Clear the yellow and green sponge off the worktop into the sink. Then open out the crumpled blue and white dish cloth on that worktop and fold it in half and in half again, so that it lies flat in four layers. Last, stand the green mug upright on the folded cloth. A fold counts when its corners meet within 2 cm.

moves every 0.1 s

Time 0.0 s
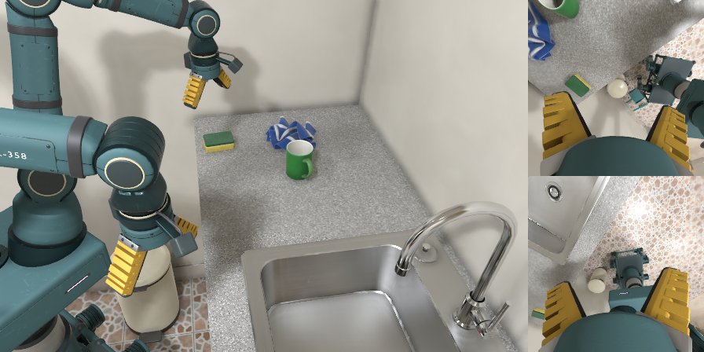C539 R463625354500600500441500419087e378570354 L468637496500600500441500419087e395561462

hold
L500506505500497500500
L500515514500492500500
L499525524500488500500
L499531532500484500500
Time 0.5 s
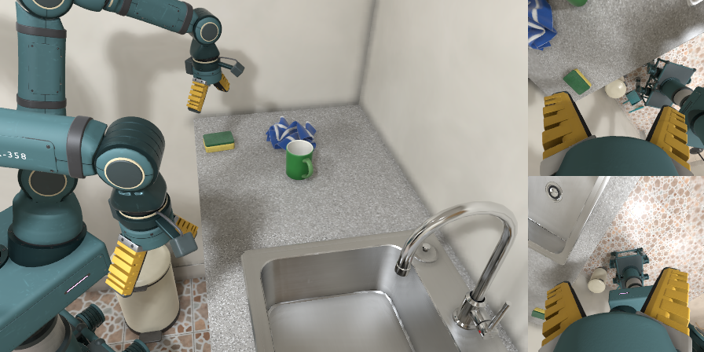C539 R463625354500600500441500419087e378570354 L468643501500600500450500413087e400562463

L499534535500482500500
L499536535500482500500
L499536535500481500500
L499536535501481500500
L499536536501481500500
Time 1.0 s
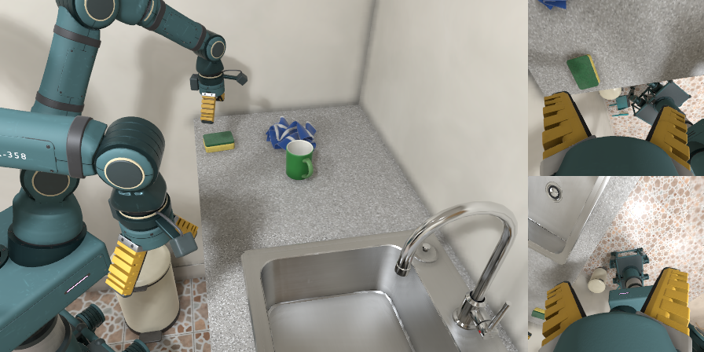C539 R463625354500600500441500419087e378570354 L467665523499600500487500401087e416569471

L499535535500482499500
L499536536501481499500
L499536535501481500500
L499532531500484500500
L500525525500487500500
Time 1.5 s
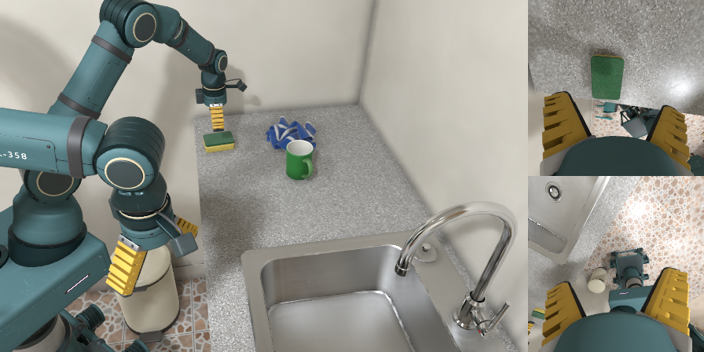C539 R463625354500600500441500419087e378570354 L467682540500600499517499402087e431583482

L500515515501492500500
L500506506
L500500501
L500500499500500499500
hold
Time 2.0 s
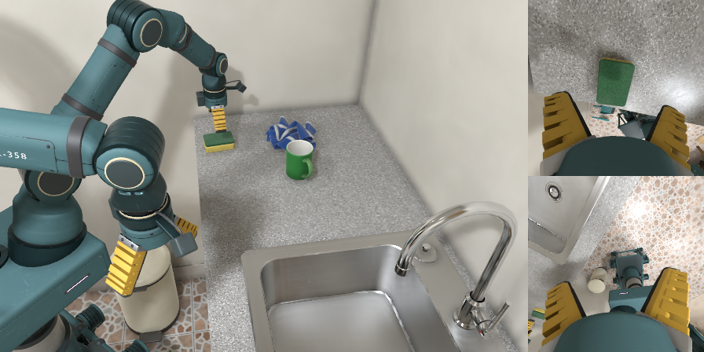C539 R463625354500600500441500419087e378570354 L467686544500600500525500403087e434587485

L500500500
L500506500
L500517501
L500529501
L500535501
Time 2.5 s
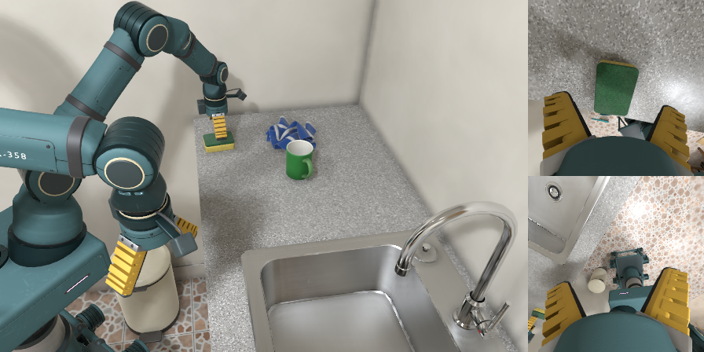C539 R463625354500600500441500419087e378570354 L467695544500600500525500403087e436590487

L500534501
L500528501
L500519500
hold
hold
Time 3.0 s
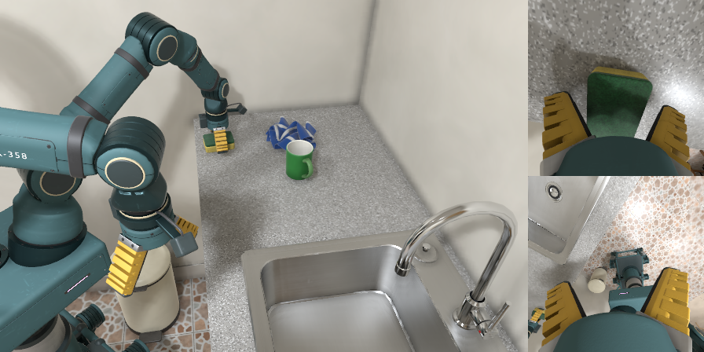C539 R463625354500600500441500419087e378570354 L467706544500600500525500403087e440597491

L500499500500500500481
L500500500
hold
hold
hold
hold
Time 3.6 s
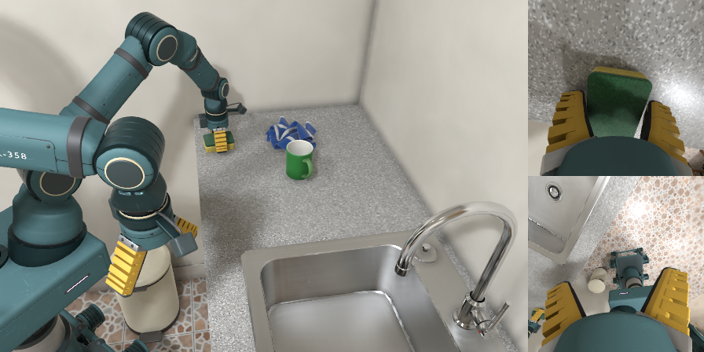C539 R463625354500600500441500419087e378570354 L467706544500600500525500403070e440597491

L500500500500500500480
hold
hold
hold
hold
hold
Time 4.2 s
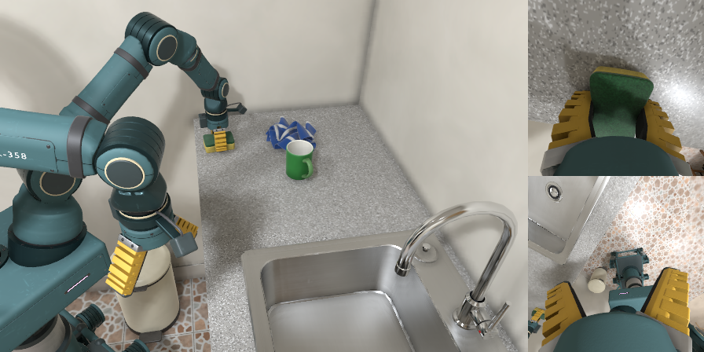C539 R463625354500600500441500419087e378570354 L467705544500600500525500403054e440597491

L504492492
L508482483
L513473474
L517470466
L519474460500501501500
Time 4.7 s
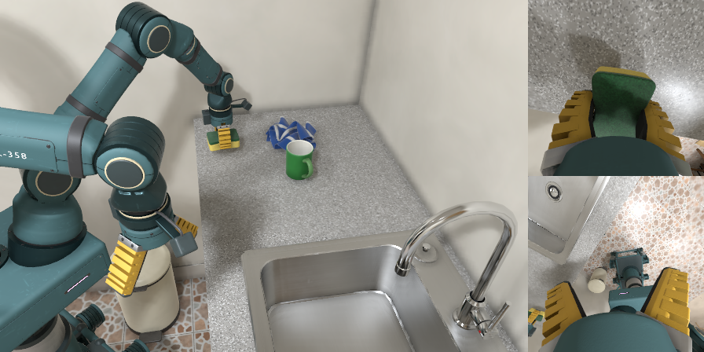C539 R463624354500600500441500419087e378570354 L472695533501600500525500403054e438588482

L521481457500502501500
L523489454500502500500
L523497453500502500500
L524500452500503500500
L524500453499503500500
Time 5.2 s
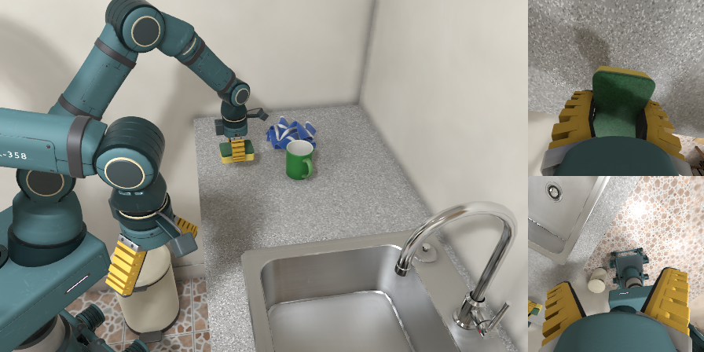C539 R463625354500600500441500419087e378570354 L484690508500600501520501402054e438581471

L524500452499503500500
L524500451500503500500
L523500452500503500500
L523500452500503500500
L523500453500503500500
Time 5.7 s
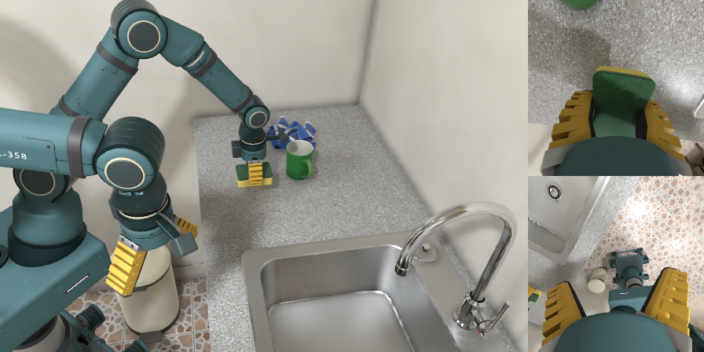C539 R463625354500600500441500419087e378570354 L497689481500600500515500401054e442580461

L523500452
L524500452499502500500
L524500451499503500500
L524500452500503500500
L523500453500503499500
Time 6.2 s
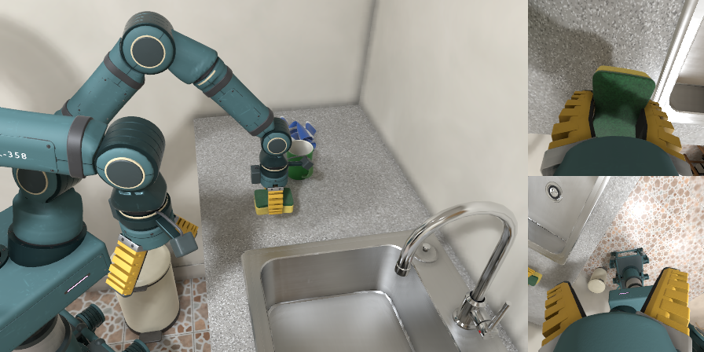C539 R463625354500600500441500419087e378570354 L510689455500600500510500401054e449583450

L523500452500503499500
L523500452500503500500
L524500451500503500500
L524501452500503500500
L524500452500503500500
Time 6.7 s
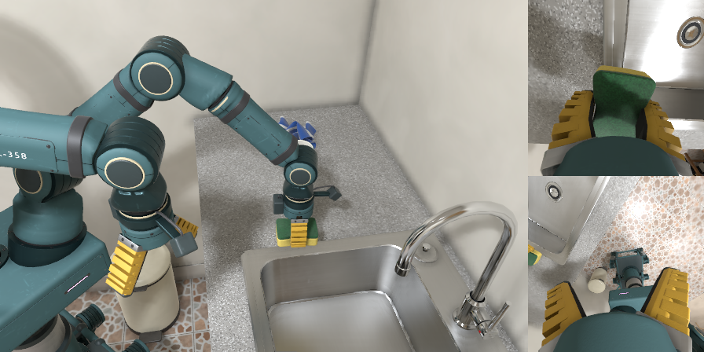C539 R463625354500600500441500419087e378570354 L522689430500600500505500400054e456590436

L523501453500502499500
L523503452499503499500
L522507454499503500500
L520519459500503500500
L516532467
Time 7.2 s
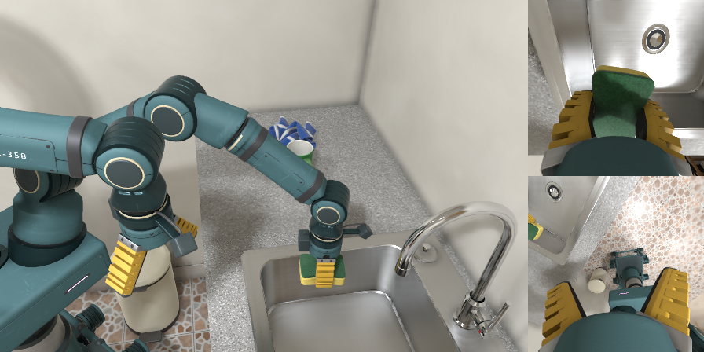C539 R463625354500600500441500419087e378570354 L535693402499600500499500400054e464604421

L510544479
L505550491
L502554498
L501554501
L500554501
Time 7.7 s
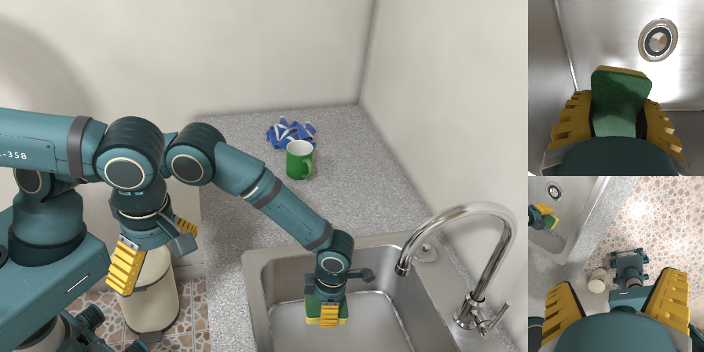C539 R463625354500600500441500419087e378570354 L538720396500600500499500400054e471624415

L499553501
L499547501
L500540501
L500530501
L500522500
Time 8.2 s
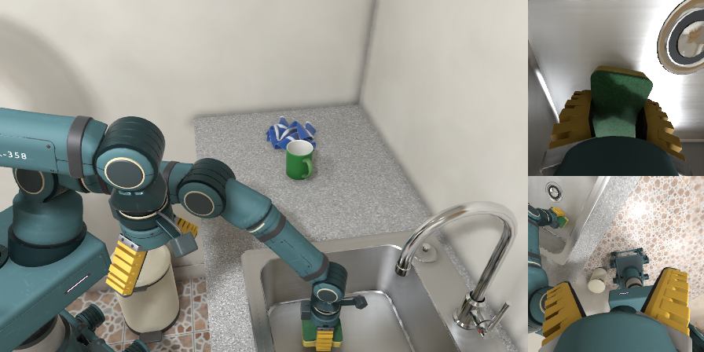C539 R463625354500600500441500419087e378570354 L538744396500600500499500400054e474643414

L500512500
hold
hold
hold
L500500500500500500510
L500500500500500500509
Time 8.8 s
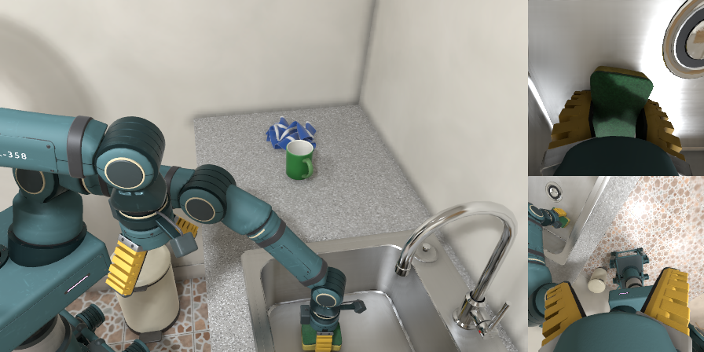C539 R463625354500600500441500419087e378570354 L538747396500600500499500400054e474646414

hold
hold
L500500500500500500511
hold
hold
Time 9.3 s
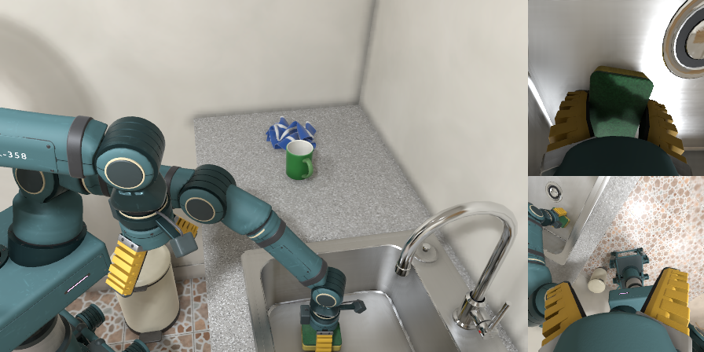C539 R463625354500600500441500419087e378570354 L538747396500600500499500400065e474646414

hold
hold
hold
L500498500
L500487500
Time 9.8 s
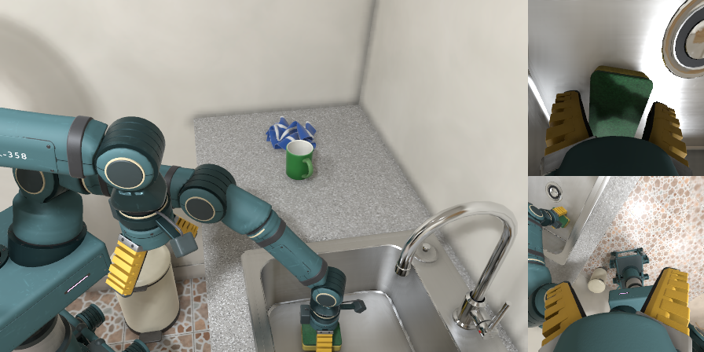C539 R463625354500600500441500419087e378570354 L538747396500600500499500400076e474646414

L500473500
L500460500
L500451500
L500448500
L500449500
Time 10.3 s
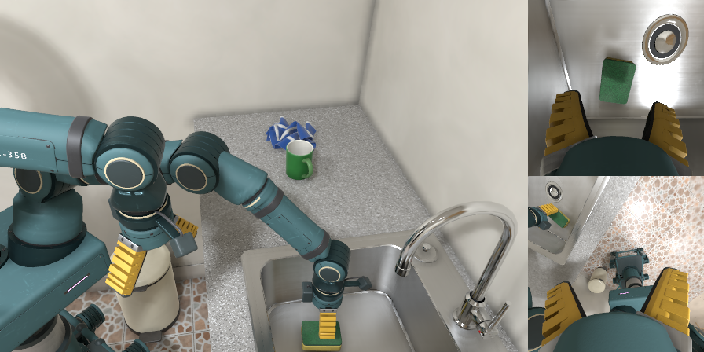C539 R463625354500600500441500419087e378570354 L538723396500600500499500400076e472627415

L501447500
L500447500
L500448500
L500449501
L500449506
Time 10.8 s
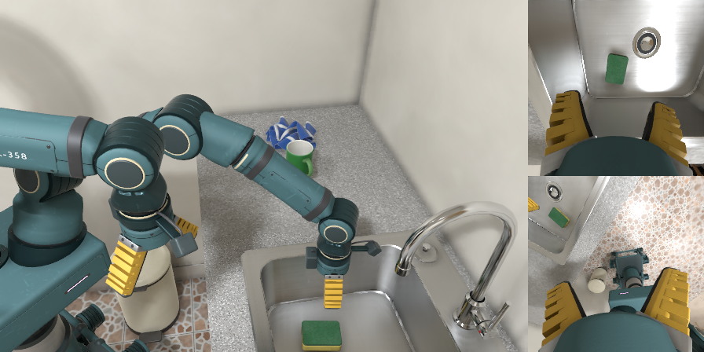C539 R463625354500600500441500419087e378570354 L538694397500600500499500400076e466609418

L499453514
L498462528500503501500
L497473540500505501500
L497484548500505500500
L496493550500505500503
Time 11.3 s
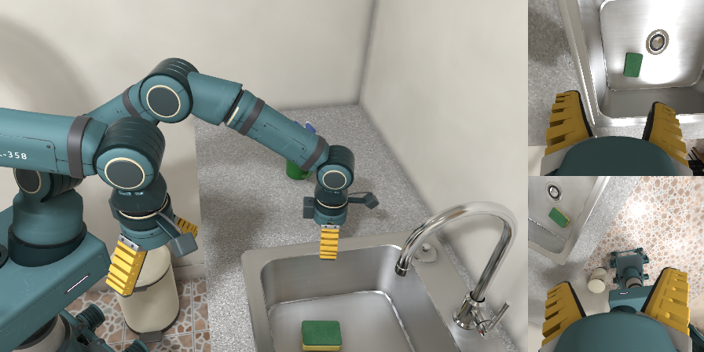C539 R463625354500600500441500419087e378570354 L537678417500600500492500400076e460596429

L496498550500505500500
L496499551500504500504
L496499553500504500500
L496498552500505500503
L496498552501505500500
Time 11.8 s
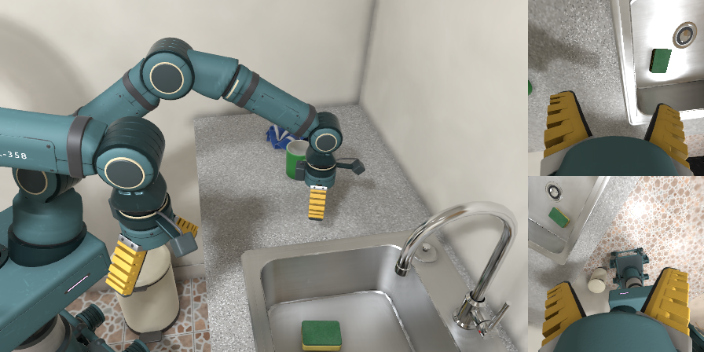C539 R463625354500600500441500419087e378570354 L534677445500600499483500401082e458592444

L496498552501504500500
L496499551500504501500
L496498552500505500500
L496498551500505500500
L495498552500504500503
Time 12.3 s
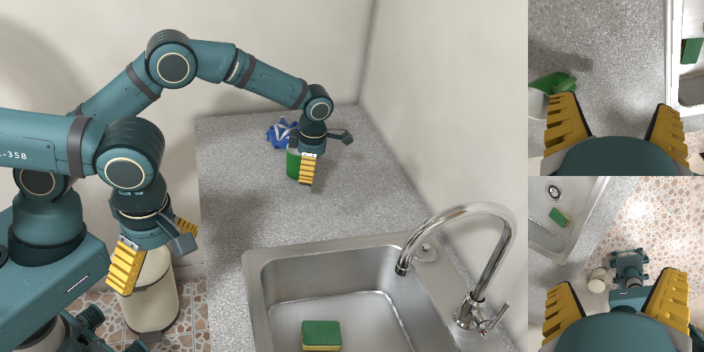C539 R463625354500600500441500419087e378570354 L532676474500600500474500403082e456593456

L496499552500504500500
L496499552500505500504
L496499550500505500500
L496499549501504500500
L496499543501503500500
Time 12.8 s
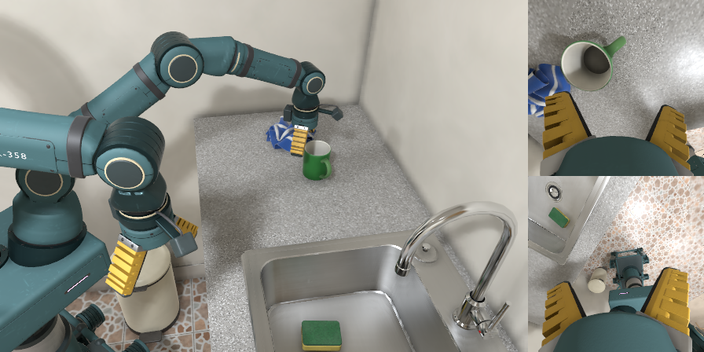C539 R463625354500600500441500419087e378570354 L530675502500600500466500406086e457599468

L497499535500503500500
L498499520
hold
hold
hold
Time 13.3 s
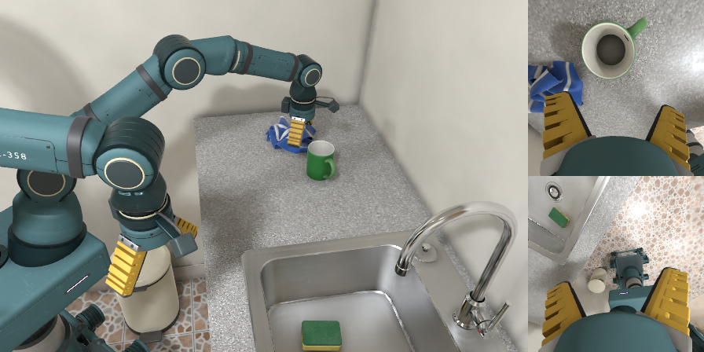C539 R463625354500600500441500419087e378570354 L529675509500600500464500407086e457603473

L509503500500499498500
L519506499499498497500
L526508498498498496500
L529510498498497494500
L525513499499497495500
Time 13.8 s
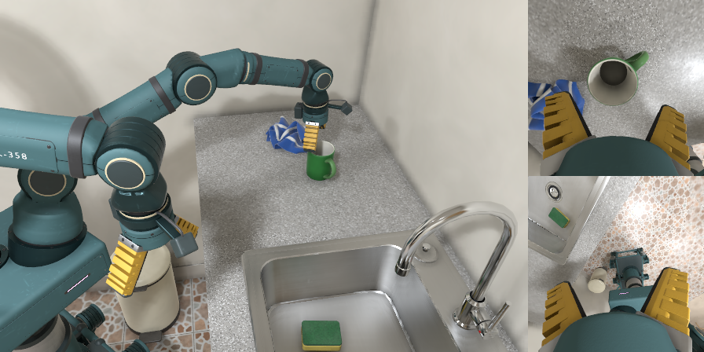C539 R463625354500600500441500419087e378570354 L541679508507600497468500405086e462613474

L518515499499498496500
L510518499
L503519500
L500518500
L500515500
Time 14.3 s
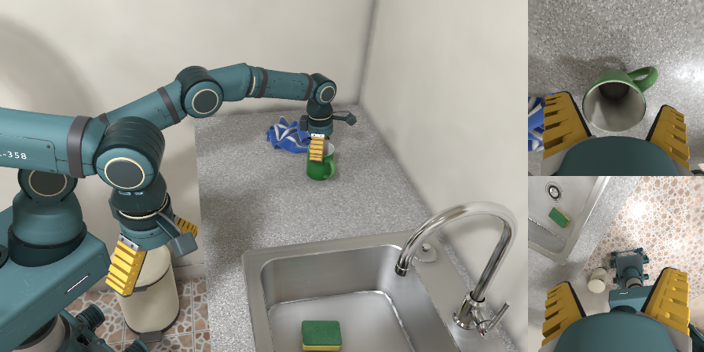C539 R463624354500600500441500419087e378570354 L545688508510599497469500405086e465622474

L500509500
hold
hold
L500500500500500500479
hold
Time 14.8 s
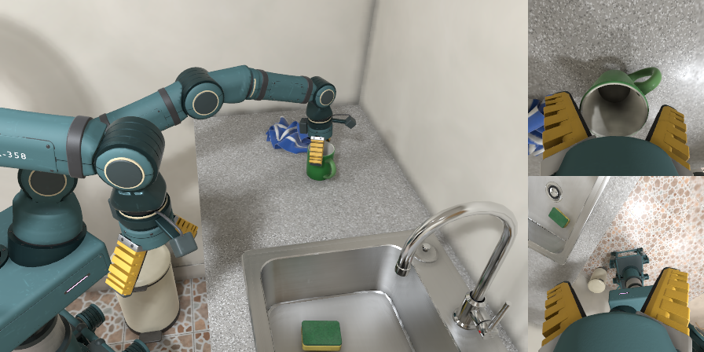C539 R463625354500600500441500419087e378570354 L545690508510599497469500405086e465623474

hold
hold
hold
hold
L500500500500500500490
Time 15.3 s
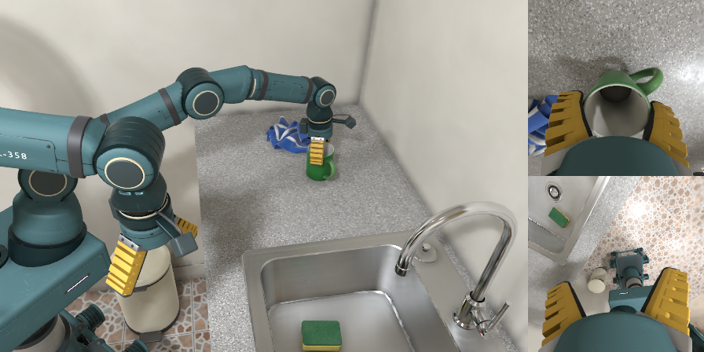C539 R463625354500600500441500419087e378570354 L545690508510599497469500405073e465623474

L500500500500500500490
hold
hold
hold
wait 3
L495490500
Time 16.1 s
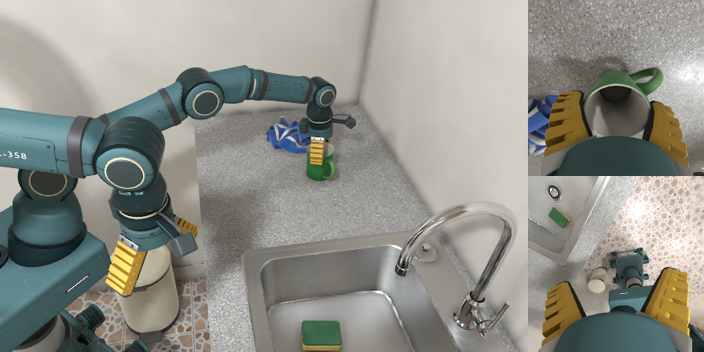C539 R463625354500600500441500419087e378570354 L545690508510599497469500405073e465623474

L487479501
L475473505
L463476510
L457486516500500500490
L454496520500500500460
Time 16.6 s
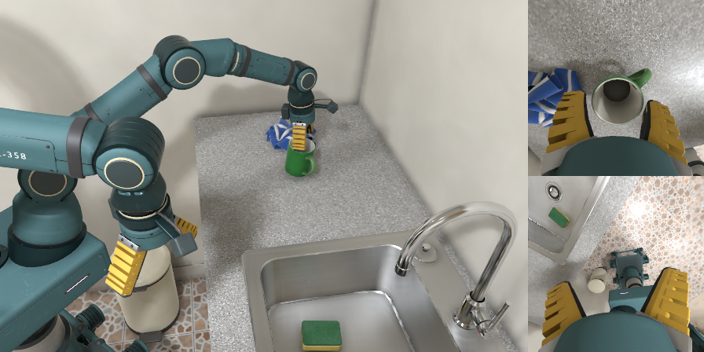C539 R463624354500600500441500419087e378570354 L529679512511599497469501405069e455602476

L462501517499500501460
L481500508499500501460
L496500501500500501460
L502501499500500501468
L501501500500500500500
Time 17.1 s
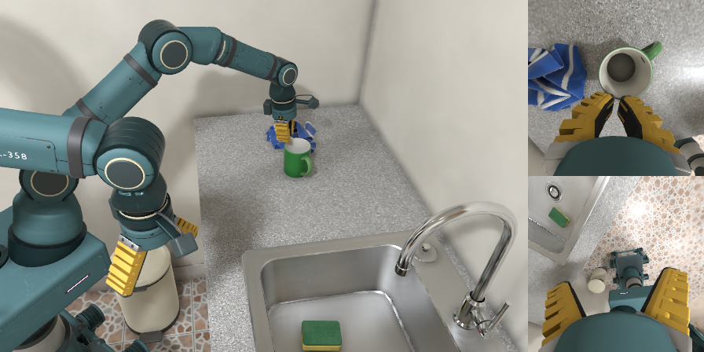C539 R463625354500600500441500419087e378570354 L520680517510599496469500405000e449596478

hold
hold
hold
L505499497501499502524
L509498494501498503540
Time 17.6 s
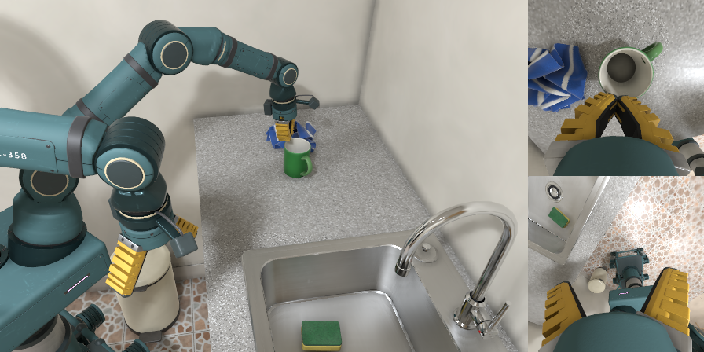C539 R463624354500600500441500419087e378570354 L520680516509600497470500405000e450597477

L511498492501498504540
L511498493501497504540
L511499494501497504540
L510500494501498504540
L509503494501498503540
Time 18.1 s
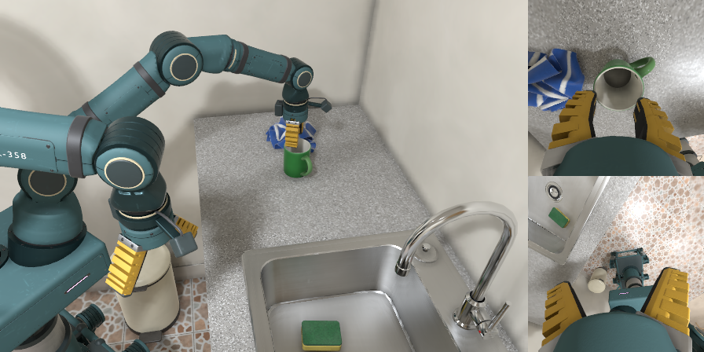C539 R463625354500600500441500419087e378570354 L526679512502600499474499403062e455602474

L507507496501498502525
L504515498
L501521499
L500523500
L500519500
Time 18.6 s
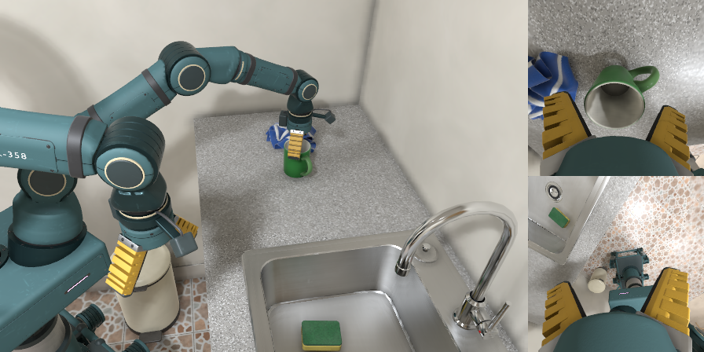C539 R463625354500600500441500419087e378570354 L528687511500600500476500403087e459608474

L500510500
hold
L500500500
L500500500500500500478
hold
hold
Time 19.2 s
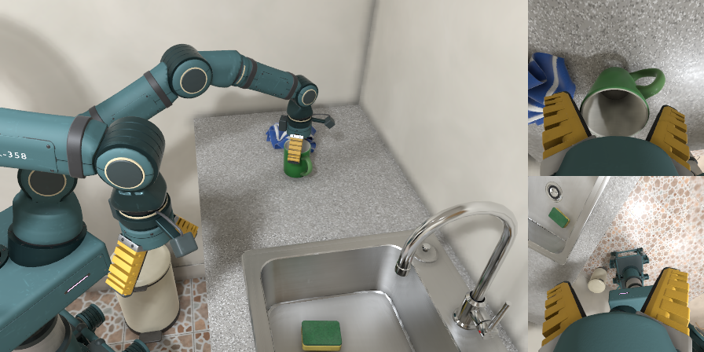C539 R463625354500600500441500419087e378570354 L528690511500600500476500403082e459609474

hold
hold
hold
L500500500500500500490
L500500500500500500490
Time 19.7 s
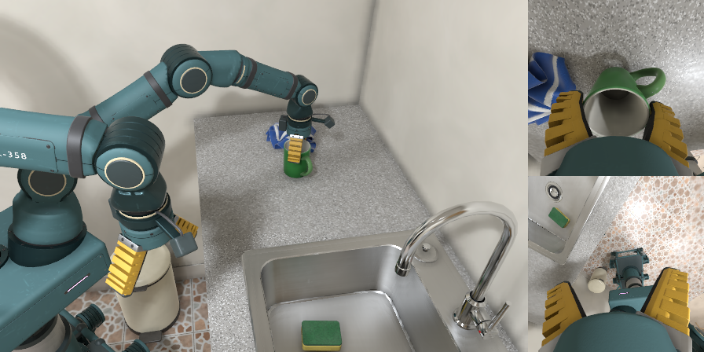C539 R463625354500600500441500419087e378570354 L528690511500600500476500403074e459609474

L500500500500500500490
hold
hold
hold
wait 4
L496492500
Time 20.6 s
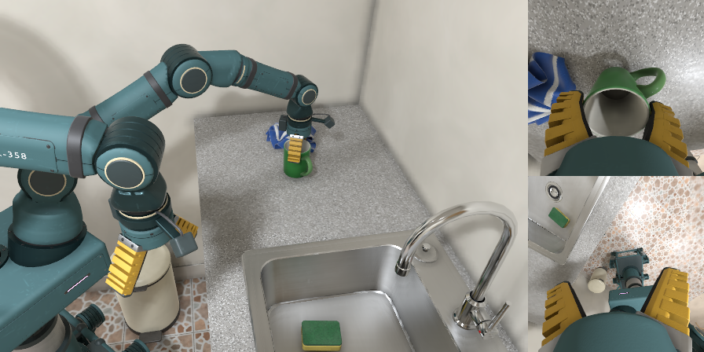C539 R463625354500600500441500419087e378570354 L528690511499600500476500403074e459609475

L491484501
L482483506
L474487512
L469493517500500500460
L466499519500500500460
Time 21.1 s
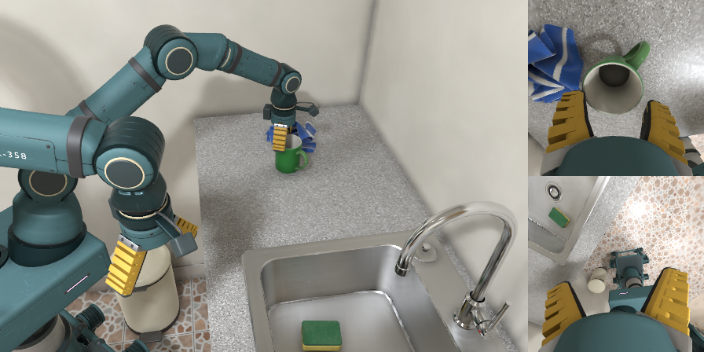C539 R463625354500600500441500419087e378570354 L515684517500600500476500403070e452599476

L478500512500500500460
L492500504500500500460
L500501500500500501460
L501501500500500501460
hold
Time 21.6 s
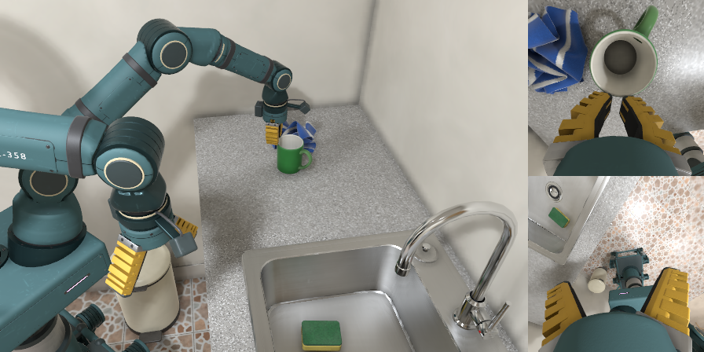C539 R463625354500600500441500419087e378570354 L511683519500600500476500403002e449596477

L500500500500500500500
L500499501
hold
hold
hold
L503492496503500499510
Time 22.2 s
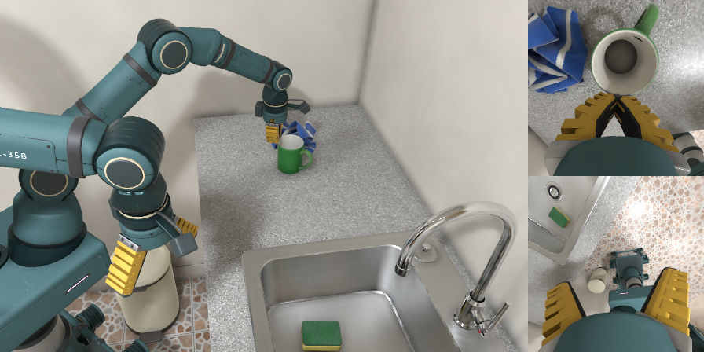C539 R463625354500600500441500419087e378570354 L511683520500600500476500403000e449596477

L506484492507500498523
L512484485512500497500
L517490479517500496536
L520497478518500496500
L519505479517500496500
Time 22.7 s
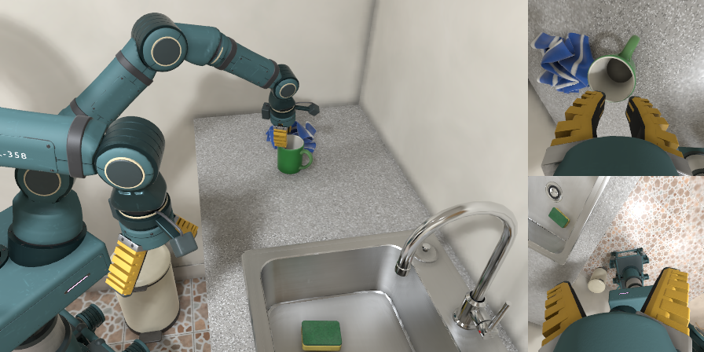C539 R463624354500600500441500419087e378570354 L517677512505598521476522405032e449589466

L511515487511500497500
L505522495
L501525500
L500523500
L500520499
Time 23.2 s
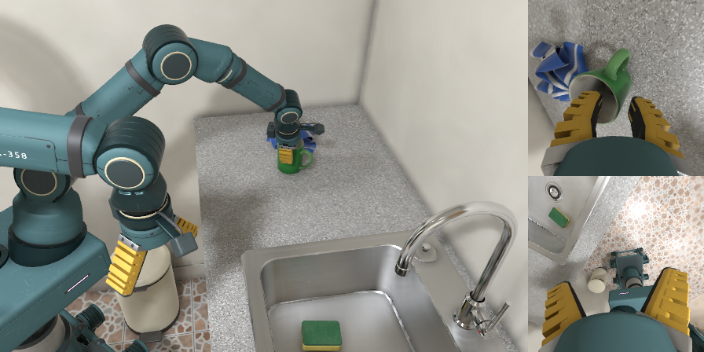C539 R463625354500600500441500419087e378570354 L521688508509594533477534409038e455594461

L500517500500500500480
L500510500
hold
hold
hold
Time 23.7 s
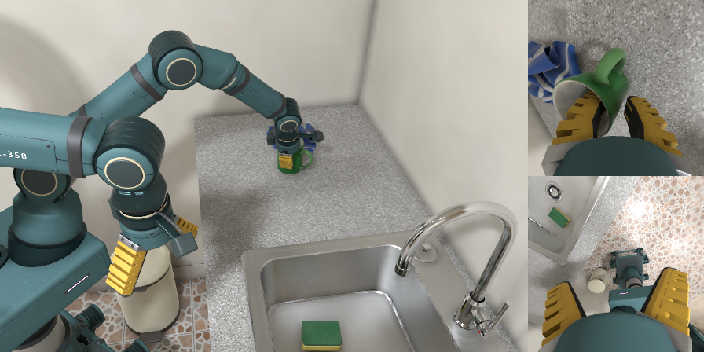C539 R463625354500600500441500419087e378570354 L521693507509594533477534409021e457596461

hold
L500500501500500500479
hold
hold
hold
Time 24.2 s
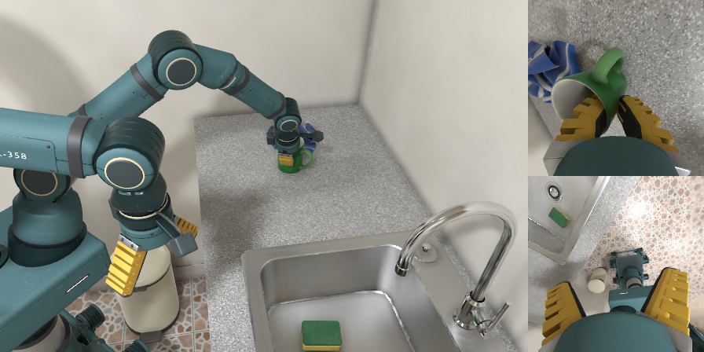C539 R463625354500600500441500419087e378570354 L521693508509594533477534409005e457596461

hold
hold
L496491499
L490482500
L480481506500500500500
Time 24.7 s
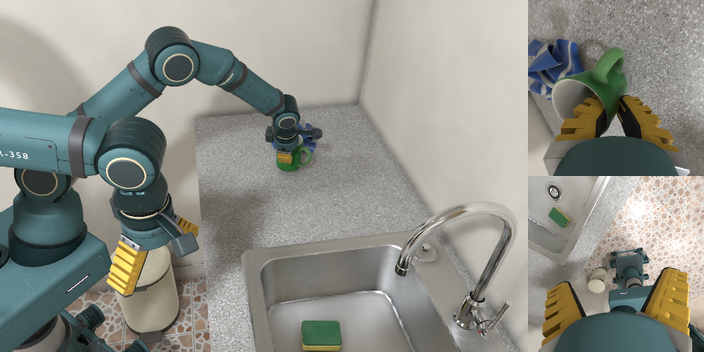C539 R463625354500600500441500419087e378570354 L520690507509594533477534409004e455593461

L470486512
L465492518
L461497522
L460499524
L460499526
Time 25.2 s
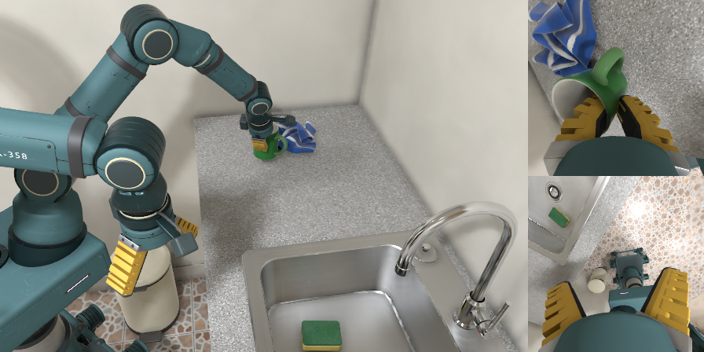C539 R463625354500600500441500419087e378570354 L500686518508594533477534409004e444584466

L461499527
L463499527
L462499529
L463498529
L463499529
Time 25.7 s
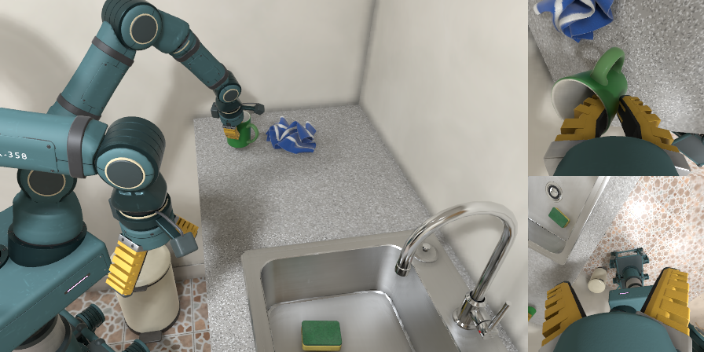C539 R463625354500600500441500419087e378570354 L479686533508594533477534409004e434580474

L464499528
L466501526
L470503523
L477507518
L486510511
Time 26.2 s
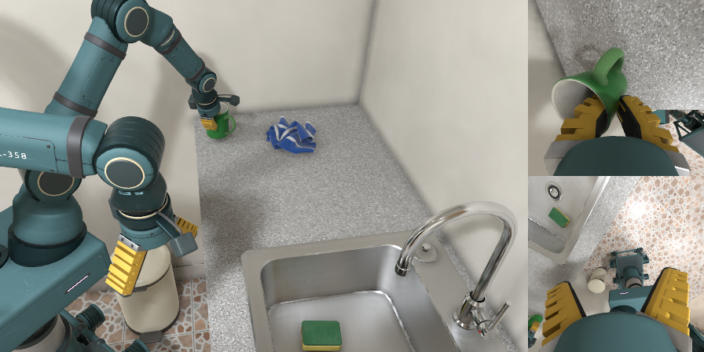C539 R463624354500600500441500419087e378570354 L462688547508594533477534409004e428580482

L493507505501500500500
hold
hold
hold
L500502500
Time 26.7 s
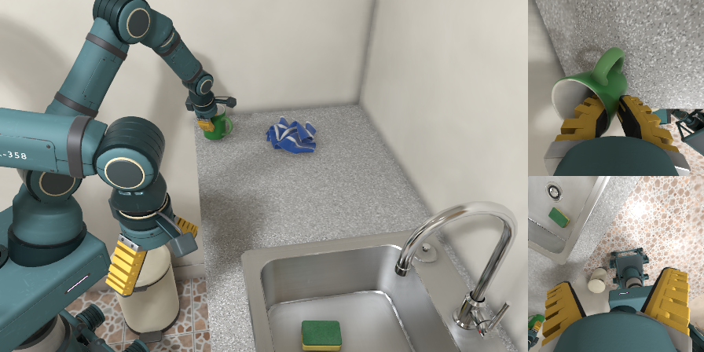C539 R463625354500600500441500419087e378570354 L461690548508594533477534409004e428581483

L500505500
L500506500
L500506500500500500512
hold
hold
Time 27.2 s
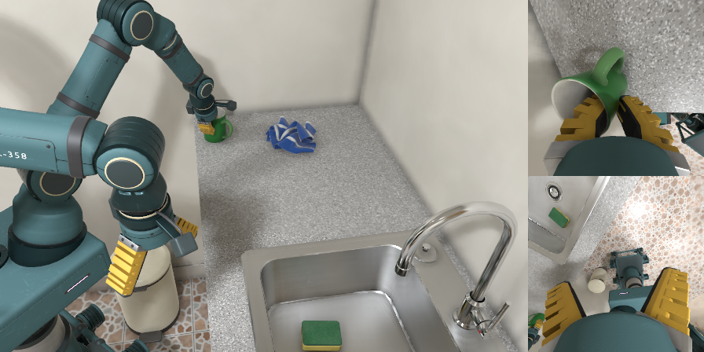C539 R463625354500600500441500419087e378570354 L461693548508594533477534409005e429583484

hold
hold
hold
L500501500500500500516
hold
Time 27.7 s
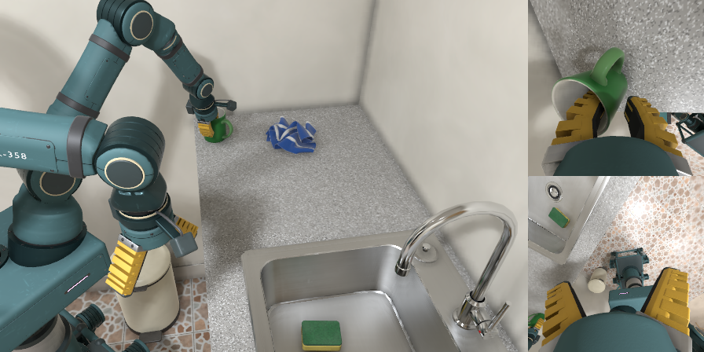C539 R463625354500600500441500419087e378570354 L461693548508594533477534409037e430583484

hold
hold
hold
hold
L500490500
L500478500
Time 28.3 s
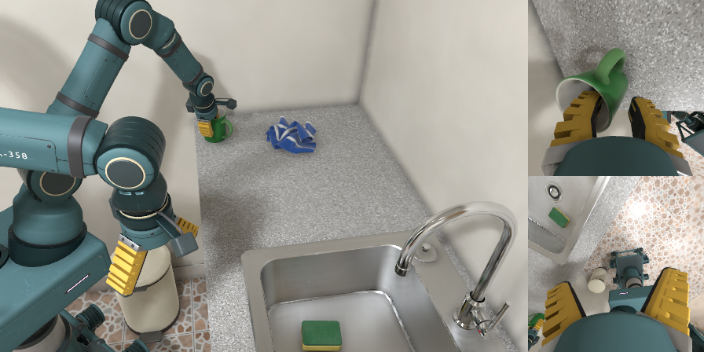C539 R463625354500600500441500419087e378570354 L461690548508594533477534409039e429582483

L500468500
L502464500499499500500
L510468499497494500500
L520477499494487500500
L532487499491480500500
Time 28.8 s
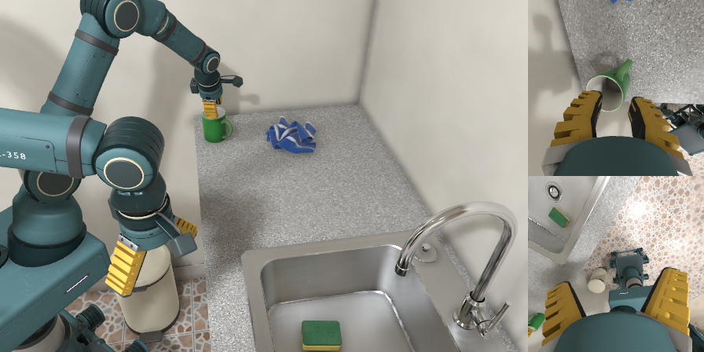C539 R463625354500600500441500419087e378570354 L467674548504596528490528405039e425576479

L539496498489476500500
L541501498488475499500
L541503498488474499500
L542508498490473499500
L542513499493474498504
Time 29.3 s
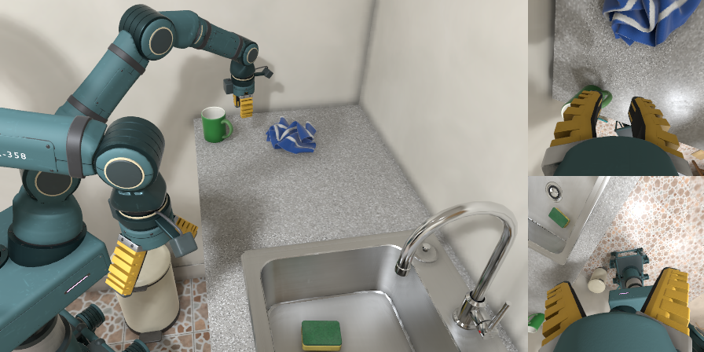C539 R463625354500600500441500419087e378570354 L487675546497600509533510406039e440591483

L542518499494474497500
L538520499496476497506
L530517499497481497500
L523513499498486498500
L511506500499492499500
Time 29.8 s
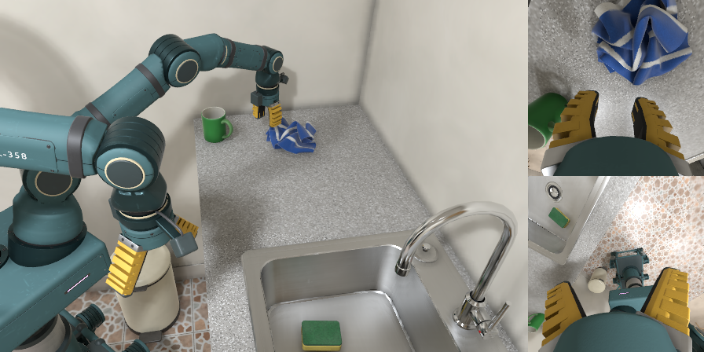C539 R463625354500600500441500419087e378570354 L507685546499600500569501427047e451609487

L503502500
L499500500500500499500
L499500500
hold
hold
L504501499500507499500
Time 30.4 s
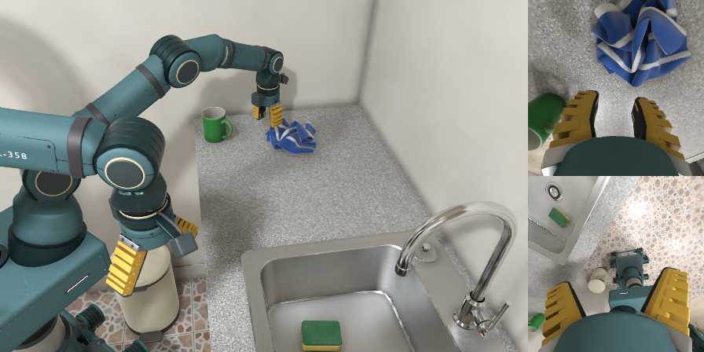C539 R463625354500600500441500419087e378570354 L507685546500600500569500428047e452609487

L509504498500515498496
L513506497501522498500
L515507497501527498500
L516507496501528497500
L517508496500529497495
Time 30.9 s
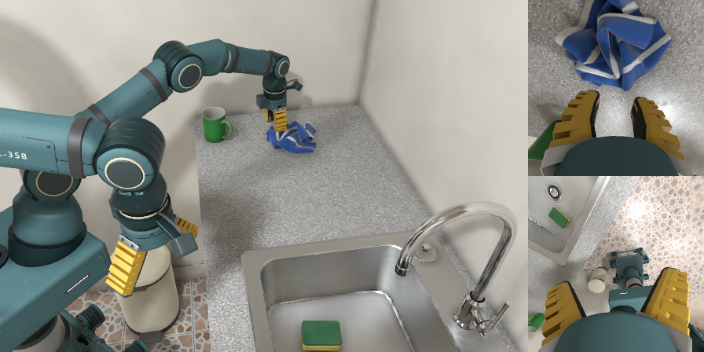C539 R463625354500600500441500419087e378570354 L514688544504600500534499406045e453613489

L517508495500530497500
L517508496501530497497
L516508496501529497500
L515509496500528497497
L512514497500523497500
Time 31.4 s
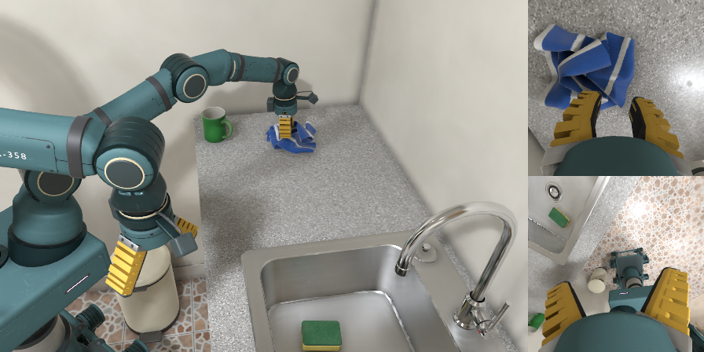C539 R463625354500600500441500419087e378570354 L523692542508600497478499402041e455623491

L509521498500517498500
L504525499501509499500
L500527500
L498524501500501500500
L499519500500500500485
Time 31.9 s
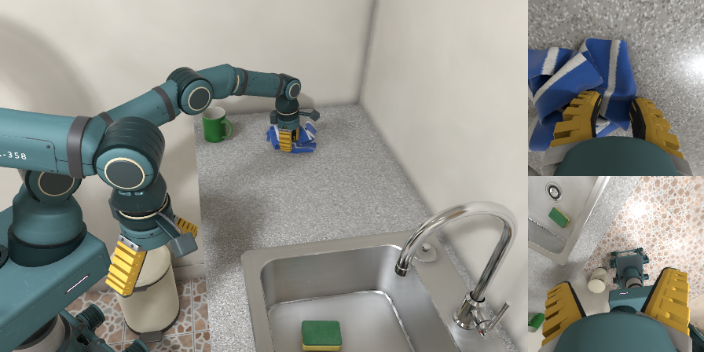C539 R463625354500600500441500419087e378570354 L525705541509599496462500408041e457632493

L501510500
L502508498499500500490
L503508498498500501490
L504508497498500501490
L503508496499500501490
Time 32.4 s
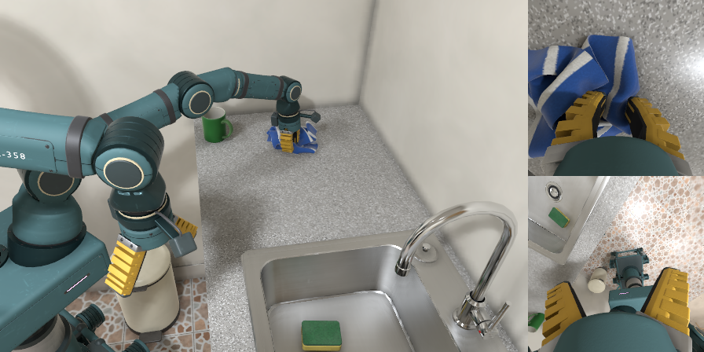C539 R462624354500600500441500419087e378570354 L526706541510599497462501407032e457634493

L503507497499500501490
L502507497498500501490
L501507497498500500490
L500507497498500500490
L500507498498500501490
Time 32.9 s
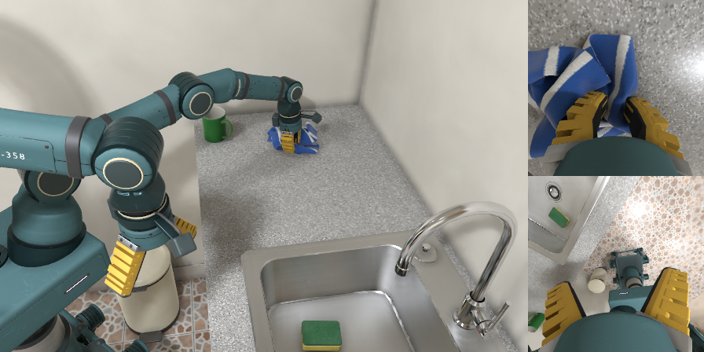C539 R462624354500600500441500419087e378570354 L527706541510599497462502407025e458634492

L501507499498500501490
L500507498499500501492
L499507497499500500492
L499507498498500500492
L500507499498500501490
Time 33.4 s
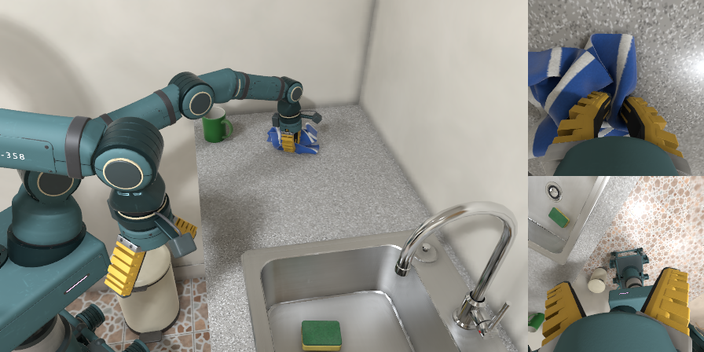C539 R462624354500600500441500419087e378570354 L527706541511599497462502407011e457634492

L500507499499500501494
L500507498499500501495
hold
L500507499498500500494
L499507498498500500495
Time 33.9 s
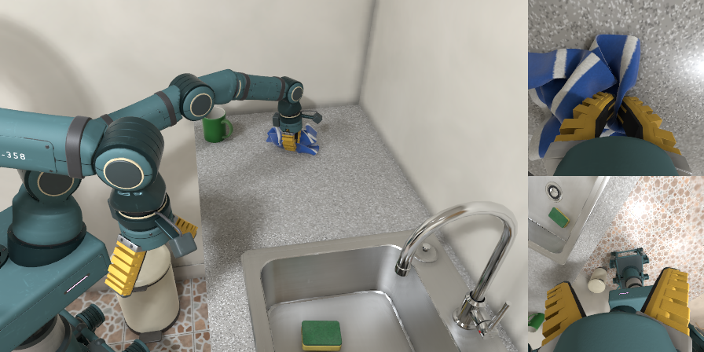C539 R463624354500600500441500419087e378570354 L527706541510599497462501407003e458635493

hold
hold
L500507499
hold
hold
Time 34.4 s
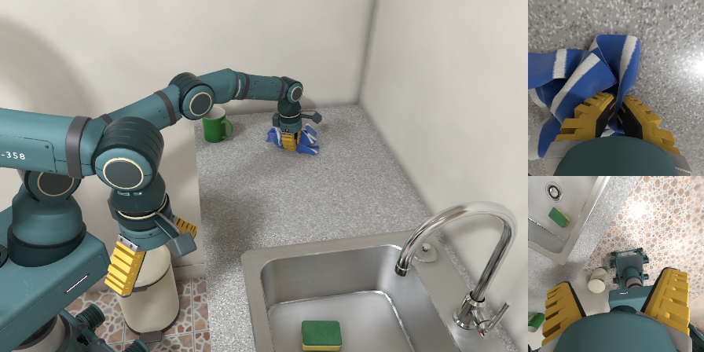C539 R462624354500600500441500419087e378570354 L527706541511599497462501408002e458635492

hold
hold
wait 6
L499495495500500502500
L498482491501500503500
L498467488502501503500
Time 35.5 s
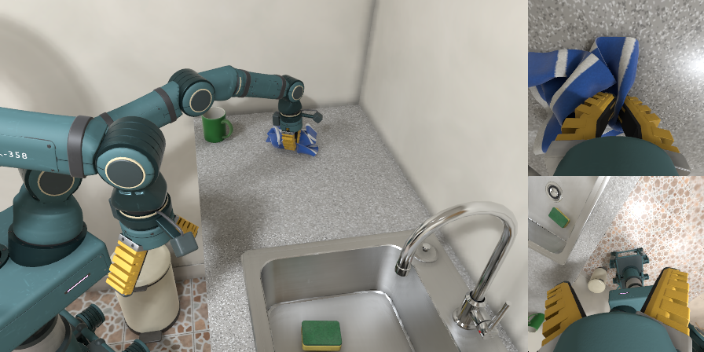C539 R463625354500600500441500419087e378570354 L526703539508600498462501408001e458630491

L496459486502502503500
L494459482502502503500
L491463477503502504500
L488471470502503503500
L485478466500505502500
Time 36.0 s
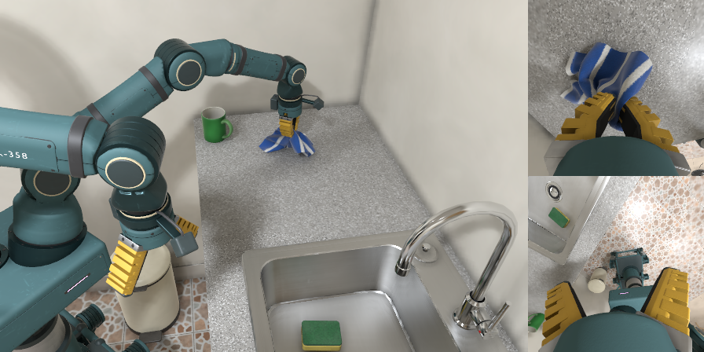C539 R463625354500600500441500419087e378570354 L522683527503600502458503409001e454607482

L482486463499506502500
L480493461498506502500
L479499460498505502500
L479502460499505502500
L478506462500504501500
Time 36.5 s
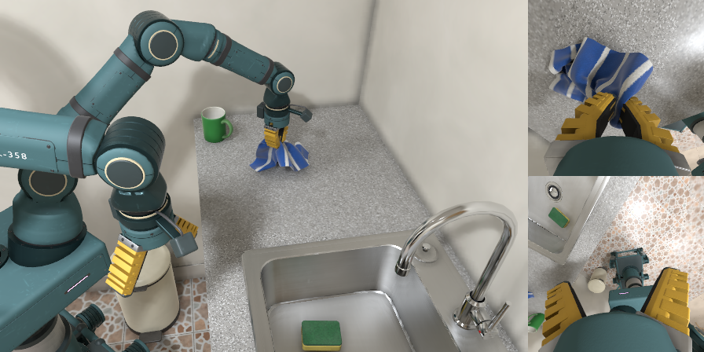C539 R463625354500600500441500419087e378570354 L511679506500600500448500414001e445589474

L477510464500503501500
L476513465499503500500
L476514466499503500500
L475515465500503500500
L476515467500503500500
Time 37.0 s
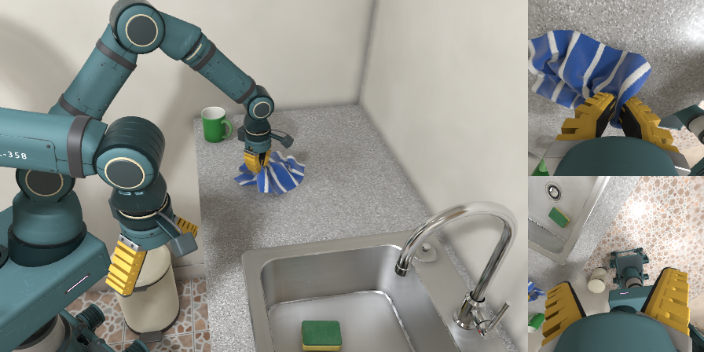C539 R463624354500600500441500419087e378570354 L498686487501600500444501417001e438580468

L479514471
L485510479500502501500
L491506487
hold
hold
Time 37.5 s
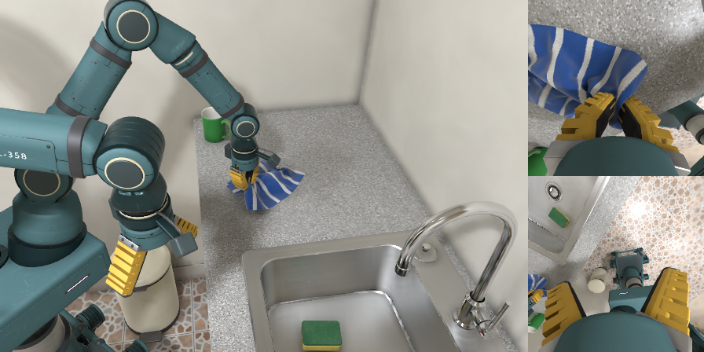C539 R463625354500600500441500419087e378570354 L491691477500600500441500419001e437578466

L500500501
hold
hold
hold
hold
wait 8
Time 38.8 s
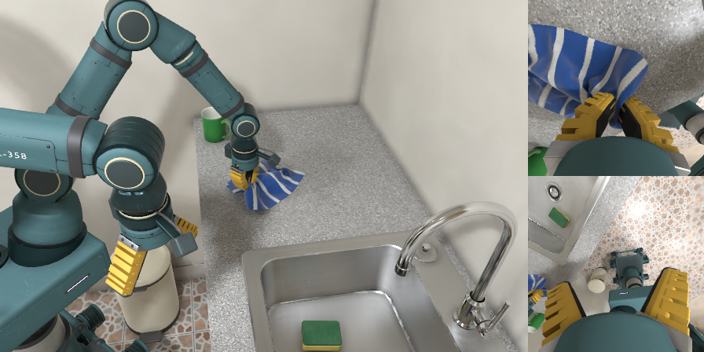C539 R463625354500600500441500419087e378570354 L491691477500600500441500419001e437578466

hold
hold
hold
hold
hold
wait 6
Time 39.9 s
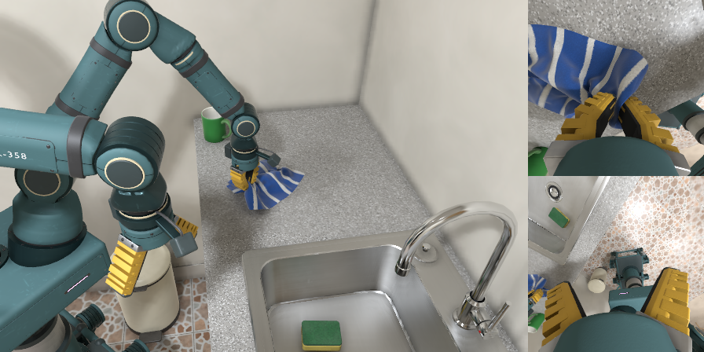C539 R463625354500600500441500419087e378570354 L491691477500600500441500419002e437578466

hold
hold
hold
hold
hold
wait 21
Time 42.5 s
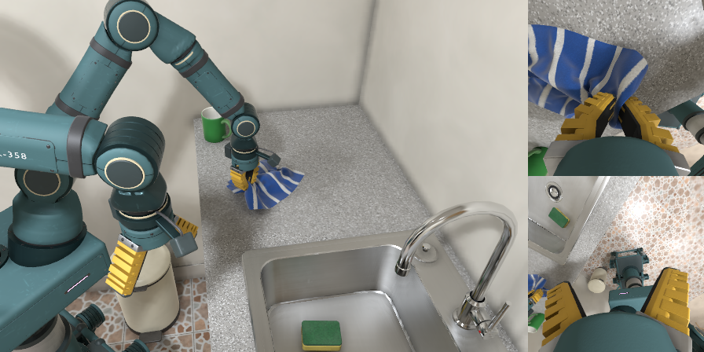C539 R463625354500600500441500419087e378570354 L491691477500600500441500419002e437578466

hold
hold
hold
hold
hold
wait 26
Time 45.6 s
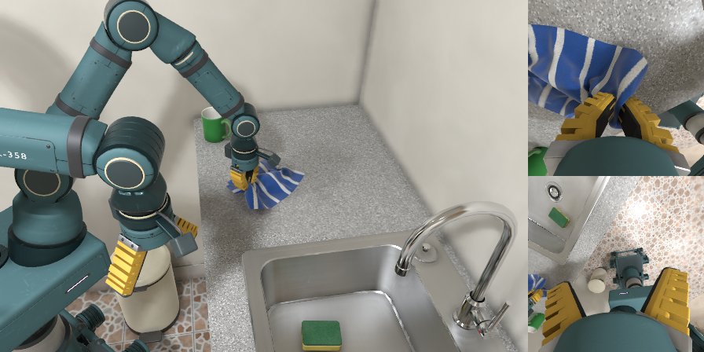C539 R463625354500600500441500419087e378570354 L491691477500600500441500419002e437578466

hold
hold
hold
hold
hold
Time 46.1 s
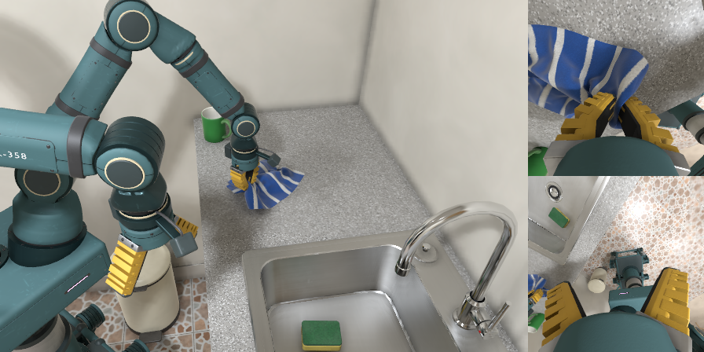C539 R463625354500600500441500419087e378570354 L491691477500600500441500419002e437578466

hold
hold
hold
hold
hold
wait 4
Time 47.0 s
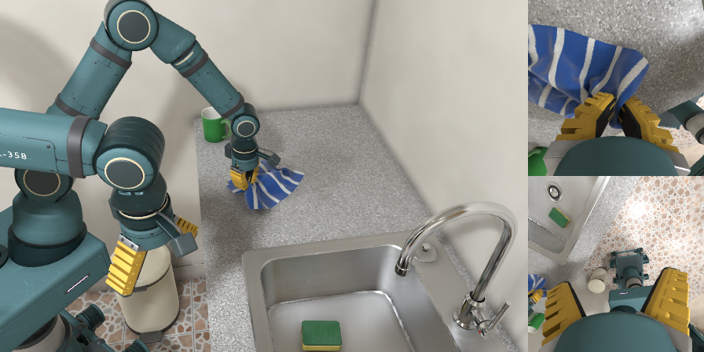C539 R463625354500600500441500419087e378570354 L491691477500600500441500419002e437578466

hold
hold
hold
hold
hold
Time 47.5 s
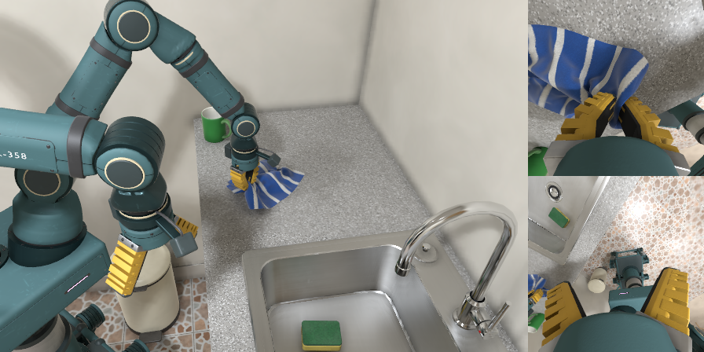C539 R463625354500600500441500419087e378570354 L491691477500600500441500419002e437578466

hold
hold
hold
hold
hold
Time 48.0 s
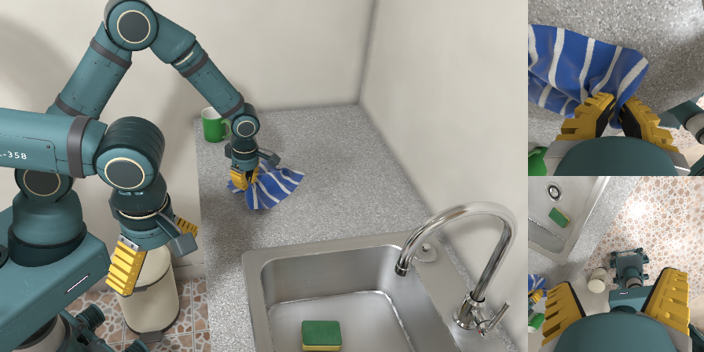C539 R463625354500600500441500419087e378570354 L491691477500600500441500419002e437578466

hold
hold
hold
hold
hold
L493501491500498500500
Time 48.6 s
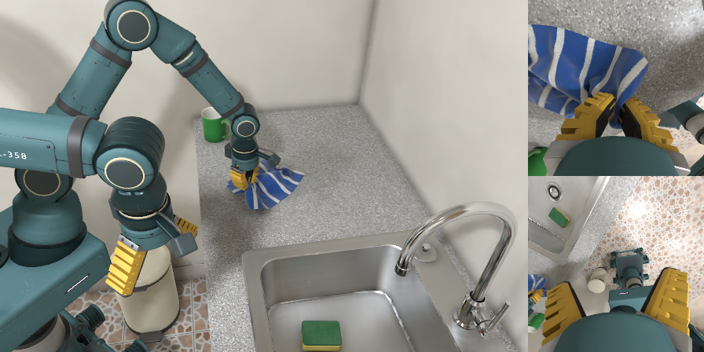C539 R463625354500600500441500419087e378570354 L491691477500600500441500419002e437578466

L486503481500497500500
L481503473500496500500
L478504468500495500500
L478505465500494500500
L481505463500494500500
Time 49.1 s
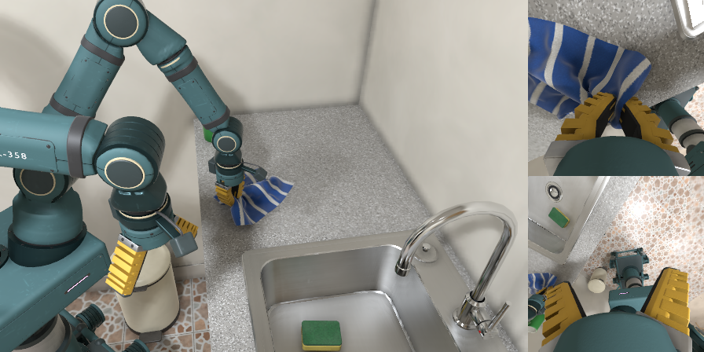C539 R463625354500600500441500419087e378570354 L481693464500600500447500415002e434574462

L486504461500493500500
L490505459500492500500
L495505459500492500500
L500505459499491500500
L505505458499491500500
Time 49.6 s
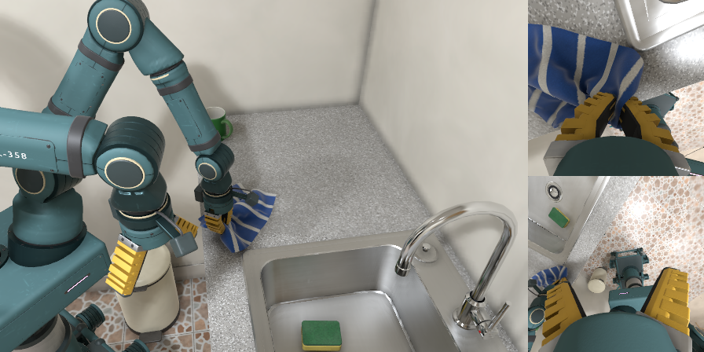C539 R463625354500600500441500419087e378570354 L476696440500600500462500408002e436573452

L507504460500491500500
L508504460500491500500
L508505460500492500500
L508505459500492500500
L508504460499491500500
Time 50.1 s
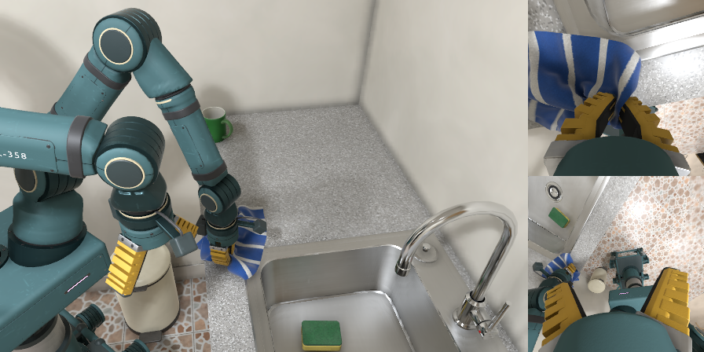C539 R463625354500600500441500419087e378570354 L480698417500600501477501403002e443577437

L508504459499491500500
L508504461500492500500
L507504465500493500500
L506503472500494500500
L503502484
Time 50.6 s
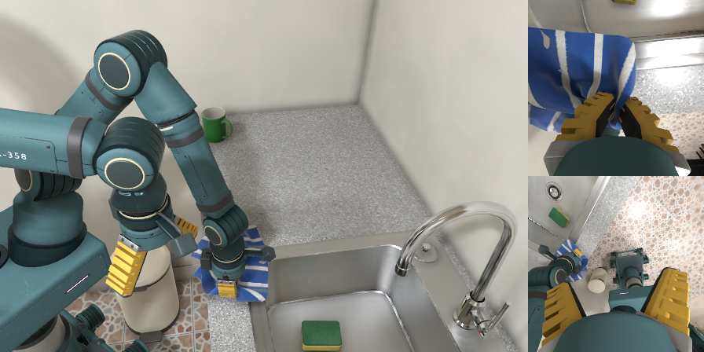C539 R463625354500600500441500419087e378570354 L484701397500600500492500400002e446581424

hold
hold
hold
hold
hold
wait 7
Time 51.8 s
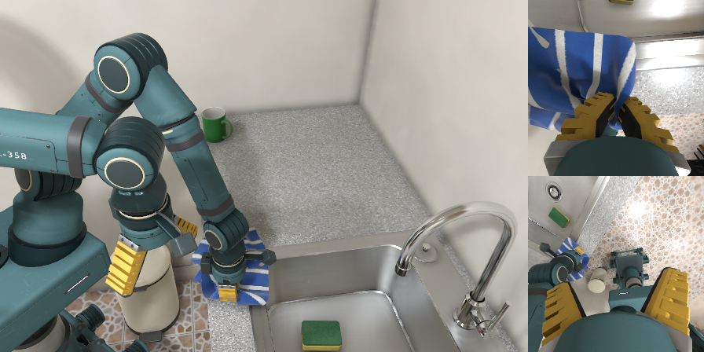C539 R463625354500600500441500419087e378570354 L484701396500600500492500400002e446581423

L501504499500499500524
L501507498500499500540
L501506498
L500500498500499500500
L500487499500495500500
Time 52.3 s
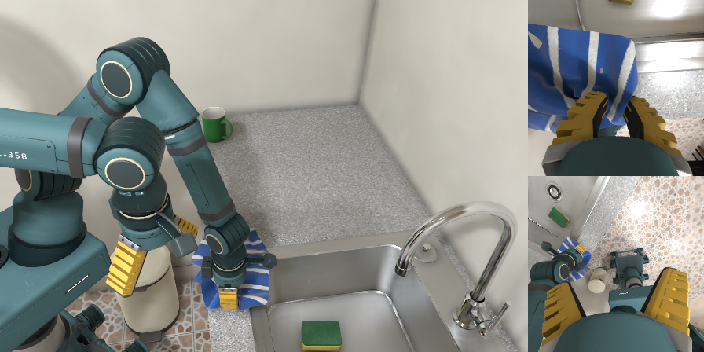C539 R463625354500600500441500419087e378570354 L484702395500600500495500400036e447583421

L500474502500492500500
L499464507500487499500
L497462512500482500500
L496474516500476500500
L496487519500470500500
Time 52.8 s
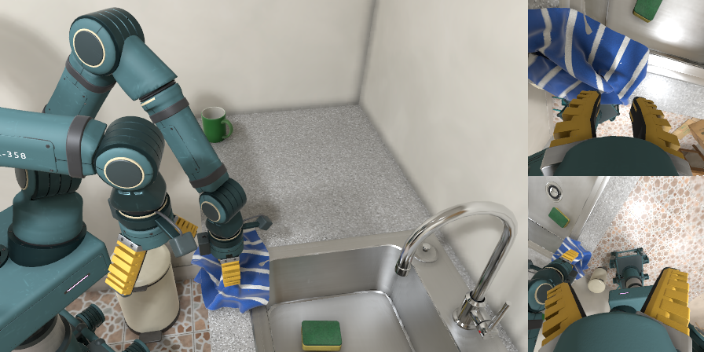C539 R463624354500600500441500419087e378570354 L483686401501600500529500404042e437573429

L496495522500469501500
L495497525500468500500
L494498526500469500500
L495498525500469500500
L495499525501469500500
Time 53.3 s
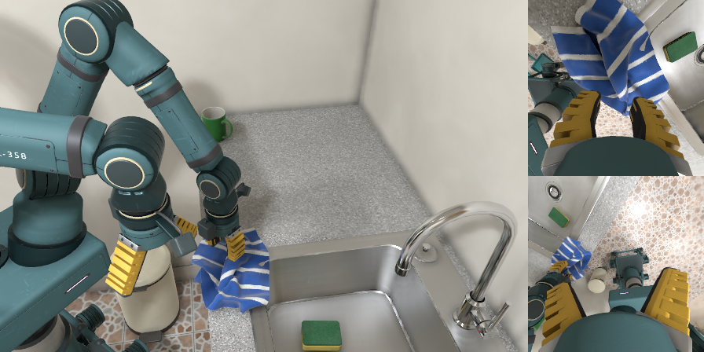C539 R463625354500600500441500419087e378570354 L480684415500600499579499439042e432569434

L494501525501469500500
L494502525500468500500
L494503525500468500500
L494504522500469500500
L493505521500469500500e499499504
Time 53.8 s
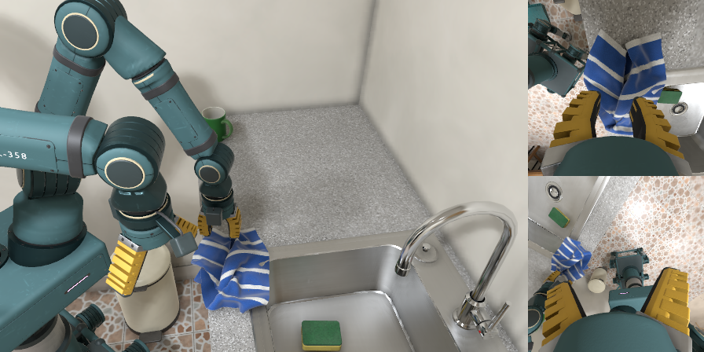C539 R463625354500600500441500419087e378570354 L477685427500600500599500489042e429568437

L493507520500469500500e501500503
L493509520500468500500e502502500
L493510520501469501500e504503498
L493510519501469500500e505503497
L492511519500469500500
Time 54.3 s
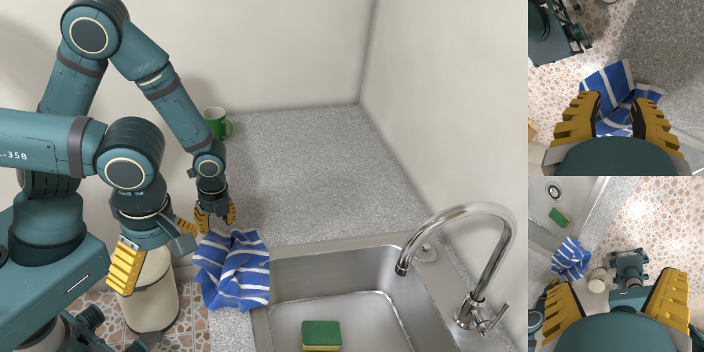C539 R463625354500600500441500419087e378570354 L473691439500600500585500553042e431569437

L493510518500471500500
L494508515500476500500
L495507511500482500500
L497504506500490500500
L500501502
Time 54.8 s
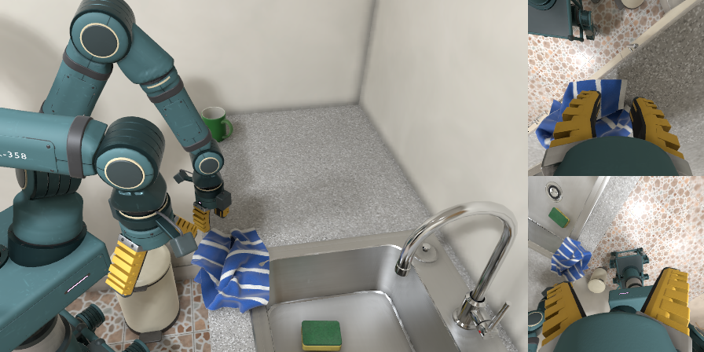C539 R463625354500600500441500419087e378570354 L470694445500600500562500579042e433570437

hold
hold
L500509499500499500500
L501517499500498500500
L502521499500498500500
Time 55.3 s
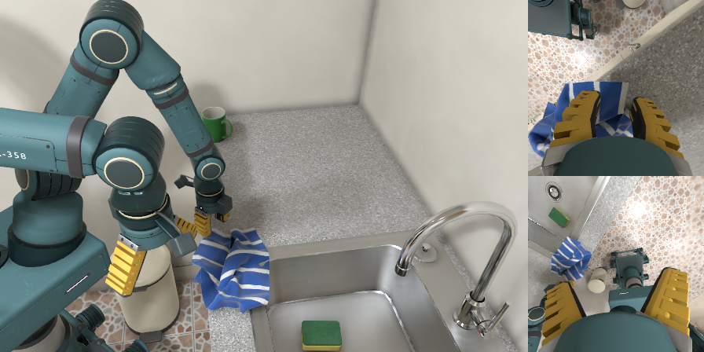C539 R463625354500600500441500419087e378570354 L471699445500600500560500580042e437573436

L502522499
L500519499500499500500
L499515500500499500485
L499508501
L498503502500500500471
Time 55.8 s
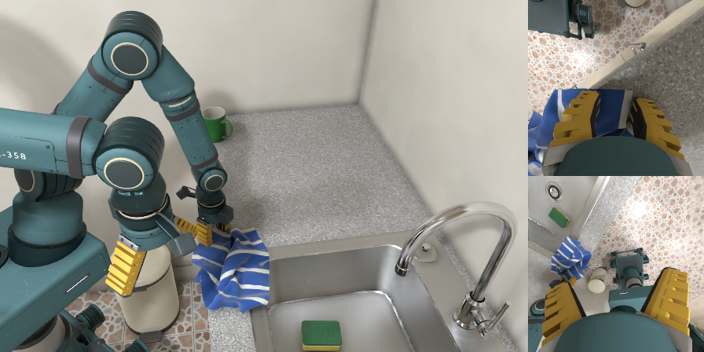C539 R463624354500600500441500419087e378570354 L471707445500600500559500581042e444578437

L497503502
L497503503501500500460
L498503503501500499490
L498502503501500499495
L498502502
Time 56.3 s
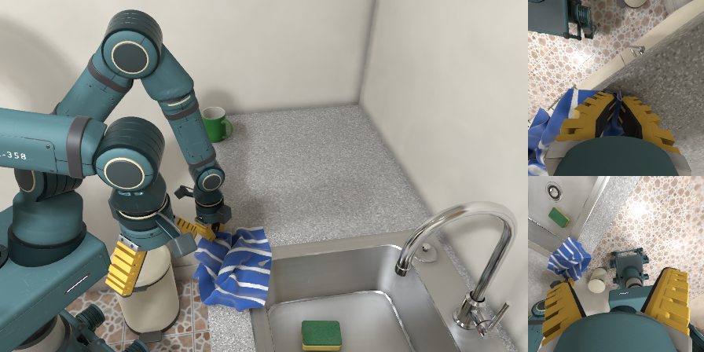C539 R463625354500600500441500419087e378570354 L470707446500600500559500581002e444578438

hold
hold
hold
hold
hold
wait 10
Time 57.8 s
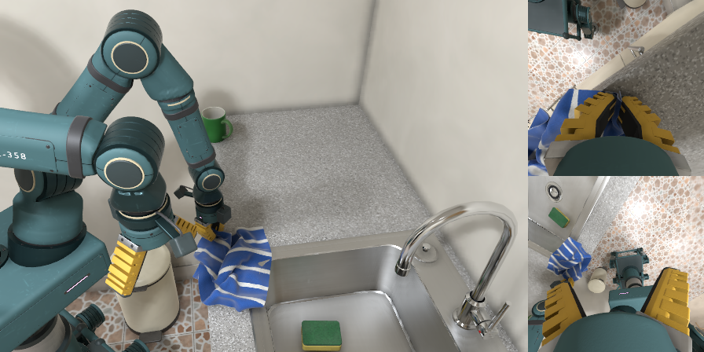C539 R463625354500600500441500419087e378570354 L470707446500600500559500581001e444578438

R504505509500492500500 L498493504
R507511518500483500500 L496484508
R510516526500476500500 L495480513500501500500
R512518530500472500500 L494480518
R514520534500469500500 L493486523500502500500
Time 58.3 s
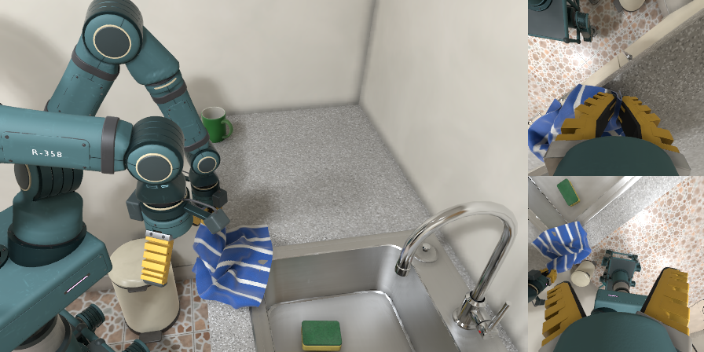C539 R468632366500600500477500403087e384573356 L467698453501600500560500580001e436572441

R513520533500469500500 L492494526500503501500
R513521534500469500500 L491498529500503501500
R513521534500469500500 L490499529500503500500
R513520533500469499500 L490499528500503500500
R513521533501469499500 L491500529500503500500
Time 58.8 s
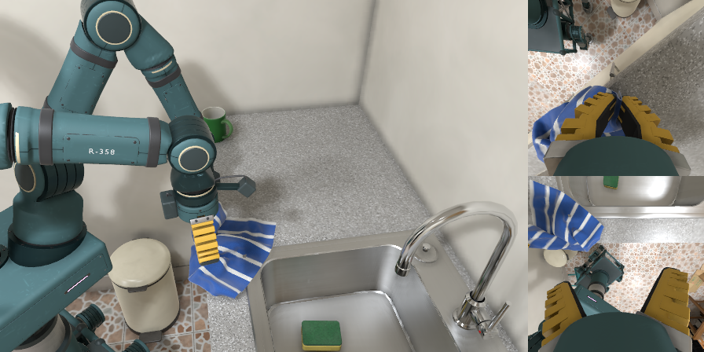C539 R475643385500600500536500407087e394580362 L462697468500600500564500577001e432571451

R512522532501469500500 L492500529500503500500
R512523533500468500495 L491500529501503500500
R512523534499470498500 L491500528501503500500
R512525537499469496487 L491500528500503500500
R512525537499470495500 L492500525500502500500
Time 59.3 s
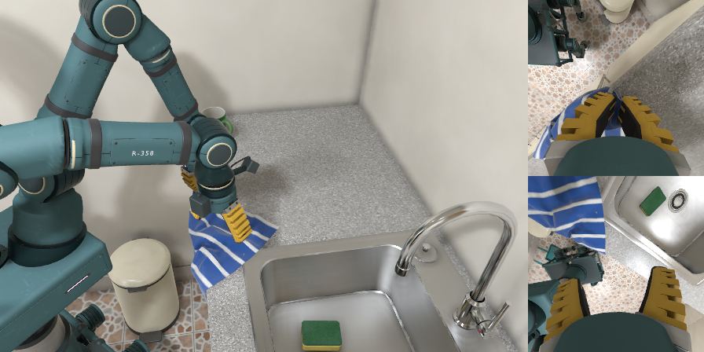C539 R482656404503600499582497443075e404590369 L457697484500600500568500573001e430572460

R512527538499470494491 L493500522500502500500
R511528538499470494500 L496500513
R511529538499469494491
R511529537499469493500
R511528537499470493491
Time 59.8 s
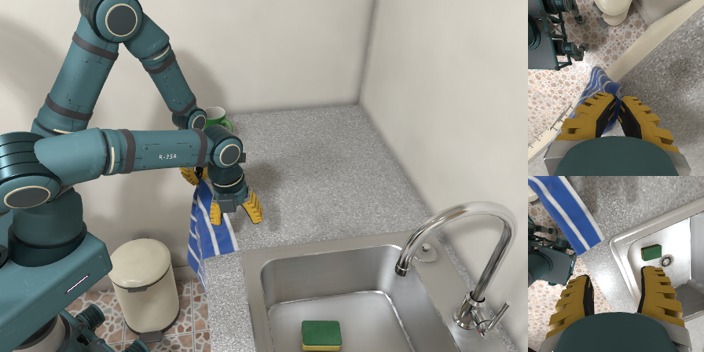C539 R488671422513599501599487493061e411602379 L456697489500600500569500572001e429572463

R510528537499470494500
R510529538498469494490
R511529538498469493500 L500500500
R511527536499471494493
R509523529500476495500
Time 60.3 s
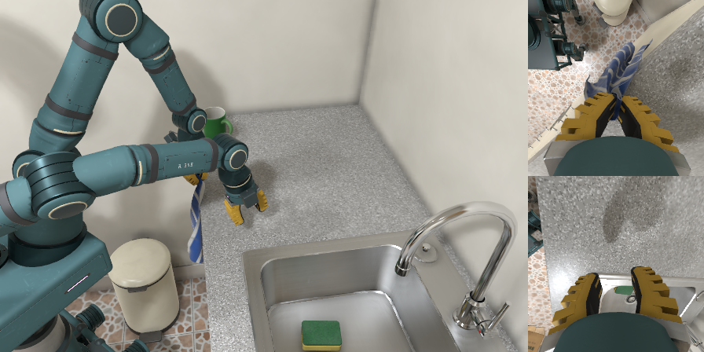C539 R494687445521597509582477552042e416620391 L456697489500600500569500572001e429572463

R507518523500481496500
R504509513500490497500
hold
hold
R500500499500500500500
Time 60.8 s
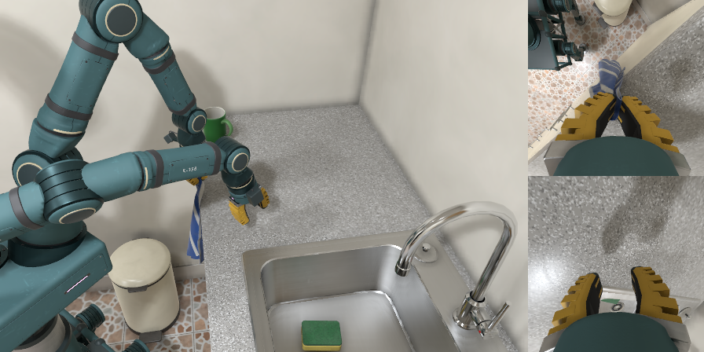C539 R495691449523597512574475563042e417627395 L456697489500600500569500572001e429572463

hold
R500500500
hold
hold
hold
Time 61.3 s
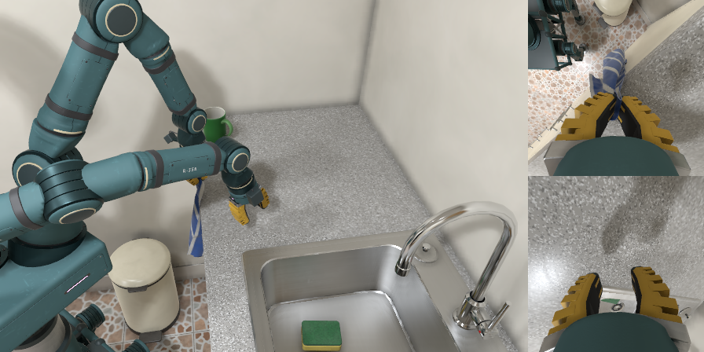C539 R495691449523597512574475563042e417627395 L456697489500600500569500572001e429572463

hold
hold
hold
hold
hold
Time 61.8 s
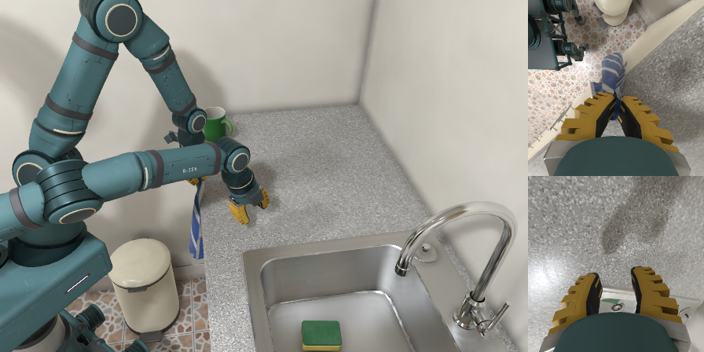C539 R495691449523597512574475563042e417627395 L456697489500600500569500572001e429572463

hold
hold
hold
hold
hold
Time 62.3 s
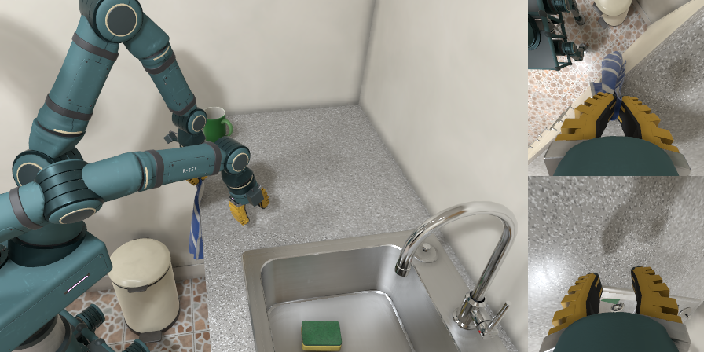C539 R495691449523597512574475563042e417627395 L456697489500600500569500572001e429572463

hold
hold
hold
hold
hold
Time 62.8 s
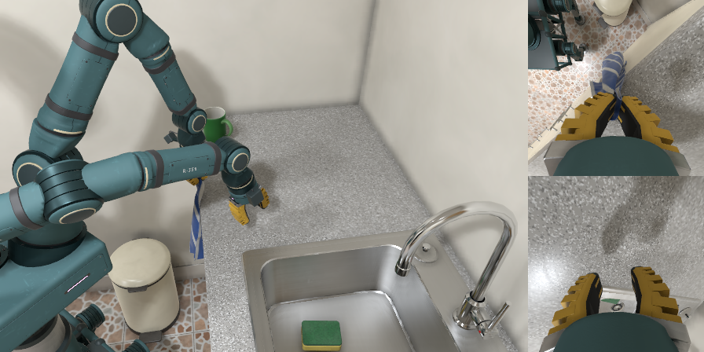C539 R495691449523597512574475563042e417627395 L456697489500600500569500572001e429572463

hold
hold
hold
hold
hold
hold
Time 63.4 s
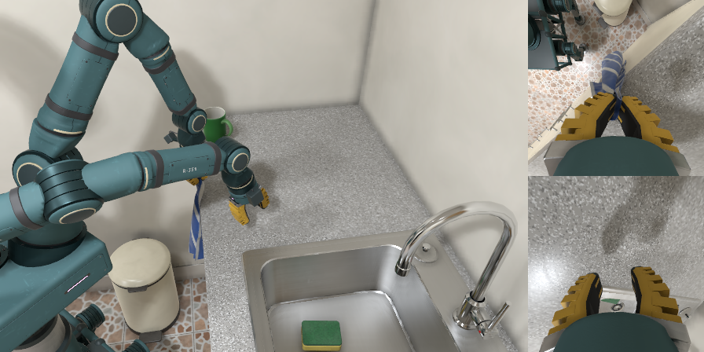C539 R495691449523597512574475563042e417627395 L456697489500600500569500572001e429572463

hold
hold
hold
hold
hold
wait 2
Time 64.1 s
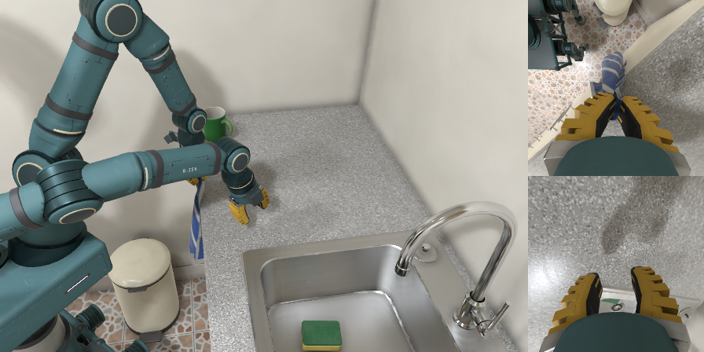C539 R495691449523597512574475563042e417627395 L456697489500600500569500572001e429572463

hold
hold
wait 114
R498495493503506503500 L499487501500501500500
R496489486505512506500 L498473501
R494483480507517508500 L497463500500501500500
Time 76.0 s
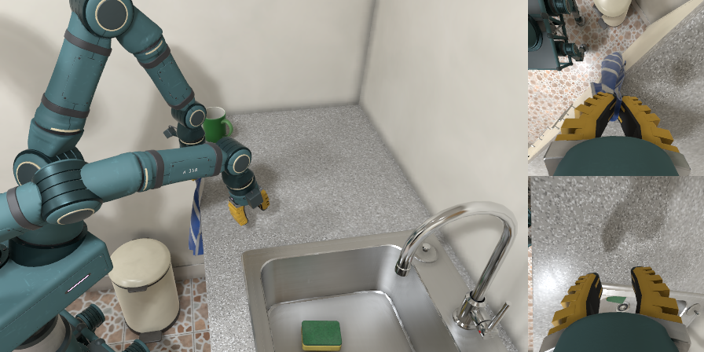C539 R495689446520597514580476555042e417624392 L455691489500600500570500571001e423569463

R492481478509520510500 L497459501e436487526
R493479475510523512500 L497455503500501500500
R492478473510524513500 L496450505
R490477473511525513500 L498448503500501501500
R488477475511525513500 L501447503500502501500
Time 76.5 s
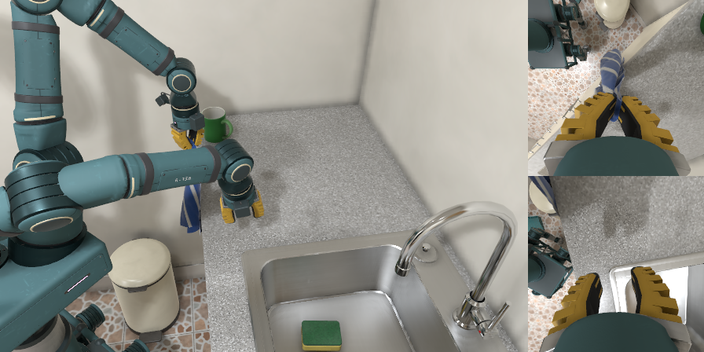C539 R490678434509597524598487516042e416612375 L454668490501600500571500570001e388565475

R488481483513522507500 L506449503500503500500
R489484489517521500497 L510448504500504500500e480503505
R489487493519519494500 L513448503500504501500e491502504
R491490496520518489500 L515450502500504501500e500501501
R492492498521518487500 L518451503499505500500e505500500
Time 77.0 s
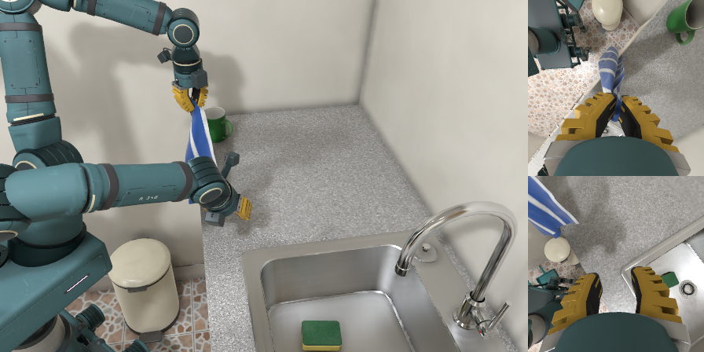C539 R484669427525583550595490470042e408598355 L459637492500600501576499565001e378567478

R491491498521517487500 L519451503499505500500e510499499
R491490498520517486496 L521452500500505500500e516497497
R491491499521518486500 L524453496500506500500e522496495
R490492501521518486497 L528459493500506501500e529496492
R490492501521518486496 L532467489500506501500
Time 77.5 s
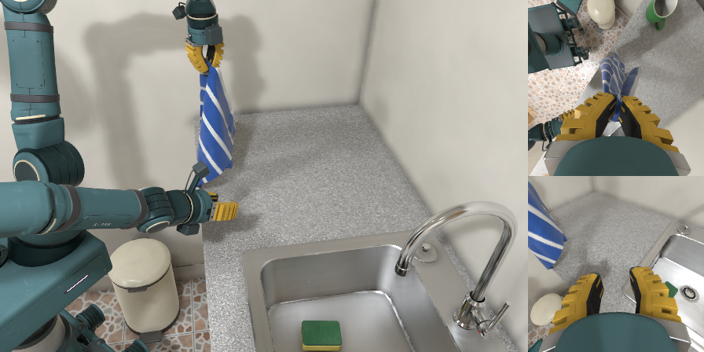C539 R478664426562549562575487435038e402592344 L470612492500600500582500558001e388565476

R490491500520517486500 L534475486500507500500
R490491500520517486500 L534482483500507500500
R491492501518516488500 L534488481500506500500
R493495501514512490500 L534493479499506500500
R496497501509508494500 L535496479499506500500
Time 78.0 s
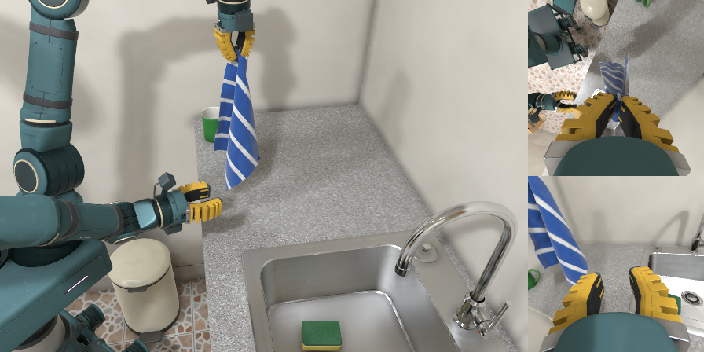C539 R473660426586512550551498414037e406597344 L489602483500600500588500548001e407564467

L533498479500505500500
L533499478500505499500
R500500500500500499500 L533499478500505499500
L530500481500505500500
L526500484500504500500
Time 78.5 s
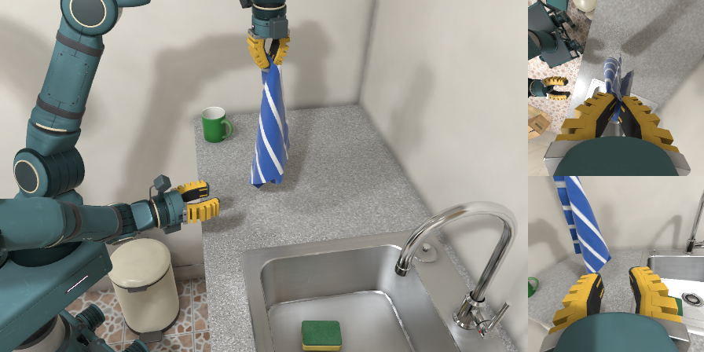C539 R472659426587509548548500412037e407598345 L506601471499600500592501539001e425568457

L517500489
L506500495500501499500
hold
hold
hold
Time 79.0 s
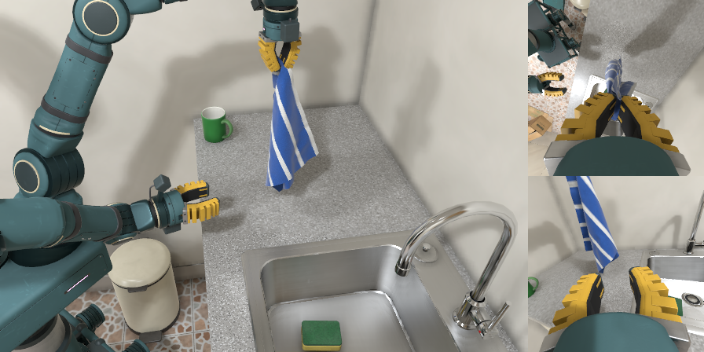C539 R472659426587509548548500412037e407598345 L511601469500600500593500537001e429570454

R501500500
hold
hold
hold
hold
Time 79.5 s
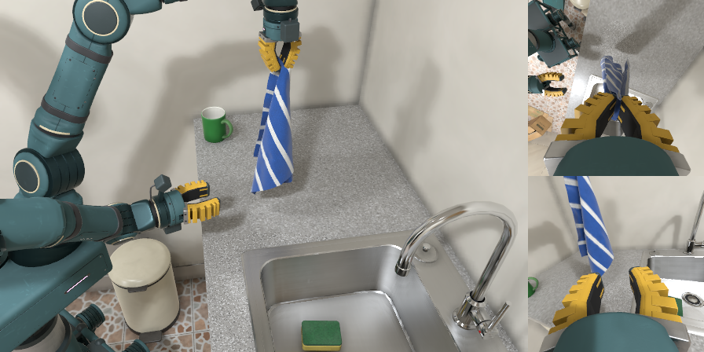C539 R473659426587509548548500412037e407598345 L511601468500600500593500537001e429570454

hold
hold
hold
hold
hold
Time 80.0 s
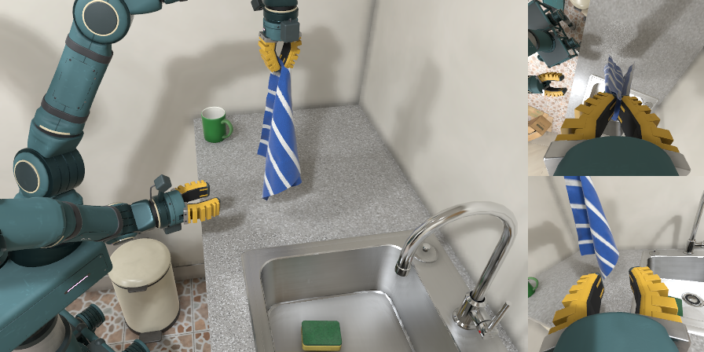C539 R473659426587509548548500412037e407598345 L511601468500600500593500537001e429570454

hold
hold
hold
hold
hold
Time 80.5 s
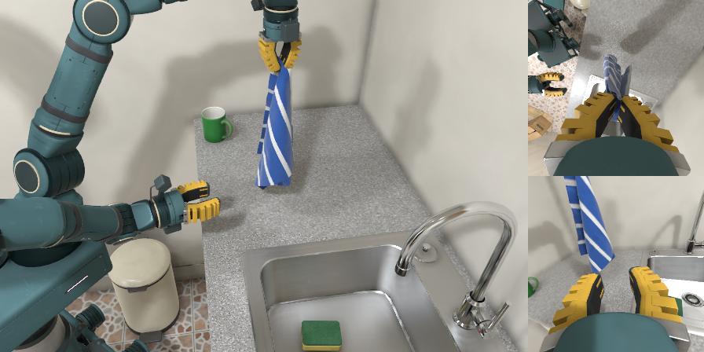C539 R473659426587509548548500412037e407598345 L511601468500600500593500537001e429570454

hold
hold
hold
hold
hold
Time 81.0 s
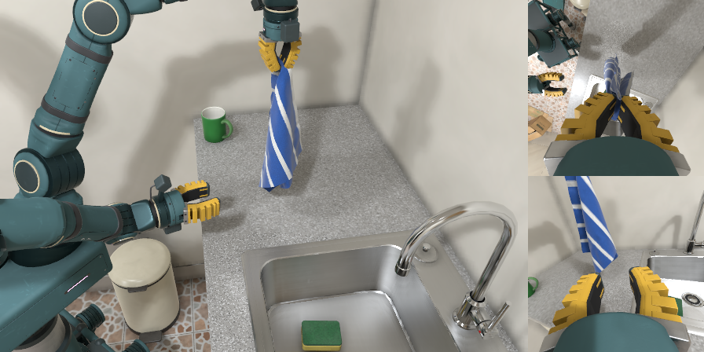C539 R473659426587509548548500412037e407598345 L511601468500600500593500537001e429570454

hold
hold
hold
hold
hold
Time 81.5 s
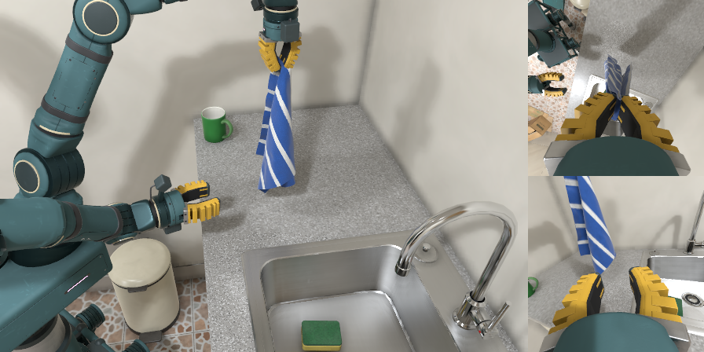C539 R473659426587509548548500412037e407598345 L511601468500600500593500537001e429570454

hold
hold
hold
hold
hold
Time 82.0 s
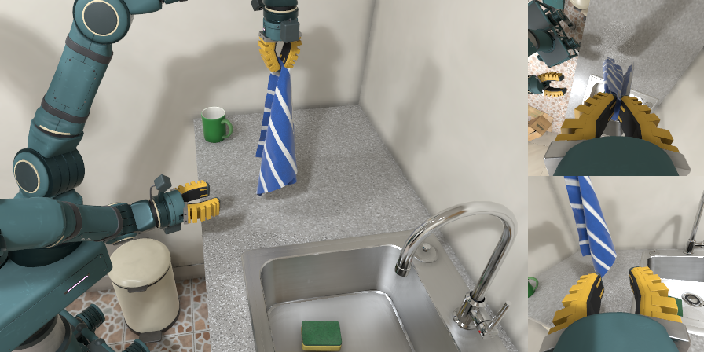C539 R473659426587509548548500412037e407598345 L511601468500600500593500537001e429570454

hold
hold
hold
hold
hold
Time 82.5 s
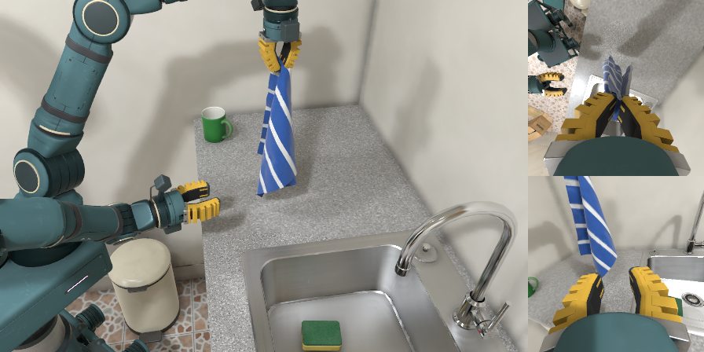C539 R473659426587509548548500412037e407598345 L511601468500600500593500537001e429570454

hold
hold
hold
hold
hold
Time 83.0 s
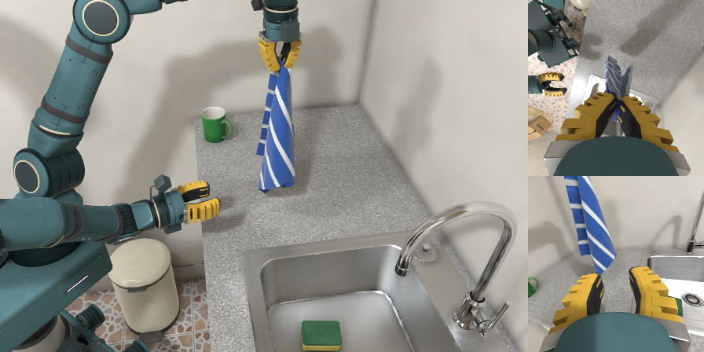C539 R473659426587509548548500412037e407598345 L511601468500600500593500537001e429570454

hold
hold
hold
hold
hold
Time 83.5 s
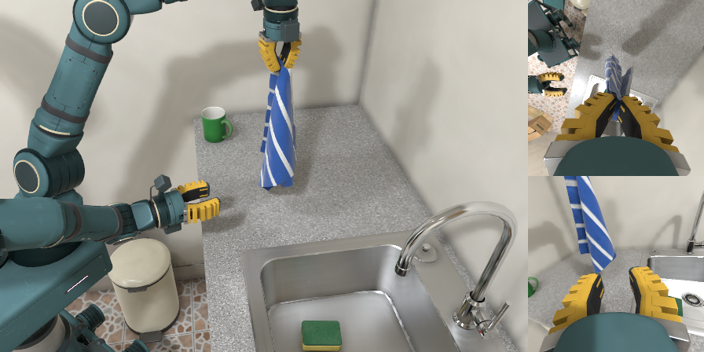C539 R473659426587509548548500412037e407598345 L511601468500600500593500537001e429570454

hold
hold
hold
hold
hold
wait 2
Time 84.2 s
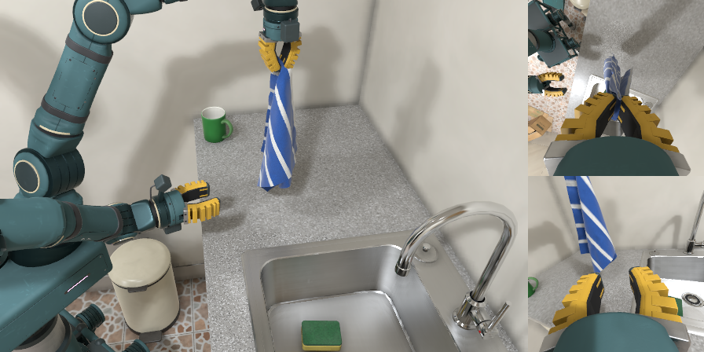C539 R473659426587509548548500412037e407598345 L511601468500600500593500537001e429570454

hold
hold
hold
hold
hold
hold
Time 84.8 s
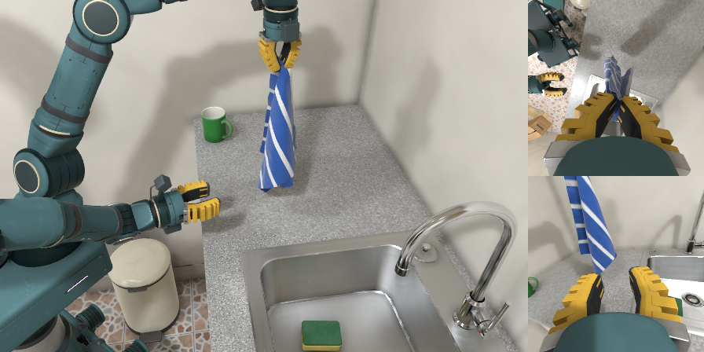C539 R473659426587509548548500412037e407598345 L511601468500600500593500537001e429570454

hold
hold
hold
hold
hold
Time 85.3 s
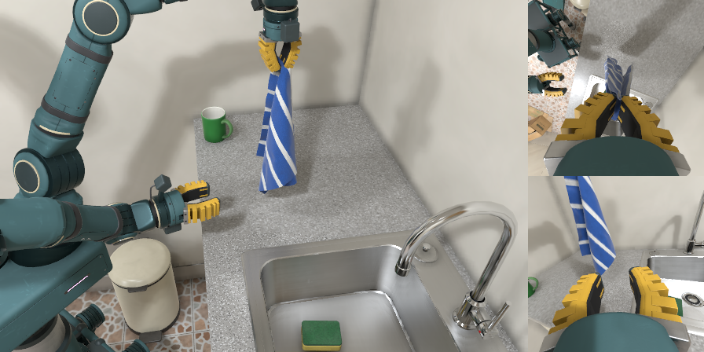C539 R473659426587509548548500412037e407598345 L511601468500600500593500537001e429570454

hold
hold
hold
hold
hold
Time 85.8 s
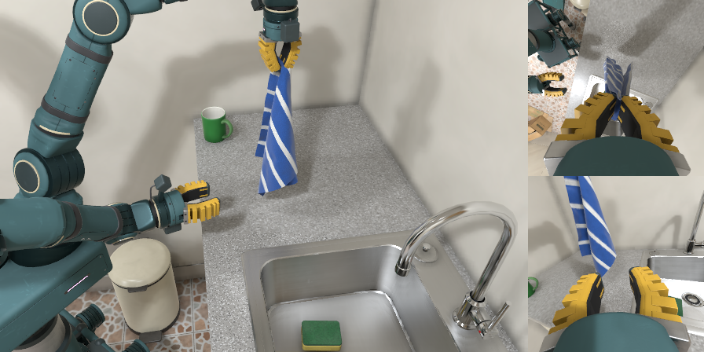C539 R473659426587509548548500412037e407598345 L511601468500600500593500537001e429570454

hold
hold
hold
hold
hold
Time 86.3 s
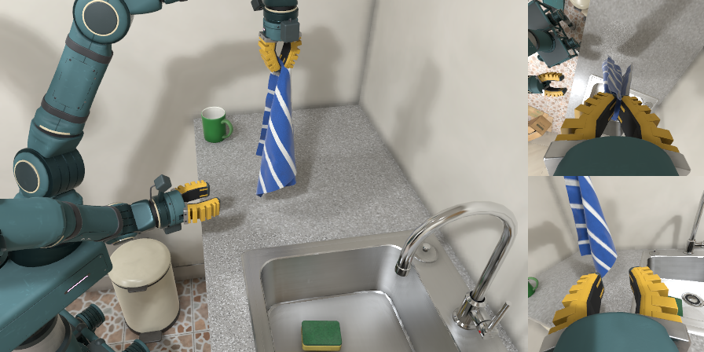C539 R473659426587509548548500412037e407598345 L511601468500600500593500537001e429570454

hold
hold
hold
hold
hold
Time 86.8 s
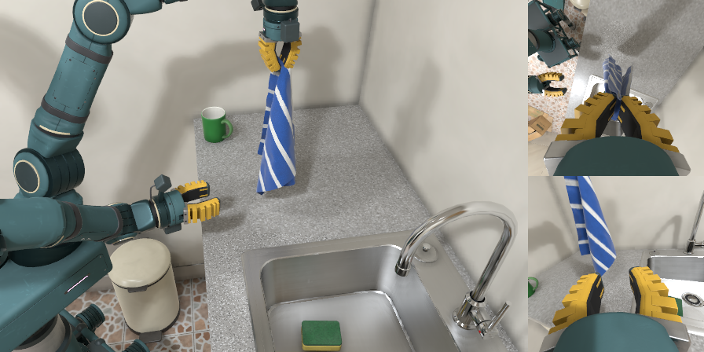C539 R473659426587509548548500412037e407598345 L511601468500600500593500537001e429570454

hold
hold
hold
hold
hold
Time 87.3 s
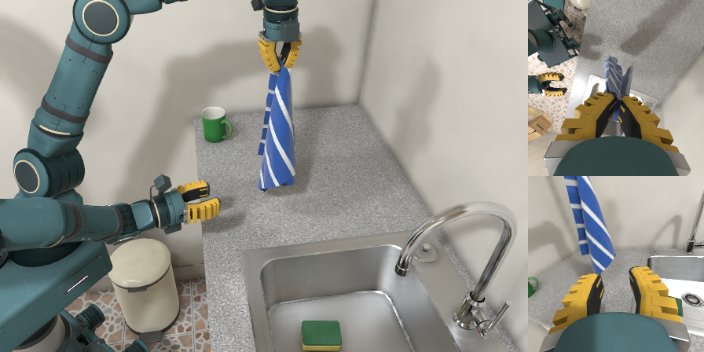C539 R473659426587509548548500412037e407598345 L511601468500600500593500537001e429570454

hold
hold
hold
hold
hold
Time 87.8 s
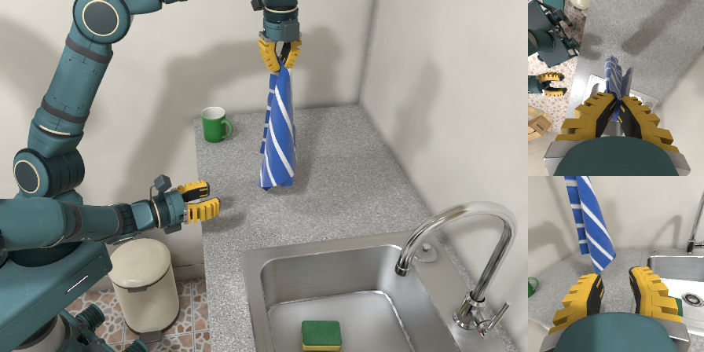C539 R473659426587509548548500412037e407598345 L511601468500600500593500537001e429570454

hold
hold
hold
hold
hold
R503501511500501500497 L500500500500496500500
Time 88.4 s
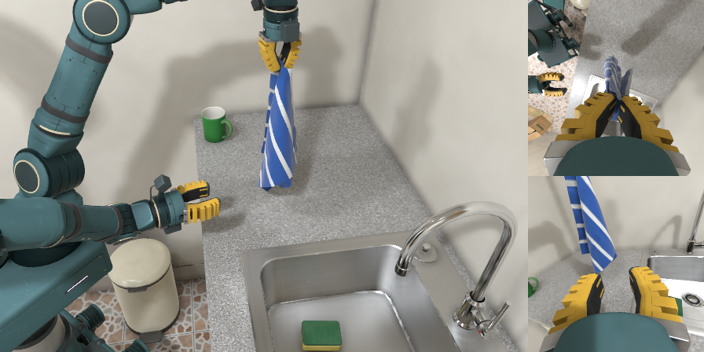C539 R473659426587509548548500412037e407598345 L511601468500600500592500538001e429570454

R507502523500503499500 L500500500500492500500
R509503531500504499500e512510528 L500500501500489500500
R510503533501504499495 L500500501500487500500
R511502534501505499500 L500500500500486500500
R511502534500505499496 L500500500500484500500
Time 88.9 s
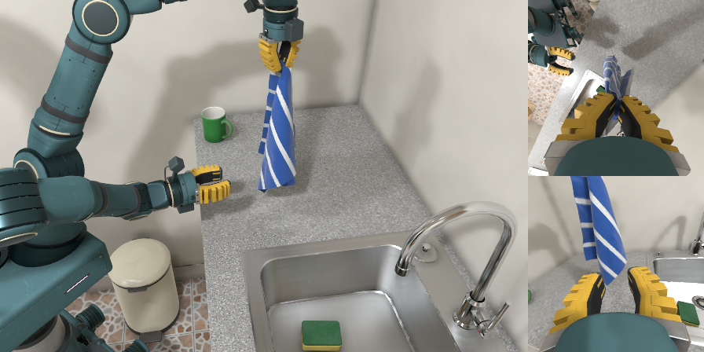C539 R478661444591506541541500409032e412603360 L511601468500600500581500559001e429569454

R511503536500505499500 L500500501500483500500
R510503535500505499496 L500500500500484500500
R510503534501505499500 L500500499500485500500
R510502533501504499500 L500500500500487500500
R509502531500504499500e502517529 L500500500500489500500
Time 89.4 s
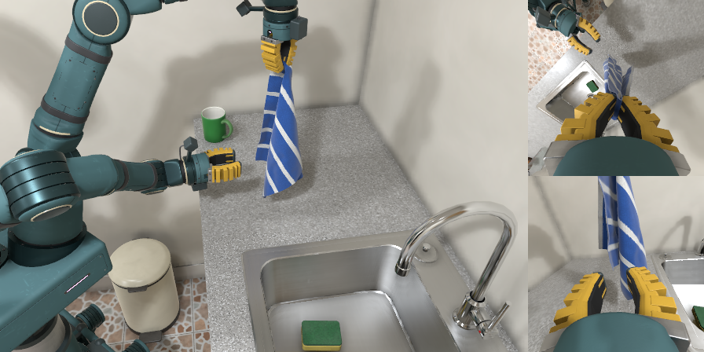C539 R484662463594504533533500406030e415611380 L511601469500600500561500579001e429569454

R508502525500503499500e501515524 L500500500500491500500
R504501513
L500499499500499500500
hold
hold
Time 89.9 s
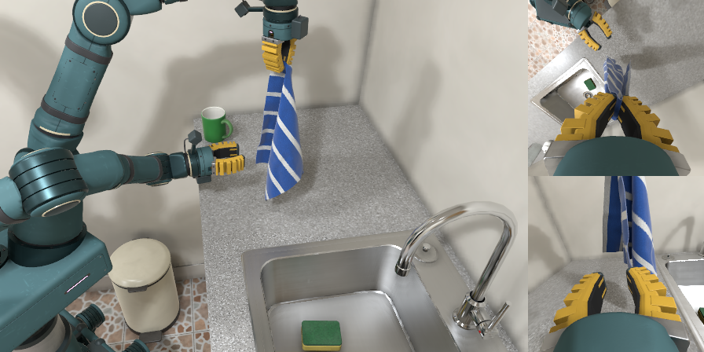C539 R486663468595504531531500405030e415614387 L511601468500600500556500583001e429570453

hold
hold
L500500500
hold
hold
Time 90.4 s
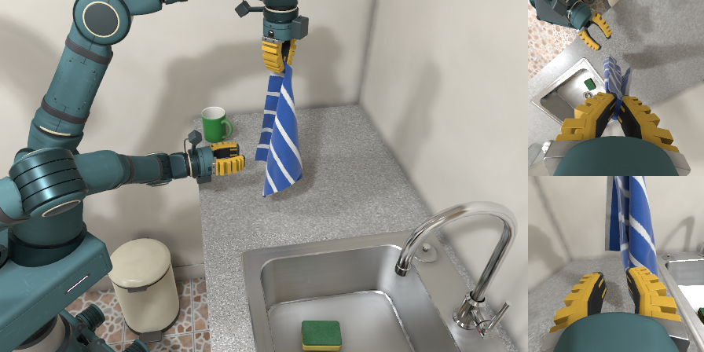C539 R486663468595504531531500405030e415614386 L511601469500600500556500583001e429570453

hold
hold
hold
hold
hold
hold
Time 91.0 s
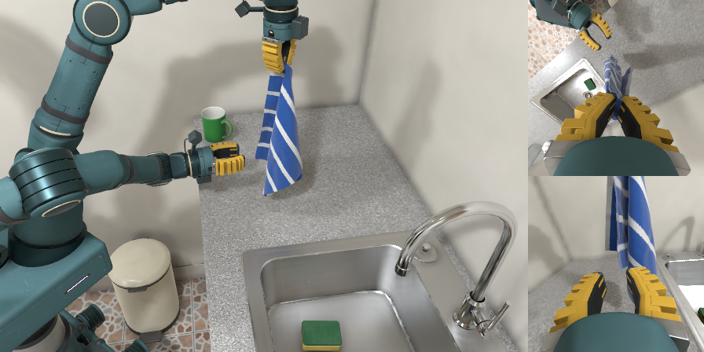C539 R486663468595504531531500405030e415614386 L511601469500600500556500583001e429570453

hold
hold
hold
hold
hold
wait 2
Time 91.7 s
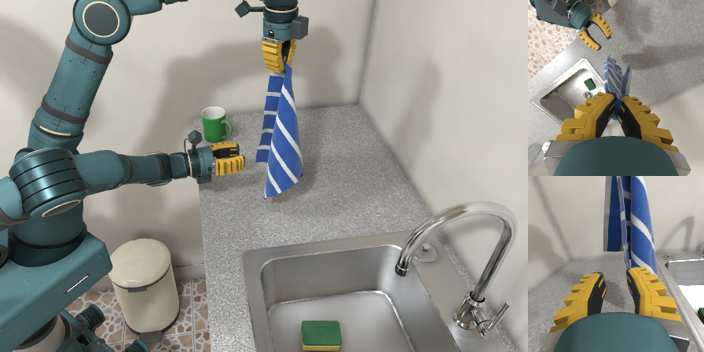C539 R486663468595504531531500405030e415614386 L511601469500600500556500583001e429570453

hold
hold
hold
hold
hold
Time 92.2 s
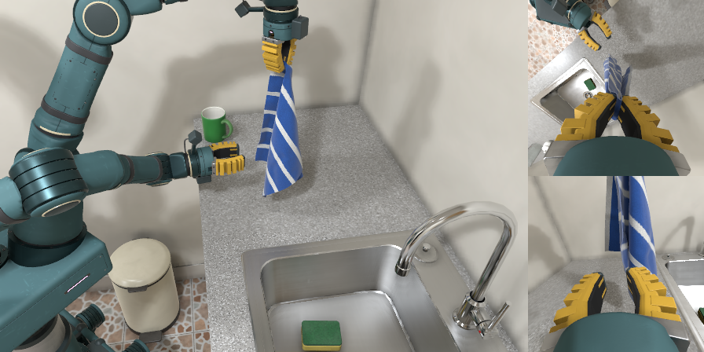C539 R486663468595504531531500405030e415614386 L511601469500600500556500583001e429570453

hold
hold
hold
hold
hold
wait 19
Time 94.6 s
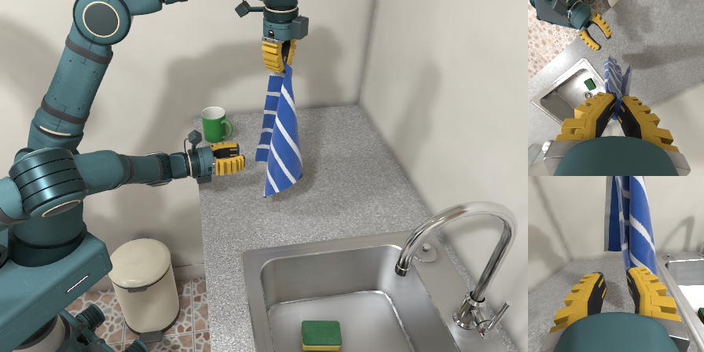C539 R486663468595504531531500405030e415614386 L511601469500600500556500583001e429570453

R509500500500501500496
R517500500
R521500500500500500500
R521501500
R519501501
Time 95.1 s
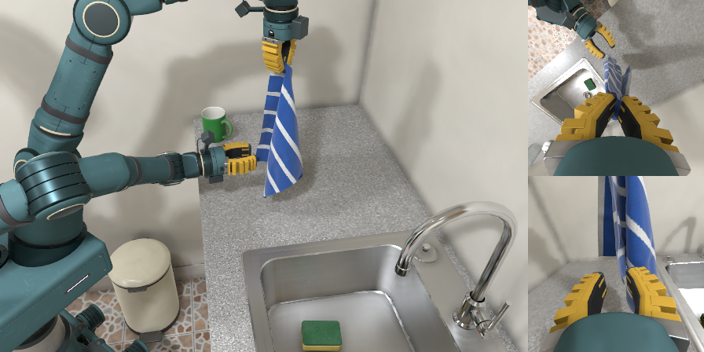C539 R494663468595504530531500405029e416618388 L511601469500600500556500583001e429570453

R517500504500500500497
R516500505
R514500505
R507500503
R502500501
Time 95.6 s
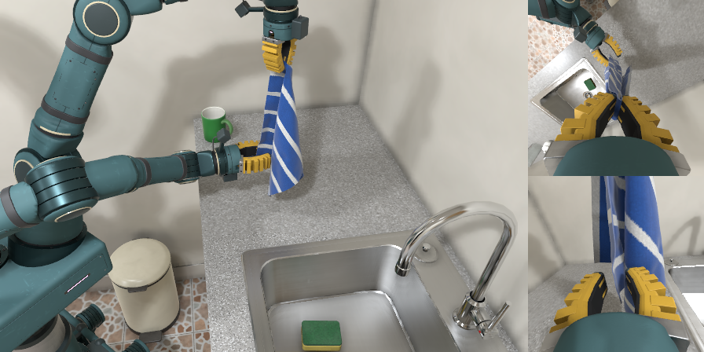C539 R502663470595504530530500405028e416622391 L511601469500600500556500583001e429570453

hold
R500500499500500500484
hold
hold
hold
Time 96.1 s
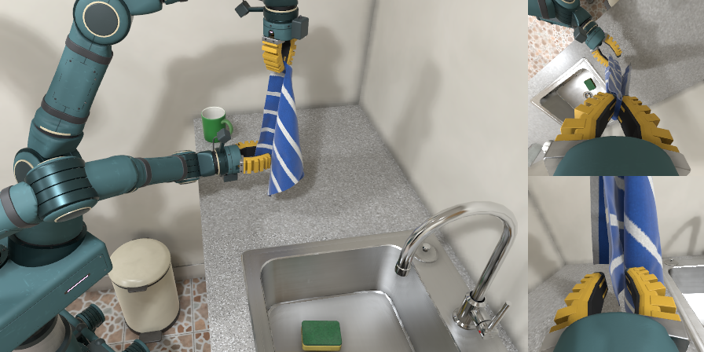C539 R502663470595504530530500405021e416622391 L511601469500600500556500583001e429570453

hold
hold
R500500500500500500485
hold
hold
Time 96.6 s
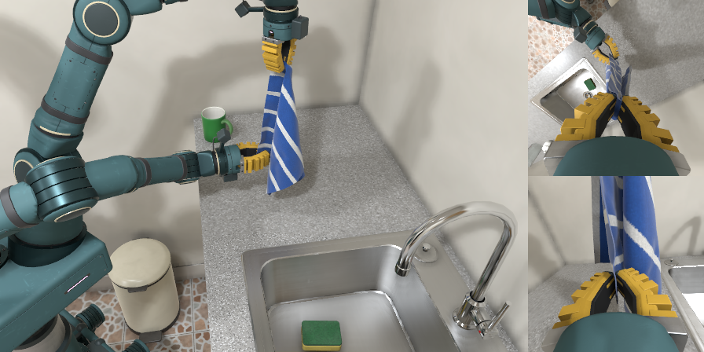C539 R502663470595504530531500405001e416622391 L511601469500600500556500583001e429570453

hold
hold
hold
hold
hold
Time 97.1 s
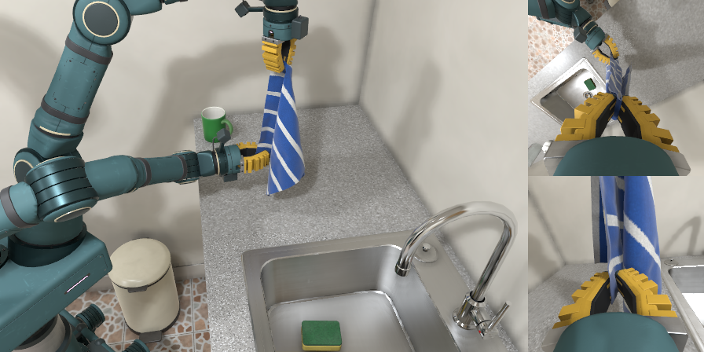C539 R502663470595504530530500405001e416622391 L511601469500600500556500583001e429570453

hold
hold
hold
R500500501
Re494492510
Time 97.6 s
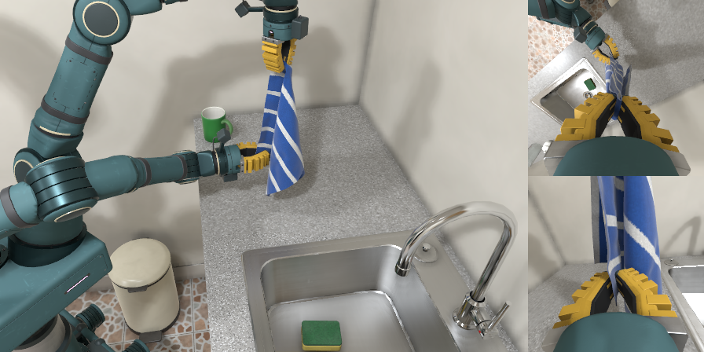C539 R502663470595504530530500405001e416622391 L511601469500600500556500583001e429570453

Re489485517
Re487484519
R500500500500500500500e487487519
Re486489520
Re485490521
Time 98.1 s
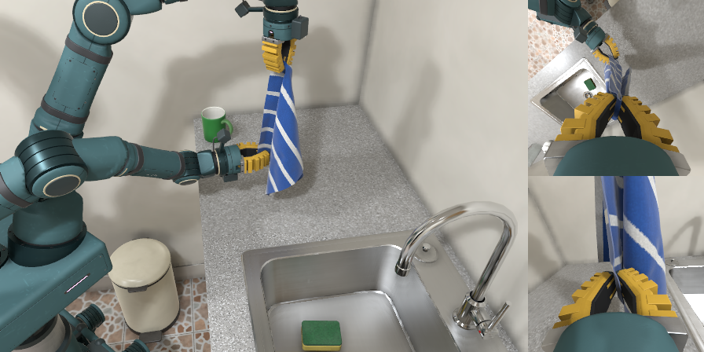C539 R502663470595503531531500405001e410615401 L511601468500600500556500583001e429569453

Re486492520
R501497497498500501500e486490515 L504501502500500499500
R503490490495499503500e489483504 L513504506501500497500
R506484485492497505500e492478493 L522506510501500495500
R507481483491497506500 L528508513502500494500
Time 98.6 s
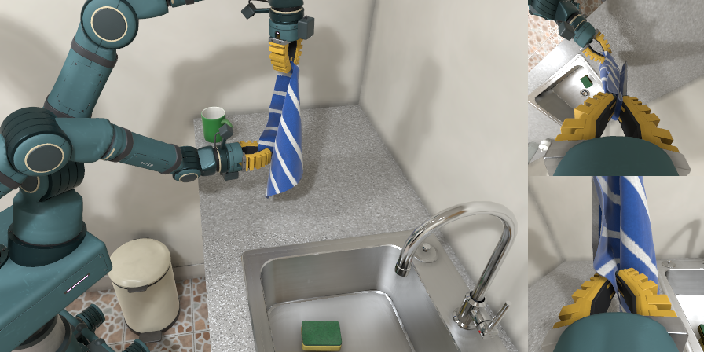C539 R503660467594508532533496406001e404607406 L515602470503600501556497583001e433572452

R508481483490497506500 L530510514502501493500
R508479483489496506500 L531512514502501493500
R508480482489496506500 L529513512502501493500
R509480481489496507500 L528515511502501493500
R510481481489496507500 L526517510502500493500
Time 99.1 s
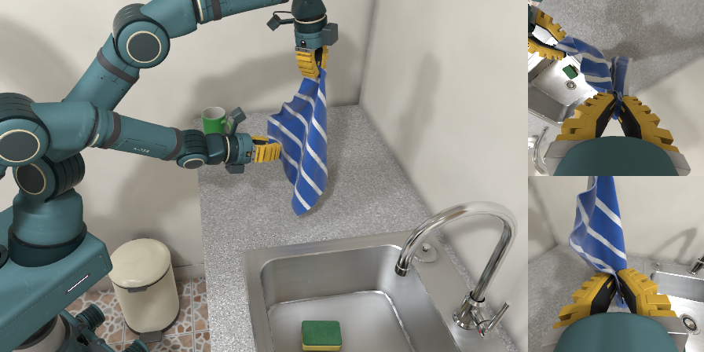C539 R507649458590525535540482410001e400597399 L531608477515599504557488582001e445581452

R510482482489496506500 L525518509502500493500
R511486483489497506500 L523519507502501494500
R511487484489497507500 L521520506502501495500
R511488484489496507500 L520521506502500495500
R512488484488496507500 L520522505501500495500
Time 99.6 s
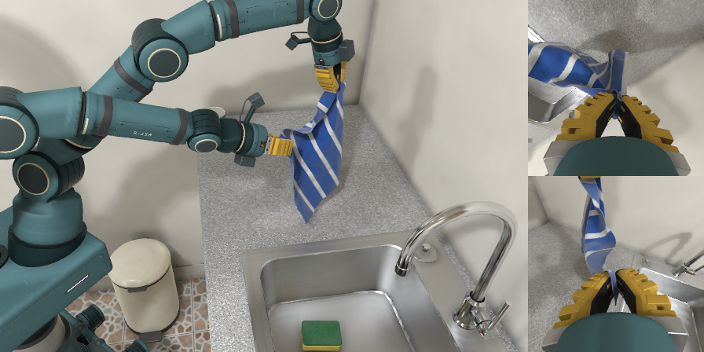C539 R514640447582545535551468420001e398595400 L545620482526596508555478580001e453588453

R514490482488496507500 L520524504501500495500
R513492485489496507500 L520523504502500495500
R513492484489496506500 L519522504502501495500
R512493486489496506500 L516520503501501495500
R509494489492498505500 L511514503
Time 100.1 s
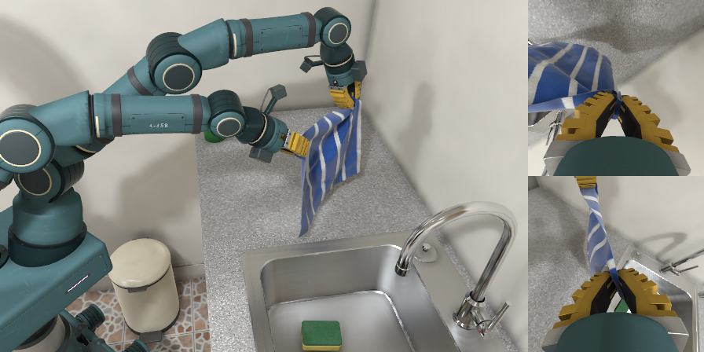C539 R520635439574561529560460431001e404603399 L554632484534594510554472579001e458595453

R504497495496499502500 L505507501
L501501501500500499500
hold
hold
hold
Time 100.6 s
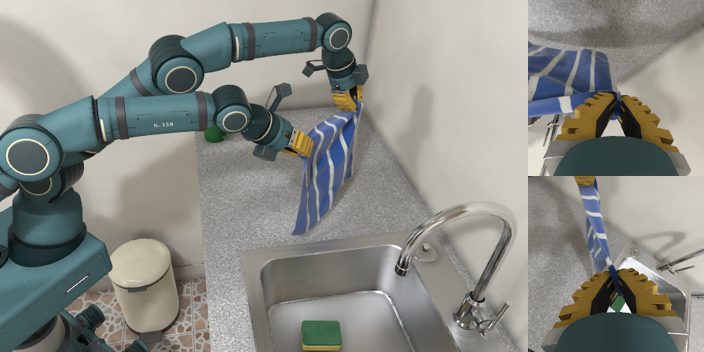C539 R522634437571564527563458434001e406606399 L556634484536593510553471579001e459596453

L501500500
hold
hold
hold
hold
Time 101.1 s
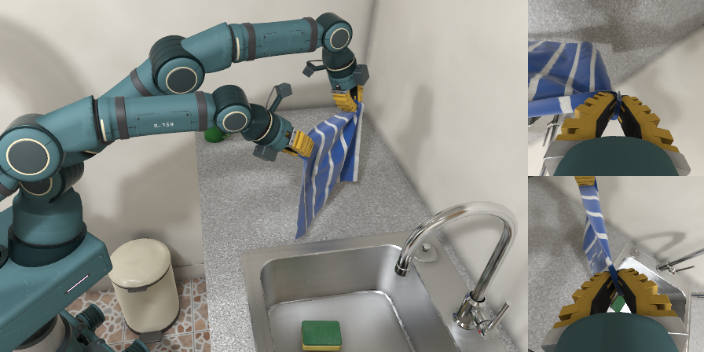C539 R522634437572564527563458434001e406606399 L557634484536593510553471579001e459596453

hold
hold
hold
hold
hold
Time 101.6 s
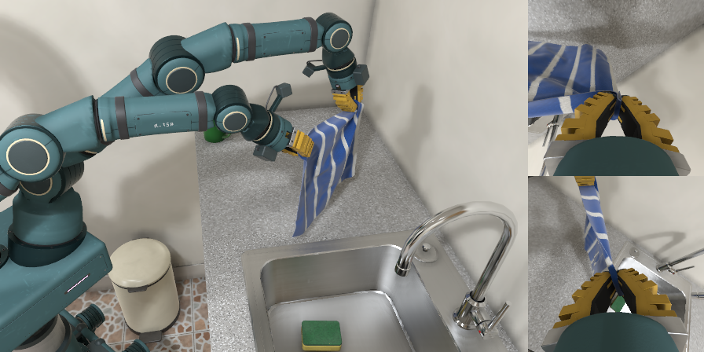C539 R522634437572564527563458434001e406606399 L556634484536593510553471579001e459596453

hold
hold
hold
hold
hold
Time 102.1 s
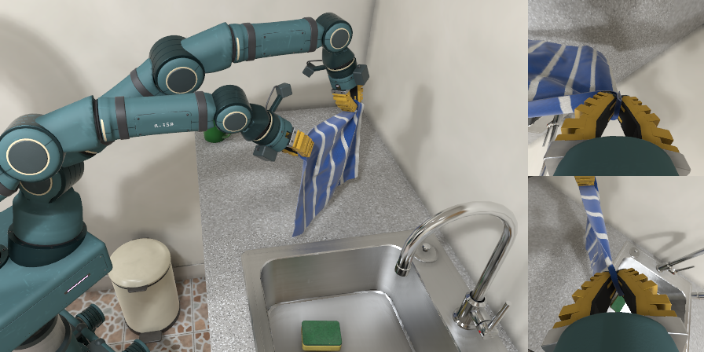C539 R522634437572564527563458434001e406606399 L556634484536593510553471579001e459596453

hold
hold
hold
hold
hold
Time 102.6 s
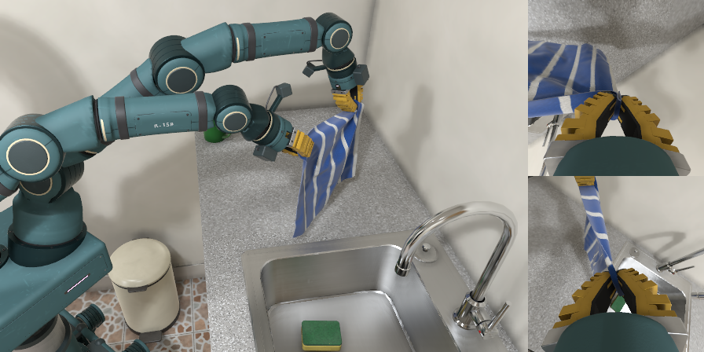C539 R522634437572564527563458434001e406606399 L556634484536593510553471579001e459596453

hold
hold
hold
hold
hold
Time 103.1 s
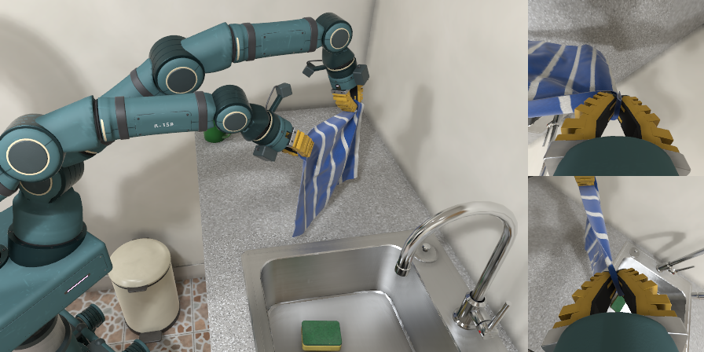C539 R522634437572564527563458434001e406606399 L556634484536593510553471579001e459596453

hold
hold
hold
hold
hold
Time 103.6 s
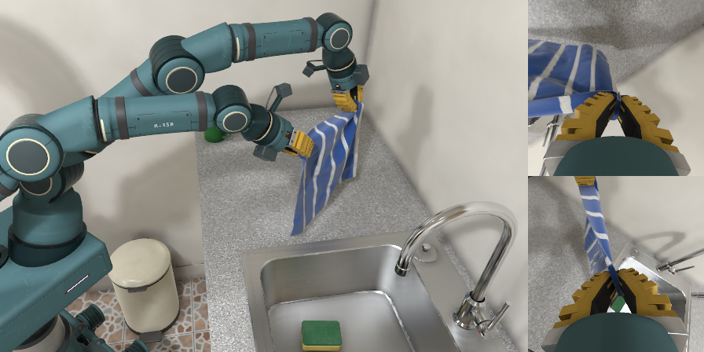C539 R522634437572564527563458434001e406606399 L556634484536593510553471579001e459596453

hold
hold
hold
hold
hold
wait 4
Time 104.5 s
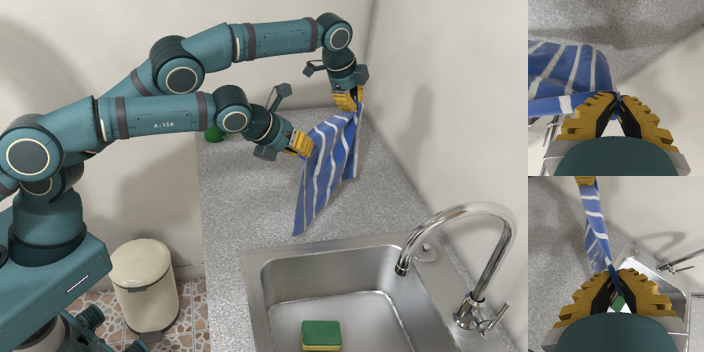C539 R522634437572564527563458434001e406606399 L556634484536593510553471579001e459596453

hold
hold
hold
hold
hold
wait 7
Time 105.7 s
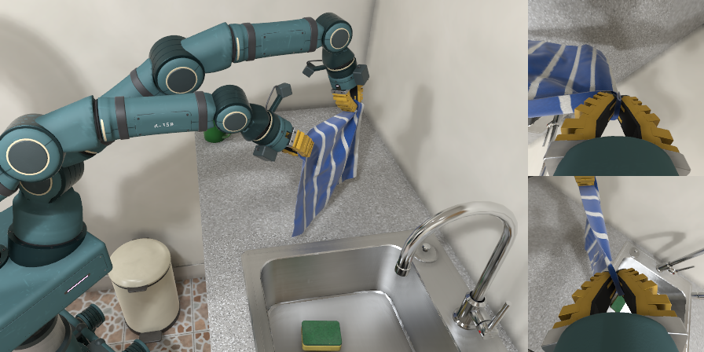C539 R522634437572564527563458434001e406606399 L556634484536593510553471579001e459596453

Le498498505
Le496498509
R500500500 Le496499510
Le497500509
Le497500509
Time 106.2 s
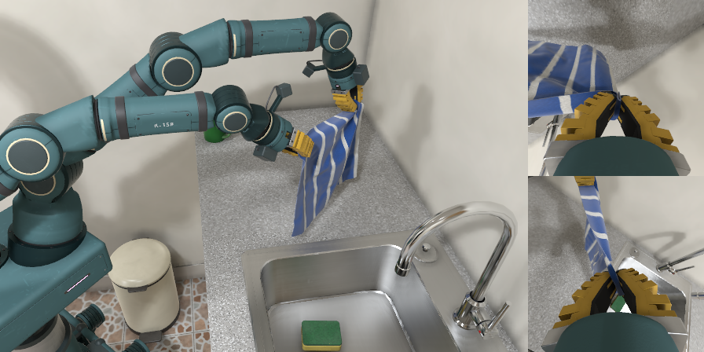C539 R522634437572564527563458434001e406606399 L557634484536593510553471579001e458595457

Le497500509
Le497501509
hold
Re501499496
Re503498491
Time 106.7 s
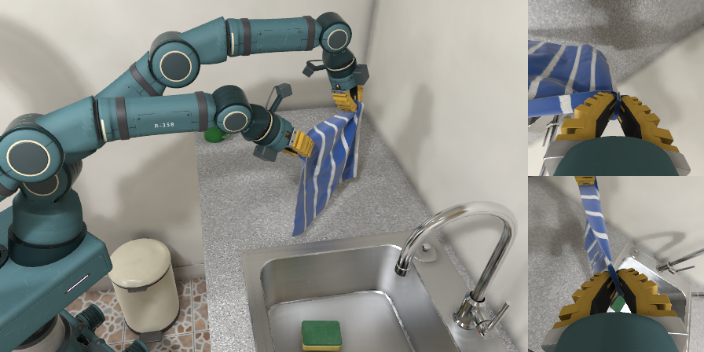C539 R522634437572564527563458434001e407606398 L556634484536593510553471579001e457596461

hold
Re503498490
Re504498487
Re504499488
Re504500490
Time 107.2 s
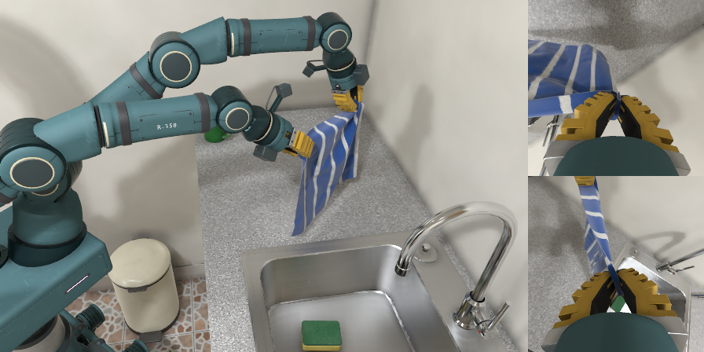C539 R522634437572564527563458434001e408605393 L557634484536593510553471579001e457596461

Re504501490
Re504502490
Re504502490
Re505503490
R498508501500500502500 L498508501500500502500
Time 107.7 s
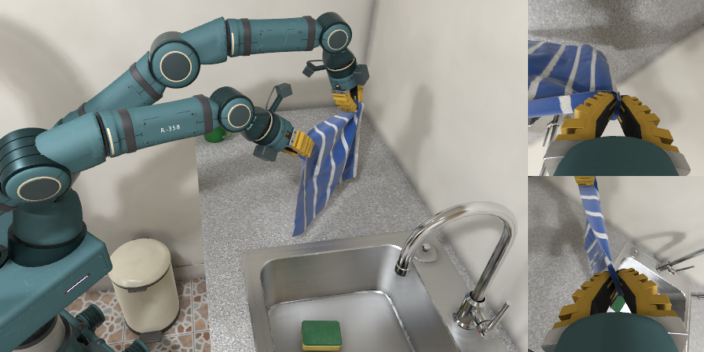C539 R522634437571565527563458434001e411606387 L556634484536593510553471579001e457596461

R496518503499500504500 L496519503499500505500e502506506
R493528505498500506500 L494528506498500507500e504510508
R491533507497500508500 L492533508497500508500
R488534508497500509500 L488535509497500508500
R485533510497500509500 L485534510497500507500
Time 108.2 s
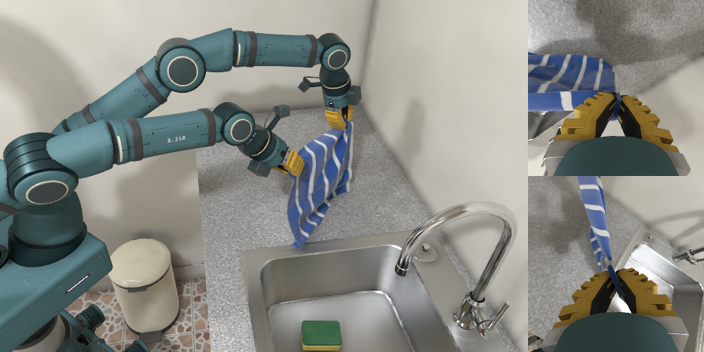C539 R518649440563574524567464436001e412609389 L552650488524597506557481580001e459600464

R481533513495500509500 L482532513498500506500
R479531515495500509500 L480531516498500504500
R478531516495500509500 L478530517497500503500
R477530516494501509500 L477530517497501503500
R476529516494501509500 L477530517498501503500
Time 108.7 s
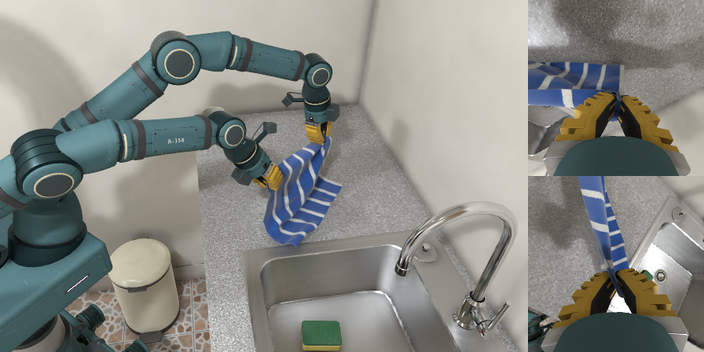C539 R505668449548586515573470439001e411613396 L540669497515599501558490581001e455599470

R475531517494500509500 L477531518498500503500
R477530516495500509500 L478529518497500503500
R477530516495500509500 L477530517497500503500
R476530517494500510500 L476531518498500503500e495505516
R475529517494500510500 L477529518498500503500e494507518
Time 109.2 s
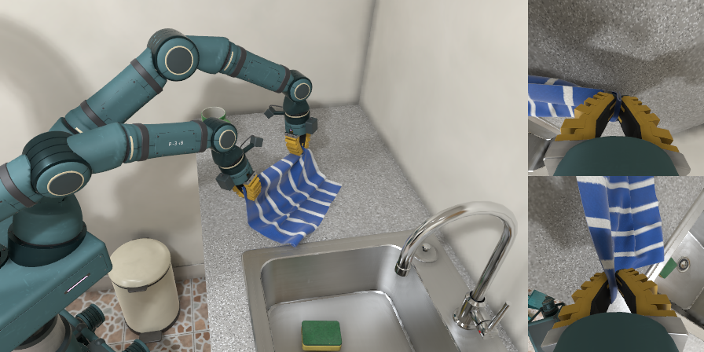C539 R492685458532595506578477441001e410620405 L527686507510599496559497581001e453601477

R476527517496500507500 L477526518498500502500
R478523515497500503500 L478523516498500501500
R478520515498500500500 L478521515
R479518515499500498500 L479518515499500499500
R479517515499500497500 L479517515499500498500
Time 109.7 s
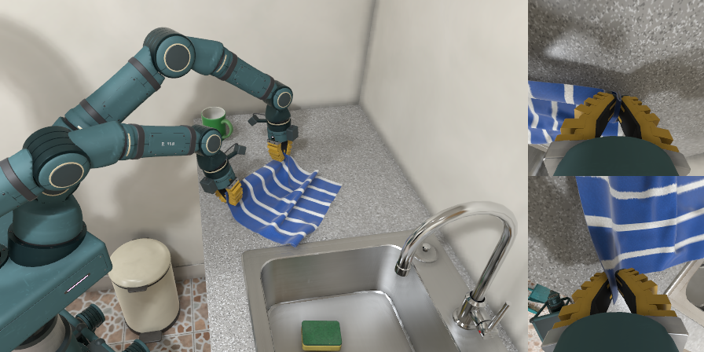C539 R481696466529596502579477442001e406622413 L516697515509599494559500581001e449603485

R478517515499499497500 L478517516499500498500
R480514514500499497500 L481515514499500499500
R483513512500500497500 L483514512499500499500
R489509507 L489509508
R495504503
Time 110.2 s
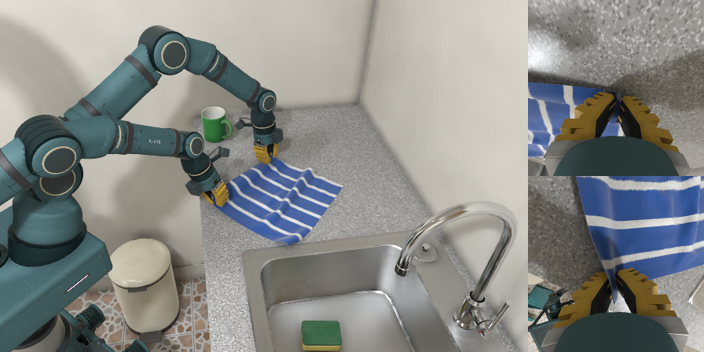C539 R471704473534594501577472443001e401620419 L506705522511599492559500581001e446604490

L500500500
hold
hold
hold
L500500500
hold
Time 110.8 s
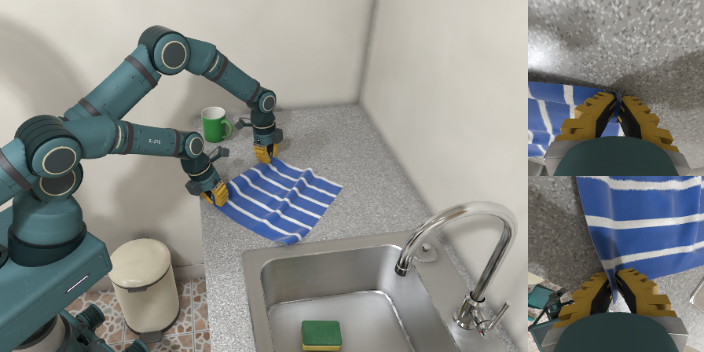C539 R471704473534594501578473443001e401620419 L507705522511599492559500581001e446604490

hold
hold
hold
hold
hold
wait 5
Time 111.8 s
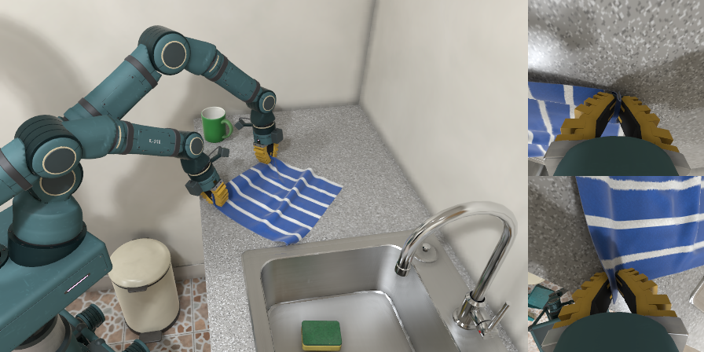C539 R471704473534594501578473443001e401620419 L506705522511599492559500581001e446604490

hold
hold
hold
hold
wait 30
Le495501506
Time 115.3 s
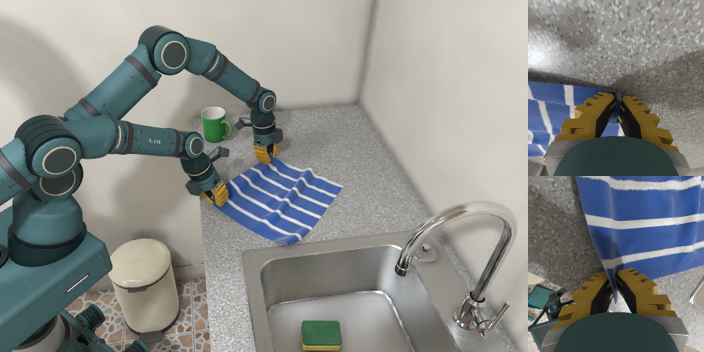C539 R471704473534594501578473443001e401620419 L506705522511599492559500581001e446604490

Le492502511
Le491503511
Le492503510
R499500501 L499500501
R497500505501499500500 L496500506e494501507
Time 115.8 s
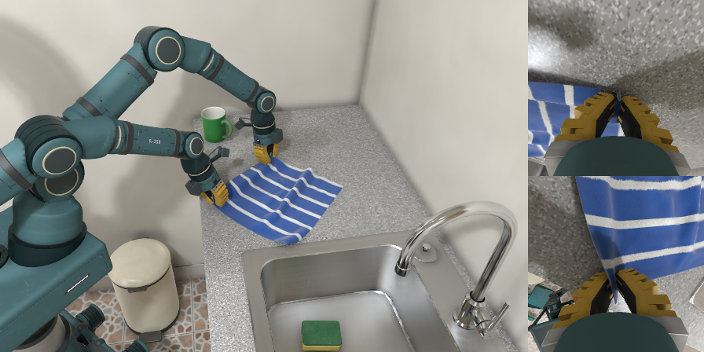C539 R471704473534594501578473443001e401620419 L506705522511599492559500581001e442605495

R494501508502499500500 L494500509
R493501509 L492501511
R494500509502500500500 L493500510
R494501509502500501500 L493500511
R495501508502499501500 L494500509
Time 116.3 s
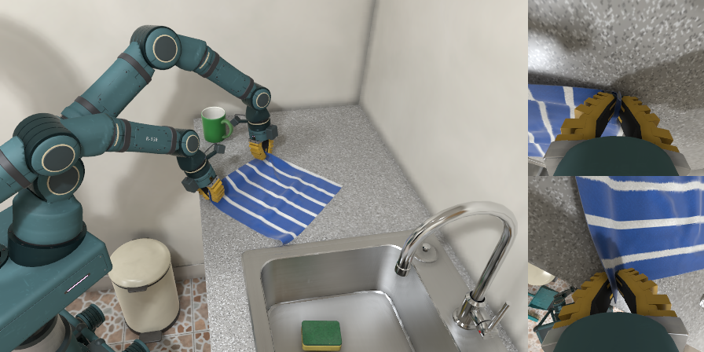C539 R468704478533594504578475443001e399620421 L503705528511599492559500581001e439605498

R497500504
R499499501 L499500502
hold
hold
hold
hold
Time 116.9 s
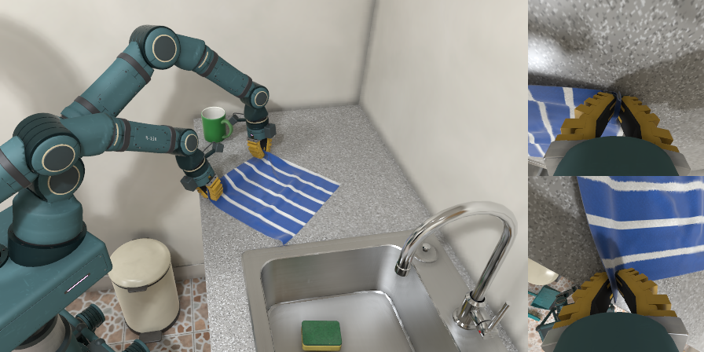C539 R467704479533594506579476443001e399620421 L502705529511599492559500581001e438605499

hold
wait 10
R498499501500500500515 L500499500500500500525
R497498502500500500526 L500498500500500500540
R497497502 L500496500
R497496502500500500524 L500493500e495497502
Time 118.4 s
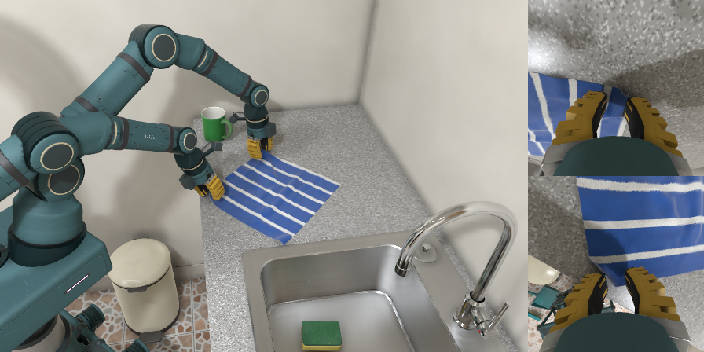C539 R466703480533594506579476443031e399619421 L502703529511599492559500581039e438605498

R497494502 L500482500
R498491502 L500472501500502500500
R500486500501500500500 L505474497501511501500
R502482498502500501500 L511482494503521502500
R504480497502500502500 L516489492504528502500
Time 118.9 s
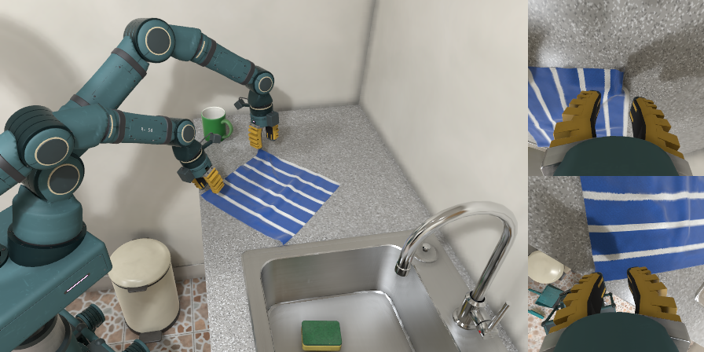C539 R466696480532594507579478443032e398615420 L505692528508599493576499566042e437600496

R506479495503500502500 L517494490505531503500
R514485490507500504500 L518497490505532503500
R522493484510500506500 L519498489504532503500e511512499
R527498481511499507500 L519500489504531502500
R526500482510499506508 L519501489503532501503
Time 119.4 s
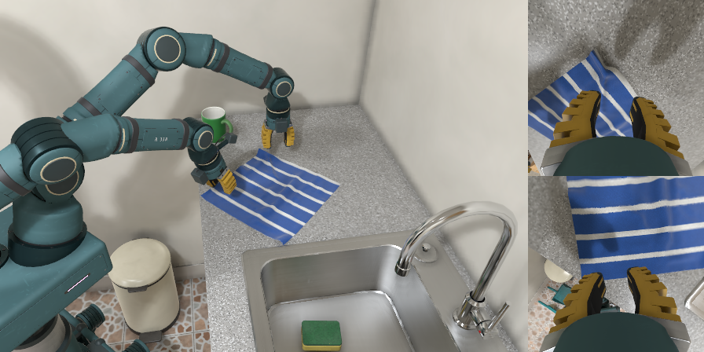C539 R474690474524595520580492441032e406614408 L514691522501600498599499516042e442605495

R526501483507500504500 L519502489502533501500
R525503484504500502513 L519503488501533500506
R522504487502500501500 L519505489500532500500
R519503489 L518505489500530500508
R516503491 L515505490500525500500
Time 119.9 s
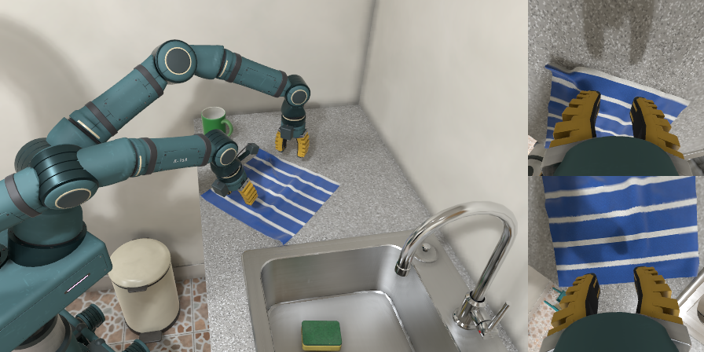C539 R487691466520594527581500441047e413624401 L524692516500600500590500456043e449613493

R513503492500500500500 L510504493500519500500e505511501
R508502496 L506502496500510500500
R503500499500500500503
hold
hold
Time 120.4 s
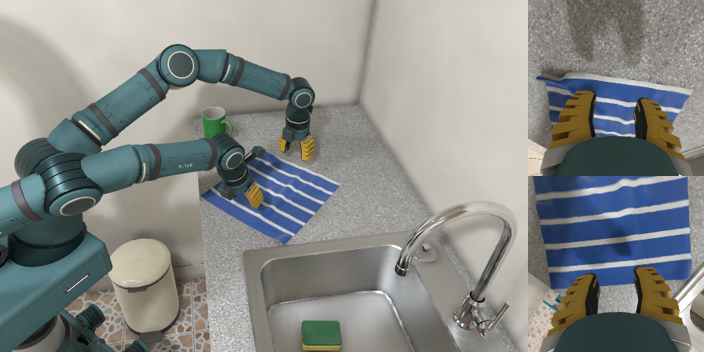C539 R490692464520594527581500441047e414628401 L527693514500600500581500441052e451616493

hold
hold
R500500500500500500497
hold
hold
L498511502
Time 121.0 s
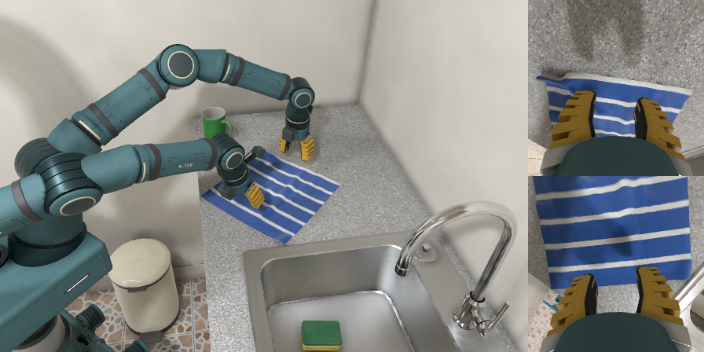C539 R490692464520594527581500441052e414628401 L527693514500600500581500441052e450616493

L496521505
L496527508
L495526508
L491518509
L488508510
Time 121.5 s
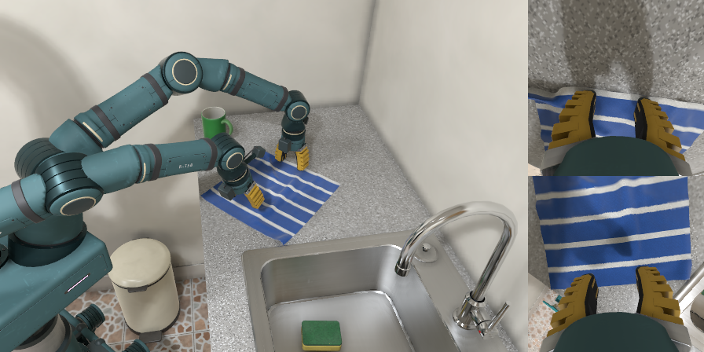C539 R491692464520594527581500441051e414628401 L524705518499600500581500441052e451621496

L486503511
L486501510
L486500511
L486499511
L485500511
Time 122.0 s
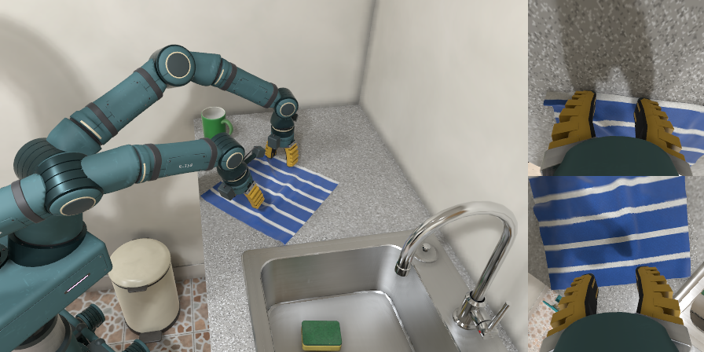C539 R490692464520594527581500441051e414628401 L516706524500600500581500441052e446618499

L486500510
L486500511e490497508
L487500511
L490502508
L494501504
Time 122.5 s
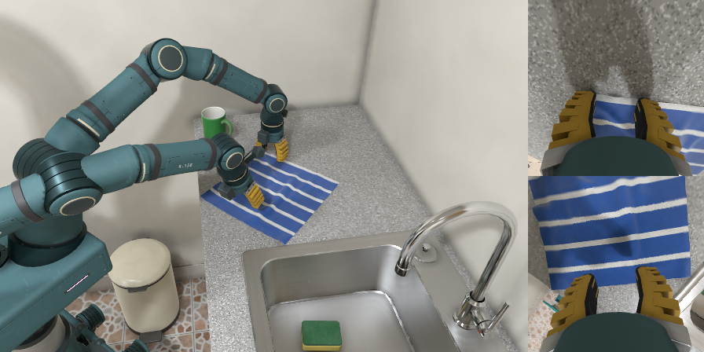C539 R490692464520594527581500441051e414628401 L509706529500600500581500441052e441616503

L498492501
L502481498
L511477491
L521480482500501500500
L531486474
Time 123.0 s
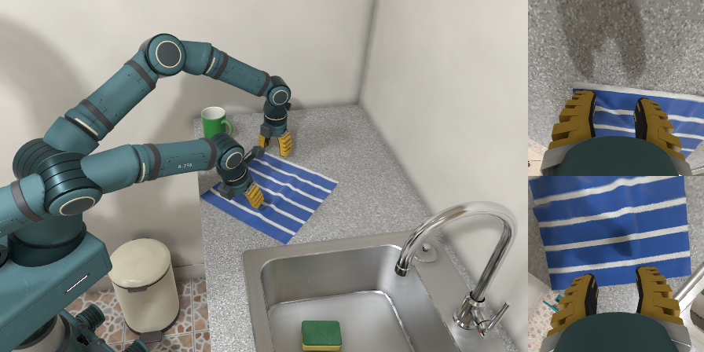C539 R490692464520594527581500441051e414628401 L512699527500600500581500441052e442612500

L535491470
L530494474e518511488
L522496481
L511498491
L503500497
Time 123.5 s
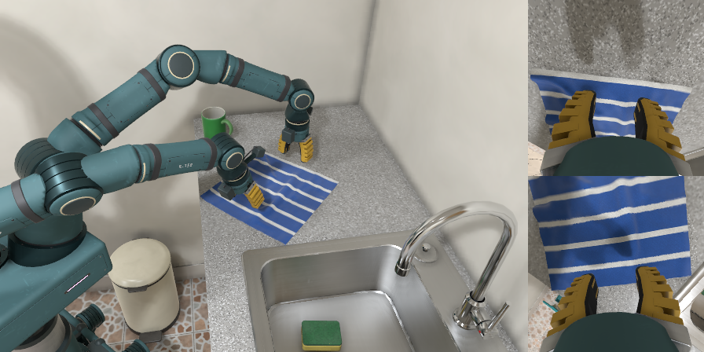C539 R491692464520594527581500441051e414628401 L527695514500600500581500441052e451616494

hold
hold
R499510500 L499509500
R499520501 L498518501
R499525501 L498522501500499500500
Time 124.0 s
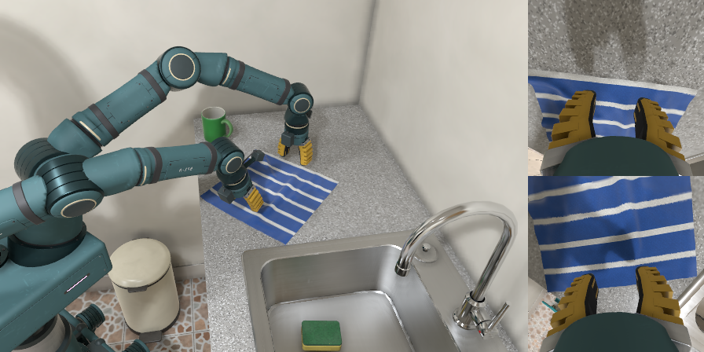C539 R490695464520594527581500441051e415630402 L527697514500600500581500441052e451618494

R499523501 L498521500
R498522500 L498520499
R500517500500499500482 L499516500500500500481
R501509501 L501509501
R502503502500500500465 L501503502500500500490
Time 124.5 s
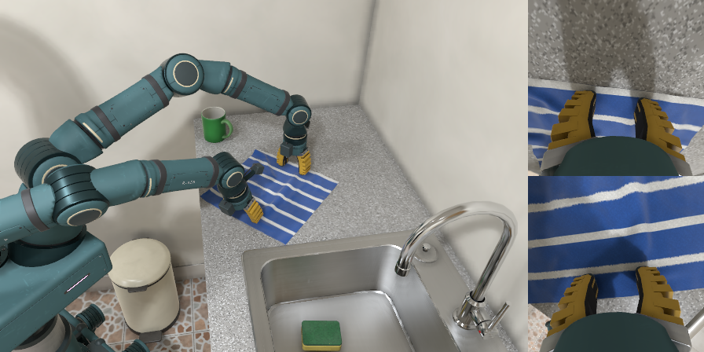C539 R490706464520594528581500442051e415636402 L526707514500600500581500442052e452622494

R502501503 L502503503500500500490
R502502503500500500490 L502504504500500500490
R502501503500500500490 L502504503500500500490
R502501503500500500490 L502503503500500500490
R502498503500500500490 L502501503500500501490
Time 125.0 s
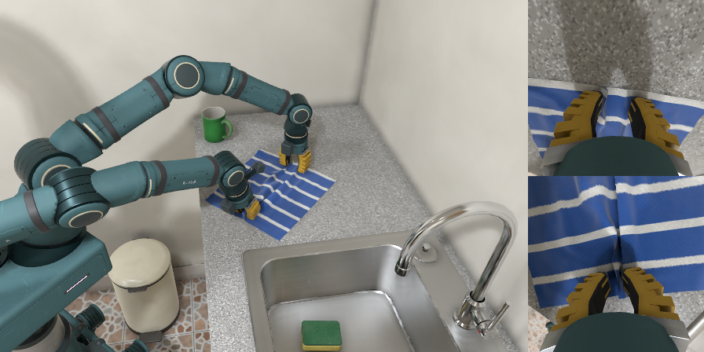C539 R491706465520594528581500442021e415639404 L527706516501600500581500442033e453623494

R502496501500500500490 L501499501500500501490
R501497500500500500490 L500498500500500500490
R500498500500500500488 L499499500500500500490
L500499500500500500490
L500500500500500500490
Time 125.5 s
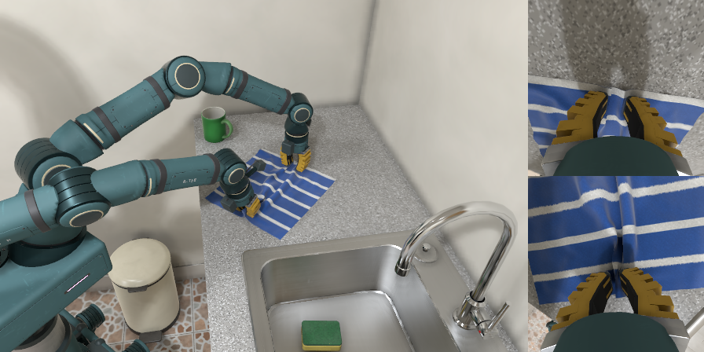C539 R491705466520594528581500442014e415639404 L527706516500600500581500442025e453623494

L500500500500500500490
L500500500500500500490
L500500500500500500490
L500500500500500500490
hold
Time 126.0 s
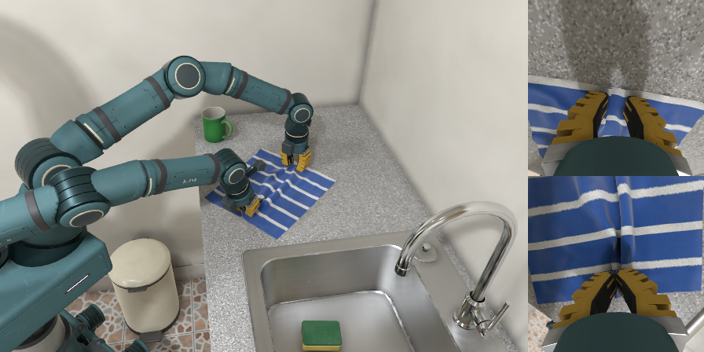C539 R491705466520594528581500442001e415639405 L527706516500600500581500442022e453623494

L500500500500500500490
L500500500500500500490
L500500500500500500490
hold
hold
L500500500500500500493
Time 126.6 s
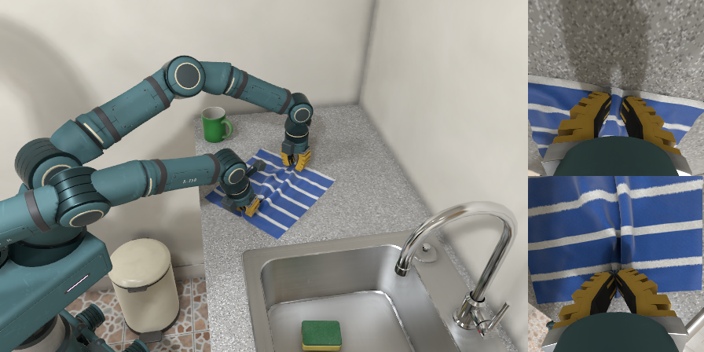C539 R491705466520594528581500442001e415639404 L527706516500600500581500442015e453623494

L500500501500500500511
L501500502
L501500502500500500495
L500500499500500500493
L499500498500500500490
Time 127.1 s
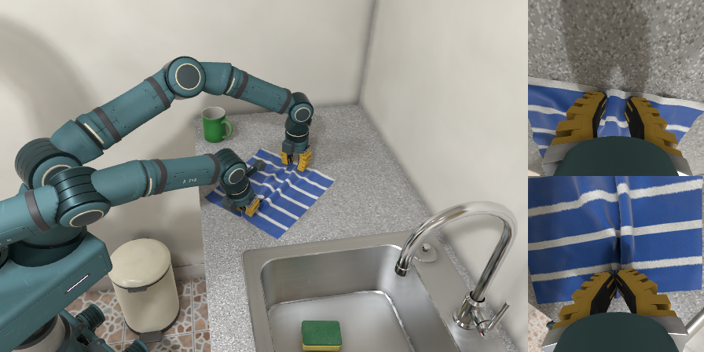C539 R491705466520594528581500442001e415639404 L527706516500600500581500442028e453623494

L499500499500500500490
L500500500500500500490
hold
hold
L500500500500500500490
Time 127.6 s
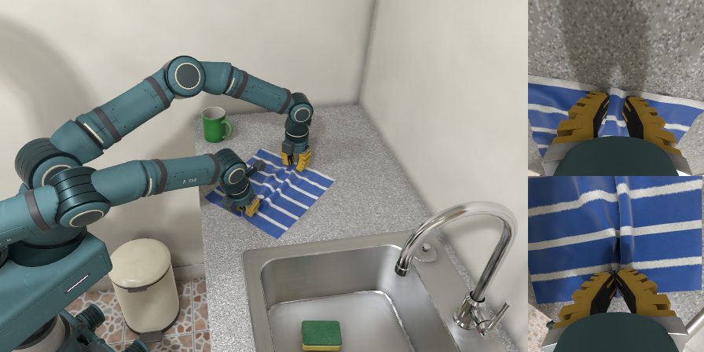C539 R491705466520594528581500442001e415639405 L527706516500600500581500442021e453623494

L500500500500500500490
L500500500500500500490
hold
L500500500500500500493
L500500500500500500493
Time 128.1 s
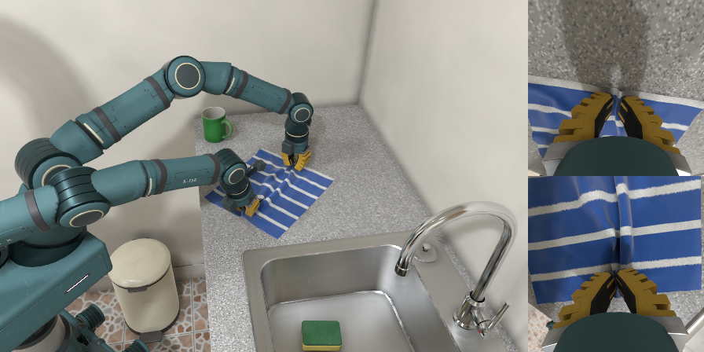C539 R491705466520594528581500442001e415639404 L527706516500600500581500442006e453623494

L500500500500500500514
L501500501
L501499502500500500495
L500500500
L499500498
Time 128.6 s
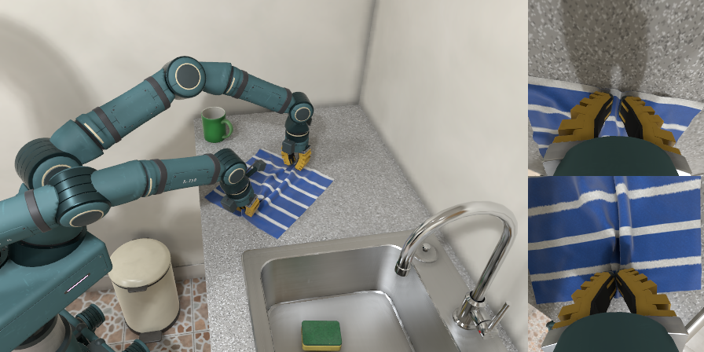C539 R491705466520594528581500442001e415639404 L528706516500600500581500442011e453623494

hold
hold
hold
hold
hold
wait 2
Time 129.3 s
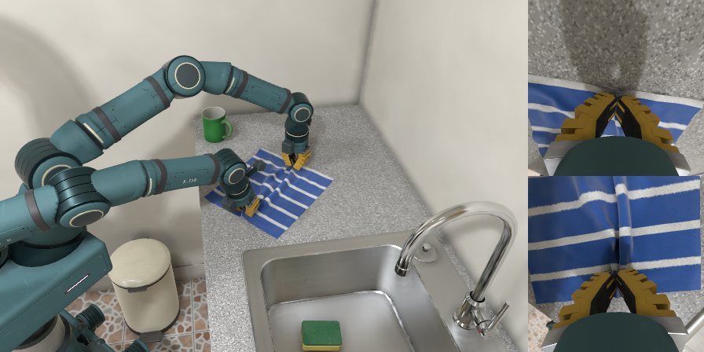C539 R491705466520594528581500442001e415639404 L527706516500600500581500442000e453623494

hold
hold
hold
hold
hold
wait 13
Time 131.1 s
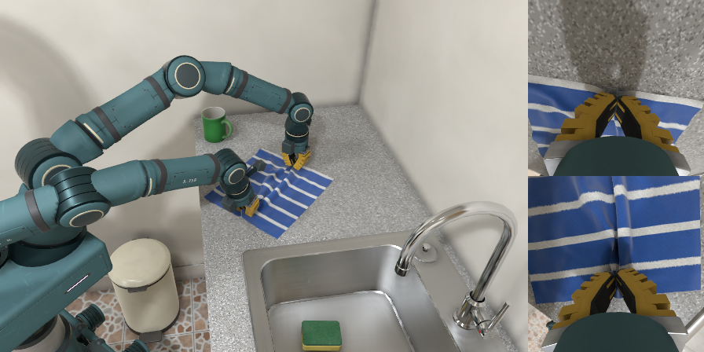C539 R491705466520594528581500442001e415639405 L527706516500600500581500442000e453623494

hold
hold
hold
hold
hold
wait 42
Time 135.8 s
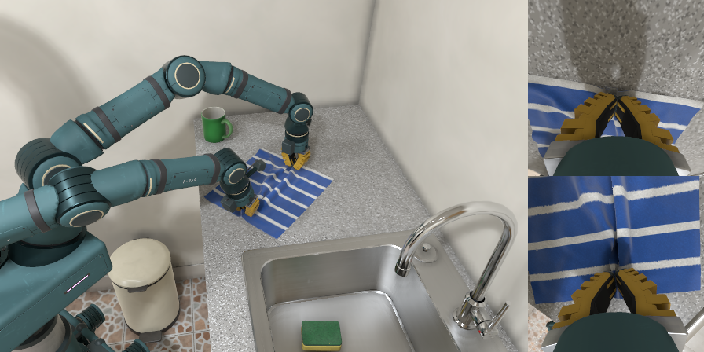C539 R491705466520594528581500442001e415639405 L527706516500600500581500442000e453623494

hold
hold
hold
hold
hold
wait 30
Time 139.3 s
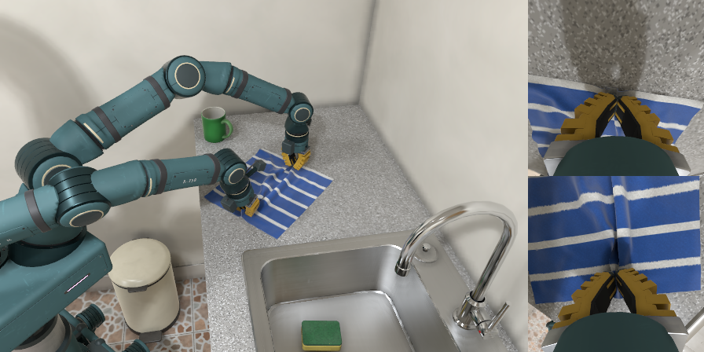C539 R491705466520594528581500442001e415639405 L527706516500600500581500442000e453623494

hold
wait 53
R500500500500500500534 L500500500500500500530
R500499500 L500499500
R500498500 L500498500
R499498500 L499498500
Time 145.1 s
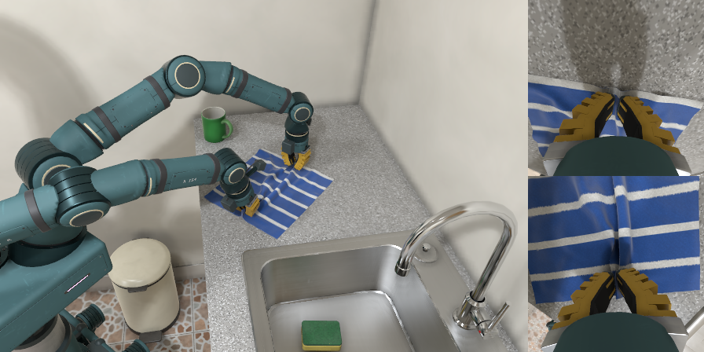C539 R491705466520594528581500442003e415639404 L527705516500600500581500442006e453623494

R497499502 L498499502
R495500504 L497500503
R497502504 L498503502
R499504502 L499505501
R500506500 L500506500
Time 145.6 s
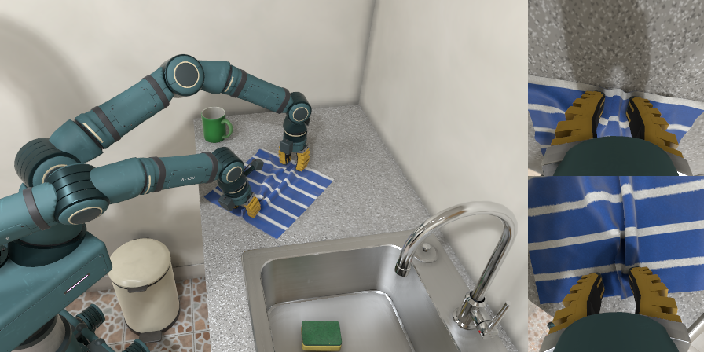C539 R490705467520594527581500442036e414638405 L526706517500600500581500442032e452623495

R500505500500500500505 L500505500500500500506
hold
R500502499500500500511 L500504499500500500514
L499505499
R499503499500500500518 L499504499499500501508
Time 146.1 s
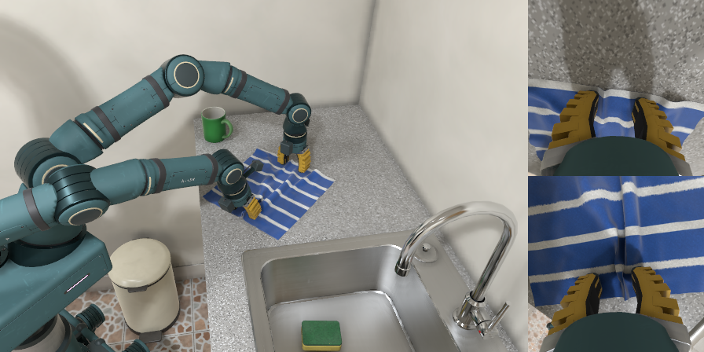C539 R489706467520594528581500442048e415638405 L526707516501600501581500442048e452623495

L499505499499500501500
R500502499500500500505 L499505499500500500507
L499505498
R500502499 L499505499
L499505499
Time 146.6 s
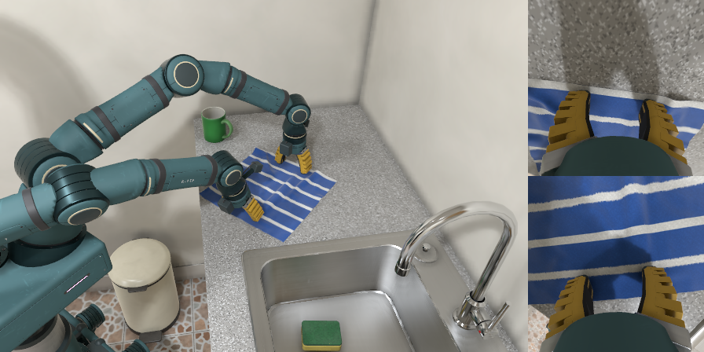C539 R489707466520594528581500442063e415637404 L526707516501600500581500442063e452623495

hold
hold
R501502501500500500490 L500503500499500501490e499505503
R501502501500500500490 L500502500499500501490
R501502501500500500490 L500502500500500500490
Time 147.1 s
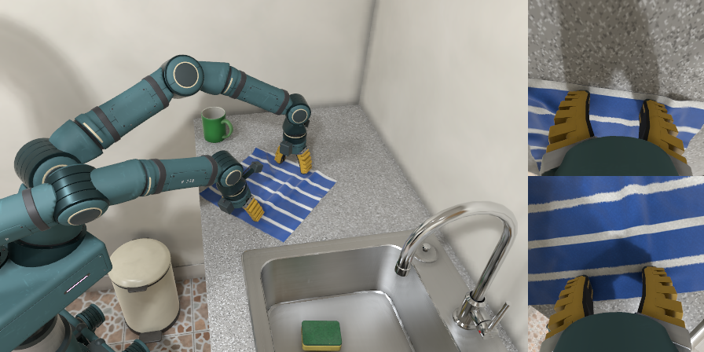C539 R489707467520594528581500442063e415637404 L526707516500600500581500442064e452623495

R501501501 L500501501
R500502501499500500490 L501500501500500500490
R500502501499500500490 L501501501500500500490
R501501501500500500490 L501501501500500500490
L501501501500500501490
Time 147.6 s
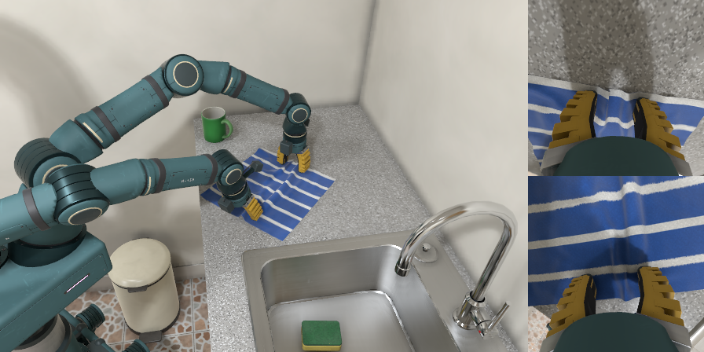C539 R489706467520594528581500442055e415638405 L526706516500600500581500442049e452623495

R501501502 L501501501500500501490
R501502502500500500490 L501502501500500500490
R501503502500500500490 L500502502500500500490
R501503501500500500490 L500503501499500500490
R501502501 L501503501499500500490
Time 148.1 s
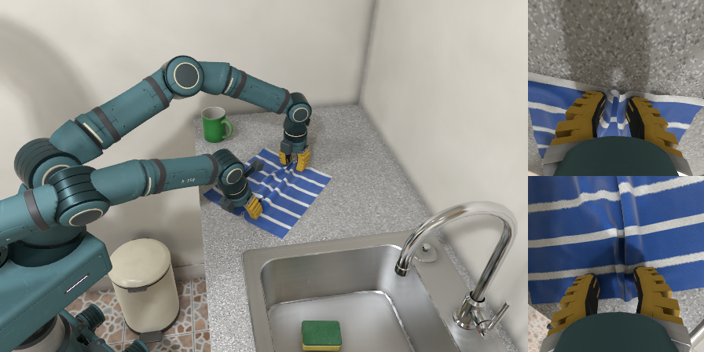C539 R490706467520594528581500441048e414639405 L526706517500600500581500441031e452624495

R501502502 L501502501500500500490
R501502502500500500490 L501501501500500500490
R500501501500500500490 L500500500500500501490
R500501500500500500490 L500500500500500501490
R500501500500500500490 L500500500500500500493
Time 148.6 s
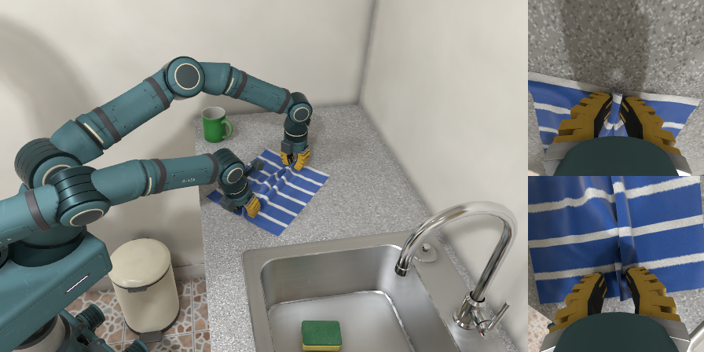C539 R490706468520594528581500441026e414639406 L527706517500600500581500441012e452624495

R500501500500500500490 L500500500500500500494
R500501501500500500490
R500500500500500500490
R500500500500500500491
R500501500500500500494
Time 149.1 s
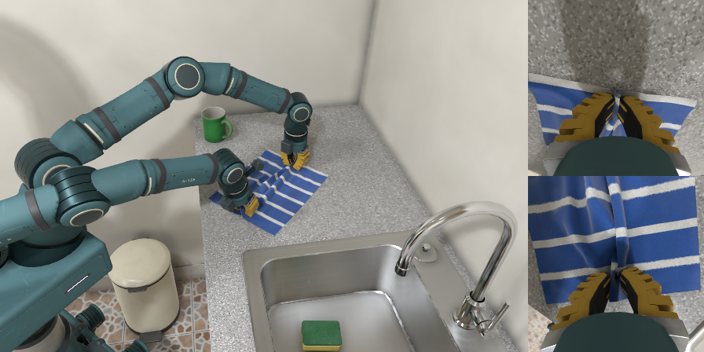C539 R490706468520594528581500441012e414639406 L527706517500600500581500441006e452624495

R500501500500500500494 L500500500500500499490
hold
hold
hold
R501500501500500500514
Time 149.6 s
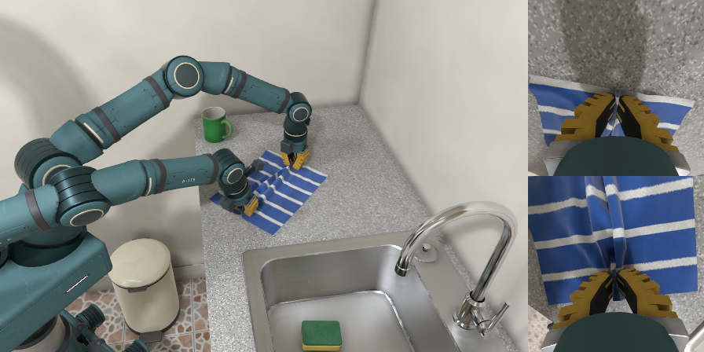C539 R490706468520594528581500441004e414639405 L527706517501600500581500441002e452624495

R501500502500500500495
hold
R499500499
hold
hold
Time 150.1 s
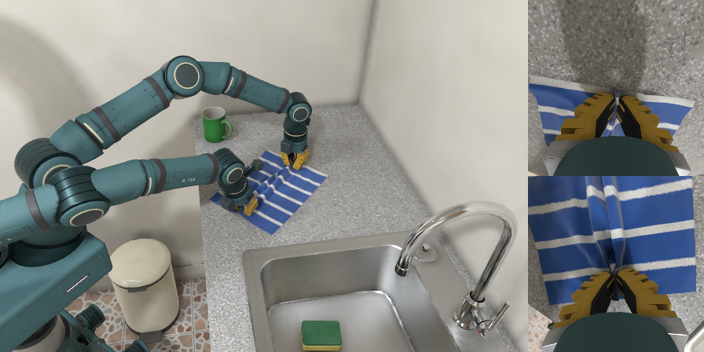C539 R490706468520594528581500441001e414639406 L527706517500600500581500441002e452624495

hold
hold
hold
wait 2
L500502500
L500503500500500501518
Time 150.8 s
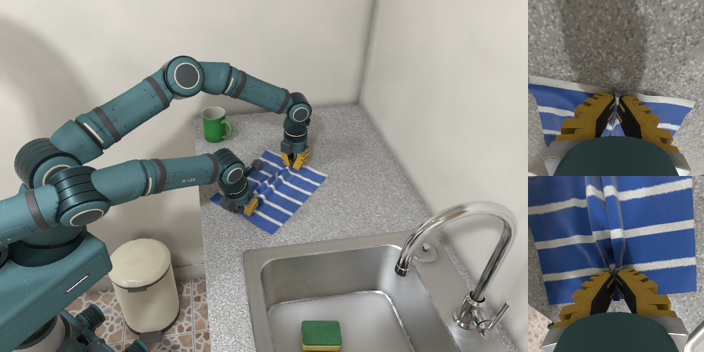C539 R490706468520594528581500441001e414639406 L527707517500600500581500442002e452624495

L500502499
L499502499500500500529
L499502499
L499501498500500500540
hold
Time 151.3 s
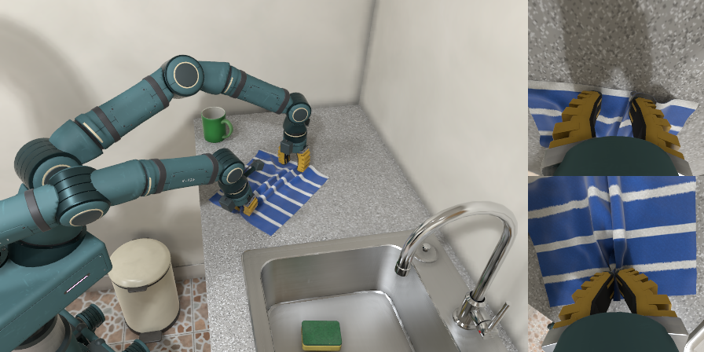C539 R490706468520594528581500441001e414639406 L526706517500600500581500442041e452623495

L500502499500500500511
L499502499
L499501499500500500510
L499502499
hold
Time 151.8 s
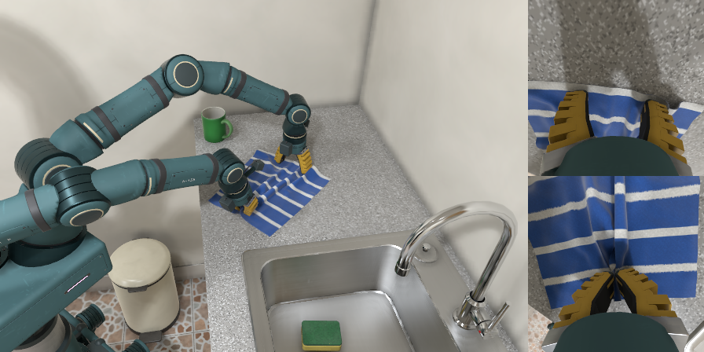C539 R490706468520594528581500441001e414639406 L526707516500600500581500441066e452623495

L499501499
hold
L499496500
L500491500500500500490
L500488500500500500470
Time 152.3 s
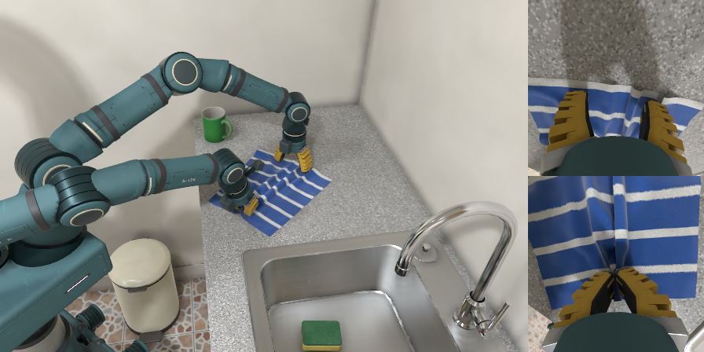C539 R490706468520594528581500441001e414639406 L526705516500600500581500441066e451621495

L500489499
L500494500
hold
hold
hold
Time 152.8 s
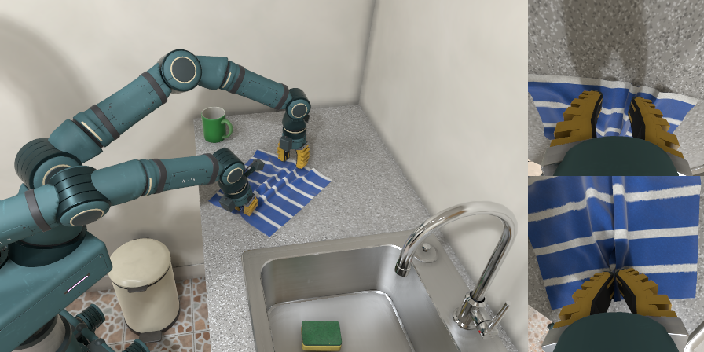C539 R490706468520594528581500441001e414639406 L525702516500600500581500441038e451620495

hold
hold
hold
hold
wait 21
L500495501500500500496
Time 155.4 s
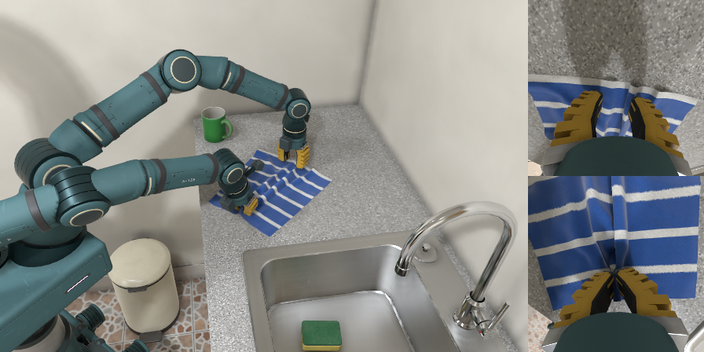C539 R490706468520594528581500441001e414639406 L526702516500600500581500441038e451620495

L499492502
L496494504
L493499505
L494502504500500500494
L498504501
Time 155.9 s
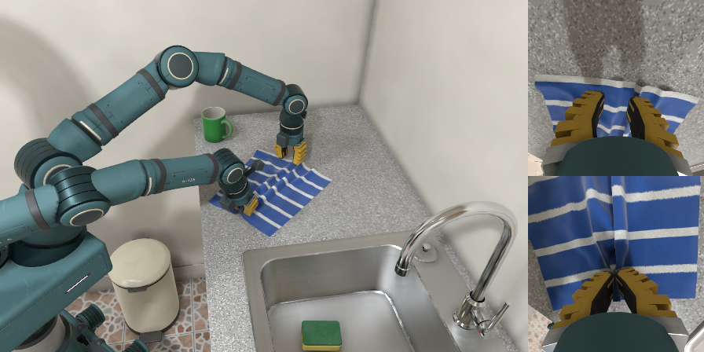C539 R490706468520594528581500441001e414639405 L523700518500600500581500441033e449617496

L503506498
L507507496
L508508494
L508508494
L507506495
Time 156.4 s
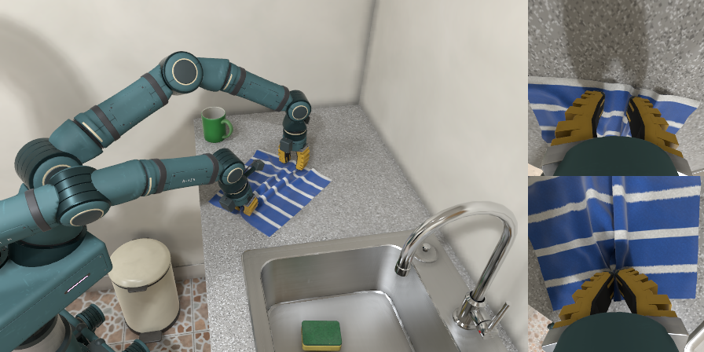C539 R490706468520594528581500441001e414639406 L526704516500600500581500442033e452621494

L506506496
L503506497
L501504499
hold
hold
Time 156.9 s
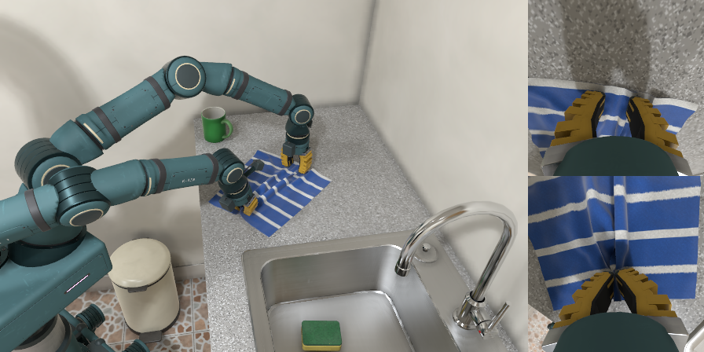C539 R490706468520594528581500441001e414639406 L528706514501600500581500441032e453623494

L500502500
L500502500500500501490
L501502501500500501490
L501502501500500500490
L501503501
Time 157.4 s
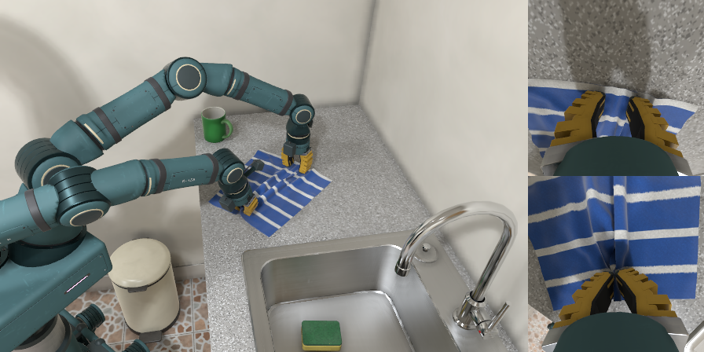C539 R490706468520594528581500441001e414639406 L528706514500600500581500441032e454624494

L501503502
L500503502500500501490
L500503502500500501490
L500503502500500501490
L500502502500500500490
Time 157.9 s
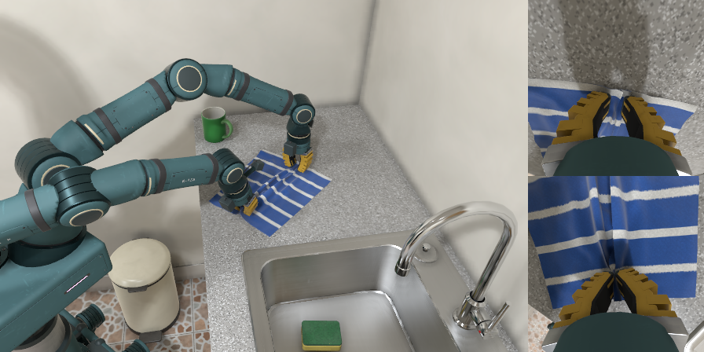C539 R490706468520594528581500441001e414639406 L529706515500600500581500441018e454625494

L500501501500500500491
L500501501500500501491
L500501500500500501491
L500501500500500500492
L500501500500500500494
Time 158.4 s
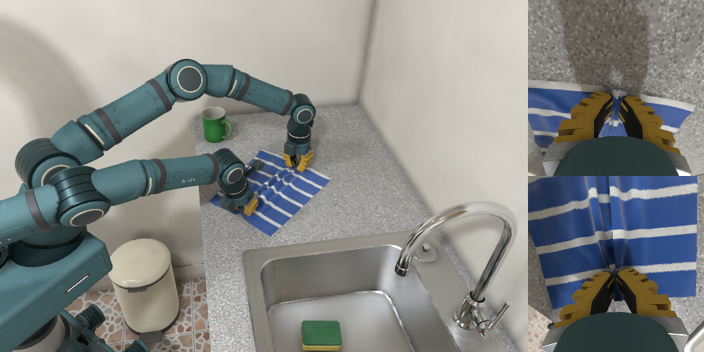C539 R490706468520594528581500441001e414639406 L529706515500600500581500442010e454625494

L500501500500500500495
hold
hold
hold
hold
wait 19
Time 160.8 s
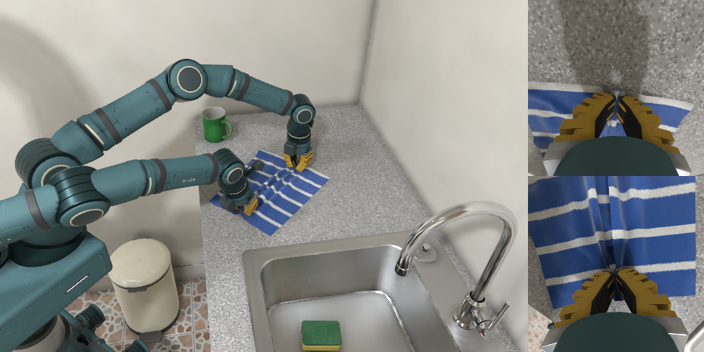C539 R490706468520594528581500441001e414639406 L529707515500600500581500442003e454625494

hold
hold
R501496500 L500493501
R501493500 L499486501
R501491499 L499482501e495491502
R500491499 L499482500500500500495
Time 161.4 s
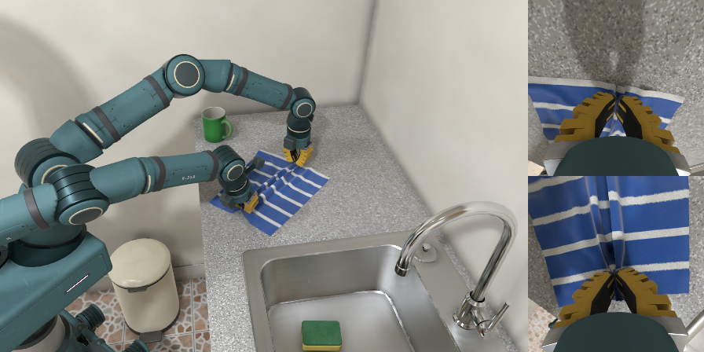C539 R490703467520594528581500441001e414638405 L529701516500600500581500441003e453622494

R501490499 L499481501
R501491499 L499482500
R501491500 L499483501
R501492500 L499485501
R501495500 L500491500
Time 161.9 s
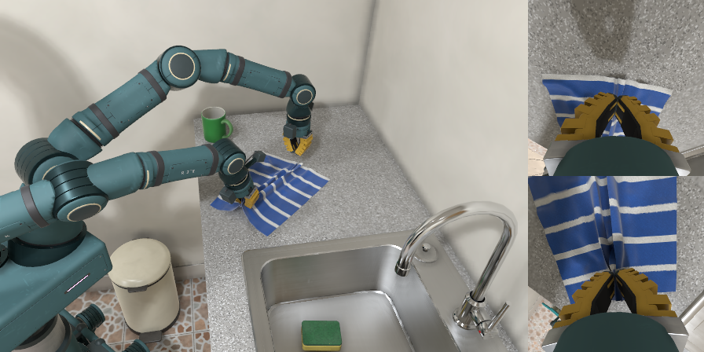C539 R491698467520594528581500441001e414636405 L528691516500600500581500441000e451617493

hold
R500500500
hold
hold
hold
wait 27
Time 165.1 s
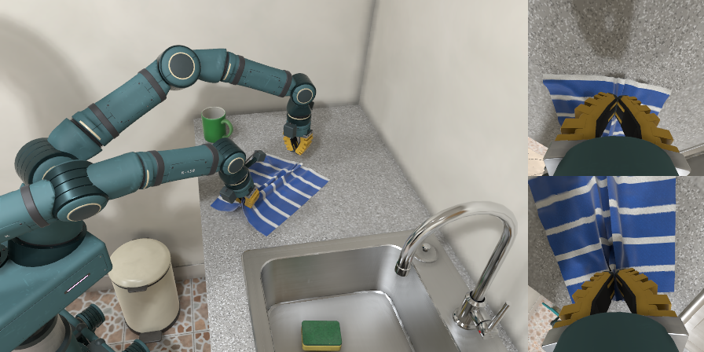C539 R491698467520594528581500441001e414635405 L528691516500600500581500441000e451616493

hold
hold
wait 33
L499506499500500500523
L499513499500500500537
L498517499
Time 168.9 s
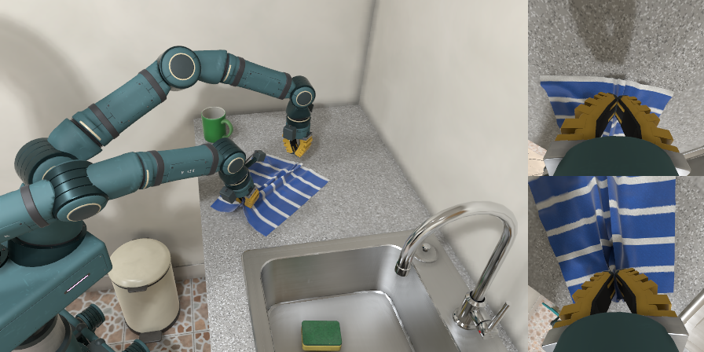C539 R491698467520594528581500441001e414635405 L528694516500600500581500442000e451617493

L498518499
L498520499
L499520499
L499519499
L499516500500500500506
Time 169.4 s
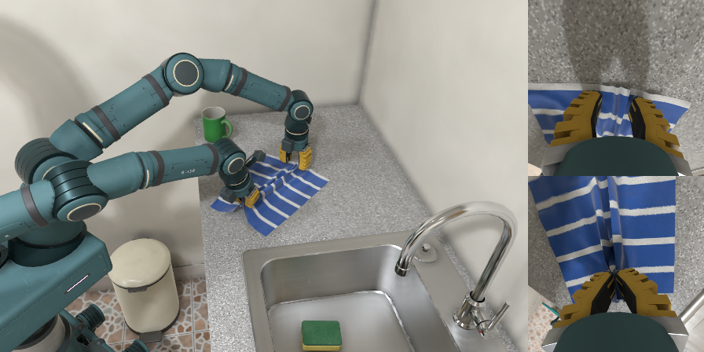C539 R491698467520594528581500441001e414635405 L527705515500600500581500442039e452622494

L500509500
L500503500500500500506
hold
L499501499500500500506
L499502499
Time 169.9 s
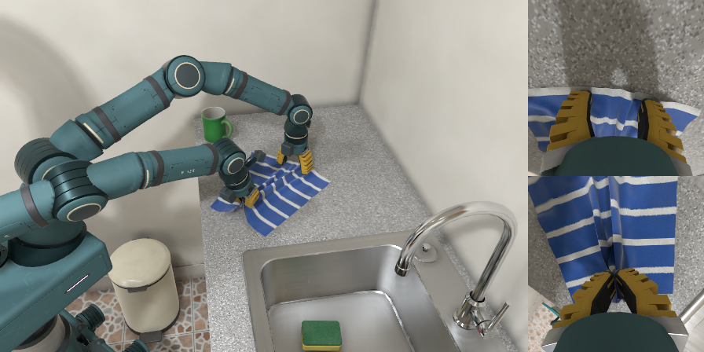C539 R491698467520594528581500441001e414635405 L527707515500600500581500441062e453623494

L500501500500500500506
L500501500
L500501499500500500506
L500502499
L499502500
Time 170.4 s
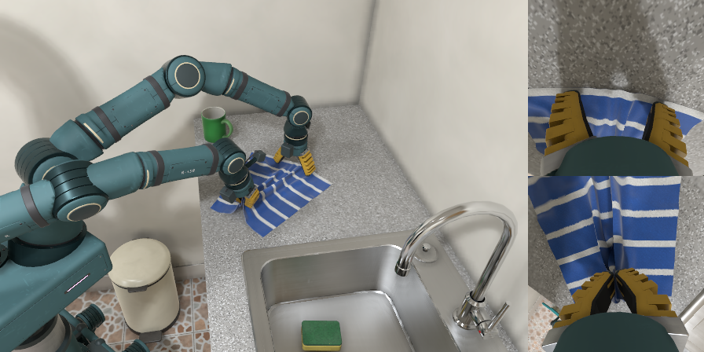C539 R491698467520594528581500441001e414635405 L527707515500600500581500441077e453623494

L499503500
L499503499
hold
L500503499
hold
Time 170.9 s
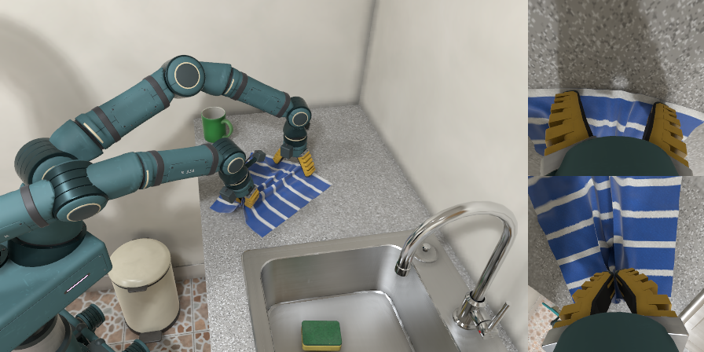C539 R491698467520594528581500441001e414635405 L526708514500600500581500441078e453623494

hold
hold
hold
hold
hold
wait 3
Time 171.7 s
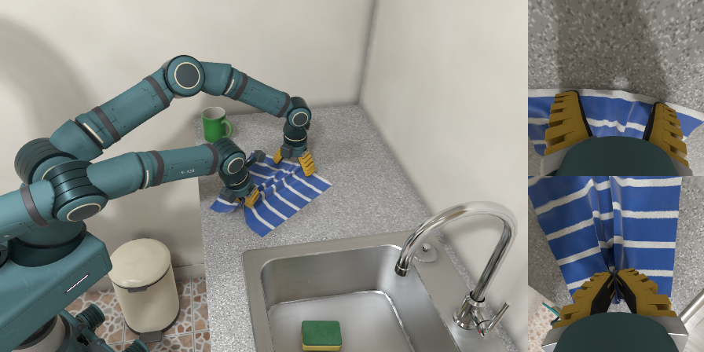C539 R491698467520594528581500441001e414635405 L526708514500600500581500441078e453623494

hold
hold
hold
hold
hold
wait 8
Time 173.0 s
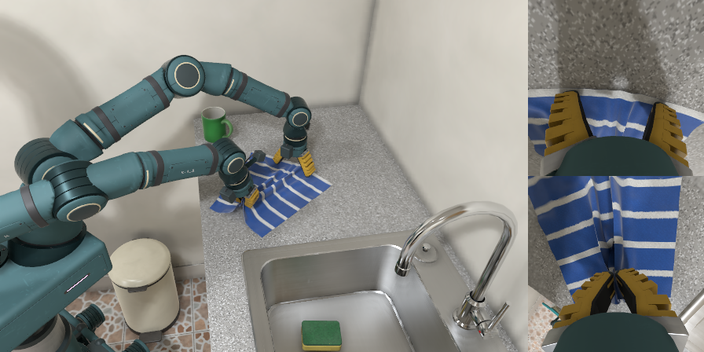C539 R491698467520594528581500441001e414635405 L526708514500600500581500441078e453623494

hold
hold
hold
L500495500
L500488501500500500490
L500484503500500500473
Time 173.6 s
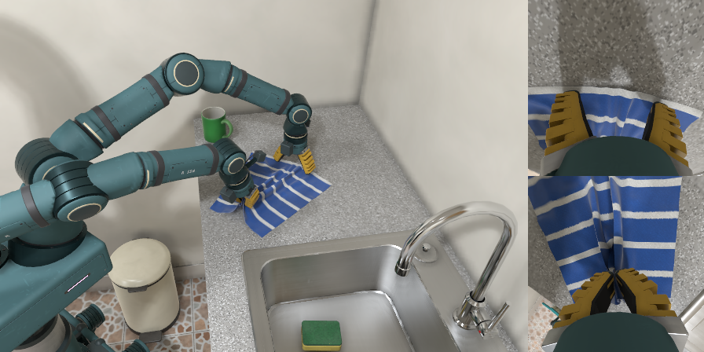C539 R491698467520594528581500441001e414635405 L526705515500600500581500441077e452621494

L499486504500500500460
L499492505500500500460
L500497506500500500467
L500501504
L500503501
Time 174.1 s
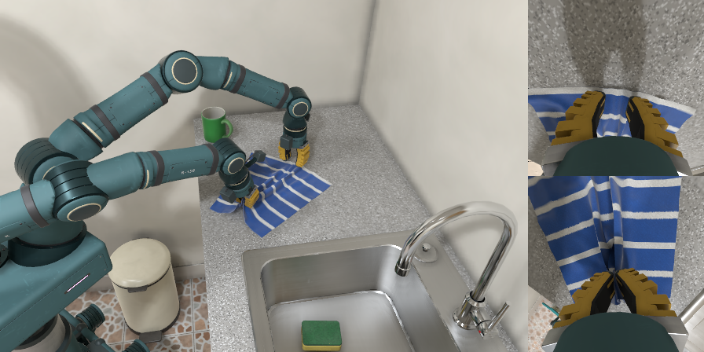C539 R491698467520594528581500441001e414635405 L526702517500600500581500441031e451620494

L500506500
L500509500
L500511500
L500509500500500500504
L500505499
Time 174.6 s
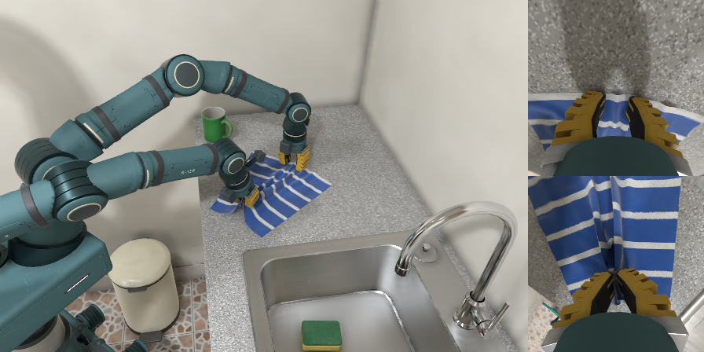C539 R491698467520594528581500441001e414635405 L526706517500600500581500441031e452622495

L499502499500500500508
hold
L499502499
hold
Le499503503
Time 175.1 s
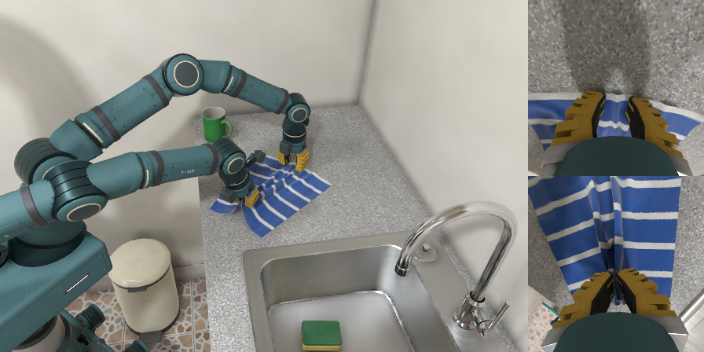C539 R491698467520594528581500441001e414635405 L526706517500600500581500441037e452622495

hold
hold
hold
hold
hold
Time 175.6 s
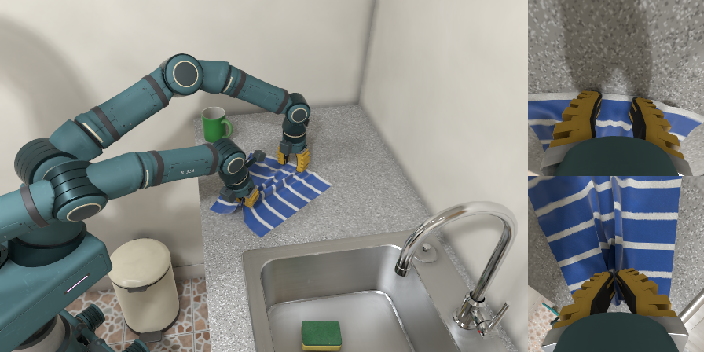C539 R491698467520594528581500441001e414635405 L526706516500600500581500441040e452622495

hold
hold
hold
hold
hold
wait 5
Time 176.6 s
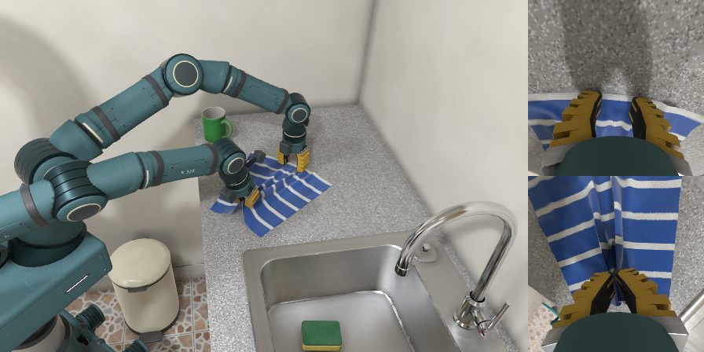C539 R491698467520594528581500441001e414636405 L526706516500600500581500441040e452622495

hold
hold
hold
hold
hold
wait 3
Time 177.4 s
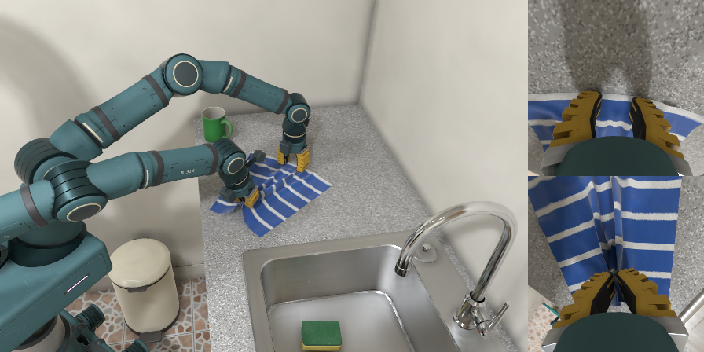C539 R491698467520594528581500441001e414635405 L526706516500600500581500441040e452622495

hold
hold
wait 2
L500502501500500500490
L500502501500500500490
L501502501500500501490
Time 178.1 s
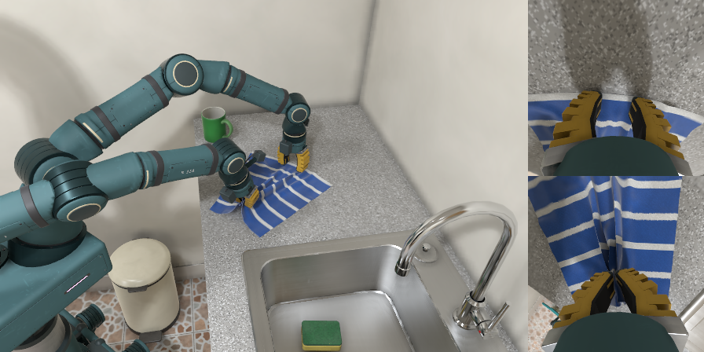C539 R491698467520594528581500441001e414636405 L526706517501600500581500441040e452622495

L501502502499500501490
L501502502499500500490
L500502502500500500490
L500502502500500500490
L501502501500500500490
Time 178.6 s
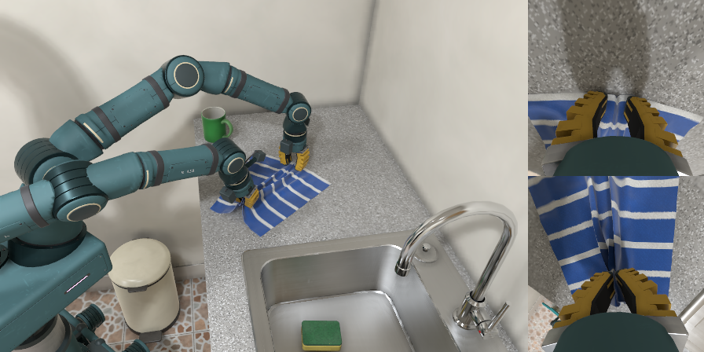C539 R491698467520594528581500441001e414636405 L526706517500600500581500441026e452624495

L501502501500500500490
L501502501500500500490
L500502501500500500490
L500501501500500500493
L500500501500500501494
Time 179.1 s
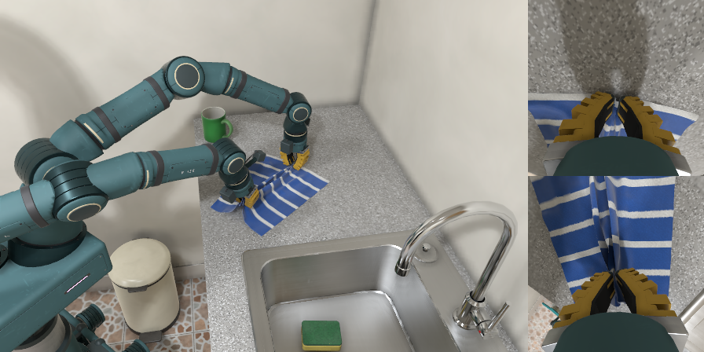C539 R491698467520594528581500441001e414636405 L527707518500600500581499441005e452624495

hold
hold
L500500500
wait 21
L500501500500500500510
L499502499500500500521
hold
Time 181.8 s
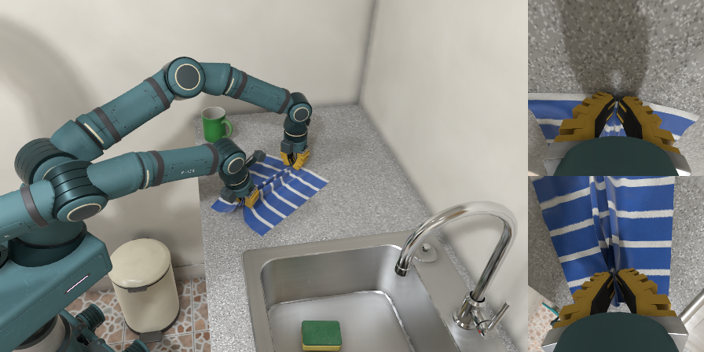C539 R491698467520594528581500441001e414636405 L526707518500600500581500441006e452624495

L499501499500500500529
L499502499
L499502499500500500510
L499502499
L499502499
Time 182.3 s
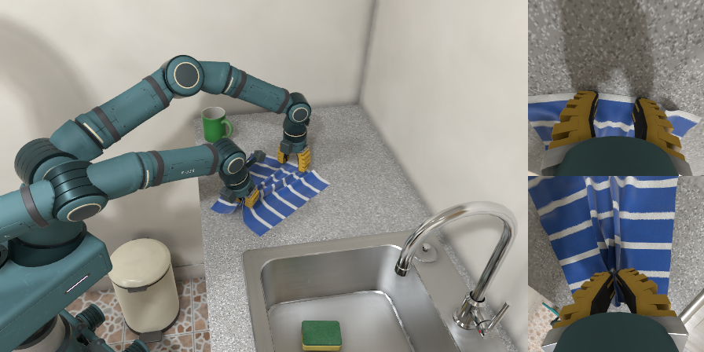C539 R491698467520594528581500441001e414636405 L526706517500600500581500441048e452623495

L499502499
L499500499
L499494499501500500500
L500488500503500498495
L501490500510500492496
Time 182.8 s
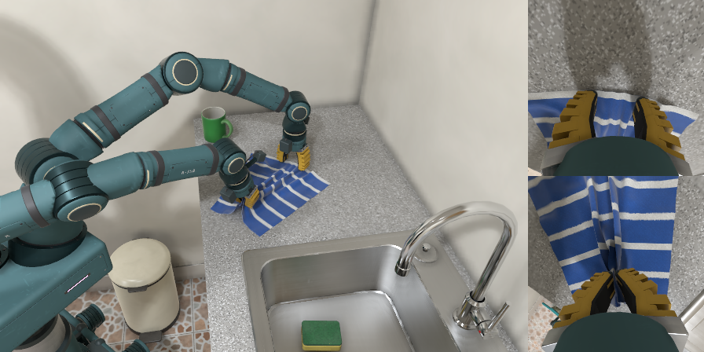C539 R491698467520594528581500441001e414636405 L526705517501600501581500441049e451620495

L500496500517500488495
L500499500518500488500
L500501500514500490500
L500507500508500494500
L500510500503500498493
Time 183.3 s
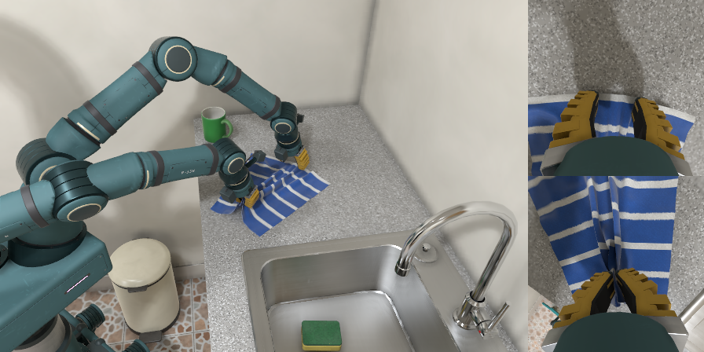C539 R491698467520594528581500441001e414636405 L526704517520594528581500442047e450608488

L500508499
L499503500500500500494
L499502499
L499502499500500500493
hold
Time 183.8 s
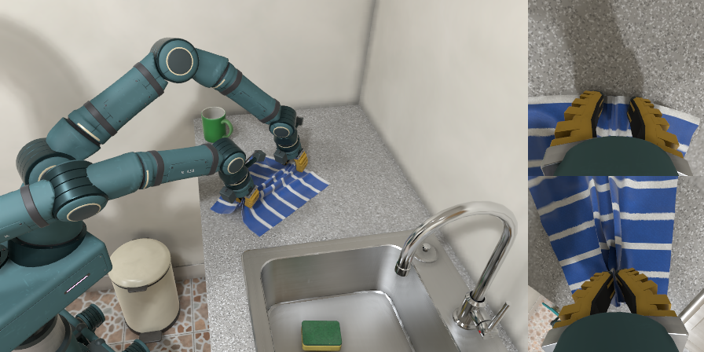C539 R491698467520594528581500441001e414635405 L526706516520594528581500442034e451608488

hold
L499502500
hold
hold
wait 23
L499502500500500501492
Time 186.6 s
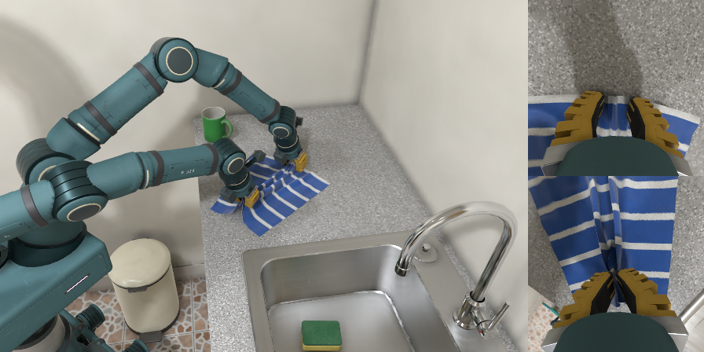C539 R491698467520594528581500441001e414635405 L526706516520594528581500442034e451608487

hold
L499502499
hold
hold
hold
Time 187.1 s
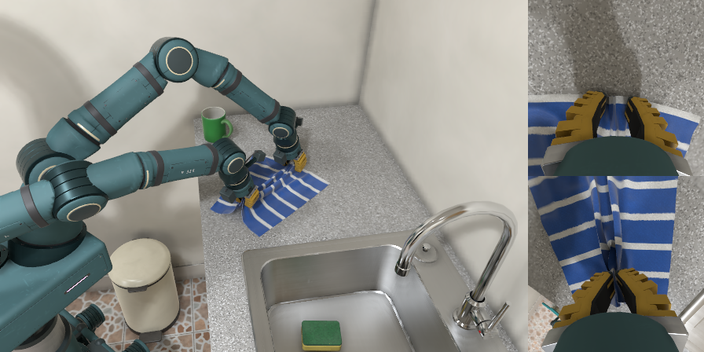C539 R491698467520594528581500441001e414636405 L525706516520594528581500441028e451608487

L500502500499500500492
hold
hold
L499501500500500500490
L499502500500500500490
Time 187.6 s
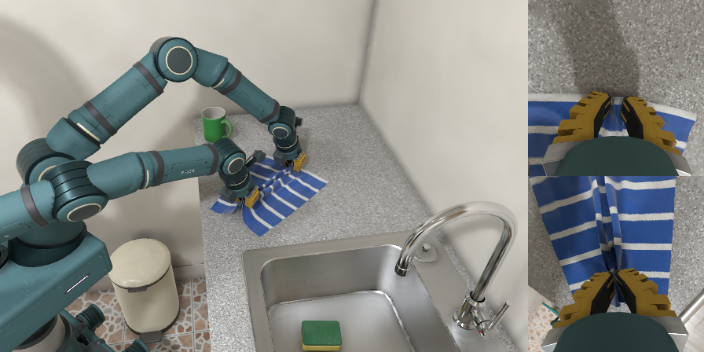C539 R491698467520594528581500441001e414636405 L525706516520594528581499441016e451608488

hold
hold
L500501499500500501492
hold
hold
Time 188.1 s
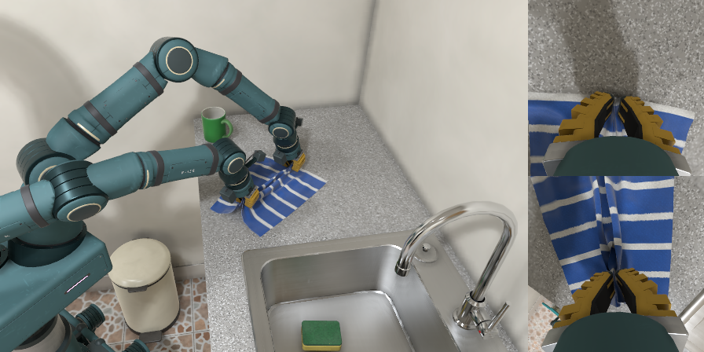C539 R491698467520594528581500441001e414636405 L525706516520594528581500441009e451608487

hold
L499502500
Le499501503
hold
L500502500
hold
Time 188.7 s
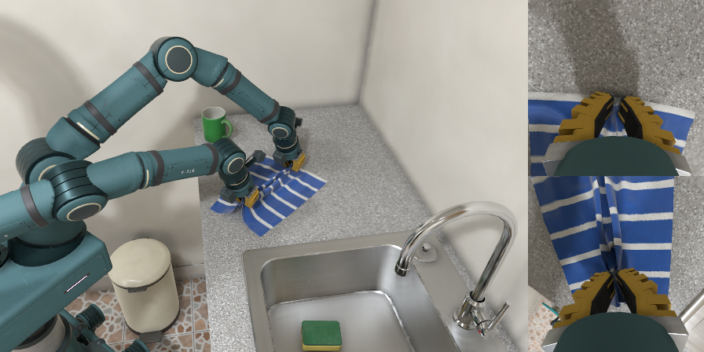C539 R491698467520594528581500441001e414635405 L525706516520594528581500441009e450608488

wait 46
L500501499
hold
hold
hold
hold
hold
hold
hold
hold
hold
hold
hold
hold
hold
hold
hold
hold
hold
hold
hold
hold
hold
hold
hold
hold
hold
L500500500500500500506
hold
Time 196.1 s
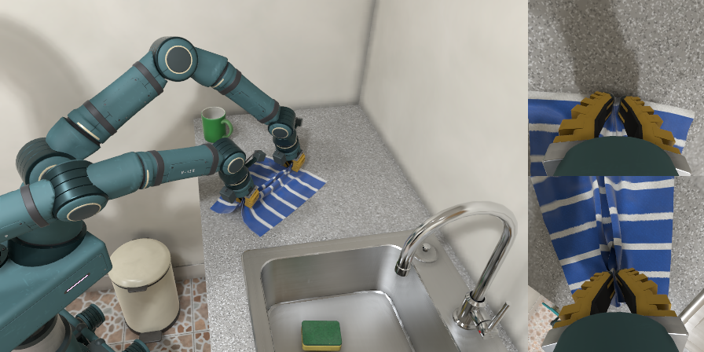C539 R491698467520594528581500441001e414635405 L525706515520594528581500441009e450608488

L500500501496500503500
L501500501492500506500
L501501502490500507500
L501502501490500507500
L500501500493500504500
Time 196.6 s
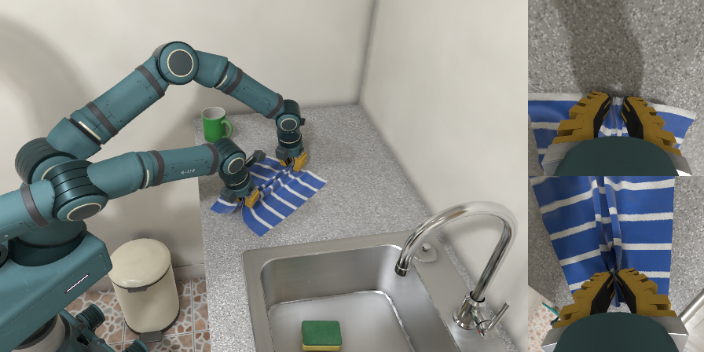C539 R491698467520594528581500441001e414635405 L525706516510598515581500442017e450614493

hold
hold
L500501500500500500491
L501501500501500500491
L501501501501500500491
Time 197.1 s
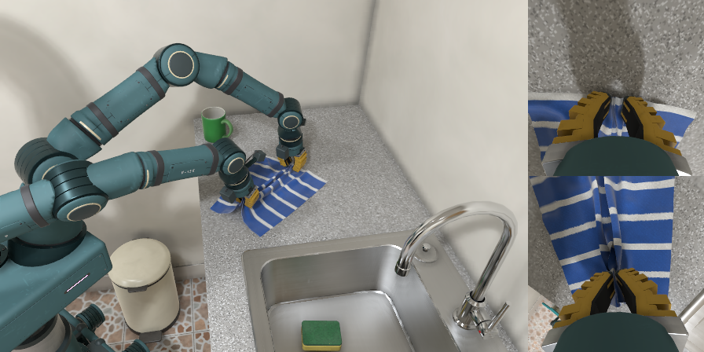C539 R491698467520594528581500441001e414635405 L525706516509599513581500441017e450615493

hold
hold
L500501500500500500495
L499500500500500500495
L500501500500500500495
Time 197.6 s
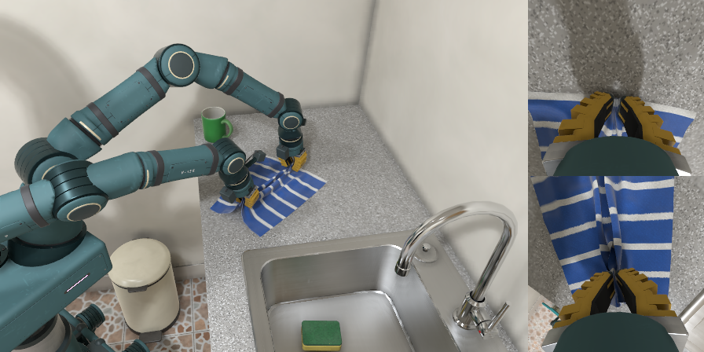C539 R491698467520594528581500441001e414635405 L525706516509599513581500441010e450615493

L500501500
hold
L500500500
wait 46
L500500500500500500506
L500500499500500500495
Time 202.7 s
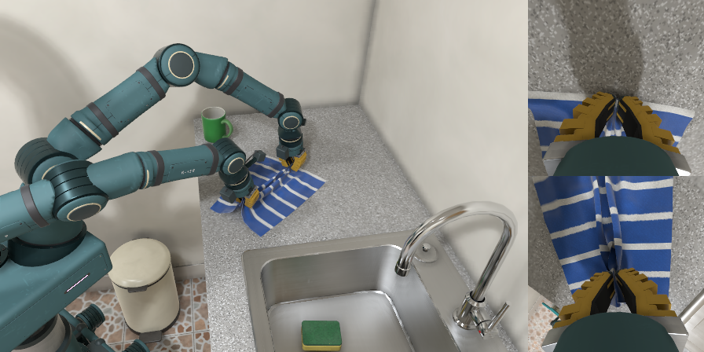C539 R491698467520594528581500441001e414635405 L525706516509599513581500441004e450615493

L500501500
hold
hold
hold
hold
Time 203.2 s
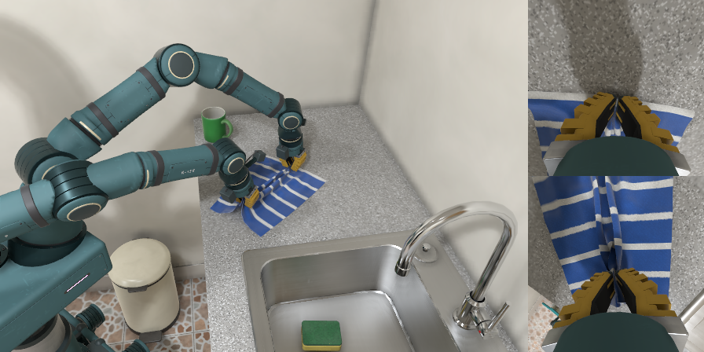C539 R491698467520594528581500441001e414635405 L525706516509599513581500441002e450615493

hold
hold
hold
hold
L500494500
L501487500
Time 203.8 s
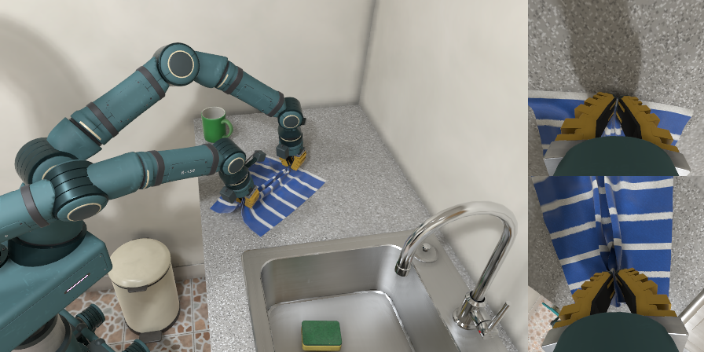C539 R491698467520594528581500441001e414635405 L525705516509599513581500441001e450614493

L501483500
L500484499
L500485499
L501484500
L501485500
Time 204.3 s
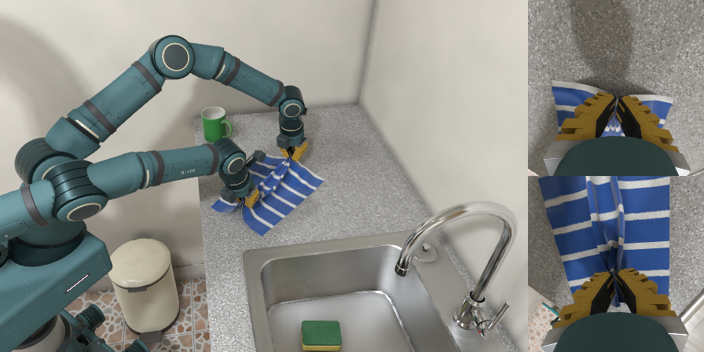C539 R491698467520594528581500441001e414635405 L525696516509599513581500441001e448609492

L501486500
L501491500e497498502
hold
hold
hold
hold
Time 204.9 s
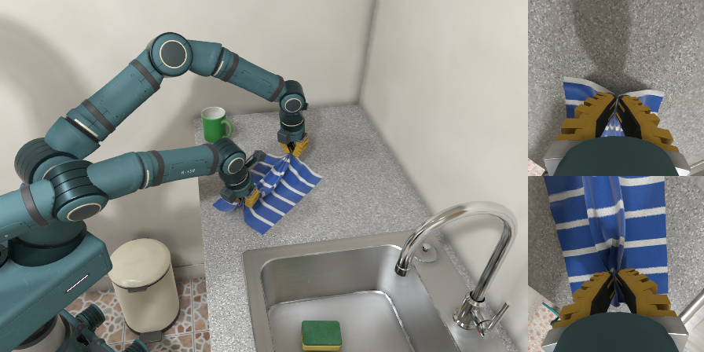C539 R491698467520594528581500441001e414635405 L526693516509599513581500441001e447608492

hold
hold
hold
hold
hold
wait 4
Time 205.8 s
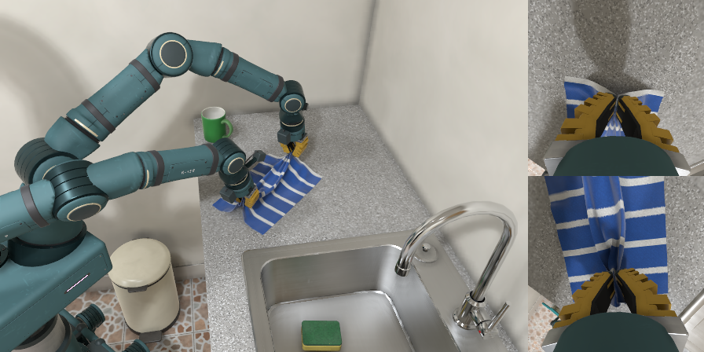C539 R491698467520594528581500441001e414635405 L526693516509599513581500441002e447608492

hold
hold
hold
hold
hold
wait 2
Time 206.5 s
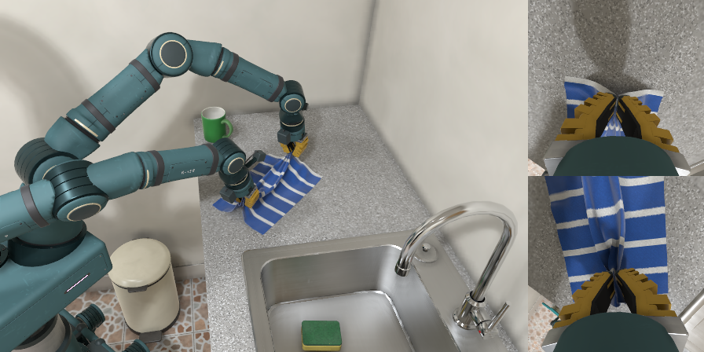C539 R491698467520594528581500441001e414635405 L526693516509599513581500441001e447608492

hold
hold
hold
hold
hold
R500498500501500499500 L500497500
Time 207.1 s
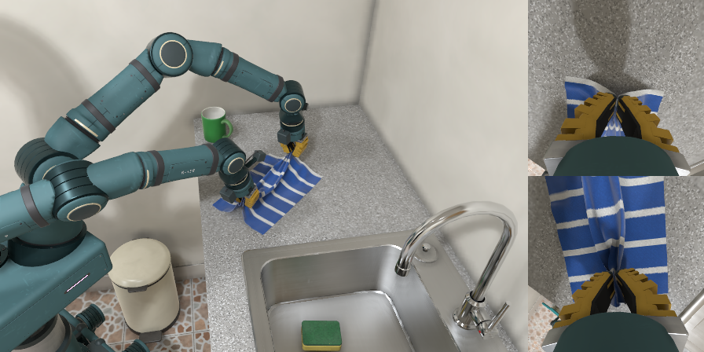C539 R491698467520594528581500441001e414635405 L526693516509599513581500441002e447608492

R500495500502500498500 L500495500
R500490499501500498500 L500492500
R500487499 L500489500
R500484499499499500500 L500486501500499500500
R501483497499498500500 L499484501500497500500
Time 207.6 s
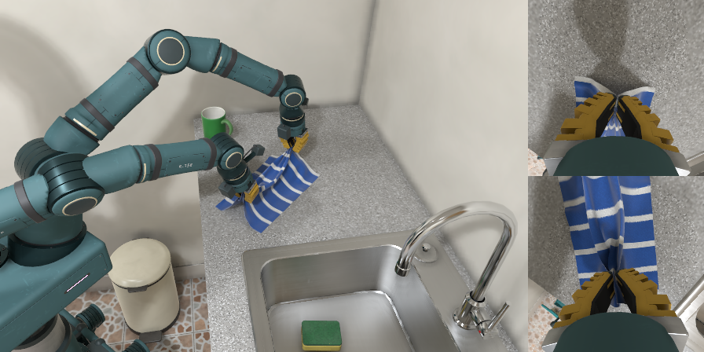C539 R491692467522593529581499442001e414630403 L526688516509599513581500442002e446605491

R502481495498496499500 L496482501500496500500
R504479493498494498500 L494480501500495500500
R506479491498492496500 L492480502500492500500
R508479489498491495500 L491481501500490500500
R509478488497489494500 L489481500500488500500
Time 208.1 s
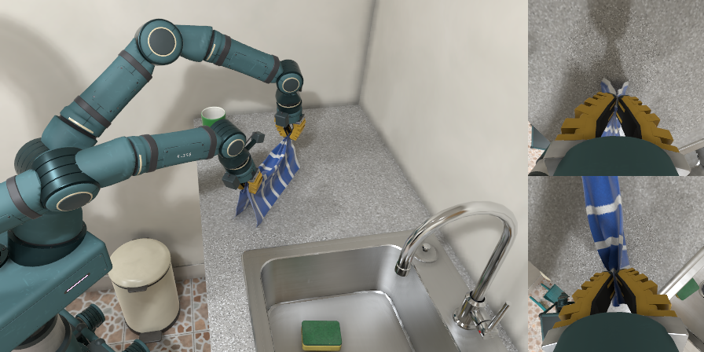C539 R494681463524593529588492452001e414624400 L522677516508599514588500453002e443598489

R510479487497487492500 L486481500500487501500
R512482487497486491500 L484483500500486501500
R513485487497485492500 L483486498500485500500
R514488488498485491500 L483489497500485500500
R515491488499485490500 L482492496500485500500
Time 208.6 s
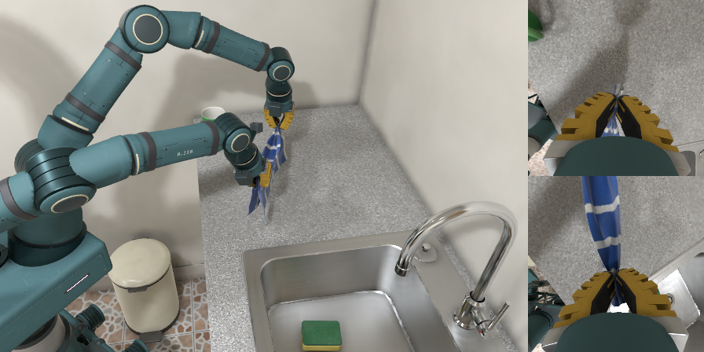C539 R500672456530590531594476478001e415620394 L513669516504599516598500478002e437589485

R514495490499486490500 L482495495500485500500
R513497492499486490500 L483497495500485500500
R513499493500487491500 L484499495499487501500
R512500494500488492500 L486500494499488501500e492493498
R510500495500490492500 L487500495500489500500e492494498
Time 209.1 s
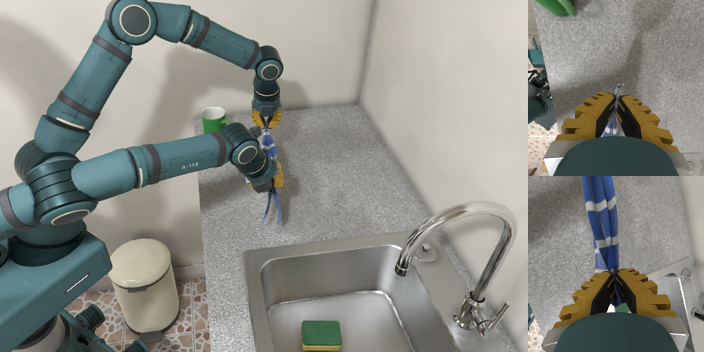C539 R508670451537585539591459503001e417622389 L504667513499599515600500505002e432583482

R508500497501492493500 L490500495500492500500
R506500497501494496500 L492500496500494500500
R504500499500496497500 L495499497500496500500
R502500500
L499500500500499501500
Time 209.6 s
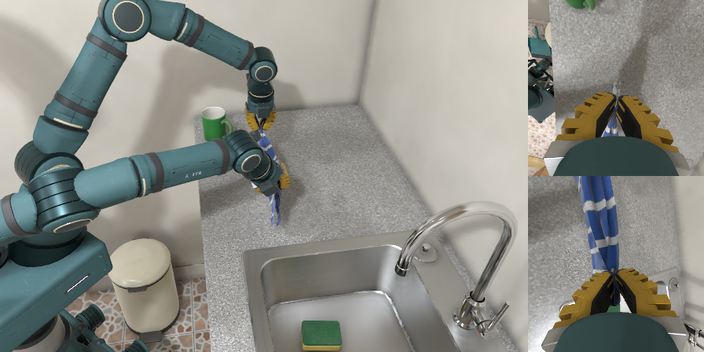C539 R510670450539581543587452512001e418624387 L501667511498599516599500515002e430581480

hold
L501501500500500500500
hold
R500500500500499500500
hold
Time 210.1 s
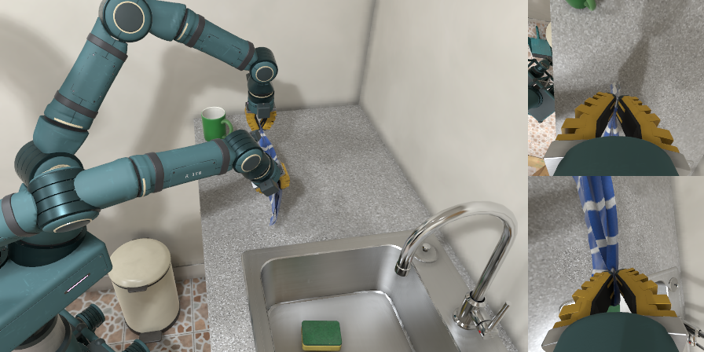C539 R510670450539581543587452512001e418624387 L501667511497599516599500515002e430581480

R500500499
hold
hold
hold
hold
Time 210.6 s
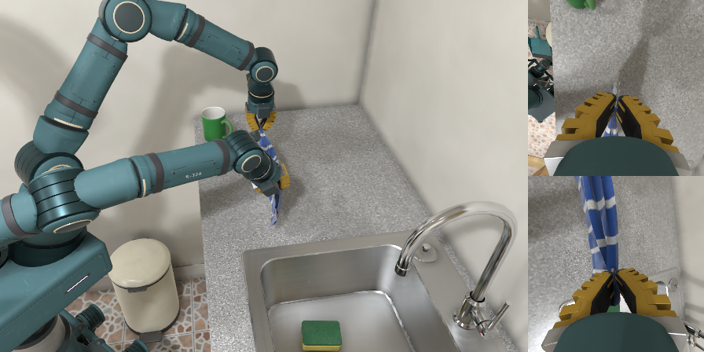C539 R510670450539581543587452512001e418624386 L501667511497599516599500515002e430581480

hold
hold
hold
hold
hold
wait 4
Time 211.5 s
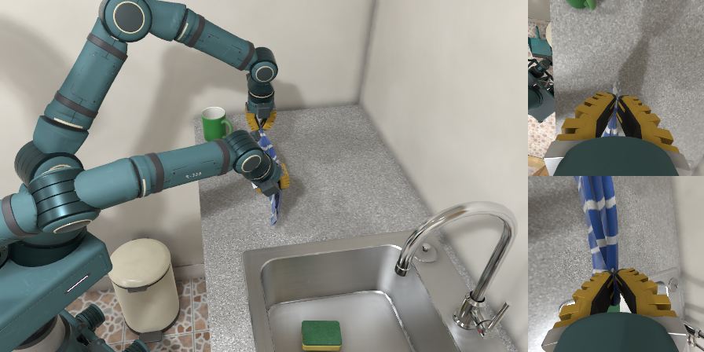C539 R510670450539581543587452512001e418624386 L501667511497599516599500515002e430581480

hold
hold
hold
hold
hold
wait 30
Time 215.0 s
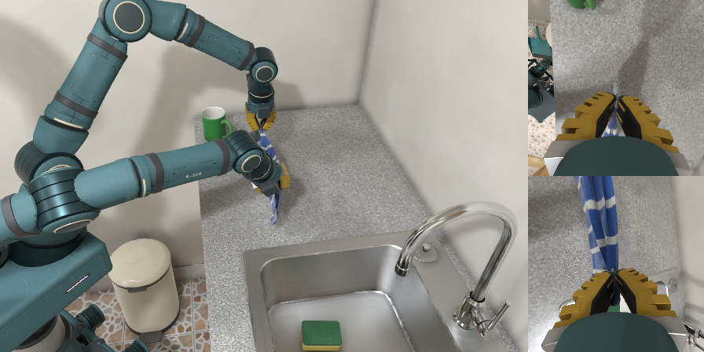C539 R510670450539581543587452512001e418624386 L501667511497599516599500515002e430581480

hold
hold
hold
hold
hold
hold
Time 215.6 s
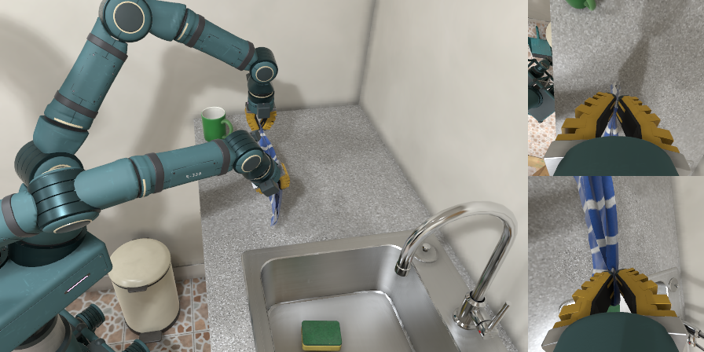C539 R510670450539581543587452512001e418624386 L501667511497599516599500515002e430581480

hold
hold
hold
hold
hold
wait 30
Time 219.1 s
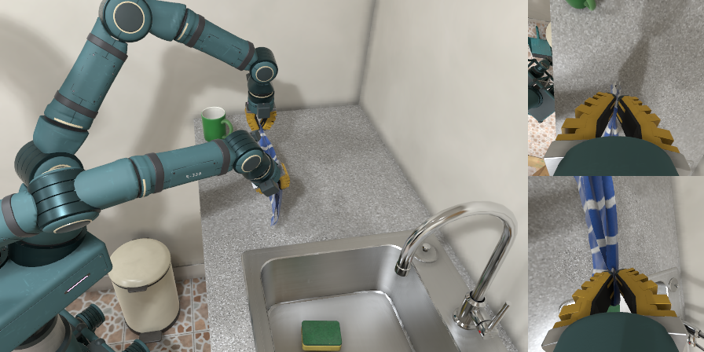C539 R510670450539581543587452512001e418624386 L501667511497599516599500515002e430581480

hold
hold
hold
hold
hold
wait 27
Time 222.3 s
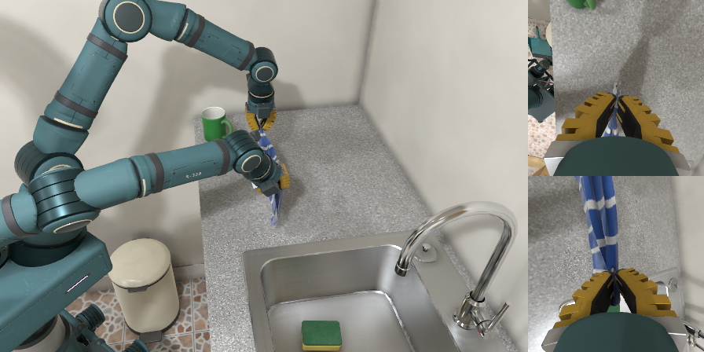C539 R510670450539581543587452512001e418624386 L501667511497599516599500515002e430581480

hold
hold
hold
hold
hold
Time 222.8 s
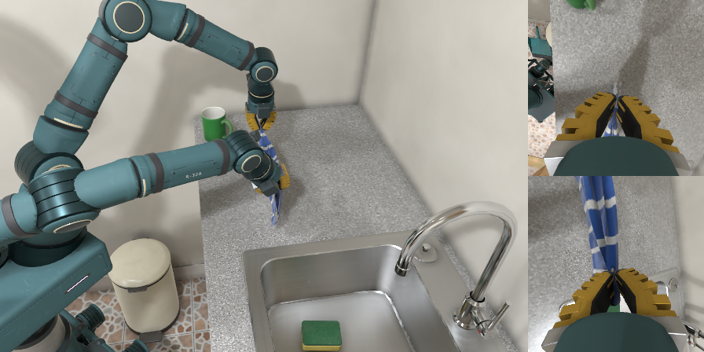C539 R510670450539581543587452512001e418624386 L501667511497599516599500515002e430581480

hold
hold
hold
hold
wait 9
Le503497493
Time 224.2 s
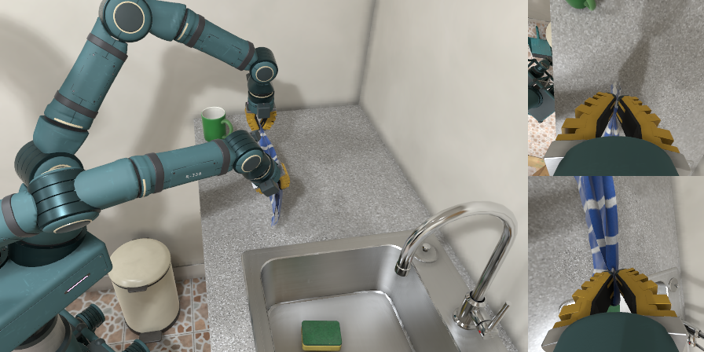C539 R510670450539581543587452512001e418624386 L500667511497599515599500515002e430581480

hold
L500499499e503497492
Le504498491
hold
hold
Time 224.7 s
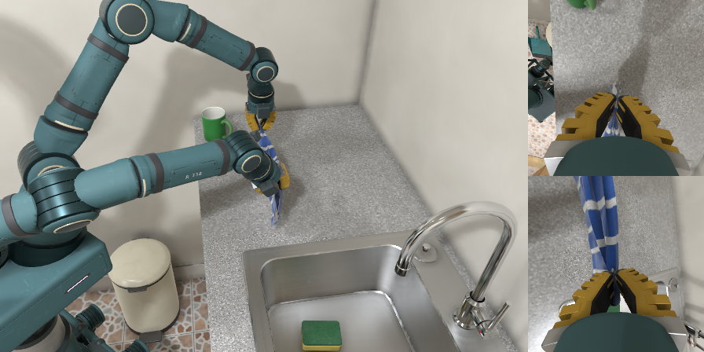C539 R510670450539581543587452512001e418624386 L500667511497599515599500515002e432580476

Re499497505
R497504500 L497504500501500497500
R492511500498501499500 L493511499501500491500
R488517498497502498500 L489517498502500485500
R486519498497502497500 L486521498503500481500
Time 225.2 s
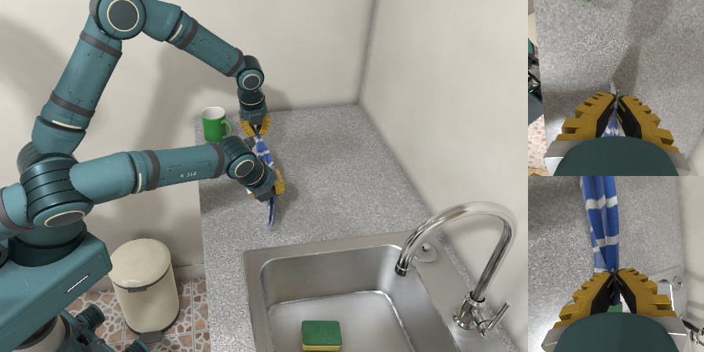C539 R507676449541582540586451512001e417619385 L497673510513597518598484515002e428577476

R484522497497502497500 L484525498504500479500
R483523497497502497500 L483526498504500478500
R483523497497501496500 L482525497503500478500
R483523497498501495500 L482523496502501481500
R483521498499501493500 L483522495502501484500
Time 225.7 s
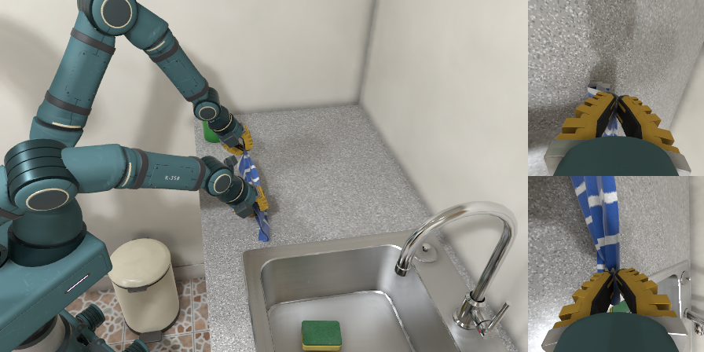C539 R497688448549580535582444512001e413610386 L487687509548585523585448513002e424574474

R483520497499501492500 L483521497503500486500
R483519497500500491500 L482520498502499488500
R482518498501500490500 L481519498502500489500
R482517498502500490500 L480519497502500489500
R482515498502500490500 L480518497502500490500e511517517
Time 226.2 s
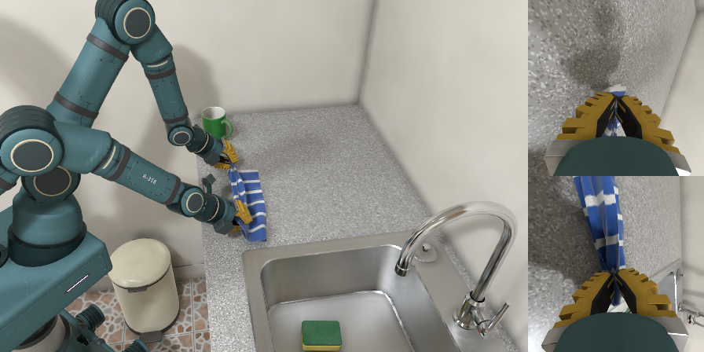C539 R489697447561570536572432511001e404604401 L478696507564572526572432511002e431580478

R482514496501501491500e480502535 L480516497501500491500e510518518
R482510497501501492500e482503529 L480513497501500492500
R482509497501500493500 L480510496501500493500
R483506497500500495500 L481506497501500494500
R487503498500500497500 L486503498501500496500
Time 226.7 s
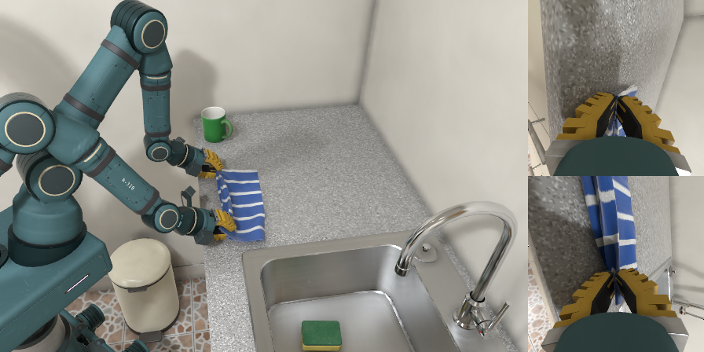C539 R478703445571560537562422509001e395605417 L466703506574561528562422510002e435588486

hold
hold
R500500500500500500500
L500500500
hold
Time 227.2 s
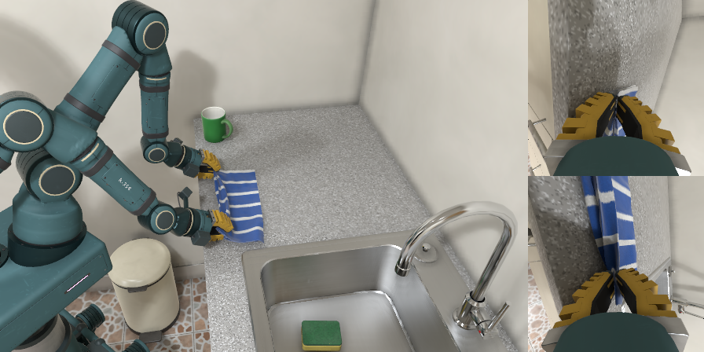C539 R477703445571559537561421509001e394605418 L466703506574561528561421509002e435589486

hold
hold
hold
hold
hold
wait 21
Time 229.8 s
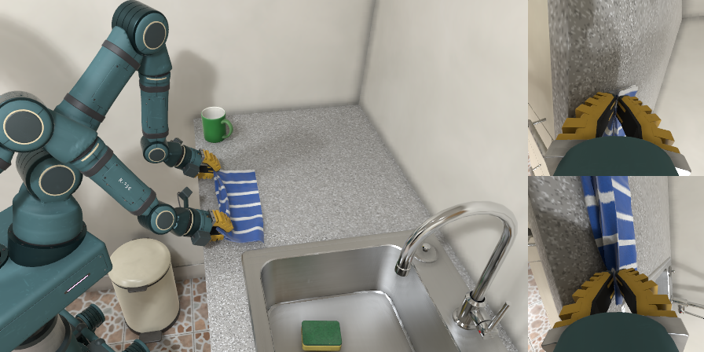C539 R477703445571559537561421509001e394605418 L466703506574561528561421509002e435589486

hold
hold
hold
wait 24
R500500500500500500513
hold
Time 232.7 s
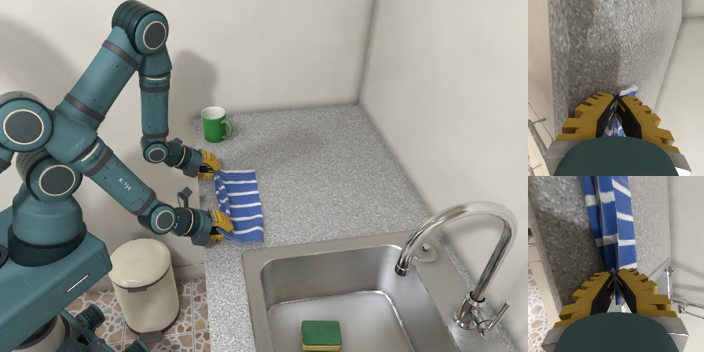C539 R477703444571559537561421509001e394605418 L466703506574561528561421509002e435589486

R500499500
hold
R500499500
R497499497
R494497494
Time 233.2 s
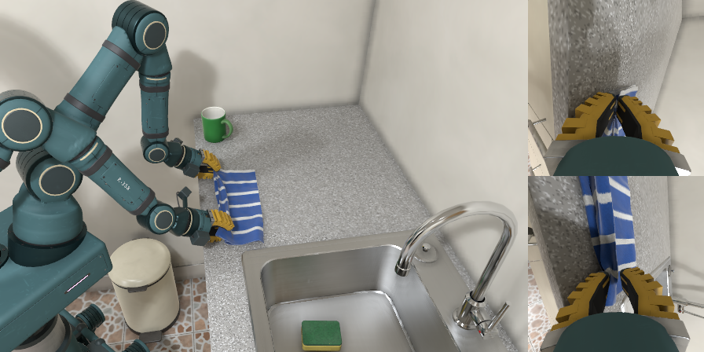C539 R476702444571560537561421509015e393604418 L466703506574561528561421509002e435589486

R493496493
R494496494
R496498497
R499499499
hold
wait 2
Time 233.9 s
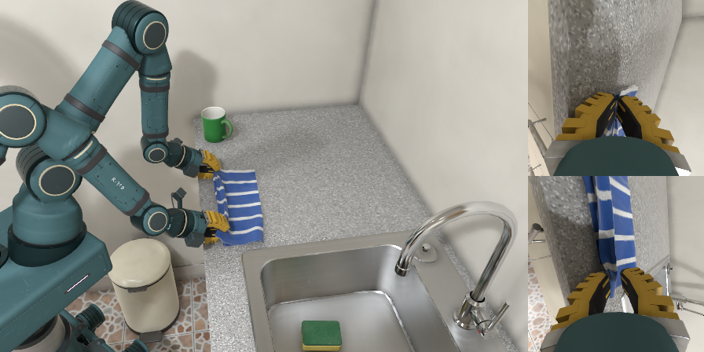C539 R474701441571559537561421509015e392602417 L465703506574561528561421509002e435589486

hold
hold
hold
hold
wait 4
L500500500
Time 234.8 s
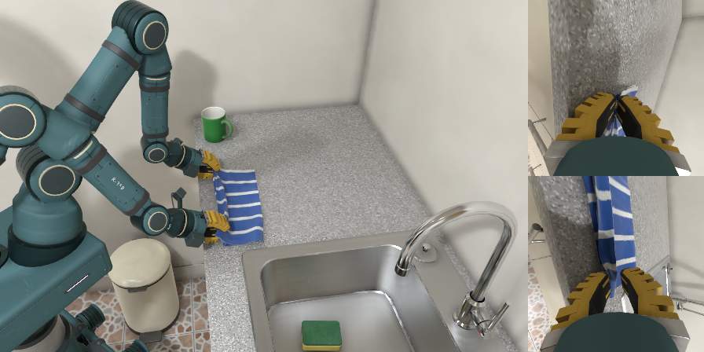C539 R474701442571559537561421509015e392602417 L465703506574561528561421509002e435589486

hold
hold
hold
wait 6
R501502501
R503503502500500500484
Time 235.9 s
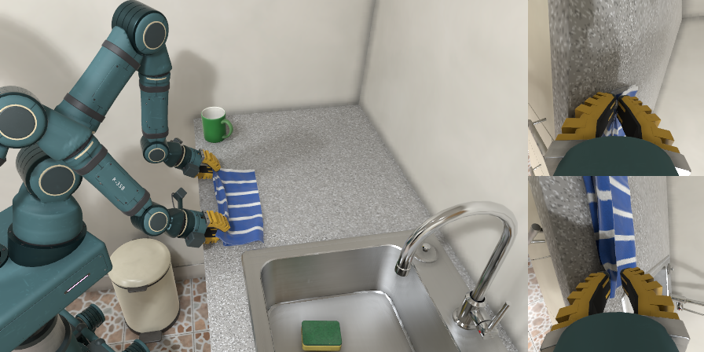C539 R474701442571559537561421509015e392602417 L465703505574561528561421509002e435589486

R502503501
R501503500
hold
hold
hold
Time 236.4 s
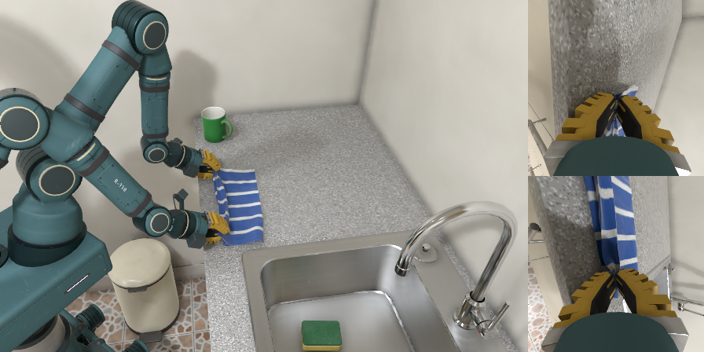C539 R475702442571559537561421509001e393603417 L465703506574561528561421509002e435589486

hold
hold
hold
hold
hold
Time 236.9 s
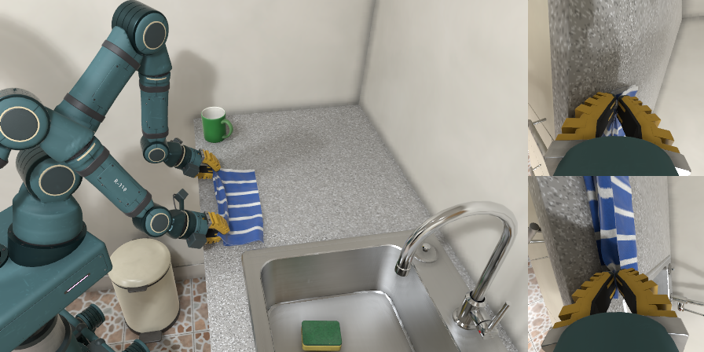C539 R475702442571559537561421509001e393603417 L465703506574561528561421509002e435589486

hold
hold
hold
hold
hold
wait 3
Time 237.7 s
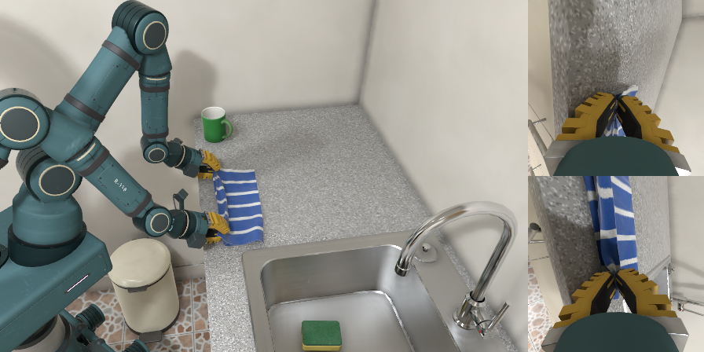C539 R475702442571559537561421509001e393603417 L465703506574561528561421509002e435589486

hold
R501499500500500501500 L501499500
R505492501499500505500 L505491501499500504500
R510483502499500509500 L510482502498500509500
R514477501498500512500 L513476502498500513500
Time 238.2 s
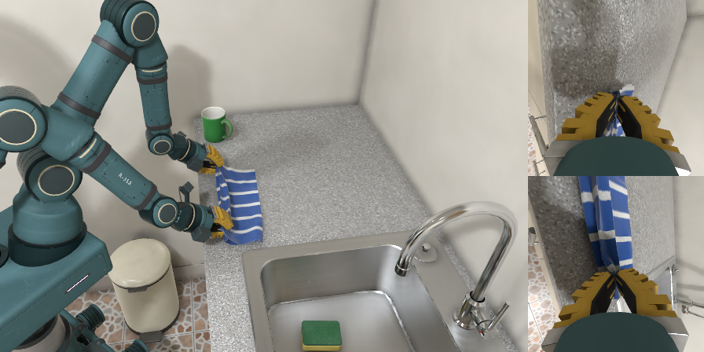C539 R478697443565566537568428510001e395600411 L468698506569568527568427511002e432583482

R517475501498500514500 L516474502498500514500
R519475502498500513500 L518474503497500515500
R520475502498500511500 L518476504497500516500
R514482501499500507500 L512483502498500513500
R509490500500500504500 L507490501499500508500
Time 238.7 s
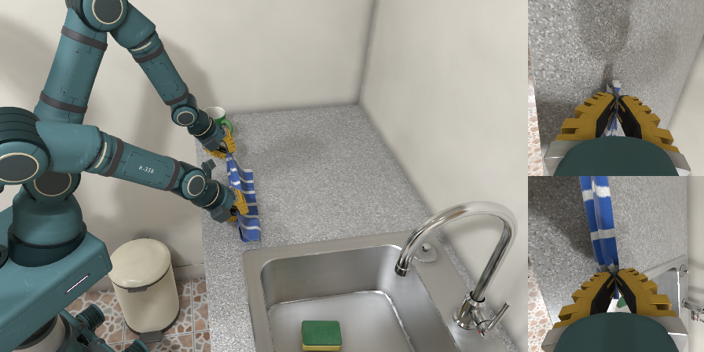C539 R487685443552579534581442512001e405597388 L477686507549584524584447513002e420571472

R506494501500499503500 L506493502499500506500
R506494501 L506494501499500505500
R506494501499500502500 L506494501499500505500
R505494501 L506494502499500505500
R505494501500500502500 L505494502499500505500
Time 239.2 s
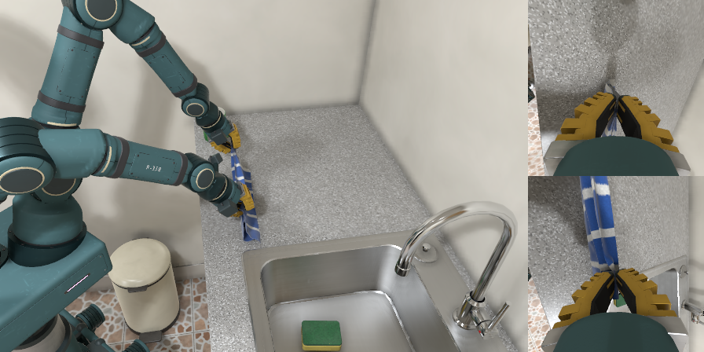C539 R490682444548581533583445513001e408600384 L480682508541589522589456514002e418570473

R508491502500500503500 L508491502499500508500e494501507
R516484502499500506500 L516484503498500514500e498503508
R522479503499500508500 L522478504497500518500e505506509
R524477503499500508500 L525476502496501520500
R522478504499500508500 L522478503496500519500
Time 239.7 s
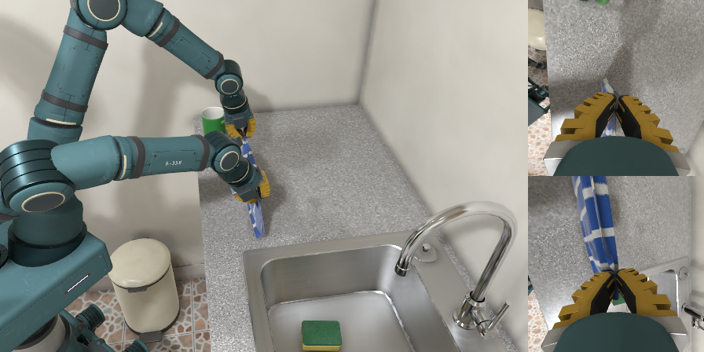C539 R500672445538587532589456513001e413608383 L490672510513598518598484515002e419573477

R520480504499500507500 L519480503497500517500
R515485502499500505500 L515485502498500514500
R507493501 L507493501
hold
R499499500500500500500
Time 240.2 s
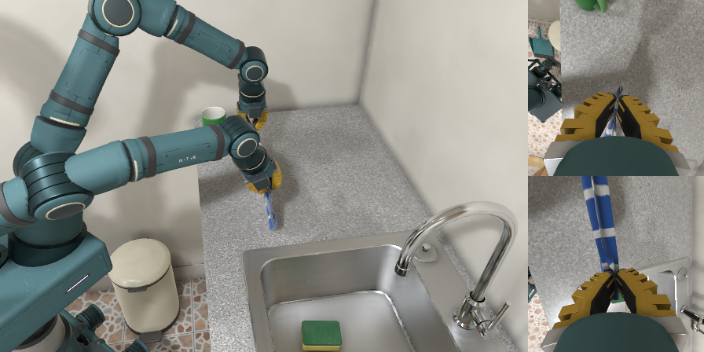C539 R505667446532589531591462514001e416619389 L495667510498599515599500515002e425578481

hold
hold
hold
hold
hold
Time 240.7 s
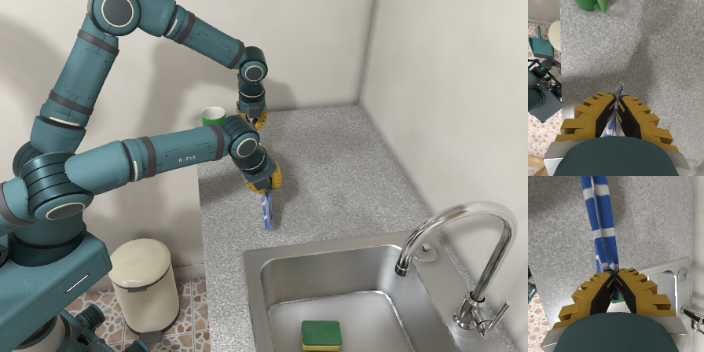C539 R505667446532589531592462514001e416619389 L495667510498599515599500515002e425578481

hold
hold
hold
hold
hold
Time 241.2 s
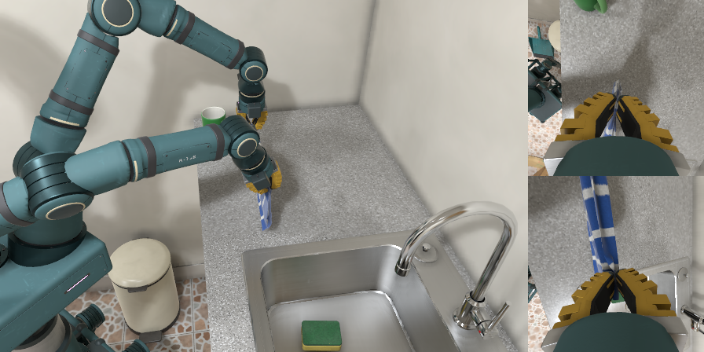C539 R505667446532589531592462514001e416619389 L495667510498599515599500515002e425578481

hold
hold
hold
hold
hold
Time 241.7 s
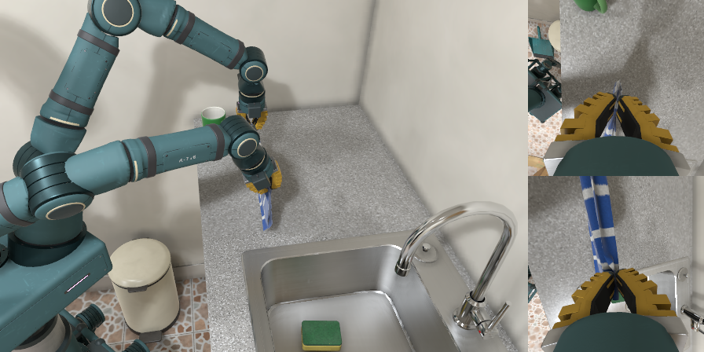C539 R505667446532589531592462514001e416619389 L495667510498599515599500515002e425578481

hold
hold
hold
hold
hold
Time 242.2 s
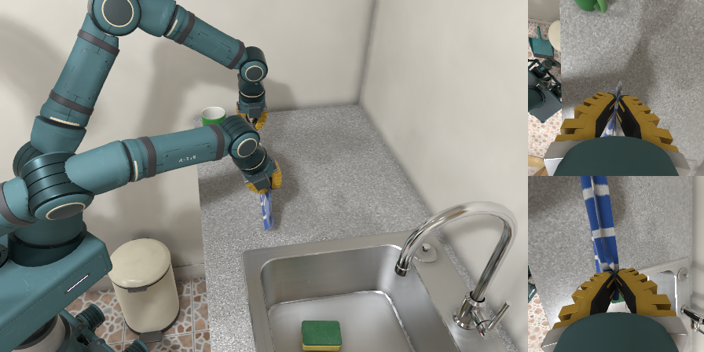C539 R505667446532589531592462514001e416619389 L495667510498599515599500515002e425578481

hold
hold
hold
hold
hold
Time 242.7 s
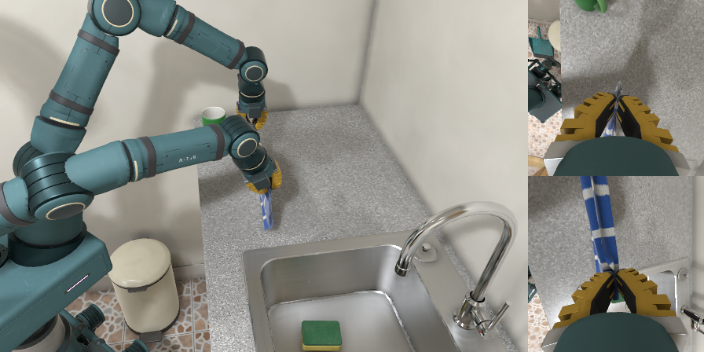C539 R505667446532589531592462514001e416619389 L495667510498599515599500515002e425578481

hold
hold
hold
hold
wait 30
R503497501499501498500 L505500502498501500500
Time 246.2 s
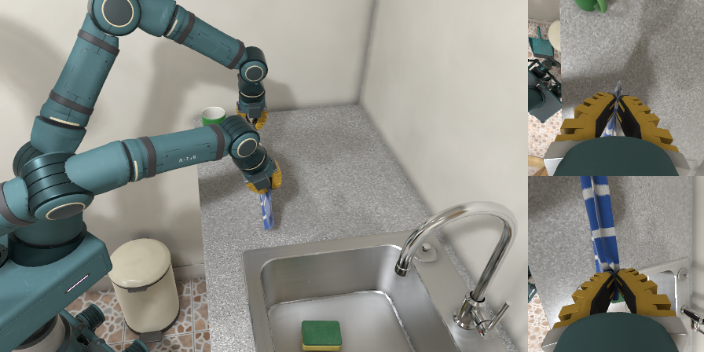C539 R505667446532589531591462514001e416619389 L495667510498599515599500515002e425578481

R506492503498503494500 L511500504496503500500
R510488507497504490500 L517502507495504499500
R512486509496504487500 L521504508493504499500
R514486509495503484500 L521506509491503499500
R514487510495501484500 L518508508491501498500
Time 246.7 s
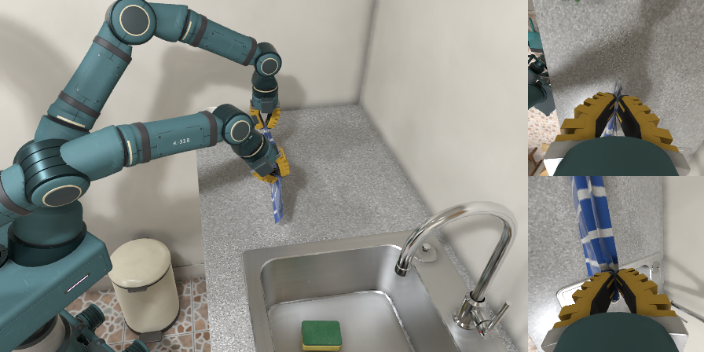C539 R511660450554581522581443512001e413616395 L505669514500600502600500509002e430586487

R512491510495500486500 L512510507492500498500
R510494508496500487500 L508511505493500499500
R506496507496499490500 L504511503494499499500
R504498505496499493500 L502510501495499499500
R502500503497500495500 L501507500496499499500
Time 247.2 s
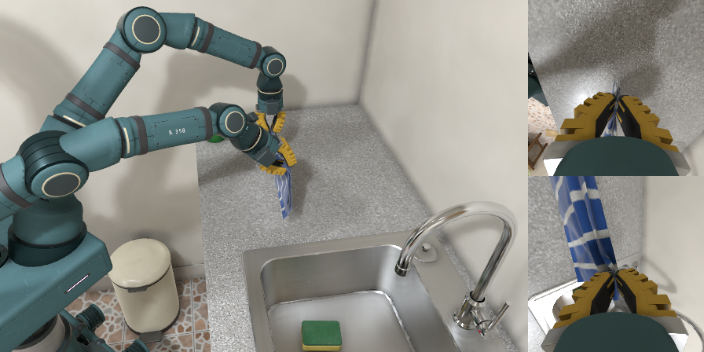C539 R515657454568572517569430518001e411617401 L508674516502599490599499510002e434594493

R501501501498500497500 L499506500497499499500
R500503501497498499500 L495509500498497497500e492500506
R499506502495496500500 L490513499498494493500
R498511502495493501500 L484516497499490488500
R497514502496490503500 L479517496501486485500
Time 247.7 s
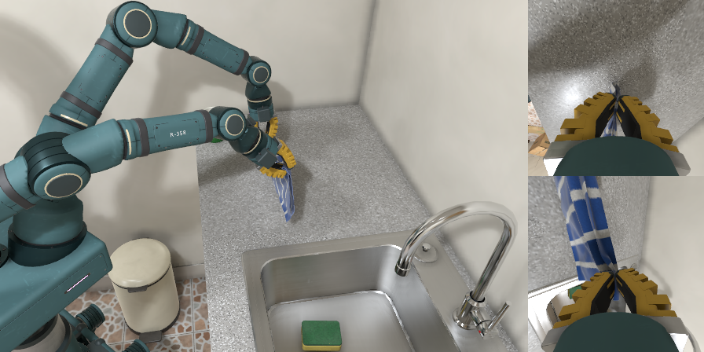C539 R515660455567572517567431527001e411618402 L504680516514598488597489520002e428591495

R498515500496489503500 L476517495503484484500
R498515501496490502500 L476516495503485485500
R496515501497492503500 L477515495503486486500
R494515500497493505500 L478515495504487487500
R492513499497493506500 L480513494505489488500
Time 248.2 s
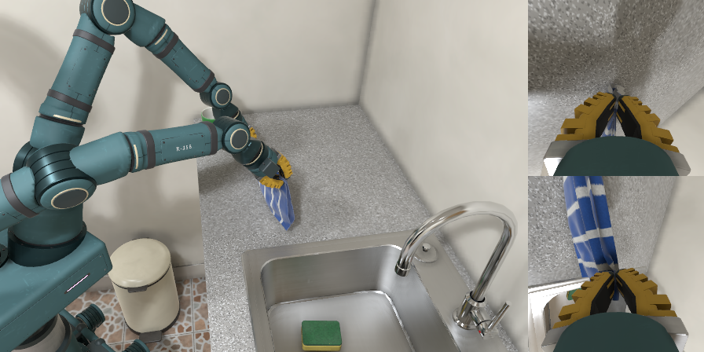C539 R513669455558578523566439544001e414622399 L490690513544590503580460545002e418582492

R490514498497494506500 L480514494505490488500
R489514497498496505500 L480513495505492489500
R488514497500497504500 L481511496505493491500
R492508498 L489506497504496494500
R498503499
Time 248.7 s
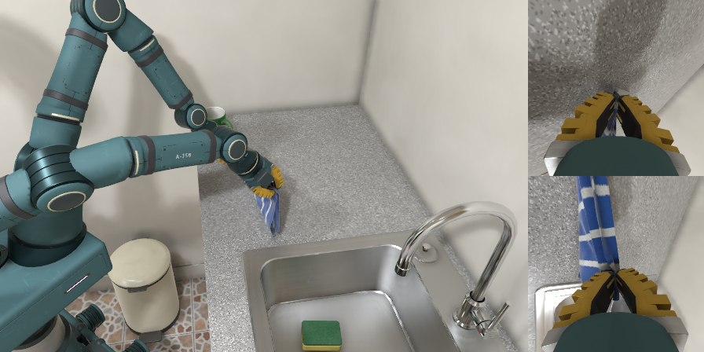C539 R508675454551582525567444549001e414619395 L481695510556581516566444550002e412583495

hold
hold
hold
hold
L501500500
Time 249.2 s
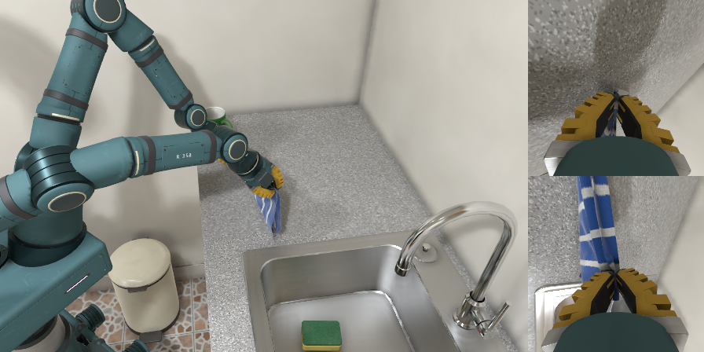C539 R508676454551583525567444549001e414620395 L482695510556581516566444550002e412583496

hold
L501500500
hold
hold
hold
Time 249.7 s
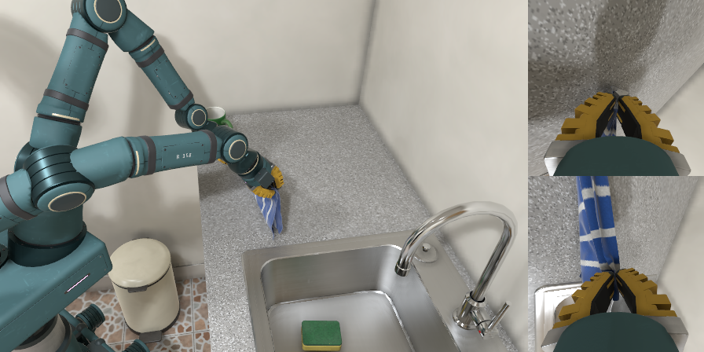C539 R508676454551583525567444549001e414620395 L482695510556581516566444550002e412583496

hold
hold
hold
hold
hold
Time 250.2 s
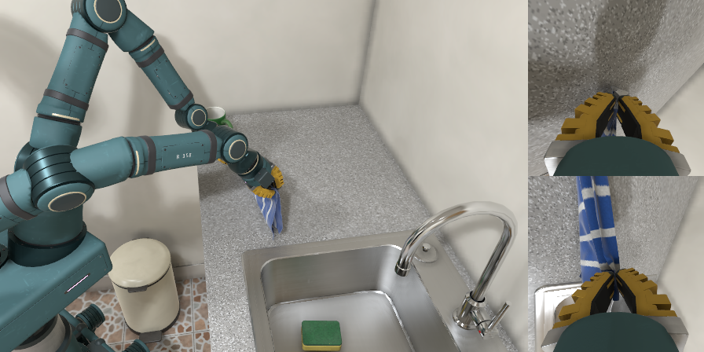C539 R508676454551583525567444549001e414620395 L482695510556581516566444550002e412583496

hold
hold
hold
hold
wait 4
R492508497502500499500 L492505498503499498500e502501500
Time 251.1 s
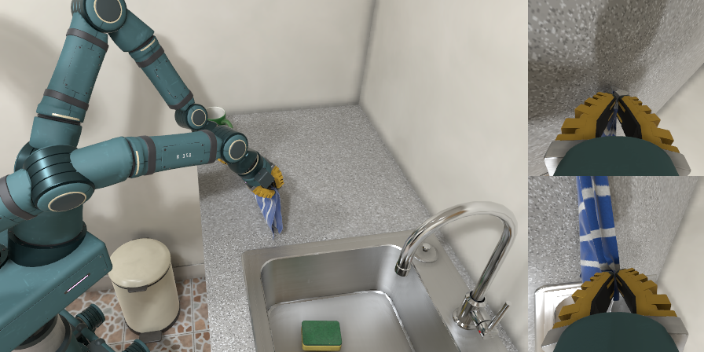C539 R507676454551582525567444549001e414620395 L482695510557581517566444550002e412583496

R483517494504500499500 L485509497507499495500e502503502
R477521491506501498500 L482510496508501493500e502505504
R475521490507503497500 L483509497508503493500e503506505
R472522490508505496500 L484508498509504494500e504506505
R472522490509505496500 L485507498509505496500e505506505
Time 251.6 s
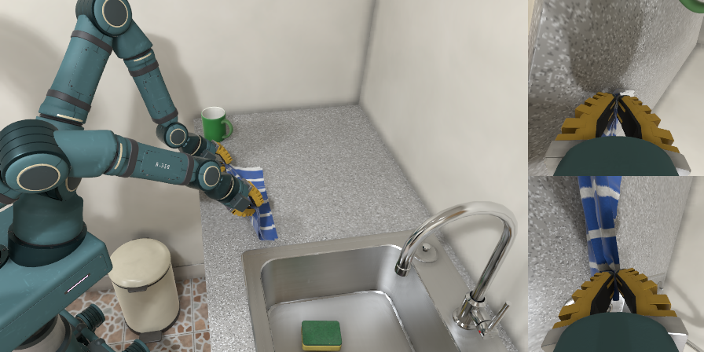C539 R494688449557575533565434537001e409606392 L472700509566570526561430537002e413585498

R473522491509505496500 L487506498509505497500e506506504
R474522491509506496500 L489505498509506497500e506507504
R471523492510508496500 L489505498509508497500e503508506
R470522492510509495500 L489504498509509498500
R474519493509508494500 L492502498508508499500
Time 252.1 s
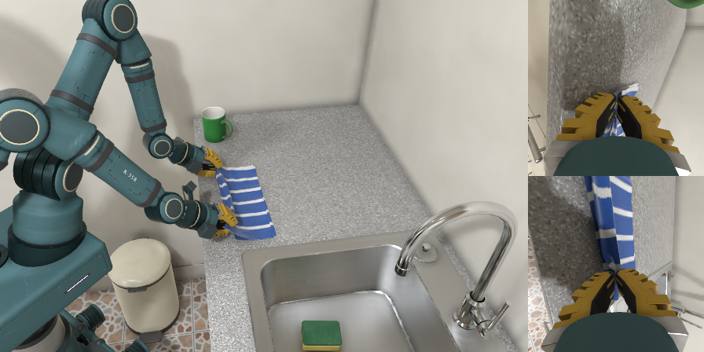C539 R478700444568564537563424515001e395602414 L466703508573562527561422516002e415589500

R480515494507507495500e486509524 L495501498507507499500
R490508497e495504508 Le503501500
Re499501502 L500500500501501500500
R500501500500500500500
hold
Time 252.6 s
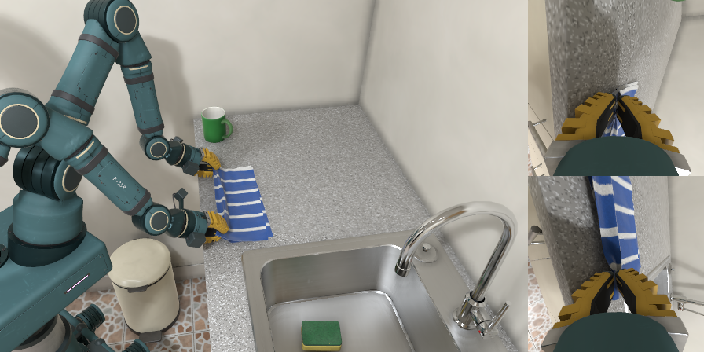C539 R474703443572559537561421509001e391604420 L465703507575561526561421509002e416590501

hold
L500500500
hold
hold
hold
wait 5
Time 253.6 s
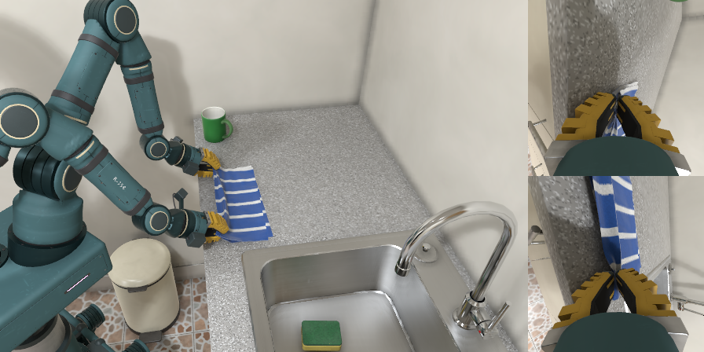C539 R474703443572559537561421509001e391604420 L465703507575561526561421509002e416590501

hold
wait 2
R497496500500500500520 L497496500500500500520
R493492499 L493492499e500490490
R487487498e492484495 L486486497e499484485
R482485497500501501500e492479490 L483483495499501502524e495479480
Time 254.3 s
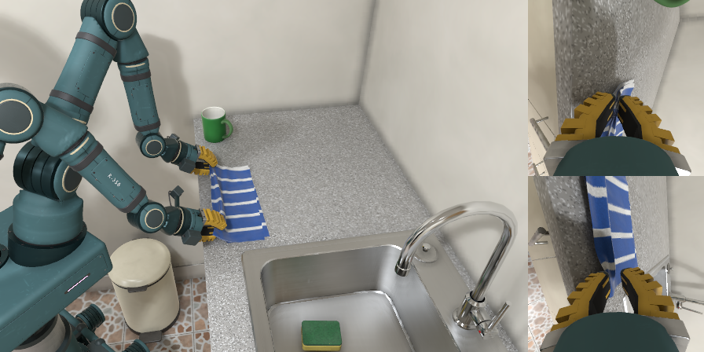C539 R472700443572559537561421509015e389601419 L463700507575561526561421509004e415586497

R481482497500504507500 L490481494496502509500
R482481497499506514500 L499481493493503517500
R486482497499506516500 L505483494492504519500
R490486497500506515500 L506487495493503516500
R492488500500506514500 L507488496493503515504
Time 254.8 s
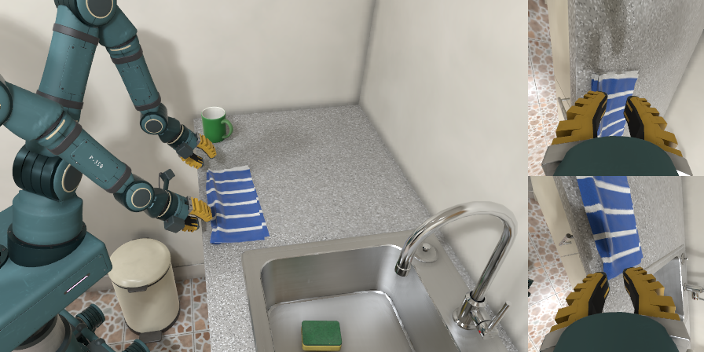C539 R463690441561574530577436502022e385587408 L461690503558580515579440513026e412571479

R493490500499505512500 L506490496494502513500
R495492498499504508500 L504493498497501509500
R497494499500503506500 L503495498497501506500
R497495500500503506500 L503495498497501506500
R498497499500502505500 L502497499498501505500
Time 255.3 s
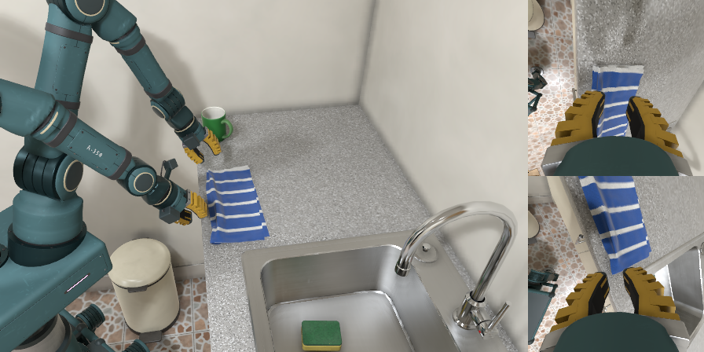C539 R460686441550583525586449496022e385583401 L463686502544590507589456514033e411568472

R499498500
hold
hold
hold
hold
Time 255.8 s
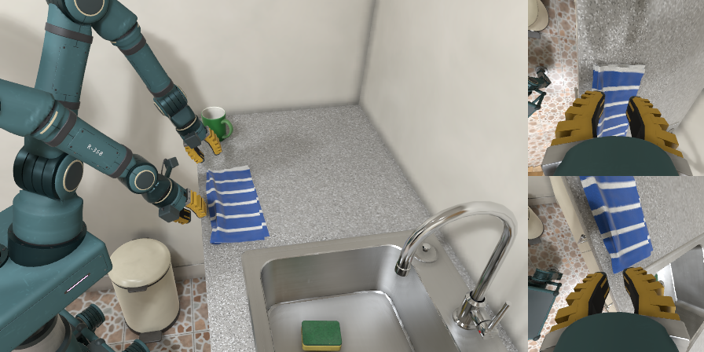C539 R459685441549584525587451496022e386583400 L463686502542591506589458514033e411568472

L501500501501501500500
L503500505503502500500
L505500508505502501500
L507500511507503501500
L509499513508505501500
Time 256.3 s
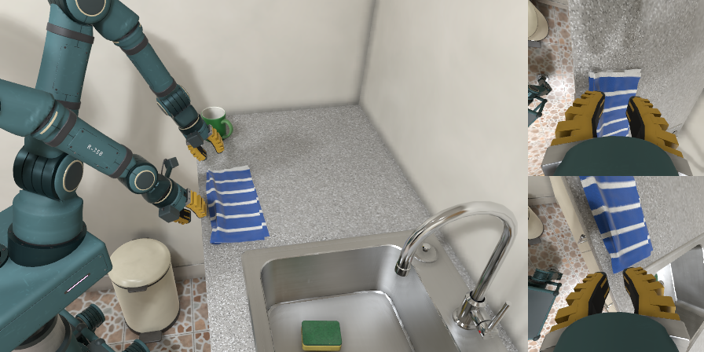C539 R459685441549584525587451496022e386583400 L465686505541590511590458508033e412568474

L511498516510506502500
L512498518511506503500
L512499519512506504500
L512498521513507505500
L513498521513508507500
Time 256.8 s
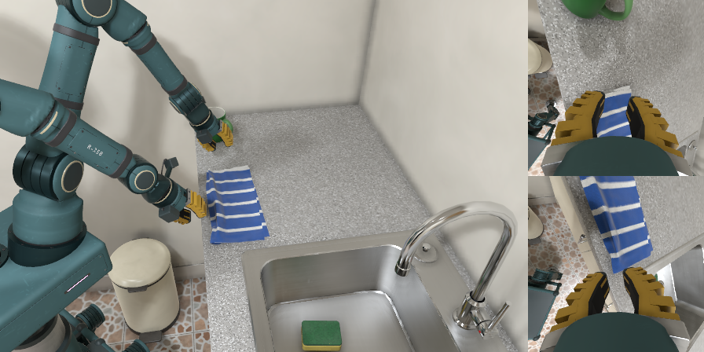C539 R459685441549584525587451496022e386583400 L471685514538589524592463491033e414571478

L512499520513508509500
L511499518511509511500
L511499518511510513500
L510500515510510514500
L508501511507510516500
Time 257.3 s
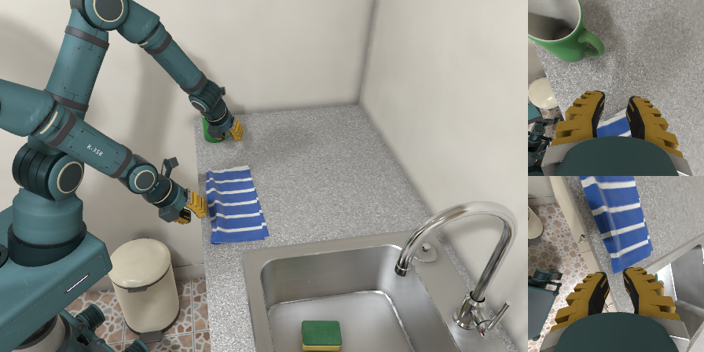C539 R459685441549584525587451496022e386583400 L478685525524589539594489466033e418576483

L507502508505510517500e511510508
L507503505503511518500e512510506
L506503501501513519500e512511507
L505504497498513519500e511512508
L505504493495513519500e511512507
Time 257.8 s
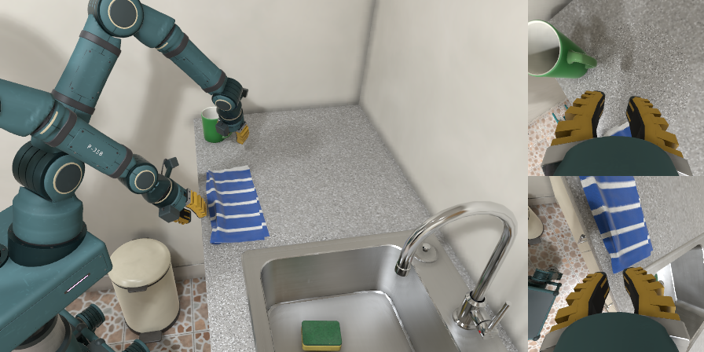C539 R460685441549584525587451496022e386582400 L481686527502592539582521446033e424582488

L505504489492514519500e512512506
L505503487490515518500e512512505
L504503485489515516500e511512505
L504503482487515515500e511511504
L505501481486514514500e511511503
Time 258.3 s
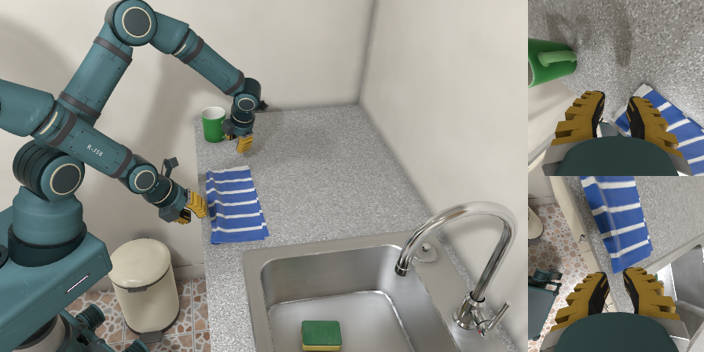C539 R459685441549584525587451496022e386583400 L484688519480595524554531422033e430588490

L506500480485514512500e511511503
L505500481485514510500e509510502
L504499482486513509500e509509501
L504499483487511507500e508508501
R500500500 L504498484487510506500e507506501
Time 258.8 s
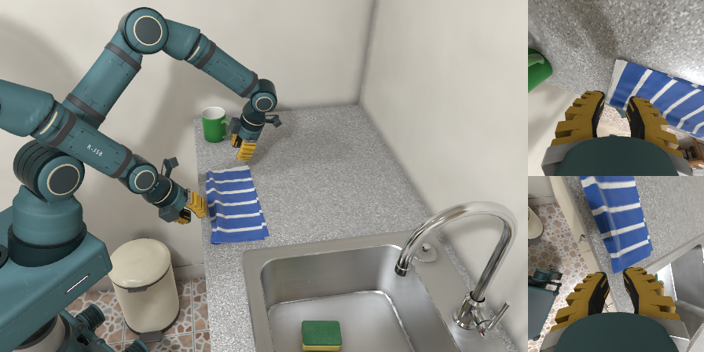C539 R459685441549584525587451496022e386583400 L486688508466594505527515405033e435594491

L503498487489508504500e506506501
L503498489491507503500e504505501
L502498492493506503500e504504500
L501499495495504502500
L501500497
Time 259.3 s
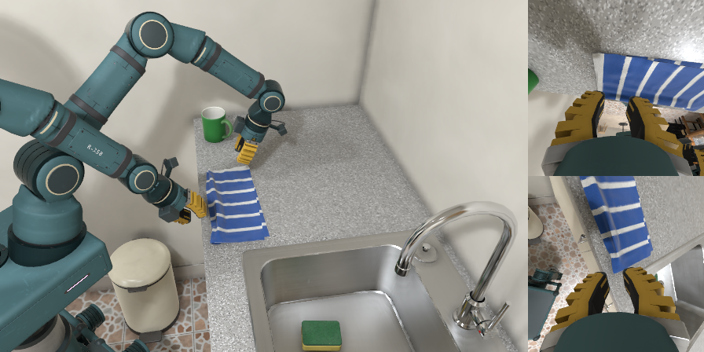C539 R459685441549584525587451496022e386583400 L488687503460591495514501401033e438596491

hold
hold
R509503502503507502497 L500505500500500500495
R519506504506516503500 L500509500
R528508506509522505500 L500511501
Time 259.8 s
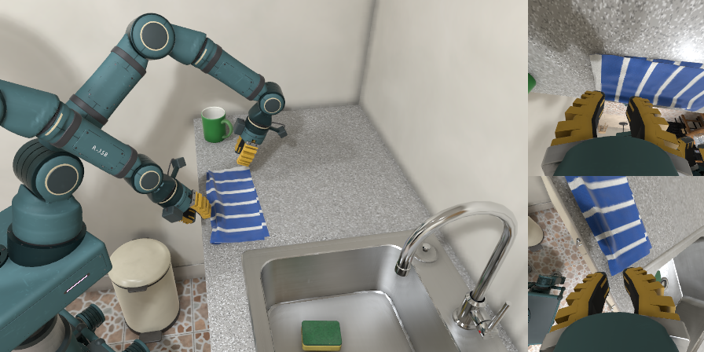C539 R464687441549584523587453483022e387585403 L488689503460591494514500401033e439597492

R532509507511526506500 L500511501
R535510506512529506494 L500512500
R535510507512529506493 L500513499500500500490
R535509508512528506500 L500514500
R535509508512529506496 L500514500500500500495
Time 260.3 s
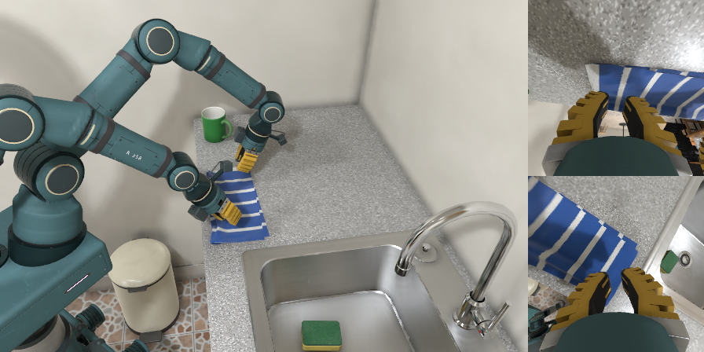C539 R483692445549586515568473432017e395600412 L488696503460591494514500401022e441601493

R534509507511529506500 L500513500
R535510507512528506496 L500512500500500500495
R533510507512527506500 L500512500
R531512505511526505500 L500512500
R524517505507517503500 L500509500
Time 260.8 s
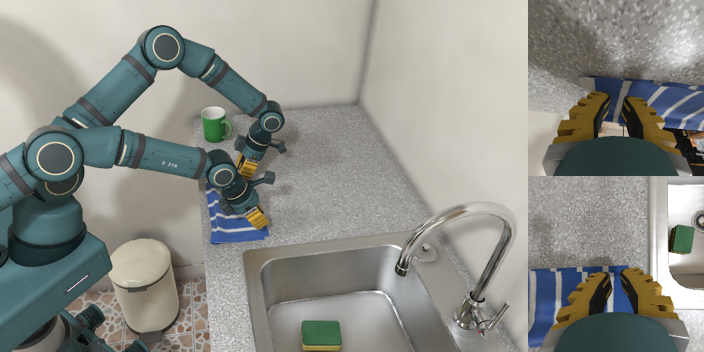C539 R499697449545589510530495405014e405625416 L488702503459591494514500401018e443605494

R517522504503508501500 L500506500
R510519501 L500505500
R504515500 L500505500
R502507500 L500503500
R500503501
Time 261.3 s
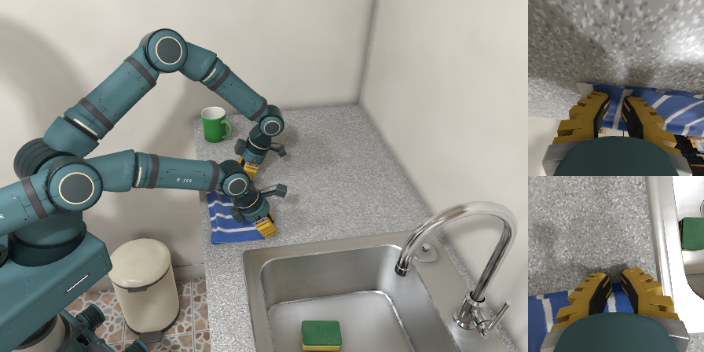C539 R506706450545589508518500402014e409639414 L488705503460591494514500401018e444607495

L500501500500500500497
hold
L500500500
hold
hold
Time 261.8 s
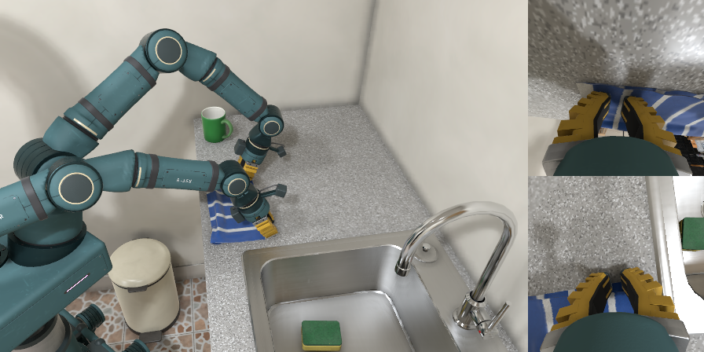C539 R506706450545589509519500402014e409639414 L488705503460591494514500401018e444606495

hold
hold
L500500502500499500500
L500501503
L500501504500499500500
L500500504500498500500
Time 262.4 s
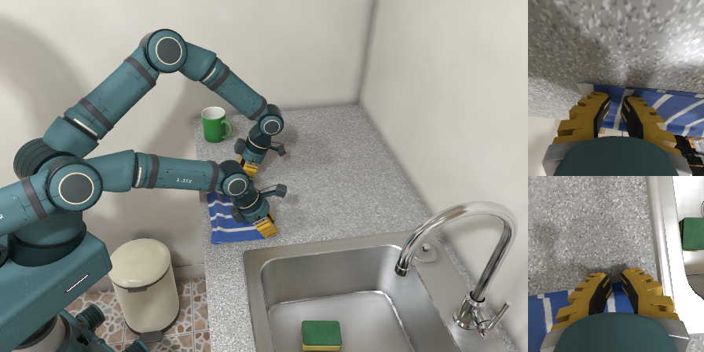C539 R506706450545589509519500402014e409639414 L488705504460591494515500401017e444607495

L499500505500498500500
L499501505
L500501503500499500500
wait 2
L500500500
hold
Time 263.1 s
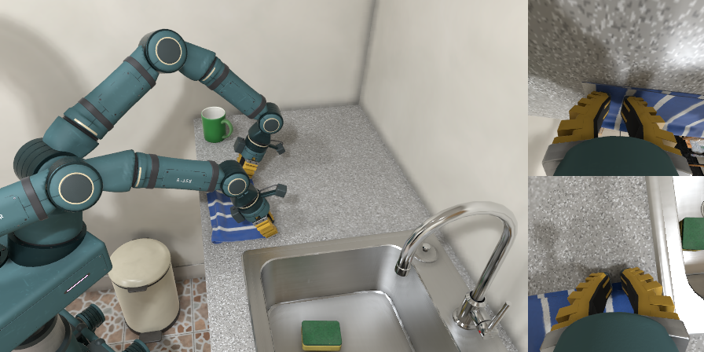C539 R506706450545589509519500402014e409639414 L487705505460591493517500402017e443607496

L500500501
L500501502
L500501503500499500500
L500500504
L500501504500499500500
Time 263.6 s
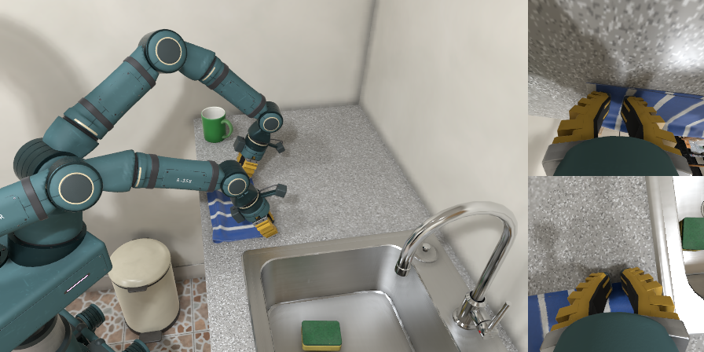C539 R506706450545589509519500402014e409639414 L487705507460591493518500402017e443607496

L500501503500498500500
L500500502
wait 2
L501501500
hold
R501499500
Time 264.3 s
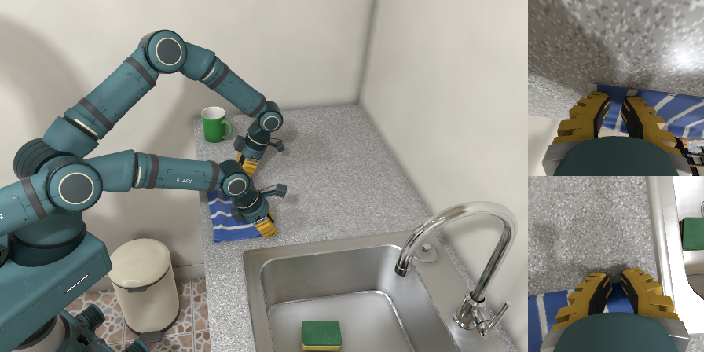C539 R506706450545589509519500402014e409639414 L487705507460591492520500402017e443608496

R502492500
R500483503
R495475509
R493478510500500501500
R496490504
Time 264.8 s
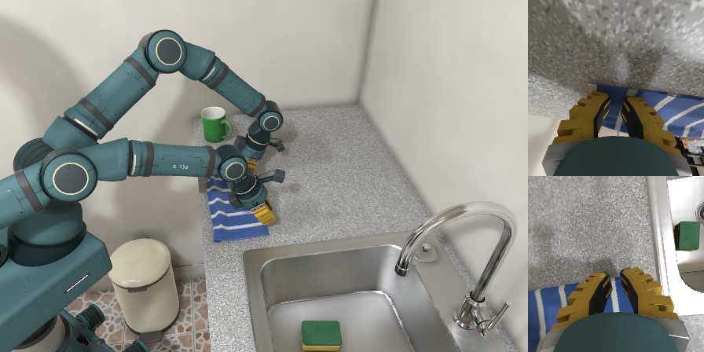C539 R504696453544589508519500402014e408634415 L487705507460591492520500402017e443608496

Re502496495
R500501500
R499499501500500500513e503496494
R488499511e496488503
R476499522500499501500e487482513
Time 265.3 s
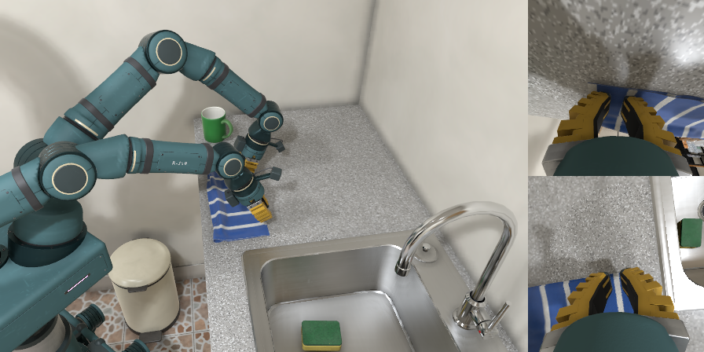C539 R501697456544589509519500402014e408631414 L487706507460591492520500402017e443608496

R479500520e490487509
R491499509e500494499
Re505498492
R501500499e506499491
Re507500491
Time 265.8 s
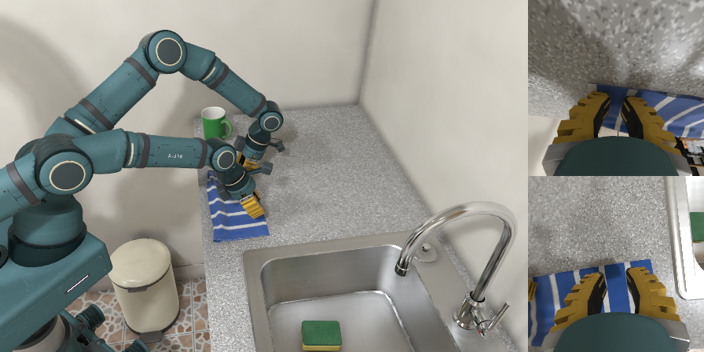C539 R497696460543590508519500402030e407627414 L487706507460591492520500402017e443608496

R500500501500500500508e506500491
R490500509500500501500e499495499
R476500521e491489510
R477500521499500501500e491492509
R490499510e499498500
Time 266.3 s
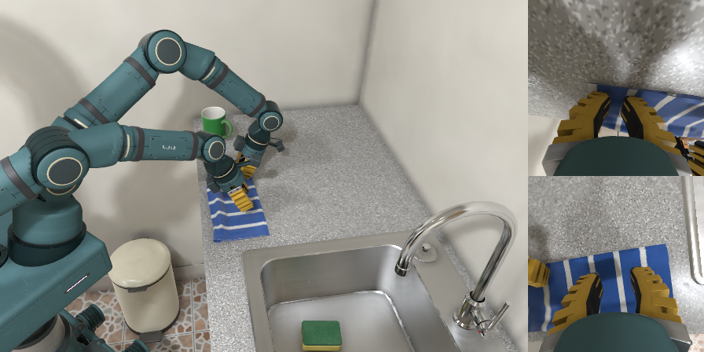C539 R489696467542590508519499402040e405624415 L487705507460591492520500402017e443608496

Re505501493
hold
R497501502500500500508e505501493
R486500513500500501500
R477499522500500502514
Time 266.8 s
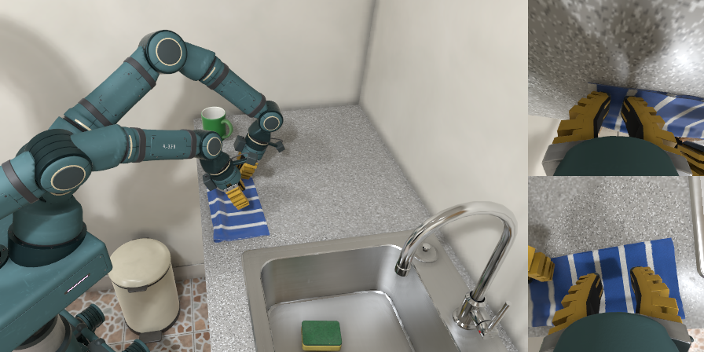C539 R486696470541591508519500402040e407624413 L487706507460591492520500402017e443608496

R476499523
R480500518
R490500508
hold
R500500500
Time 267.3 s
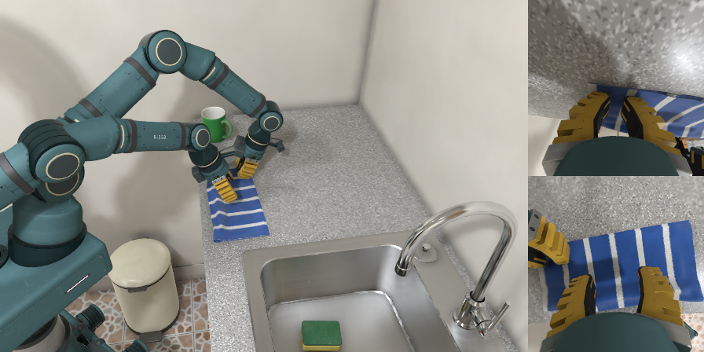C539 R479696476540591508519500402056e403621417 L487706507460591492520500402017e443608496

hold
hold
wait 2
Re506502494
Re510504490
Re509504490
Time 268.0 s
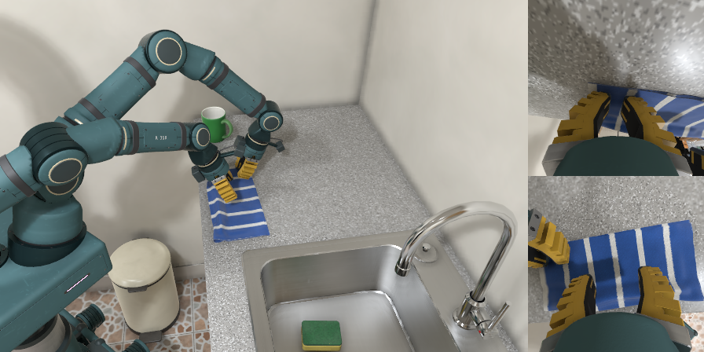C539 R479696476540591508519500402056e405622415 L487706507460591492520500402017e443608496

R500502500e507505492
R498508502e505507496
R497516502e503509501
R495519502e501507502
R494517501e499504503
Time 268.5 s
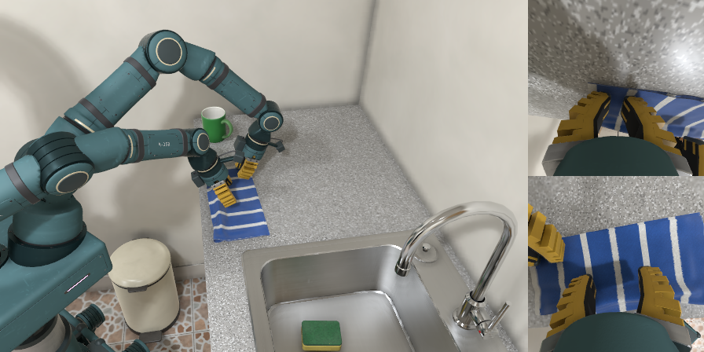C539 R478702477540591508519500402056e407626413 L487706507460591492520500402017e443608496

R492512500e497498503
R489506499
R489502498
R489501497 L500499500
R490503498 L502493497
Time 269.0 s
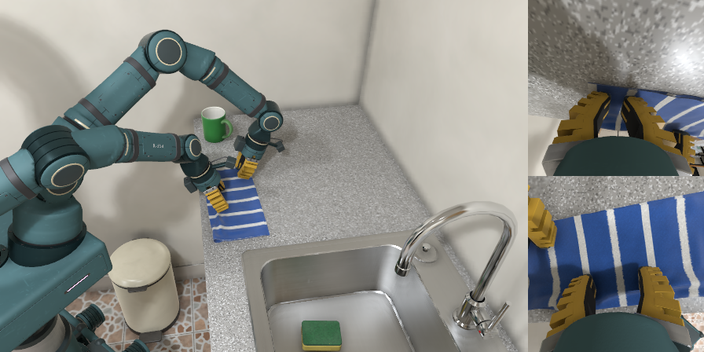C539 R472705476540591508519500402056e405622414 L487705507460591492520500402017e443608496

R492504498 L504486493500500500515e497492497
R496503499 L506485479e499490494
L507490464500500500530e503490489
L509495454e507492486
L508500453500500500527
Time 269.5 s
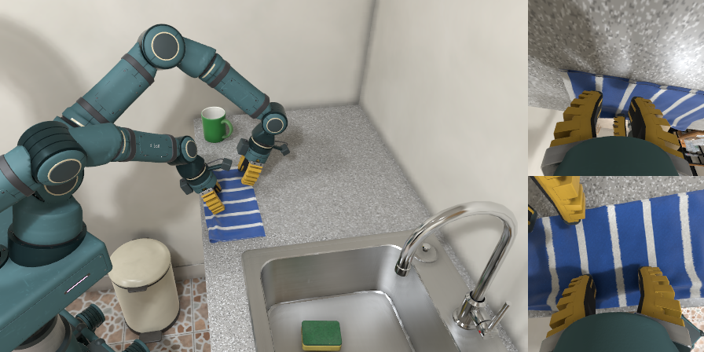C539 R470706476540591508519500402056e405620414 L491700493460592492520500402048e444603491

L505506463
L503511473
L502513487
L501511496
L500508500
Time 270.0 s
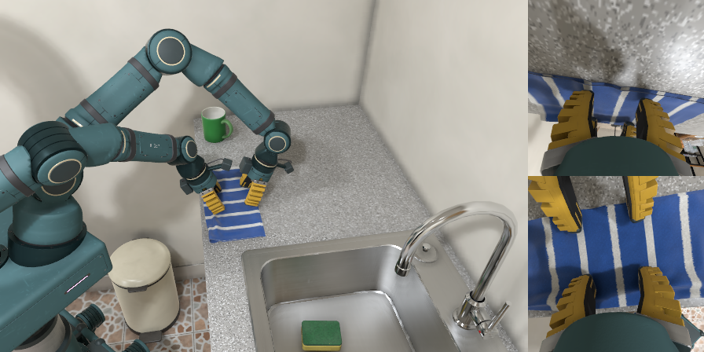C539 R470706476540591508519500402056e405620414 L492705480460591492520500402056e448605488

L500505501
L500503501
hold
hold
R501502500500500501490 L500502500500500500490
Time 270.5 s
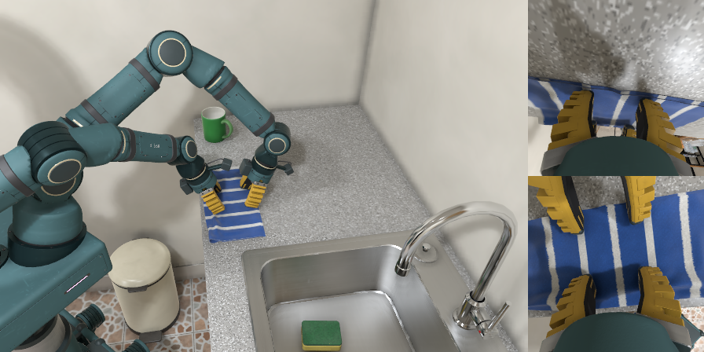C539 R470706476540591508519500402056e405620414 L492706480461592492520500402056e448605488

R501502500500500501490 L501502500500500501490
R501502500500500500490 L501501500500500501490
L502501500
R501501501 L502502501500500500490
R501502501500500500490 L502501501500500500490
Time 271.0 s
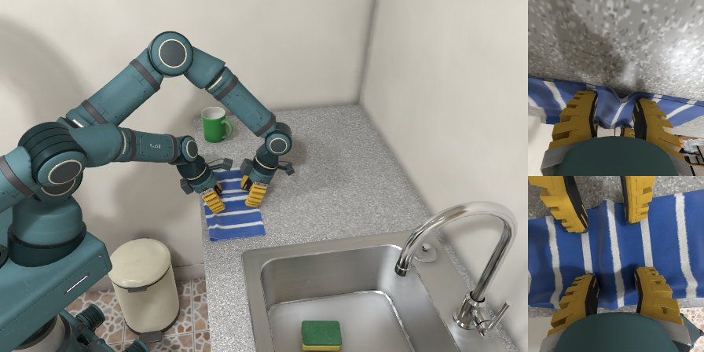C539 R470706476540591508519500402049e405621414 L493706480460591492520500402049e449606488

R502502500500500500490 L502501501500500500490
R502501500500500500490
hold
R502502500 L501502500500500500490
R502502500500500500490 L502502500500500500490
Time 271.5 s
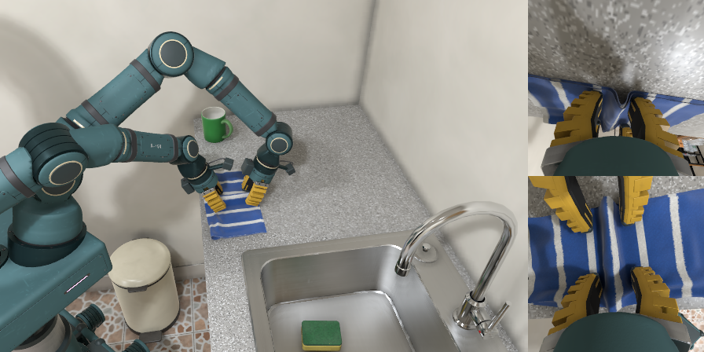C539 R471706476540591508520500402041e405621414 L493705480460591492520500402036e449606488

R502502500500500500490 L502502501500500500490
R502502501500500500490 L501502501500500500490
R502502501 L501502500500500500490
R501501500500500500490 L500501500500500500490
R501500499500500500490 L500500500500500500490
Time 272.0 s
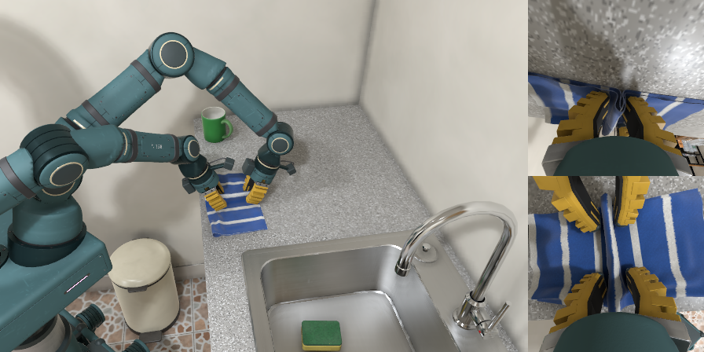C539 R471706476540591508520500402030e405622414 L494706480460591492520500402020e449606488

R501500500500500500490 L500500501500500500490
R501500500500500500490 L500500500500500500493
R500500500500500500490 L500500500500500500494
R500500500500500500490
R500500500500500500493
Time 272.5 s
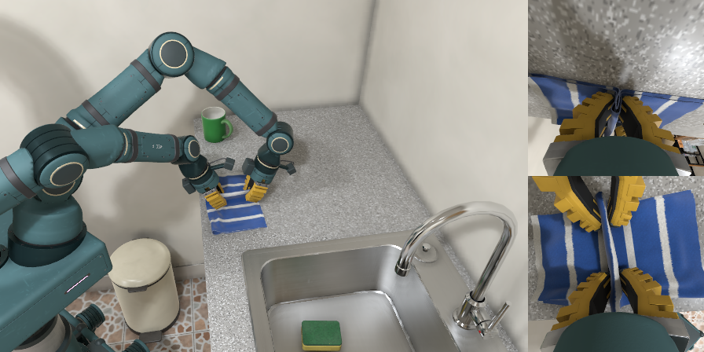C539 R472706476540591508520500402011e405622414 L494705480460591492520500402005e449606488

R500500500500500500494
hold
hold
R502500500500500500515 L502500501500500500505
R503500501500500500495 L502500501500500500495
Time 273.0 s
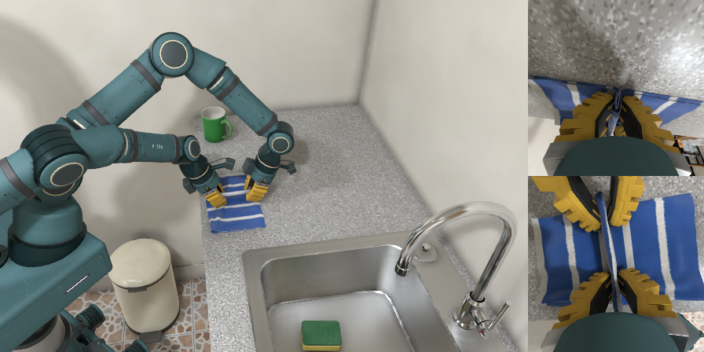C539 R472706476540591508520500402004e405622414 L494705481460591492520500402004e449606488

R501500500 L500500500
R498500500 L498500499
hold
R499500500
hold
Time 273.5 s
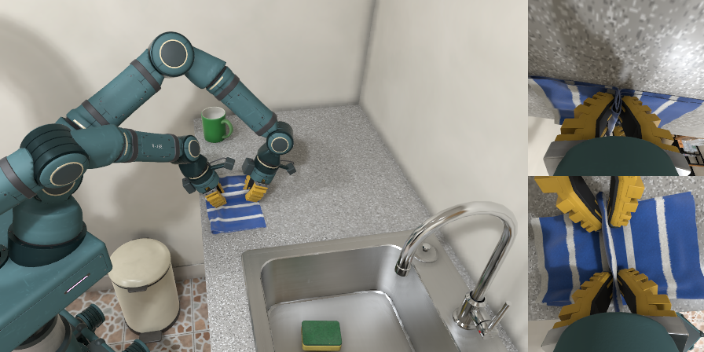C539 R472706476540591508520500402001e405622414 L494705481460591492520500402002e449606488

hold
hold
hold
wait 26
R500489500 L500489501
R500477501 L500476501
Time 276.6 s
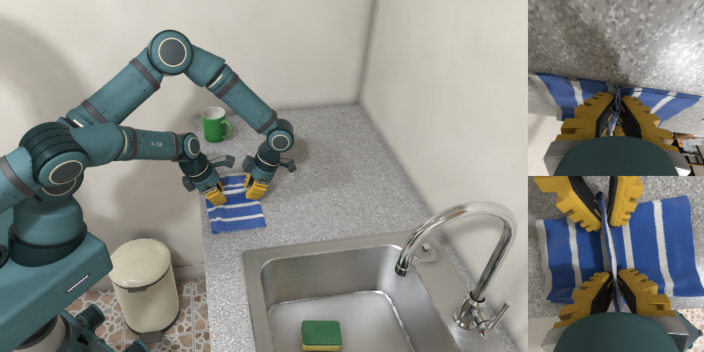C539 R472702476540591508520500402001e405620413 L494702481460591492520500402002e448605488

R500468502 L500468502
R501463504 L501464504e488482498
R502461506 L502462506e487483498
R502459507 L502460508
R501460508 L502459508
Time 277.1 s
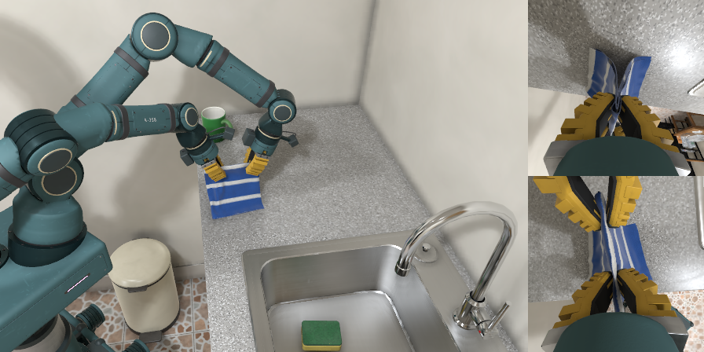C539 R472681479540591508520500402001e403613412 L495681484461592492520500402002e442595486

R502460510 L502460509
R502466510 L502467509
R502474507 L502475507
R501486504 L501486504
hold
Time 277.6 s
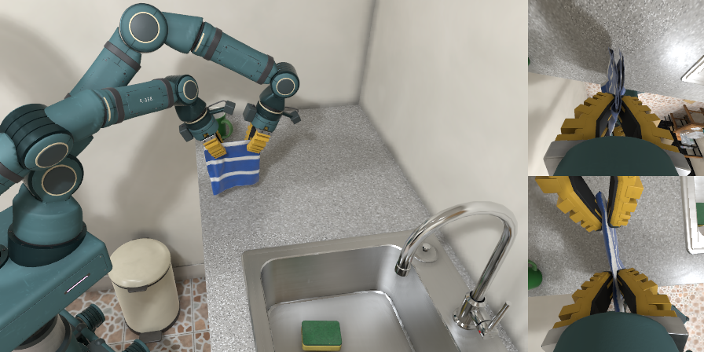C539 R473668483540591508520500402001e400611414 L495667487461592492520500402002e438589483

hold
hold
hold
hold
hold
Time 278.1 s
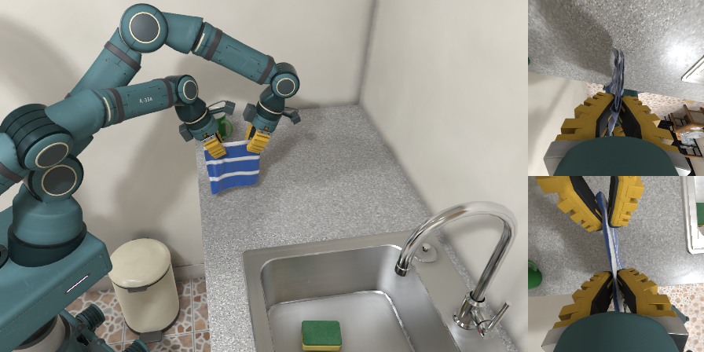C539 R473668483540591508520500402001e400611414 L495668487460591492520500402002e438589483

hold
hold
hold
hold
hold
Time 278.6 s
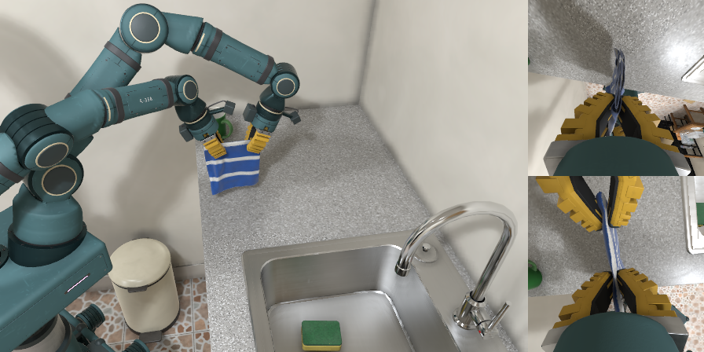C539 R473668483540591508520500402001e400611414 L495668487460591492520500402002e438589483

hold
hold
hold
hold
hold
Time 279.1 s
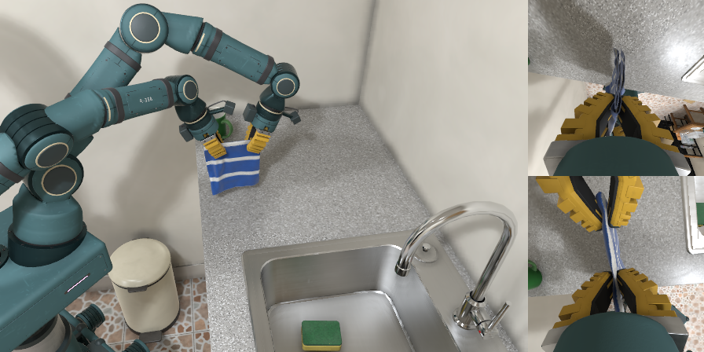C539 R473668483540591508520500402001e400611414 L495668487460591492520500402002e438589483

hold
hold
hold
hold
hold
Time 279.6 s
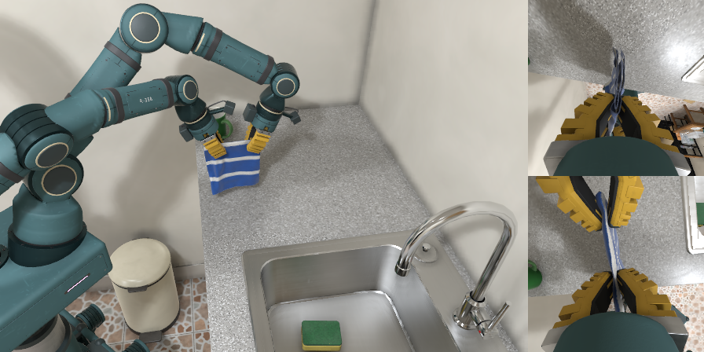C539 R473668483540591508520500402001e400611414 L495668487460591492520500402002e438589483

hold
hold
hold
hold
hold
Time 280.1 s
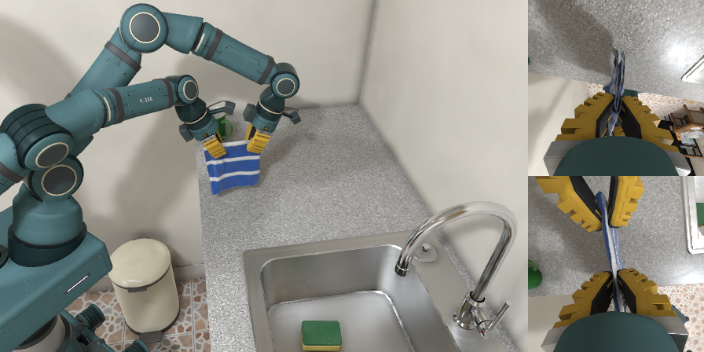C539 R473668483540591508520500402001e400611414 L495668487460591492520500402002e438589483

hold
hold
hold
hold
hold
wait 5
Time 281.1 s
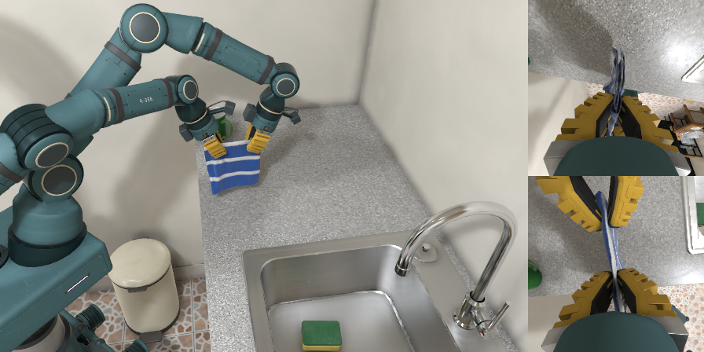C539 R473668483540591508520500402001e400611414 L495668487460591492520500402002e438589483

hold
hold
hold
hold
hold
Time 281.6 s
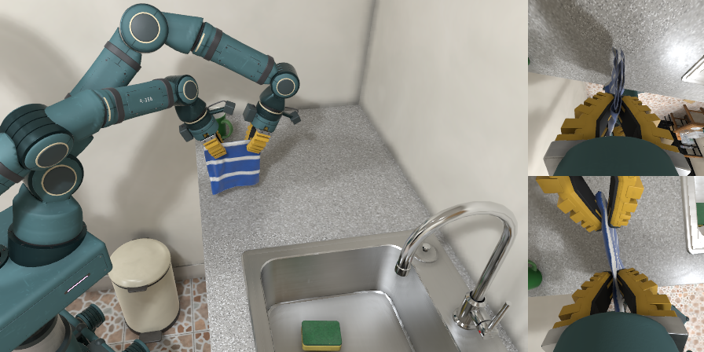C539 R473668483540591508520500402001e400611414 L495668487460591492520500402002e438589483

hold
hold
hold
hold
hold
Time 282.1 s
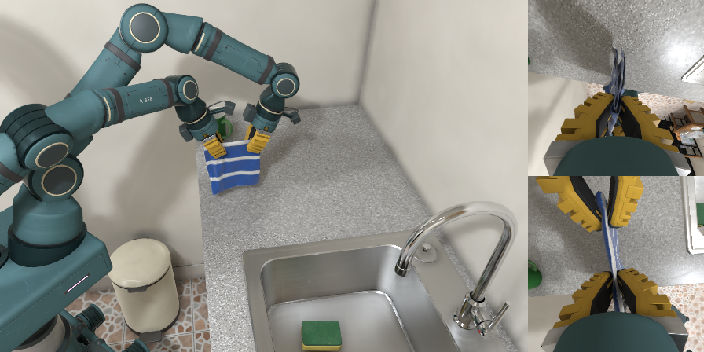C539 R473668483540591508520500402001e400611414 L495668487460591492520500402002e438589483

hold
hold
hold
hold
hold
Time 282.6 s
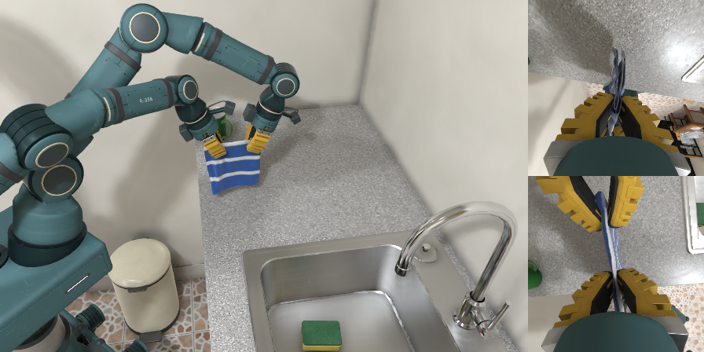C539 R473668483540591508520500402001e400611414 L495668487460591492520500402002e438589483

hold
hold
hold
hold
hold
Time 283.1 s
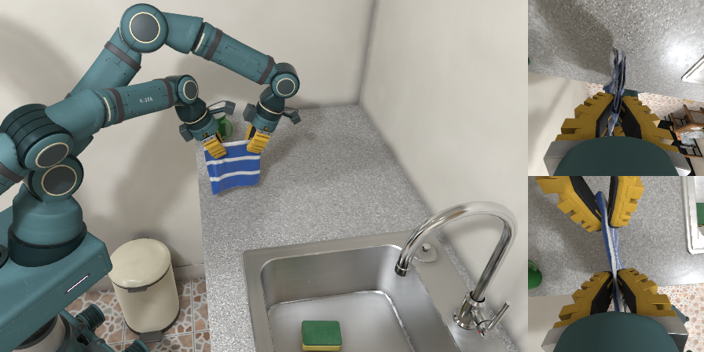C539 R473668483540591508520500402001e400611414 L495668487460591492520500402002e438589483

hold
hold
hold
hold
hold
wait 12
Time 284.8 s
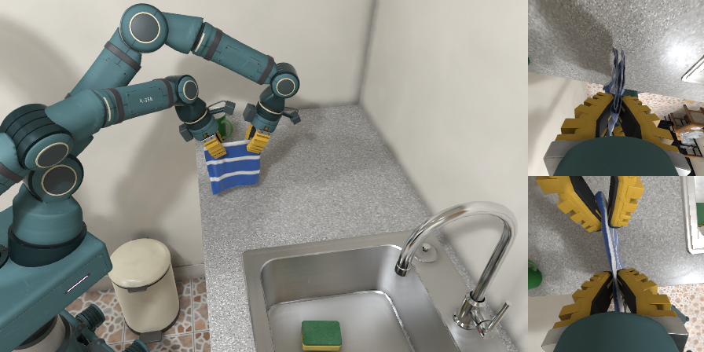C539 R473668483540591508520500402001e400611414 L495668487460591492520500402002e438589483

hold
hold
hold
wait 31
R501502499507500502500 L501502500507500501500
R501504498515500503500 L501504499516500503500
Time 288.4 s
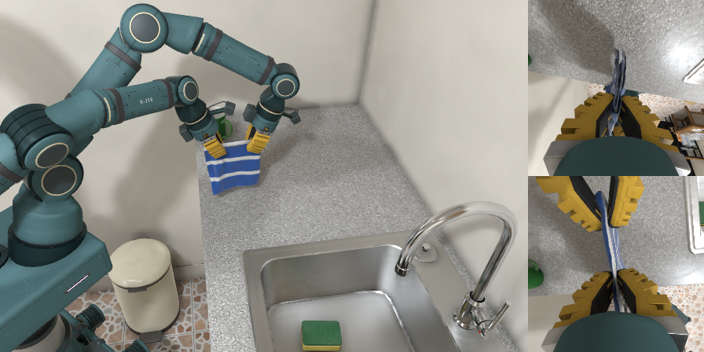C539 R473668483540591509520502402001e401610412 L495668487460591493520501402002e439589482

R501505496523500504500 L501505495523500505500
R501506496528500506500 L501506495528500506500
R501506496531500507500 L501507496531500506500e518508486
R501506496530500506500 L501506497530500506500
R500505496526500505500 L501505497525501505500
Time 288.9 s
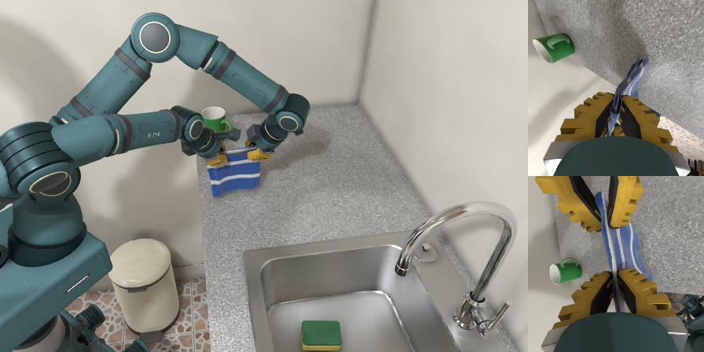C539 R474671481532581550517547413001e410607390 L496671485452580535518548414002e447592475

R500503497520500504500 L501504497518501503500
R500502499511500502500 L500502499510500502500
hold
R499500501501499500500 L500500501
R500500500
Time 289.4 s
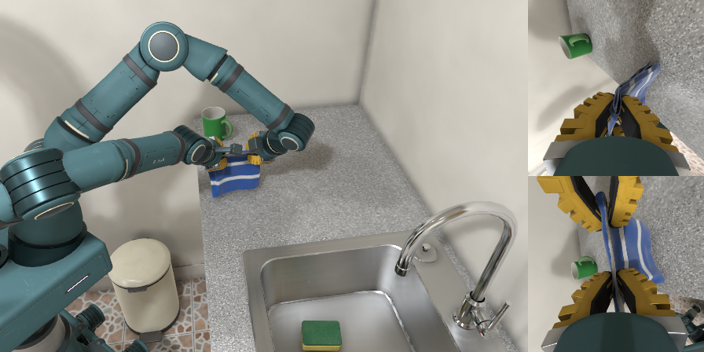C539 R474672480529568568515567427001e415611381 L496672485448568552515567427002e451594472

hold
hold
L500500500
hold
hold
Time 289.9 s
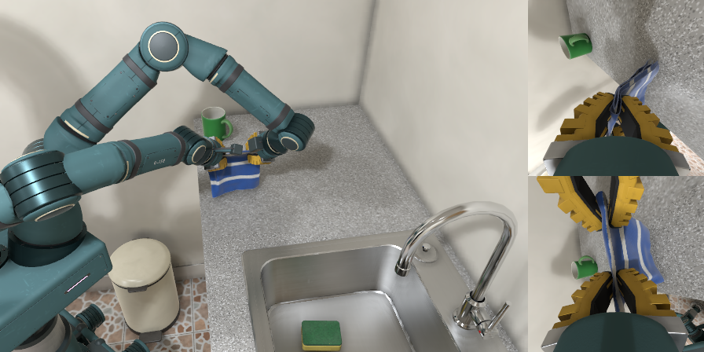C539 R474672480528568568515567427001e415611381 L496672485448568552515567427002e451594472

hold
hold
hold
hold
hold
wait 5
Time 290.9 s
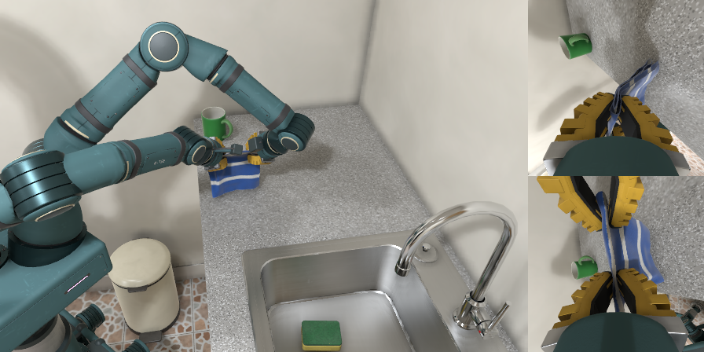C539 R474672480528568568515567427001e415611381 L496672485448568552515567427002e451594472

hold
hold
hold
hold
hold
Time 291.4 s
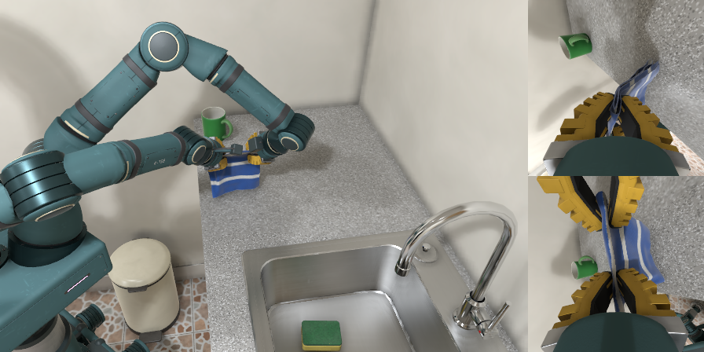C539 R474672480528568568515567427001e415611381 L496672485448568552515567427002e451594472

hold
hold
hold
hold
hold
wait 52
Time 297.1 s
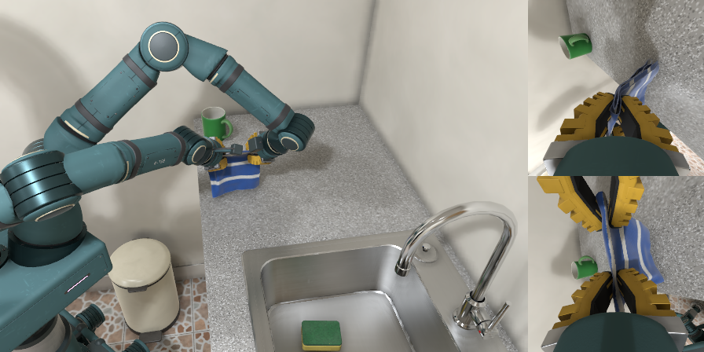C539 R474672480528568568515567427001e415611381 L496672485448568552515567427002e451594472

hold
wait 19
R503499511499501506500 L503503510500500505500
R507497522499501512500e506526521 L505506520500500511500
R509497528499500515500 L507509526499500514500
R510498526499500515500 L507509526499500515500
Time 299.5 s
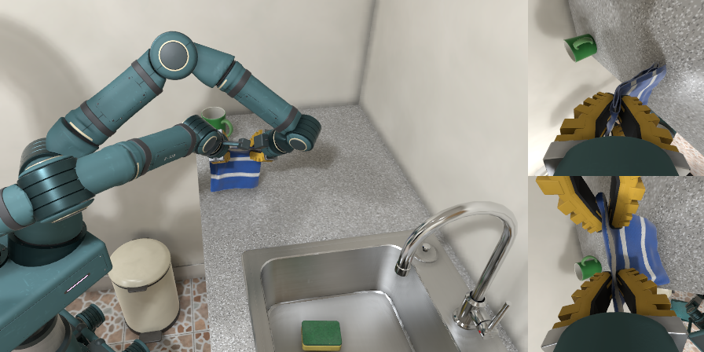C539 R476672488518572567505567426001e417621389 L498675492440561551506568427002e455601473

R507502511501499511500 L506510513501500511500
R505509491503498504500 L505512496502499506500
R506512478503498501500 L505513483503498503500
R505513475503497500500 L505514478503497501500e511511487
R504513478503497500500 L504513480503497500500e510509486
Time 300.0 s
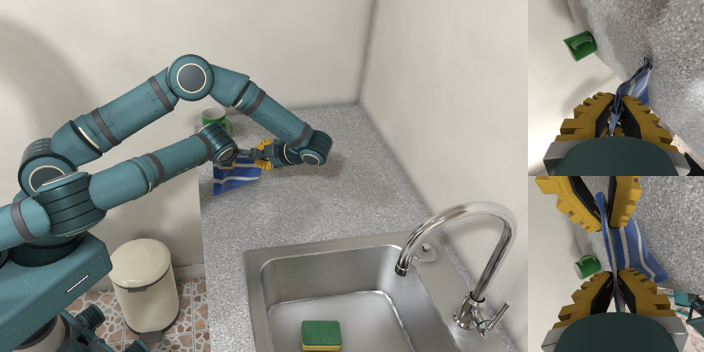C539 R480676484508571570501570429001e419629388 L501681490431552551500570429002e463611470

R504512480503498500500 L504512481503498499500
R503507486 L503508487
R501503494500499500500 L501503495
L499501500500499500500
R499500501
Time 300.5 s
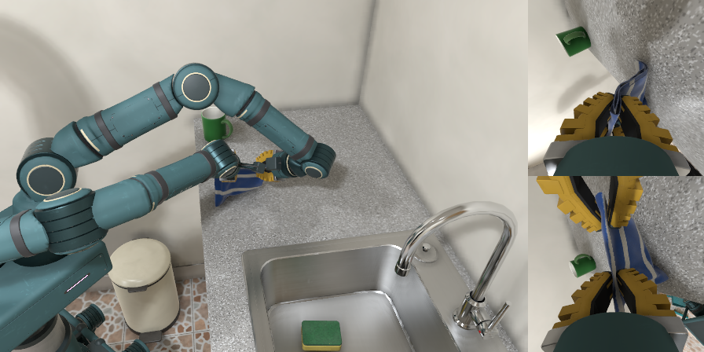C539 R481680478507569572502572430001e421631381 L502685484430551551502572431002e465614467

hold
hold
hold
hold
hold
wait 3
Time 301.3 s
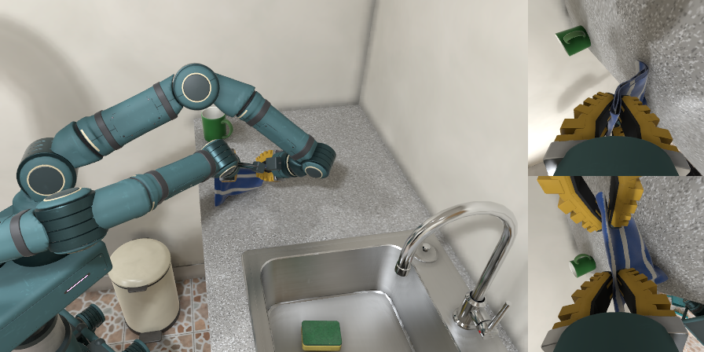C539 R481680478507569572502572430001e421631382 L502685484430551550502572431002e465614467

hold
hold
hold
hold
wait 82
R503501490501498503500 L502502492501498503500e506507491
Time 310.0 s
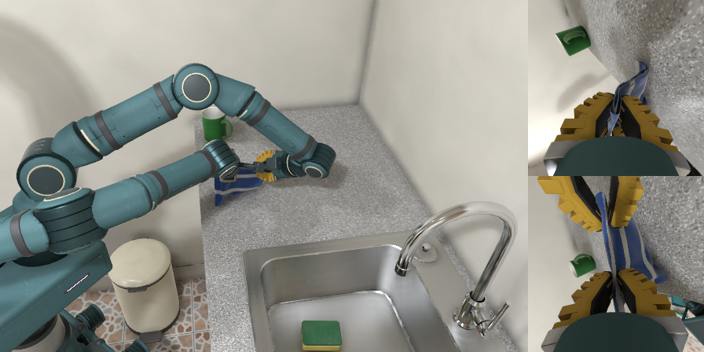C539 R481680478507569572502572430001e421631382 L502685484430551550502572431002e465614467

R506502481503496505500 L504505484502496505500e512513482
R508503477503495506500 L506506481503496506500e513516479
R506502480503495506500 L505505484503496506500e511515479
R503501489 L502503491
hold
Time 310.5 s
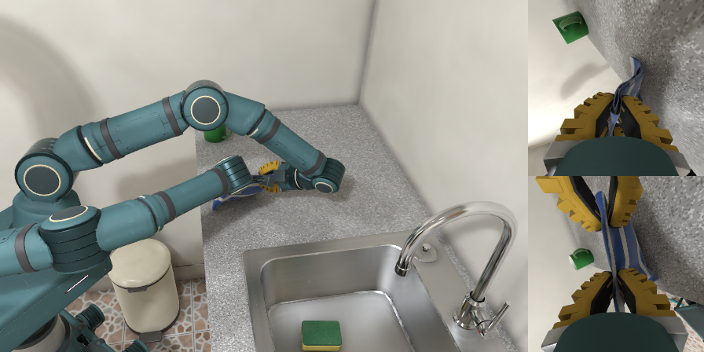C539 R484681469495566575501575434001e423637377 L504687476423542547500575434002e471621458

R499500500500500501500
R499500500
hold
hold
L500500500
hold
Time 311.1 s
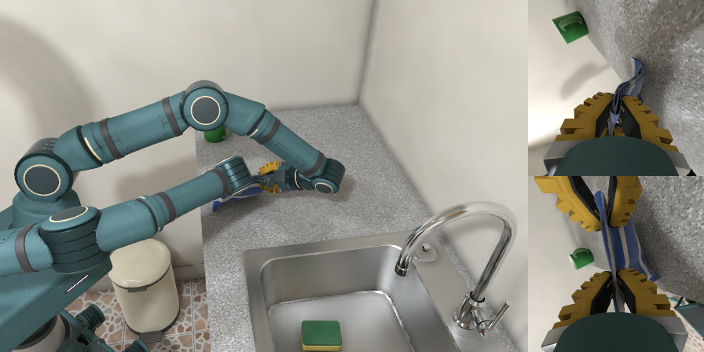C539 R483681469495566575500575434001e423638377 L504687476423542547500575434002e471621458

hold
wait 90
R502502491501499498500 L502501493501498498500e502500492
R504506481502497496500 L504503484503497496500e503500485
R506509473504496495500 L506505477504497495500e504503485
R506512472504496494500 L507507476504496495500
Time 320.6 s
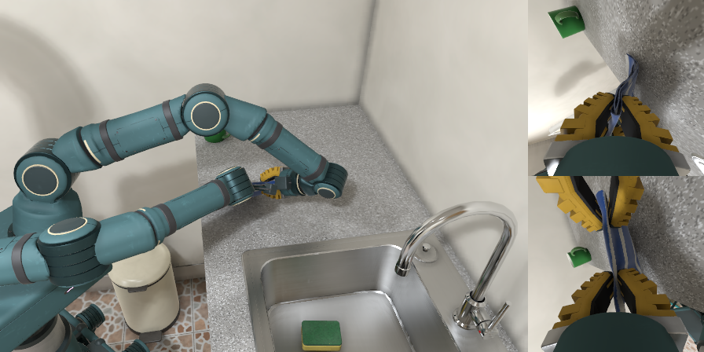C539 R485683462495564577507577436001e424639369 L505688470423544546506577437002e472621453

R506513477504496495500 L506508480504496495500
R504511483503496497500 L504508485503496496500
R502507490 L502505492
hold
hold
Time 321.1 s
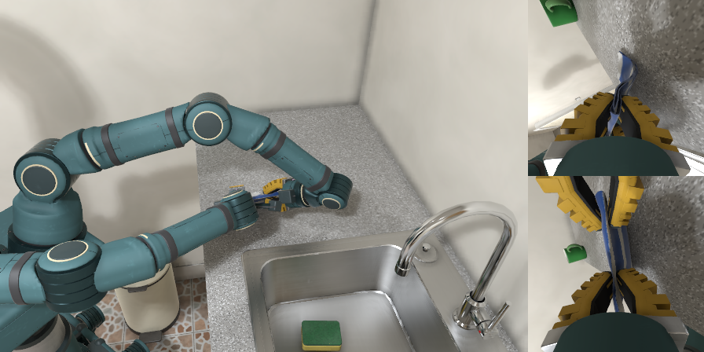C539 R487688454495561579514579440001e424644363 L507692463423547544514579440002e473624450

hold
R500501499
L500500500
hold
hold
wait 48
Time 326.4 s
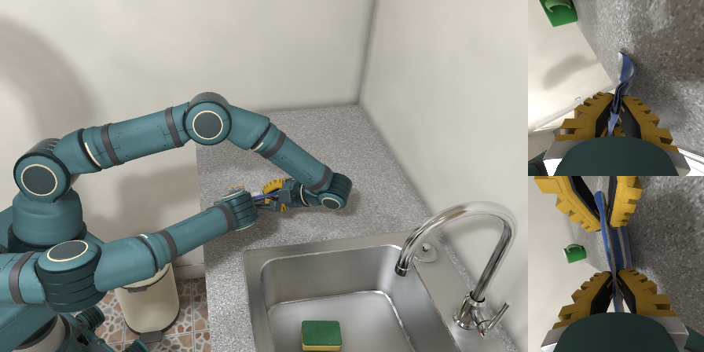C539 R487688454495561579514579440001e424644363 L507691463423547544514579440002e473624450

R502507495502499498500 L502507495502499498500
R503516489503498496500 L503513491503497496500
R504521485504497496500 L504516488504497496500
R505522485504496496500 L505515488504497496500
R504520486504497495500 L505514487504497495500
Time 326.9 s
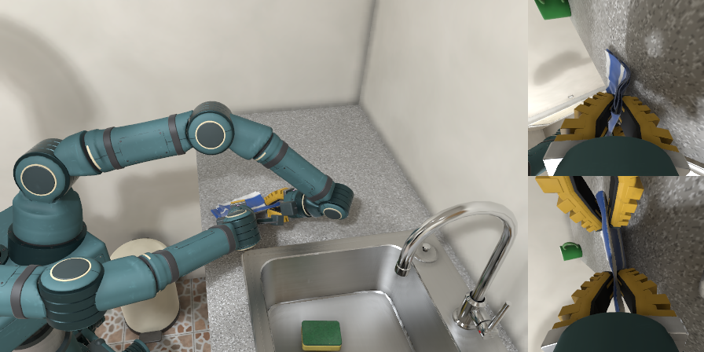C539 R488695449495557582520581444001e424652359 L508697459424548544520581445002e475629447

R505517485504498495500 L504513487504498495500
R505514485503499496500 L504510487503499495500
R504511488503499496500 L504508489502499496500
R502507493 L503505493
L501501498501500499500
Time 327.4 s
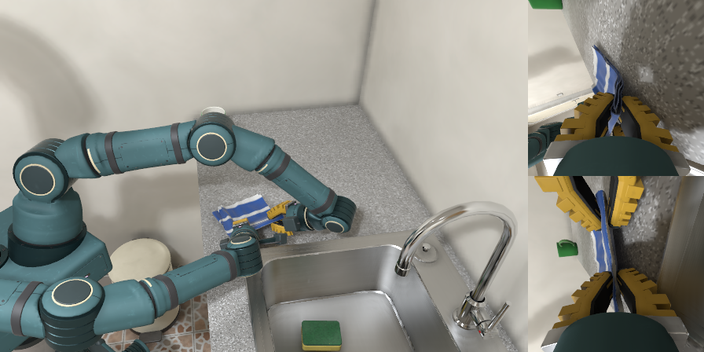C539 R491703442497552585528582451001e423659355 L510703453427552544528582450002e476632443

hold
hold
hold
L501500500
hold
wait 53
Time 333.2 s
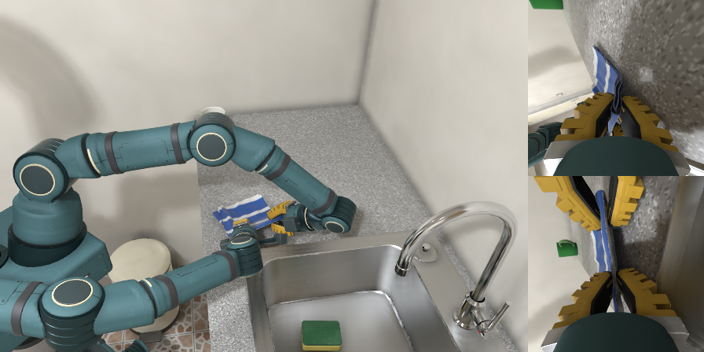C539 R491703442497552585528582450001e423659355 L510703453427552544529582450002e476632442

R500498500500500500522 L500499500500500500522
R500497499 L500497500
R501495498 L501495499
R502494496 L502494496
R506492491 L507493488
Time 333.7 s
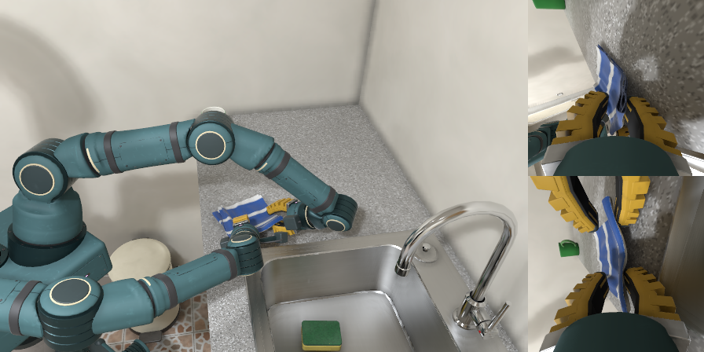C539 R491701440497553585528582450024e423658354 L511700451427552544529582450024e476631442

R510489484 L510487483
R510479482 L510476483
R508470484e499488492 L508468486
R500464489497501499500 L504465499496502499500e495475493
R489463494493502498500 L500467514491505497500e490461505
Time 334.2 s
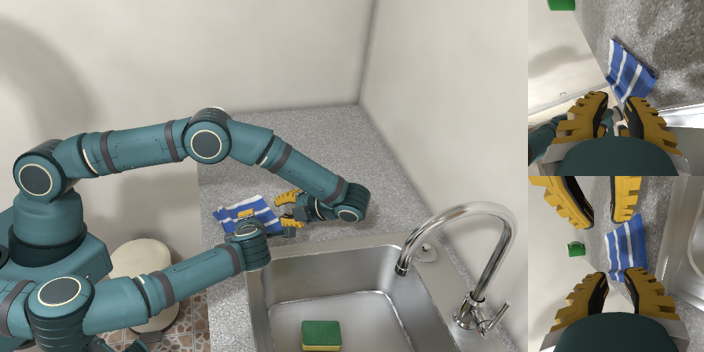C539 R494686432499555583528580447024e423651350 L515685447429555544528579446024e474626437

R475467492486503497500 L499475528484508495500e487459521
R464479487479505496500 L498488538478511494500
R460486483476507495500 L499495541475512492500
R458489481475507495500 L498498542473513491500
R457488481474507495500 L495499544477512491500
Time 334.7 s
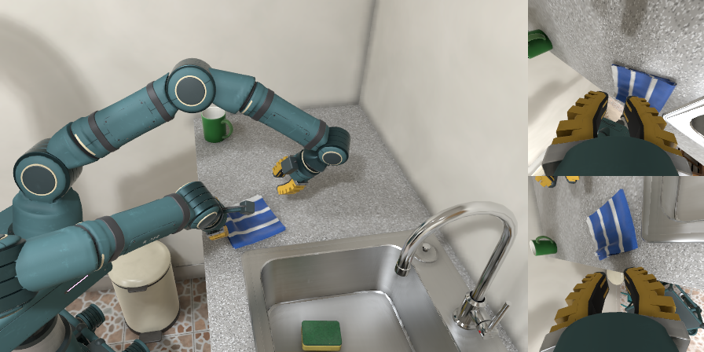C539 R474676424513583554526550417024e414614339 L514680468446579528521545413024e466607454

R456487481473507495500e464427521 L493500549481510490505
R457487481474507496500 L492502550483508489500
R459488481475507496500 L490504549485507489509
R465489485478506496500 L489505549486507490500
R472491488482504497500 L489505549486507490500
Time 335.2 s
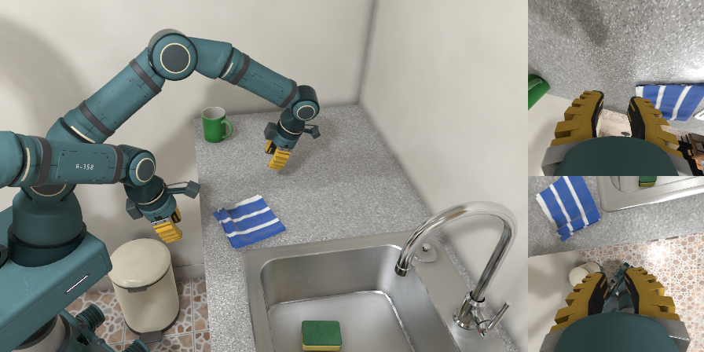C539 R452669414525596511517507402024e393581352 L509682495465594508512513402036e454598473

R483494493488502499500 L491504542488506491500
R494498498495501500500 L493503532491505493500
L496502518494503496500
hold
L500500501
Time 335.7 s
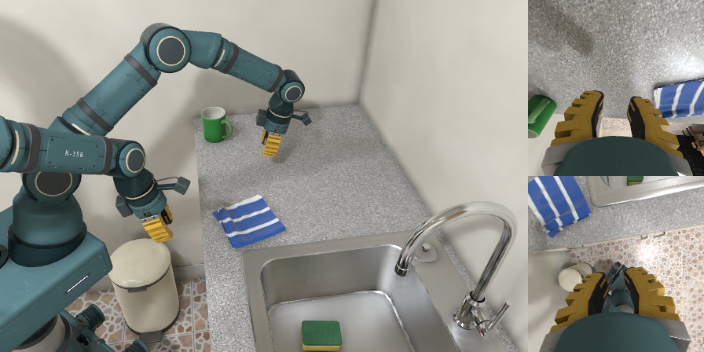C539 R449668413526597504515500401024e389577356 L506683507474597498507500400036e448598482

hold
hold
L496502493500505499500
L490504484498512497494
L484506474497519496500
L479507468497524495490
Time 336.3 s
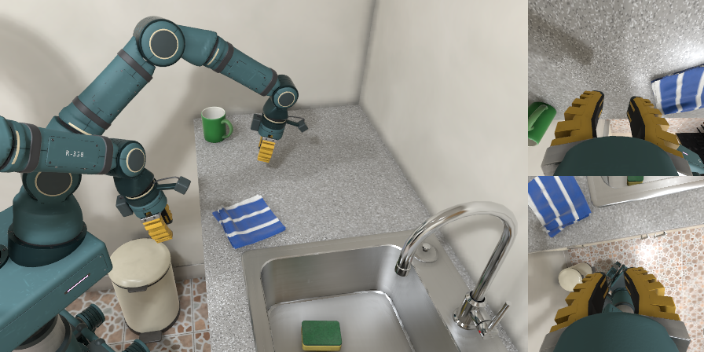C539 R449668413526597504515500401024e390577356 L502685500477597500490498401032e445593480

L477508465496527495500
L476509463495529495494e481480496
L476509463495529494500
L476509464496528494493
L476509462496529495500
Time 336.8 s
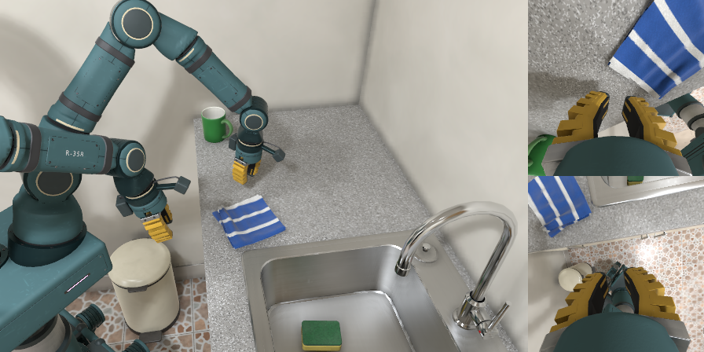C539 R449668413525597504515500401024e390577356 L489690481489599502440495420020e435582476

L476509462496529495495
L479510468496525495500
L483513475496520496500
L490517484497513498500
L497521493
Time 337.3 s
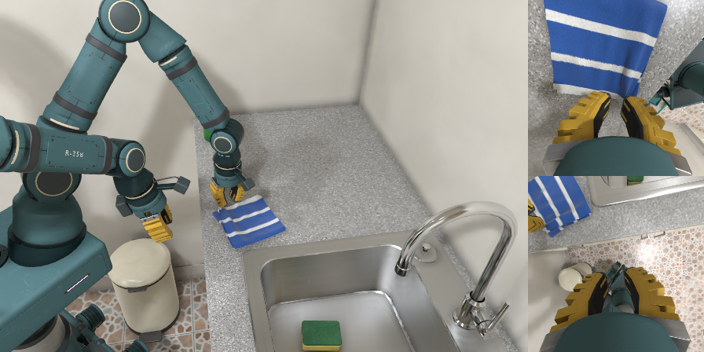C539 R449668413526597504515500401024e390577356 L479697465497600499412496453018e433579474

L500520499500501500500
L499516500
L499512500
L499511499
R500500500 L500509500
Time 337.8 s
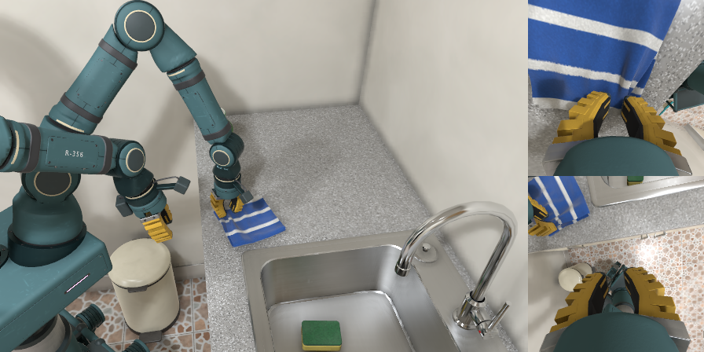C539 R449668413526597504515500401024e390577356 L479705464497600499411496454018e438584475

hold
hold
hold
L500501500
L500494500
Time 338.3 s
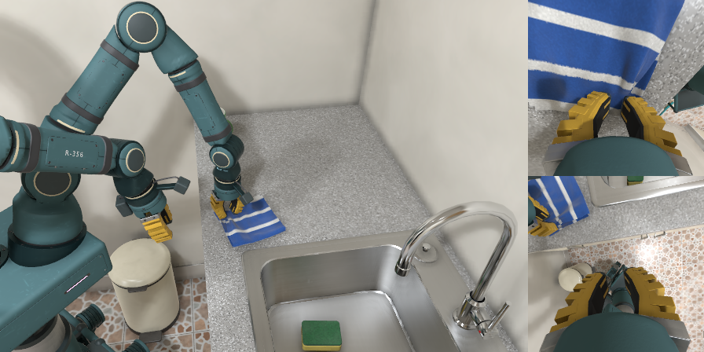C539 R449668413526597504515500401024e390577356 L479706465497600499412497453017e439584475

L500487500
L501484495
L503486489
L503492485
L503496485
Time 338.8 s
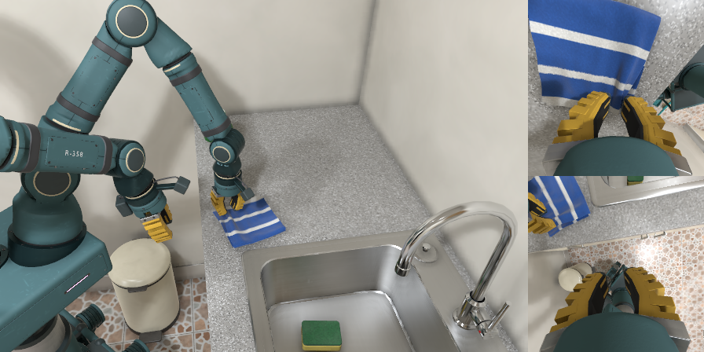C539 R449668413526597504515500401024e390577356 L480699461497600499412497453018e436580473

L502498491
hold
hold
hold
hold
L499506500500504499500
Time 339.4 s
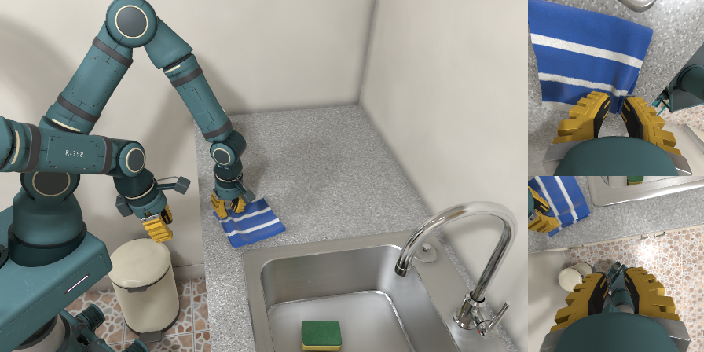C539 R449668413526597504515500401024e390577356 L480699458497600499412496453018e436580472

L499511500500508499500
L500511500500507499500
L501509500501504499500
L502507500501502499500
L502507501500501500500
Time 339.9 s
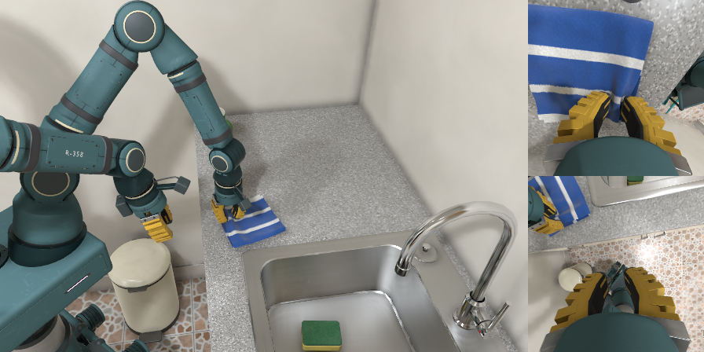C539 R449668413526597504515500401024e390577356 L480704458499600500407499462018e439583473

L501507501
L501507500
hold
L500502500
hold
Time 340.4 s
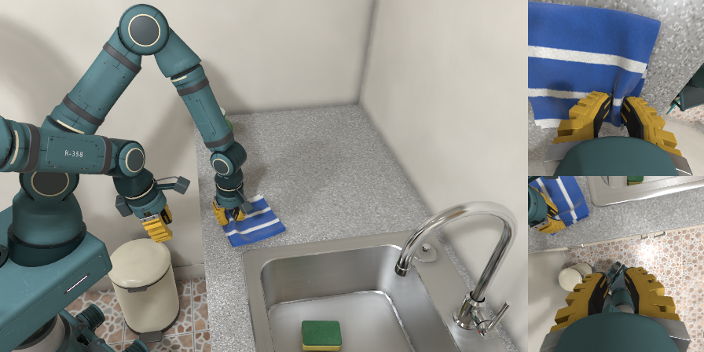C539 R449668413526597504515500401024e390577356 L481706458498600499407498463017e441585473

hold
L499502499
L498502499500500500505
L497502499
L497502499
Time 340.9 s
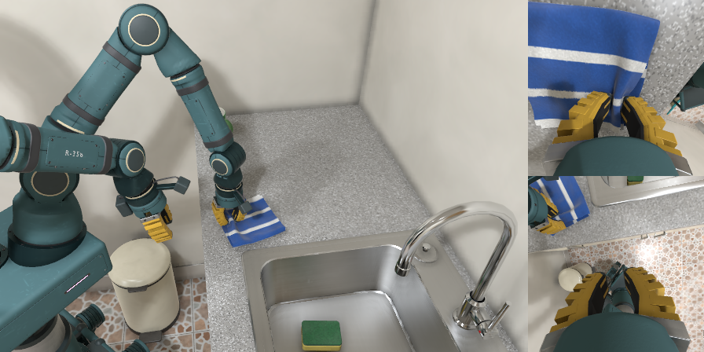C539 R449668413526597504515500401024e390577356 L480706458499600500407499463017e441585473

hold
hold
hold
hold
hold
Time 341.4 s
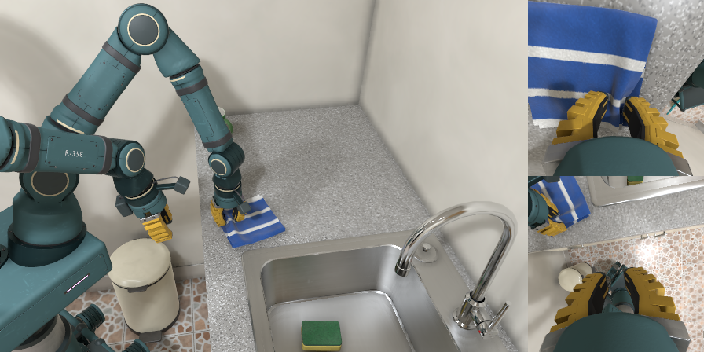C539 R449668413526597504515500401024e390577356 L480706458499600500407499463024e441584473

L500493500
L501485500500500500492
L505483499
L507486498e494497503
L506493499e497499503
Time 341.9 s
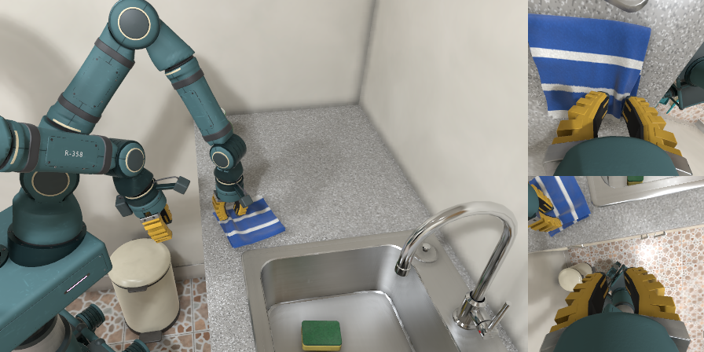C539 R449668413526597504515500401024e390577356 L482700457499600500407499463020e437581473

hold
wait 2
L500500500
hold
hold
L500507500
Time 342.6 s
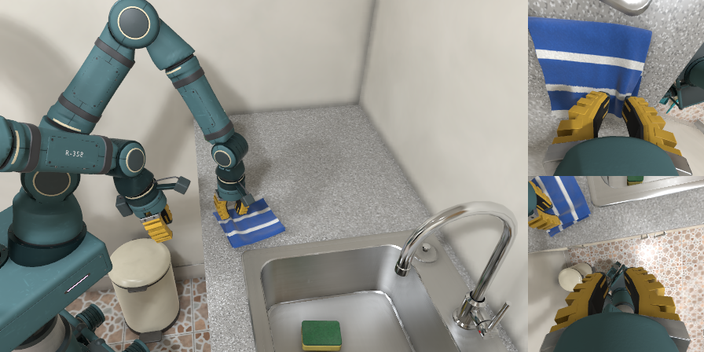C539 R449668413526597504515500401024e390577356 L482700457499600500407499463020e437581473

L500514500
L500514500
L500509499
L500508500
L500507500
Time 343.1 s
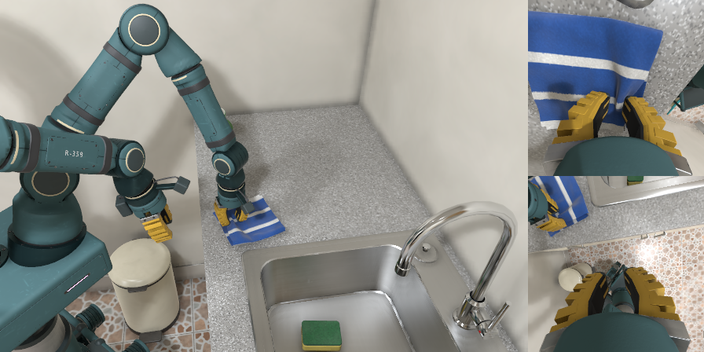C539 R449668413526597504515500401024e390577356 L482706457499600500407499463020e441585473

L500505500
hold
L499502500500500500510
L498502499500500501505
L498502499
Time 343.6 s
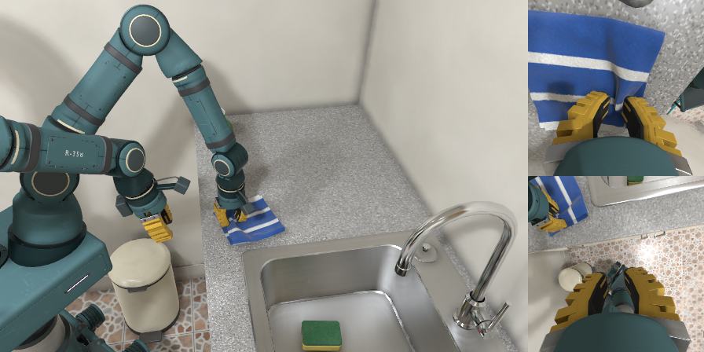C539 R449668413526597504515500401024e390577356 L482706457498600500407498463019e441585473

L497502499500500500510
L497502499
L498502499
hold
hold
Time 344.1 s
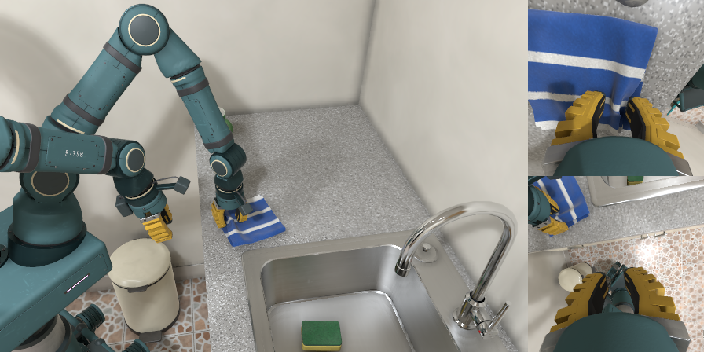C539 R449668413526597504515500401024e390577356 L481706457499600500407499463032e441585473

hold
hold
L499502500499500501497
hold
hold
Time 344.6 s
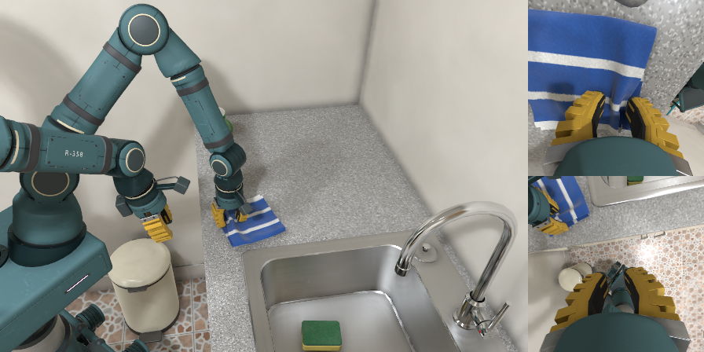C539 R449668413526597504515500401024e390577356 L481706457499600499407499462032e441585473

L500492500
L500484502500500501490
L502485510499498503492
L505490518498495505491
L509496523497494506500
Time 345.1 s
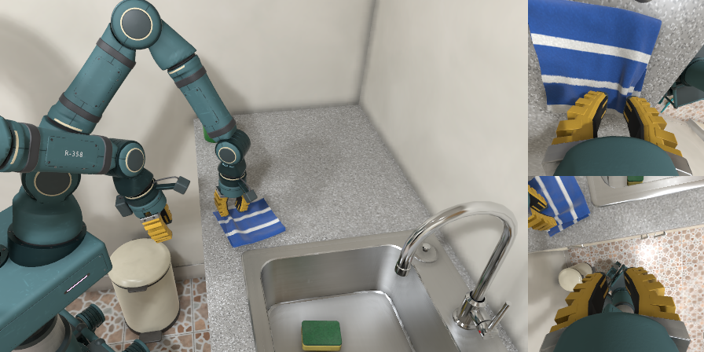C539 R449668413526597504515500401024e390577356 L482700461495600498409494459025e437583475

L508502524497493506500
L505510516498496504500
L502514508499498502500
L501513502
L501509500
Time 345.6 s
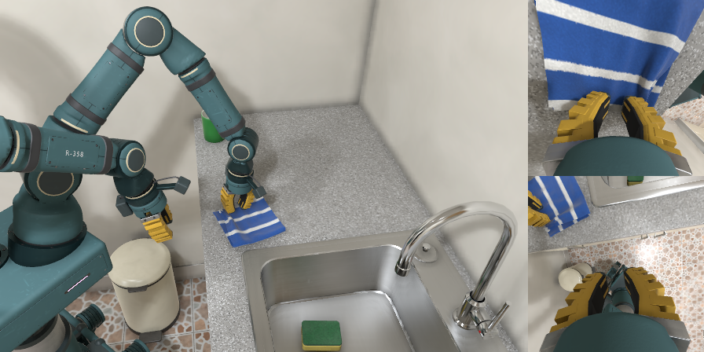C539 R449668413526597504515500401024e390577356 L485705468488599494412487453019e441588480

L500505500
hold
hold
L499503499502500497500
L498503498503500494506
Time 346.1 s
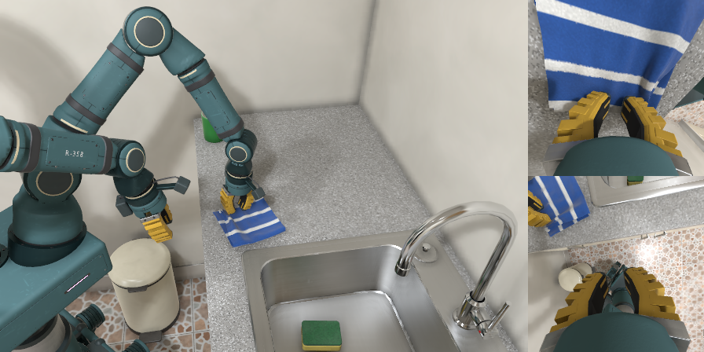C539 R449668413526597504515500401024e390577356 L484706468493600496412492453018e441588479

L497502498502500495500
L496502498501500498512
L496502498
L496502498500500499517
L497502498
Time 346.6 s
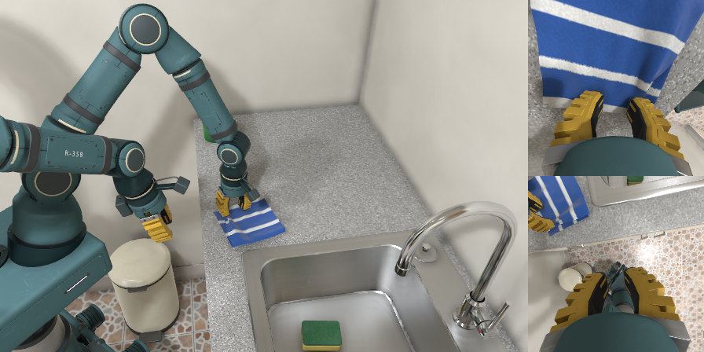C539 R449668413526597504515500401024e390577356 L483706467497600498412497453036e440586477

L498502499500500500500
L498502499
hold
hold
hold
hold
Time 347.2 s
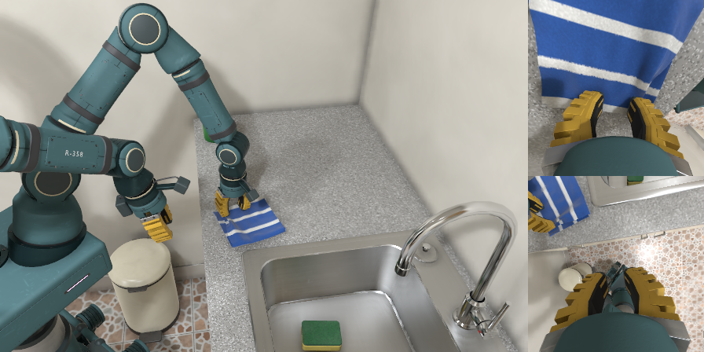C539 R449668413526597504515500401024e390577356 L482706467497600498412497453036e439586477

hold
hold
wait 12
L499495500
L498488499500500500495
L494484496501500497500
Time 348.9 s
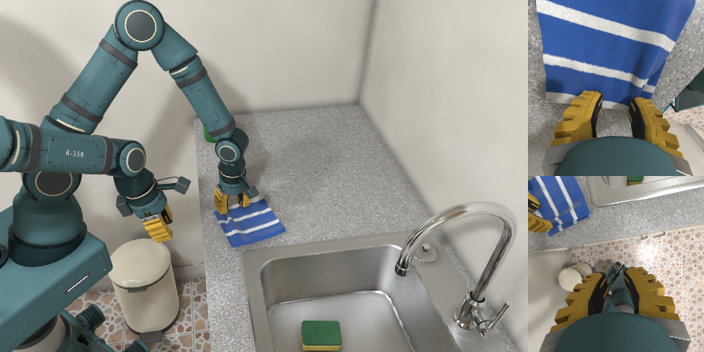C539 R449668413525597504515500401024e390577356 L482702467498600499412497453038e438584476

L490486494503500494500
L488491493504500493500
L488497492504500493500
L493500495503500496495
L497500498
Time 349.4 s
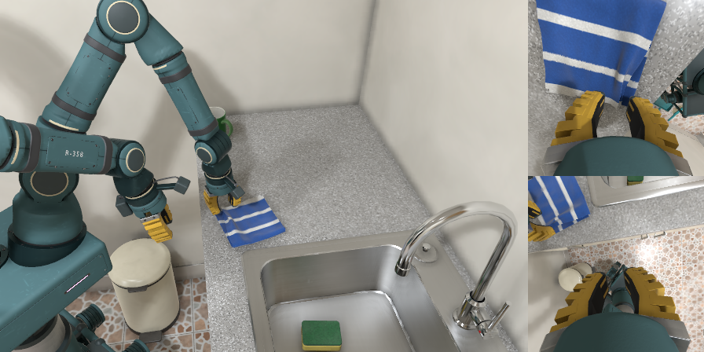C539 R449668413526597504515500401024e390577356 L476699463508600504412509453033e432577470

L500500500500500500500
hold
L500500500
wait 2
L497504499500500500505
L494508498500500500507
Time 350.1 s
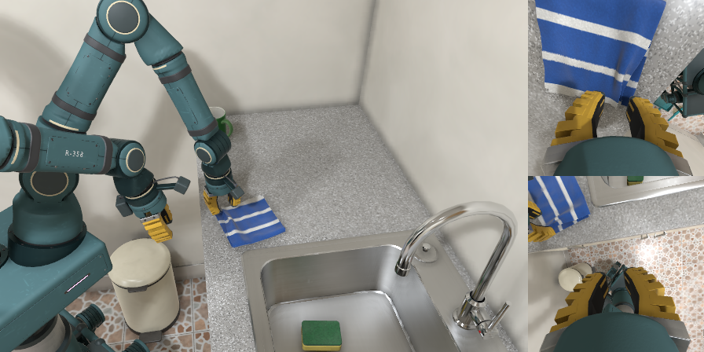C539 R449668413526597504515500401024e390577356 L476700463508600504412509453033e433577470

L495511498
L497511500
L499510500
L499510500500500500493
L499506499
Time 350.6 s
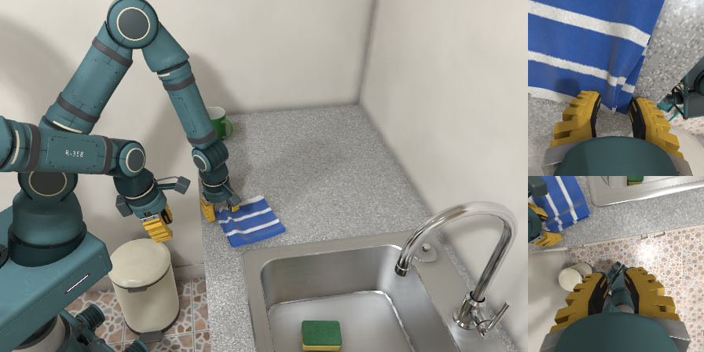C539 R449668413526597504515500401024e390577356 L474706463508600504412509453042e437580470

L499502499500500500487
L498499499
L497499499501500499490
L497500499501500498500
L497500498501500498492
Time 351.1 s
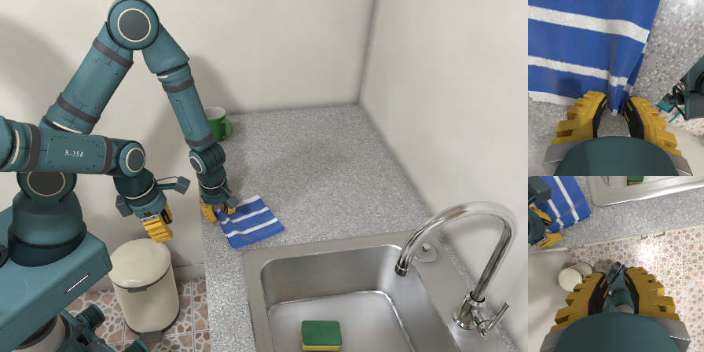C539 R449668413526597504515500401024e390577356 L473706462509599505412510453027e437579469

L497500498
L498500499500500499500
hold
hold
L500500500502500497496e500499497
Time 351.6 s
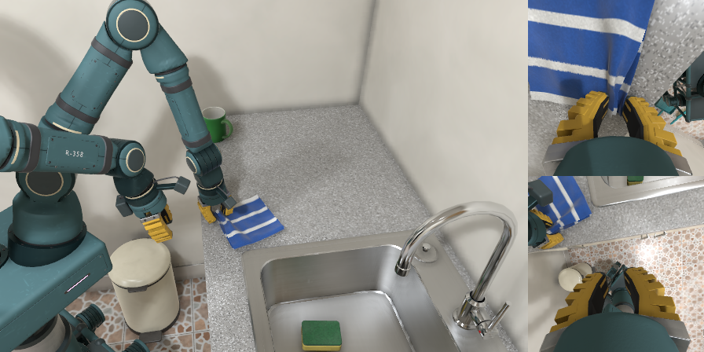C539 R449668413526597504515500401024e390577356 L472706462511599505412512453021e437579467

L499499500504500494508e500497495
L499499499503500495490
L500499499501500497496
hold
L500500500501500499490
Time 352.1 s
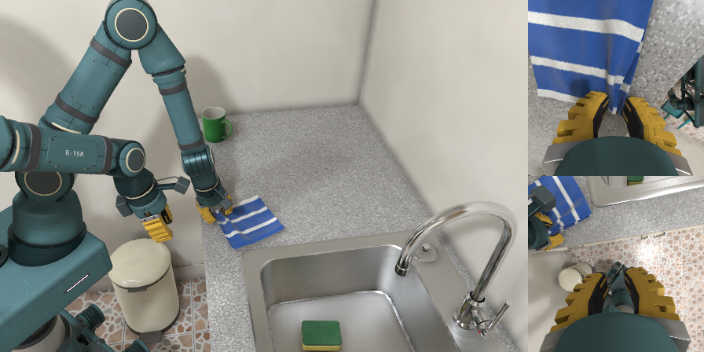C539 R449668413526597504515500401024e390577356 L472706462518598509413520454022e437578466

L499500500501500498500
L498500499501500498500
hold
hold
hold
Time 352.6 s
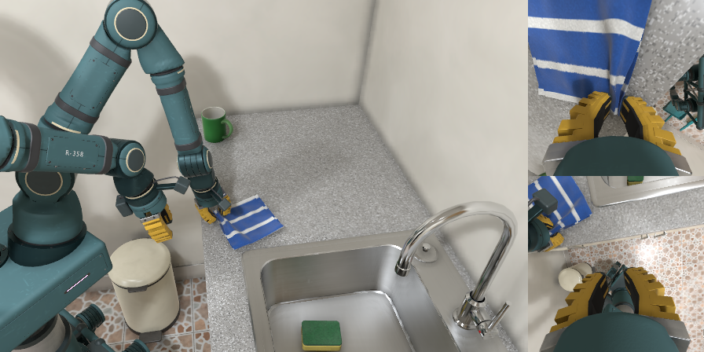C539 R449668413526597504515500401024e390577356 L472706461520597510414522454015e437578467

L500500500500500500496
L500500500500500500509
hold
hold
L500499500500500500508
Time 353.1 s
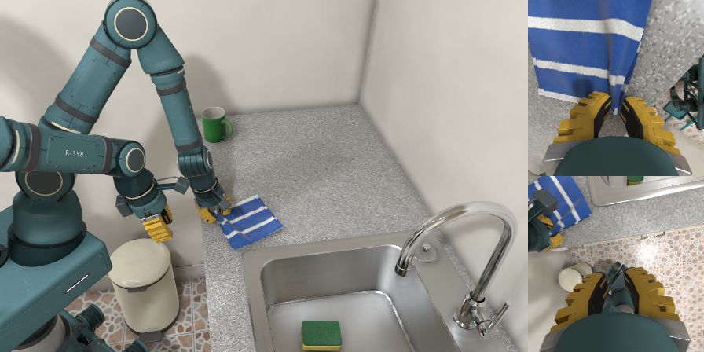C539 R449668413526597504515500401024e390577356 L472706461520597510414523454016e437578467

L500498500500500500507
L500496500
L500493500
L500487500
L500481501
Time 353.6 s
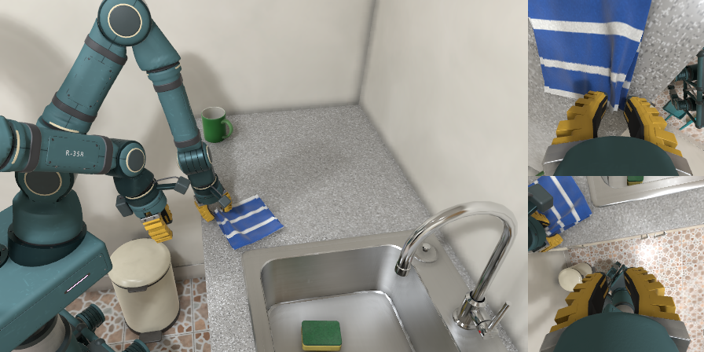C539 R449668413526597504515500401024e390577356 L472703461520597510414522454026e433575466

L501480505499498501500
L502483510498495503500
L504485513498494504507e485496508
L506488518496492506500e489500512
L507491524494489508500e495503513
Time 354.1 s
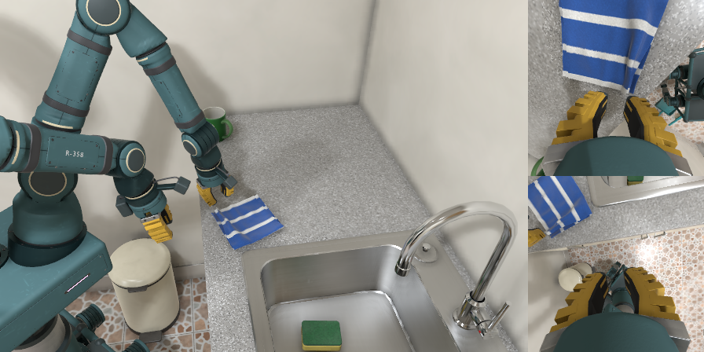C539 R449668413526597504515500401024e390577356 L473693467513599508418516445029e425571468

L508493525493488508507
L507494522494489508500
L506494519495491507500
L503497511497495503500
L501500503499498501500
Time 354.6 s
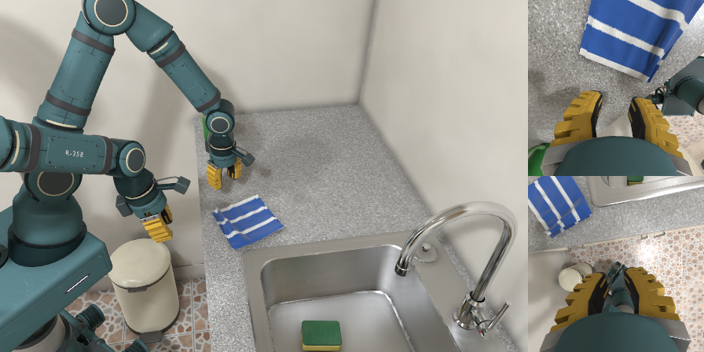C539 R449668413526597504515500401024e390577356 L477689478500600500428500431038e425574473

L500500500
hold
L499499502
L497496511502497499500
L495492523504494498500
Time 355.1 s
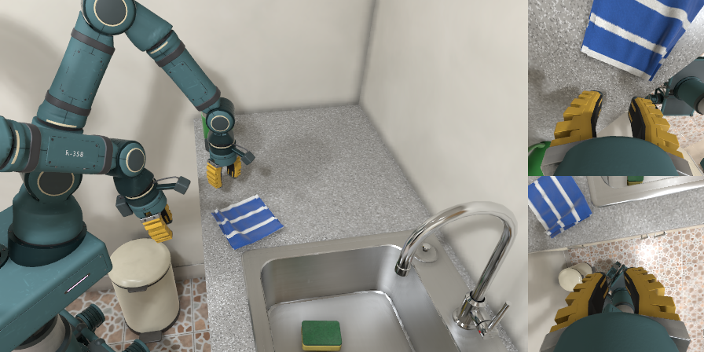C539 R449668413526597504515500401024e390577356 L476689479500600500428500430038e424573473

L493487535505492497500
L492484543506490497500
L490482549506488496500
L490483548506489496500
L490486548507489497500
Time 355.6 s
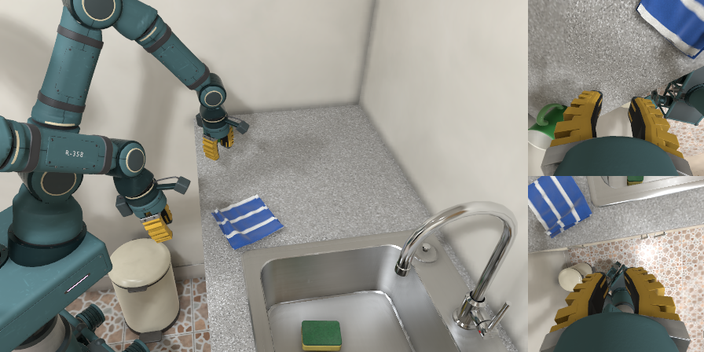C539 R449668413526597504515500401024e390577356 L471680504506599512444513418038e418570472

L490489550507488496500
L489493550507488496500
L489496550507488496500
L490498550507488496500
L490500549507488497500
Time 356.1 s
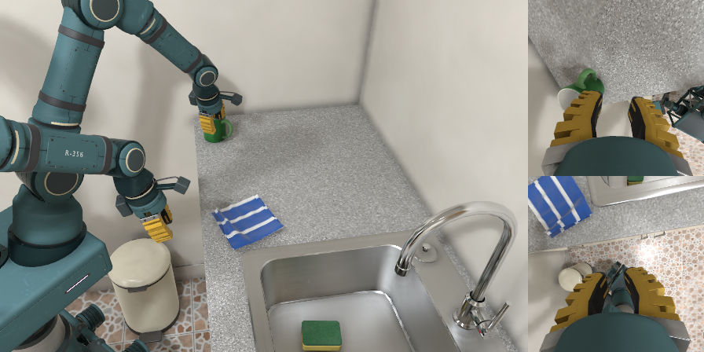C539 R449668413526597504515500401024e390577356 L466676531509596526466527410038e417572476

L492501539506490497500
L494501529505493498500
L497500515503496499500
L499501504
hold
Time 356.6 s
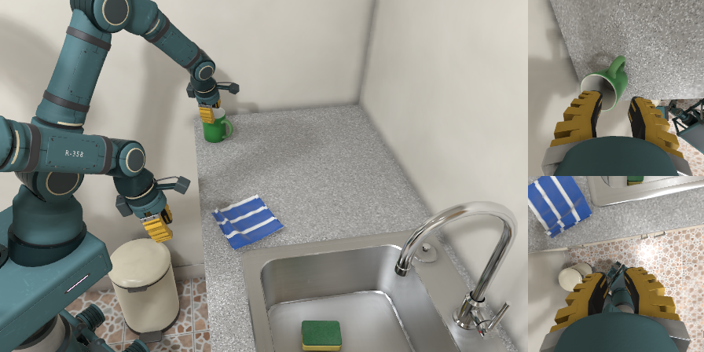C539 R449668413526597504515500401024e390577356 L463677545508594533477534409038e419575480

hold
L496505505
L493510511
L493516511
L495519508
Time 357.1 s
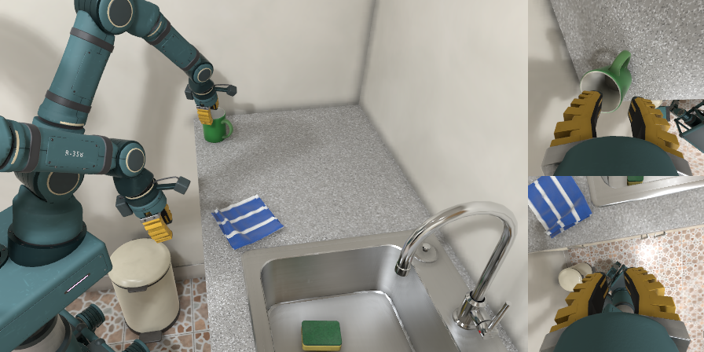C539 R449668413526597504515500401024e390577356 L461681548508594533477534409038e421577483

L497521504
L499521501
L500519499
L500517499
L500510500
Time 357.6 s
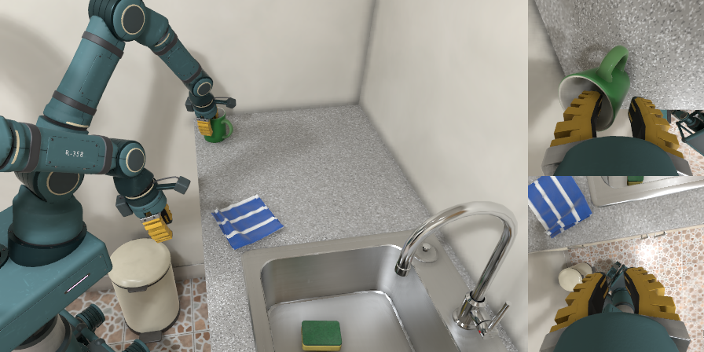C539 R449668413526597504515500401024e390577356 L460692549508594533477534409038e425582487

hold
hold
L500500500500500500480
hold
hold
hold
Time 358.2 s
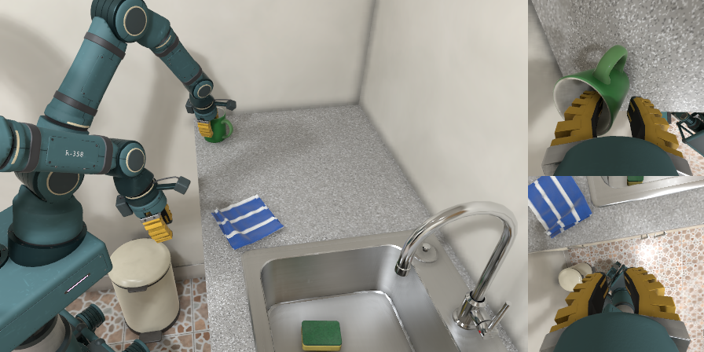C539 R449668413526597504515500401024e390577356 L460693549508594533477534409035e425583487

hold
hold
L500500500500500500479
hold
hold
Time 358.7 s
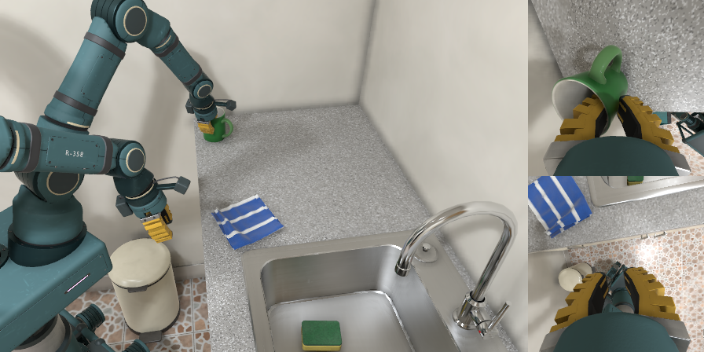C539 R449668413526597504515500401024e390577356 L460693549508594533477534409005e425583487

hold
hold
hold
L502490495
L504480489
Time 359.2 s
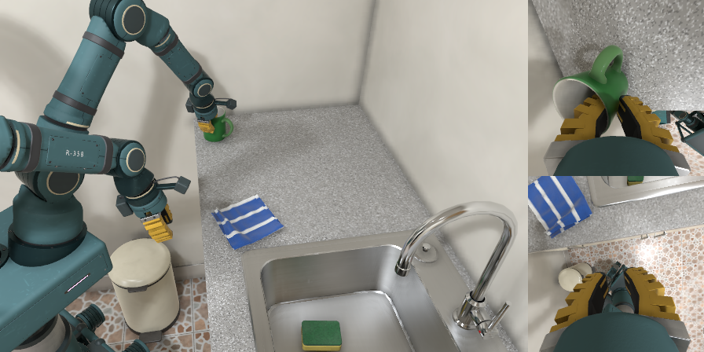C539 R449668413525597504515500401024e390577356 L461690548508594533477534409004e425582487

L506474483
L507475476
L510481468
L513490460
L514495456
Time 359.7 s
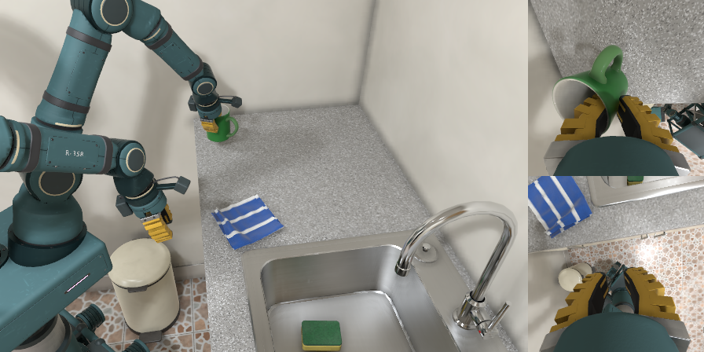C539 R449668413526597504515500401024e390577356 L466681530508594533477534409004e421573476

L515498455
L515499455
L515500455
L514500455
L514500454
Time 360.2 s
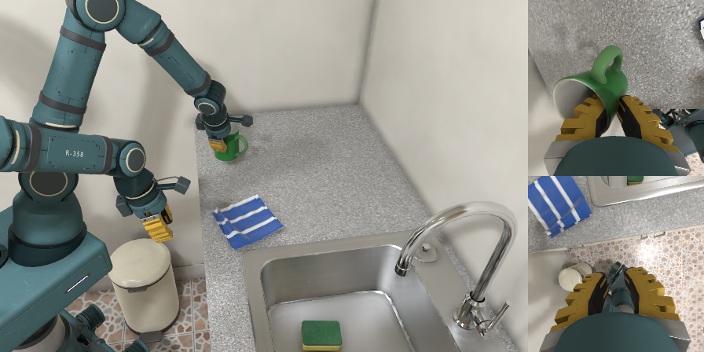C539 R449668413526597504515500401024e390577356 L474681505508594533477534409004e420570469

L515499454
L516499454
L515499454
L514500455e508502496
L515500454e510503496
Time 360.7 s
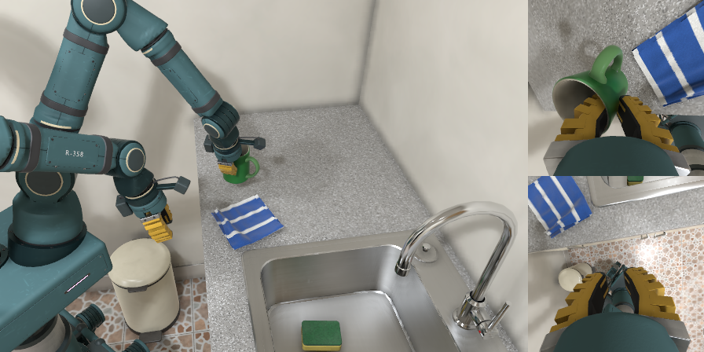C539 R449668413526597504515500401024e390577356 L481681482508594533477534409004e424570466

L515499456
L516499454
L514500455
L513503458
L512506464
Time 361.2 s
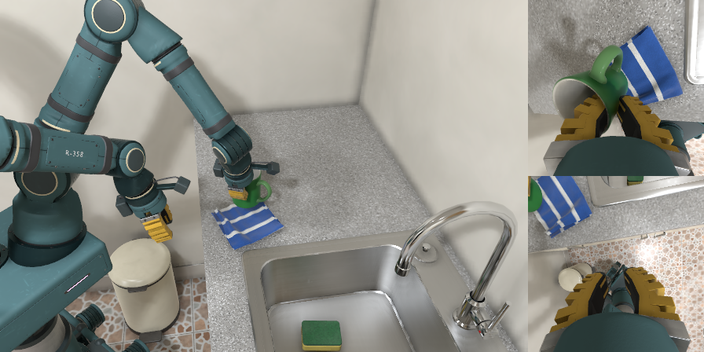C539 R449668413526597504515500401024e390577356 L490682456508594533477534409004e432573461

L509511474
L505512484
L502508492
hold
hold
hold
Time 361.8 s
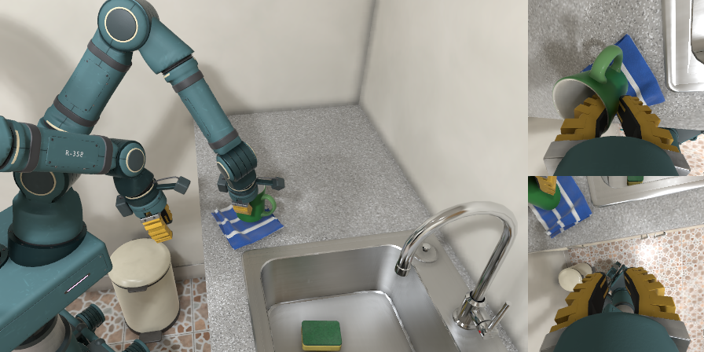C539 R449668413526597504515500401024e390577356 L492686450508594533477534409004e438576458

hold
hold
L499499501501500499500
hold
hold
hold
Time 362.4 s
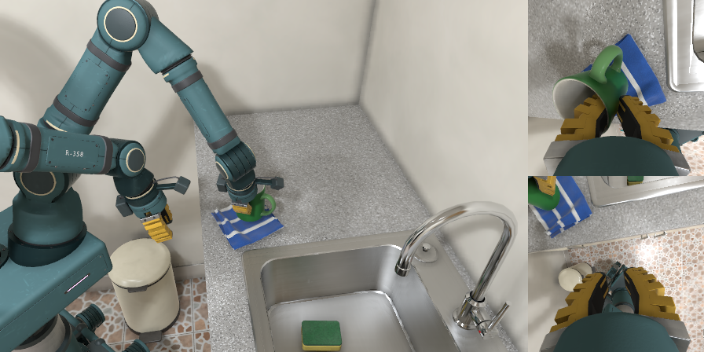C539 R449668413526597504515500401024e390577356 L492686450508594533477534409004e438576458

L500505500
L500510500
L500510499
L500507499
L499506500
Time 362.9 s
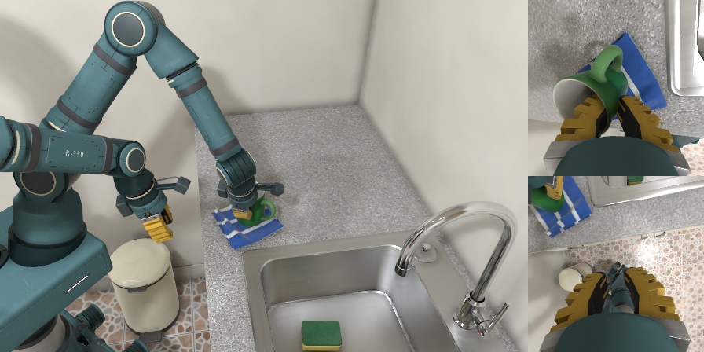C539 R449668413526597504515500401024e390577356 L492690450508594533477534409004e441578458

L500505500
hold
L500500500
hold
hold
L500500500500500500512
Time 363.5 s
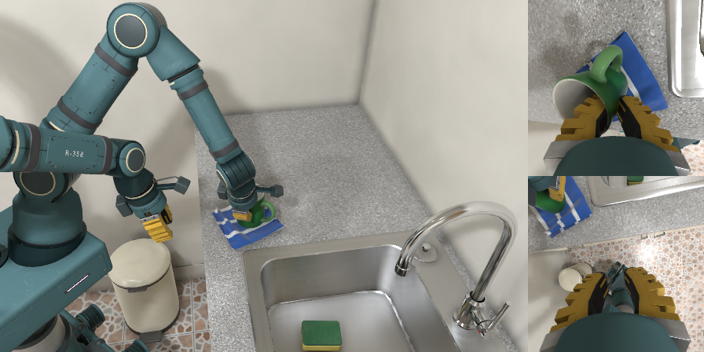C539 R449668413526597504515500401024e390577356 L492692450509594533477534409004e442579458

hold
hold
hold
hold
hold
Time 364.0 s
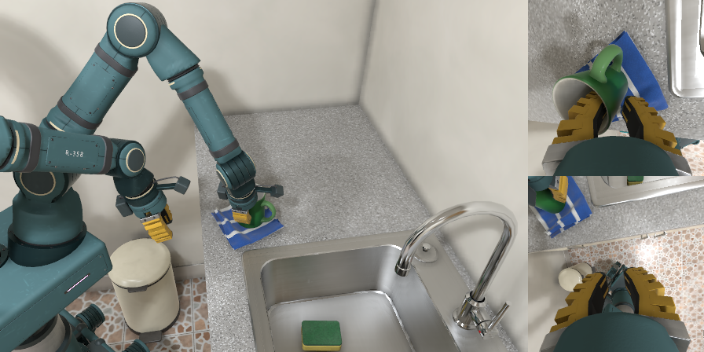C539 R449668413526597504515500401024e390577356 L492692450508594533477534409021e442579458

L500500500500500500516
hold
hold
hold
L500498500
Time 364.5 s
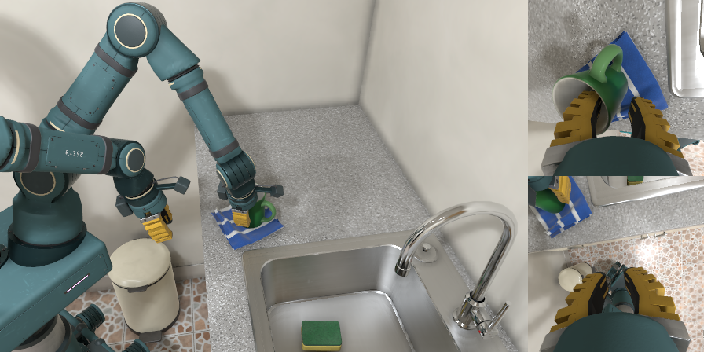C539 R449668413526597504515500401024e390577356 L492692450509594533477534409039e442579458

L500489500
L500478500
L500470500
L500466500
L497467502
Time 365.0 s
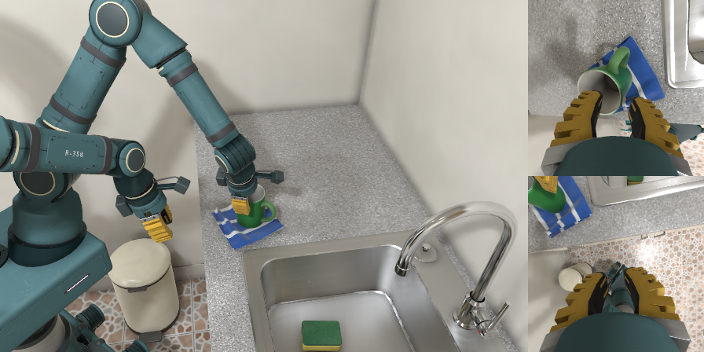C539 R449668413526597504515500401024e390577356 L492680450509594533477534409039e434573459

L491468505499500501500
L478475512496500502500
L466482519494500502500
L459486524493500502500
L456487525493500502500
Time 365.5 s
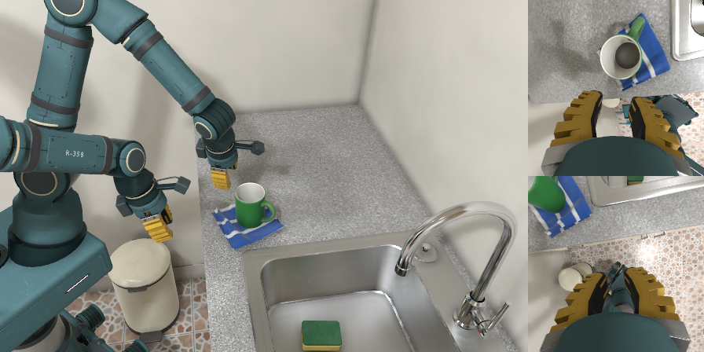C539 R449668413525597504515500401024e390577356 L478667458506596526476526406039e413564462

L457488524493500502500
L459488523493500502500
L465490520494500502500
L475493515495500502500e473497495
L487497507e488498496
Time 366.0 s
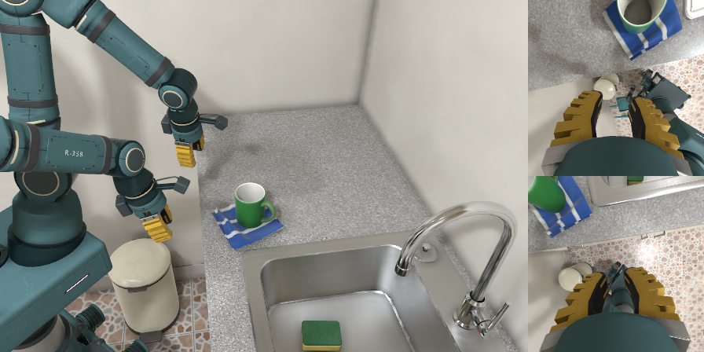C539 R449668413526597504515500401024e390577356 L458661470504599514475514404039e390560461

L497499502
hold
hold
hold
hold
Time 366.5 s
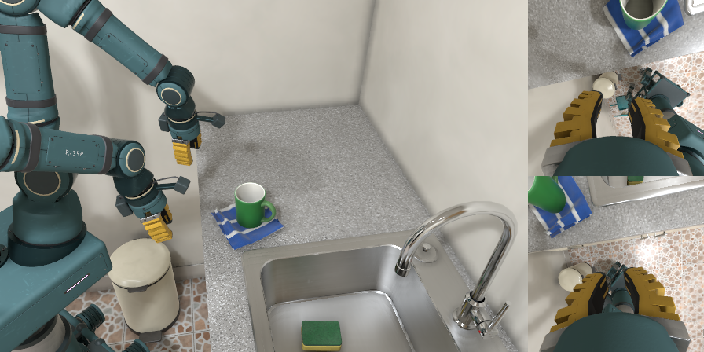C539 R449668413526597504515500401024e390577356 L457661470503599513475514404039e389560461

hold
hold
hold
hold
hold
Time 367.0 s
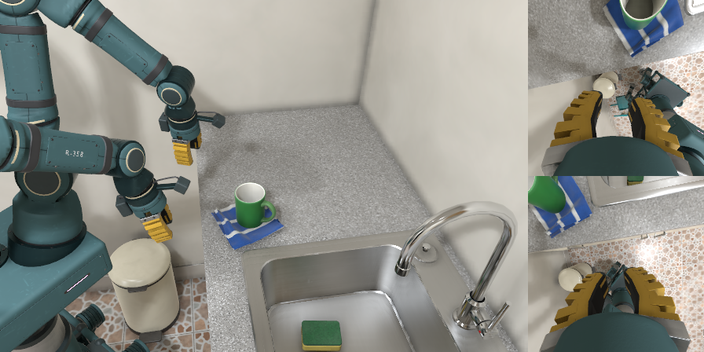C539 R449668413526597504515500401024e390577356 L457661470503599513475514404039e389560461

done
